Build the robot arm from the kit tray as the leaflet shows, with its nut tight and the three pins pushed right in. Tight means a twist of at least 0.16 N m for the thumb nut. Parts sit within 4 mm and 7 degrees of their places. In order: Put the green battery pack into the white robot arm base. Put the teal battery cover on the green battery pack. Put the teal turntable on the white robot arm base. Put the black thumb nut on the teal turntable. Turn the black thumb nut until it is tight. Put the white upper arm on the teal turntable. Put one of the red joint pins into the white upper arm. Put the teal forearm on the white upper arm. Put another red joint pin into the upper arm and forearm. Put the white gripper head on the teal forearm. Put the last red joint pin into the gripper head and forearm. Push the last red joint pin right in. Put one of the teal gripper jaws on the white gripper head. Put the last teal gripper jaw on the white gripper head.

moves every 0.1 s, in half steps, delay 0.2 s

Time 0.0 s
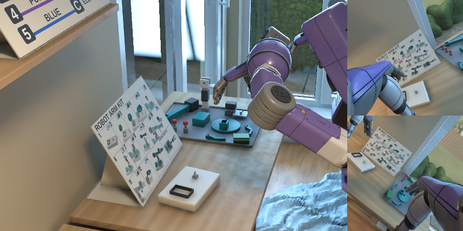C526 R608680720500600499403500524096t515488623i521606624m504606625r487607622e673690734 L544683656500600500597500476096t515512623i521394624m504394625r487393622e557653577

hold
R500496500 L500496500e497504503
R500484500e488494505 L502484499e491508508
R502470499e482482507 L503470500e489504512
R502456499501500502500e484468506 L500456500e492494515
R502448499e484458506 L500446500e496486517
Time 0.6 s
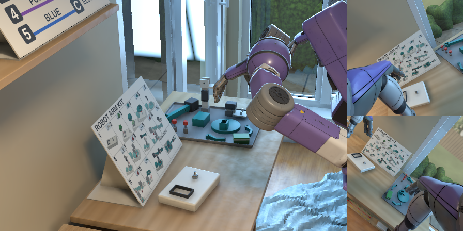C526 R608675720500600499403500524096t515488623i521606624m504606625r487607622e671688734 L544678656500600500597500476096t515512623i521394624m504394625r487393622e555653579

R501444502e485452505 L500444500500500503500e500480516
R500450500e490456503 L500450500e502478511
R500462500e496464501 L500460500e501480507
R500460500e500462500 L501462502e501476507
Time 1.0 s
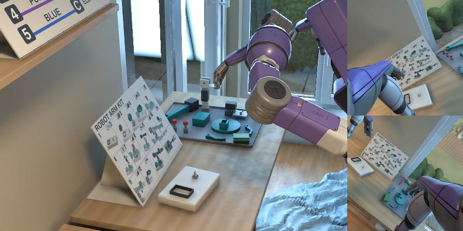C526 R608664720499600500403499524096t515488623i521606624m504606625r487607622e668679735 L544667656499600500597501476096t515512623i521394624m504394625r487393622e555650582

R500456500e502458499 L503458500e504472507
R500460500e503462500 L502460499e502476506
R500466500e504466499 L500464500e502478506
R500462500e504464499 L498464501e504476507
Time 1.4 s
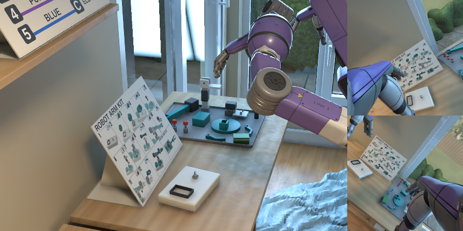C526 R608657720500600500403500524096t515488623i521606624m504606625r487607622e668670735 L545659656499600500597501476096t515512623i521394624m504394625r487393622e556644583

R500464500e504462499 L500464500e504480507
R500466500e504466499 L499468498e502484509
R498474501e504470499 L497476500e501488507
R496488501499500498500e507482499 L496492501500500497500e500492503
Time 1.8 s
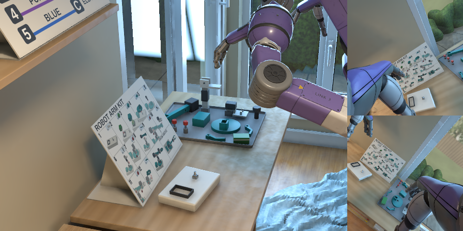C526 R608649720499600500403500524096t515488623i521606624m504606625r487607622e668662735 L545652656499600500597501476096t515512623i521394624m504394625r487393622e557640585

Re503494500 L497502503
Re500500500 Le498500501
hold
hold
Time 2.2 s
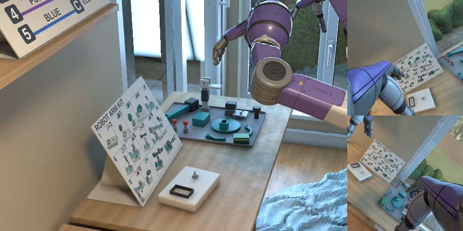C526 R608648720501600499403501524096t515488623i521606624m504606625r487607622e669660735 L544652656500600500597500476096t515512623i521394624m504394625r487393622e557640585

L502498499
R500500500 B503498502
B511492507
B523483514
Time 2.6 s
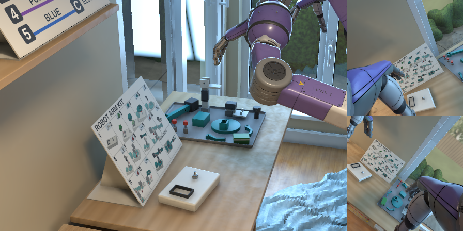C526 R607648720500600499403500524096t515488623i521606624m504606625r487607622e669660735 L544651656500600501597500477096t515512623i521394624m504394625r487393622e556639585

B533476520
B540471523
B543469525
B541471524
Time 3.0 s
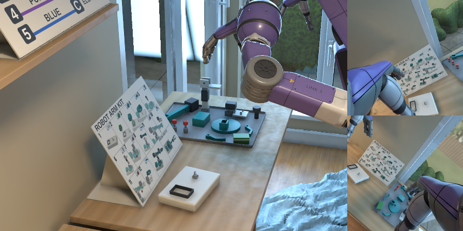C526 R588648731500600499402500518096t515488623i521606624m504606625r487607622e652660748 L529651664500600500598500482096t515512623i521394624m504394625r487393622e548639592

B537474523
B528480517
B518487511
hold
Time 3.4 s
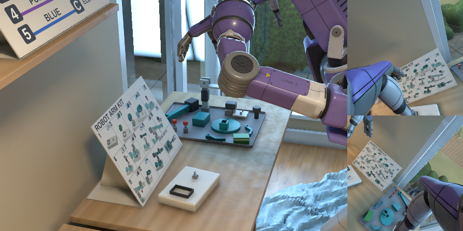C526 R569648740501600499401501512096t515488623i521606624m504606625r487607622e630660762 L513651670500600500599500488096t515512623i521394624m504394625r487393622e536639599

hold
B500500500
hold
Ri501500500r500489501
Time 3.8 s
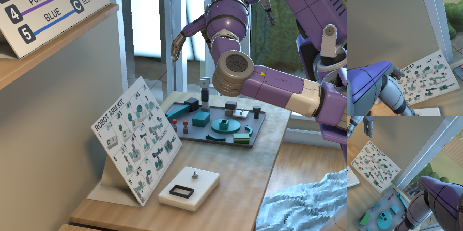C526 R569648740500600499401500511096t515488623i521606624m504606625r487607622e627660763 L514651669500600500599500489096t515512623i521394624m504394625r487393622e535639600

Ri502500500m501500500r500458494
Rm502500500r502436467
Ri502500500m502500500r503448447
Rr502476456
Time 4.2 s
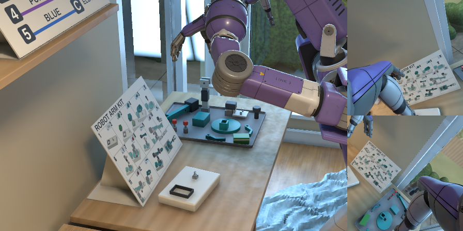C526 R568648740500600499401500511096t515488623i523605624m505606625r488551604e627660763 L513651669500600500599500489096t515512623i521394624m504394625r487393622e535639600

Rr501496478
Rr500499493
Ri500498501r500501495
R497506497498496501500t500506501i500491501m500494500 L499506496500504500500
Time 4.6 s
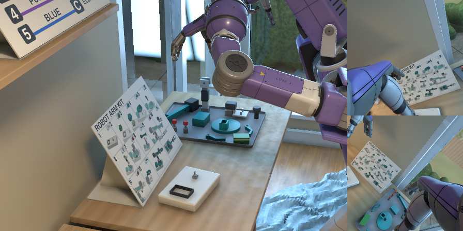C526 R568648740500600499401500511096t515488623i524605624m506606625r490539570e627660763 L513651669500600500599500489096t515512623i521394624m504394625r487393622e535639600

R489514494495492504500t500511501i500486501m500488500r500501498 L497518490501510502500e495502467
R482528489494484508500t500511501i500488500m500488500 L495532478505518503500e492502436
R476540484490476513500t500513500i500490499m500488500 L497542466507526505500e494506413
R469556479489466515500t500513500i500489500m500488500 L499556450507536505500
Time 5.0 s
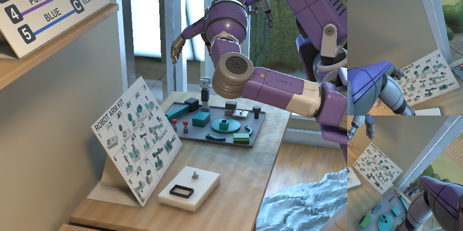C526 R566651739497600497400498505081t515498624i524592626m506596625r490540566e628663763 L512655667498600502598502482096t515512623i521394624m504394625r487393622e534640594

R465572477489458515500t500513500i500495500m500488500 L500564439510544505500e499562382
R464594476491448511500t500506500i500494500m500495500 L497578423512550505500
R466608476494440508500t500504500m500495500 L498582412511552504500
R473616478497436503500t500503500m500498500 L499580403511552501500
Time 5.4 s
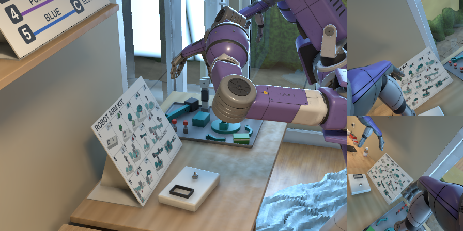C526 R558666734491599487404488476057t515511624i524583625m506583625r490540566e633677761 L512668655495599509588508453096t515512623i521394624m504394625r487393622e534651569

R483624483500432497500t501514499i499493500m500493499r500500498 L499576398510550499500
R491622487505432493500t500502500i500498500m500499500r501500500 L498570396510544497500
R495622488506434492500t500498500i500501500r500500501 L497564392509540495500
R499624490508434493500r500500501e484470512 L497558386509536492500
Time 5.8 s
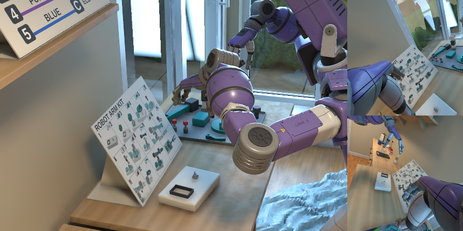C526 R555691730499599484426489434043t516520624i523577625m506578625r490540565e634684759 L512684635500599517566513426096t515512623i521394624m504394625r487393622e548669542

R504622489509436495500i500502500 L499550385508530491500e582508427
R505618488510440499500 L500542381505524490500e577498439
R504606486510444505500 L503532378503518492500
R504590489509454511500 L509524376503512495500
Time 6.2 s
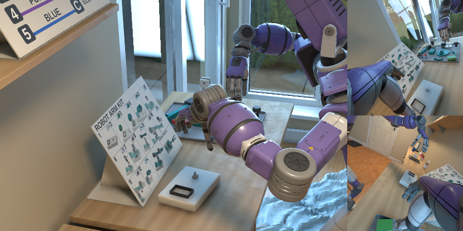C526 R555720727509599493468496405051t515514624i524580625m506580625r490540566e629676762 L513695608511597522547515413096t515512623i521394624m504394625r487393622e565672525

R502570490508464512500 L512516376503504497500
R502552490505472512500 L518504377500494506500
R501536492503480510500 L526494380497486515500
R499522496504488507500 L529488399497482524500
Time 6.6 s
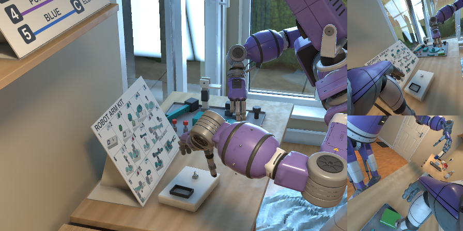C526 R556734726502600499493499400051t515514624i524580625m506580625r490540566e621663764 L516698582509597524547517413096t515512623i521394624m504394625r487393622e582668516

R500508500 L528488431497484527500
R500502500 L520492459497486524500e574450494
L513496475499490517500e550472499
L507496486499496511500e531488500
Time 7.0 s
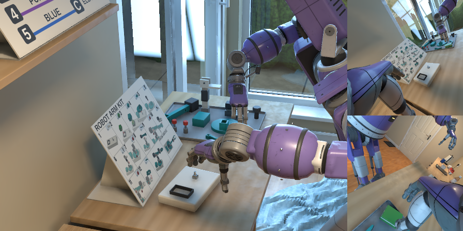C526 R556736725500600500496500400051t515514624i524580625m506580625r490540566e619659764 L520696568489597522553524419096t515512623i521394624m504394625r487393622e604653512

hold
L500500500500500500500
hold
hold
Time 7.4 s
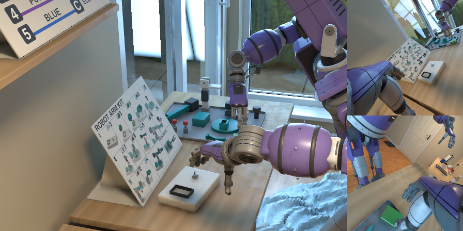C526 R555736725500600501496501400051t515514624i524580625m506580625r490540566e619659764 L521695567486597522553526419096t515512623i521394624m504394625r487393622e607652512

R500508500
R500522503
R500536503499502498500
R500544503
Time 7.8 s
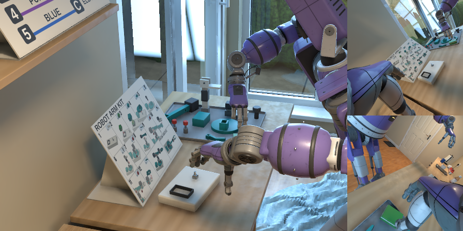C526 R555738725500600501496501400051t515514624i524580625m506580625r490540566e617658764 L521695567486597522553526419096t515512623i521394624m504394625r487393622e607652512

R500542503
R500538500
R500532500
R500530500
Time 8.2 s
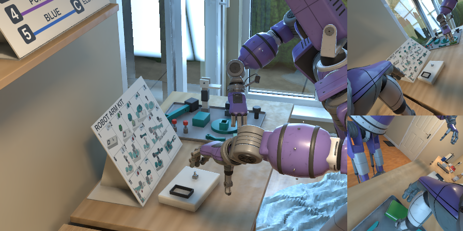C526 R556747726501600500495500400051t515514624i524580625m506580625r490540566e610655763 L521695567486597522553526419096t515512623i521394624m504394625r487393622e607652512

R500520500
R500508500
hold
Rt500501500m500499500
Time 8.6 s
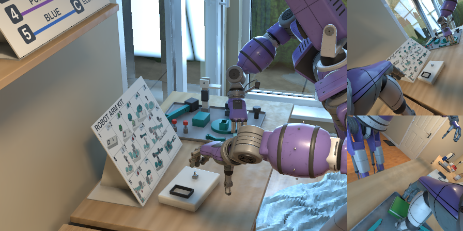C526 R555751726500600500495500400051t515514624i524580625m506580625r490540566e607656762 L521695567486597522553526419096t515512623i521394624m504394625r487393622e607652512

Rt500506500i500495500m500495500
hold
Ri500495500m500495500
Rt500504500i500495500m500495500
Rt500504500i500495500m500495500
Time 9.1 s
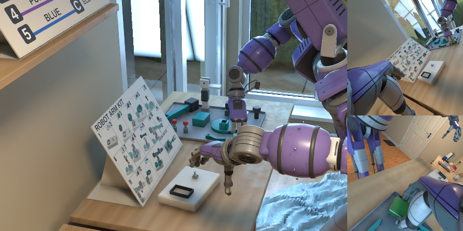C526 R556751726500600500495500400041t515519624i524575625m506575625r490540566e607656762 L521695567486597522553526419096t515512623i521394624m504394625r487393622e607652512

Ri500495500m500495500
Rt500504500i500495500m500495500
Rt500499500i500495500m500499500
Rt500508498i500497499m500496498
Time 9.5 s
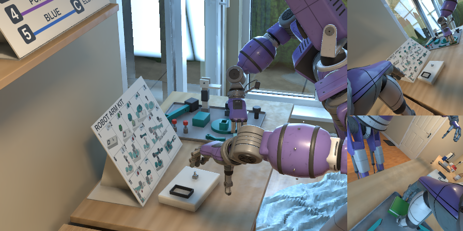C526 R556751726500600500495500400033t515522625i524570626m506570626r490540566e607656762 L521695567486597522553526419096t515512623i521394624m504394625r487393622e607652512

Rt502522494i499491497m500490496r500500497
Rt503535488i498486495m500485494
Rt503535488i498484496m500484494r500500497
Ri498483496m499483494r500500497
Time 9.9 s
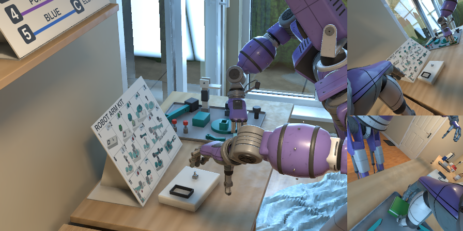C526 R556751726500600500495500400030t515524624i524569625m507569625r490540563e607656762 L521695567486597522553526419096t515512623i521394624m504394625r487393622e607652512

Ri498483495
Rm499483493r500500497
Rt504534487r500500497
hold
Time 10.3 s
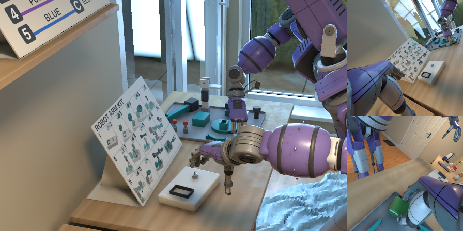C526 R556751726500600500495500400030t515524624i523568625m506569625r490540560e607656762 L521695567486597522553526419096t515512623i521394624m504394625r487393622e607652512

R500488500r500501497
R500468500
R500454500495502504500
R503450500490508506500r500501499
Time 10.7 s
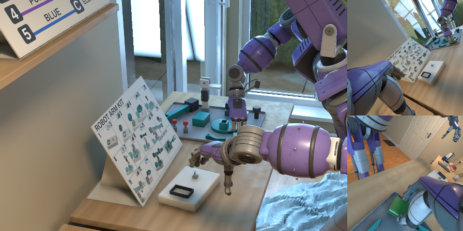C526 R555747726500600500495500400030t515524624i523569625m507569625r490541557e609655763 L521696567486597522553526419096t515512623i521394624m504394625r487393622e607652512

R501458489481514508500
R496468474474520509500
R487474451468526506500e551576488
R473472423464530502500 L500500500
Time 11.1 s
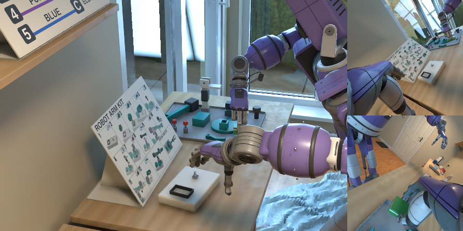C526 R555739723494599488486487402030t515524624i524569625m507569625r490542556e626670763 L521695567486597522553526419096t515512623i521394624m504394625r487393622e607652512

R466472408466526497500e486514499
R464480412475520495500e479536494
R463484414481516493500e477560488
R456484403482516492500e466580479
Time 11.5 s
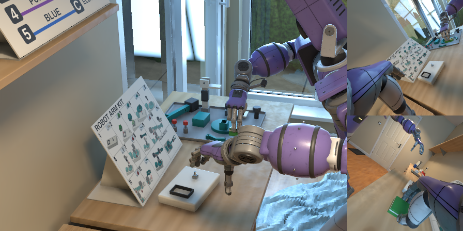C526 R549734705491594468468466411030t515524624i524569625m507569625r490542556e626677762 L521695567486597522553526419096t515512623i521394624m504394625r487393622e607652512

R451486394485516489500
R445486387488514489500
R442488386492512488500
R440490388497510487500
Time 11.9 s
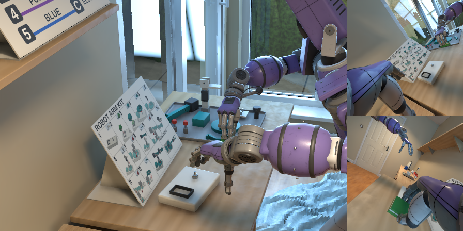C526 R538731680495591458455460420030t515524624i524569625m507569625r490542556e615694756 L521695567486597521553526419096t515512623i521394624m504394625r487393622e607652512

R436492386500508487500
R435494390504506489500
R430498391509506489500
R426502395518504493500
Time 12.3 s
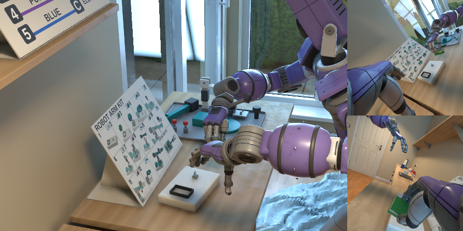C526 R526729659501591458449465422030t515524624i523569625m507569625r490542556e594707743 L521695567486597521553526419096t515512623i521394624m504394625r487393622e607652512

R421506399525500495500
R417510410534496500500
R419514427541494504500
R435516453539492509500
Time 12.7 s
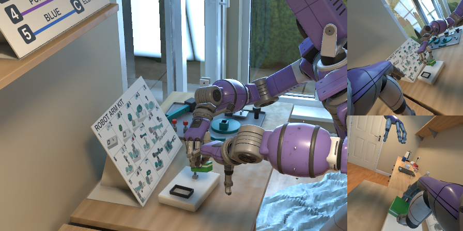C526 R511730638506596474448481417030t515524624i524569625m507569625r490542556e569708723 L521695567486597521553526419096t515512623i521394624m504394625r487393622e607652512

R452518475533492511500
R472526492522494507500
R485532497512498505500
R494524500505500503500
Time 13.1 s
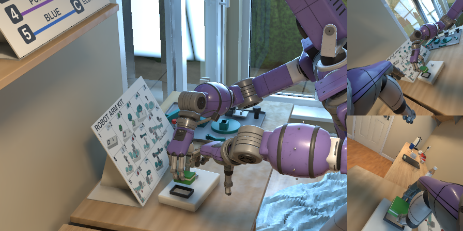C526 R500735632501600498454498411030t515524624i524569625m507569625r490542556e557702709 L521695567486597522553526419096t515512623i521394624m504394625r487393622e607652512

R498512501
hold
hold
hold
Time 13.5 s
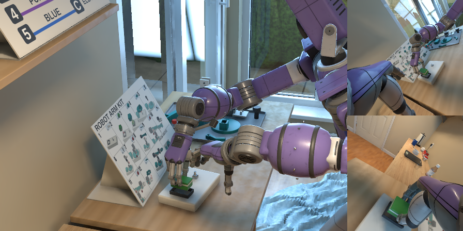C526 R499738632500600500454500411030t515524624i524569625m507569625r490542556e557702709 L521695567486597522553526419096t515512623i521394624m504394625r487393622e607652512

R500504500499498498500
R500508500500496497500
R501510502500496497500
R500510500500498497500
R500512500
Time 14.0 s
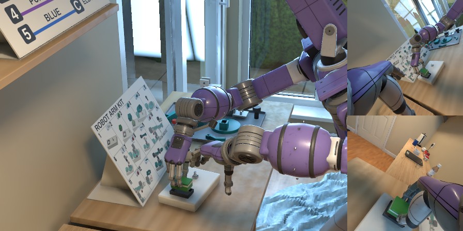C526 R499739632501600500456501410030t515524624i524569625m507569625r490542556e557703708 L521695567486597522553526419096t515512623i521394624m504394625r487393622e607652512

R500512500
R500512500
R500510500
R500512500
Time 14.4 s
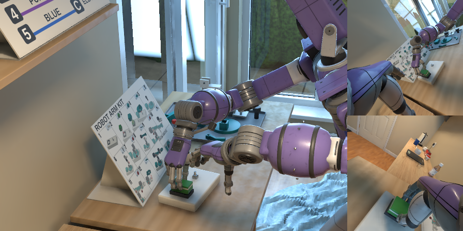C526 R499742633502600500456501410030t516524624i524569625m507569625r490542556e558703708 L521695567486597522553526419096t515512623i521394624m504394625r487393622e607652512

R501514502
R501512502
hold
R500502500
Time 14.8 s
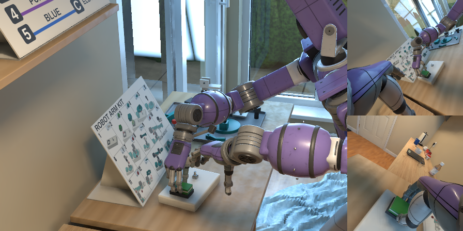C526 R499745633502600500456501410030t516524624i523569625m507569625r490542556e558704707 L521695567486597522553526419096t515512623i521394624m504394625r487393622e607652512

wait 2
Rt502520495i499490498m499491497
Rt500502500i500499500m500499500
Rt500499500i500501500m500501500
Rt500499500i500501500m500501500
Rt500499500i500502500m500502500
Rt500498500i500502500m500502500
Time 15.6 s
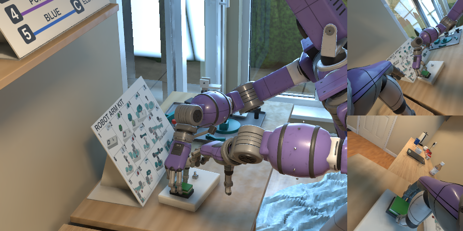C526 R499745633502600500456501410035t516521625i524571626m507571625r490542556e558704707 L521695567486597522553526419096t515512623i521394624m504394625r487393622e607652512

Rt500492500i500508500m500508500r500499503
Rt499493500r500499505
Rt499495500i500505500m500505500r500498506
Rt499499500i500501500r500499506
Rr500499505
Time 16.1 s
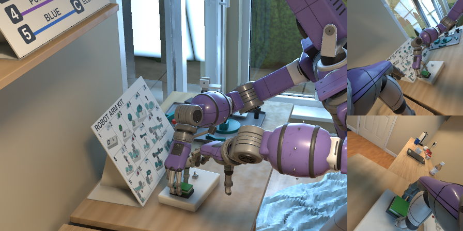C526 R499745633502600500456501410049t515515625i524579626m507578625r490541561e558704707 L521695567486597522553526419096t515512623i521394624m504394625r487393622e607652512

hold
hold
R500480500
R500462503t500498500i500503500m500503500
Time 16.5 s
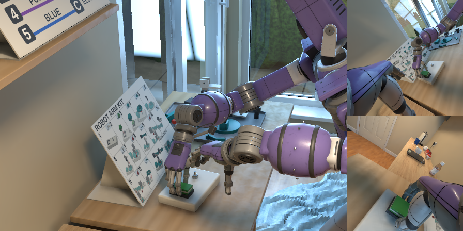C526 R499745633502600500456501410049t515515625i524579626m507578625r490540566e558704707 L521695567486597522553526419096t515512623i521394624m504394625r487393622e607652512

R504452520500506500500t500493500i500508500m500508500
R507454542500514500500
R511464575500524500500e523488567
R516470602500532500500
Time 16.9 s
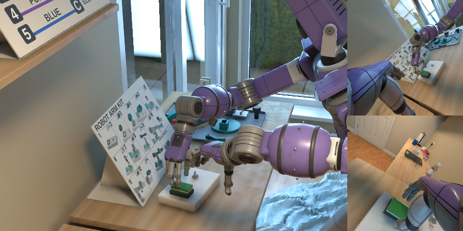C526 R500735638502600500449501414062t515509625i524586626m507586625r490540566e558702712 L521695567486597522553526419096t515512623i521394624m504394625r487393622e607652512

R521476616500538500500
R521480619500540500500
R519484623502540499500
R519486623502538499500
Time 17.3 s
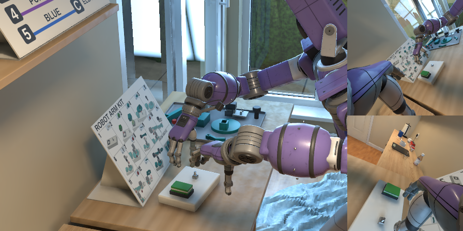C526 R504730660501600499430500428063t515508625i524586626m507586625r490540566e569700730 L521695567486597522553526419096t515512623i521394624m504394625r487393622e607652512

R519488623502540499500
R521490622500540500500
R520494625500540500500
R521498622502540499500e571460555
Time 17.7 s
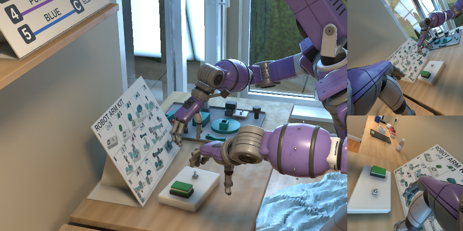C526 R508727689500600499411500455063t515508625i524586626m507586625r490540566e584696746 L521695567486597522553526419096t515512623i521394624m504394625r487393622e607652512

R519500623502540499500
R520502625502540499500
R520506625500540500500
R519510623500540500500
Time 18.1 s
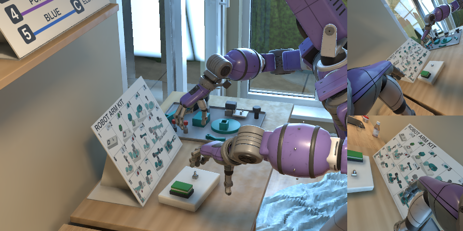C526 R512727712501600499402501479063t515508625i524586626m507586625r490540566e599688756 L521695567486597522553526419096t515512623i521394624m504394625r487393622e607652512

R519514621501540502500
R520516625503542500500
R519518623502540499500
R519522621500538500500
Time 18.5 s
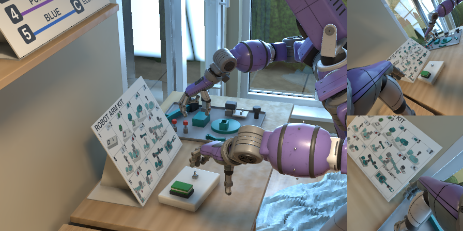C526 R516730738500600499400500509063t515508625i524586626m507586625r490540566e611678761 L521695567486597522553526419096t515512623i521394624m504394625r487393622e607652512

R519522611501536502500
R516520595503532500500
R510516570502524499500
R506512550500516500500
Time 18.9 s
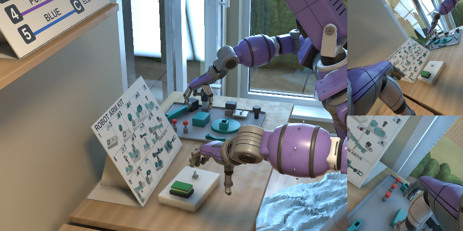C526 R520734761500600500406500534063t515508625i524586626m507586625r490540566e617673763 L521695567486597522553526419096t515512623i521394624m504394625r487393622e607652512

R504506526501508502500
hold
hold
hold
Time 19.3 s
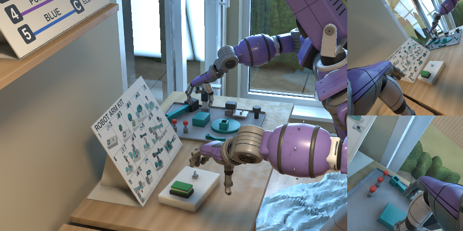C526 R521736768499600500409499541063t515508625i524586626m507586625r490540566e617672763 L521695567486597522553526419096t515512623i521394624m504394625r487393622e607652512

hold
R500516500
R502530499
R502542499499502498500
R503544500
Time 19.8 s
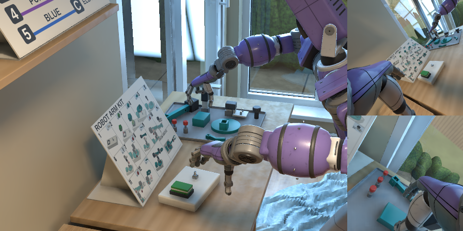C526 R521738768500600500409500541063t515508625i524586626m507586625r490540566e617674763 L521695567486597522553526419096t515512623i521394624m504394625r487393622e607652512

R502542499
R500536500
R500532500e493510498
R500526500
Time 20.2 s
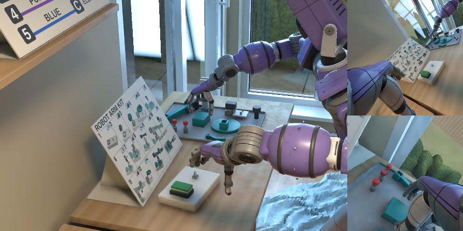C526 R521747768500600499409500542063t515508625i524586626m507586625r490540566e616678762 L521695567486597522553526419096t515512623i521394624m504394625r487393622e607652512

R500514500
hold
hold
R500500500t500503500i500498500m500497500
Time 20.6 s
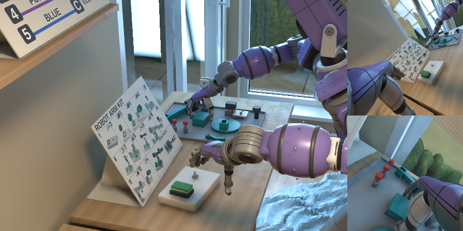C526 R521751768500600500409500542063t515508625i524586626m507586625r490540566e615679761 L521695567486597522553526419096t515512623i521394624m504394625r487393622e607652512

Rt500505500i500496500m500495500
Ri500496500
Rt500504500i500496500m500495500
Rt500504500i500495500m500495500
Rm500495500
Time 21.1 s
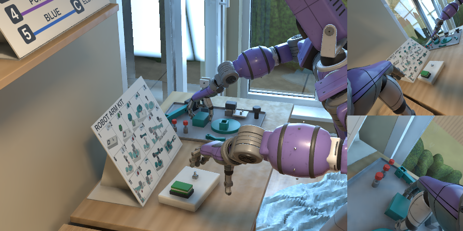C526 R521751768500600500409500542053t515513625i524582626m507580625r490540566e615679761 L521695567486597522553526419096t515512623i521394624m504394625r487393622e607652512

Rt500504500i500495500m500495500
Rt500504500i500495500m500495500
Rt500499500i500495500m499500500
Rt500501500i500499500m500499500
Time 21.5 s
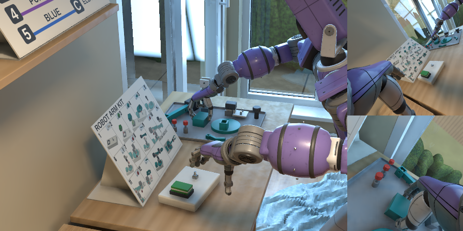C526 R521751768500600500409500542046t515515625i524577626m507576626r490540566e615679761 L521695567486597522553526419096t515512623i521394624m504394625r487393622e607652512

Rt501515498i499494499m500493498r500501499
Rt502529493i499488497m500486496r500500497
Rt503537489i498483496m499483494
Rm499483494r500500497
Rt503536489i498481496m499481494r500500497
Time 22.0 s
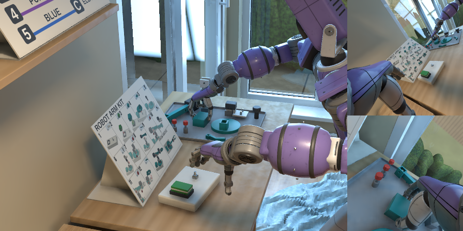C526 R521751768500600500409500542043t515517624i523575625m507575625r490540564e615679761 L521695567486597522553526419096t515512623i521394624m504394625r487393622e607652512

hold
Rr500500497
R500498500
R500482500r500501497
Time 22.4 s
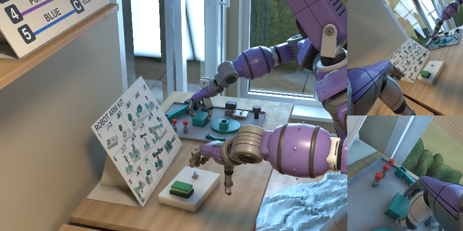C526 R521751768500600500409500542042t515518625i523575625m506575625r490540560e615679761 L521695567486597522553526419096t515512623i521394624m504394625r487393622e607652512

R499462498
R498446489502496499500
R496436474502490499500r500501499
R493430448500482500500
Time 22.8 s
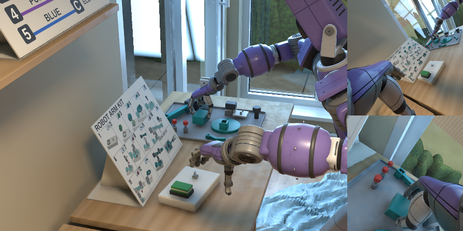C526 R521746768500600500409500542042t515518625i523575625m506575625r490541557e616676762 L521695567486597522553526419096t515512623i521394624m504394625r487393622e607652512

R489428425500476500500
R486432407499470498500r500501499
R484434398499468498500
R483446391500466500500
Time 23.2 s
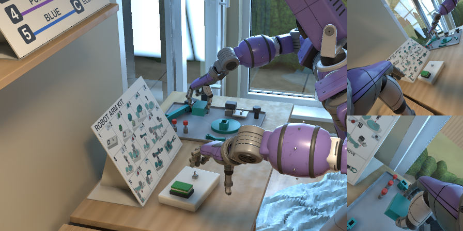C526 R519731756500600501404500529042t515518625i523575625m506575625r490542557e615673763 L521695567486597522553526419096t515512623i521394624m504394625r487393622e607652512

R480454385500462500500
R481468382499462498500
R481478379499460498500
R479492378498460501500e435540474
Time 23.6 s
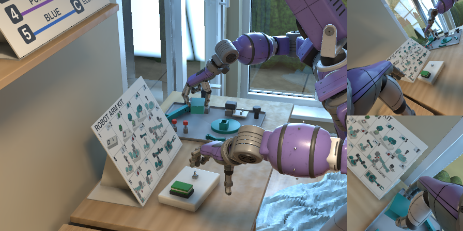C526 R515720732500600501400500503042t515518625i523575625m506575625r490543556e607680760 L521695567486597522553526419096t515512623i521394624m504394625r487393622e607652512

R479500378498460501500
R481508377500462500500
R481514377500462500500
R479520378498460501500
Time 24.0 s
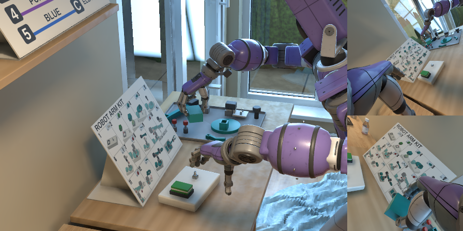C526 R511719703500600501404501471042t515518625i523575625m506575625r490543556e593689753 L521695567486597521553526419096t515512623i521394624m504394625r487393622e607652512

R481524382498462501500
R481526379499462498500
R481526382500462500500
R481526382498462501500
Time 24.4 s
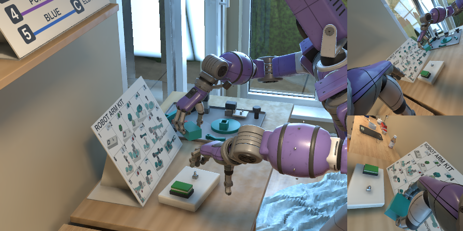C526 R507723681500600501414500448042t515518625i523575625m506575625r490543556e577697741 L521695567486597521553526419096t515512623i521394624m504394625r487393622e607652512

R482524381498462501500t502536488
R481518379500462500500
R482514381500462500500
R482508394498466501500
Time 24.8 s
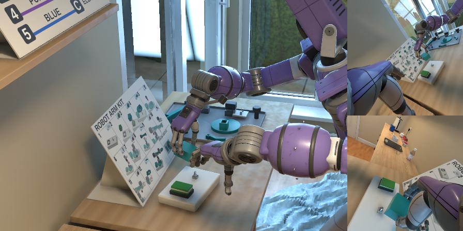C526 R503729655501600500432501426042t515518624i523575625m506575625r490543556e564701724 L521695567486597521553526419096t515512623i521394624m504394625r487393622e607652512

R487506414498472501500e462490438
R490516443498482501500
R495524473498490501500
R499520490
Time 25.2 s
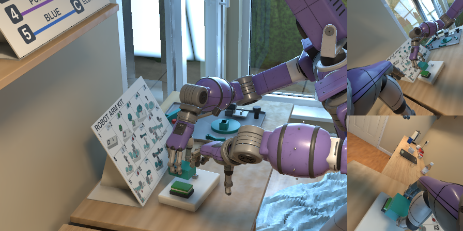C526 R500731634500600501451501413042t514518624i523575625m506575625r490543556e556700710 L521695567486597521553526419096t515512623i521394624m504394625r487393622e607652512

hold
hold
hold
R501502502
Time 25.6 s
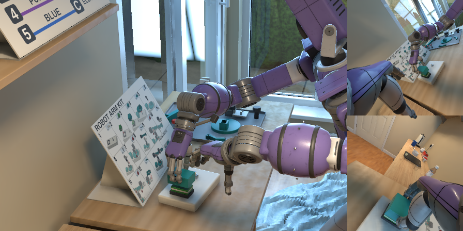C526 R500734632500600500454500411042t514518624i523575625m506575625r490543556e556701709 L521695567486597522553526419096t515512623i521394624m504394625r487393622e607652512

R500508500
R500512500
R502512499
R502510499
R500512500
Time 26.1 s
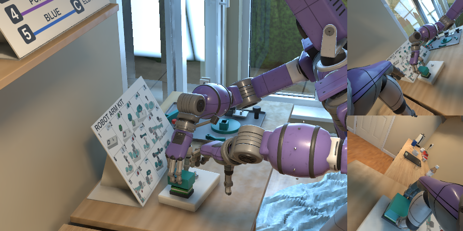C526 R500736632500600500454500411042t514518624i523575625m506575625r490543556e557702709 L521695567486597522553526419096t515512623i521394624m504394625r487393622e607652512

R500512500
R500512500
R500512500
R500512500
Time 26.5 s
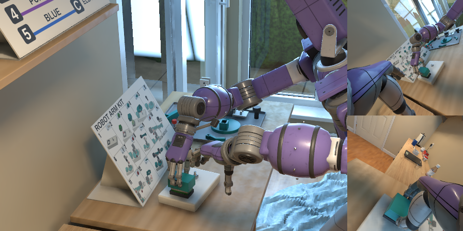C526 R500738632500600500454500411042t514518624i523575625m506575625r490543556e557703709 L521695567486597522553526419096t515512623i521394624m504394625r487393622e607652512

R500510500
R500510500
R500512500
R500512500
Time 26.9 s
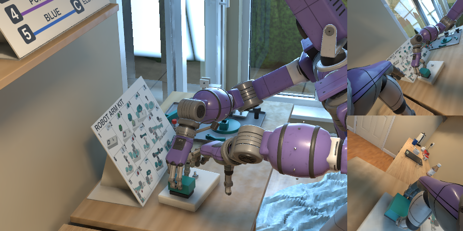C526 R500740632500600500454500411042t514518624i523575625m506575625r490543556e558704709 L521695567486597522553526419096t515512623i521394624m504394625r487393622e607652512

R500512500
R500512500
R500512500
R500512500
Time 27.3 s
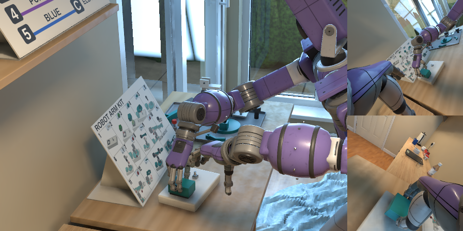C526 R500743632500600500454500411042t514518624i523575625m506575625r490543556e559705708 L521695567486597522553526419096t515512623i521394624m504394625r487393622e607652512

R500514500
R500518500503500500500
hold
hold
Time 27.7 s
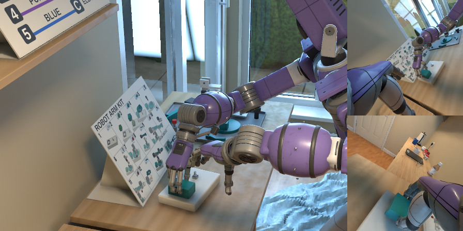C526 R500744632500600499454499411042t514517624i523575625m506575625r490543556e559705708 L521695567486597522553526419096t515512623i521394624m504394625r487393622e607652512

hold
R501520502
R501522502
R501524502
hold
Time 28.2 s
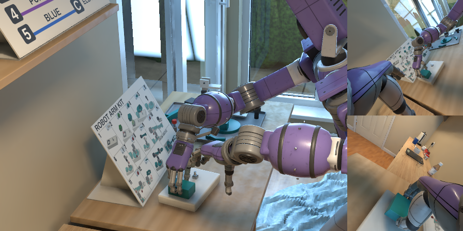C526 R500744632499600500454500411042t514517624i523574625m506574625r490543556e559705708 L521695567486597522553526419096t515512623i521394624m504394625r487393622e607652512

R501524502
hold
R501526502
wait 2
R501512502
R500502500t503529493i499487497m500487496
R500500500t501510499i500495499m500495499
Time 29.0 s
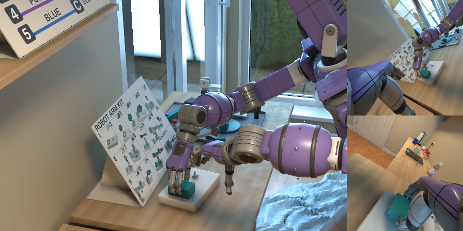C526 R500744632499600500454500411042t514517624i523574625m506574625r490543556e559705708 L521695567486597522553526419096t515512623i521394624m504394625r487393622e607652512

Rt500499500i500501500m500501500
Rt500499500i500501500
Rt500498500i500502500m500501500
Rt500498500i500502500m500502500
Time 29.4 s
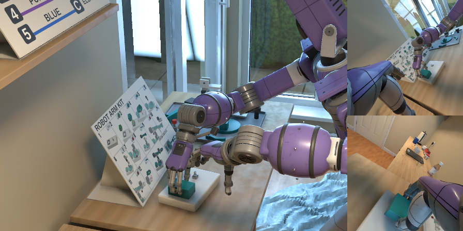C526 R500744632500600501454501411046t514514624i523576625m506576625r490543556e559705708 L521695567486597522553526419096t515512623i521394624m504394625r487393622e607652512

Rt500495500i500505500m500505500r500499502
Rt500493500i500509500m500510500r500499505
Rt501495500i500507500m500507500r500499505
Rt501498500r500499506
Ri501501500r500499505
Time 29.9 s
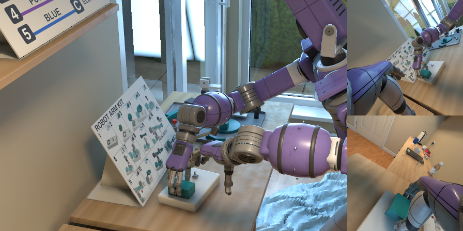C526 R500744632500600501454501411062t515508624i523585625m506585625r490542561e559705708 L521695567486597522553526419096t515512623i521394624m504394625r487393622e607652512

Rt500501500r500499504
hold
Rr500500501
Rr500500501
R500498500
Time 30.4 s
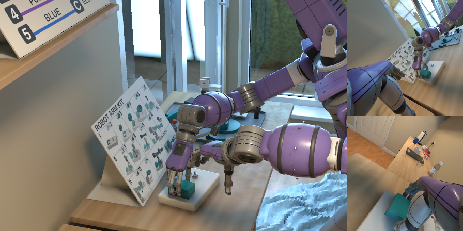C526 R500744632500600501454501411061t515509624i524585625m506585625r490540566e559705708 L521695567486597522553526419096t515512623i521394624m504394625r487393622e607652512

R500480500
R500460503498502501500t500504500i500497500m500497500
R502454514498510501500t500506500i500495500m500495500
R506462532498520501500i500495500
R509472553500534503500t500505500i500495500m500495500
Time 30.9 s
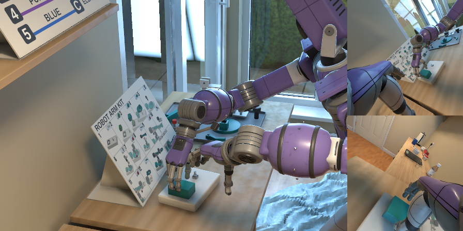C526 R500738633499600500451500413056t515511624i524582625m506582625r490540566e558703710 L521695567486597522553526419096t515512623i521394624m504394625r487393622e607652512

R513484568500544503500i500498500m500498500
R517490581501554502500t501513499i499494500m500494499r500500498
R520494588503562500500t500501500i500499500m500499500r500499500
R523496591503566500500t500509499i499494499m500495499r500500499
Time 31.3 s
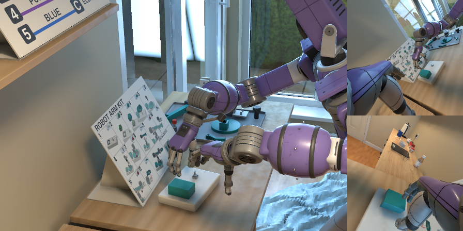C526 R503733649497600501423498436040t516521624i524576625m506576625r490540565e565705720 L521695567486597522553526419096t515512623i521394624m504394625r487393622e607652512

R526500591504568502500t499495501i500501500m500501501r500500501
R526504588506570500500
R527506587507570499500e529506525
R529508589508570501500t500497500
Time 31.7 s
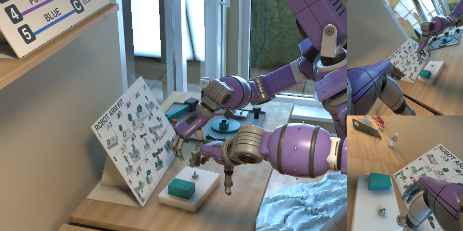C526 R507733666497600504403498475041t515519625i523576625m506576625r490540566e574708729 L521695567486597522553526419096t515512623i521394624m504394625r487393622e607652512

R530510587508570501500
R533512588507572502500
R533512588507570502500
R533512588507570502500
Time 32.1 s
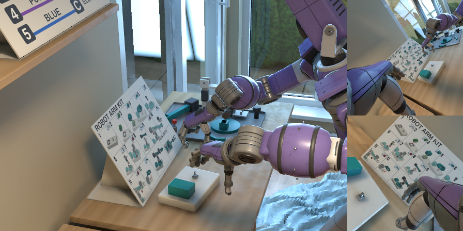C526 R514734685499600509403497526045t515516625i523577625m506577626r490540566e580709733 L521695567486597522553526419096t515512623i521394624m504394625r487393622e607652512

R533510585505568503500e514492517
R531508573505560503500e489434549
R529506565504552502500e474392565
R527506569503550503500e477388556
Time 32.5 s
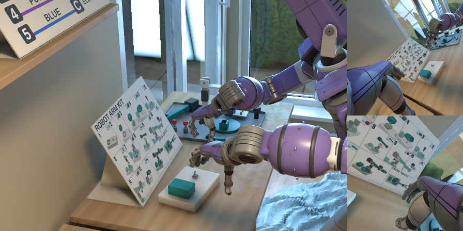C526 R521736702501599512426493567045t515516625i523577625m506577626r490540566e583705738 L521695567486597522553526419096t515512623i521394624m504394625r487393622e607652512

R534504579500558503500e492402546
R541500591498566504500e508416543
R545496601497570505500e527436540
R545494601495568507500e543456537
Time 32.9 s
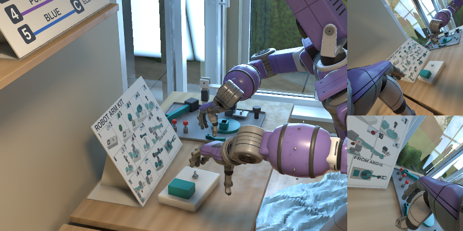C526 R529737721503599512466490594045t515516625i523577625m506577626r490540566e581684749 L521696567486597522553526419096t515512623i521394624m504394625r487393622e607652512

R544490597492564507500e550460534
R540490587491556505500
R534490573491546505500
R528490563491538505500
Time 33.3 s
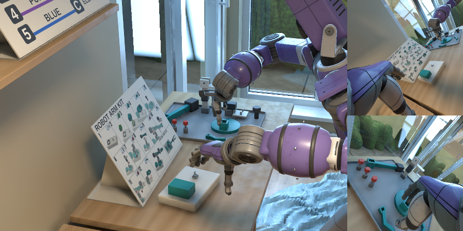C526 R537735738502600506506494600045t515516625i523577625m506577626r490540566e591676757 L521695567486597522553526419096t515512623i521394624m504394625r487393622e607652512

R521490546494526502500
R513492531496518501500
R506496516498510501500
R501500504
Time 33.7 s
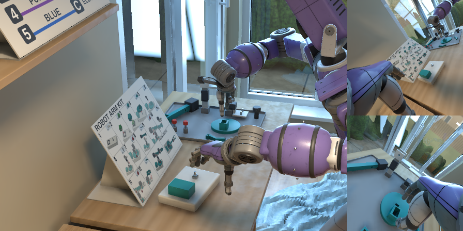C526 R542733748500600500528500596045t515516625i523577625m506577626r490540566e599673760 L521695567486597522553526419096t515512623i521394624m504394625r487393622e607652512

R500500500500500500500
hold
R500502500
R500514500
R500528500
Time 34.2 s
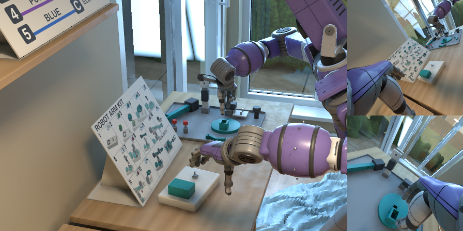C526 R542733749499600500529500596045t515516625i523577625m506577626r490540566e599673760 L521695567486597522553526419096t515512623i521394624m504394625r487393622e607652512

R500540500499500498500
R500544500
R500540500
R500534500
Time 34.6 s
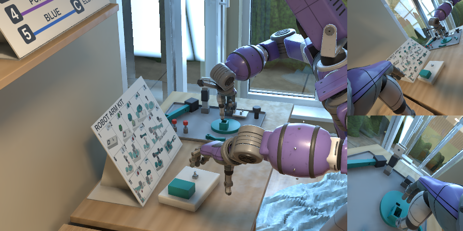C526 R542742749500600500529500596045t515516625i523577625m506577626r490540566e598676759 L521695567486597522553526419096t515512623i521394624m504394625r487393622e607652512

R502532499
R502526499
R500514500
R501506502
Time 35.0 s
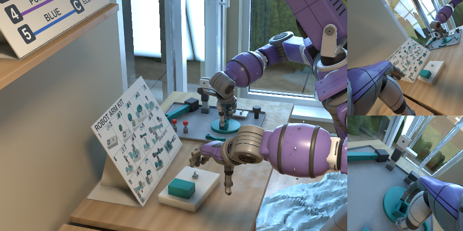C526 R542747749500600500529500596045t515516625i523577625m506577626r490540566e598678759 L521695567486597522553526419096t515512623i521394624m504394625r487393622e607652512

hold
R500500500t500504500i500497500m500497500
Rt500506500i500495500m500494500
hold
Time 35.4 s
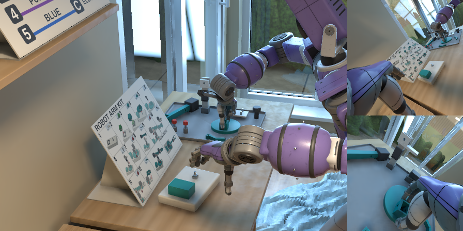C526 R542748749500600500529500596044t515517625i523576625m506576626r490540566e598678759 L521695567486597522553526419096t515512623i521394624m504394625r487393622e607652512

Rt500505500i500495500m500494500
Rt500505500i500495500m500494500
Rt500505500i500495500m500494500
Rt500505500i500495500m500500499
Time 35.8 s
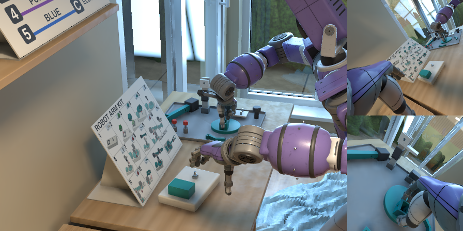C526 R542748749500600500529500596029t515524625i523569625m506568626r490540566e598678759 L521695567486597522553526419096t515512623i521394624m504394625r487393622e607652512

Rt500502499i500499500m500498499
Rt501514496i499494498m500492497r500500499
Rt503527491i498487496m500485495r500500497
Rt504535486i498483494m499482492
Rr500500497
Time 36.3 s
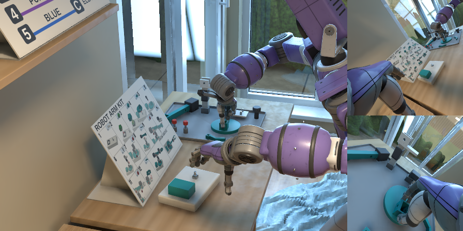C526 R542748749500600500529500596026t515526624i523567625m506567625r490540565e598678758 L521695567486597522553526419096t515512623i521394624m504394625r487393622e607652512

Ri498483494r500500497
Ri498483495m500482493
Rr500500497
R500496500
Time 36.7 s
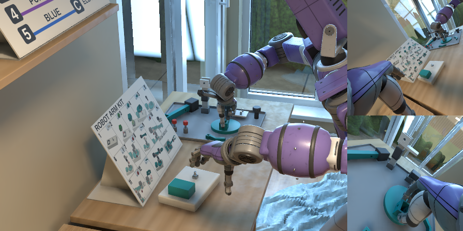C526 R542748749500600500529500596025t515527624i523567625m506566625r490540561e598678758 L521695567486597522553526419096t515512623i521394624m504394625r487393622e607652512

R500480500r500501497
R500464500
R498456494500492500500
R494460481502482499500r500501498
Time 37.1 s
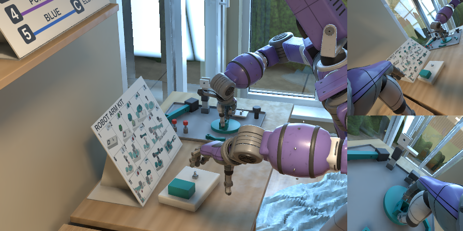C526 R542744749500600500529500596025t515527624i523567625m507567626r490541558e598677759 L521695567486597522553526419096t515512623i521394624m504394625r487393622e607652512

R490474469502472499500e496488501
R486486459500462500500e494492500
R484492451500452500500e494496500
R483492443500444500500
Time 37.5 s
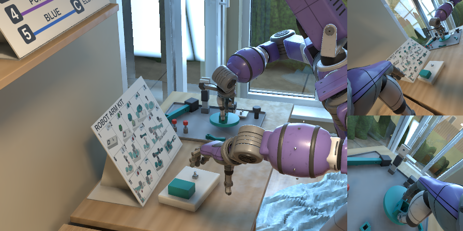C526 R540738743500600500510500600025t515527624i523567625m507567626r490542556e598675759 L521695567486597522553526419096t515512623i521394624m504394625r487393622e607652512

R481490435500438500500
R481490432500436500500
R479492433500434500500
R478490432498434501500
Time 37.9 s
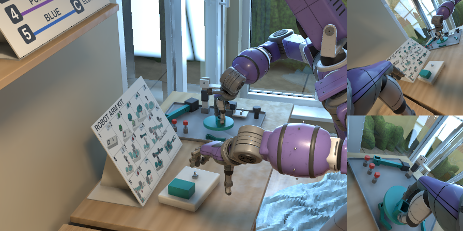C526 R536737730501600501467500594025t515527624i523567625m507567626r490542556e597675759 L521695567486597522553526419096t515512623i521394624m504394625r487393622e607652512

R478490432498434501500
R478490432500434500500e492492499
R480490430500432500500
R479490433498434501500
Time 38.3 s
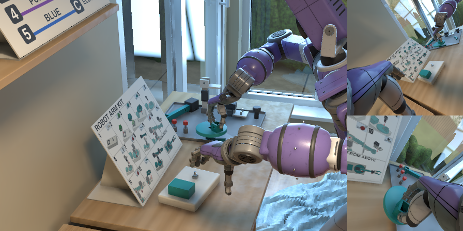C526 R532735716501600501426500567025t515527624i523567625m507567626r490542556e595675758 L521695567486597522553526419096t515512623i521394624m504394625r487393622e607652512

R479490433498434501500
R480490430498434501500
R480490430500434500500
R478490432500434500500e479492494
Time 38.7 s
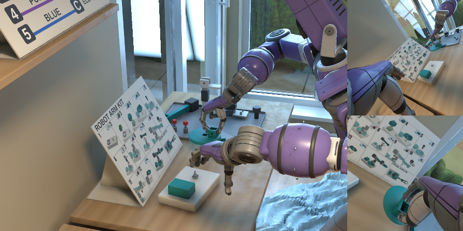C526 R528733703500600501405500530025t515527624i523567625m507567626r490542556e593675758 L521695567486597522553526419096t515512623i521394624m504394625r487393622e607652512

R477490433497434500500e475490492
R478490435497434500500e472492489
R478490432497432500500e464494483
R478488432498434501500e459492480
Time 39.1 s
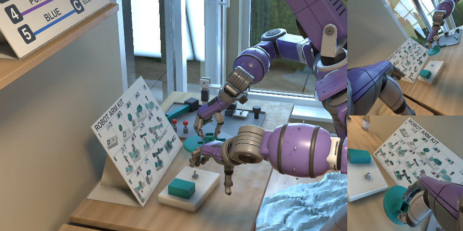C526 R523731687500600501403501476025t515527624i523567625m507567626r490542556e587673756 L521696567486597522553526419096t515512623i521394624m504394625r487393622e607652512

R479490433498436501500e452492475
R479492436500438500500
R480492443500444500500
R481492448498450501500
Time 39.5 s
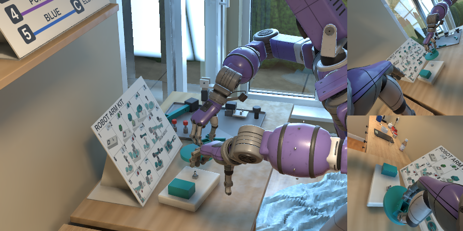C526 R519730674500600501421500438025t515527624i523567625m507567626r490542556e578672751 L521696567486597522553526419096t515512623i521394624m504394625r487393622e607652512

R488494458497460500500
R491498468500468500500
R493512480500478500500
R495524488500488500500
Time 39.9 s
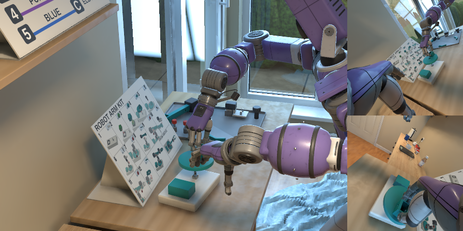C526 R516728663500600501449500414025t515527624i523567625m507567626r490542556e569671744 L521695567486597522553526419096t515512623i521394624m504394625r487393622e607652512

R499520496
hold
hold
R501500502498500501500
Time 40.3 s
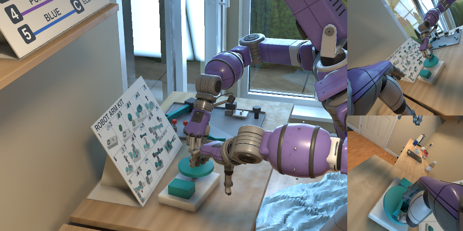C526 R515732662500600501454500411025t515527624i523567625m507567626r490542556e568673743 L521695567486597522553526419096t515512623i521394624m504394625r487393622e607652512

R500504500497500503500
R498508501495498504500t502533487r500501500
R498512501495498504500
R498512501
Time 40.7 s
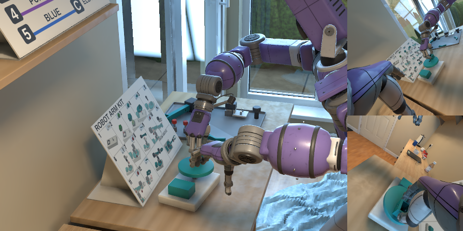C526 R515733662498600499454498411025t515527624i523567625m507567626r490542556e569674743 L521695567486597522553526419096t515512623i521394624m504394625r487393622e607652512

R500510500
R500510500
R500512500
R500512500
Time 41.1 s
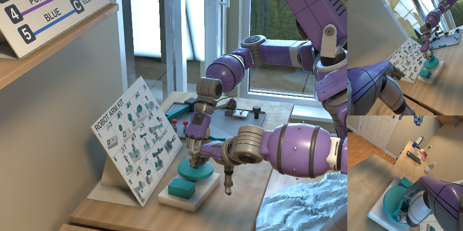C526 R515735662497600498455497411025t515527624i523567625m507567626r490543556e569676744 L521695567486597522553526419096t515512623i521394624m504394625r487393622e607652512

R500512500
R500510500e499498498
R500510500
R500510500
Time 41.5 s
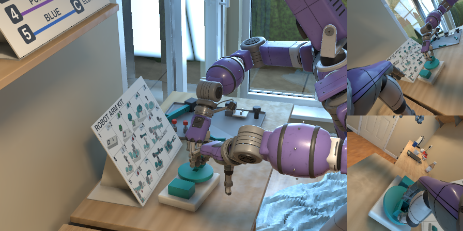C526 R515737662497600498455497411025t515527624i523567625m507567626r490543556e569676743 L521695567486597522553526419096t515512623i521394624m504394625r487393622e607652512

R500512500
R500512500
R500512500
R500512500
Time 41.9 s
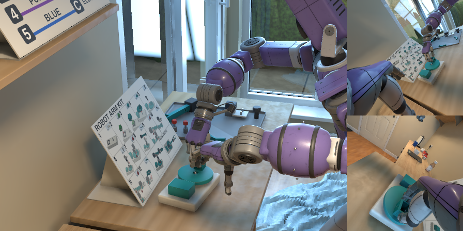C526 R514740662497600498455497411025t515527624i523567625m507567626r490543556e569677743 L521695567486597522553526419096t515512623i521394624m504394625r487393622e607652512

R500508500
R500500500
hold
hold
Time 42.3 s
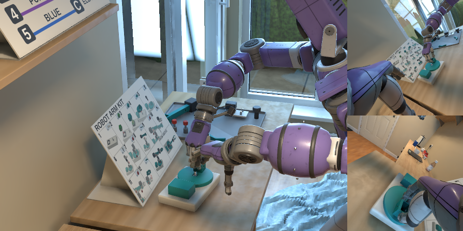C526 R514741662497600498455497411025t515527624i523567625m507567626r490543556e569678743 L521695567486597522553526419096t515512623i521394624m504394625r487393622e607652512

hold
Rt504533487m498481492
hold
Rt504531488i499484494m499482492
R501500502t502516496i500492498m500491497
Rt499500500i499500500m501500500
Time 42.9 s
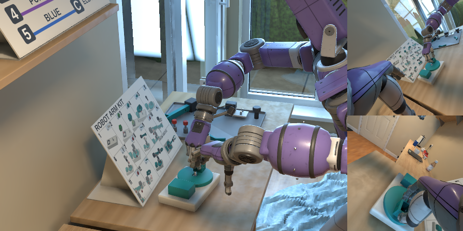C526 R514741662497600498455497411025t515527624i524567625m506567626r490543556e569678743 L521695567486597522553526419096t515512623i521394624m504394625r487393622e607652512

Rt500499500i499501500m500501500
Rt500499500i499502500m500502500
Rt500498500i500502500m500502500
Rt500497500i500503500m500503500
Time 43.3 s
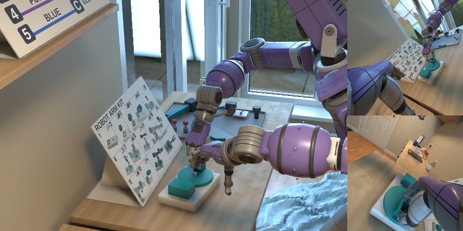C526 R515741662497600498455497411029t515525624i523570626m506570626r490543556e569678743 L521695567486597522553526419096t515512623i521394624m504394625r487393622e607652512

Rt500491500i500508500m500508499r500498504
Rt500493500i500506500m500506499r500499505
Ri500503500r500499505
Rt500499500m501500500r500499506
R500488500m500499500r500499505
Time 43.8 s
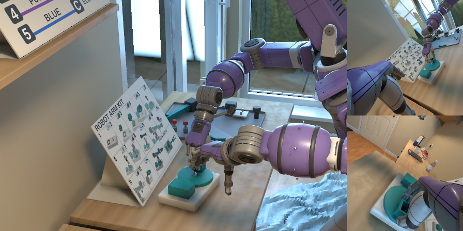C526 R515741662497600498455497411044t515518624i523577626m506576625r490542560e569678743 L521695567486597522553526419096t515512623i521394624m504394625r487393622e607652512

R500468500i501499500r500499504
R500448500
R502436499
R500438500
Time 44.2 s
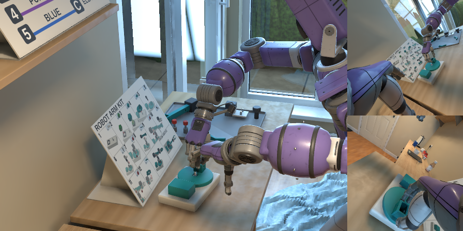C526 R515735662497600498455497411043t515517624i524576626m506576625r490540566e569675744 L521695567486597522553526419096t515512623i521394624m504394625r487393622e607652512

R500446500
R500466500
R500484500
hold
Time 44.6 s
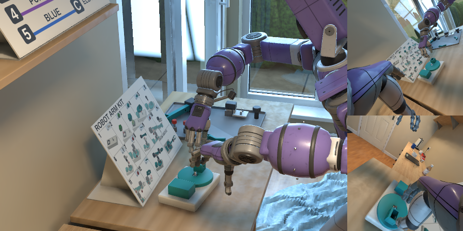C526 R515725662497600498455497411043t515517624i524575626m506576625r490540566e569671745 L521695567486597522553526419096t515512623i521394624m504394625r487393622e607652512

R500500500
hold
Rt500499500i499502500m500499500
Rt500492501i498510501m499489495
Rt500482501i495520501m499474478
Rt500475499i493525498m500470458
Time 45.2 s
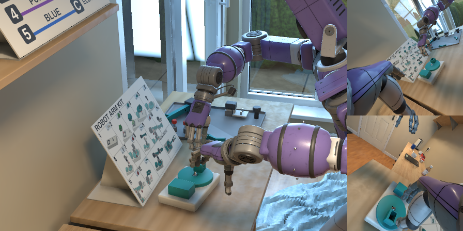C526 R515724662497600498455497411044t515517624i524576626m506575625r490540566e569671745 L521695567486597522553526419096t515512623i521394624m504394625r487393622e607652512

Rt501478498i494519497m500480459
Ri496511497m501494473
Rm501499491
Rm500500495
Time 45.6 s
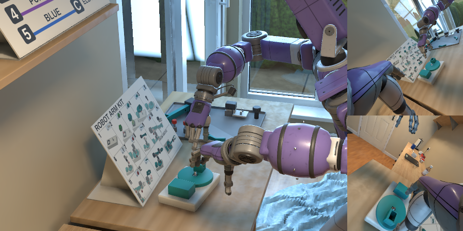C526 R515724662497600498455497411067t515491624i517603624m506543582r490540566e569671745 L521695567486597522553526419096t515512623i521394624m504394625r487393622e607652512

Rt500499500
hold
hold
R510502518500504500500t500504501i500491502
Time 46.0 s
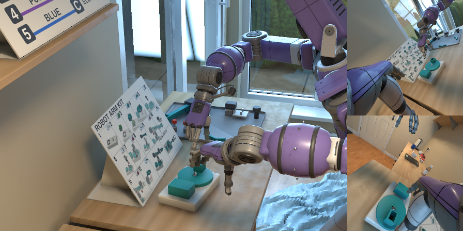C526 R515724662497600498455497411072t515488623i516606624m506543574r490540566e569671745 L521695567486597522553526419096t515512623i521394624m504394625r487393622e607652512

R521502540500508500500t500509502i500486502
R536504567500514500500t500514501i500484501e565490547
R547504586500520500500t499513501i499488500e584482555
R555504601502522499500i499489500
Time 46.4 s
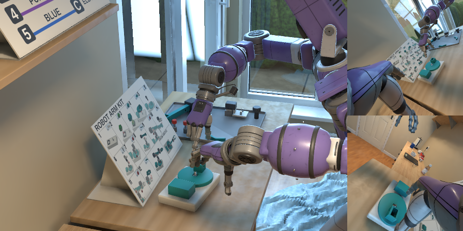C526 R519724670497600498449497414057t515496625i516592626m506543574r490540566e577670750 L521695567486597522553526419096t515512623i521394624m504394625r487393622e607652512

R561506608500524497500t500506499i500489500
R564506614500526497500t500509500i500496500
R564508617502526499500t500510500i500496500
R562508615502526499500t500499500
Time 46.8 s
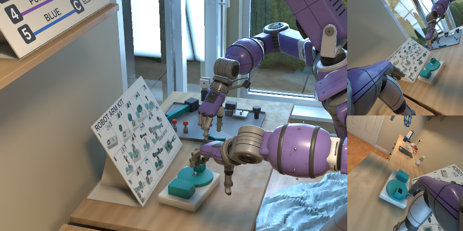C526 R530725689497600498437497422041t515506625i515580626m506543574r490540566e601667761 L521695567486597522553526419096t515512623i521394624m504394625r487393622e607652512

R562508612500526497500t501505500i501488499m500500499r500500499
R562506612500526497500t500499500i500499500m501500500r500500501
R562506615502526499500t500503500m500500501
R562508615502526499500t500503499r500500501e602480478
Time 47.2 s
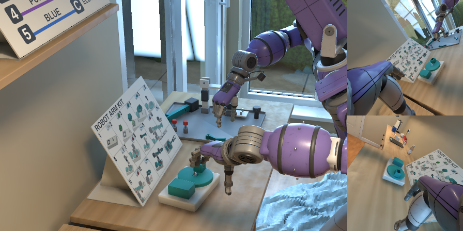C526 R543727714498600499423498436032t515511625i515574625m506543573r490540565e629661763 L521695567486597522553526419096t515512623i521394624m504394625r487393622e607652512

R562508615500526497500
R562506615500526497500
R561508614500524497500
R562508615502526499500e560498472
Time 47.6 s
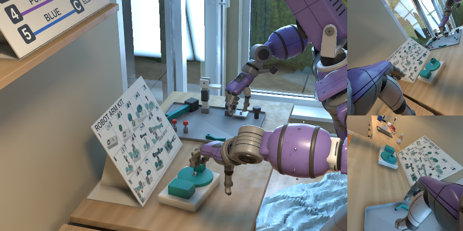C526 R556728738498600499412498452030t515515624i515577626m506543575r490540566e649657758 L521695567486597522553526419096t515512623i521394624m504394625r487393622e607652512

R562506615502526499500e552506474
R557506606502524499500e540508479
R550506592500520497500
R537504568500516497500
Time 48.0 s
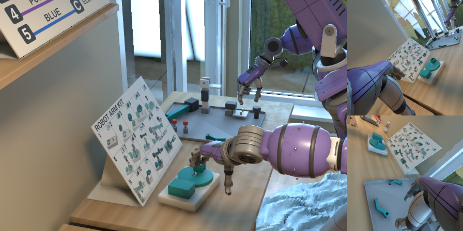C526 R569729762499600500405499469030t515515624i515578626m506543575r490540566e660658753 L521695567486597522553526419096t515512623i521394624m504394625r487393622e607652512

R525504547502512499500
R514502525
hold
hold
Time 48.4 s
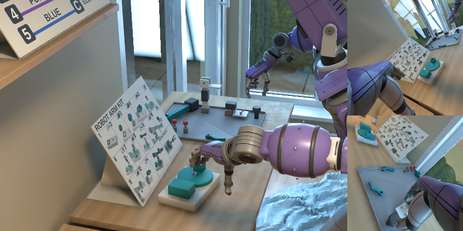C526 R577730775500600500402500479030t515515624i515578626m506543575r490540566e662658751 L521695567486597522553526419096t515512623i521394624m504394625r487393622e607652512

hold
R499514498
R499530498
R500540500
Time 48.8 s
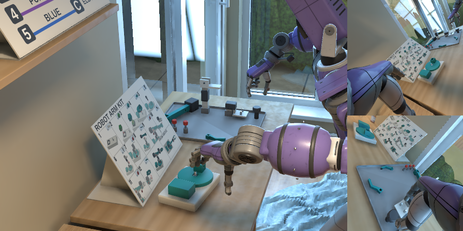C526 R577731776500600500402500479030t515515624i515578626m506543575r490540566e661659752 L521695567486597522553526419096t515512623i521394624m504394625r487393622e607652512

R500544500
R500540500
R500536500
R500530500500502500500
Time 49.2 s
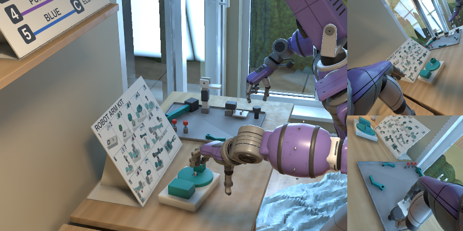C526 R577740776500600500402500479030t515515624i515578626m506543575r490540566e659661753 L521695567486597522553526419096t515512623i521394624m504394625r487393622e607652512

R500526500
R500516500
hold
hold
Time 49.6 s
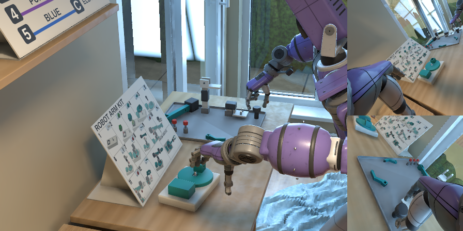C526 R577745776500600500402500480030t515515624i515578626m506543575r490540566e658662754 L521695567486597522553526419096t515512623i521394624m504394625r487393622e607652512

Rt500503501i500497500
Rt500505501i500494500
Rt500505500
Rt500505500i500494500
Rt500505500i500494500
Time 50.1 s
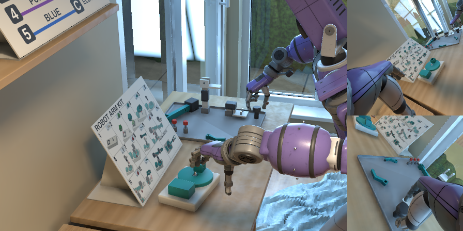C526 R577745776500600500402500480024t515519625i515573626m506543575r490540566e658662754 L521695567486597522553526419096t515512623i521394624m504394625r487393622e607652512

Ri500494500
Rt500505500i500494500
Rt500505500
Rt500508498i501491498m500500499r500500499
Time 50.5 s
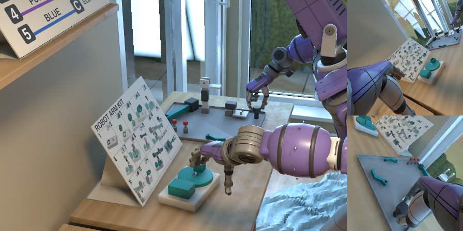C526 R577745776500600500402500480017t516524625i515568626m506543575r490540566e658662754 L521695567486597522553526419096t515512623i521394624m504394625r487393622e607652512

Rt501516495i502483494m500500497r500500497
Rt502523492i504476491
Rm500500497r500500497
Rt502524493i503478492m500500497r500500497
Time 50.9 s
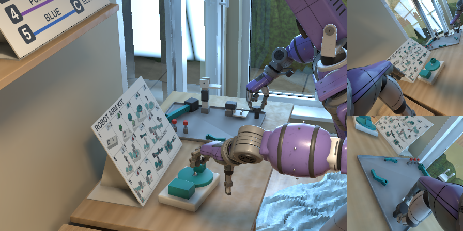C526 R577745776500600500402500480014t516525624i516566625m506543572r490540564e658662754 L521695567486597522553526419096t515512623i521394624m504394625r487393622e607652512

Rm500500497r500500497
Rm500500497r500500497
R500496500
R500486500m500500497r500501497
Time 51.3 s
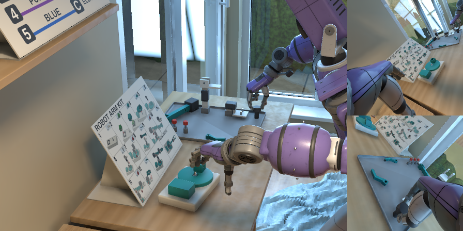C526 R577745776500600500402500480014t515525624i515565625m506543569r490540561e658662754 L521695567486597522553526419096t515512623i521394624m504394625r487393622e607652512

R500472500
R500464500m500500497r500501498
R500458500500498500500
R498452491498496501500m500501498r500501498
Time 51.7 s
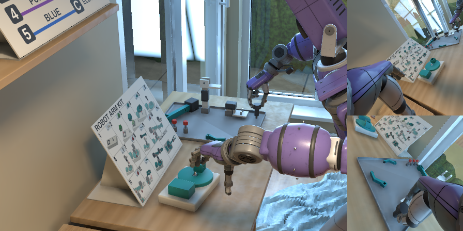C526 R577740776500600500402500480014t515525624i515565625m506543566r490541558e659660753 L521695567486597522553526419096t515512623i521394624m504394625r487393622e607652512

R495444478495492504500
R486438454491482511500
R477440430488472513500
R464440412488466513500e500516500
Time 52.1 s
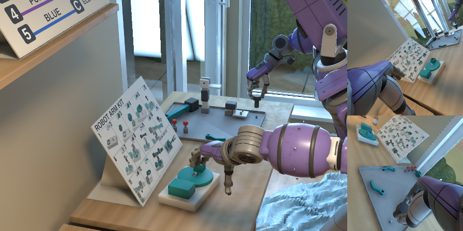C526 R575729771496600497404496474015t515525624i515565625m506544564r490542556e662659751 L521695567486597522553526419096t515512623i521394624m504394625r487393622e607652512

R455442404488466510500
R444450401490470506500m500501499r499501500
R437456399491472502500
R431464398496476498500
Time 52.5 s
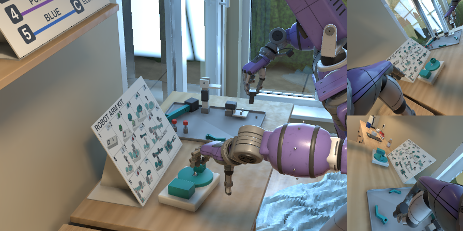C526 R566717751491599488413486453015t515525624i515565625m506545563r490542556e660660752 L521695567486597522553526419096t515512623i521394624m504394625r487393622e607652512

R428470401499480496500
R425476401500484494500
R422482401502488493500
R421488399505492490500
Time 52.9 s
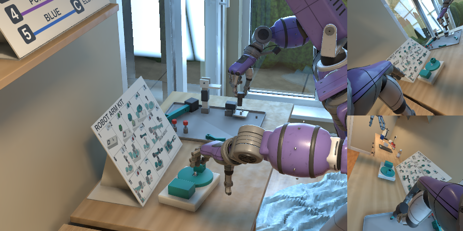C526 R551710729496599486421488440015t515525624i515565625m506545563r489543556e643659760 L521695567486597521553526419096t515512623i521394624m504394625r487393622e607652512

R418492399506494489500
R417498397508498491500
R421504399508504491500e357508491
R424510399508510491500e361504477
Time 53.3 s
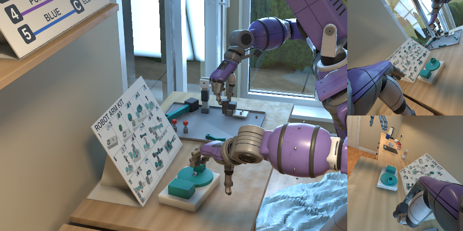C526 R534709708504599490423497436015t515525624i515565625m506545563r489543556e615662764 L521695567486597521553526419096t515512623i521394624m504394625r487393622e607652512

R425512398509514492500e362502463
R430522394510520494500
R436528394512528495500
R446534391510536499500
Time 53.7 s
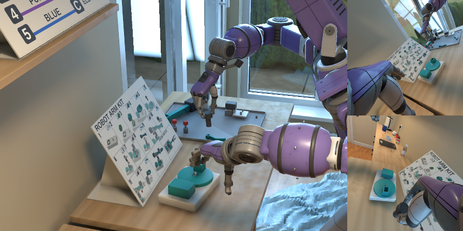C526 R517712684511599497416508446015t515525624i515565625m506545563r489543556e586663756 L521695567486597521553526419096t515512623i521394624m504394625r487393622e607652512

R460538395510544505500
R476540407508548509500e415516423
R489540420505548512500e430520425
R500532442503540513500e452522441
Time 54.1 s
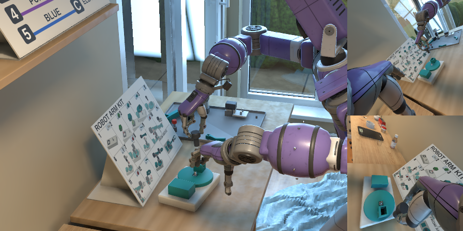C526 R510719664509600500405509471015t516525624i515565625m506545563r489543556e563666739 L521695567486597521553526419096t515512623i521394624m504394625r487393622e607652512

R508528457502534511500e465526453
R508532475501522510500e480524470
R504534489500510506500
R503524497
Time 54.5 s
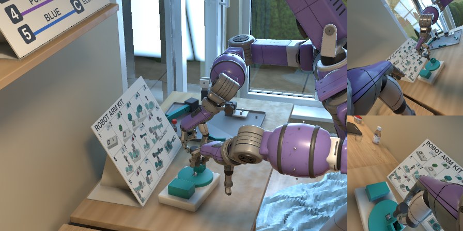C526 R510726654501600500400501494015t516525624i515565625m506545563r489543556e555671729 L521696567486597522553526419096t515512623i521394624m504394625r487393622e607652512

R500510500500502500500
hold
R500500500
hold
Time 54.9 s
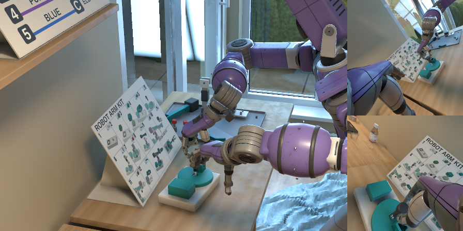C526 R510729654500600500400500496015t516525624i515565625m506545563r489543556e555673728 L521695567486597522553526419096t515512623i521394624m504394625r487393622e607652512

R500504500
R498508501501500502500
R498512501
R500512503
R501512502498500501500
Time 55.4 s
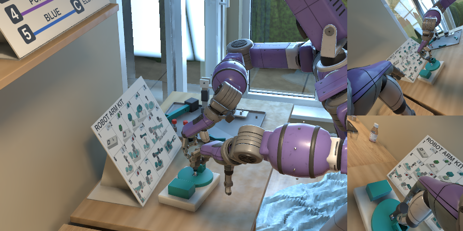C526 R510730654500600501400500496015t516525624i515565625m506545563r489543556e555674728 L521695567486597522553526419096t515512623i521394624m504394625r487393622e607652512

R500512500
R500512500
R500512500
R500512500t501524493
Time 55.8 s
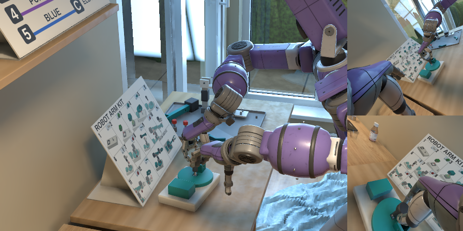C526 R510733654499600500400499496015t516525624i515565625m506545563r489543556e556675728 L521695567486597522553526419096t515512623i521394624m504394625r487393622e607652512

R500512500
R500508500
R500500500
hold
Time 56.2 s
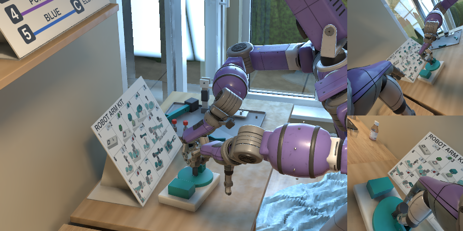C526 R510735654499600500400499496015t515525624i515566625m506545563r489543556e556677728 L521695567486597522553526419096t515512623i521394624m504394625r487393622e607652512

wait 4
Rt501513497i502487497
Rt501505499i501496499m500500501r500500501
Rt500496500i500504500m500500502r500499502
Rt497496500i502504500m500500503r500499503
Rt491498500i508502500m500500503
Rt485503500i514497500r500500502
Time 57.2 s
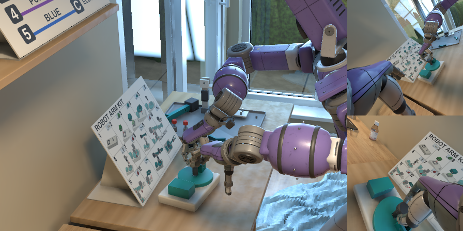C526 R510735654499600500400499496020t515522624i515569625m506545565r489542558e556677728 L521695567486597522553526419096t515512623i521394624m504394625r487393622e607652512

Rt484507500i515493500m500500502
Rt490509500i510492500r500500501
Rt499510500i502490499m500500502r500500501
Rt507512499i495488497
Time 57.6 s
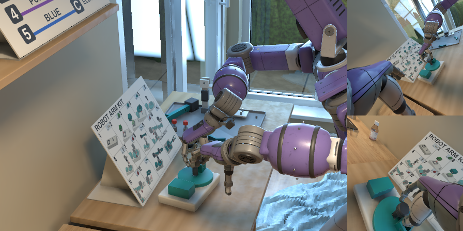C526 R510735654499600500400499496012t498527625i532564626m506545567r489542560e556677728 L521695567486597522553526419096t515512623i521394624m504394625r487393622e607652512

Rt510513499i492487496r500500501
Rt511508500i493491497
Rt511507500
Rt512507499i493491497
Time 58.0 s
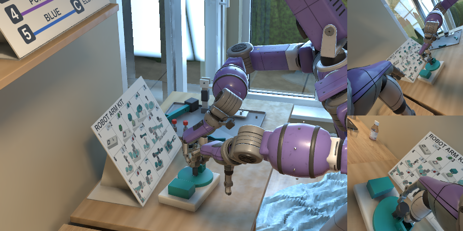C526 R510735654499600500400499496006t500531625i529560625m506545568r489542561e556677728 L521695567486597522553526419096t515512623i521394624m504394625r487393622e607652512

Rt513508498i493491496r500500501
Rt513509498i492491496m500500501
R501500502t514511497i493490496
Rt513512497i494489496
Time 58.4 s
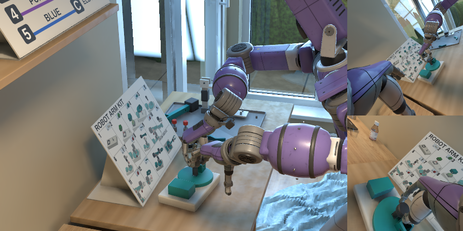C526 R510735654499600500400499496012t505527625i525563626m506545569r489542561e556677728 L521695567486597522553526419096t515512623i521394624m504394625r487393622e607652512

Rt512513496i495488496
hold
Rt503500499i496501499
Rt501497499i498504499
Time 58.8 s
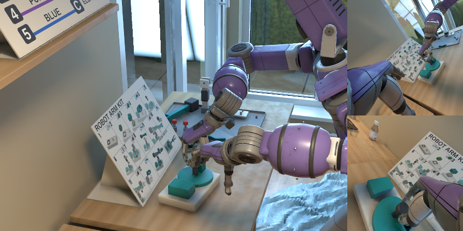C526 R510735655499600500400499496016t514525625i516566626m506545569r489542562e556677728 L521695567486597522553526419096t515512623i521394624m504394625r487393622e607652512

Rt500496500i500504500
Rt495498500i506502500
Rt488502500i512498500
Rt484507500i516494500
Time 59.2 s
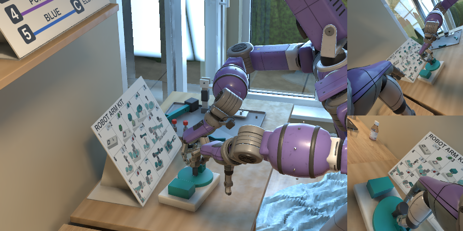C526 R510735654499600500400499496022t514521624i516570625m506545569r489542562e556677728 L521695567486597522553526419096t515512623i521394624m504394625r487393622e607652512

Rt486508500i513492500
Rt495509500i505491499
Rt504511500i497489498
Rt510513499i492487497
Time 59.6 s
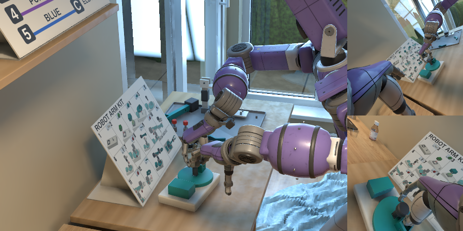C526 R510735654499600500400499496008t498530625i532561625m506545569r489542562e556677728 L521695567486597522553526419096t515512623i521394624m504394625r487393622e607652512

Rt511508500
Ri494491497
Rt510506499i493491496
Rt511506498i493491496
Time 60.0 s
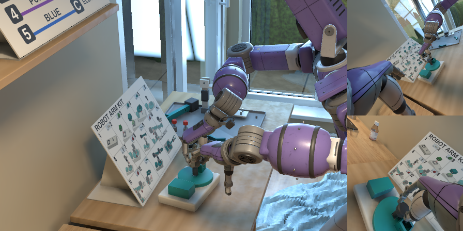C526 R510735654499600500400499496005t502532625i530560626m506545569r489542562e556677728 L521695567486597522553526419096t515512623i521394624m504394625r487393622e607652512

Rt512507498i492491496
Rt512508497i492490496
Rt512510497i493489496
Rt511512497i494488496
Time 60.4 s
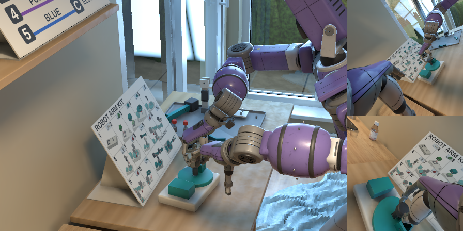C526 R510735654499600500400499496013t508527625i522565626m506545569r489542562e556677728 L521695567486597522553526419096t515512623i521394624m504394625r487393622e607652512

Rt509513496
Rt504500499i496500499
Rt502497499i499503499
Rt501496500i499504500
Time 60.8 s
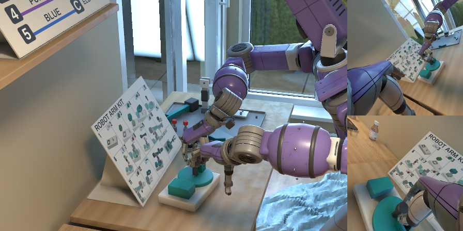C526 R510735654499600500400499496017t514524624i515567625m506545569r489542562e556677728 L521695567486597522553526419096t515512623i521394624m504394625r487393622e607652512

Rt497497500i503503500
Rt490500500i509500500
Rt485504500i515495500
Rt485508500i515492500
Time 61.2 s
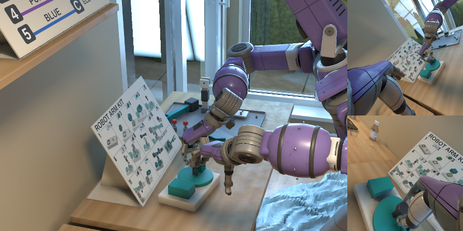C526 R510735654499600500400499496021t511521624i519570625m506545569r489542562e556677728 L521695567486597522553526419096t515512623i521394624m504394625r487393622e607652512

Rt491509500i508491500
Rt501511500i500490499
Rt508513499i493488497
Rt510512499i492488496
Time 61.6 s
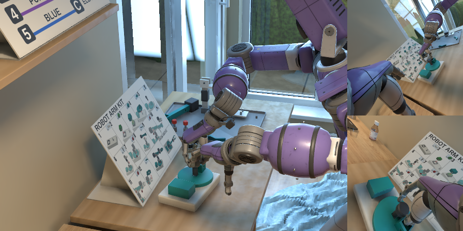C526 R510735654499600500400499496007t498531624i532560625m506545569r489542562e556677728 L521695567486597522553526419096t515512623i521394624m504394625r487393622e607652512

Rt511507500i494490497
Rt511507500i494491497
Rt512507499i493491496
Rt512508498i492491496
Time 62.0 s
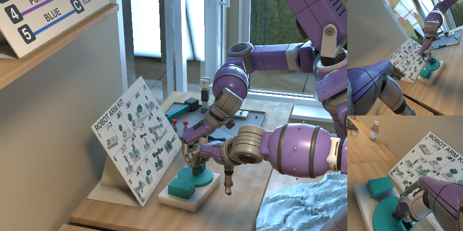C526 R510735654499600500400499496007t501531625i530560626m506545569r489542562e556677728 L521695567486597522553526419096t515512623i521394624m504394625r487393622e607652512

Rt513509497i492490495
Rt513510497i493489496
R500500500t513512497i494488496
Ri495488496
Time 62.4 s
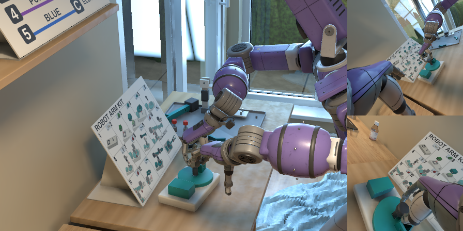C526 R510735654499600500400499496014t509526625i521565626m506545569r489542562e556677728 L521695567486597522553526419096t515512623i521394624m504394625r487393622e607652512

Rt509514496
Rt503499499i497501499
Rt502496499i499504500
Rt499496500i501504500
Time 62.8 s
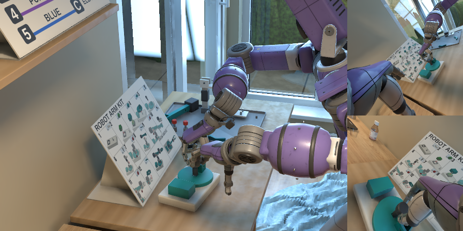C526 R510735655499600500400499496016t514524625i515567625m506545569r489542562e556677728 L521695567486597522553526419096t515512623i521394624m504394625r487393622e607652512

Rt494499500i507502500
Rt487503500i513497500
Rt484507500i516493500
Rt488509500i511492500
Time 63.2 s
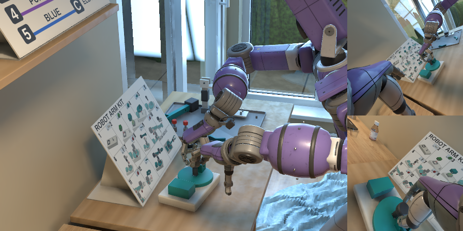C526 R510735654499600500400499496021t508522624i522569625m506545569r489542562e556677728 L521695567486597522553526419096t515512623i521394624m504394625r487393622e607652512

Rt497510500i504491499
Rt506512500i496489498
Rt510513499i492487497
Rt511507499i493490497
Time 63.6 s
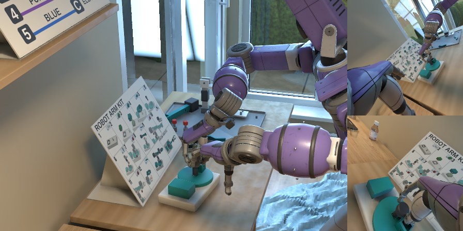C526 R510735654499600500400499496005t499532625i532560625m506545569r489542562e556677728 L521695567486597522553526419096t515512623i521394624m504394625r487393622e607652512

Ri494491497
Rt511506499i494491496
Rt511508498i493491496
Rt512509498i492491496
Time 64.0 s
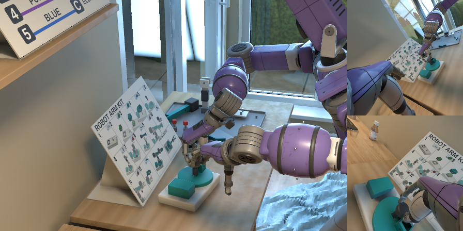C526 R510735654499600500400499496008t503530625i528561626m506545569r489542562e556677728 L521695567486597522553526419096t515512623i521394624m504394625r487393622e607652512

Rt513510497i492490496
Rt513511497i493489496
Rt512513497i495488496
Rt510514496i497487496
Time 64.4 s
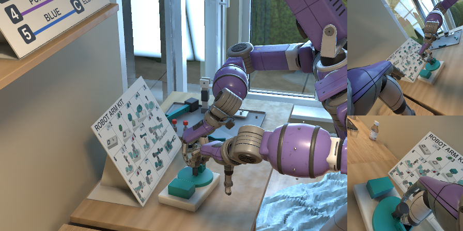C526 R510735654499600500400499496015t511525625i519565626m506545569r489542562e556677728 L521695567486597522553526419096t515512623i521394624m504394625r487393622e607652512

Rt504500499i497501499
Rt502497499i498504499
Rt500496500i499504500
Rt496498500i504502500
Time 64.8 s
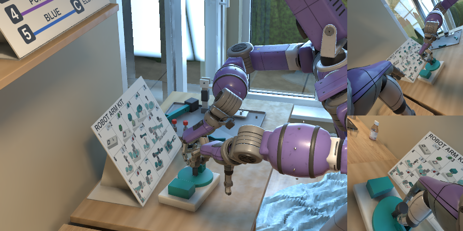C526 R510735654499600500400499496019t515523624i515568625m506545569r489542562e556677728 L521695567486597522553526419096t515512623i521394624m504394625r487393622e607652512

Rt489501500i510499500
Rt484505500i515495500
Rt485508500i514492500
Rt493509500i507491500
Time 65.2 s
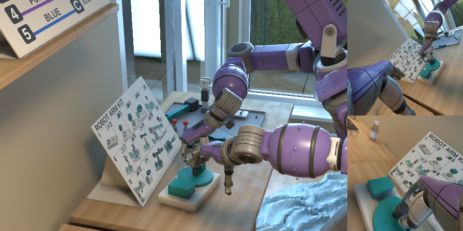C526 R510735654499600500400499496019t505523624i525568625m506545569r489542562e556677728 L521695567486597522553526419096t515512623i521394624m504394625r487393622e607652512

Rt503511499i499489498
Rt510513499i493487497
R500502500t512509500i493490497
Ri493491497
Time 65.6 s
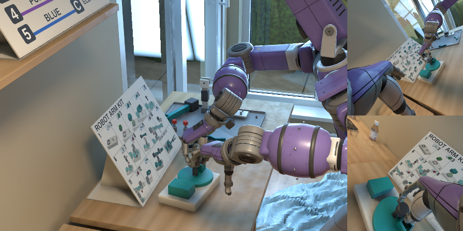C526 R510735654499600500400499496005t499532624i531559625m506545569r489542562e556677728 L521695567486597522553526419096t515512623i521394624m504394625r487393622e607652512

Rt511507499
Rt512508498i493491496
Rt513508498i493491496
Rt514509498i492491496
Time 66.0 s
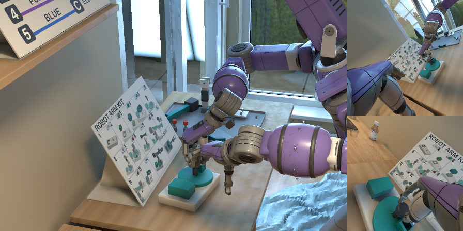C526 R510735654499600500400499496009t502529624i527561626m506545569r489542562e556677728 L521695567486597522553526419096t515512623i521394624m504394625r487393622e607652512

Rt513511497i492490496
Rt513512497i493489496
Rt511513496i495488496
Rt505500500i496500500
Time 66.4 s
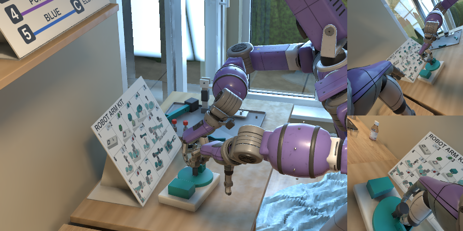C526 R510735654499600500400499496015t510525625i519565626m506545569r489542562e556677728 L521695567486597522553526419096t515512623i521394624m504394625r487393622e607652512

Rt503498500i498502500
Rt502496500i500504500
Rt499497499i502503499
Rt492499499i508501499
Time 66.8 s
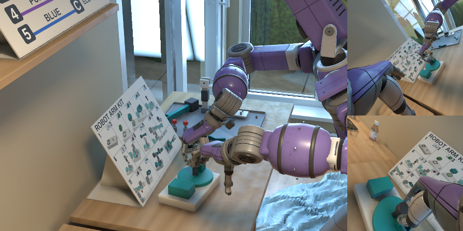C526 R510735654499600500400499496019t515522625i515568626m506545569r489542562e556677728 L521695567486597522553526419096t515512623i521394624m504394625r487393622e607652512

Rt486504500i514497500
Rt484508500i515493500
Rt490509500i510491500
Rt499510500i502490499
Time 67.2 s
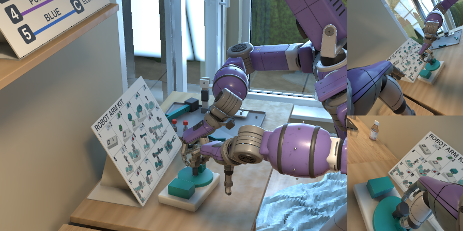C526 R510735654499600500400499496017t502524624i529567625m506545569r489542562e556677728 L521695567486597522553526419096t515512623i521394624m504394625r487393622e607652512

Rt507512500i495488498
Rt510513499i492487497
Rt510507500i493491497
Rt510506499
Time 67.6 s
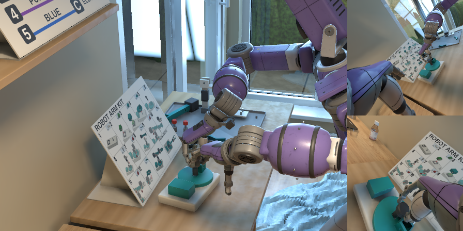C526 R510735654499600500400499496004t500533624i530559626m506545569r489542562e556677728 L521695567486597522553526419096t515512623i521394624m504394625r487393622e607652512

Rt511506499i493491496
Rt512507498i493491496
Rt512508498i492491496
Rt512510497i492490496
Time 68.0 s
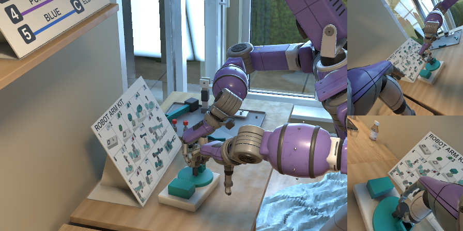C526 R510735654499600500400499496009t504529625i527562626m506545569r489542562e556677728 L521695567486597522553526419096t515512623i521394624m504394625r487393622e607652512

Rt512511497i493489496
Rt511512496i495488496
hold
Rt503499499i498501499
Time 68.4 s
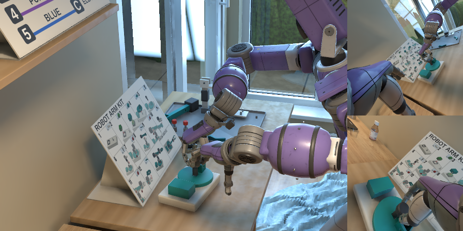C526 R510735654499600500400499496015t513525625i517566626m506545569r489542562e556677728 L521695567486597522553526419096t515512623i521394624m504394625r487393622e607652512

Rt501497500i499504500
Rt499496500i500504500
Rt495498500i505502500
Rt488502500i512498500
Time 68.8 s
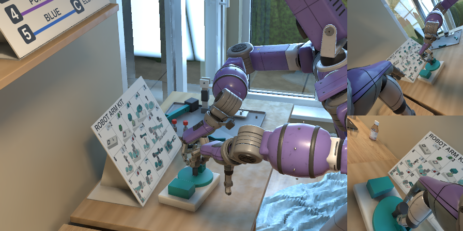C526 R510735654499600500400499496020t515522624i515569625m506545569r489542562e556677728 L521695567486597522553526419096t515512623i521394624m504394625r487393622e607652512

Rt483506500i515494500
Rt486508500i513492500
Rt495509500i505491499
Rt505512500i497489498
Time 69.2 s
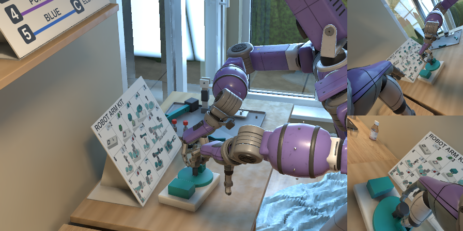C526 R510735654499600500400499496012t497527625i532563626m506545569r489542562e556677728 L521695567486597522553526419096t515512623i521394624m504394625r487393622e607652512

Rt510513499i492487497
Rt511509499i493490497
Rt511508499
Rt512507499i494491496
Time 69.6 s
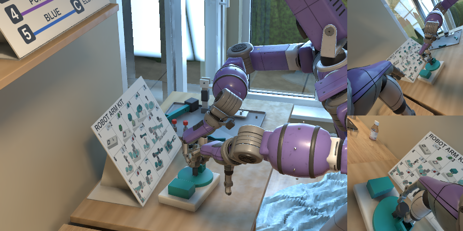C526 R510735654499600500400499496006t500532625i530559626m506545569r489542562e556677728 L521695567486597522553526419096t515512623i521394624m504394625r487393622e607652512

Rt512508498i493491496
Rt513509498i492491496
Rt513510497i492491496
Rt513511497i493490496
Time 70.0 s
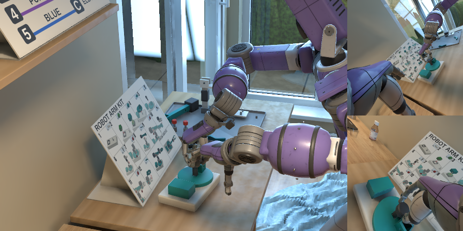C526 R510735654499600500400499496011t504528624i526562626m506545569r489542562e556677728 L521695567486597522553526419096t515512623i521394624m504394625r487393622e607652512

Rt512513497i494489496
Ri495488496
Rt505500500i496500500
Rt503498500i498503500
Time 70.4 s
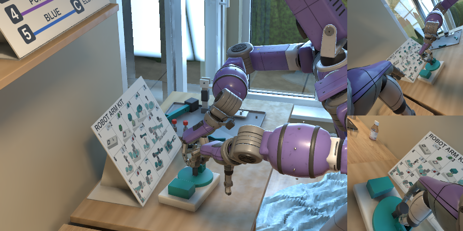C526 R510735654499600500400499496016t513525625i517566625m506545569r489542562e556677728 L521695567486597522553526419096t515512623i521394624m504394625r487393622e607652512

Rt501496499i499504499
Rt498497499i503503499
Rt491500500i509500500
Rt485505500i515496500
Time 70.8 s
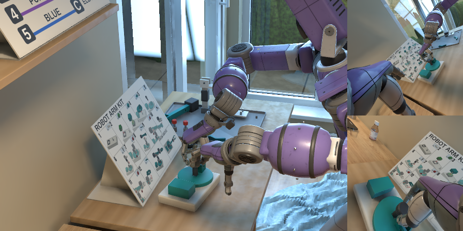C526 R510735654499600500400499496021t514521624i516570625m506545569r489542562e556677728 L521695567486597522553526419096t515512623i521394624m504394625r487393622e607652512

Rt484508500i515492500
Rt491509500i508491500
Rt501511500i500490499
Rt508513499i493488497
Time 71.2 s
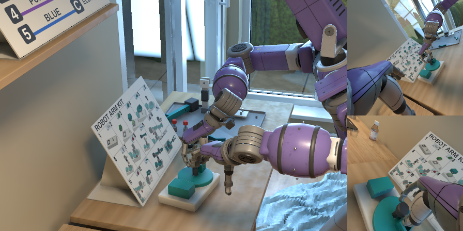C526 R510735654499600500400499496010t497529625i533562625m506545569r489542562e556677728 L521695567486597522553526419096t515512623i521394624m504394625r487393622e607652512

Rt510513498i492488496
Rt510506499i494490497
Rt511506500i494491497
Rt512506499i494491496
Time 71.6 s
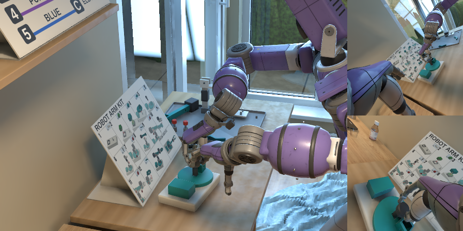C526 R510735654499600500400499496005t500532624i530560625m506545569r489542562e556677728 L521695567486597522553526419096t515512623i521394624m504394625r487393622e607652512

Rt512507498i492491496
Rt513508498i493491496
Rt513509497i492490496
Rt512511497i493489496
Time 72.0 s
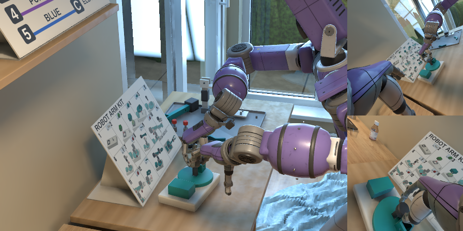C526 R510735654499600500400499496011t505528624i524564626m506545569r489542562e556677728 L521695567486597522553526419096t515512623i521394624m504394625r487393622e607652512

Rt511512496
hold
Rt503499500i498501500
Rt501496500i499504500
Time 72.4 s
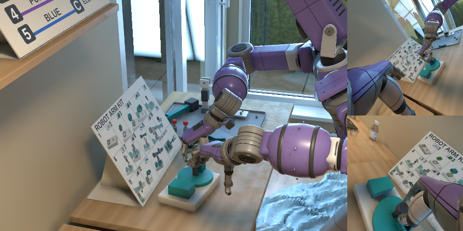C526 R510735655499600500400499496016t514525624i516566625m506545569r489542562e556677728 L521695567486597522553526419096t515512623i521394624m504394625r487393622e607652512

Rt499496500i500504500
Rt494498500i507502500
Rt487503500i513498500
Rt484507500i516493500
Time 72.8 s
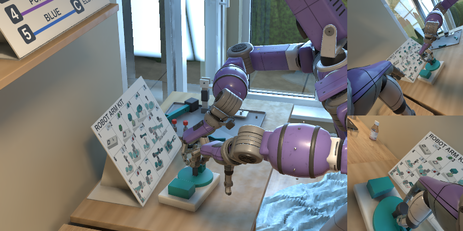C526 R510735654499600500400499496022t513521624i517570625m506545569r489542562e556677728 L521695567486597522553526419096t515512623i521394624m504394625r487393622e607652512

Rt488509500i511491500
Rt497510500i503491499
Rt505512499i495489497
Rt510513498i493487496
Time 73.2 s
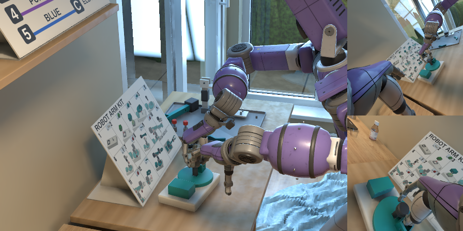C526 R510735654499600500400499496009t498529625i532561625m506545569r489542562e556677728 L521695567486597522553526419096t515512623i521394624m504394625r487393622e607652512

Rt511508499i493490497
Ri494491497
R500500500t512507500i493491497
Rt512508498i493491496
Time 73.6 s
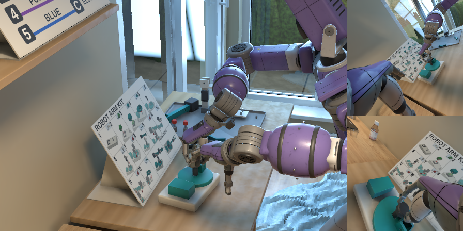C526 R510735654499600500400499496008t501530624i529560625m506545569r489542562e556677728 L521695567486597522553526419096t515512623i521394624m504394625r487393622e607652512

Rt513509498i493491496
Rt513510497i492491496
Rt513511497i493490496
Rt512513496i494489496
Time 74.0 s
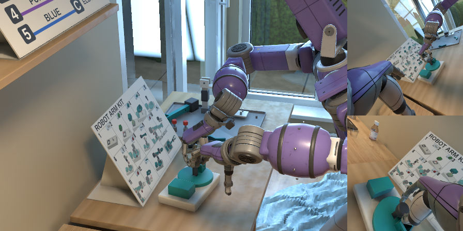C526 R510735654499600500400499496014t508526625i522565626m506545569r489542562e556677728 L521695567486597522553526419096t515512623i521394624m504394625r487393622e607652512

hold
Rt504500500i497500500
Rt502497500i498503500
Rt501496500i499504500
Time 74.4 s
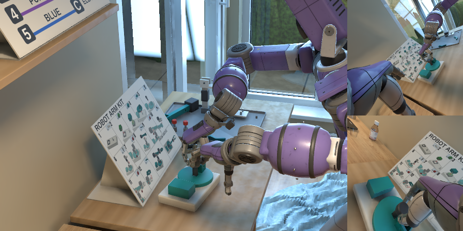C526 R510735654499600500400499496016t514524625i516566625m506545569r489542562e556677728 L521695567486597522553526419096t515512623i521394624m504394625r487393622e607652512

Rt497498500i504503500
Rt489501500i510499500
Rt484506500i515495500
Rt485508500i514492500
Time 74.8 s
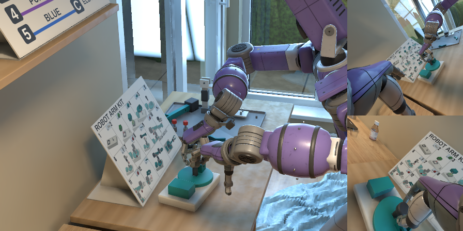C526 R510735654499600500400499496021t511521625i520570626m506545569r489542562e556677728 L521695567486597522553526419096t515512623i521394624m504394625r487393622e607652512

Rt493509499i507492499
Rt503511499i499489498
Rt509513499i493487497
Rt512508500
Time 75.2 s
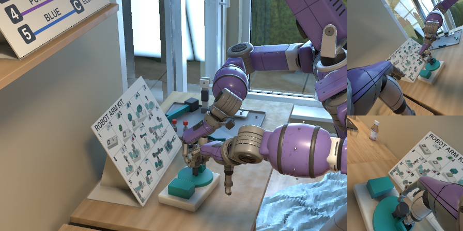C526 R510735654499600500400499496006t498531624i532560625m506545569r489542562e556677728 L521695567486597522553526419096t515512623i521394624m504394625r487393622e607652512

Ri493491497
Rt511508499
Rt512508498i493491496
Rt513509498i493491496
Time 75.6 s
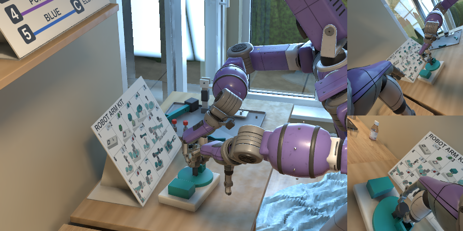C526 R510735654499600500400499496008t501530625i529561626m506545569r489542562e556677728 L521695567486597522553526419096t515512623i521394624m504394625r487393622e607652512

Rt513509498i492491496
Rt513511497i492490496
Rt513512497i493489496
Rt511513496
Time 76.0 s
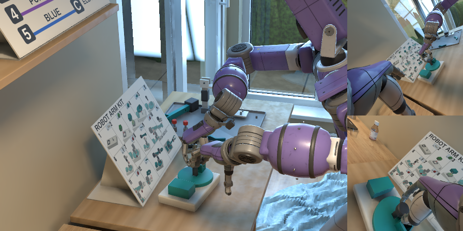C526 R510735654499600500400499496015t508526625i520565626m506545569r489542562e556677728 L521695567486597522553526419096t515512623i521394624m504394625r487393622e607652512

Rt505500499i496500499
Rt503498500i498502500
Rt502496500i499504500
Rt499497500i502503500
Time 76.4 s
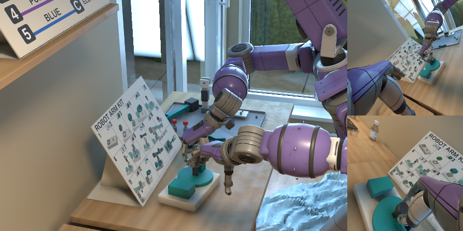C526 R510735654499600500400499496018t514523624i515568625m506545569r489542562e556677728 L521695567486597522553526419096t515512623i521394624m504394625r487393622e607652512

Rt492499500i508501500
Rt486504500i514496500
Rt484508500i515492500
Rt490509500i510491500
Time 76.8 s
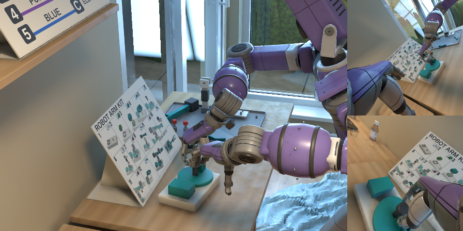C526 R510735654499600500400499496019t505523625i526568626m506545569r489542562e556677728 L521695567486597522553526419096t515512623i521394624m504394625r487393622e607652512

Rt498510500i501491499
Rt507512499i495488497
Rt510513498i492487496
Rt511508499i493490497
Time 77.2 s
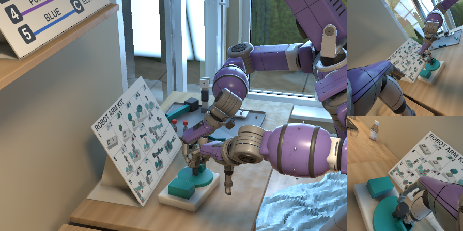C526 R510735654499600500400499496006t499531625i531560625m506545569r489542562e556677728 L521695567486597522553526419096t515512623i521394624m504394625r487393622e607652512

Rt511507500i493491497
Rt512507499i493491496
Rt512509498i493491496
Rt513509497i493491495
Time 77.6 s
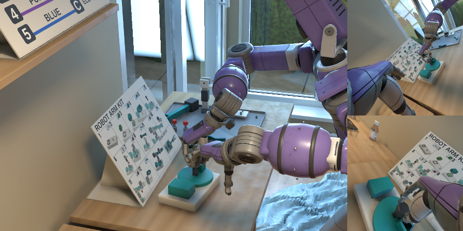C526 R510735654499600500400499496009t502529625i528561626m506545569r489542562e556677728 L521695567486597522553526419096t515512623i521394624m504394625r487393622e607652512

Rt513511497i493490496
Rt512512497i493489496
Rt511513496
Rt509514496i497487496
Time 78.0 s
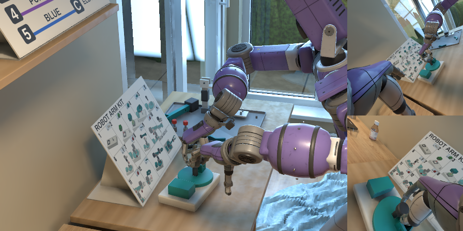C526 R510735654499600500400499496015t510526625i520565626m506545569r489542562e556677728 L521695567486597522553526419096t515512623i521394624m504394625r487393622e607652512

Rt503499500i497501500
Rt502496500i499504500
Rt500496500i500504500
R500500500t495498500i506502500
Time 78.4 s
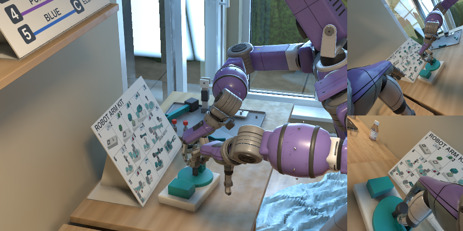C526 R510735654499600500400499496018t515523625i515568626m506545569r489542562e556677728 L521695567486597522553526419096t515512623i521394624m504394625r487393622e607652512

Rt488502500i512498500
Rt484507500i516494500
Rt486508499i513492499
Rt495510499i505491499
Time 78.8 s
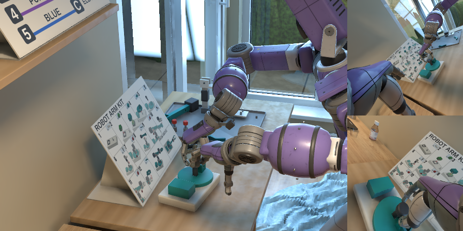C526 R510735654499600500400499496018t504523625i527567626m506545569r489542562e556677728 L521695567486597522553526419096t515512623i521394624m504394625r487393622e607652512

Rt504511499i497489498
Rt509513499i492487497
Rt511508500i493490497
Rt511508500i493491497
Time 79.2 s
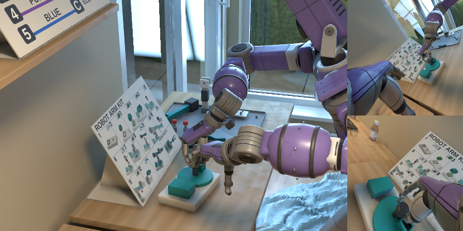C526 R510735654499600500400499496005t499532624i531559625m506545569r489542562e556677728 L521695567486597522553526419096t515512623i521394624m504394625r487393622e607652512

Rt511507499
Rt512508498i493491496
Rt513509498i492491496
Rt514509498i492491496
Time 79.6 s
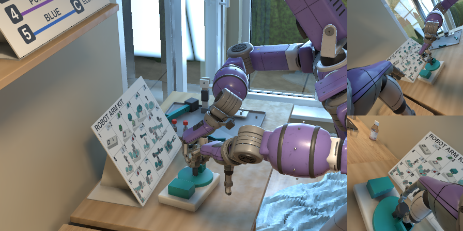C526 R510735654499600500400499496010t503529624i527562626m506545569r489542562e556677728 L521695567486597522553526419096t515512623i521394624m504394625r487393622e607652512

Rt513511497i492490496
Rt513512497i494488496
Ri496487496
Rt504500500i496500500
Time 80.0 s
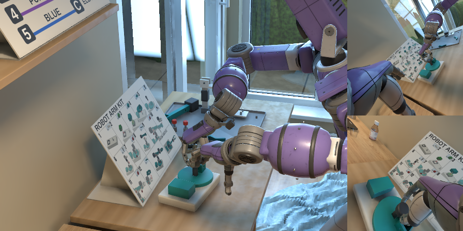C526 R510735654499600500400499496015t511525625i518566626m506545569r489542562e556677728 L521695567486597522553526419096t515512623i521394624m504394625r487393622e607652512

Rt502498499i498503499
Rt501496499i499504499
Rt498497499i503503499
Rt491500500i509500500
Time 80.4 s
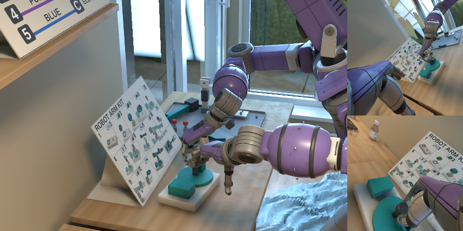C526 R510735654499600500400499496019t515522624i515569625m506545569r489542562e556677728 L521695567486597522553526419096t515512623i521394624m504394625r487393622e607652512

Rt485505500i515495500
Rt484508500i515492500
Rt491509500i509491500
Rt501511500i500490499
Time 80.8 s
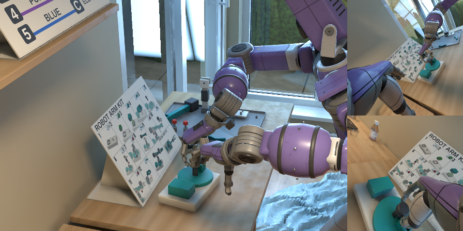C526 R510735654499600500400499496016t501525624i530566625m506545569r489542562e556677728 L521695567486597522553526419096t515512623i521394624m504394625r487393622e607652512

Rt508513500i493488498
Rt510512499i492488497
Rt511508500i493491497
Rt512507499
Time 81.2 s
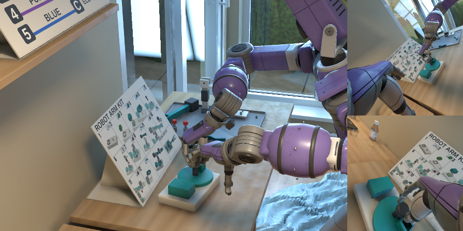C526 R510735654499600500400499496005t499532624i530560626m506545569r489542562e556677728 L521695567486597522553526419096t515512623i521394624m504394625r487393622e607652512

Rt512507499i493491496
Rt513508498i493491496
Rt513509498i492491496
Rt513511497i493490496
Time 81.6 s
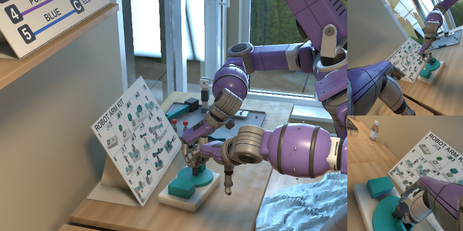C526 R510735654499600500400499496011t504528625i526562626m506545569r489542562e556677728 L521695567486597522553526419096t515512623i521394624m504394625r487393622e607652512

Rt512512497i494489496
Rt510513496i495488496
Rt509514496
Rt503499499i497502499
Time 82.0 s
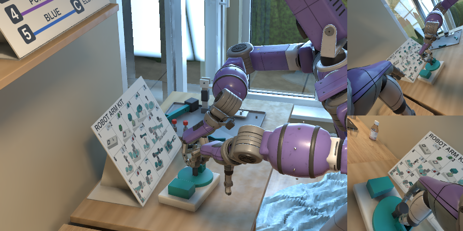C526 R510735655499600500400499496015t512525625i518566626m506545569r489542562e556677728 L521695567486597522553526419096t515512623i521394624m504394625r487393622e607652512

Rt501496500i499504500
Rt499496500i501504500
Rt494498500i507502500
Rt487503500i513498500
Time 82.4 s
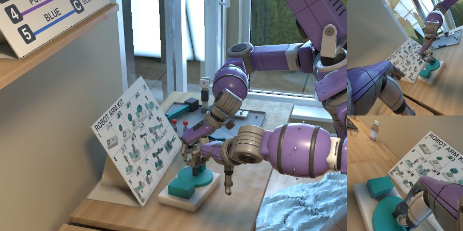C526 R510735654499600500400499496020t515522625i515569625m506545569r489542562e556677728 L521695567486597522553526419096t515512623i521394624m504394625r487393622e607652512

Rt484507500i516493500
Rt488509500i511491500
Rt497510500i503491499
Rt505512499i495489497
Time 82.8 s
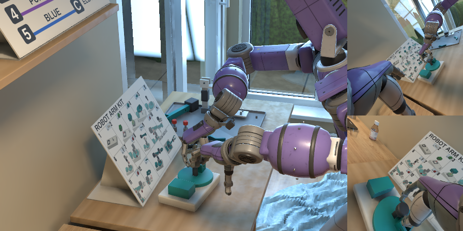C526 R510735654499600500400499496013t499526625i532564626m506545569r489542562e556677728 L521695567486597522553526419096t515512623i521394624m504394625r487393622e607652512

Rt510513499i493487497
Rt511508499i493490497
hold
Rt511507499i493491496
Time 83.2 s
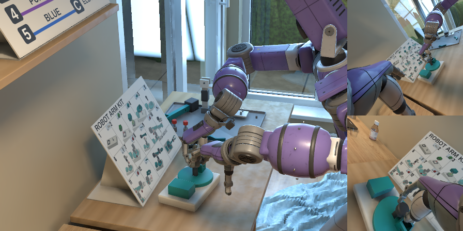C526 R510735654499600500400499496006t500532625i530559625m506545569r489542562e556677728 L521695567486597522553526419096t515512623i521394624m504394625r487393622e607652512

Rt512508498i493491496
Rt513509498i492491496
Rt513510497i492490496
Rt513512497i493489496
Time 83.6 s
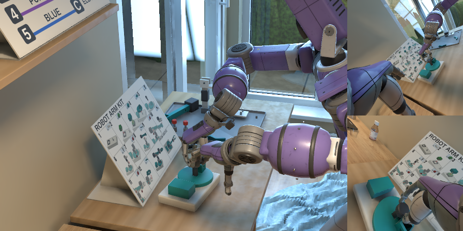C526 R510735654499600500400499496012t504527625i525563626m506545569r489542562e556677728 L521695567486597522553526419096t515512623i521394624m504394625r487393622e607652512

Rt512513497i495488496
hold
R502500499t504500499i497501499
Rt502497499i498503500
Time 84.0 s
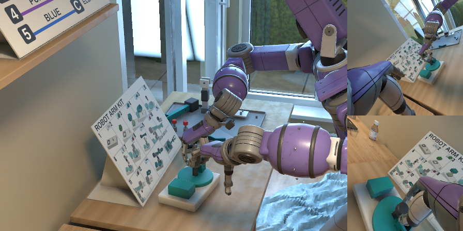C526 R510735655499600500400499496016t513525625i516566626m506545569r489542562e556677728 L521695567486597522553526419096t515512623i521394624m504394625r487393622e607652512

Rt501496500i499504500
Rt497498500i504502500
Rt490501500i511499500
Rt484506500i515495500
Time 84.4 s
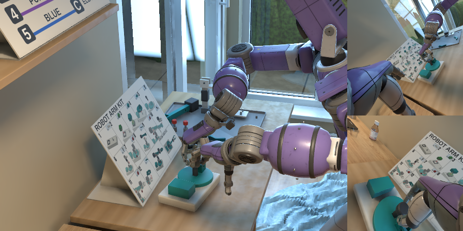C526 R510735654499600500400499496021t514521625i516570625m506545569r489542562e556677728 L521695567486597522553526419096t515512623i521394624m504394625r487393622e607652512

Rt485508500i514492500
Rt493509500i507491500
Rt503511499i499490498
Rt509513499i493487497
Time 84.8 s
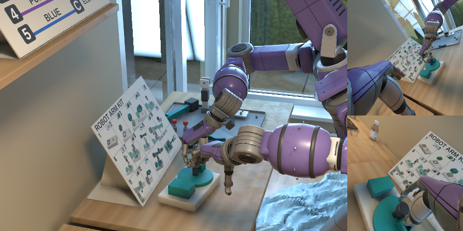C526 R510735654499600500400499496011t497528625i533562626m506545569r489542562e556677728 L521695567486597522553526419096t515512623i521394624m504394625r487393622e607652512

Rt512508500i493490497
Rt510506500
Rt511506499i494491496
Rt511507498i493491496
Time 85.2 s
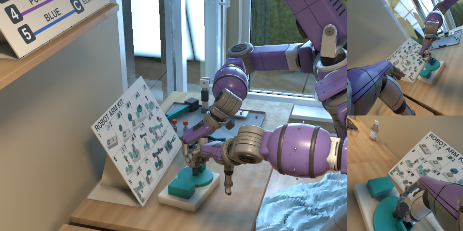C526 R510735654499600500400499496006t501531625i530560626m506545569r489542562e556677728 L521695567486597522553526419096t515512623i521394624m504394625r487393622e607652512

Rt512508498i492491496
Rt513509498i492491496
Rt513511497i492490496
Rt512512497i493489496
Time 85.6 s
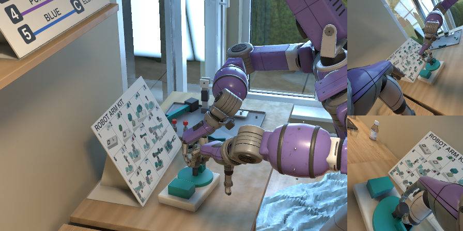C526 R510735654499600500400499496012t506527625i524564626m506545569r489542562e556677728 L521695567486597522553526419096t515512623i521394624m504394625r487393622e607652512

Rt511513496
Rt504500499i496500499
Rt502498500i498502500
Rt501496500i499504500
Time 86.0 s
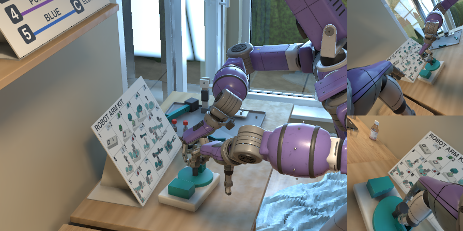C526 R510735654499600500400499496016t514525625i516566626m506545569r489542562e556677728 L521695567486597522553526419096t515512623i521394624m504394625r487393622e607652512

Rt499497500i502503500
Rt493499500i508501500
Rt486504500i514496500
Rt484508500i515492500
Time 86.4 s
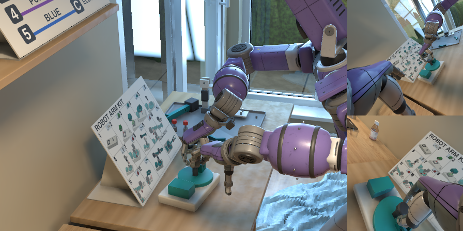C526 R510735654499600500400499496021t512521625i518570626m506545569r489542562e556677728 L521695567486597522553526419096t515512623i521394624m504394625r487393622e607652512

Rt489509499i510491499
Rt499510500i502491499
Rt507512499i495489497
Rt510513499i492488497
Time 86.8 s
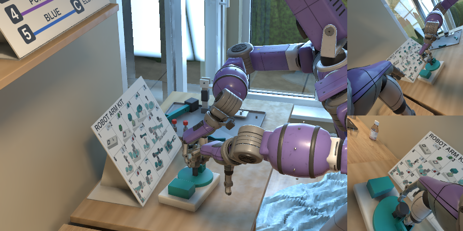C526 R510735654499600500400499496008t498530624i532561625m506545569r489542562e556677728 L521695567486597522553526419096t515512623i521394624m504394625r487393622e607652512

Rt511508499i493490497
Ri493491497
Rt512507499
Rt512508498i493491496
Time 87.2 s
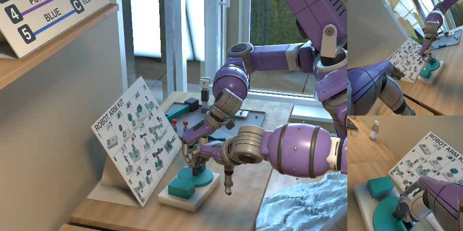C526 R510735654499600500400499496007t501531624i529560626m506545569r489542562e556677728 L521695567486597522553526419096t515512623i521394624m504394625r487393622e607652512

Rt513509498i493491496
Rt513510497i492490496
Rt513512497i493489496
Rt512513497i495488496
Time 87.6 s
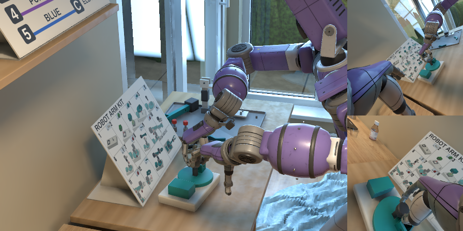C526 R510735654499600500400499496013t507526625i523564626m506545569r489542562e556677728 L521695567486597522553526419096t515512623i521394624m504394625r487393622e607652512

Ri497487496
Rt504500499i497501499
Rt502496499i499504499
Rt500496500
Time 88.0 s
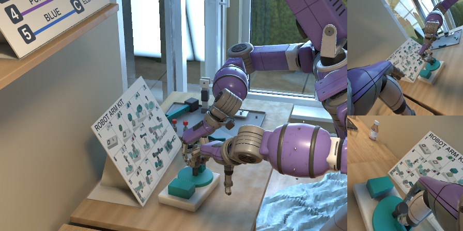C526 R510735655499600500400499496016t514524625i515567625m506545569r489542562e556677728 L521695567486597522553526419096t515512623i521394624m504394625r487393622e607652512

Rt495498500i505502500
Rt488502500i512498501
Rt484507500i516494501
Rt486508500i513492500
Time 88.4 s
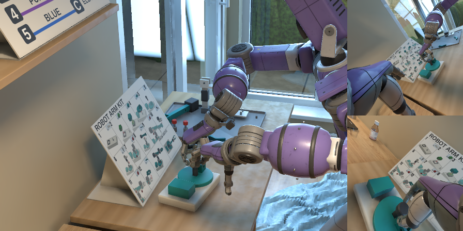C526 R510735654499600500400499496020t507522625i523569626m506545569r489542562e556677728 L521695567486597522553526419096t515512623i521394624m504394625r487393622e607652512

Rt495509500i505491499
Rt504512499i497489498
Rt510513499i493487497
R500502500t511508500i493490497
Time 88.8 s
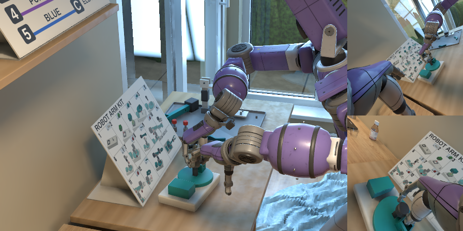C526 R510735654499600500400499496006t498531625i532560625m506545569r489542562e556677728 L521695567486597522553526419096t515512623i521394624m504394625r487393622e607652512

Rt510506500
Rt511506499i493491496
Rt512507498i493491496
Rt513508498i492491496
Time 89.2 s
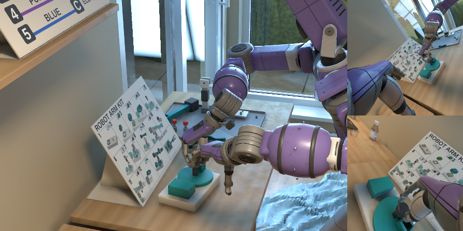C526 R510735654499600500400499496008t502530625i528561626m506545569r489542562e556677728 L521695567486597522553526419096t515512623i521394624m504394625r487393622e607652512

Rt513509497i492491496
Rt513511497i493490496
Rt512512497i494488496
R500500500t510513496
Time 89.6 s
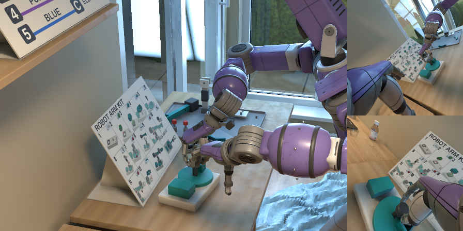C526 R510735654499600500400499496014t508526624i521565626m506545569r489542562e556677728 L521695567486597522553526419096t515512623i521394624m504394625r487393622e607652512

Rt504500500i496500500
Rt502497500i498503500
Rt501496500i499504500
Rt498497499i503503499
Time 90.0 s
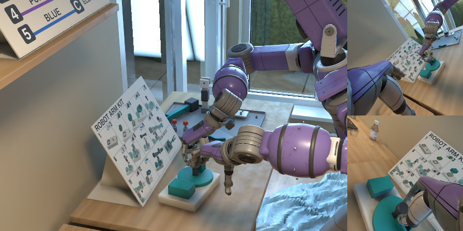C526 R510735654499600500400499496019t514523625i515568626m506545569r489542562e556677728 L521695567486597522553526419096t515512623i521394624m504394625r487393622e607652512

Rt491500500i509500500
Rt485505500i515496500
Rt485508500i515492500
Rt491509500i508491500
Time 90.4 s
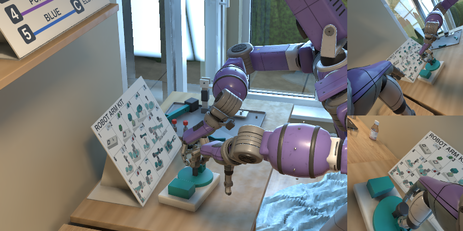C526 R510735654499600500400499496018t503523625i527568626m506545569r489542562e556677728 L521695567486597522553526419096t515512623i521394624m504394625r487393622e607652512

Rt501511500i500490499
Rt508513499i494488497
Rt510513499i492488496
Rt511508500i493490497
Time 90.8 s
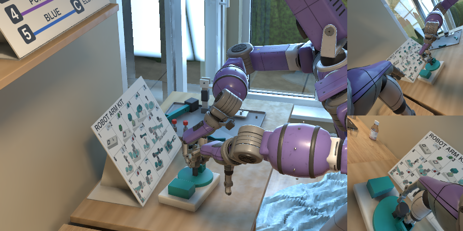C526 R510735654499600500400499496005t499532625i531559625m506545569r489542562e556677728 L521695567486597522553526419096t515512623i521394624m504394625r487393622e607652512

Rt511507499i493491496
Rt512507498
Rt513508498i493491496
Rt513509497i492491496
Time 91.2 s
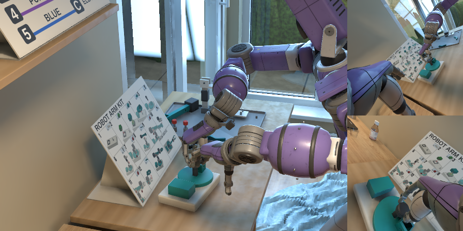C526 R510735654499600500400499496009t502530625i528561626m506545569r489542562e556677728 L521695567486597522553526419096t515512623i521394624m504394625r487393622e607652512

Rt513510497i492490496
Rt512512497i493489496
Rt511513497
hold
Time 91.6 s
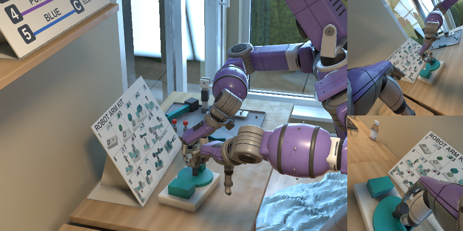C526 R510735654499600500400499496015t510525625i519565626m506545569r489542562e556677728 L521695567486597522553526419096t515512623i521394624m504394625r487393622e607652512

Rt503499500i498502500
Rt502496500i499504500
Rt500496500i501504500
Rt494499499i506502499
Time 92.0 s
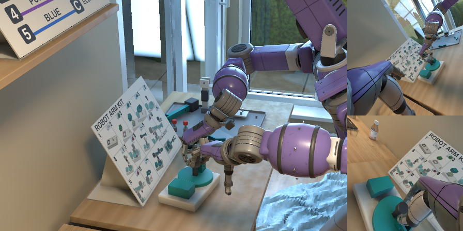C526 R510735655499600500400499496019t514523625i515568626m506545569r489542562e556677728 L521695567486597522553526419096t515512623i521394624m504394625r487393622e607652512

Rt487503500i513498500
Rt483507500i515493500
Rt488509500i512492500
Rt497510499i503491499
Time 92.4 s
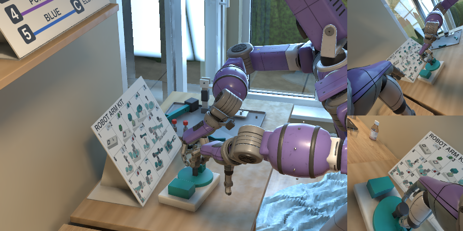C526 R510735654499600500400499496018t503524625i528567626m506545569r489542562e556677728 L521695567486597522553526419096t515512623i521394624m504394625r487393622e607652512

Rt506512499i496489498
Rt510513499i492487497
Rt510507500i493490497
Rt511506500
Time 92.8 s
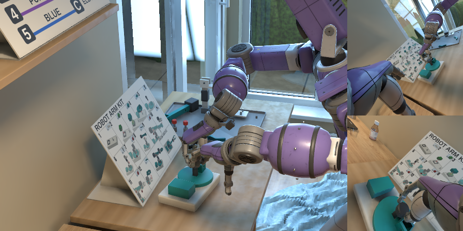C526 R510735654499600500400499496004t500533624i531559625m506545569r489542562e556677728 L521695567486597522553526419096t515512623i521394624m504394625r487393622e607652512

Rt512506499i494491496
Rt512508498i493491496
Rt512508498i492491496
Rt512509497i492490496
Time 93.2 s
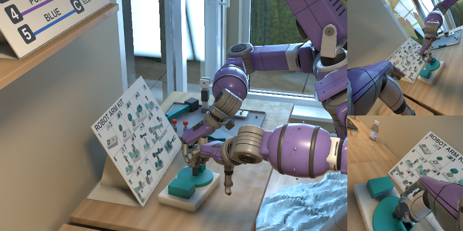C526 R510735654499600500400499496009t504529625i527562626m506545569r489542562e556677728 L521695567486597522553526419096t515512623i521394624m504394625r487393622e607652512

Rt512510497i493489496
Rt511512496i494488496
Rt509513496
Rt503500500i497501500
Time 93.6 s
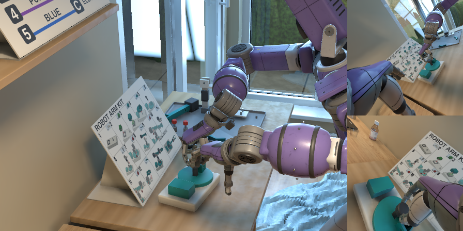C526 R510735654499600500400499496015t513525625i517566626m506545569r489542562e556677728 L521695567486597522553526419096t515512623i521394624m504394625r487393622e607652512

Rt501497500i499504500
Rt501496500i500504500
Rt497498499i504502499
Rt490501500i511499500
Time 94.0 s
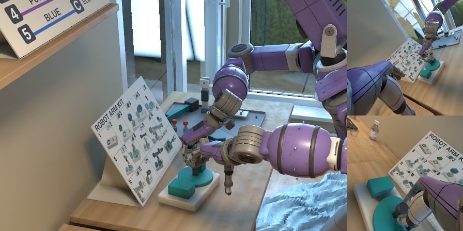C526 R510735654499600500400499496020t514522625i515569626m506545569r489542562e556677728 L521695567486597522553526419096t515512623i521394624m504394625r487393622e607652512

Rt484506500i515495500
Rt485508500i514493500
Rt493509499i507492499
Rt503511499i499490498
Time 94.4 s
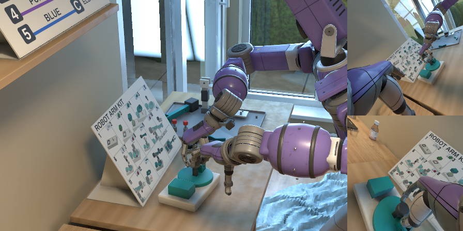C526 R510735654499600500400499496013t498527625i532564625m506545569r489542562e556677728 L521695567486597522553526419096t515512623i521394624m504394625r487393622e607652512

Rt509513499i493487497
Rt512508500i493489497
Ri493491497
hold
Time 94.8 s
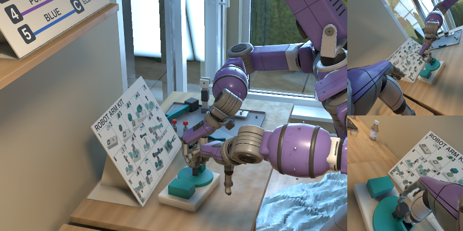C526 R510735654499600500400499496005t500532624i531559625m506545569r489542562e556677728 L521695567486597522553526419096t515512623i521394624m504394625r487393622e607652512

R500502500t512508499i493491497
Rt513508498i492491496
Rt515508498i492491496
Rt516509498i492491496
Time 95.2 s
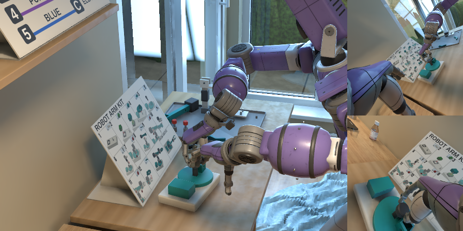C526 R510735654499600500400499496009t501529624i525562626m506545569r489542562e556677728 L521695567486597522553526419096t515512623i521394624m504394625r487393622e607652512

Rt516510497i493490496
Rt516511497
Rt513512498
Rt512507499i498494498
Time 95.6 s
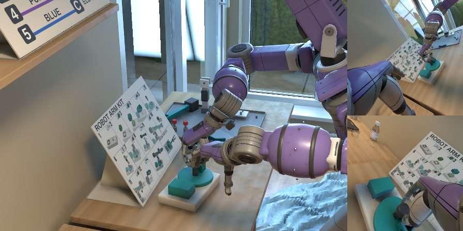C526 R510736654499600500400499495014t504526623i518564625m506545569r489542562e556677728 L521696567486597522553526419096t515512623i521394624m504394625r487393622e607652512

Rt511499501i497502500
Rt511495501i497506500
hold
hold
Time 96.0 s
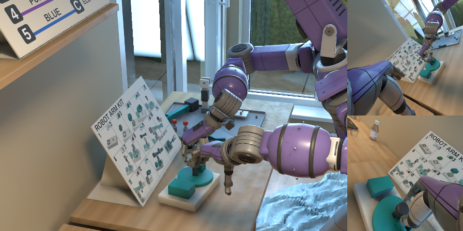C526 R510736655499600500400499496018t512524624i515568625m506545569r489542562e556677728 L521695567486597522553526419096t515512623i521394624m504394625r487393622e607652512

hold
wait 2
Rt500501500i500501500m500500502r500499502
Rr501498504
Ri501500500m500498505r501498504
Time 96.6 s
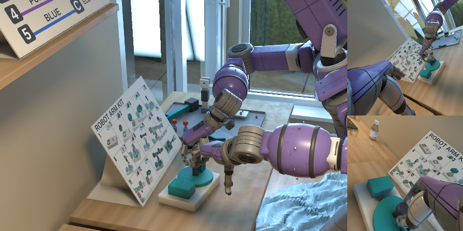C526 R510736654499600500400499496022t515521624i515571625m506545570r489542563e556677728 L521695567486597522553526419096t515512623i521394624m504394625r487393622e607652512

Rt500505500i500495500
hold
hold
Rt500499500i500495500
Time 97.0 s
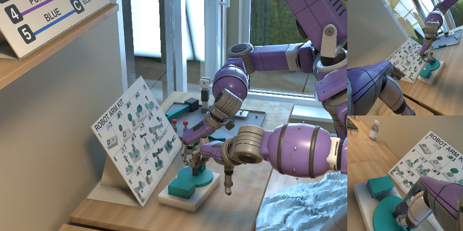C526 R510736654499600500400499496017t515524624i515568625m506543574r490540566e556677728 L521695567486597522553526419096t515512623i521394624m504394625r487393622e607652512

Rt500506499i501494499m500500499
Rt501516496i502485496m500500497r500500497
Rt502525492i503478492
Rt502525492i503478492m500500497r500500497
Rt502525492i504477492m500500497r500500497
Rm500500497r500500497
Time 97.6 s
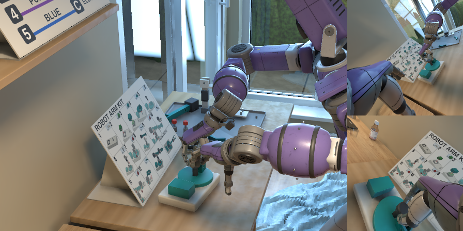C526 R510736654499600500400499496014t515525624i515566625m506543572r490540563e556677728 L521695567486597522553526419096t515512623i521394624m504394625r487393622e607652512

Rm500500497r500500497
Rm500500497r500500497
hold
R500500500500502500500m500500497r500501498
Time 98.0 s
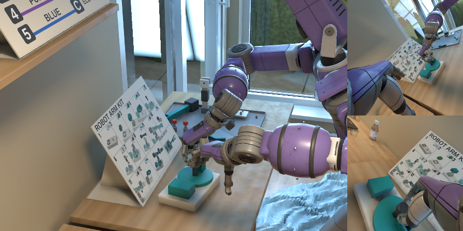C526 R510736654499600500400499496014t515526624i515566625m506543568r490540560e556677728 L521695567486597522553526419096t515512623i521394624m504394625r487393622e607652512

R500500500500508500500
R499500498500512500500
R499500498500514500500t503525492m500501498r500501499
R499500498500516500500
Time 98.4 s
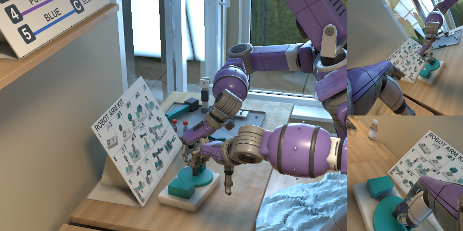C526 R510736654499600500400499501014t514526624i516566625m507543565r490541557e555678727 L521695567486597522553526419096t515512623i521394624m504394625r487393622e607652512

R499500498500516500500
R499500498500514500500t506525493m500501499r499501499
R499500498500514500500
R499500498500516500500
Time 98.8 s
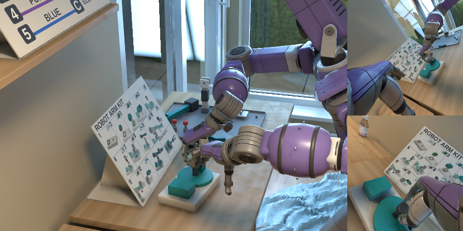C526 R510736654499600500401499510014t512526624i516566625m507544563r490542557e554679724 L521695567486597522553526419096t515512623i521394624m504394625r487393622e607652512

R499500498500516500500t509525492
R500500500500514500500
R500500500500510500500t511526492
R499500498500506500500
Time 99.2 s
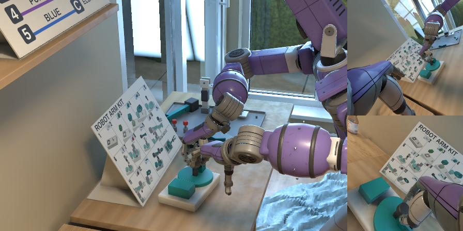C526 R510736654499600500402499521015t510525624i516565625m506545563r489543556e553680722 L521695567486597522553526419096t515512623i521394624m504394625r487393622e607652512

R499500498502506499500t513526492i502478492
R500500500500500500500
hold
Rt515526492
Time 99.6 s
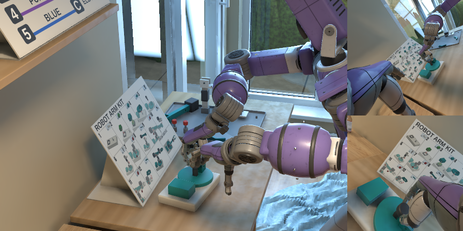C526 R510736654499600501403499524015t509525624i516565625m506545563r489543556e553681721 L521695567486597522553526419096t515512623i521394624m504394625r487393622e607652512

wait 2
Rt516526491i502479492
Rt512524493i502481493
Rt504508499i500493499
Rt500499500i501500500
Rt500499500i500501500
Rt501498500i500502500
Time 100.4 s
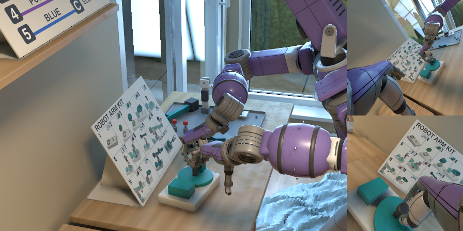C526 R510735654499600500403499523016t509525624i516566626m506545563r489543556e553680722 L521695567486597522553526419096t515512623i521394624m504394625r487393622e607652512

Rt501498500i500502500
Rt502495500i500506500m500499502r500499502
Rt504493500i500508500m500499505r500499505
Rt504495500i499507500m500498507
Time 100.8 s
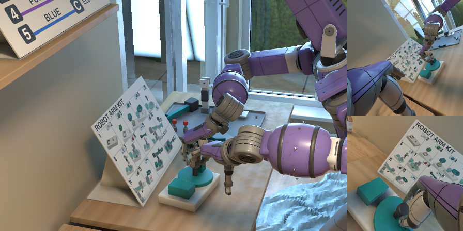C526 R510735654499600500403499523021t510521624i516569626m507545563r489543556e553681722 L521695567486597522553526419096t515512623i521394624m504394625r487393622e607652512

Rm500499507r501499506
Rt502500500m500500506r501499505
Rr501499504
Rt501501500m500500503
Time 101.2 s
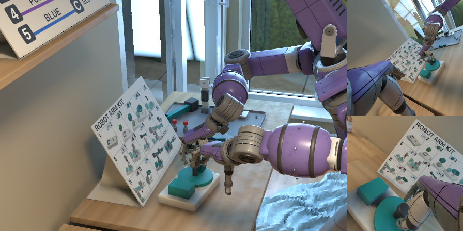C526 R510736654499600500403499524028t514517624i515576626m506543571r490541563e553681722 L521695567486597522553526419096t515512623i521394624m504394625r487393622e607652512

Rr500500501
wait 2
R500480500r500500501
R501460504t501499500i500501500
R501454523500506500500
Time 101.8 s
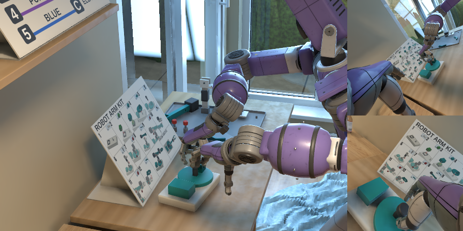C526 R510734654499600500403499524027t514517624i515576626m506543574r490541566e553680722 L521695567486597522553526419096t515512623i521394624m504394625r487393622e607652512

R505458546500514500500
R510470579500526500500e526478549
R512478606500536500500e539480561
R512484619500540500500e549486566
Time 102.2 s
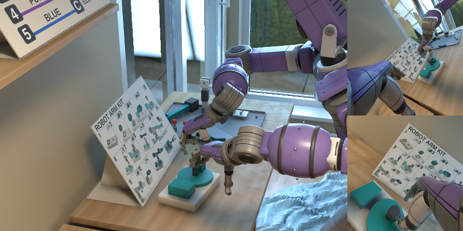C526 R511726661499600500405499530029t515516624i515577626m506543574r490541566e556676728 L521695567486597522553526419096t515512623i521394624m504394625r487393622e607652512

R515484624500544497500e555488567
R516484626500544497500e559486563
R516484626502544499500e561486556
R513484623500542500500e561484550
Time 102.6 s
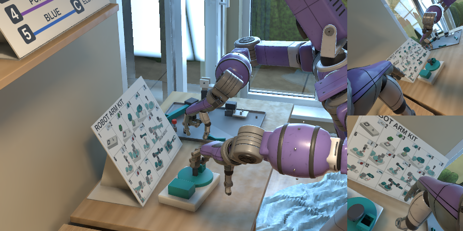C526 R514723686499600500418499557029t515516624i515577626m506543574r490541566e567673743 L521696567486597522553526419096t515512623i521394624m504394625r487393622e607652512

R513484626500544500500e563486546
R513484626502544499500e563486543
R516484626502544499500e558484534
R515484627502544499500e556484531
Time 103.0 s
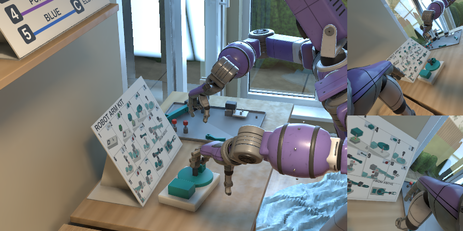C526 R517719715499600500443500582029t515516624i515577626m506543574r490541566e581669753 L521695567486597522553526419096t515512623i521394624m504394625r487393622e607652512

R515482624500542500500e549484524
R513484623500542500500
R515484624502542499500
R515484624502544499500
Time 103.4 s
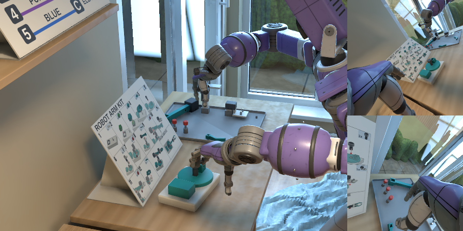C526 R520715739500600499468500595029t515516624i515577626m506543574r490541566e592666758 L521695567486597522553526419096t515512623i521394624m504394625r487393622e607652512

R516482626503544500500
R515484624503544500500
R515484624500542500500e504490502
R513486613500538500500e493492498
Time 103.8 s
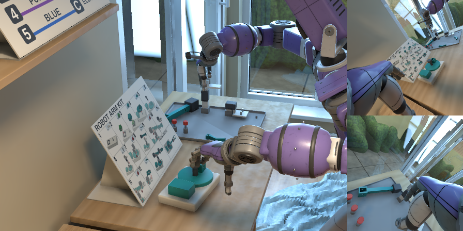C526 R524712769500600500503500600029t515516624i515577626m506543574r490541566e597665760 L521695567486597522553526419096t515512623i521394624m504394625r487393622e607652512

R510486597503534500500e489492496
R509492572503524500500
R505494549503516500500
R501494526503508500500
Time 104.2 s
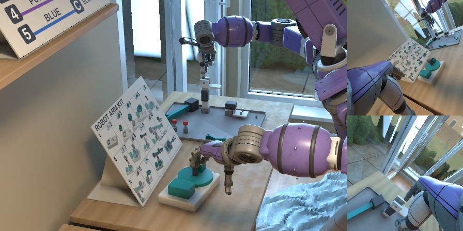C526 R526709788500600499526501597029t515516624i515577626m506543574r490541566e595664760 L521696567486597522553526419096t515512623i521394624m504394625r487393622e607652512

hold
hold
R500500500500500500500
hold
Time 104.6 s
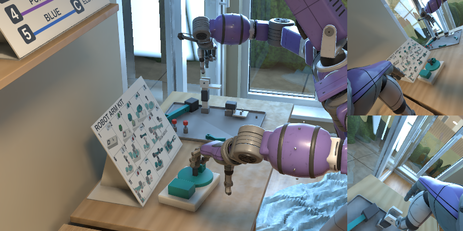C526 R526708793500600500531500595029t515516624i515577626m506543574r490541566e594664759 L521695567486597522553526419096t515512623i521394624m504394625r487393622e607652512

hold
R499516498
R499530498
R499542498
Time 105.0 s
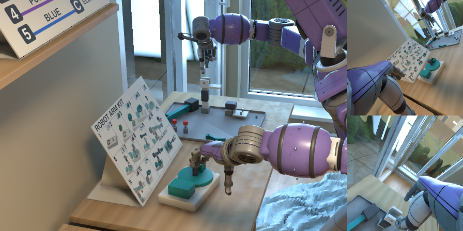C526 R527709793500600500531500595029t515516624i515577626m506543574r490541566e594664759 L521695567486597522553526419096t515512623i521394624m504394625r487393622e607652512

R500544500500502500500
R500542500
R500536500
R500530500
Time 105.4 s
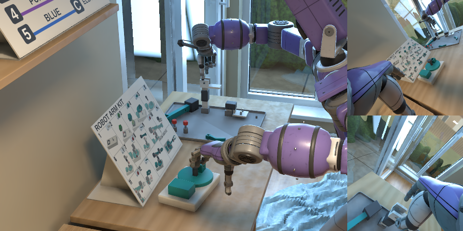C526 R526717793500600500532500595029t515516624i515577626m506543574r490541566e593667759 L521695567486597522553526419096t515512623i521394624m504394625r487393622e607652512

R502524499
R502516499
hold
hold
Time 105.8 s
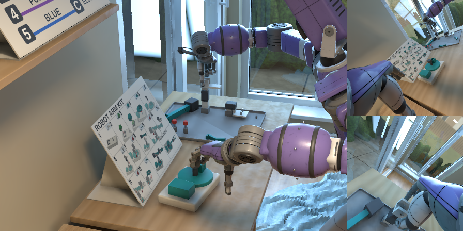C526 R527724792500600500532500595029t515516624i515577626m506543574r490541566e593668759 L521695567486597522553526419096t515512623i521394624m504394625r487393622e607652512

Rt500503500i500497500
Rt500505500i500495500
Ri500494500
Rt500504500i500494500
Rt500504500i500494500
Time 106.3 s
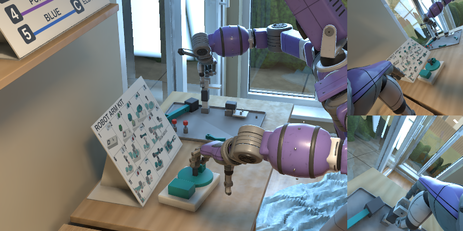C526 R527724792500600500532500595024t515519624i515574626m506543574r490541566e593668759 L521695567486597522553526419096t515512623i521394624m504394625r487393622e607652512

Ri500494500
Rt500504500i500494500
Rt499504500i500494500
Rt500506499i501493498r500500499
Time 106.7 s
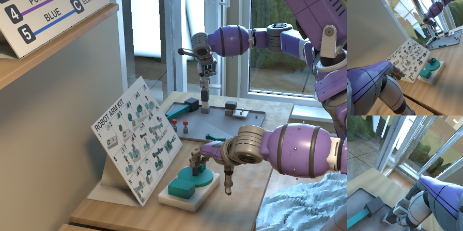C526 R527724792500600500532500595017t515523624i515567626m507543574r490541566e593668759 L521695567486597522553526419096t515512623i521394624m504394625r487393622e607652512

Rt501516496i502484494m500500497r500500497
Rt503526491i505475489
Rt503528490i505474489m500500497r500500497
Rt503529490i504473489m500500497r500500497
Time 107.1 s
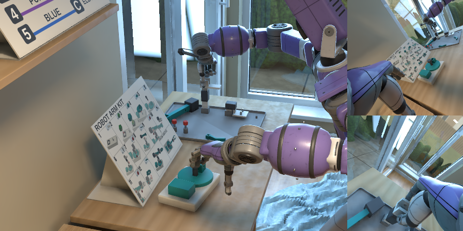C526 R527724792500600500532500595015t515524624i515565625m507543573r490541564e593668759 L521695567486597522553526419096t515512623i521394624m504394625r487393622e607652512

R497500500m500500497
Rm500500497r500500497
Rt505528491i505474490m500500497r500500497
hold
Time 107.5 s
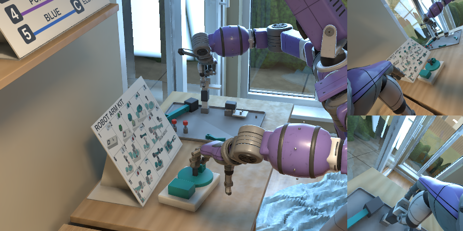C526 R526724792500600500532500595014t514525624i515564625m507543569r490541561e593668759 L521695567486597522553526419096t515512623i521394624m504394625r487393622e607652512

R502498499m500500497r500501497
R500486500
R500470500t505528490m500500497
R500460500m500501498r499501499
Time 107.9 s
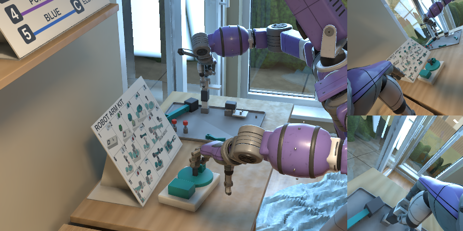C526 R526723792500600500532500595014t515525624i516565625m507543566r490541558e593668759 L521695567486597522553526419096t515512623i521394624m504394625r487393622e607652512

R500456497
R497454481500498500500
R493452461500496500500
R487464427500492497500e492488497
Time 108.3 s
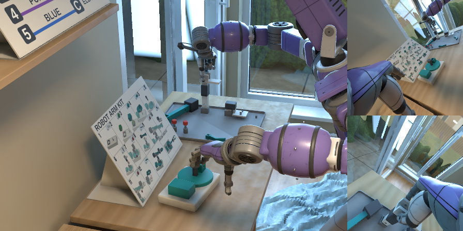C526 R526714791500600500531500595014t517526624i515565625m507544563r489542556e594666759 L521695567486597522553526419096t515512623i521394624m504394625r487393622e607652512

R482472397500488497500e485486495
R479480381499482498500
R479480371496478498500t502527491i505472489m500501499r500501499
R481478371493474501500
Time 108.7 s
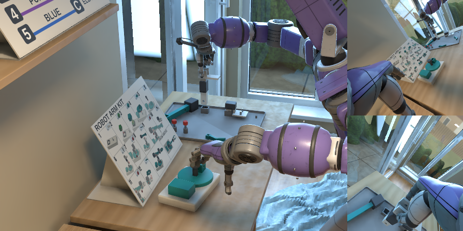C526 R523707772501600501523499597014t517526624i515565625m507544563r489542556e591664758 L521696567486597522553526419096t515512623i521394624m504394625r487393622e607652512

R483480372491468502500e475486490
R486482370488460505500e478472490
R488482373487454506500e482478492
R491484370485446510500e485488492
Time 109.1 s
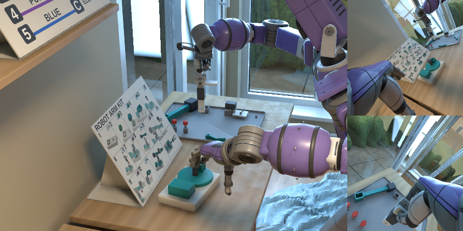C526 R519703745499600496500504600014t517526624i515565625m507545562r489543555e586661756 L521695567486597522553526419096t515512623i521394624m504394625r487393622e607652512

R491488370486440512500t501527491e486496493
R493488369490438513500e481496490
R494490368495436512500e470498484
R494490371499442508500e454500474
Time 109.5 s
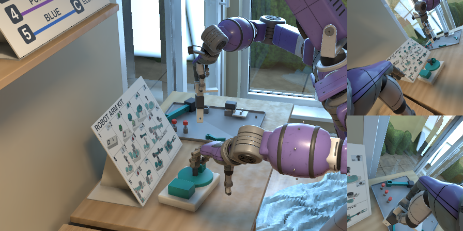C526 R518700721495599488464510593014t517526624i515565625m507545562r489543555e582660754 L521695567486597522553526419096t515512623i521394624m504394625r487393622e607652512

R493490366505444506500e438498461
R492490365510450502500e422490443
R490490369513456500500e416480427
R490492372515462495500e417458413
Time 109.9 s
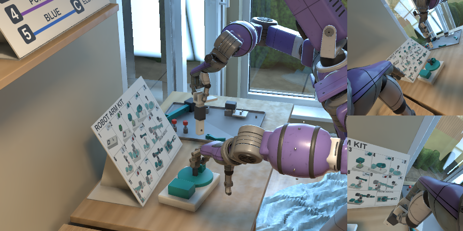C526 R516698693494599488429505570015t516526624i515565625m507545562r489543555e570658746 L521695567486597522553526419096t515512623i521394624m504394625r487393622e607652512

R492492383516470494500e430438410
R493502409515478495500e448452421
R495518433510484497500e462482438
R498532467503492497500
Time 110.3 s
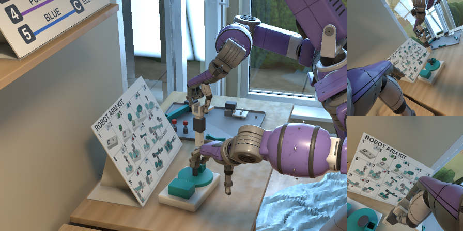C526 R515697668500600499414500550015t516526624i515565625m507545562r489543555e554649727 L521695567486597522553526419096t515512623i521394624m504394625r487393622e607652512

R499534490
R498524501
R498508501
hold
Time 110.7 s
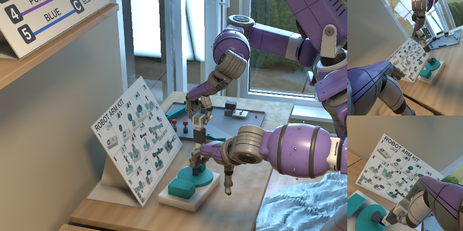C526 R514703661501600502411500546015t516526624i515565625m507545562r489543555e552651723 L521695567486597522553526419096t515512623i521394624m504394625r487393622e607652512

hold
R500500500500498500500
R502502499500494500500
R502506499498490501500
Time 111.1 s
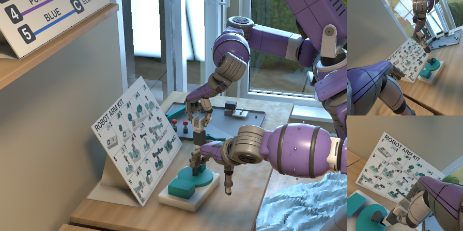C526 R514703662501600502411500546015t516526624i515565625m507545562r489543555e552651723 L521695567486597522553526419096t515512623i521394624m504394625r487393622e607652512

R500508500498490501500t501527491
R500510500498490501500
R500510500
R500510500
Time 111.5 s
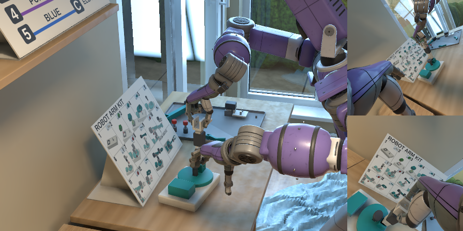C526 R514705661500600501408500540014t515526624i515565625m507545562r489543555e553653725 L521695567486597522553526419096t515512623i521394624m504394625r487393622e607652512

R500512500
R500512500
R501516502
R501498502
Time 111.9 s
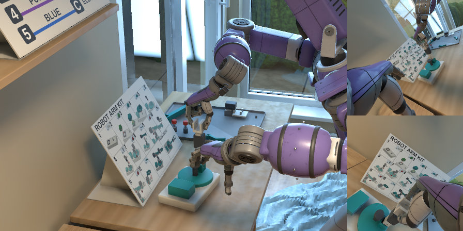C526 R514707661499600500408499538014t514526624i515565625m507545562r489543555e553654725 L521695567486597522553526419096t515512623i521394624m504394625r487393622e607652512

R501498502
hold
hold
hold
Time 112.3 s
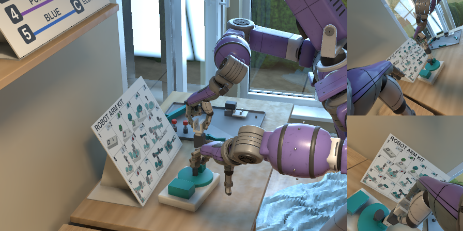C526 R514706661500600500408500538014t514526624i515565625m507545562r489543555e553654726 L521696567486597522553526419096t515512623i521394624m504394625r487393622e607652512

hold
R500494500502506499500
R501488502502510499500
R498486501502512499500
R498486501502510499500
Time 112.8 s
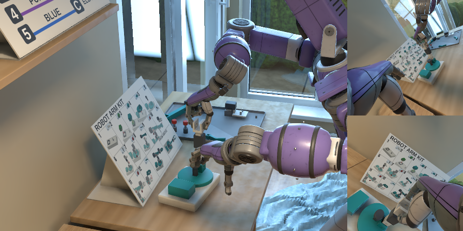C526 R514705662501600501409500542014t514526624i515565625m507545562r489543555e552653725 L521695567486597522553526419096t515512623i521394624m504394625r487393622e607652512

Rt504527491
R500496500500502500500
hold
hold
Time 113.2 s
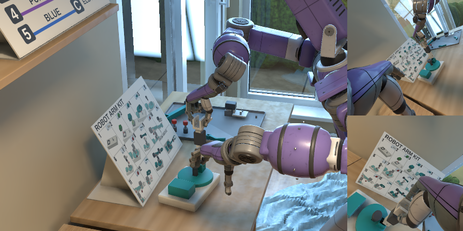C526 R514704662501600502411500546014t515526624i515565625m507545562r489543555e552652723 L521695567486597522553526419096t515512623i521394624m504394625r487393622e607652512

R499500498498498501500
R499500498495494504500
R502504499495494504500
R502508499497496503500
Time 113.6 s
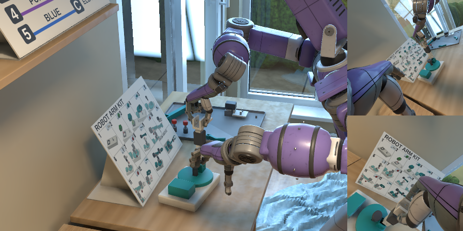C526 R514704661500600500410500545014t515526624i515565625m507545562r489543555e552652724 L521695567486597522553526419096t515512623i521394624m504394625r487393622e607652512

R500512500
R500512500
R500512500
R500512500
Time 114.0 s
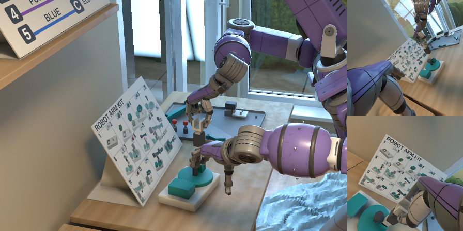C526 R514705661499600499410499543014t515526624i515565625m507545562r489543555e553654725 L521695567486597522553526419096t515512623i521394624m504394625r487393622e607652512

R500512500
R500510500
R500510500
R500512500
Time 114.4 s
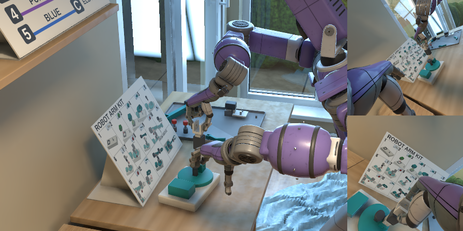C526 R514708661499600499410500543014t515526624i515565625m507545562r489543555e552655725 L521695567486597522553526419096t515512623i521394624m504394625r487393622e607652512

R500512500
R500512500
R500512500498500501500
R500512500
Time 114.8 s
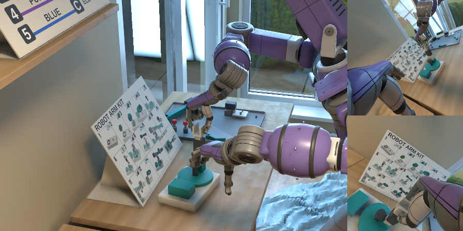C526 R514711661499600499410500543014t515526624i515565625m507545562r489543555e552657725 L521695567486597522553526419096t515512623i521394624m504394625r487393622e607652512

R500510500e500500500
R500510500e500498500
R500512500
R500510500
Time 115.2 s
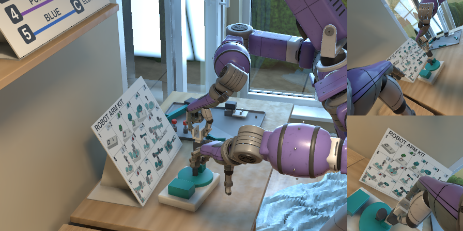C526 R514713661498600498410499543014t515526624i515565625m507545562r489543555e552658725 L521695567486597522553526419096t515512623i521394624m504394625r487393622e607652512

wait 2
R500502500t505532488i506468486
Rt503525492i504475491
Rt501509498i501491498
R500500500t500499500i500501500
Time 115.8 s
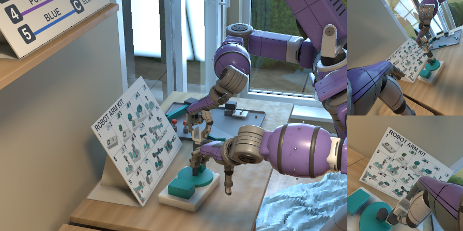C526 R514714661498600498410499543015t515525624i515566626m507545562r489543555e552658725 L521695567486597522553526419096t515512623i521394624m504394625r487393622e607652512

Rt500498500i500501500
Rt500498500i500502500
Rt500498500i500502500
Rt501495500i501506500m500499502r500499502
Rt500493500i500508500m500499506r500499505
Rt500496500r500499506
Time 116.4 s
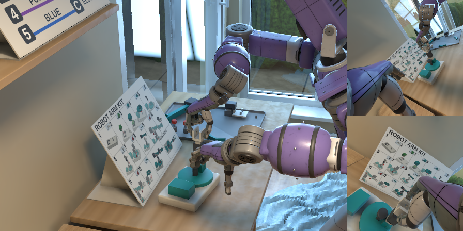C526 R514714661498600498410499543020t515522624i515568626m507545562r489543555e552658725 L521695567486597522553526419096t515512623i521394624m504394625r487393622e607652512

Rm500500506r500499505
Rm499500506r500499505
Rr501499504
Rm500500504r501499503
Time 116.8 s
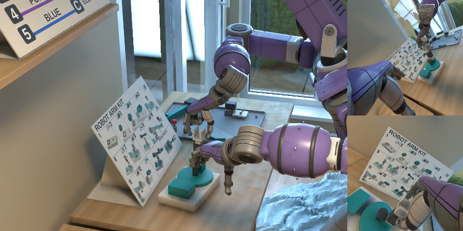C526 R514714661498600498410499543028t515517624i515576626m507544571r489541562e552658725 L521695567486597522553526419096t515512623i521394624m504394625r487393622e607652512

Rr500499502
Rm500500501
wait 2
R500482500
R497462503500498500500t500503501i500496500
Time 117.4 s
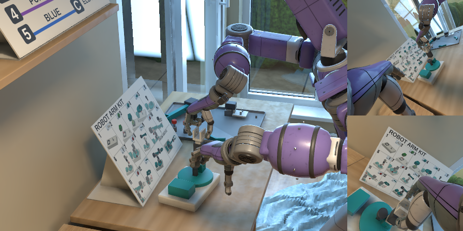C526 R514714661498600498410499543028t515517624i515576626m506544574r490540566e552658725 L521695567486597522553526419096t515512623i521394624m504394625r487393622e607652512

R487450509499492498500t500505501i500495500
R476452518498484494500t500505500i500495500
R459460532495472494500t500504499i500495499
R447468546493460495500t500501500i500499500
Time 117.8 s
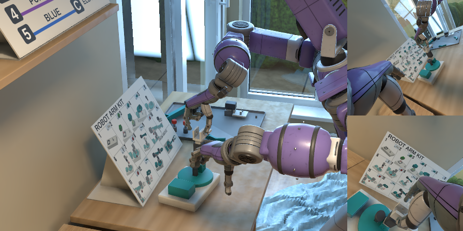C526 R512706662499600498408500539023t515521625i515573626m506544574r490540566e554654728 L521695567486597522553526419096t515512623i521394624m504394625r487393622e607652512

R443472562493450498500e553500565
R446474573494444502500e559504565
R455480586498438510500e569512568
R470488597501436520500e580518568
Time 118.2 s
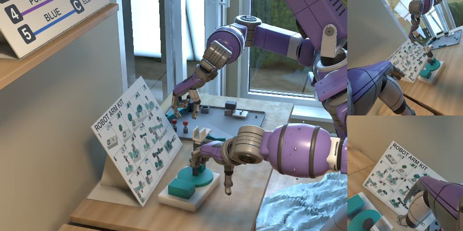C526 R500699675504600494400504504020t515522625i515571626m506544574r490540566e564654740 L521696567486597522553526419096t515512623i521394624m504394625r487393622e607652512

R486500607506438529500
R500514611510444533500
R508526614518448540500
R514536615524452543500
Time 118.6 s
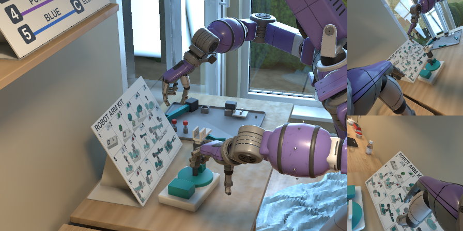C526 R496698696488599497409488461020t515522625i515571626m506544574r490540566e582659754 L521695567486597522553526419096t515512623i521394624m504394625r487393622e607652512

R514550615531458542500
R509556611534466539500
R499562606538470536500
R489566604541476533500
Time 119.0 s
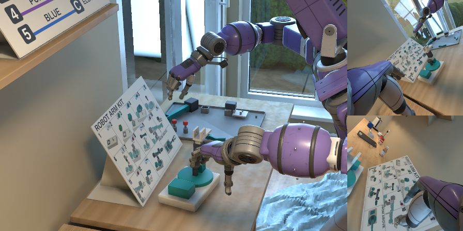C526 R497706718462592507429475435020t515522625i515571626m506544574r490540566e601664761 L521695567486597522553526419096t515512623i521394624m504394625r487393622e607652512

R478568600543480529500
R470568594542484522500
R463564582540488516500
R462554567535492513500e465524490
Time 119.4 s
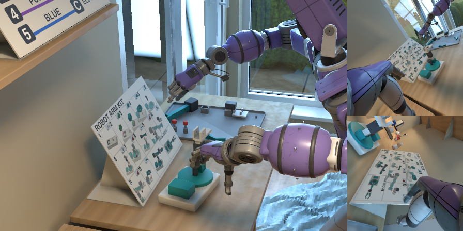C526 R492721742439575525447485416020t515522625i515571626m506544574r490540566e604669762 L521695567486597522553526419096t515512623i521394624m504394625r487393622e607652512

R468540549528494508500e470520489
R476526534520496504500e477518491
R486514517510498502500
hold
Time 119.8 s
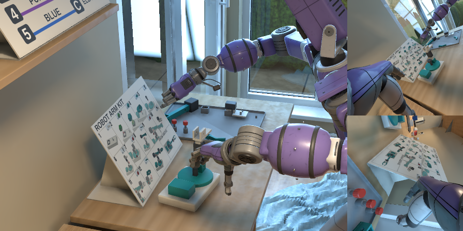C526 R486729753433565535452498412020t515522625i515571626m506544574r490540566e598674759 L521695567486597522553526419096t515512623i521394624m504394625r487393622e607652512

hold
hold
R500514500
R500530500
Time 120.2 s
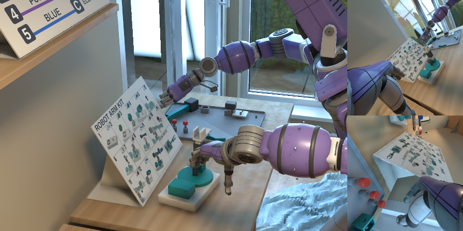C526 R485730755433564537452500412020t515522625i515571626m506544574r490540566e597674759 L521695567486597522553526419096t515512623i521394624m504394625r487393622e607652512

R500542500
R500544500
R500542500
R500536500
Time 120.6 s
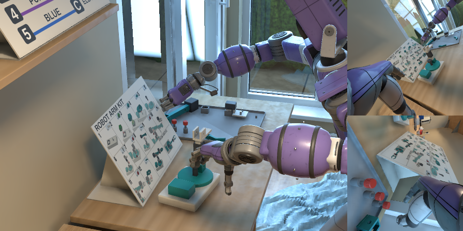C526 R485738755433564537452500412020t515522625i515571626m506544574r490540566e596679758 L521695567486597522553526419096t515512623i521394624m504394625r487393622e607652512

R500530500
R500526497
R500516500
hold
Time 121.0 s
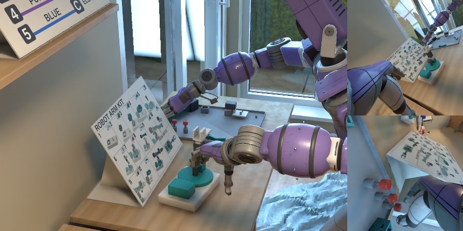C526 R485744755433564537452500412020t515522625i515571626m506544574r490540566e595684756 L521695567486597522553526419096t515512623i521394624m504394625r487393622e607652512

R500502500
Rt500504500i500496500
Rt500506500i500494500
Rt500506500i500494500
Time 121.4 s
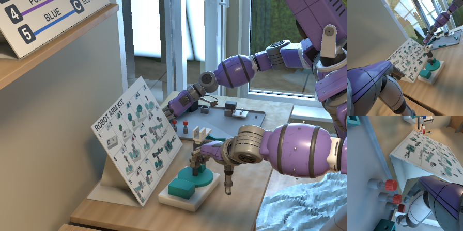C526 R485745755433564537452500412018t515524625i515570626m506544574r490540566e595685756 L521695567486597522553526419096t515512623i521394624m504394625r487393622e607652512

Rt500506500i500494500
Rt500506500i500494500
Rt500505500i500493500
Rt500506500i501493500
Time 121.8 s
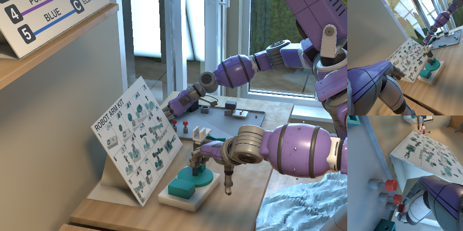C526 R485745755433564537452500412008t515531625i515563626m506544574r490540566e595684756 L521695567486597522553526419096t515512623i521394624m504394625r487393622e607652512

Rt500504499i501495499
Rt501511496i502490496m500500498r500500498
Rt502517493i503484493m500500497r500500497
Rt502519493i503482493
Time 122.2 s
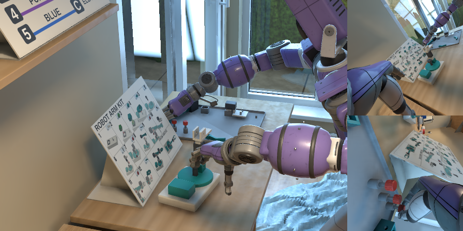C526 R485745755433564537452500412005t515532625i516560626m506544573r490540565e595684756 L521695567486597522553526419096t515512623i521394624m504394625r487393622e607652512

Rm500500497r500500497
Rm500500497r500500497
Rm500500497
Rm500500497r500501497
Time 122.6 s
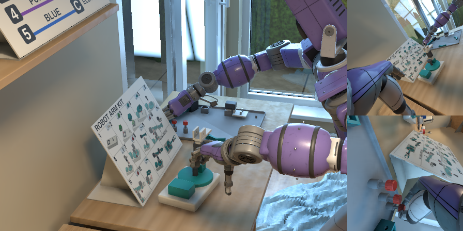C526 R485745755433564537452500412004t515533624i516560626m506544570r490540562e595685756 L521695567486597522553526419096t515512623i521394624m504394625r487393622e607652512

R500498500
R500486500m500500497r500501497
R501472502
R501464502m500500497r500501498
R502460499502498499500
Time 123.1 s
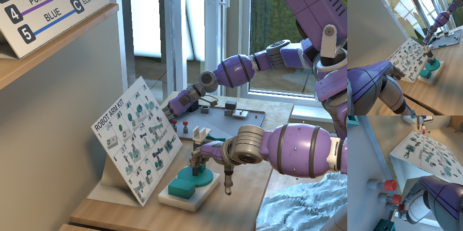C526 R485743755433564537452500412004t515533624i516560626m506544566r490541558e595683757 L521695567486597522553526419096t515512623i521394624m504394625r487393622e607652512

R502454493503494497500e503462510
R505450490507490496500m500501498r500501499
R513462481516484494500
R518474472523476490500
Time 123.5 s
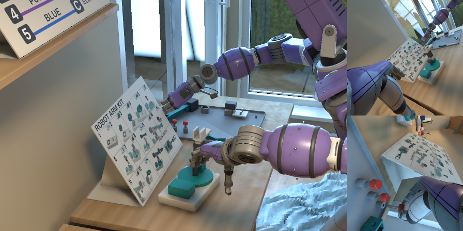C526 R485734754432564536455502411004t515533624i516560626m506544564r490542557e596676759 L521696567486597522553526419096t515512623i521394624m504394625r487393622e607652512

R524478461529466488500
R530476455535462486500
R537478447541458486500
R541480444545454488500
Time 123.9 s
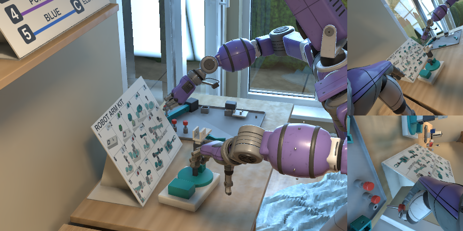C526 R489728747430562534474522406004t515533624i516560626m506545562r490543556e598670760 L521695567486597522553526419096t515512623i521394624m504394625r487393622e607652512

R546484440548454488500
R549488437548454488500
R552494434551454488500
R550500436549456490500t503517494e486490496
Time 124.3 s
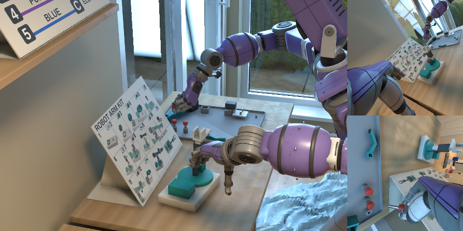C526 R500724733424557530511557419004t515533624i516560626m506545562r490543556e599667761 L521695567486597522553526419096t515512623i521394624m504394625r487393622e607652512

R552504432549458490500e475490492
R555508429552460490500
R557514428553460488500
R555516426551460488500
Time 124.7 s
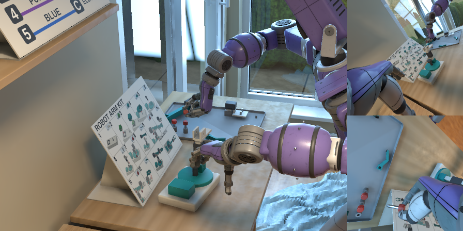C526 R511725719419553526537580453004t516533624i516560626m506545562r490543556e595666760 L521696567486597522553526419096t515512623i521394624m504394625r487393622e607652512

R556520421552462487500
R554524419554462486500
R552528413554462486500
R550532407552462484500e378522404
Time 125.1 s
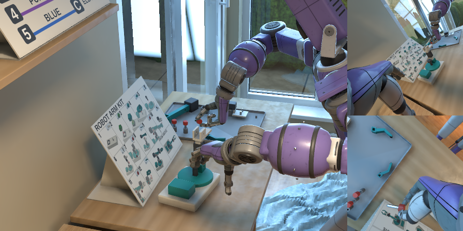C526 R521727705417551522550586492004t516533624i516560626m506545562r490543556e580668753 L521695567486597521553526419096t515512623i521394624m504394625r487393622e607652512

R544532401552462481500e373522377
R540532397551460477500e377506350
R531532395546460474500e392484332
R522528397540462473500e417472326
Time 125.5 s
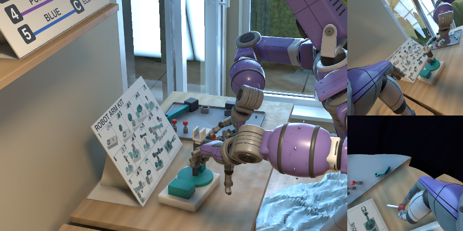C526 R531734685417553518555573539004t516533624i516560626m506545562r490543556e555672728 L521695567486597521553526419096t515512623i521394624m504394625r487393622e607652512

R513524402535464473500e447486350
R505520408528464474500e472502382
R500516426519470476500
R493512443511476480500
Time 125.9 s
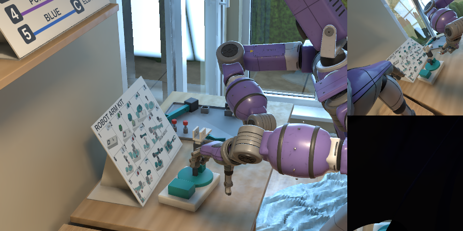C526 R535740661425565511549544575004t516533624i516560626m506545562r490543556e542669697 L521695567486597521553526419096t515512623i521394624m504394625r487393622e607652512

R481508469507484486500
R474504491503490495500
R480500501
hold
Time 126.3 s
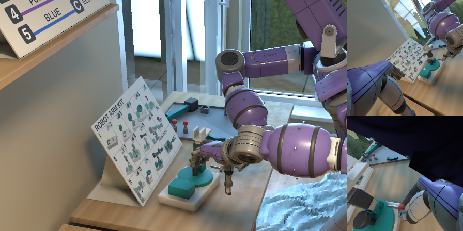C526 R533743653431572507544534583004t516533624i516560626m506545562r490543556e542669689 L521695567486597522553526419096t515512623i521394624m504394625r487393622e607652512

hold
hold
R496500501499500498500
R490500503497502497500
R487498506
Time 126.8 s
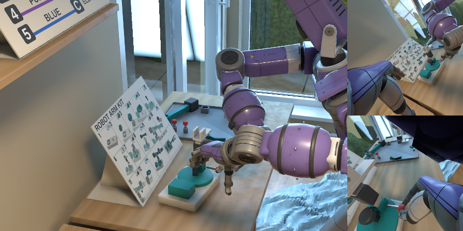C526 R531743653431572506543534584004t516533624i516560626m506545562r490543556e542669690 L521695567486597522553526419096t515512623i521394624m504394625r487393622e607652512

R487498506
R488500505
R490500506
R493500504
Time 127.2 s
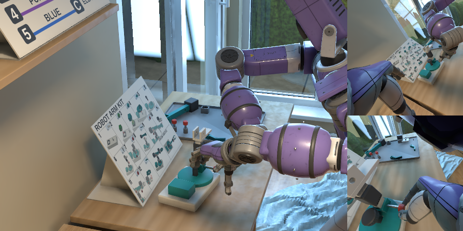C526 R528742655432573506544534583004t516533624i516560626m506545562r490543556e542668692 L521695567486597522553526419096t515512623i521394624m504394625r487393622e607652512

hold
hold
hold
R494500502
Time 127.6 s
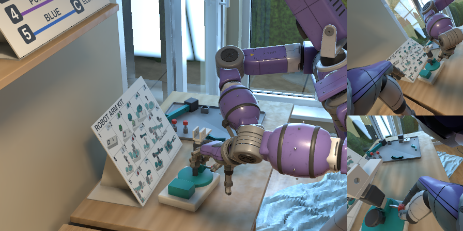C526 R528742655432573506544534583004t516534624i516560626m506545562r490543556e542668692 L521695567486597522553526419096t515512623i521394624m504394625r487393622e607652512

R488500508
R484500509
R484500509
R484500509
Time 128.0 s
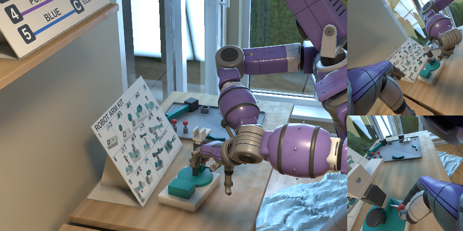C526 R526742656432573506544534583004t516534624i516560626m506545562r490543556e542667693 L521695567486597522553526419096t515512623i521394624m504394625r487393622e607652512

R484500509
R484500509
R485500507
hold
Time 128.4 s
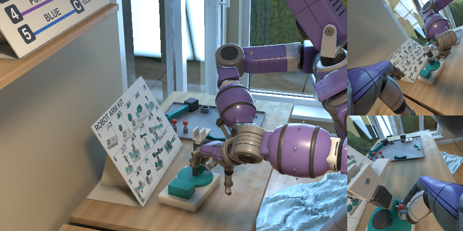C526 R522742658432573506544534583004t516534624i516560626m506545562r490543556e542666695 L521695567486597522553526419096t515512623i521394624m504394625r487393622e607652512

hold
hold
hold
Rt502508498i501491497
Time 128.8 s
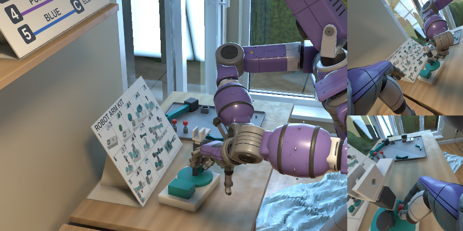C526 R521742659432573506544534583004t516534624i516561626m506545562r490543556e542666696 L521695567486597522553526419096t515512623i521394624m504394625r487393622e607652512

Rt501500500i500499500
Rt500499500i500501500
Rt500499500i500502500
Rt500498500i500502500
Rt500497500i500502500
Rt500493500i500507500m500499504r500499504
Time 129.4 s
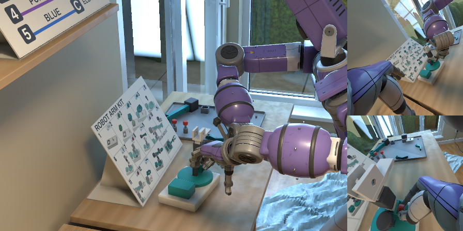C526 R521742659432573506544534583008t516531624i516563626m506545562r490543556e542666696 L521695567486597522553526419096t515512623i521394624m504394625r487393622e607652512

Rt499494500i499506500r500499505
Rm500500506r500499505
Ri499501499m500500506r500499505
Rm500501504r500499505
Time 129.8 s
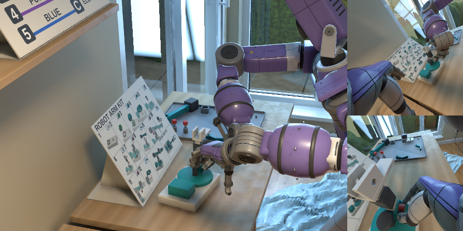C526 R521742659432573506544534583017t515525624i516569626m506544567r490542560e542666696 L521695567486597522553526419096t515512623i521394624m504394625r487393622e607652512

Rm500500502r500499504
Rm500500502
Rm500500502
Rm500500502
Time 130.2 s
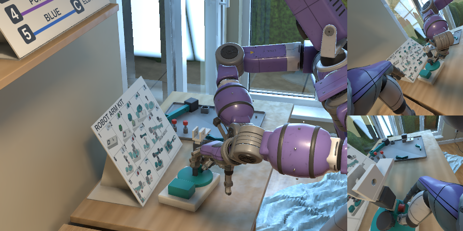C526 R521742658432573506544534583018t515524624i515570625m506544572r490541565e542666696 L521695567486597522553526419096t515512623i521394624m504394625r487393622e607652512

Rm500500502
hold
R510500494
R528500487m500499501
R539500485498504501500t500493500i500506500
R538498491495512504500t500488500i500512500
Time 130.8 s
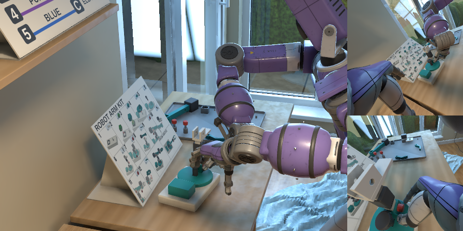C526 R524742657432573506544534583017t515524624i515570625m506544574r490541565e542667694 L521695567486597522553526419096t515512623i521394624m504394625r487393622e607652512

R528496505489522509500
R518494518485532513500t500493500
R509492529480540517500
R507492536477548520500
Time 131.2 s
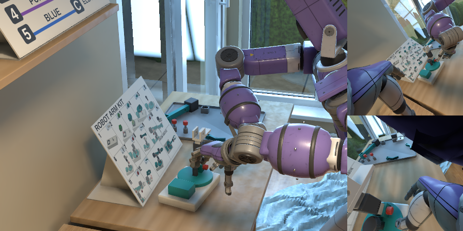C526 R530741659428568513555545570034t515513624i515581625m506543574r490541565e542669696 L521695567486597522553526419096t515512623i521394624m504394625r487393622e607652512

R508490540474554522500
R510490542474558525500
R512492542474558525500e517502557
R510492542474560525500
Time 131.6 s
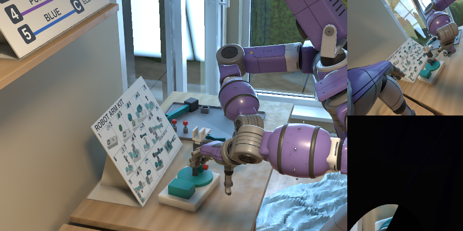C526 R532739668426560530567566535035t515512624i515582625m506543574r490541565e545671707 L521695567486597522553526419096t515512623i521394624m504394625r487393622e607652512

R508490543476560524500
R510492542474560522500
R510492542474560522500
R508492543477560522500
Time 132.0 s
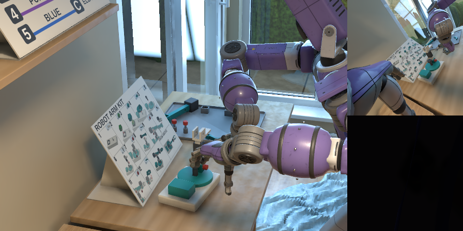C526 R534737676432555548562578498035t515512624i515582625m506543574r490541565e550672720 L521695567486597522553526419096t515512623i521394624m504394625r487393622e607652512

R509494545477560522500
R509494545477560522500
R508494546476562521500
R508494546477562520500
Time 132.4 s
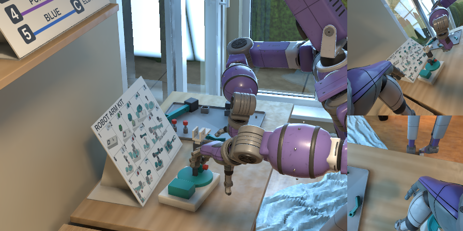C526 R537736687449555566538583460035t515512624i515582625m506543574r490541565e558673733 L521695567486597522553526419096t515512623i521394624m504394625r487393622e607652512

R506496547477564520500e554494557
R506496547477560520500
R506496550479560518500
R507498554479562518500
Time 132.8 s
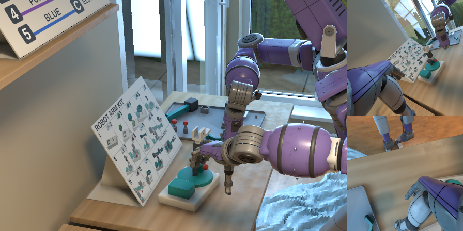C526 R539735698476563574497576435035t515512624i515582625m506543574r490541565e570673745 L521695567486597522553526419096t515512623i521394624m504394625r487393622e607652512

R506498556477562517500
R504500560477564517500
R501500562479564515500
R501500565480562514500
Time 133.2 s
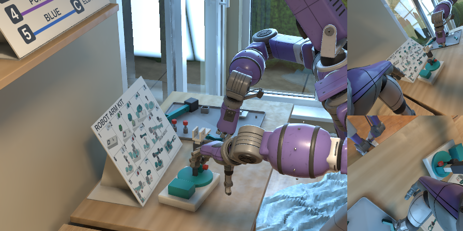C526 R541735710502573568457562435035t515512624i515582625m506543574r490541565e585672755 L521695567486597522553526419096t515512623i521394624m504394625r487393622e607652512

R499502569482562516500
R494504576483564514500
R489504586485566513500
R485504592486566515500
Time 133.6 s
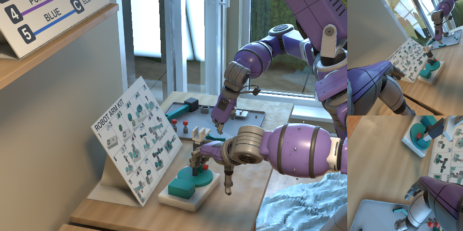C526 R541736725522583552424548456035t515512624i515582625m506543574r490541565e600670761 L521695567486597522553526419096t515512623i521394624m504394625r487393622e607652512

R477502599490566516500
R469502611495566515500
R462502615500562516500
R454498619506560516500e492494499
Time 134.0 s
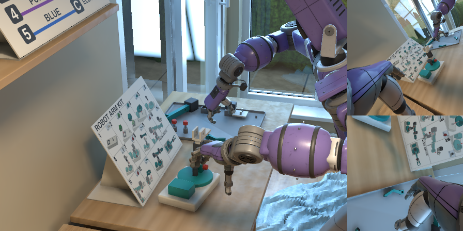C526 R536737746534588532407537495035t515512624i515582625m506543574r490541565e609668763 L521695567486597522553526419096t515512623i521394624m504394625r487393622e607652512

R447496619510556518500
R443492615514550520500
R441492612518546518500
R436488613521542519500
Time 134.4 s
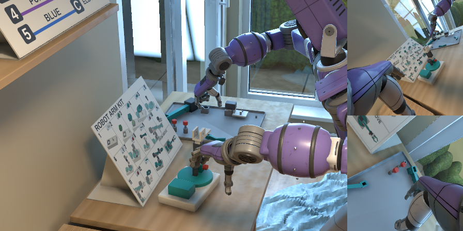C526 R527736768534591525408526530035t515512624i515582625m506543574r490541565e605668762 L521695567486597522553526419096t515512623i521394624m504394625r487393622e607652512

R440488602521536519500
R445488587521530519500
R457490566519522516500
R467494547515514511500
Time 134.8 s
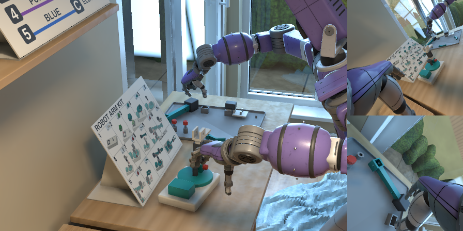C526 R515734790530591528419509558035t515512624i515582625m506543574r490541565e594671759 L521695567486597522553526419096t515512623i521394624m504394625r487393622e607652512

R478496530511508506500
Re489496496
hold
hold
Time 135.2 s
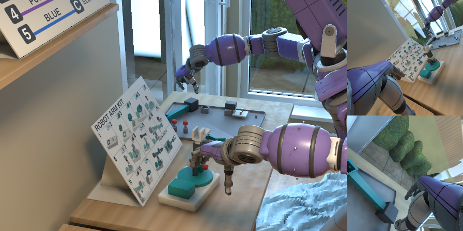C526 R510733797527591532423500564035t515512624i515582625m506543574r490541565e589672757 L521696567486597522553526419096t515512623i521394624m504394625r487393622e607652512

hold
R498514501
R498530501
R499542498
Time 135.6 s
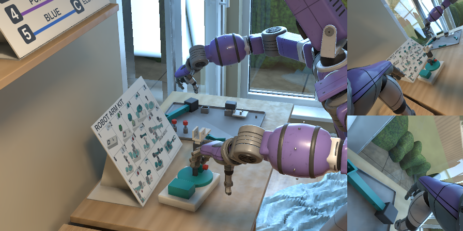C526 R510734797527591533423500564035t515512624i515582625m506543574r490541565e589672757 L521695567486597522553526419096t515512623i521394624m504394625r487393622e607652512

R497544497
R499542498
R500534500
R500530500
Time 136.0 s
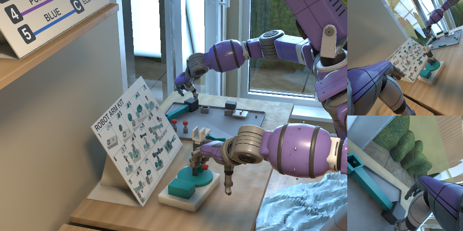C526 R510743797527591533423500564035t515512624i515582625m506543574r490541565e587675755 L521695567486597522553526419096t515512623i521394624m504394625r487393622e607652512

R500526500
R500518500
hold
hold
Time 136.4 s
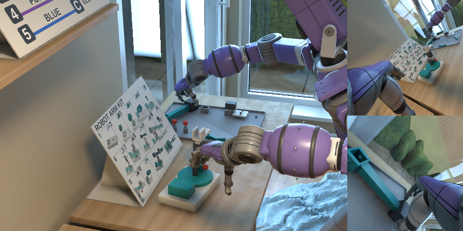C526 R510748797527591533423500564035t515512624i515582625m506543574r490541565e586678754 L521695567486597522553526419096t515512623i521394624m504394625r487393622e607652512

Rt500503500i500497500
Rt500506500i500495500
Ri500495500
Rt500504500i500495500
Rt500504500i500496500
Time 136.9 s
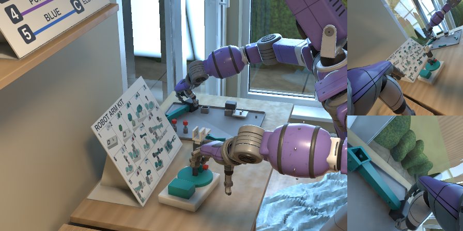C526 R510748797527591533423500564028t515517625i515577625m506543574r490541565e586678754 L521695567486597522553526419096t515512623i521394624m504394625r487393622e607652512

Rt500504500i500496500
Rt500504500i500496500
Rt500504500i500501500
Rt500501500i499500500
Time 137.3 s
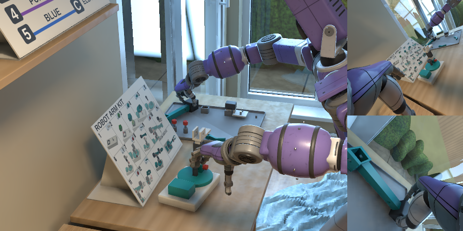C526 R510748797527591533423500564023t515521625i515574625m506543574r490541565e586678754 L521695567486597522553526419096t515512623i521394624m504394625r487393622e607652512

Rt501513497i501487497m500500499r500500499
Rt502526492i503474493m500500497r500500497
Rt503535487i505466488
Rt503533488m500500497r500500497
Rt503534488i506466488m500500497r500500497
Rm500500497
Rm500500497r500501497
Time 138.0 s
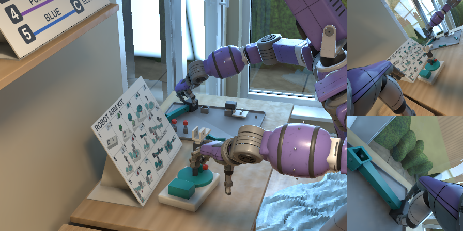C526 R510748797527591533423500564019t515524624i514572625m507543570r490541562e586678754 L521695567486597522553526419096t515512623i521394624m504394625r487393622e607652512

hold
R500496500t503534487m500500497r500501497
R500480500
R502460499m500500497r500501498
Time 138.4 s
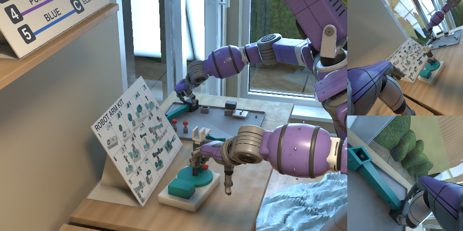C526 R510748797527591533423500564019t515523624i514572625m507543567r490542558e586678754 L521695567486597522553526419096t515512623i521394624m504394625r487393622e607652512

R507444496500494503500
R513434491500486503500
R523430483500474503500m500501499r500501499
R526428472503464503500
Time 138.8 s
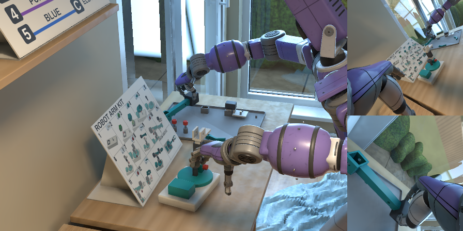C526 R511737796524591534420499560019t515524624i514572625m507543564r490543556e592673758 L521695567486597522553526419096t515512623i521394624m504394625r487393622e607652512

R530420458505452503500
R528418444505444503500
R525416428508438501500
R519420415511434498500
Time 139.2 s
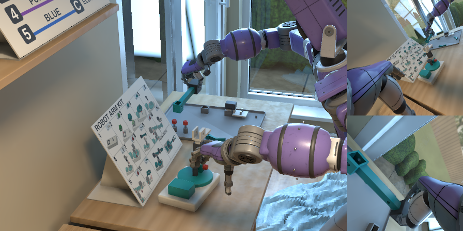C526 R517719786507590544403495526019t515524624i515572625m507544563r490543556e609666763 L521695567486597522553526419096t515512623i521394624m504394625r487393622e607652512

R511428406512434495500
R506436400513432494500
R501446397513434491500
R497450392514434488500
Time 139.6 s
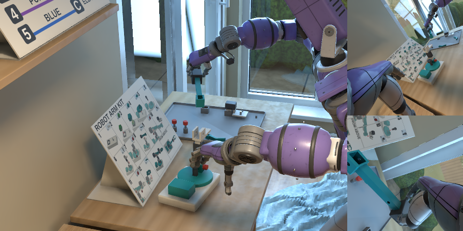C526 R518705769489585551401497483019t515524624i515572625m507544563r490543556e621662764 L521695567486597522553526419096t515512623i521394624m504394625r487393622e607652512

R493456387515436487500
R489462383514434485500
R488468381514436483500e442494500
R486472380513436481500e429490495
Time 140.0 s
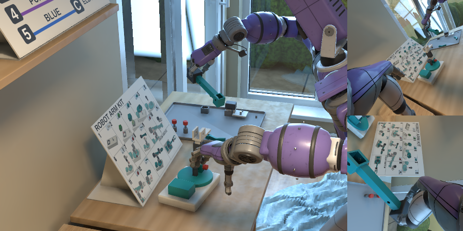C526 R517696746472581551420509441019t515524624i515572625m507544563r490543556e617661764 L521695567486597522553526419096t515512623i521394624m504394625r487393622e607652512

R484474380511436480500
R484482380510436478500
R482484378507434478500
R481488382506436476500
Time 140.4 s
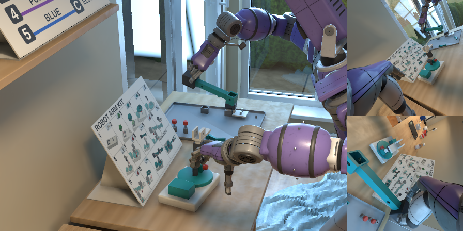C526 R513690720461582542458525413019t515524624i515572625m507544563r490543556e600660761 L521695567486597522553526419096t515512623i521394624m504394625r487393622e607652512

R481490382503436476500e393484452
R483494385503438476500
R486498391499438477500
R487502390496436477500
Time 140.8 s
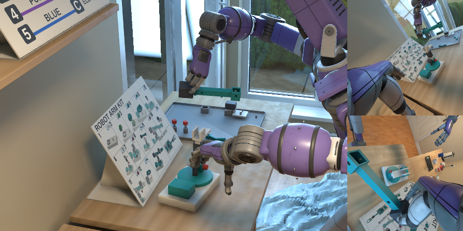C526 R509689692459588524512531406019t515524624i515572625m507544563r490543556e578657751 L521695567486597521553526419096t515512623i521394624m504394625r487393622e607652512

R489506396493436477500
R492508404490440479500e426506424
R495512415484440482500e437510427
R500514423481442484500
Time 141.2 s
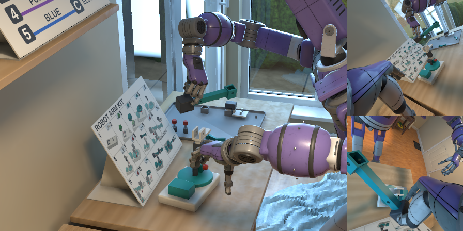C526 R508690670468595501558520421019t515524624i515572625m507544563r490543556e560658735 L521696567486597521553526419096t515512623i521394624m504394625r487393622e607652512

R503516439481448487500
R506514452479454491500
R507516465482464494500
R508516475483472496500
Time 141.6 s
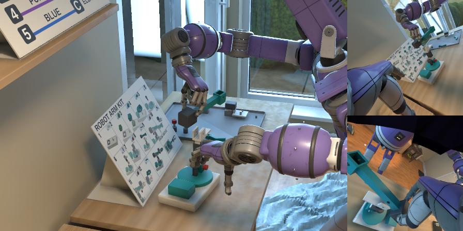C526 R509693658479596480582506443019t515524624i515572625m507544563r490543556e551663723 L521695567486597522553526419096t515512623i521394624m504394625r487393622e607652512

R505524485490482498500
R502528493496492498500
R502522499499496498500
hold
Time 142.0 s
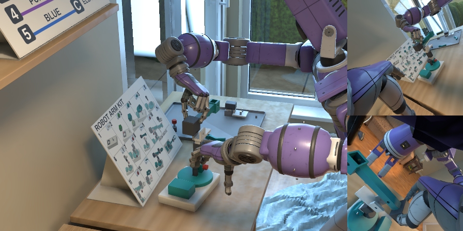C526 R510699654485594469589499455019t515524624i515572625m507544563r490543556e549667719 L521695567486597522553526419096t515512623i521394624m504394625r487393622e607652512

R500500500
hold
hold
R500504500t502533488i506465487m500501499
R499508498
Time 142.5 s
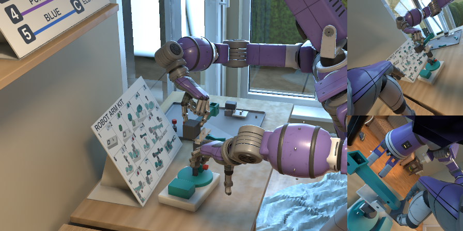C526 R510699654486594469590499456019t515524624i515572625m507544563r490543556e549668719 L521695567486597522553526419096t515512623i521394624m504394625r487393622e607652512

R497512497502498499500
R499510498e499496496
R499512498
R500510500
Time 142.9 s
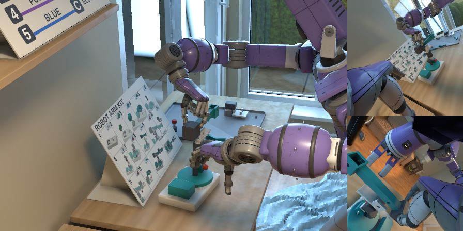C526 R510701653486594469590499456020t514524624i514572625m507545562r490543556e549669718 L521695567486597522553526419096t515512623i521394624m504394625r487393622e607652512

R500512500
R500510500
R500510500
R500512500
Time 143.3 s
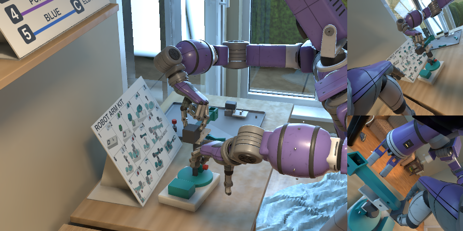C526 R510704653486594469590499456020t514524624i514572625m507545562r490543556e549669718 L521695567486597522553526419096t515512623i521394624m504394625r487393622e607652512

R500512500
R500512500
R500510500
R501510502
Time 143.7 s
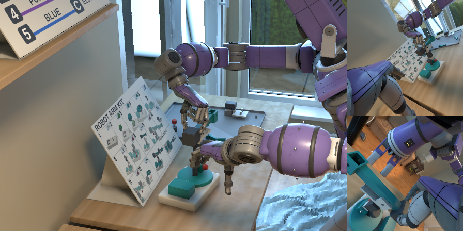C526 R510706653486594469590499456020t514524624i514572625m507545562r490543556e549671718 L521695567486597522553526419096t515512623i521394624m504394625r487393622e607652512

R501508502
R503506503
R504502505
R502502506
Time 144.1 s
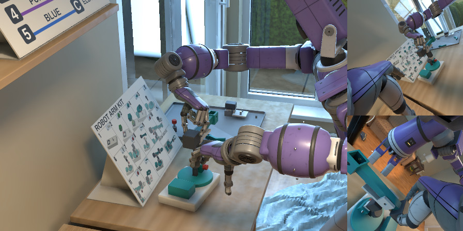C526 R510708653486594469590499456020t514524624i514572625m507545562r490543556e549672719 L521695567486597522553526419096t515512623i521394624m504394625r487393622e607652512

hold
hold
hold
Rt502522494i504476494
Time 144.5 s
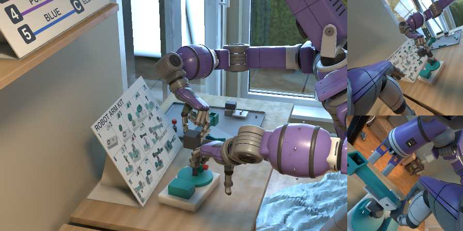C526 R510708654486594469590499456021t514523624i514573625m507545562r490543556e550672719 L521695567486597522553526419096t515512623i521394624m504394625r487393622e607652512

Rt500505499i501494499
Rt500499500i500501500
Rt500499500i500501500
Rt500499500i500502500
Rt500498500i500502500
Rt500492500i500506500m500499503r500499502
Rt501491500i501508500m500499506r500499505
Rt501493500i501505500m500500507r500499505
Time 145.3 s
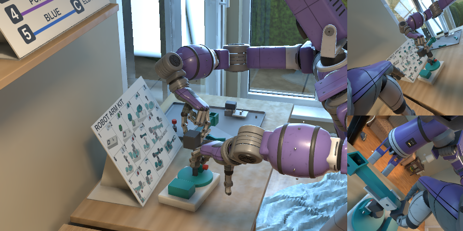C526 R510708654486594469590499456029t514517624i514578625m507544564r490543557e550672719 L521695567486597522553526419096t515512623i521394624m504394625r487393622e607652512

Rt501498500i501500500m500500506r500499505
Rm500500505r500499505
Rm500499504r500499504
Rr500499503
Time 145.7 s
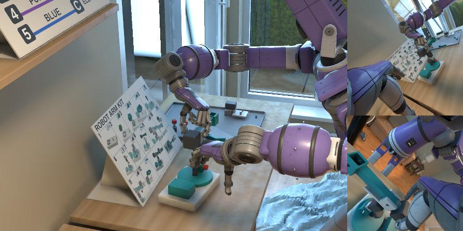C526 R510708654486594469590499456034t515513624i515580625m507544572r490541563e550672719 L521695567486597522553526419096t515512623i521394624m504394625r487393622e607652512

Rm500500502
hold
R500494500
R500478500r500500501
R500462503500502500500t500504500i500496500
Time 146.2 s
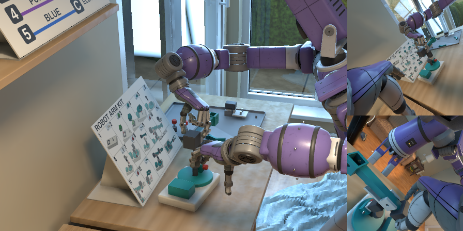C526 R510707654486594469590499456034t515513624i515580625m507544574r490541565e550672719 L521695567486597522553526419096t515512623i521394624m504394625r487393622e607652512

R499458514500510500500t500505500i500495500
R496466532500518500500i500495500e516480534
R493482551500528500500t500504500i500495500
R492494567500538500500t500504500i500495500
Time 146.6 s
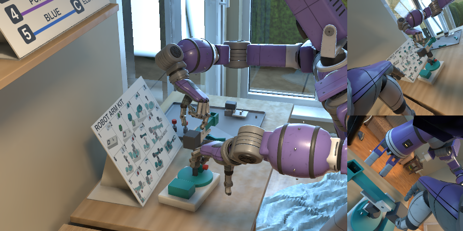C526 R510700659483594471586499448027t515518624i515575625m507544574r490541566e551668723 L521696567486597522553526419096t515512623i521394624m504394625r487393622e607652512

R490504583500548500500t500504500
R487508595500556500500t500502500
R487512604500560500500t500508498i501492498m500500498r500500498e571498576
R485516608500564500500t499500500i500499500m499500500r501500500
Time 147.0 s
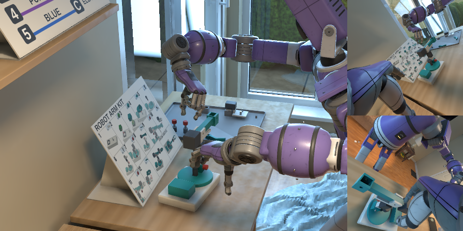C526 R507700674475594478566499425021t515521624i515571625m507544574r490541566e561669737 L521695567486597522553526419096t515512623i521394624m504394625r487393622e607652512

R485520611501566502500t499500500i500501500
R485528611501566502500t500498501m500500501r500500501
R483530607500564503500
R483538609498566501500
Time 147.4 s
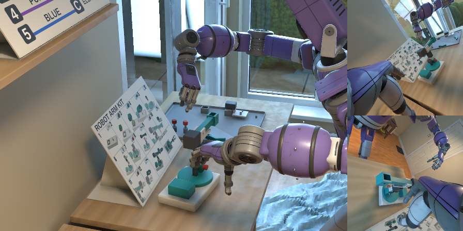C526 R503705698467594492524500403019t515523624i516570625m506544574r490541566e577669750 L521695567486597522553526419096t515512623i521394624m504394625r487393622e607652512

R482540608500564500500e560498530
R483544607501564502500e549496524
R482548605501562502500e544500517
R482554602501560502500
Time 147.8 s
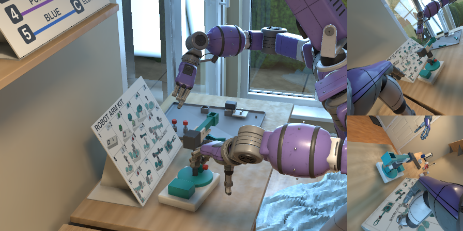C526 R500713722467594508476500403019t515523625i515571625m506544574r490541566e589670757 L521695567486597522553526419096t515512623i521394624m504394625r487393622e607652512

R483552594501556502500
R486546578501548502500
R488542566500540500500
R492534552500532500500
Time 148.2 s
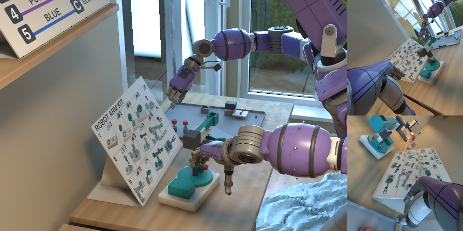C526 R496724742473594521439500421019t515523625i515571625m506544574r490541566e595671759 L521695567486597522553526419096t515512623i521394624m504394625r487393622e607652512

R493526538500524500500
R495516525501516502500
R496508511
hold
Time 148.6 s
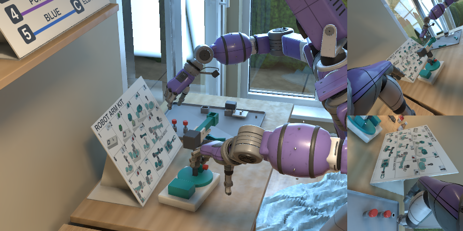C526 R495730751477594525425500434019t515523625i515571625m506544574r490541566e595673759 L521695567486597522553526419096t515512623i521394624m504394625r487393622e607652512

hold
R500514500
R500530500
R499542498502500499500
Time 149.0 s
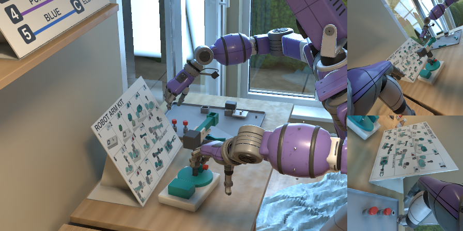C526 R495732752477594526425500434019t515523625i515571625m506544574r490541566e595673759 L521695567486597522553526419096t515512623i521394624m504394625r487393622e607652512

R500544497
R500540500
R500536500e492506497
R500532500
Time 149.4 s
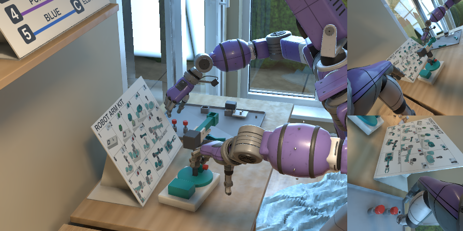C526 R495740751478594526425501434019t515523625i515571625m506544574r490541566e594676758 L521695567486597522553526419096t515512623i521394624m504394625r487393622e607652512

R500526500
R502516499
hold
hold
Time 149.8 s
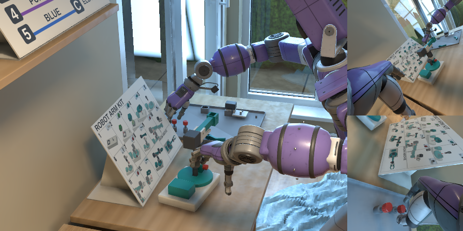C526 R495745751478594526425501434019t515523625i515571625m506544574r490541566e593677757 L521695567486597522553526419096t515512623i521394624m504394625r487393622e607652512

Rt500504500i500499500
Rt500506500i500496500
Rt500506500
Rt500505500i500496500
Rt500504500i500496500
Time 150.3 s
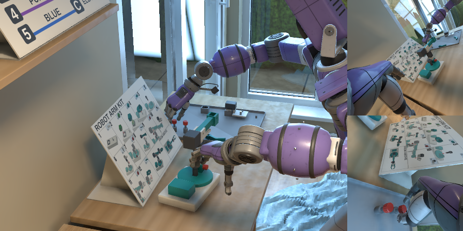C526 R495745751477594526425501434012t515529625i516567625m506544574r490541566e593677757 L521695567486597522553526419096t515512623i521394624m504394625r487393622e607652512

Rt500504500
Rt500505500i500496500
Rt500505500i500496500
Rt500503500i500496500
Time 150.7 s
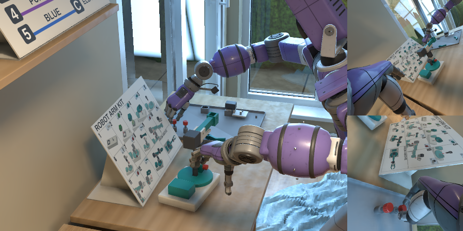C526 R495745751477594526425501434006t515533625i516564625m506544574r490541566e593677757 L521695567486597522553526419096t515512623i521394624m504394625r487393622e607652512

Rt500505498i500495498r500500499
Rt501512495i502489496m500500497r500500497
Rt502517493i503484494
Rm500500497r500500497
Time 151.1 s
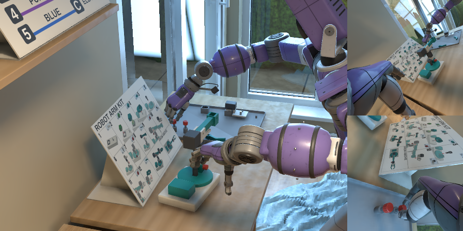C526 R495745751477594526425501434004t515534624i515562625m506544574r490541565e593677757 L521695567486597522553526419096t515512623i521394624m504394625r487393622e607652512

Rm500500497r500500497
Rt501515495m500500497
Rm500500497r500500497
hold
R500498500m500500497r500501497
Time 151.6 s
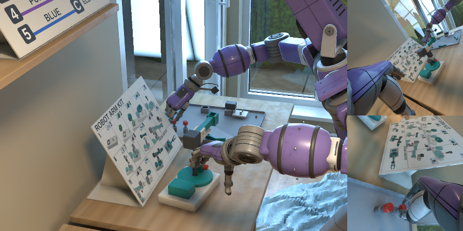C526 R495745751477594526425501434003t515535624i516562625m507544568r490541560e593677757 L521695567486597522553526419096t515512623i521394624m504394625r487393622e607652512

R500486500
R498472501
R500462500m500500497r500501498
R500456500
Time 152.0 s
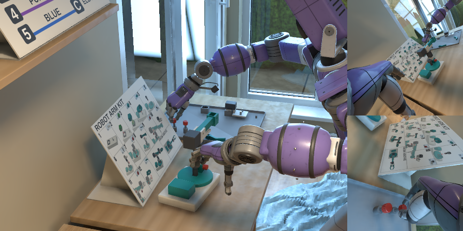C526 R495742751477594526425501434003t515535624i516562625m507544566r490542558e593676757 L521695567486597522553526419096t515512623i521394624m504394625r487393622e607652512

R496446501503498503500
R493434501507494508500
R489420494513492518500
R486410483519490528500
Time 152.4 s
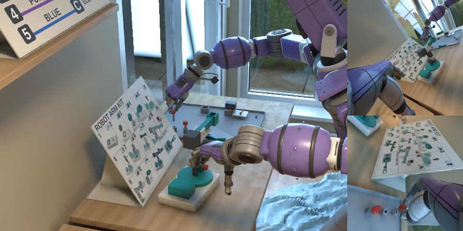C526 R494731751474593528427500432003t515535624i516562625m507544563r490542556e595673759 L521695567486597522553526419096t515512623i521394624m504394625r487393622e607652512

R490406461524490534500
R498404436528492539500
R509416413530496541500
R518432398528500539500
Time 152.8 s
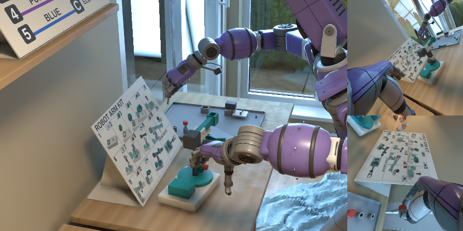C526 R491708742449575542432495427003t515535624i516562625m507544563r490542556e601669761 L521695567486597522553526419096t515512623i521394624m504394625r487393622e607652512

R525446388526502536500
R532456380524504534500e475518492
R535466378523506536500e450528482
R538472378523508536500
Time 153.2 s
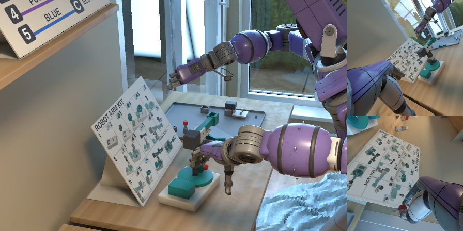C526 R497697719434550555432491427003t515535624i516562625m507544563r490542556e601671761 L521696567486597522553526419096t515512623i521394624m504394625r487393622e607652512

R542482377522508531500
R545490377520508530500
R548500377520508530500
R550506380522506529500t503515495m500501499r500501499e405582399
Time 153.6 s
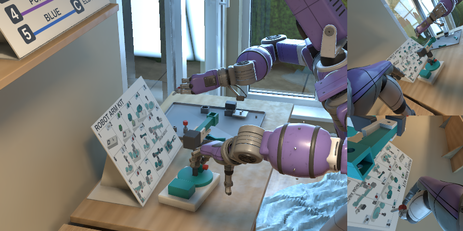C526 R504692696428528564431487429003t515535624i516562625m507544563r490542556e584682752 L521695567486597522553526419096t515512623i521394624m504394625r487393622e607652512

R552514379522506529500e416580387
R554522382520504530500e448596378
R558534384519500531500e496620382
R563544393517496533500e542628398
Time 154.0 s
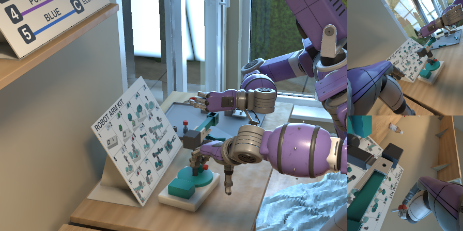C526 R515694672427504568432482429003t517535624i516562625m507545562r490543555e568700729 L521695567486597521553526419096t515512623i521394624m504394625r487393622e607652512

R566558411516490534500e565602434
R568572431513484536500e558562469
R554572464507478533500e541522507
R536568493502476527500e528502529
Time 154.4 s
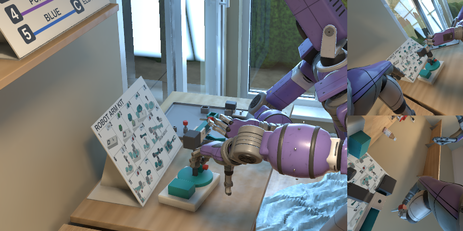C526 R529704652425479563442473423003t517535624i516562625m507545562r490543555e578721714 L521695567486597522553526419096t515512623i521394624m504394625r487393622e607652512

R509550513500482516500
R486528520499490508500
R483512514t500514495
R492504507501498502500
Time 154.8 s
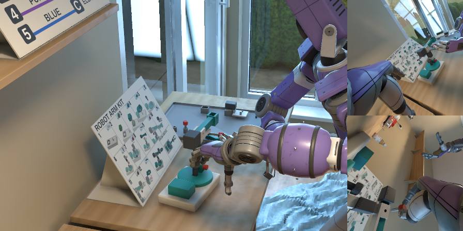C526 R532714653421469553457466416003t517535624i516562625m507545562r490543555e582721720 L521695567486597522553526419096t515512623i521394624m504394625r487393622e607652512

R498502501
hold
hold
R494500502499502498500
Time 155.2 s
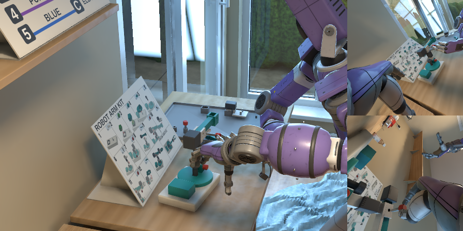C526 R531714654421468552458466416003t516535624i516562625m507545562r490543555e582720721 L521695567486597522553526419096t515512623i521394624m504394625r487393622e607652512

R487502506
R482502507
R484500509
R491500505
R494500502
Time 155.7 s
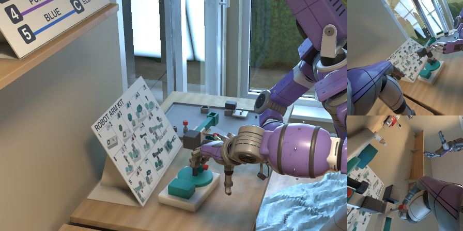C526 R529714655421469553457466416003t516535624i516562625m507545562r490543555e581719722 L521695567486597522553526419096t515512623i521394624m504394625r487393622e607652512

hold
hold
R503500500
R511498498
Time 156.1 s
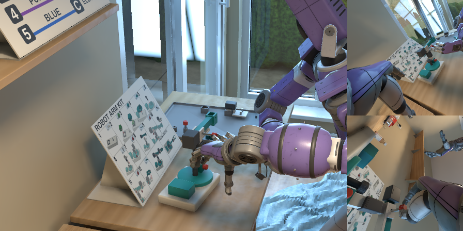C526 R528714655421469553458466416003t515536624i516562625m507545562r490543555e581719722 L521695567486597522553526419096t515512623i521394624m504394625r487393622e607652512

R516498494503500500500t503514495i502484494
R516498494
R512500495
R503500497
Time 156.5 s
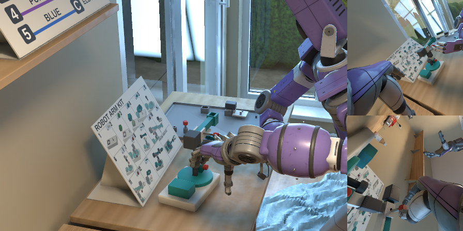C526 R531714654421468553457466416003t516535624i516562625m507545562r490543555e582720721 L521695567486597522553526419096t515512623i521394624m504394625r487393622e607652512

hold
hold
R497504503e493494501
R493508504
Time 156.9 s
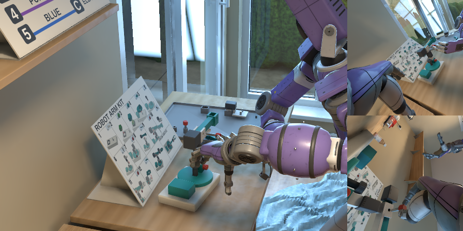C526 R531714654421468553457467416003t516535624i516562625m507545562r490543555e582720721 L521695567486597522553526419096t515512623i521394624m504394625r487393622e607652512

R488506505
R488502505500498500500
R488500508
R488500508
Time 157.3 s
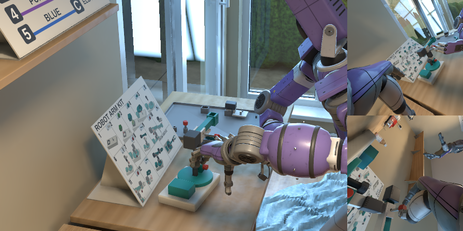C526 R530715654421468553458467416003t516535624i516562625m507545562r490543555e581719722 L521695567486597522553526419096t515512623i521394624m504394625r487393622e607652512

R491500505
hold
hold
R503498500500502500500
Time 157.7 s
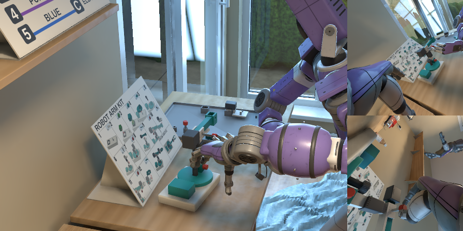C526 R528715655421468552458466415003t516535624i516562625m507545562r490543555e581718722 L521695567486597522553526419096t515512623i521394624m504394625r487393622e607652512

R510496497
R515494493500502500500
R516494491
hold
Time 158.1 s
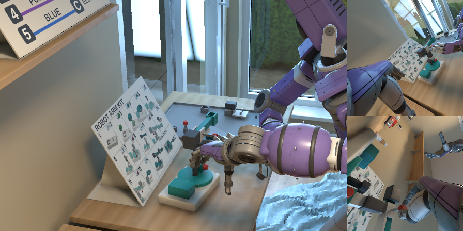C526 R530715655421468553458466416003t516535624i516562625m507545562r490543555e581719722 L521695567486597522553526419096t515512623i521394624m504394625r487393622e607652512

R504500499
hold
hold
R497500500501498502500
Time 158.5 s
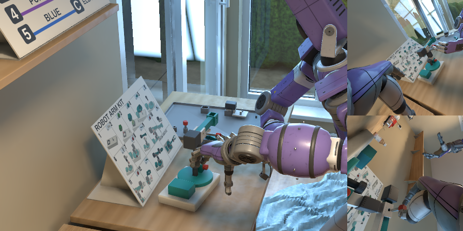C526 R532714654421468553457466416003t516535624i516562625m507545562r490543555e582720721 L521695567486597522553526419096t515512623i521394624m504394625r487393622e607652512

R493498501501496502500
R487498503
R487500506
R487500506
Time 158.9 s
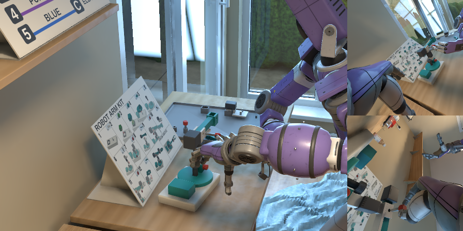C526 R530714654421467551459466415003t516535624i516562625m507545562r490543555e581719722 L521695567486597522553526419096t515512623i521394624m504394625r487393622e607652512

R488500505
R493500504
Rt500515495i502485495
hold
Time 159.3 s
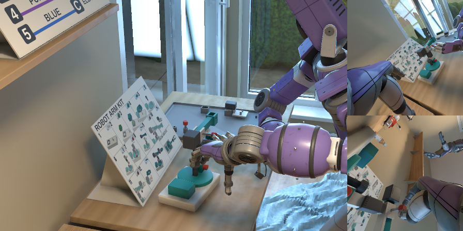C526 R528714655421467551459467415003t516535624i516562625m507545562r490543555e581718723 L521695567486597522553526419096t515512623i521394624m504394625r487393622e607652512

hold
R493500504501500502500
R485502507
R482502510e490488506
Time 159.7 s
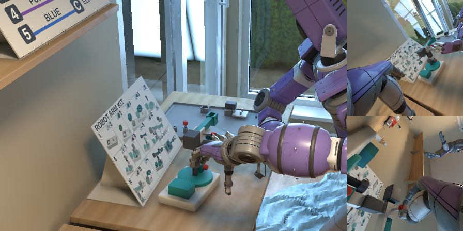C526 R527714655421467551459467415003t516535624i516562625m507545562r490543555e581718723 L521695567486597522553526419096t515512623i521394624m504394625r487393622e607652512

R482502510501498502500
R482502510
R482500510
R482500510498500501500
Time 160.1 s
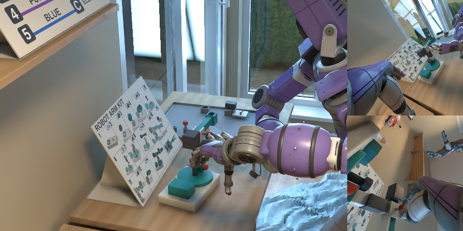C526 R524714657421465550460467414003t516535624i516562625m507545562r490543555e579716725 L521695567486597522553526419096t515512623i521394624m504394625r487393622e607652512

R484502509500500503500
R488500505
hold
hold
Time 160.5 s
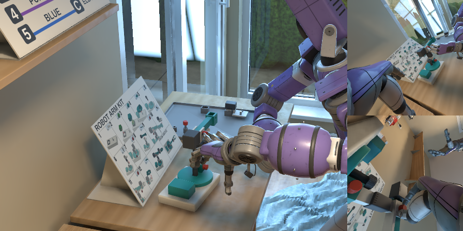C526 R520715659421464550461466414003t516535624i516562625m507545562r490543555e579715725 L521695567486597522553526419096t515512623i521394624m504394625r487393622e607652512

Rt501511497i502488496
Rt500504499i500496499
R500500500t500499500i500501500
Rt500499500i500502500
Rt500499500i500502500
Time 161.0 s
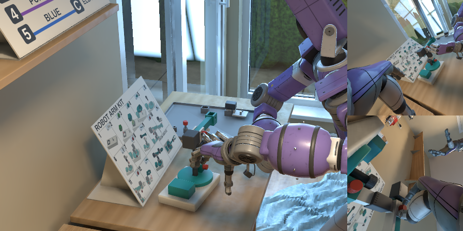C526 R521715659421464550461466414005t516534624i516563625m507545562r490543555e579715725 L521695567486597522553526419096t515512623i521394624m504394625r487393622e607652512

Rt500498500i500502500
Rt500493500i500505500m500499502r500499502
Rt500491500i500505500m500499506r500499505
Rt500491500m500500507r500499506
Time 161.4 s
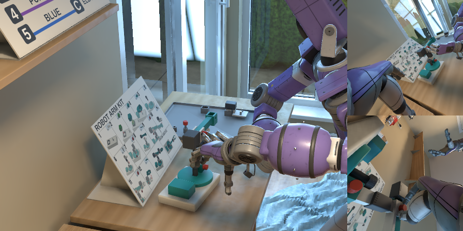C526 R521715659421464550461466414008t516532624i516565625m507545562r490543555e579715725 L521695567486597522553526419096t515512623i521394624m504394625r487393622e607652512

Rt499496500i499501500m500500506r500499505
Rm500500506r500499505
Rt500502500i500501500m499499505r500498505
Rt501507499i501497499m499499503r500499503
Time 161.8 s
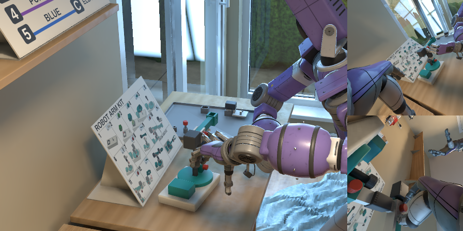C526 R520715659421464550461466414018t515523624i515569625m507544570r490542562e579715725 L521695567486597522553526419096t515512623i521394624m504394625r487393622e607652512

Rt500501500i500500501m500500502r500499502
Rt500502500i500498500m500500501
Rt500506499i500494499m500500498r500500498
R503500497t500498500i499500500m500501500r500501500
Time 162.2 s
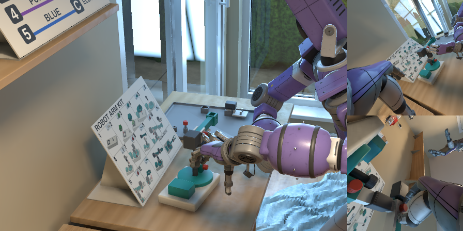C526 R520715659421464550461466414015t515527624i516569625m506543574r490540566e579715725 L521695567486597522553526419096t515512623i521394624m504394625r487393622e607652512

R518500490m500500501r500500501
R535500486500498497500t499492501i499506501r500500501
R547504499498496491500t500490501i500509500m500500501
R548508522493494485500t500487500i500512500e525494532
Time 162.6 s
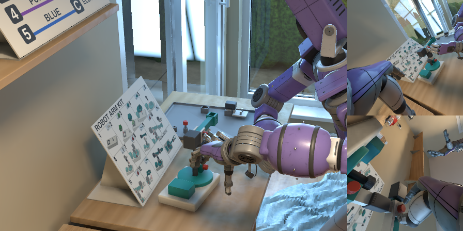C526 R524715657421465550461467414016t515525624i515569625m506543574r490540566e580716725 L521695567486597522553526419096t515512623i521394624m504394625r487393622e607652512

R548514553488492476500i500510500e537476561
R546520581484492469500e553458583
R550526602480498470500t500497500e570450590
R550530607478504474500e573448579
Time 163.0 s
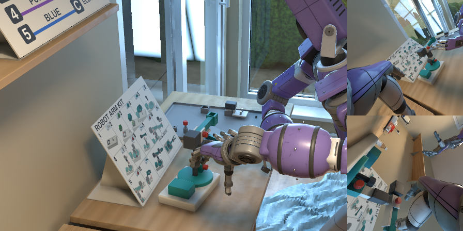C526 R534718667414483547460467415034t515513624i515581625m506544575r490540566e588712737 L521695567486597522553526419096t515512623i521394624m504394625r487393622e607652512

R550532607475512480500e570450563
R549532609471518485500e566452552
R546530611471522491500e558456540
R544532613468526493500e553458534
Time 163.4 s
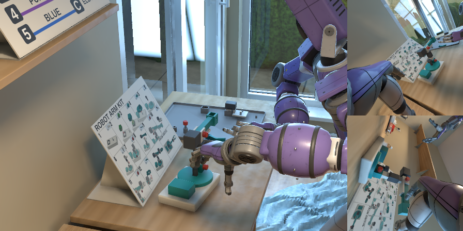C526 R546727693417508555447457427036t515511624i515582625m506544575r490540566e603701751 L521695567486597522553526419096t515512623i521394624m504394625r487393622e607652512

R541530609466528497500e546460526
R540528614462530499500e544458523
R537526613460530500500e538454523
R534524616456530501500
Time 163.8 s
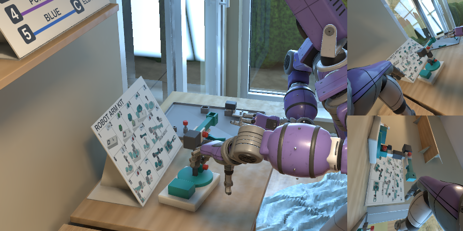C526 R554732715428524565435444448036t515511624i515582625m506544575r490540566e614691758 L521695567486597522553526419096t515512623i521394624m504394625r487393622e607652512

R529520620453530501500
R525518624449530499500
R518512625442526494500
R509504624440520491500
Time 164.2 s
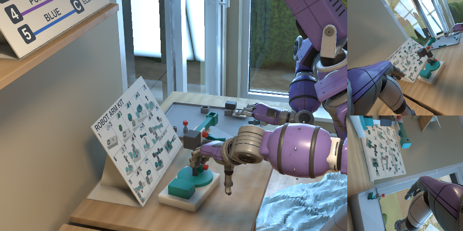C526 R561738740442547566428433484036t515511624i515582625m506544575r490540566e623677762 L521695567486597522553526419096t515512623i521394624m504394625r487393622e607652512

R498494623436516484500
R490488617437512475500
R481482598443506467500e564400474
R474476586447500463500e544424475
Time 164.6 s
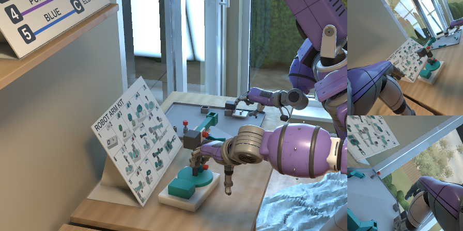C526 R562739765457578545421443522036t515511624i515582625m506544575r490540566e635652761 L521695567486597522553526419096t515512623i521394624m504394625r487393622e607652512

R469470571453494461500e508438482
R469470556460492460500
R469472537469492464500
R470478526477492470500
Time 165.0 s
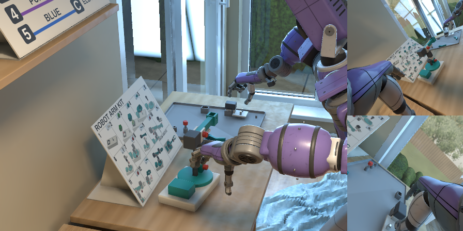C526 R556733781484598511408481535036t515511624i515582625m506544575r490540566e638638758 L521695567486597522553526419096t515512623i521394624m504394625r487393622e607652512

R475486517485494479500
R482490510488496486500
R491494505493498492500
hold
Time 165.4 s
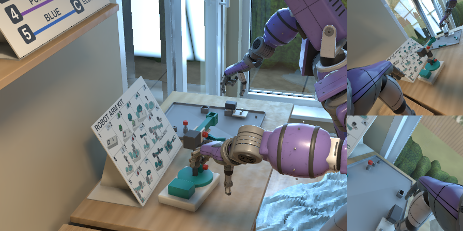C526 R552730784497600501405497532036t515511624i515582625m506544575r490540566e623629756 L521695567486597521553526419096t515512623i521394624m504394625r487393622e607652512

hold
hold
R500516500500498500500
R501530502
R500542503
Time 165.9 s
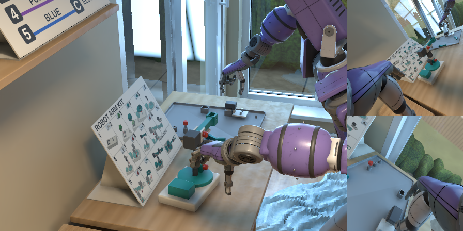C526 R552730784499600500405499532036t515511624i515582625m506544575r490540566e621629757 L521695567486597522553526419096t515512623i521394624m504394625r487393622e607652512

R500544503
R500542500
R499534498
R500530500
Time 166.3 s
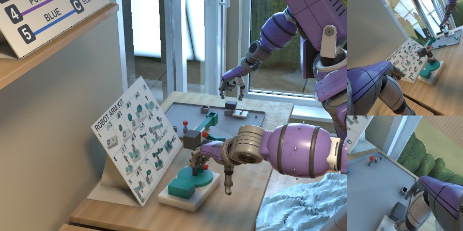C526 R552739784499600499405499531036t515511624i515582625m506544575r490540566e621636759 L521695567486597522553526419096t515512623i521394624m504394625r487393622e607652512

R500526500
R500516500
hold
hold
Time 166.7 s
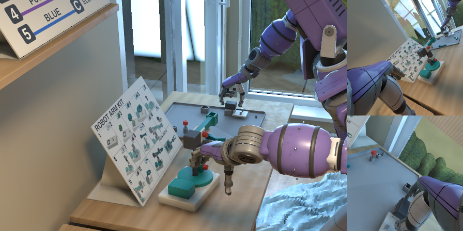C526 R552745784499600499405499531036t515511624i515582625m506544575r490540566e620641761 L521695567486597522553526419096t515512623i521394624m504394625r487393622e607652512

Rt500504500i500497500
Rt500506500i500495500
Ri500495500
Rt500504500i500495500
Rt500504500i500495500
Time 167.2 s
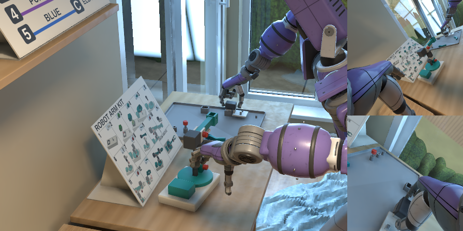C526 R552745784499600500405499531029t515516624i515578625m506544575r490540566e620641761 L521695567486597522553526419096t515512623i521394624m504394625r487393622e607652512

Ri500495500
Rt500503500i500499500
Rt500504500
hold
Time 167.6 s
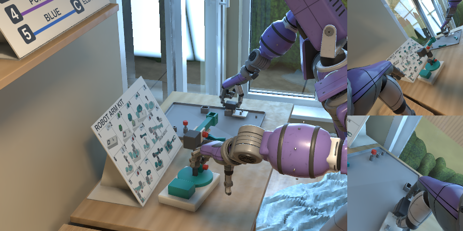C526 R552745784499600500405499531024t515521624i515576626m506544575r490540566e620641761 L521695567486597522553526419096t515512623i521394624m504394625r487393622e607652512

Ri501494499
Rt501513497i502482496m500500497r500500498
Rt502523494i503473493r500500497
Rt502527492i503471491m500500497
Rt502527492i504471491m500500497r500500497
Rm500500497r500500497
Rm500500497
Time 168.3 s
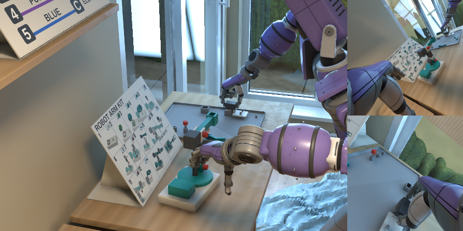C526 R552745784499600500405499531021t515522624i515573625m506544570r490540562e620641761 L521695567486597522553526419096t515512623i521394624m504394625r487393622e607652512

Rm500500497r500500497
R502498499
R500486500m500500497r500501497
R500472500
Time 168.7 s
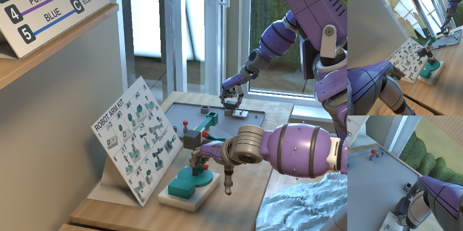C526 R552745784499600500405499531021t515523624i515573625m506544567r490540559e620641761 L521695567486597522553526419096t515512623i521394624m504394625r487393622e607652512

R500464500t503527492m500500497r500501498
R500462497502500499500
R497458490506498498500
R492458481510494497500m500501499r500502499
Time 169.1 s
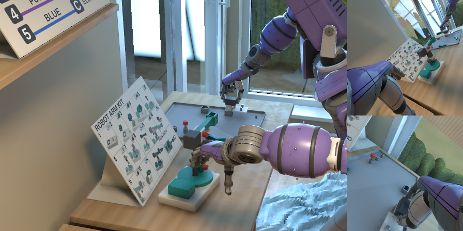C526 R552738784499600500405499531021t515522624i515573625m506544564r490542557e621635759 L521695567486597522553526419096t515512623i521394624m504394625r487393622e607652512

R484470463520490496500
R475484443530486492500
R465482419535482488500e401436453
R458472402537478484500e382428430
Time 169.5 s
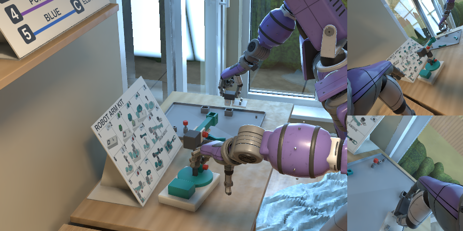C526 R549732777502599514403498525021t515522624i515573625m506545563r490543556e614625754 L521695567486597521553526419096t515512623i521394624m504394625r487393622e607652512

R456458393531476484500e400432420
R458448396523478483500e431438420
R461434402514478485500e470442431
R463428405507476486500e509454455
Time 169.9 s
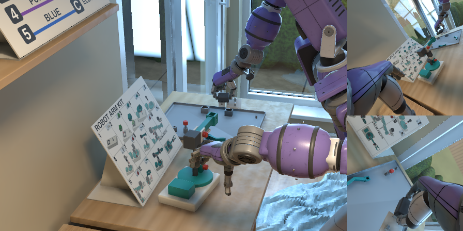C526 R540723757508592537401505510021t515522624i515573625m506545563r490543556e593610739 L521695567486597521553526419096t515512623i521394624m504394625r487393622e607652512

R464422409498476489500e537466479
R466420411491476489500e545474488
R467418415487474490500e542478490
R469422418482472492500e540496510
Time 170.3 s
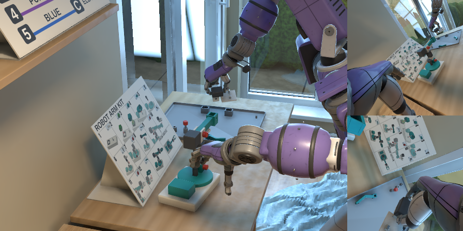C526 R532705735510592539402515490021t516522624i515573625m506545563r490543556e598602732 L521696567486597522553526419096t515512623i521394624m504394625r487393622e607652512

R469422415478466493500e547536557
R475426413472460492500e536570585
R482436415468452493500e514578578
R484448414466446495500e491572560
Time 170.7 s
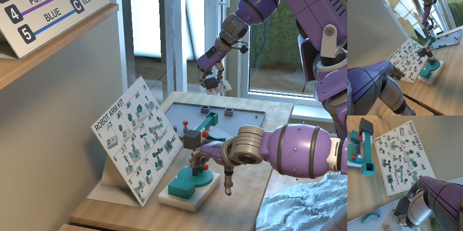C526 R527692719507596528407517467021t516522624i515573625m506545563r490543556e606607740 L521696567486597522553526419096t515512623i521394624m504394625r487393622e607652512

R489470420468444496500
R495490430470444496500
R500508442476448497500
R502520453480454499500
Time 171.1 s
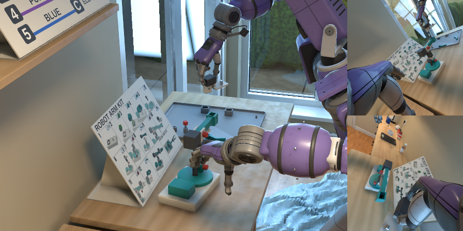C526 R525684699503600507433507426021t516522624i515573625m506545563r490543556e602621750 L521695567486597522553526419096t515512623i521394624m504394625r487393622e607652512

R503526466485462497500
R503528473487470498500
R503532482493480498500
R502536490497490500500
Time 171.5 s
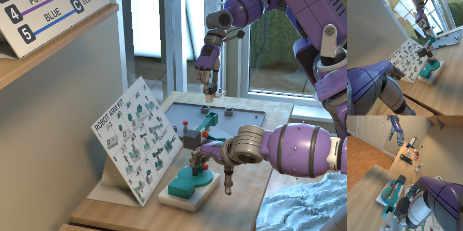C526 R526689691504600498455500411021t516522624i515573625m506545563r490543556e595628752 L521695567486597522553526419096t515512623i521394624m504394625r487393622e607652512

R502524496
hold
R501502502500500500500
hold
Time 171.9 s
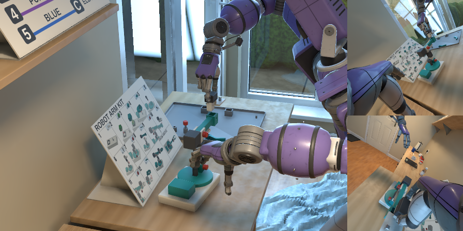C526 R526694690504600498457500410021t516522624i515573625m506545563r490543556e593630752 L521695567486597522553526419096t515512623i521394624m504394625r487393622e607652512

hold
R503502497503500500500
R507504496508498501500
R507506496
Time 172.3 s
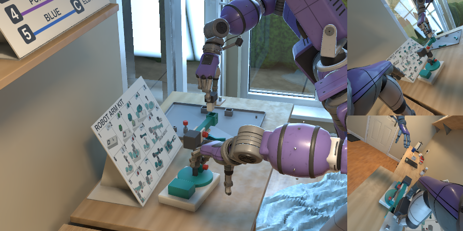C526 R526694690504600498457500410021t516522624i515573625m506545563r490543556e593630752 L521695567486597522553526419096t515512623i521394624m504394625r487393622e607652512

R503508497
R502512499
R500512500
R500512500
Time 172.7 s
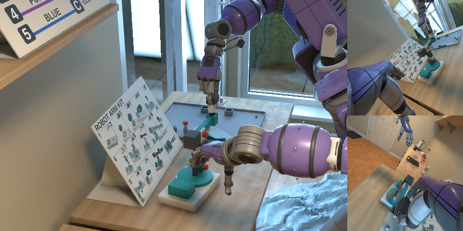C526 R527696690504600502458503409021t516522624i515573625m506545563r490543556e593629752 L521695567486597522553526419096t515512623i521394624m504394625r487393622e607652512

R500512500
R502512499
R500512500
R500512500
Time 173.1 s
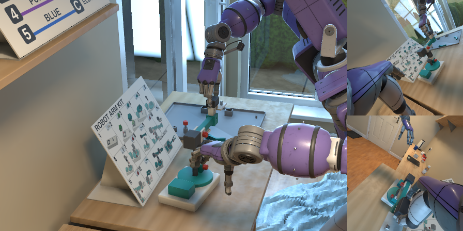C526 R527698690504600502458503409021t516522624i515573625m506545563r490543556e592630752 L521695567486597522553526419096t515512623i521394624m504394625r487393622e607652512

R500510500
R501510502
R501512502
R500512500
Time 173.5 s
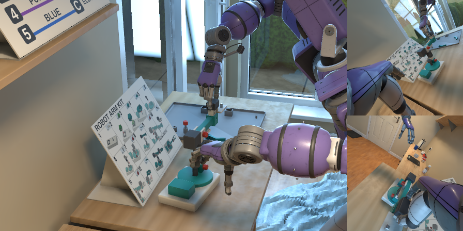C526 R527701690504600502458503409021t516522624i515573625m506545563r490543556e591631752 L521695567486597522553526419096t515512623i521394624m504394625r487393622e607652512

R500512500
R500512500
R500512500
R502512499
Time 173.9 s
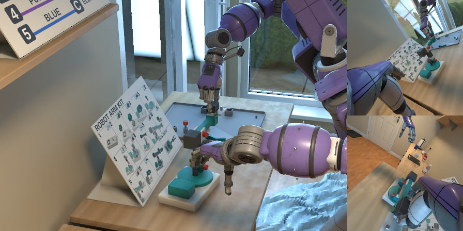C526 R527704690504600502458503409021t516522624i515573625m506545563r490543556e591632752 L521695567486597522553526419096t515512623i521394624m504394625r487393622e607652512

R502510499t503528491
R500506500
hold
hold
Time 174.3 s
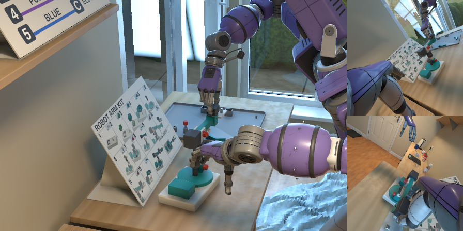C526 R527705690504600502458503409021t516522624i515573625m506545563r490543556e590632752 L521695567486597522553526419096t515512623i521394624m504394625r487393622e607652512

Rt503527492i503473492
R500502500t501513497i501487497
R500500500t500499500i501500500
Ri501501500
R500500500t500499500i500502500
Rt500499500i500502500
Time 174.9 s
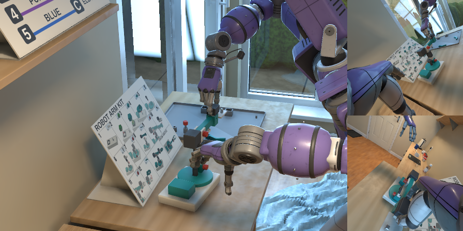C526 R527705690504600502458503409025t516520624i516574625m506545563r490543556e590632752 L521695567486597522553526419096t515512623i521394624m504394625r487393622e607652512

Rt500497500i500503500
Rt500493500i500507500m500499505r500498504
Rm500500506r500499505
Ri500503500m500500506r500499505
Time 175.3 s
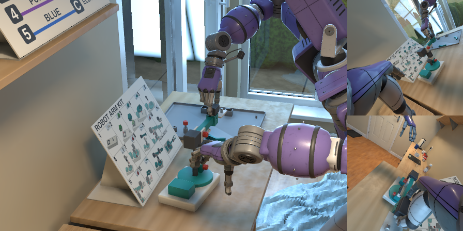C526 R527705690504600502458503409029t516517624i516578625m506544564r490543556e590632752 L521695567486597522553526419096t515512623i521394624m504394625r487393622e607652512

R500496500i500499500m500500506r500499506
R500480500m500499505
R498464504501502502500t499505500i499497500m500499504r500498505
R495454515504506502500i499495500
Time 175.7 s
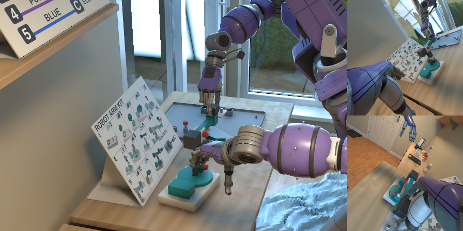C526 R528704690504600502458503409035t516513624i515581625m506544571r490541563e591632752 L521695567486597522553526419096t515512623i521394624m504394625r487393622e607652512

R489454530505512503500i500495500
R480466557507520508500t500504500i500495500
R470480581510530512500t500504500i500495500e539492509
R464500597512536514500i500495500
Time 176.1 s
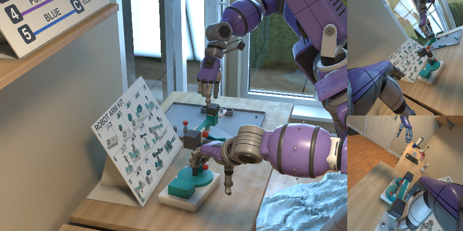C526 R525695696501600505450505414026t515518624i515575625m506543574r490540566e596630753 L521695567486597522553526419096t515512623i521394624m504394625r487393622e607652512

R461518602515538514500t500499500i500499500
R461538599515538514500t501508499i501492499m500500499r500501498
R462554596513536515500t500502500i500499500m500501500r500501500
R465568591513534515500t501506499i501494499r500500499
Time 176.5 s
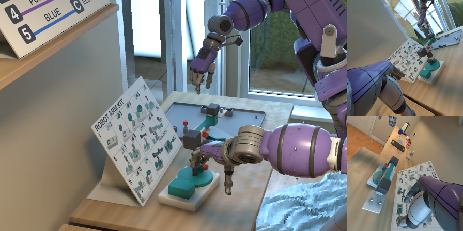C526 R518696715494599513431506428023t515520624i515572625m506543574r490540566e602630755 L521695567486597522553526419096t515512623i521394624m504394625r487393622e607652512

R470576584513532512500t500499500i500503500m500500501r500500501
R470584576512530511500
R472586569509526511500i499503501
R477582556508520509500
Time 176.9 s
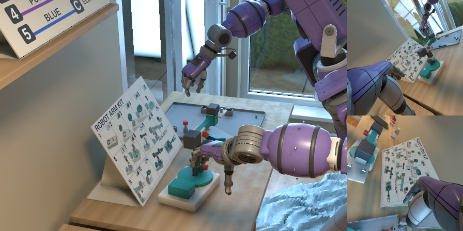C526 R511711734490597524415504448016t515525624i516569625m507544574r490540566e598631754 L521695567486597522553526419096t515512623i521394624m504394625r487393622e607652512

R482572547508516509500
R486556536507514508500
R492536525504510505500
R496518511
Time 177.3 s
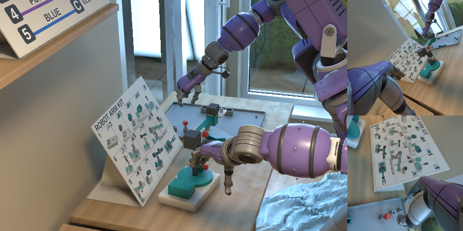C526 R506727746488594531408501461019t515523624i515571626m507543574r490540566e592638755 L521695567486597522553526419096t515512623i521394624m504394625r487393622e607652512

hold
hold
hold
R500516500
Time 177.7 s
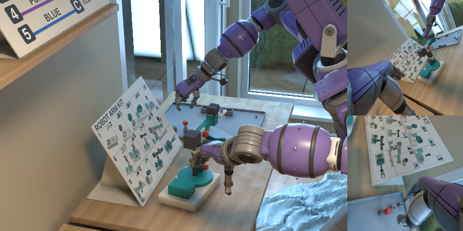C526 R505730748488594532407500464019t515523624i515571626m507543574r490540566e592641756 L521695567486597522553526419096t515512623i521394624m504394625r487393622e607652512

R500530500
R500542500
R500544500
R500540500
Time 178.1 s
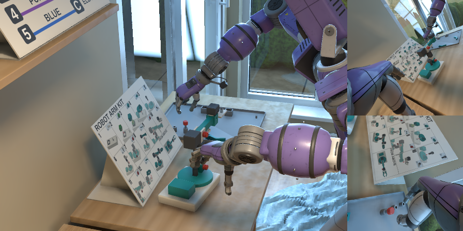C526 R505735748488594532407501464019t515523624i515571626m507543574r490540566e591645756 L521695567486597522553526419096t515512623i521394624m504394625r487393622e607652512

R500534500500498503500
R500532500
R501528502
R500516500
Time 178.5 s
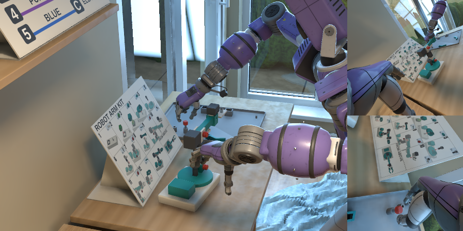C526 R505743748487594532407500463019t515523624i515571626m507543574r490540566e590652757 L521695567486597522553526419096t515512623i521394624m504394625r487393622e607652512

hold
hold
Rt500502501i500496500
Rt500504501i500494500
Rt500505500i500494500
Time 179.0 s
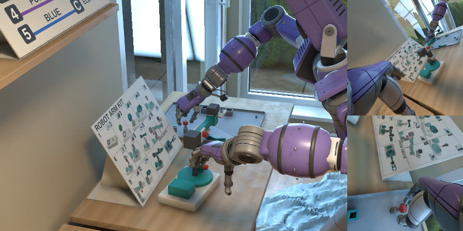C526 R505745748487594532407500463017t515524624i515569626m507543574r490540566e590653757 L521695567486597522553526419096t515512623i521394624m504394625r487393622e607652512

Rt499506500i500494500
Rt500506500i501494500
Ri501494500
Rt500505500i501493500
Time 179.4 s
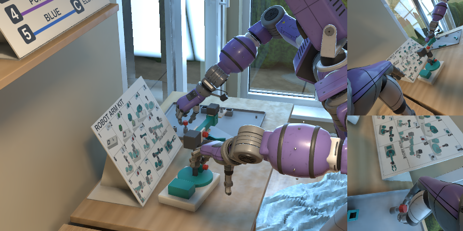C526 R505745748487594532407500463008t515530625i515563626m507543574r490540566e590653757 L521695567486597522553526419096t515512623i521394624m504394625r487393622e607652512

Rt500504499i500495499
Rt501511496i501490496m500500498r500500498
Rt502517494i503484493m500500497r500500497
Rt502518494i503483493
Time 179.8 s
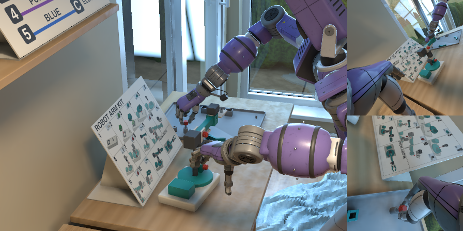C526 R505745748487594532407500463005t515531625i515560626m507543574r490540566e590653757 L521695567486597522553526419096t515512623i521394624m504394625r487393622e607652512

Rm500500497r500500497
Rm500500497r500500497
Ri503483494m500500497
Rm500500497r500500497
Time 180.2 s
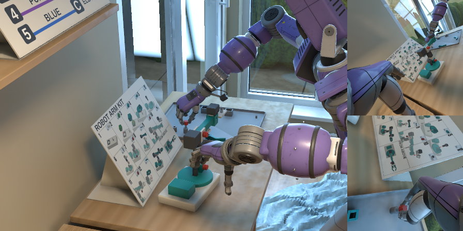C526 R505745748487594532407500463004t515532624i516559625m507544570r490541562e590653757 L521695567486597522553526419096t515512623i521394624m504394625r487393622e607652512

R500496500
R500484500m500500497r500501497
R500472500
R502464499t502518494m500500497r500501498
R502458499
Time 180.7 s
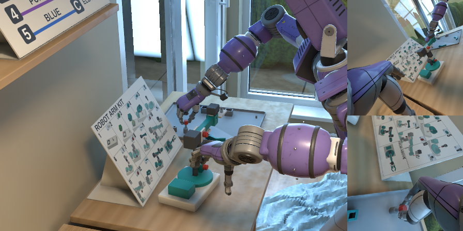C526 R505743748487594532407499463004t515532624i516559625m507544566r490541558e590651757 L521695567486597522553526419096t515512623i521394624m504394625r487393622e607652512

R503460497506498500500m500501498r500501498
R509468495515492503500
R519486492526486506500
R526502488533480511500
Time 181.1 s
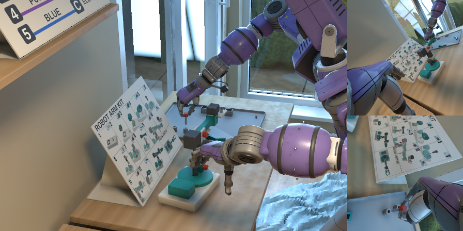C526 R506734748485592536408500460004t515532624i516560626m507544564r490542556e594646758 L521695567486597522553526419096t515512623i521394624m504394625r487393622e607652512

R535510486543476516500
R541506483548472522500
R551498480552466527500
R559488476551464532500
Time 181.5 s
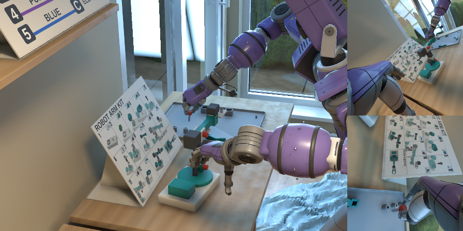C526 R511734746471579555414504448005t515532624i516560626m507545564r490543556e603655762 L521695567486597522553526419096t515512623i521394624m504394625r487393622e607652512

R564476474548464538500
R569464470544464542500
R574452463538466547500
R576442456529468549500e650562466
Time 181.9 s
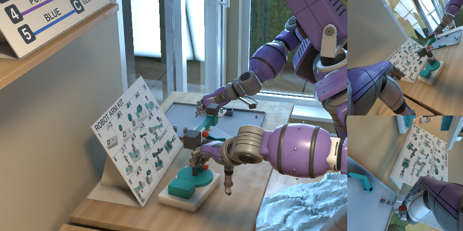C526 R524728740436541566431507428005t515532624i516560626m507545564r490543556e623666763 L521695567486597522553526419096t515512623i521394624m504394625r487393622e607652512

R570438450517472551500e640560451
R565438444510478552500e613550448
R561440429502482554500e568534463
R555442411493484556500e518528484
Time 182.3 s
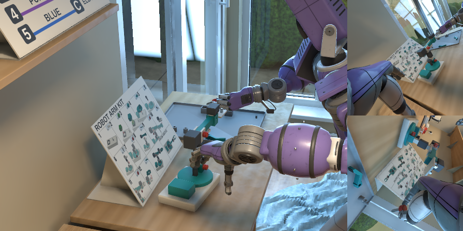C526 R539714730417504555445495417005t515532624i516560626m507545564r490543556e651678755 L521695567486597522553526419096t515512623i521394624m504394625r487393622e607652512

R543456405485488553500e486548493
R527474411481494543500
R516490415479498534500
R509506406475500529500
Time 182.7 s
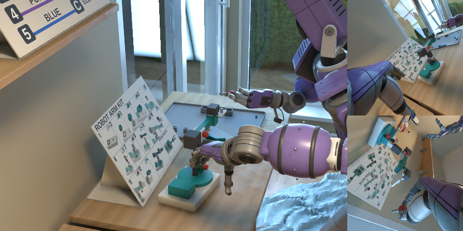C526 R548703711416478550457470415005t515533624i516560626m507545563r490543556e653689750 L521695567486597522553526419096t515512623i521394624m504394625r487393622e607652512

R498526391471502528500
R490542384468502525500
R485548394470500518500
R476542423479498510500
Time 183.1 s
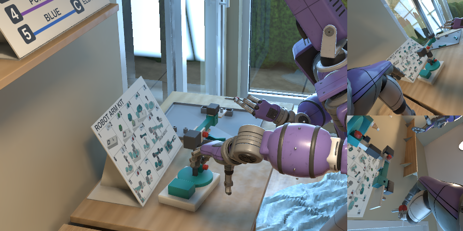C526 R549705693423472557463447424005t515533624i516560626m507545563r490543556e652718728 L521695567486597521553526419096t515512623i521394624m504394625r487393622e607652512

R469530461488498505500
R471518488
hold
R494502500
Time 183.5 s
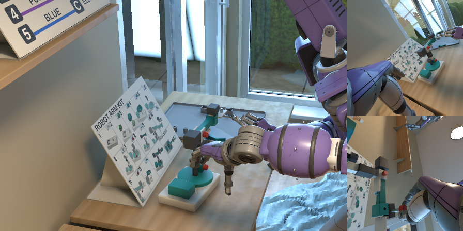C526 R545713680425474561467435432005t515533624i516560626m507545563r490543556e646729716 L521695567486597522553526419096t515512623i521394624m504394625r487393622e607652512

hold
hold
R496502501497500497500
R491502502
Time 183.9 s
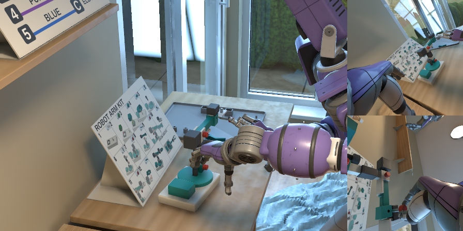C526 R543713679425474560467435431005t515532624i516560626m507545563r490543556e645729716 L521695567486597522553526419096t515512623i521394624m504394625r487393622e607652512

R489502502497500497500
R487502503
R487500506
R488500508t503518494m500500499r500501500
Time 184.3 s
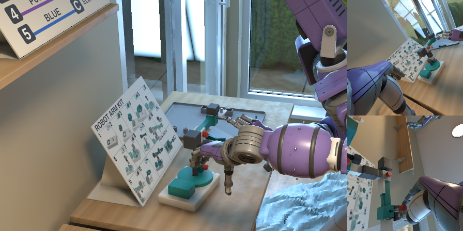C526 R541713680424477561466434433005t515532624i516560626m507545563r490543556e644730715 L521695567486597522553526419096t515512623i521394624m504394625r487393622e607652512

R491500505
hold
hold
hold
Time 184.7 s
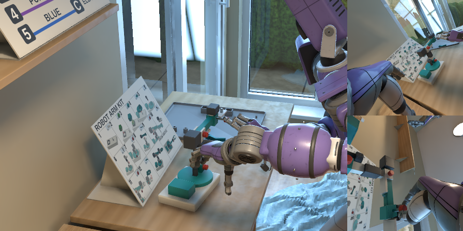C526 R539714681424477561466434433005t515533624i516560626m507545563r490543556e643730716 L521695567486597522553526419096t515512623i521394624m504394625r487393622e607652512

R494500502
R487500506
R484500509
R484502509
R482502507
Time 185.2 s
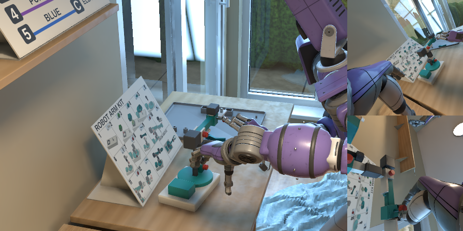C526 R537713682424477561466434433005t515533624i516560626m507545563r490543556e642730716 L521695567486597522553526419096t515512623i521394624m504394625r487393622e607652512

R481500508
R484500509
R485500507
R490500503
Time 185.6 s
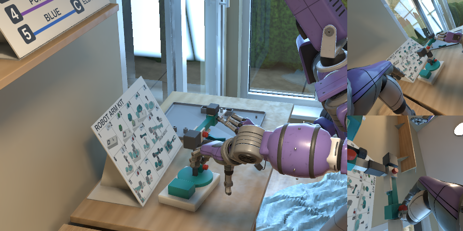C526 R534714684424477561466434433005t515533624i516560626m507545563r490543556e639731716 L521695567486597522553526419096t515512623i521394624m504394625r487393622e607652512

hold
hold
hold
R495500504502498499500
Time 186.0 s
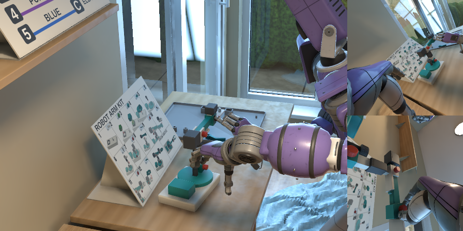C526 R532714684424477561466434433005t515532624i516560626m507545563r490543556e638731716 L521695567486597522553526419096t515512623i521394624m504394625r487393622e607652512

R492500507
R492500507500498500500
hold
hold
hold
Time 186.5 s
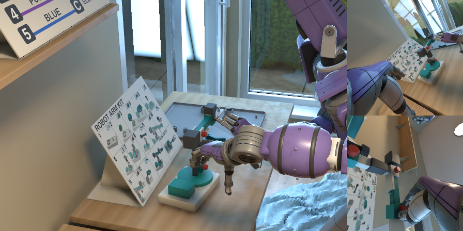C526 R531714685423477559467435432005t515532624i516560625m507545563r490543556e638731718 L521695567486597522553526419096t515512623i521394624m504394625r487393622e607652512

R498500501t505526490i505475489m500500501
R500500500t504524491i504477490
Rt501508498i501492498m499500500
Rt499499500i500501500m500500499
Rt499498500i500502500
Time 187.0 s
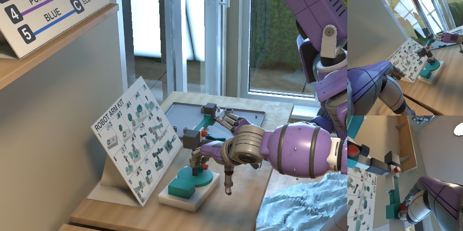C526 R531714685423477560467435432004t516533624i516559625m507545563r490543556e638731718 L521695567486597522553526419096t515512623i521394624m504394625r487393622e607652512

Rt500498500i500502500
Rt500498500i500503500
Rt500495500i500507500m500500502r500499502
Rt500492500i500510500m500500504r500499505
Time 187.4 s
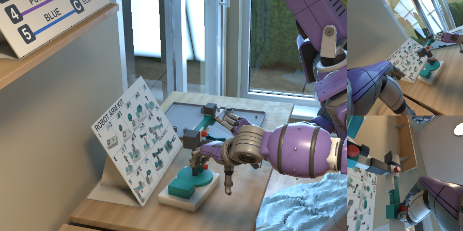C526 R531714685423477560467435432008t515530625i516561625m507545562r490543556e638731718 L521695567486597522553526419096t515512623i521394624m504394625r487393622e607652512

Ri500511500m499499508r500499505
R500500500t500498500i499507500m499498508r500499505
Ri499500500m500499507r500499505
Rm500500504r500499504
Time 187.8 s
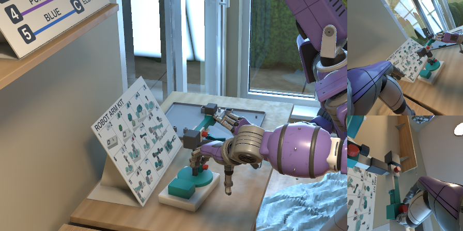C526 R531714685423477560467435432020t515523625i516571625m506544568r490542560e638731718 L521695567486597522553526419096t515512623i521394624m504394625r487393622e607652512

Rt500501500i500497500r500499503
Rr500499502
hold
Ri500499500
R509498498e510498494
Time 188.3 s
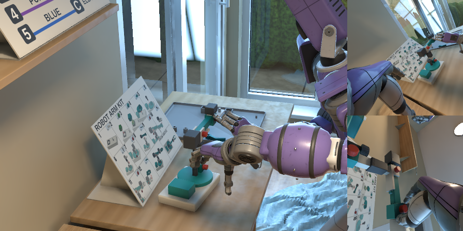C526 R531714685423477560467435432018t515524625i515570625m506543573r490540566e638731718 L521695567486597522553526419096t515512623i521394624m504394625r487393622e607652512

R515498495
R519498494
R516496494
R510498497
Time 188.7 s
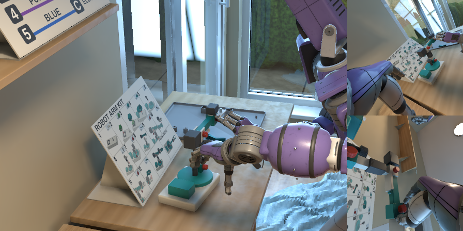C526 R534713684423477560467435432018t515524625i515570625m506543573r490540566e640730717 L521695567486597522553526419096t515512623i521394624m504394625r487393622e607652512

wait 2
Rt500503500i500497500
Rt500505500i500495500
Rt500505500i500495500
Rt500505500i500495500
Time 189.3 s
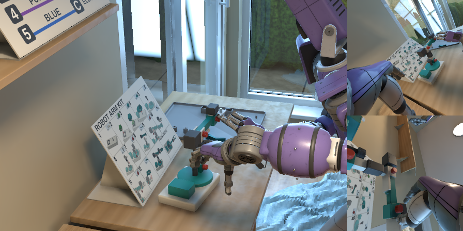C526 R535713684423477560467435432014t515526625i515568625m506543573r490540566e641730717 L521695567486597522553526419096t515512623i521394624m504394625r487393622e607652512

Rt499505500i500495500m500500501
Rt499505500i500495500
Rt500505500i501495500
Rt500505500i501495500
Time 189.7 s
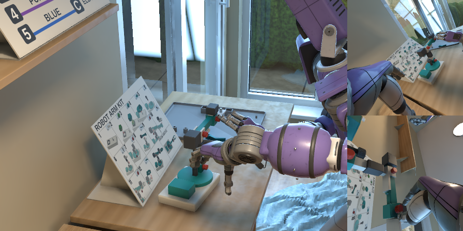C526 R535713684423477560467435432005t515532625i515562626m506543574r490540566e641730717 L521695567486597522553526419096t515512623i521394624m504394625r487393622e607652512

Rt500505500i500495500
Rt500501500i500494500
Ri500494500
Rt500502499
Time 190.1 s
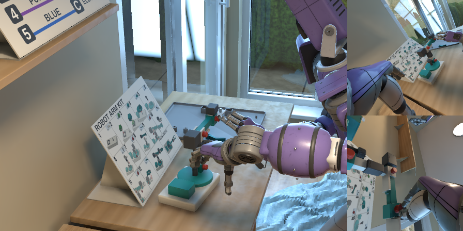C526 R535713684423477560467435432000t515537625i516557626m506543574r490540566e641730717 L521695567486597522553526419096t515512623i521394624m504394625r487393622e607652512

Rt501515496i502487495m500500499r500500499
Rt503527489i505476488m500500497r500500497
Rt505535482i507469480
Rt504526488i505476487m500500497r500500497
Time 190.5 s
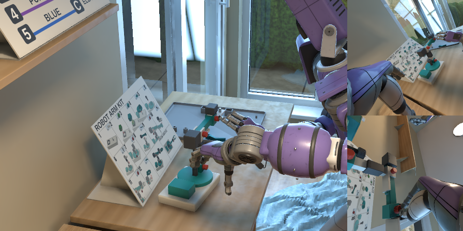C526 R535713684423477560467435432000t515540624i517551625m506543574r490540566e641730717 L521695567486597522553526419096t515512623i521394624m504394625r487393622e607652512

Rt503517493i503483492m500500497r500500497
Rm500500497
Rt505520491i504480490m500500497r500500497
Rt505523489i504476487m500500497r500501497
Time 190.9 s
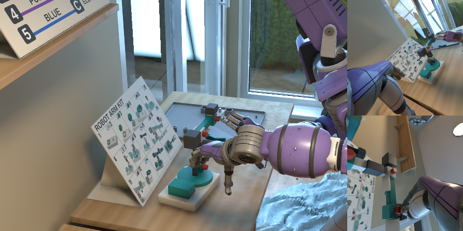C526 R535713684423477560467435432000t513543623i518551625m506543570r490540561e641730717 L521695567486597522553526419096t515512623i521394624m504394625r487393622e607652512

Rt505526487i504473485m500500497
Rt506529485i506471483m500500497r500501497
Rt507530483i507470481m500500497r500501498
R497500503t506521489i505478488m500500497r500501497
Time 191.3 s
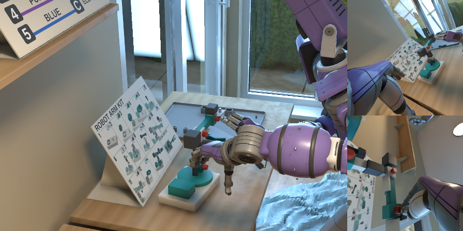C526 R535713684423477560467435432000t512543623i517551625m506543566r490541558e641730717 L521695567486597522553526419096t515512623i521394624m504394625r487393622e607652512

R493500504t505512494i503486493m500500497
R493500504t504503498i502495498m500501497r500501498
R493502504t502497500i499501500
R501502502i495503501m500501501r500500501
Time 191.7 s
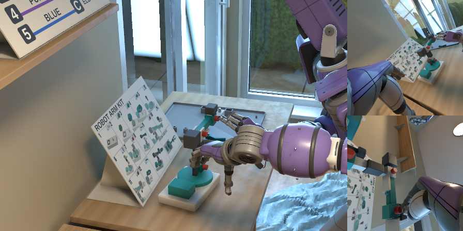C526 R535713684423477560467435432000t513547621i523549624m506544562r490542555e640730717 L521695567486597522553526419096t515512623i521394624m504394625r487393622e607652512

Rt502496501m500500504r500499503
Rm500500505r500499504
Ri500499500m500500504r500499504
Rt502500500m500500503
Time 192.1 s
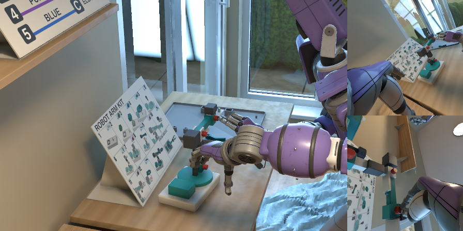C526 R535713684423477560467435432000t513541622i518553625m506544565r490542557e641730717 L521695567486597522553526419096t515512623i521394624m504394625r487393622e607652512

Rt501501500
R509500498t501499500i500501500m500500502r500500501
R526500491t501493501i500508501m500499503r500499503
R534506494501496492500t501491501i498509500m500500505r500499505
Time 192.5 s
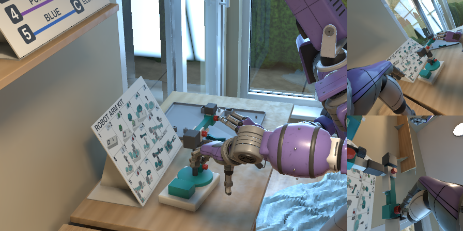C526 R535713684423477560467435432000t513540622i518552626m506544568r490541560e641730717 L521695567486597522553526419096t515512623i521394624m504394625r487393622e607652512

R531514508500492482500t500487501i497513500m500500506r500499505
R525524526498488470500t500491501m500500504r500500504
R524534543496488461500t500495501r500500502
R524544559496490453500
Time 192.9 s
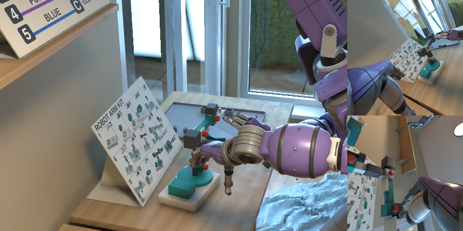C526 R541716685418487556462439430011t514528623i516565626m506544574r490540565e649724723 L521695567486597522553526419096t515512623i521394624m504394625r487393622e607652512

R526552573494496447500
R527556587490504443500
R526554591487512445500
R524552598483520449500
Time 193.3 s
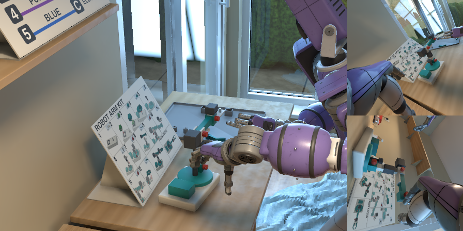C526 R546726698416516552448451430013t514527624i516567626m506544574r490540566e658707736 L521695567486597522553526419096t515512623i521394624m504394625r487393622e607652512

R524548601478526453500e495428552
R526546607472530453500t501501500e477414562
R526540607467530452500e473402560
R525528600462526456500e487406540
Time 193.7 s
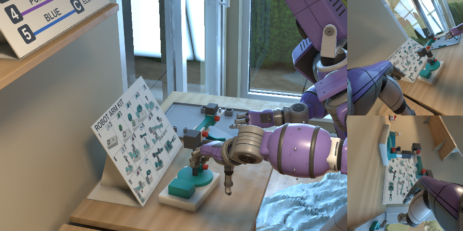C526 R553740722440556557421468448013t514527624i516567626m506544574r490540566e657690748 L521695567486597522553526419096t515512623i521394624m504394625r487393622e607652512

R525516587459520459500e511418519
R523506573462514464500e513430510
R517496551468506475500e504438507 Le500498500
R513496534475500480500e497446508
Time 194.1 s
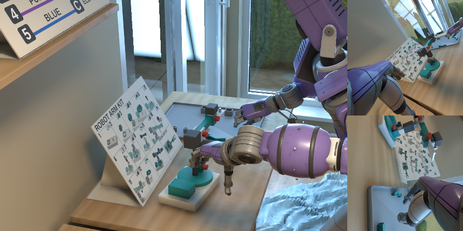C526 R559745739468584544408482467012t515528624i516567626m506544574r490540566e657673753 L521695567486597522553526419096t515512623i521394624m504394625r487393622e607652512

R511494525479498481500e497468503
R511494522480498483500e506484498
R513492521480496483500e513496494
R512492516481494484500e505500496
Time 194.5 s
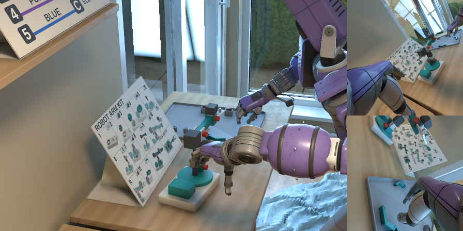C526 R561744744478593530406488468012t515528624i516567626m506544574r490540566e658665754 L521695567486597522553526419096t515512623i521394624m504394625r487393622e607652512

R508488512481492484500e503496500
R509488511481490484500e494498502
R509488508480488483500e493504504
R511486506480486483500e493510504
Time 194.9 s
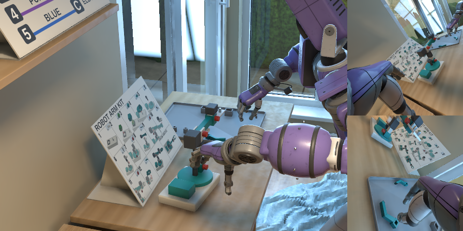C526 R564742747490598514407495464012t515528624i516567626m506544574r490540566e658665753 L521696567486597522553526419096t515512623i521394624m504394625r487393622e607652512

R508488503483486486500e493514504
R506490500487490490500e494514502
R503494500492496494500e494508502
R502498499497498497500
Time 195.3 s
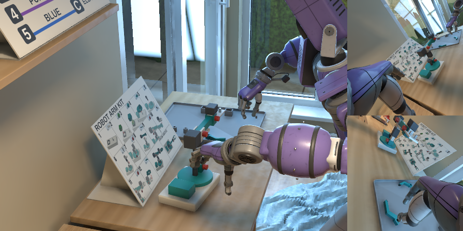C526 R566739747498600501410499456012t515528624i516567626m506544574r490540566e657667754 L521695567486597522553526419096t515512623i521394624m504394625r487393622e607652512

hold
R500500500
R500502500
R501512502e497512500
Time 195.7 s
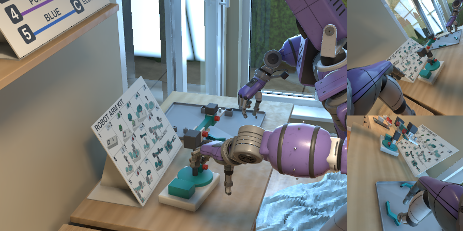C526 R566739747500600500411500455012t515528624i516567626m506544574r490540566e656667754 L521695567486597522553526419096t515512623i521394624m504394625r487393622e607652512

R500526503e499524498 Le500502500
R500538503e497530497
R500544500e496528498
R500542500e497528497
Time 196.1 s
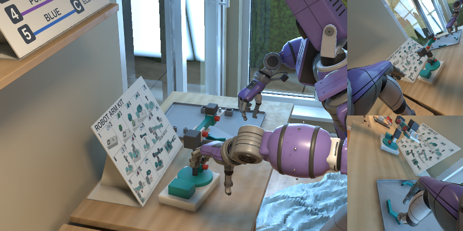C526 R566744747500600500411500455012t515528624i516567626m506544574r490540566e656671754 L521695567486597522553526419096t515512623i521394624m504394625r487393622e607652512

R500536500e496532495
R500530500
R500528500
R500516500
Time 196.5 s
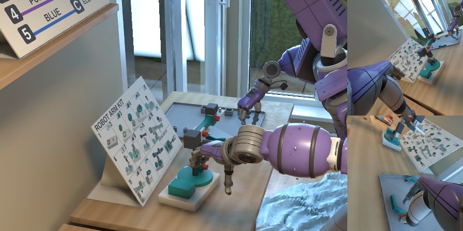C526 R566752747500600500411500455012t515528624i516567626m506544574r490540566e655677754 L521696567486597522553526419096t515512623i521394624m504394625r487393622e607652512

hold
hold
R500500500t500502500i500498500
Rt500504500i500495500
Rt500504500
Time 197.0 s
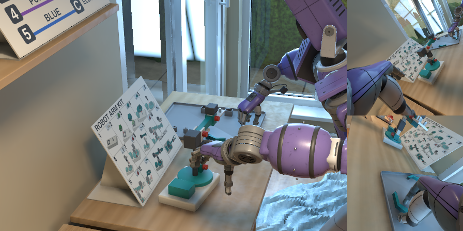C526 R566754747500600500411500455012t515528624i516566626m506544574r490540566e654677754 L521695567486597522553526419096t515512623i521394624m504394625r487393622e607652512

Rt500504500i500495500
Rt499504500i500495500
Rt500504500i501495500
Rt500504500i501495500
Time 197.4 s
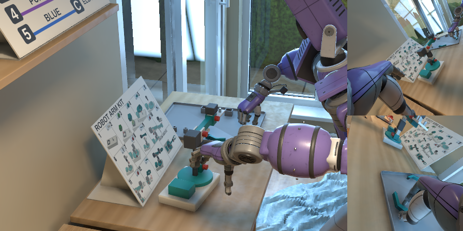C526 R566754747500600500411500455003t515534624i516560626m506543574r490540566e654677754 L521695567486597522553526419096t515512623i521394624m504394625r487393622e607652512

Rt500504500i500495500
Rt500501499i500498499
Rt501506498i501493497m500500499r500500499
Rt501511496i502488495m500500497r500500497
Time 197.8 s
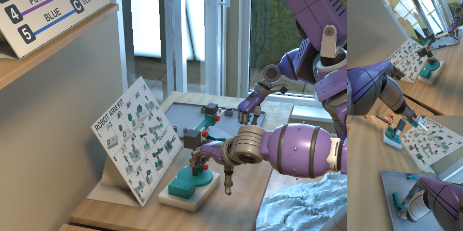C526 R566754747500600500411500455000t515535625i516557626m506543574r490540566e654677754 L521695567486597522553526419096t515512623i521394624m504394625r487393622e607652512

Rt501514496i502486495
Rm500500497r500500497
Rm500500497r500500497
Rm500500497
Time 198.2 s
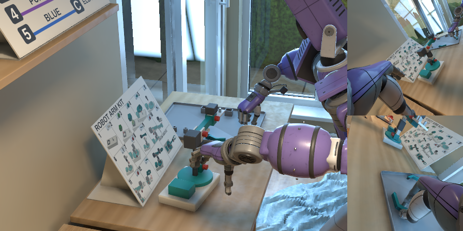C526 R566754747500600500411500455000t515536624i516556625m506544571r490540563e654677754 L521695567486597522553526419096t515512623i521394624m504394625r487393622e607652512

Rm500500497r500500497
hold
R500498500m500500497r500501497
R500482500
R500462500
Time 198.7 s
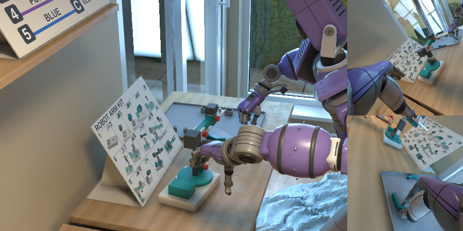C526 R566754747500600500411500455000t515536624i516556626m506544568r490540559e654677754 L521695567486597522553526419096t515512623i521394624m504394625r487393622e607652512

R496454495500492500500t502512496m500500497r500501498
R488458489499482498500
R477466486499470498500
R470472481498460501500m500501499r500501499
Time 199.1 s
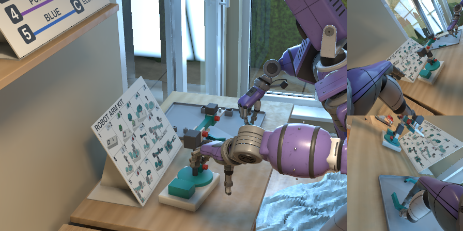C526 R566746747500600500413500451000t515536624i516556626m507544564r490542557e655677754 L521695567486597522553526419096t515512623i521394624m504394625r487393622e607652512

R465470475497448503500
R461466470497440503500
R460460469498436501500
R456454467500432503500
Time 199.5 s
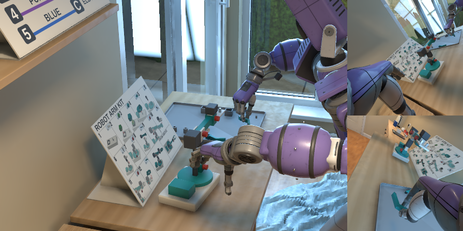C526 R559740742499600498432498426000t515536624i516556626m507545563r490543556e643674759 L521695567486597522553526419096t515512623i521394624m504394625r487393622e607652512

R457452466500432503500
R459448464500430503500
R462446464500430503500
R463446466503432503500e398440495
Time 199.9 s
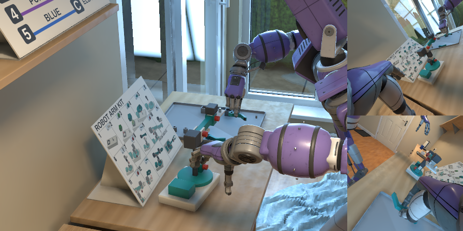C526 R550730735498600497476497403000t515536624i516556626m507545563r490543555e622664764 L521695567486597522553526419096t515512623i521394624m504394625r487393622e607652512

R463446463503430503500e400448488
R465446462501430502500
R467446462503430500500
R467450462504430499500
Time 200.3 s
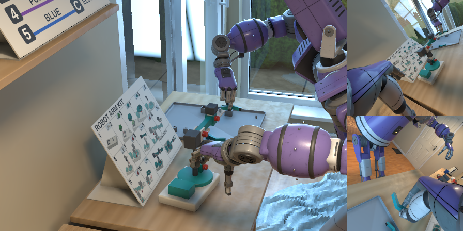C526 R543718727497600497526498404000t515536624i516556626m507545563r490543555e601652761 L521695567486597522553526419096t515512623i521394624m504394625r487393622e607652512

R469454461504430499500
R470458459503430497500
R472462461503430497500
R473468460503432497500
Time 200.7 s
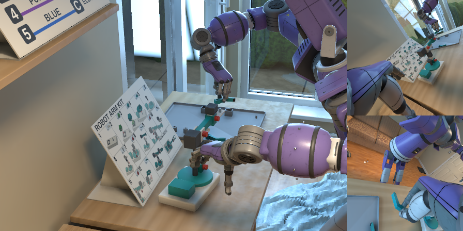C526 R535707718499600498575500434000t515536624i516556626m507545563r490543555e583643752 L521695567486597521553526419096t515512623i521394624m504394625r487393622e607652512

R477478464502440496500
R480484467500448494500
R485490473500456494500
R487496479500464497500
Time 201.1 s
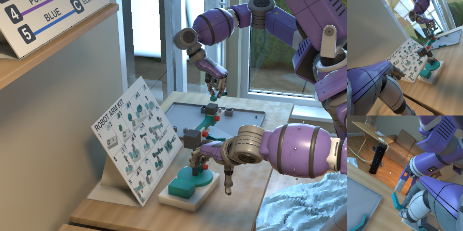C526 R530701710502600499596498473000t515536624i516556626m507545563r490543555e569639741 L521695567486597522553526419096t515512623i521394624m504394625r487393622e607652512

R493512485500476497500
R495526491502486499500
R497522497
R500508500500498500500
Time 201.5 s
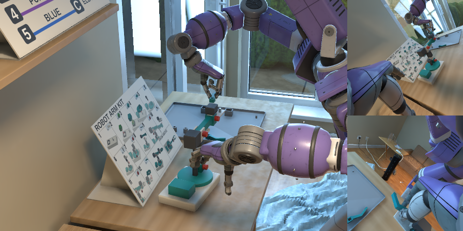C526 R529703707504600500600496492000t515536624i516556626m507545563r490543555e564640736 L521695567486597522553526419096t515512623i521394624m504394625r487393622e607652512

hold
hold
R500502500496502498500
R501502502492504497500
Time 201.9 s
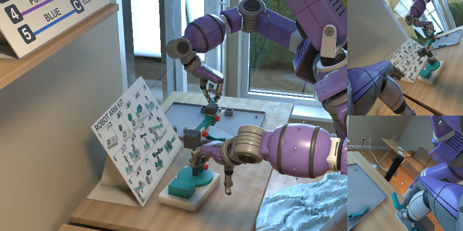C526 R529704707504600500600496493000t515536624i516556626m507545563r490543555e563640736 L521695567486597522553526419096t515512623i521394624m504394625r487393622e607652512

R503504503492504497500
R501506502495502497500
R500510500497502497500
R500512500t502513495i502488495
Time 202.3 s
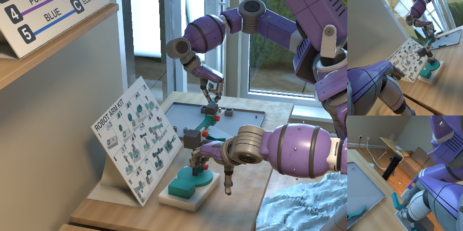C526 R529705707506600495599493492000t515536624i516556626m507545563r490543555e564642737 L521695567486597522553526419096t515512623i521394624m504394625r487393622e607652512

R500510500
hold
hold
hold
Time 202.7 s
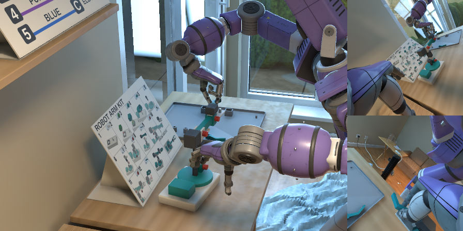C526 R529707707507600495599492491000t515537624i516556625m507545563r490543555e563643736 L521695567486597522553526419096t515512623i521394624m504394625r487393622e607652512

R500496500503498503500
R499490498505496503500
R499488498507496505500
R499488498507496505500
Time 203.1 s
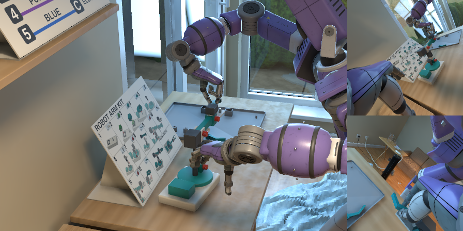C526 R529706707506600496599493492000t515537624i516556625m507545563r490543555e564642736 L521695567486597522553526419096t515512623i521394624m504394625r487393622e607652512

hold
hold
hold
R499500498498500494500
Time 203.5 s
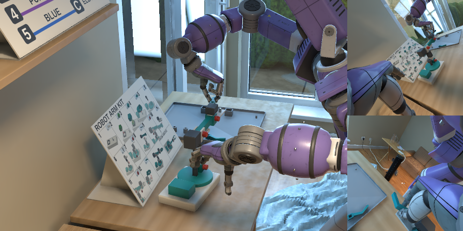C526 R529704707504600500600496494000t515537624i516556625m507545563r490543555e564640736 L521695567486597522553526419096t515512623i521394624m504394625r487393622e607652512

R499500498497502490500
R499502498497502490500
R500504500496502493500
R501510502
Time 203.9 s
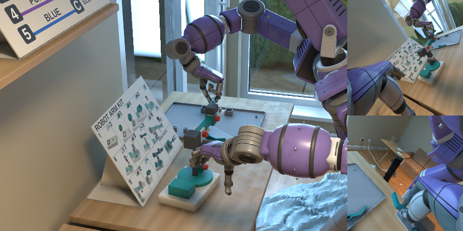C526 R529704707509600498599491493000t515537624i516556625m507545563r490543555e562641735 L521695567486597522553526419096t515512623i521394624m504394625r487393622e607652512

R500514500
hold
hold
R500500500
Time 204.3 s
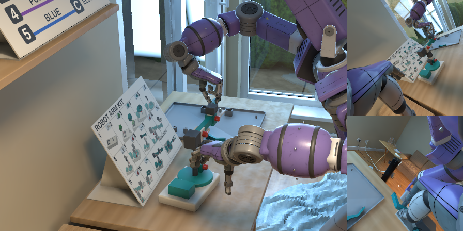C526 R529707707511599497599489493000t515537624i516556625m507545563r490543555e561643734 L521695567486597522553526419096t515512623i521394624m504394625r487393622e607652512

hold
hold
R500504500498500501500
R500510500498502501500
R501512502498504501500
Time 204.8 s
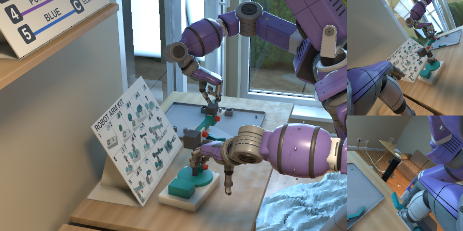C526 R529707707510599496599489493000t515537624i516556625m507545563r490543555e562643735 L521695567486597522553526419096t515512623i521394624m504394625r487393622e607652512

R501512502498504501500
hold
R500502500498500501500
hold
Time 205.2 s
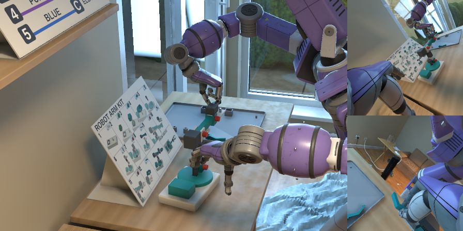C526 R529709707510599495599490491000t515537624i516556625m507545563r490543555e562644735 L521695567486597522553526419096t515512623i521394624m504394625r487393622e607652512

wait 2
Rt501506498i501493498
Rt500501500i500499500
Rt500499500i500501500
Rt500498500i500501500
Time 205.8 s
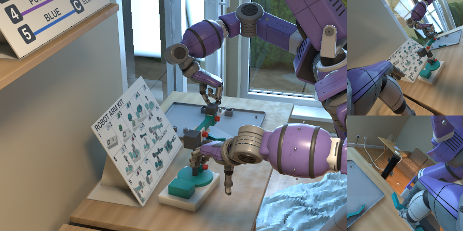C526 R529709707509599495599490491000t515536624i516556626m507545563r490543555e562644736 L521695567486597522553526419096t515512623i521394624m504394625r487393622e607652512

Rt500498500i500502500
Rt500498500i499503500
Rt500495500i499506499m500498503r500499504
Rt500496500m500498505r500499505
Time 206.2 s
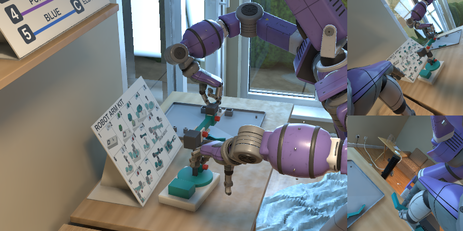C526 R529709707509599495599490491003t514534624i516558626m507545563r490543555e562644736 L521695567486597522553526419096t515512623i521394624m504394625r487393622e607652512

Rt501497500i500504500m500499507r500499506
Rr500499505
Rr500499505
Rm500500502r500499504
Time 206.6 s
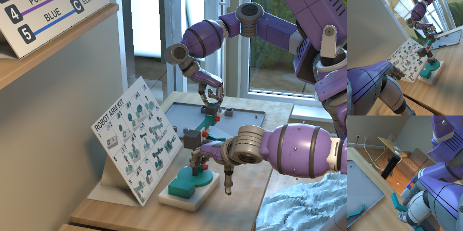C526 R529709707509599495599490491009t515530624i515564625m507543569r490542561e562644736 L521695567486597522553526419096t515512623i521394624m504394625r487393622e607652512

Rm500500502
Rm500500502
Rm500500502
R500490500m499500502
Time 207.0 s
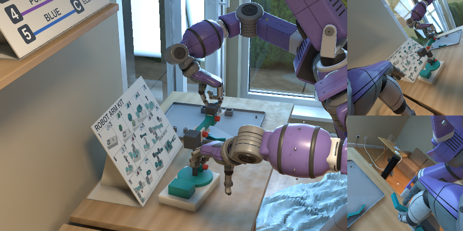C526 R529709707509599495599490491009t515530624i516565626m507543572r490541566e562644736 L521695567486597522553526419096t515512623i521394624m504394625r487393622e607652512

R502470499
R516460497500504500500t500498501i500501500
R539464490500514500500
R563478488502526499500
R583492489500536497500
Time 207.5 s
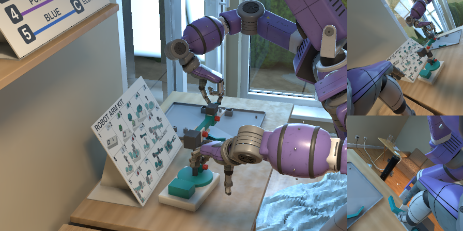C526 R531703706509599495599491489010t515529624i516565626m506543574r490541566e566640738 L521695567486597522553526419096t515512623i521394624m504394625r487393622e607652512

R587498499496548495500i499500500
R576492514495558494500
R546484535495562488500
R512478553497566484500
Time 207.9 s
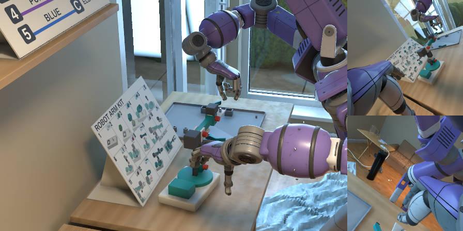C526 R547701705508599492591489461012t515528625i515566626m506543574r490541566e583641751 L521695567486597522553526419096t515512623i521394624m504394625r487393622e607652512

R479480568498568483500
R456488575503568485500
R445502574504566486500
R440514568508568488500
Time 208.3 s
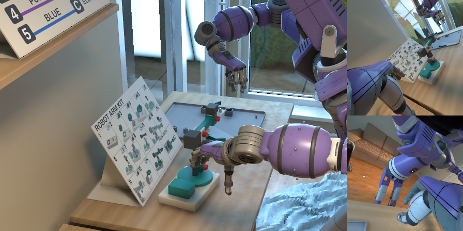C526 R547697718513598484556480420012t515528625i515566626m506543574r490541566e593645757 L521695567486597522553526419096t515512623i521394624m504394625r487393622e607652512

R443528557511568491500
R447542548515568493500
R456556535515566495500
R466568524514568498500
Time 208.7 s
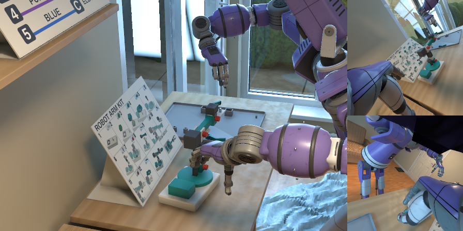C526 R536701730513598484515482403012t515528625i515566626m506543574r490541566e593647758 L521695567486597522553526419096t515512623i521394624m504394625r487393622e607652512

R476576515514568501500
R484584506517568504500
R493586498517562504500
R501584492515556505500
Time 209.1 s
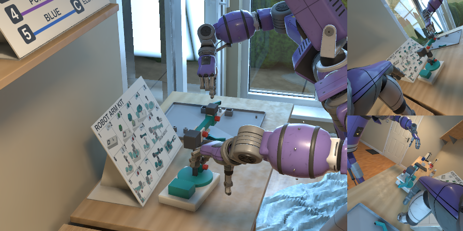C526 R529715735509599488466492406012t515528625i515566626m506543574r490541566e601652761 L521695567486597522553526419096t515512623i521394624m504394625r487393622e607652512

R505578488512550508500
R507564484511542509500
R508550485508530506500
R505536488507522505500
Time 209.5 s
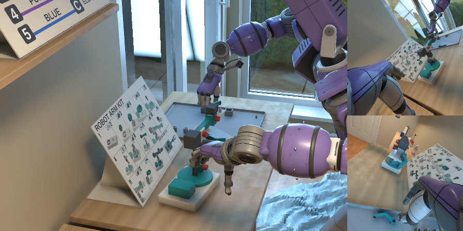C526 R529734734503600497430500429012t515528625i515566626m506543574r490541566e610656763 L521695567486597522553526419096t515512623i521394624m504394625r487393622e607652512

R503522492503514503500
R502508496
R500502500501500502500
hold
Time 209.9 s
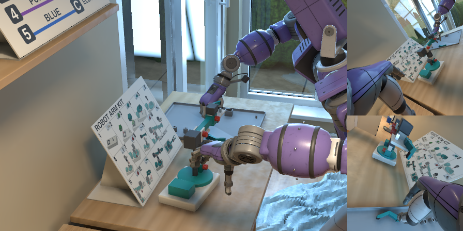C526 R530739732501600499422500437012t515528625i515566626m506543574r490541566e611657763 L521695567486597522553526419096t515512623i521394624m504394625r487393622e607652512

hold
R502514499
R502528499
R502540499
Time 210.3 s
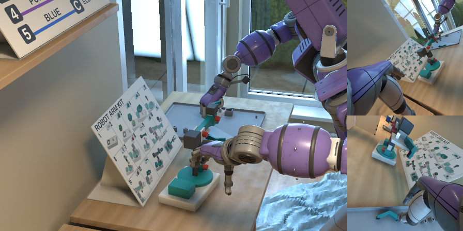C526 R530739732500600500423500437012t515528625i515566626m506543574r490541566e611657763 L521695567486597522553526419096t515512623i521394624m504394625r487393622e607652512

R500544500
R500542500
R500534500
R501530502
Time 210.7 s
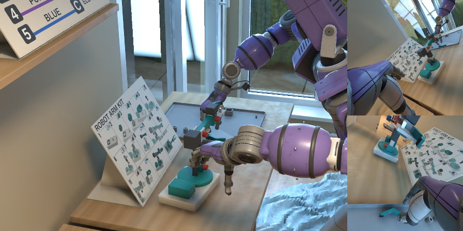C526 R530748732500600500423500437012t515528625i515566626m506543574r490541566e606658762 L521695567486597522553526419096t515512623i521394624m504394625r487393622e607652512

R501528502
R500516500
hold
hold
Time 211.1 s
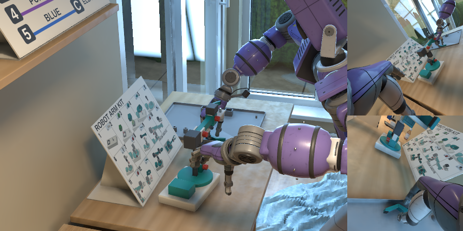C526 R530754732500600500423500437011t515528625i515565625m506543574r490541566e603660762 L521695567486597522553526419096t515512623i521394624m504394625r487393622e607652512

R500500500t500505500i500497500
Rt500507499i501495500
Ri501495500
Rt500506500i501494500
Ri500495500
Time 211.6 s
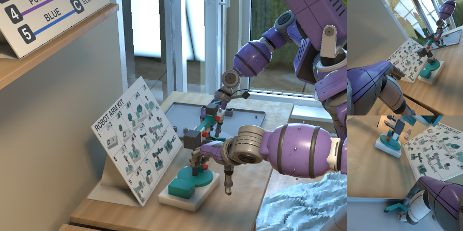C526 R530754732500600500423500437004t515533624i516561626m506543574r490541566e603660762 L521695567486597522553526419096t515512623i521394624m504394625r487393622e607652512

Rt500503500i500495500
Rt500501499i500498499
Rt500506498i501493498m500500499r500500499
Rt501512496i502489496m501500497r500500497
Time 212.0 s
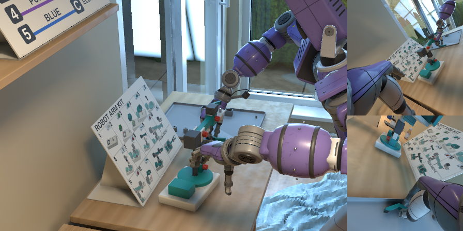C526 R530754732500600500423500437000t515536625i516558626m506543574r490541566e603660762 L521695567486597522553526419096t515512623i521394624m504394625r487393622e607652512

Rt501515495i502487495
Rm500500497r500500497
Ri502487495m500500497r500500497
Rm500500497
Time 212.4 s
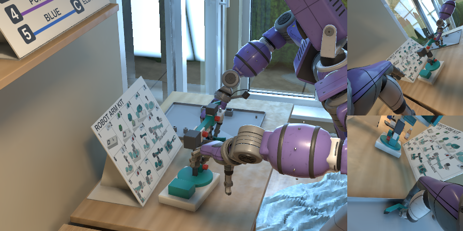C526 R530754732500600500423500437000t515537624i516556625m507543571r490541563e603660762 L521695567486597522553526419096t515512623i521394624m504394625r487393622e607652512

Rm500500497r500500497
hold
R500496500m500500497r500501497
R500482500
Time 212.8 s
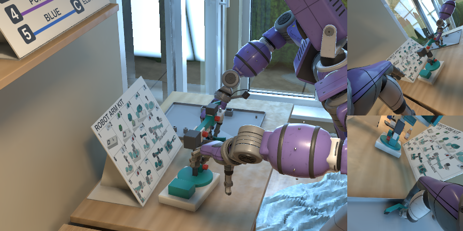C526 R530754732500600500423500437000t515537624i516556625m506544567r490541559e603660762 L521695567486597522553526419096t515512623i521394624m504394625r487393622e607652512

R500462500500498500500
R497444500500494500500t502514495m500501497r500501498
R494434500498488501500
R492422499497478500500
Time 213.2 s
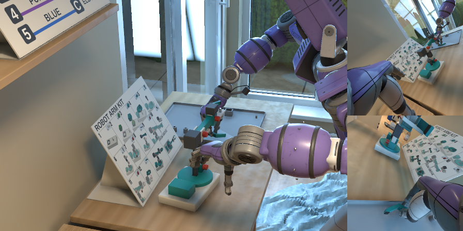C526 R530747732500600500424500435000t515537624i516556625m507544565r490542557e607658763 L521695567486597522553526419096t515512623i521394624m504394625r487393622e607652512

R487410498494466500500
R486398496494456500500
R484388493493448501500
R487380488493442501500
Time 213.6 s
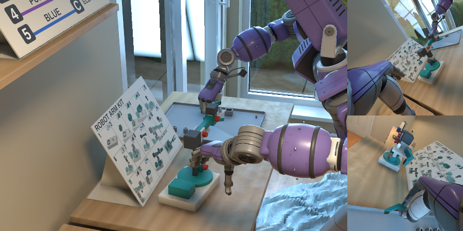C526 R528726732499600496444497417000t515537624i516556625m507545563r490542556e609656763 L521695567486597522553526419096t515512623i521394624m504394625r487393622e607652512

R489380481493440501500
R496390474494438500500
R503400466494434500500
R512426456494434500500
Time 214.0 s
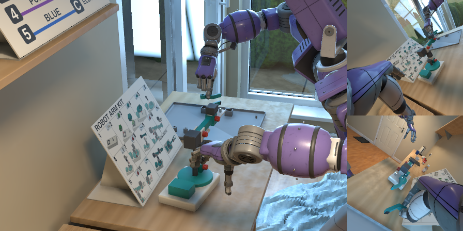C526 R526704728500600492479492403000t515537624i516556625m507545563r490542556e600647760 L521695567486597522553526419096t515512623i521394624m504394625r487393622e607652512

R520450446496432498500
R526480441500436500500
R529500436503438503500
R532520439503444503500
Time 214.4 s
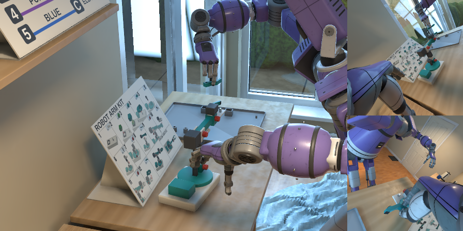C526 R530693718504600491526491404000t515537624i516556625m507545563r490542556e590641755 L521695567486597522553526419096t515512623i521394624m504394625r487393622e607652512

R527528445504452505500
R522530455505462503500
R515530466505470503500
R509534477503480503500
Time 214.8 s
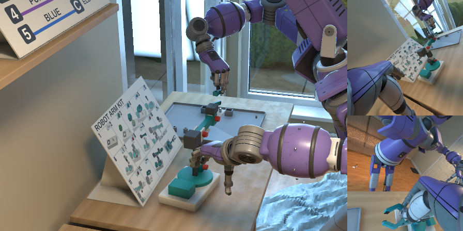C526 R536698706503600496558495419000t515537624i516556625m507545563r490542556e584639751 L521695567486597522553526419096t515512623i521394624m504394625r487393622e607652512

R505534488501492502500
R503522497500498500500
R500508500
hold
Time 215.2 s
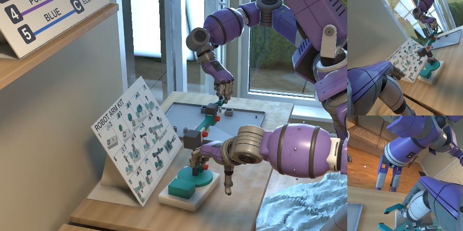C526 R537704703502600498566497425000t515537624i516556625m507545563r490542556e581640750 L521695567486597522553526419096t515512623i521394624m504394625r487393622e607652512

hold
R501502502497502500500
R503504503494502500500
R503508503494502500500
R501510502
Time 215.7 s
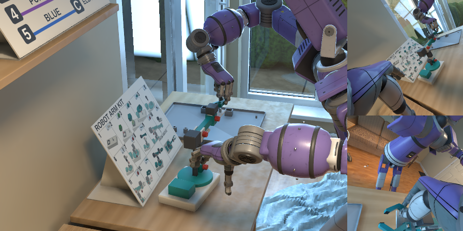C526 R537704703502600497565496424000t515537624i516556625m507545563r490542556e581641750 L521695567486597522553526419096t515512623i521394624m504394625r487393622e607652512

R500512500
R499512498
R500508500
hold
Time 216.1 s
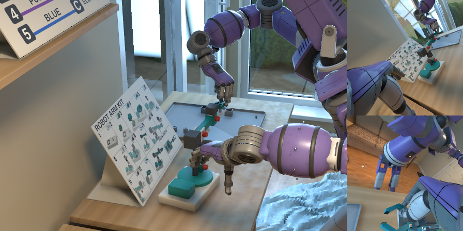C526 R538706703502600495565495424000t515537624i516556625m507545563r490542556e581642751 L521695567486597522553526419096t515512623i521394624m504394625r487393622e607652512

hold
hold
R500504500
R497510500499500498500
R497512500
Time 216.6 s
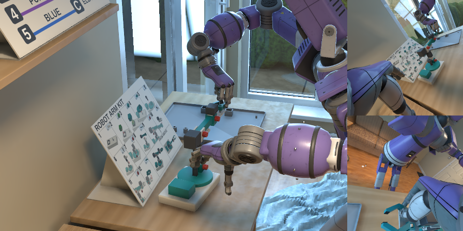C526 R538707703502600495565495424000t515537624i516556625m507545563r490542556e581642751 L521695567486597522553526419096t515512623i521394624m504394625r487393622e607652512

R500512500
R506508498500504500500t503513496r500501500
R510502494500506500500
R510498494500508500500
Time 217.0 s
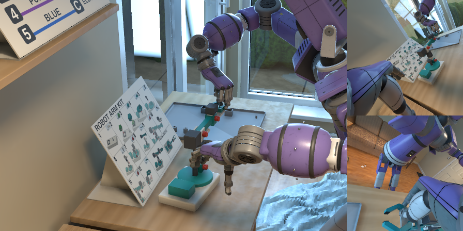C526 R538710703503600494564494424000t515537624i516556625m507545563r490543556e581643751 L521695567486597522553526419096t515512623i521394624m504394625r487393622e607652512

R510500494500506500500
R512500492500506500500
R512500492500506500500
hold
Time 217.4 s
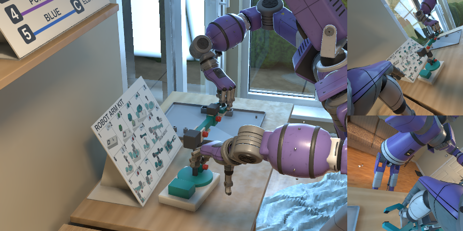C526 R540710702503600494561494421000t516537624i516556625m507545563r490543556e583643752 L521695567486597522553526419096t515512623i521394624m504394625r487393622e607652512

hold
R498500501500498500500
R495500504500494500500
R494500502500492500500
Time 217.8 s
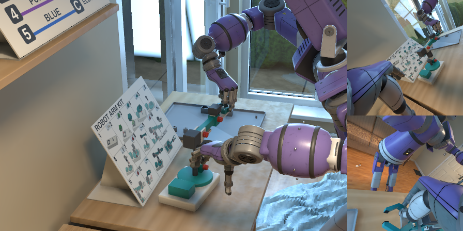C526 R541710701503600494559494420000t516537624i516556625m507545563r490543556e584643753 L521695567486597522553526419096t515512623i521394624m504394625r487393622e607652512

R494500502500492500500
hold
hold
hold
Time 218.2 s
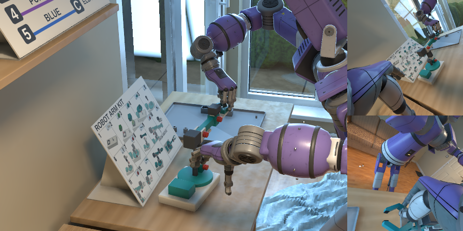C526 R540710702503600494563494423000t516537624i516556625m507545563r490543556e582643752 L521695567486597522553526419096t515512623i521394624m504394625r487393622e607652512

R506500498500504500500
R510500494500506500500
hold
hold
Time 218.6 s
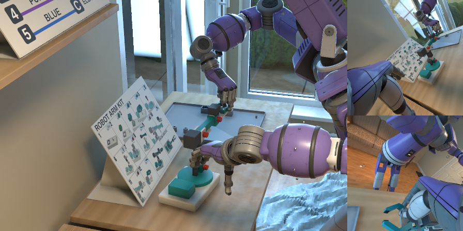C526 R541710702503600494562494422000t516537624i516556625m507545563r490543556e583643752 L521695567486597522553526419096t515512623i521394624m504394625r487393622e607652512

R497500503499498498500
R494500502499494498500
R494500502
hold
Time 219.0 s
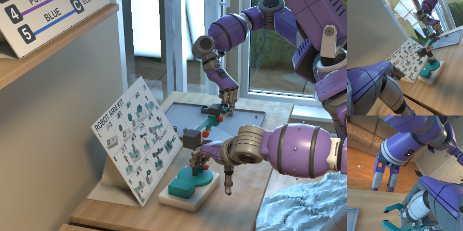C526 R541710701503600494563493422000t516537624i516556625m507545563r490543556e583643752 L521695567486597522553526419096t515512623i521394624m504394625r487393622e607652512

hold
hold
Rt500507498i501493498
Rt501500500i500499500
Rt500499500i500501500
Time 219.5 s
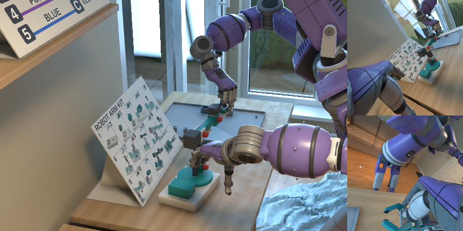C526 R540710702503600494563493423000t516537624i516556625m507545563r490543556e582643752 L521695567486597522553526419096t515512623i521394624m504394625r487393622e607652512

Rt500498500i500501500
Rt500498500i500502500
Rt500498500i499503500
Rt500495500i499506500m500500503r500498504
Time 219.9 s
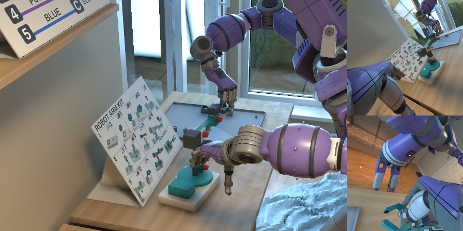C526 R540710702503600494563493423002t515534624i516558626m507545563r490543556e582643752 L521695567486597522553526419096t515512623i521394624m504394625r487393622e607652512

Rm500500505r500499505
Rm500497506r500499505
Rm500499506r500499506
Rm500501504
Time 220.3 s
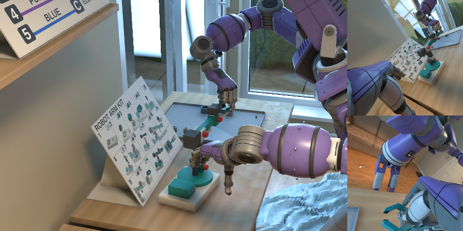C526 R540710702503600494563493423009t515530624i515564626m507543568r490542561e582643752 L521695567486597522553526419096t515512623i521394624m504394625r487393622e607652512

Rm500501504r500499504
R500490500
R501472502
R508458509m499500502
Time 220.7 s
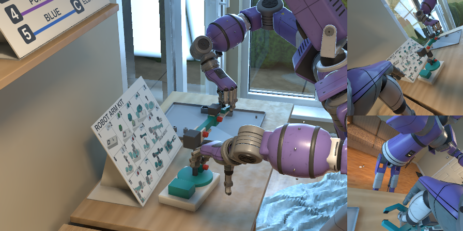C526 R540708702503600494563493423009t515530624i515564626m507543573r490541566e582643752 L521695567486597522553526419096t515512623i521394624m504394625r487393622e607652512

R518456524
R533466545
R548478565
R555486574500500500500
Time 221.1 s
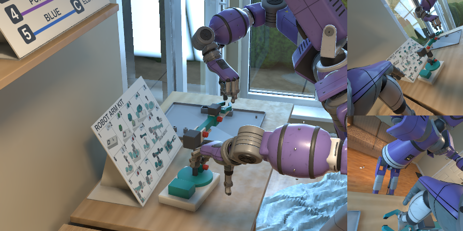C526 R544701707503600494563493423009t515530624i515564626m506543574r490541566e589642755 L521695567486597522553526419096t515512623i521394624m504394625r487393622e607652512

R558488577
R557488575
R554488572
R548490565
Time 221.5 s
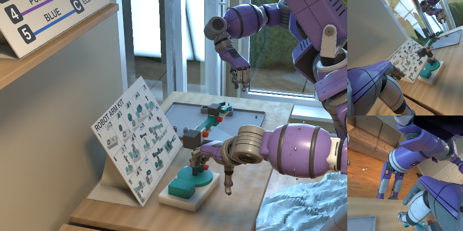C526 R556698722502600493563493423009t515530624i515564626m506543575r490541566e605648761 L521695567486597522553526419096t515512623i521394624m504394625r487393622e607652512

R537494550
R523496530
R508498512
hold
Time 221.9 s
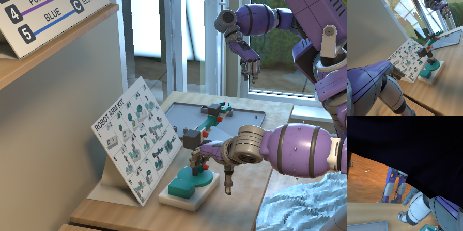C526 R564696733502600493563493423009t515530624i515564626m506543575r490541566e615655763 L521695567486597522553526419096t515512623i521394624m504394625r487393622e607652512

R500500500
hold
hold
hold
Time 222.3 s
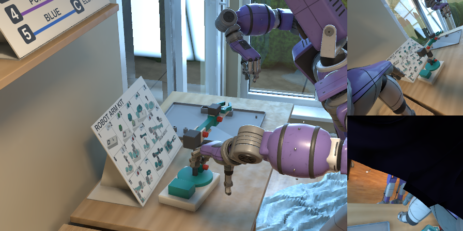C526 R564696733503600494563493423009t515530624i515564626m506543575r490541566e615655763 L521695567486597522553526419096t515512623i521394624m504394625r487393622e607652512

hold
hold
hold
hold
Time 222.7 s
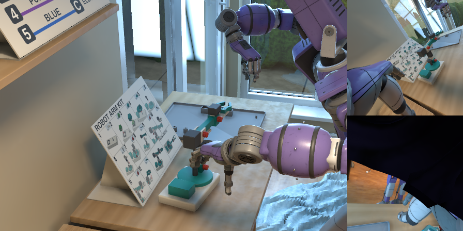C526 R564696733503600494563493423009t515530624i515564626m506543575r490541566e615655763 L521695567486597522553526419096t515512623i521394624m504394625r487393622e607652512

hold
hold
hold
hold
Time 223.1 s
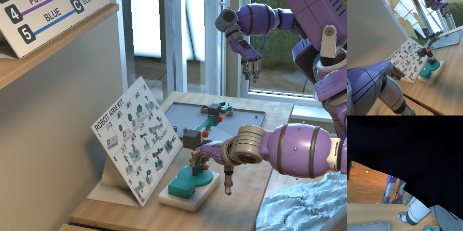C526 R564696733503600494563493423009t515530624i515564626m506543575r490541566e615655763 L521695567486597522553526419096t515512623i521394624m504394625r487393622e607652512

done
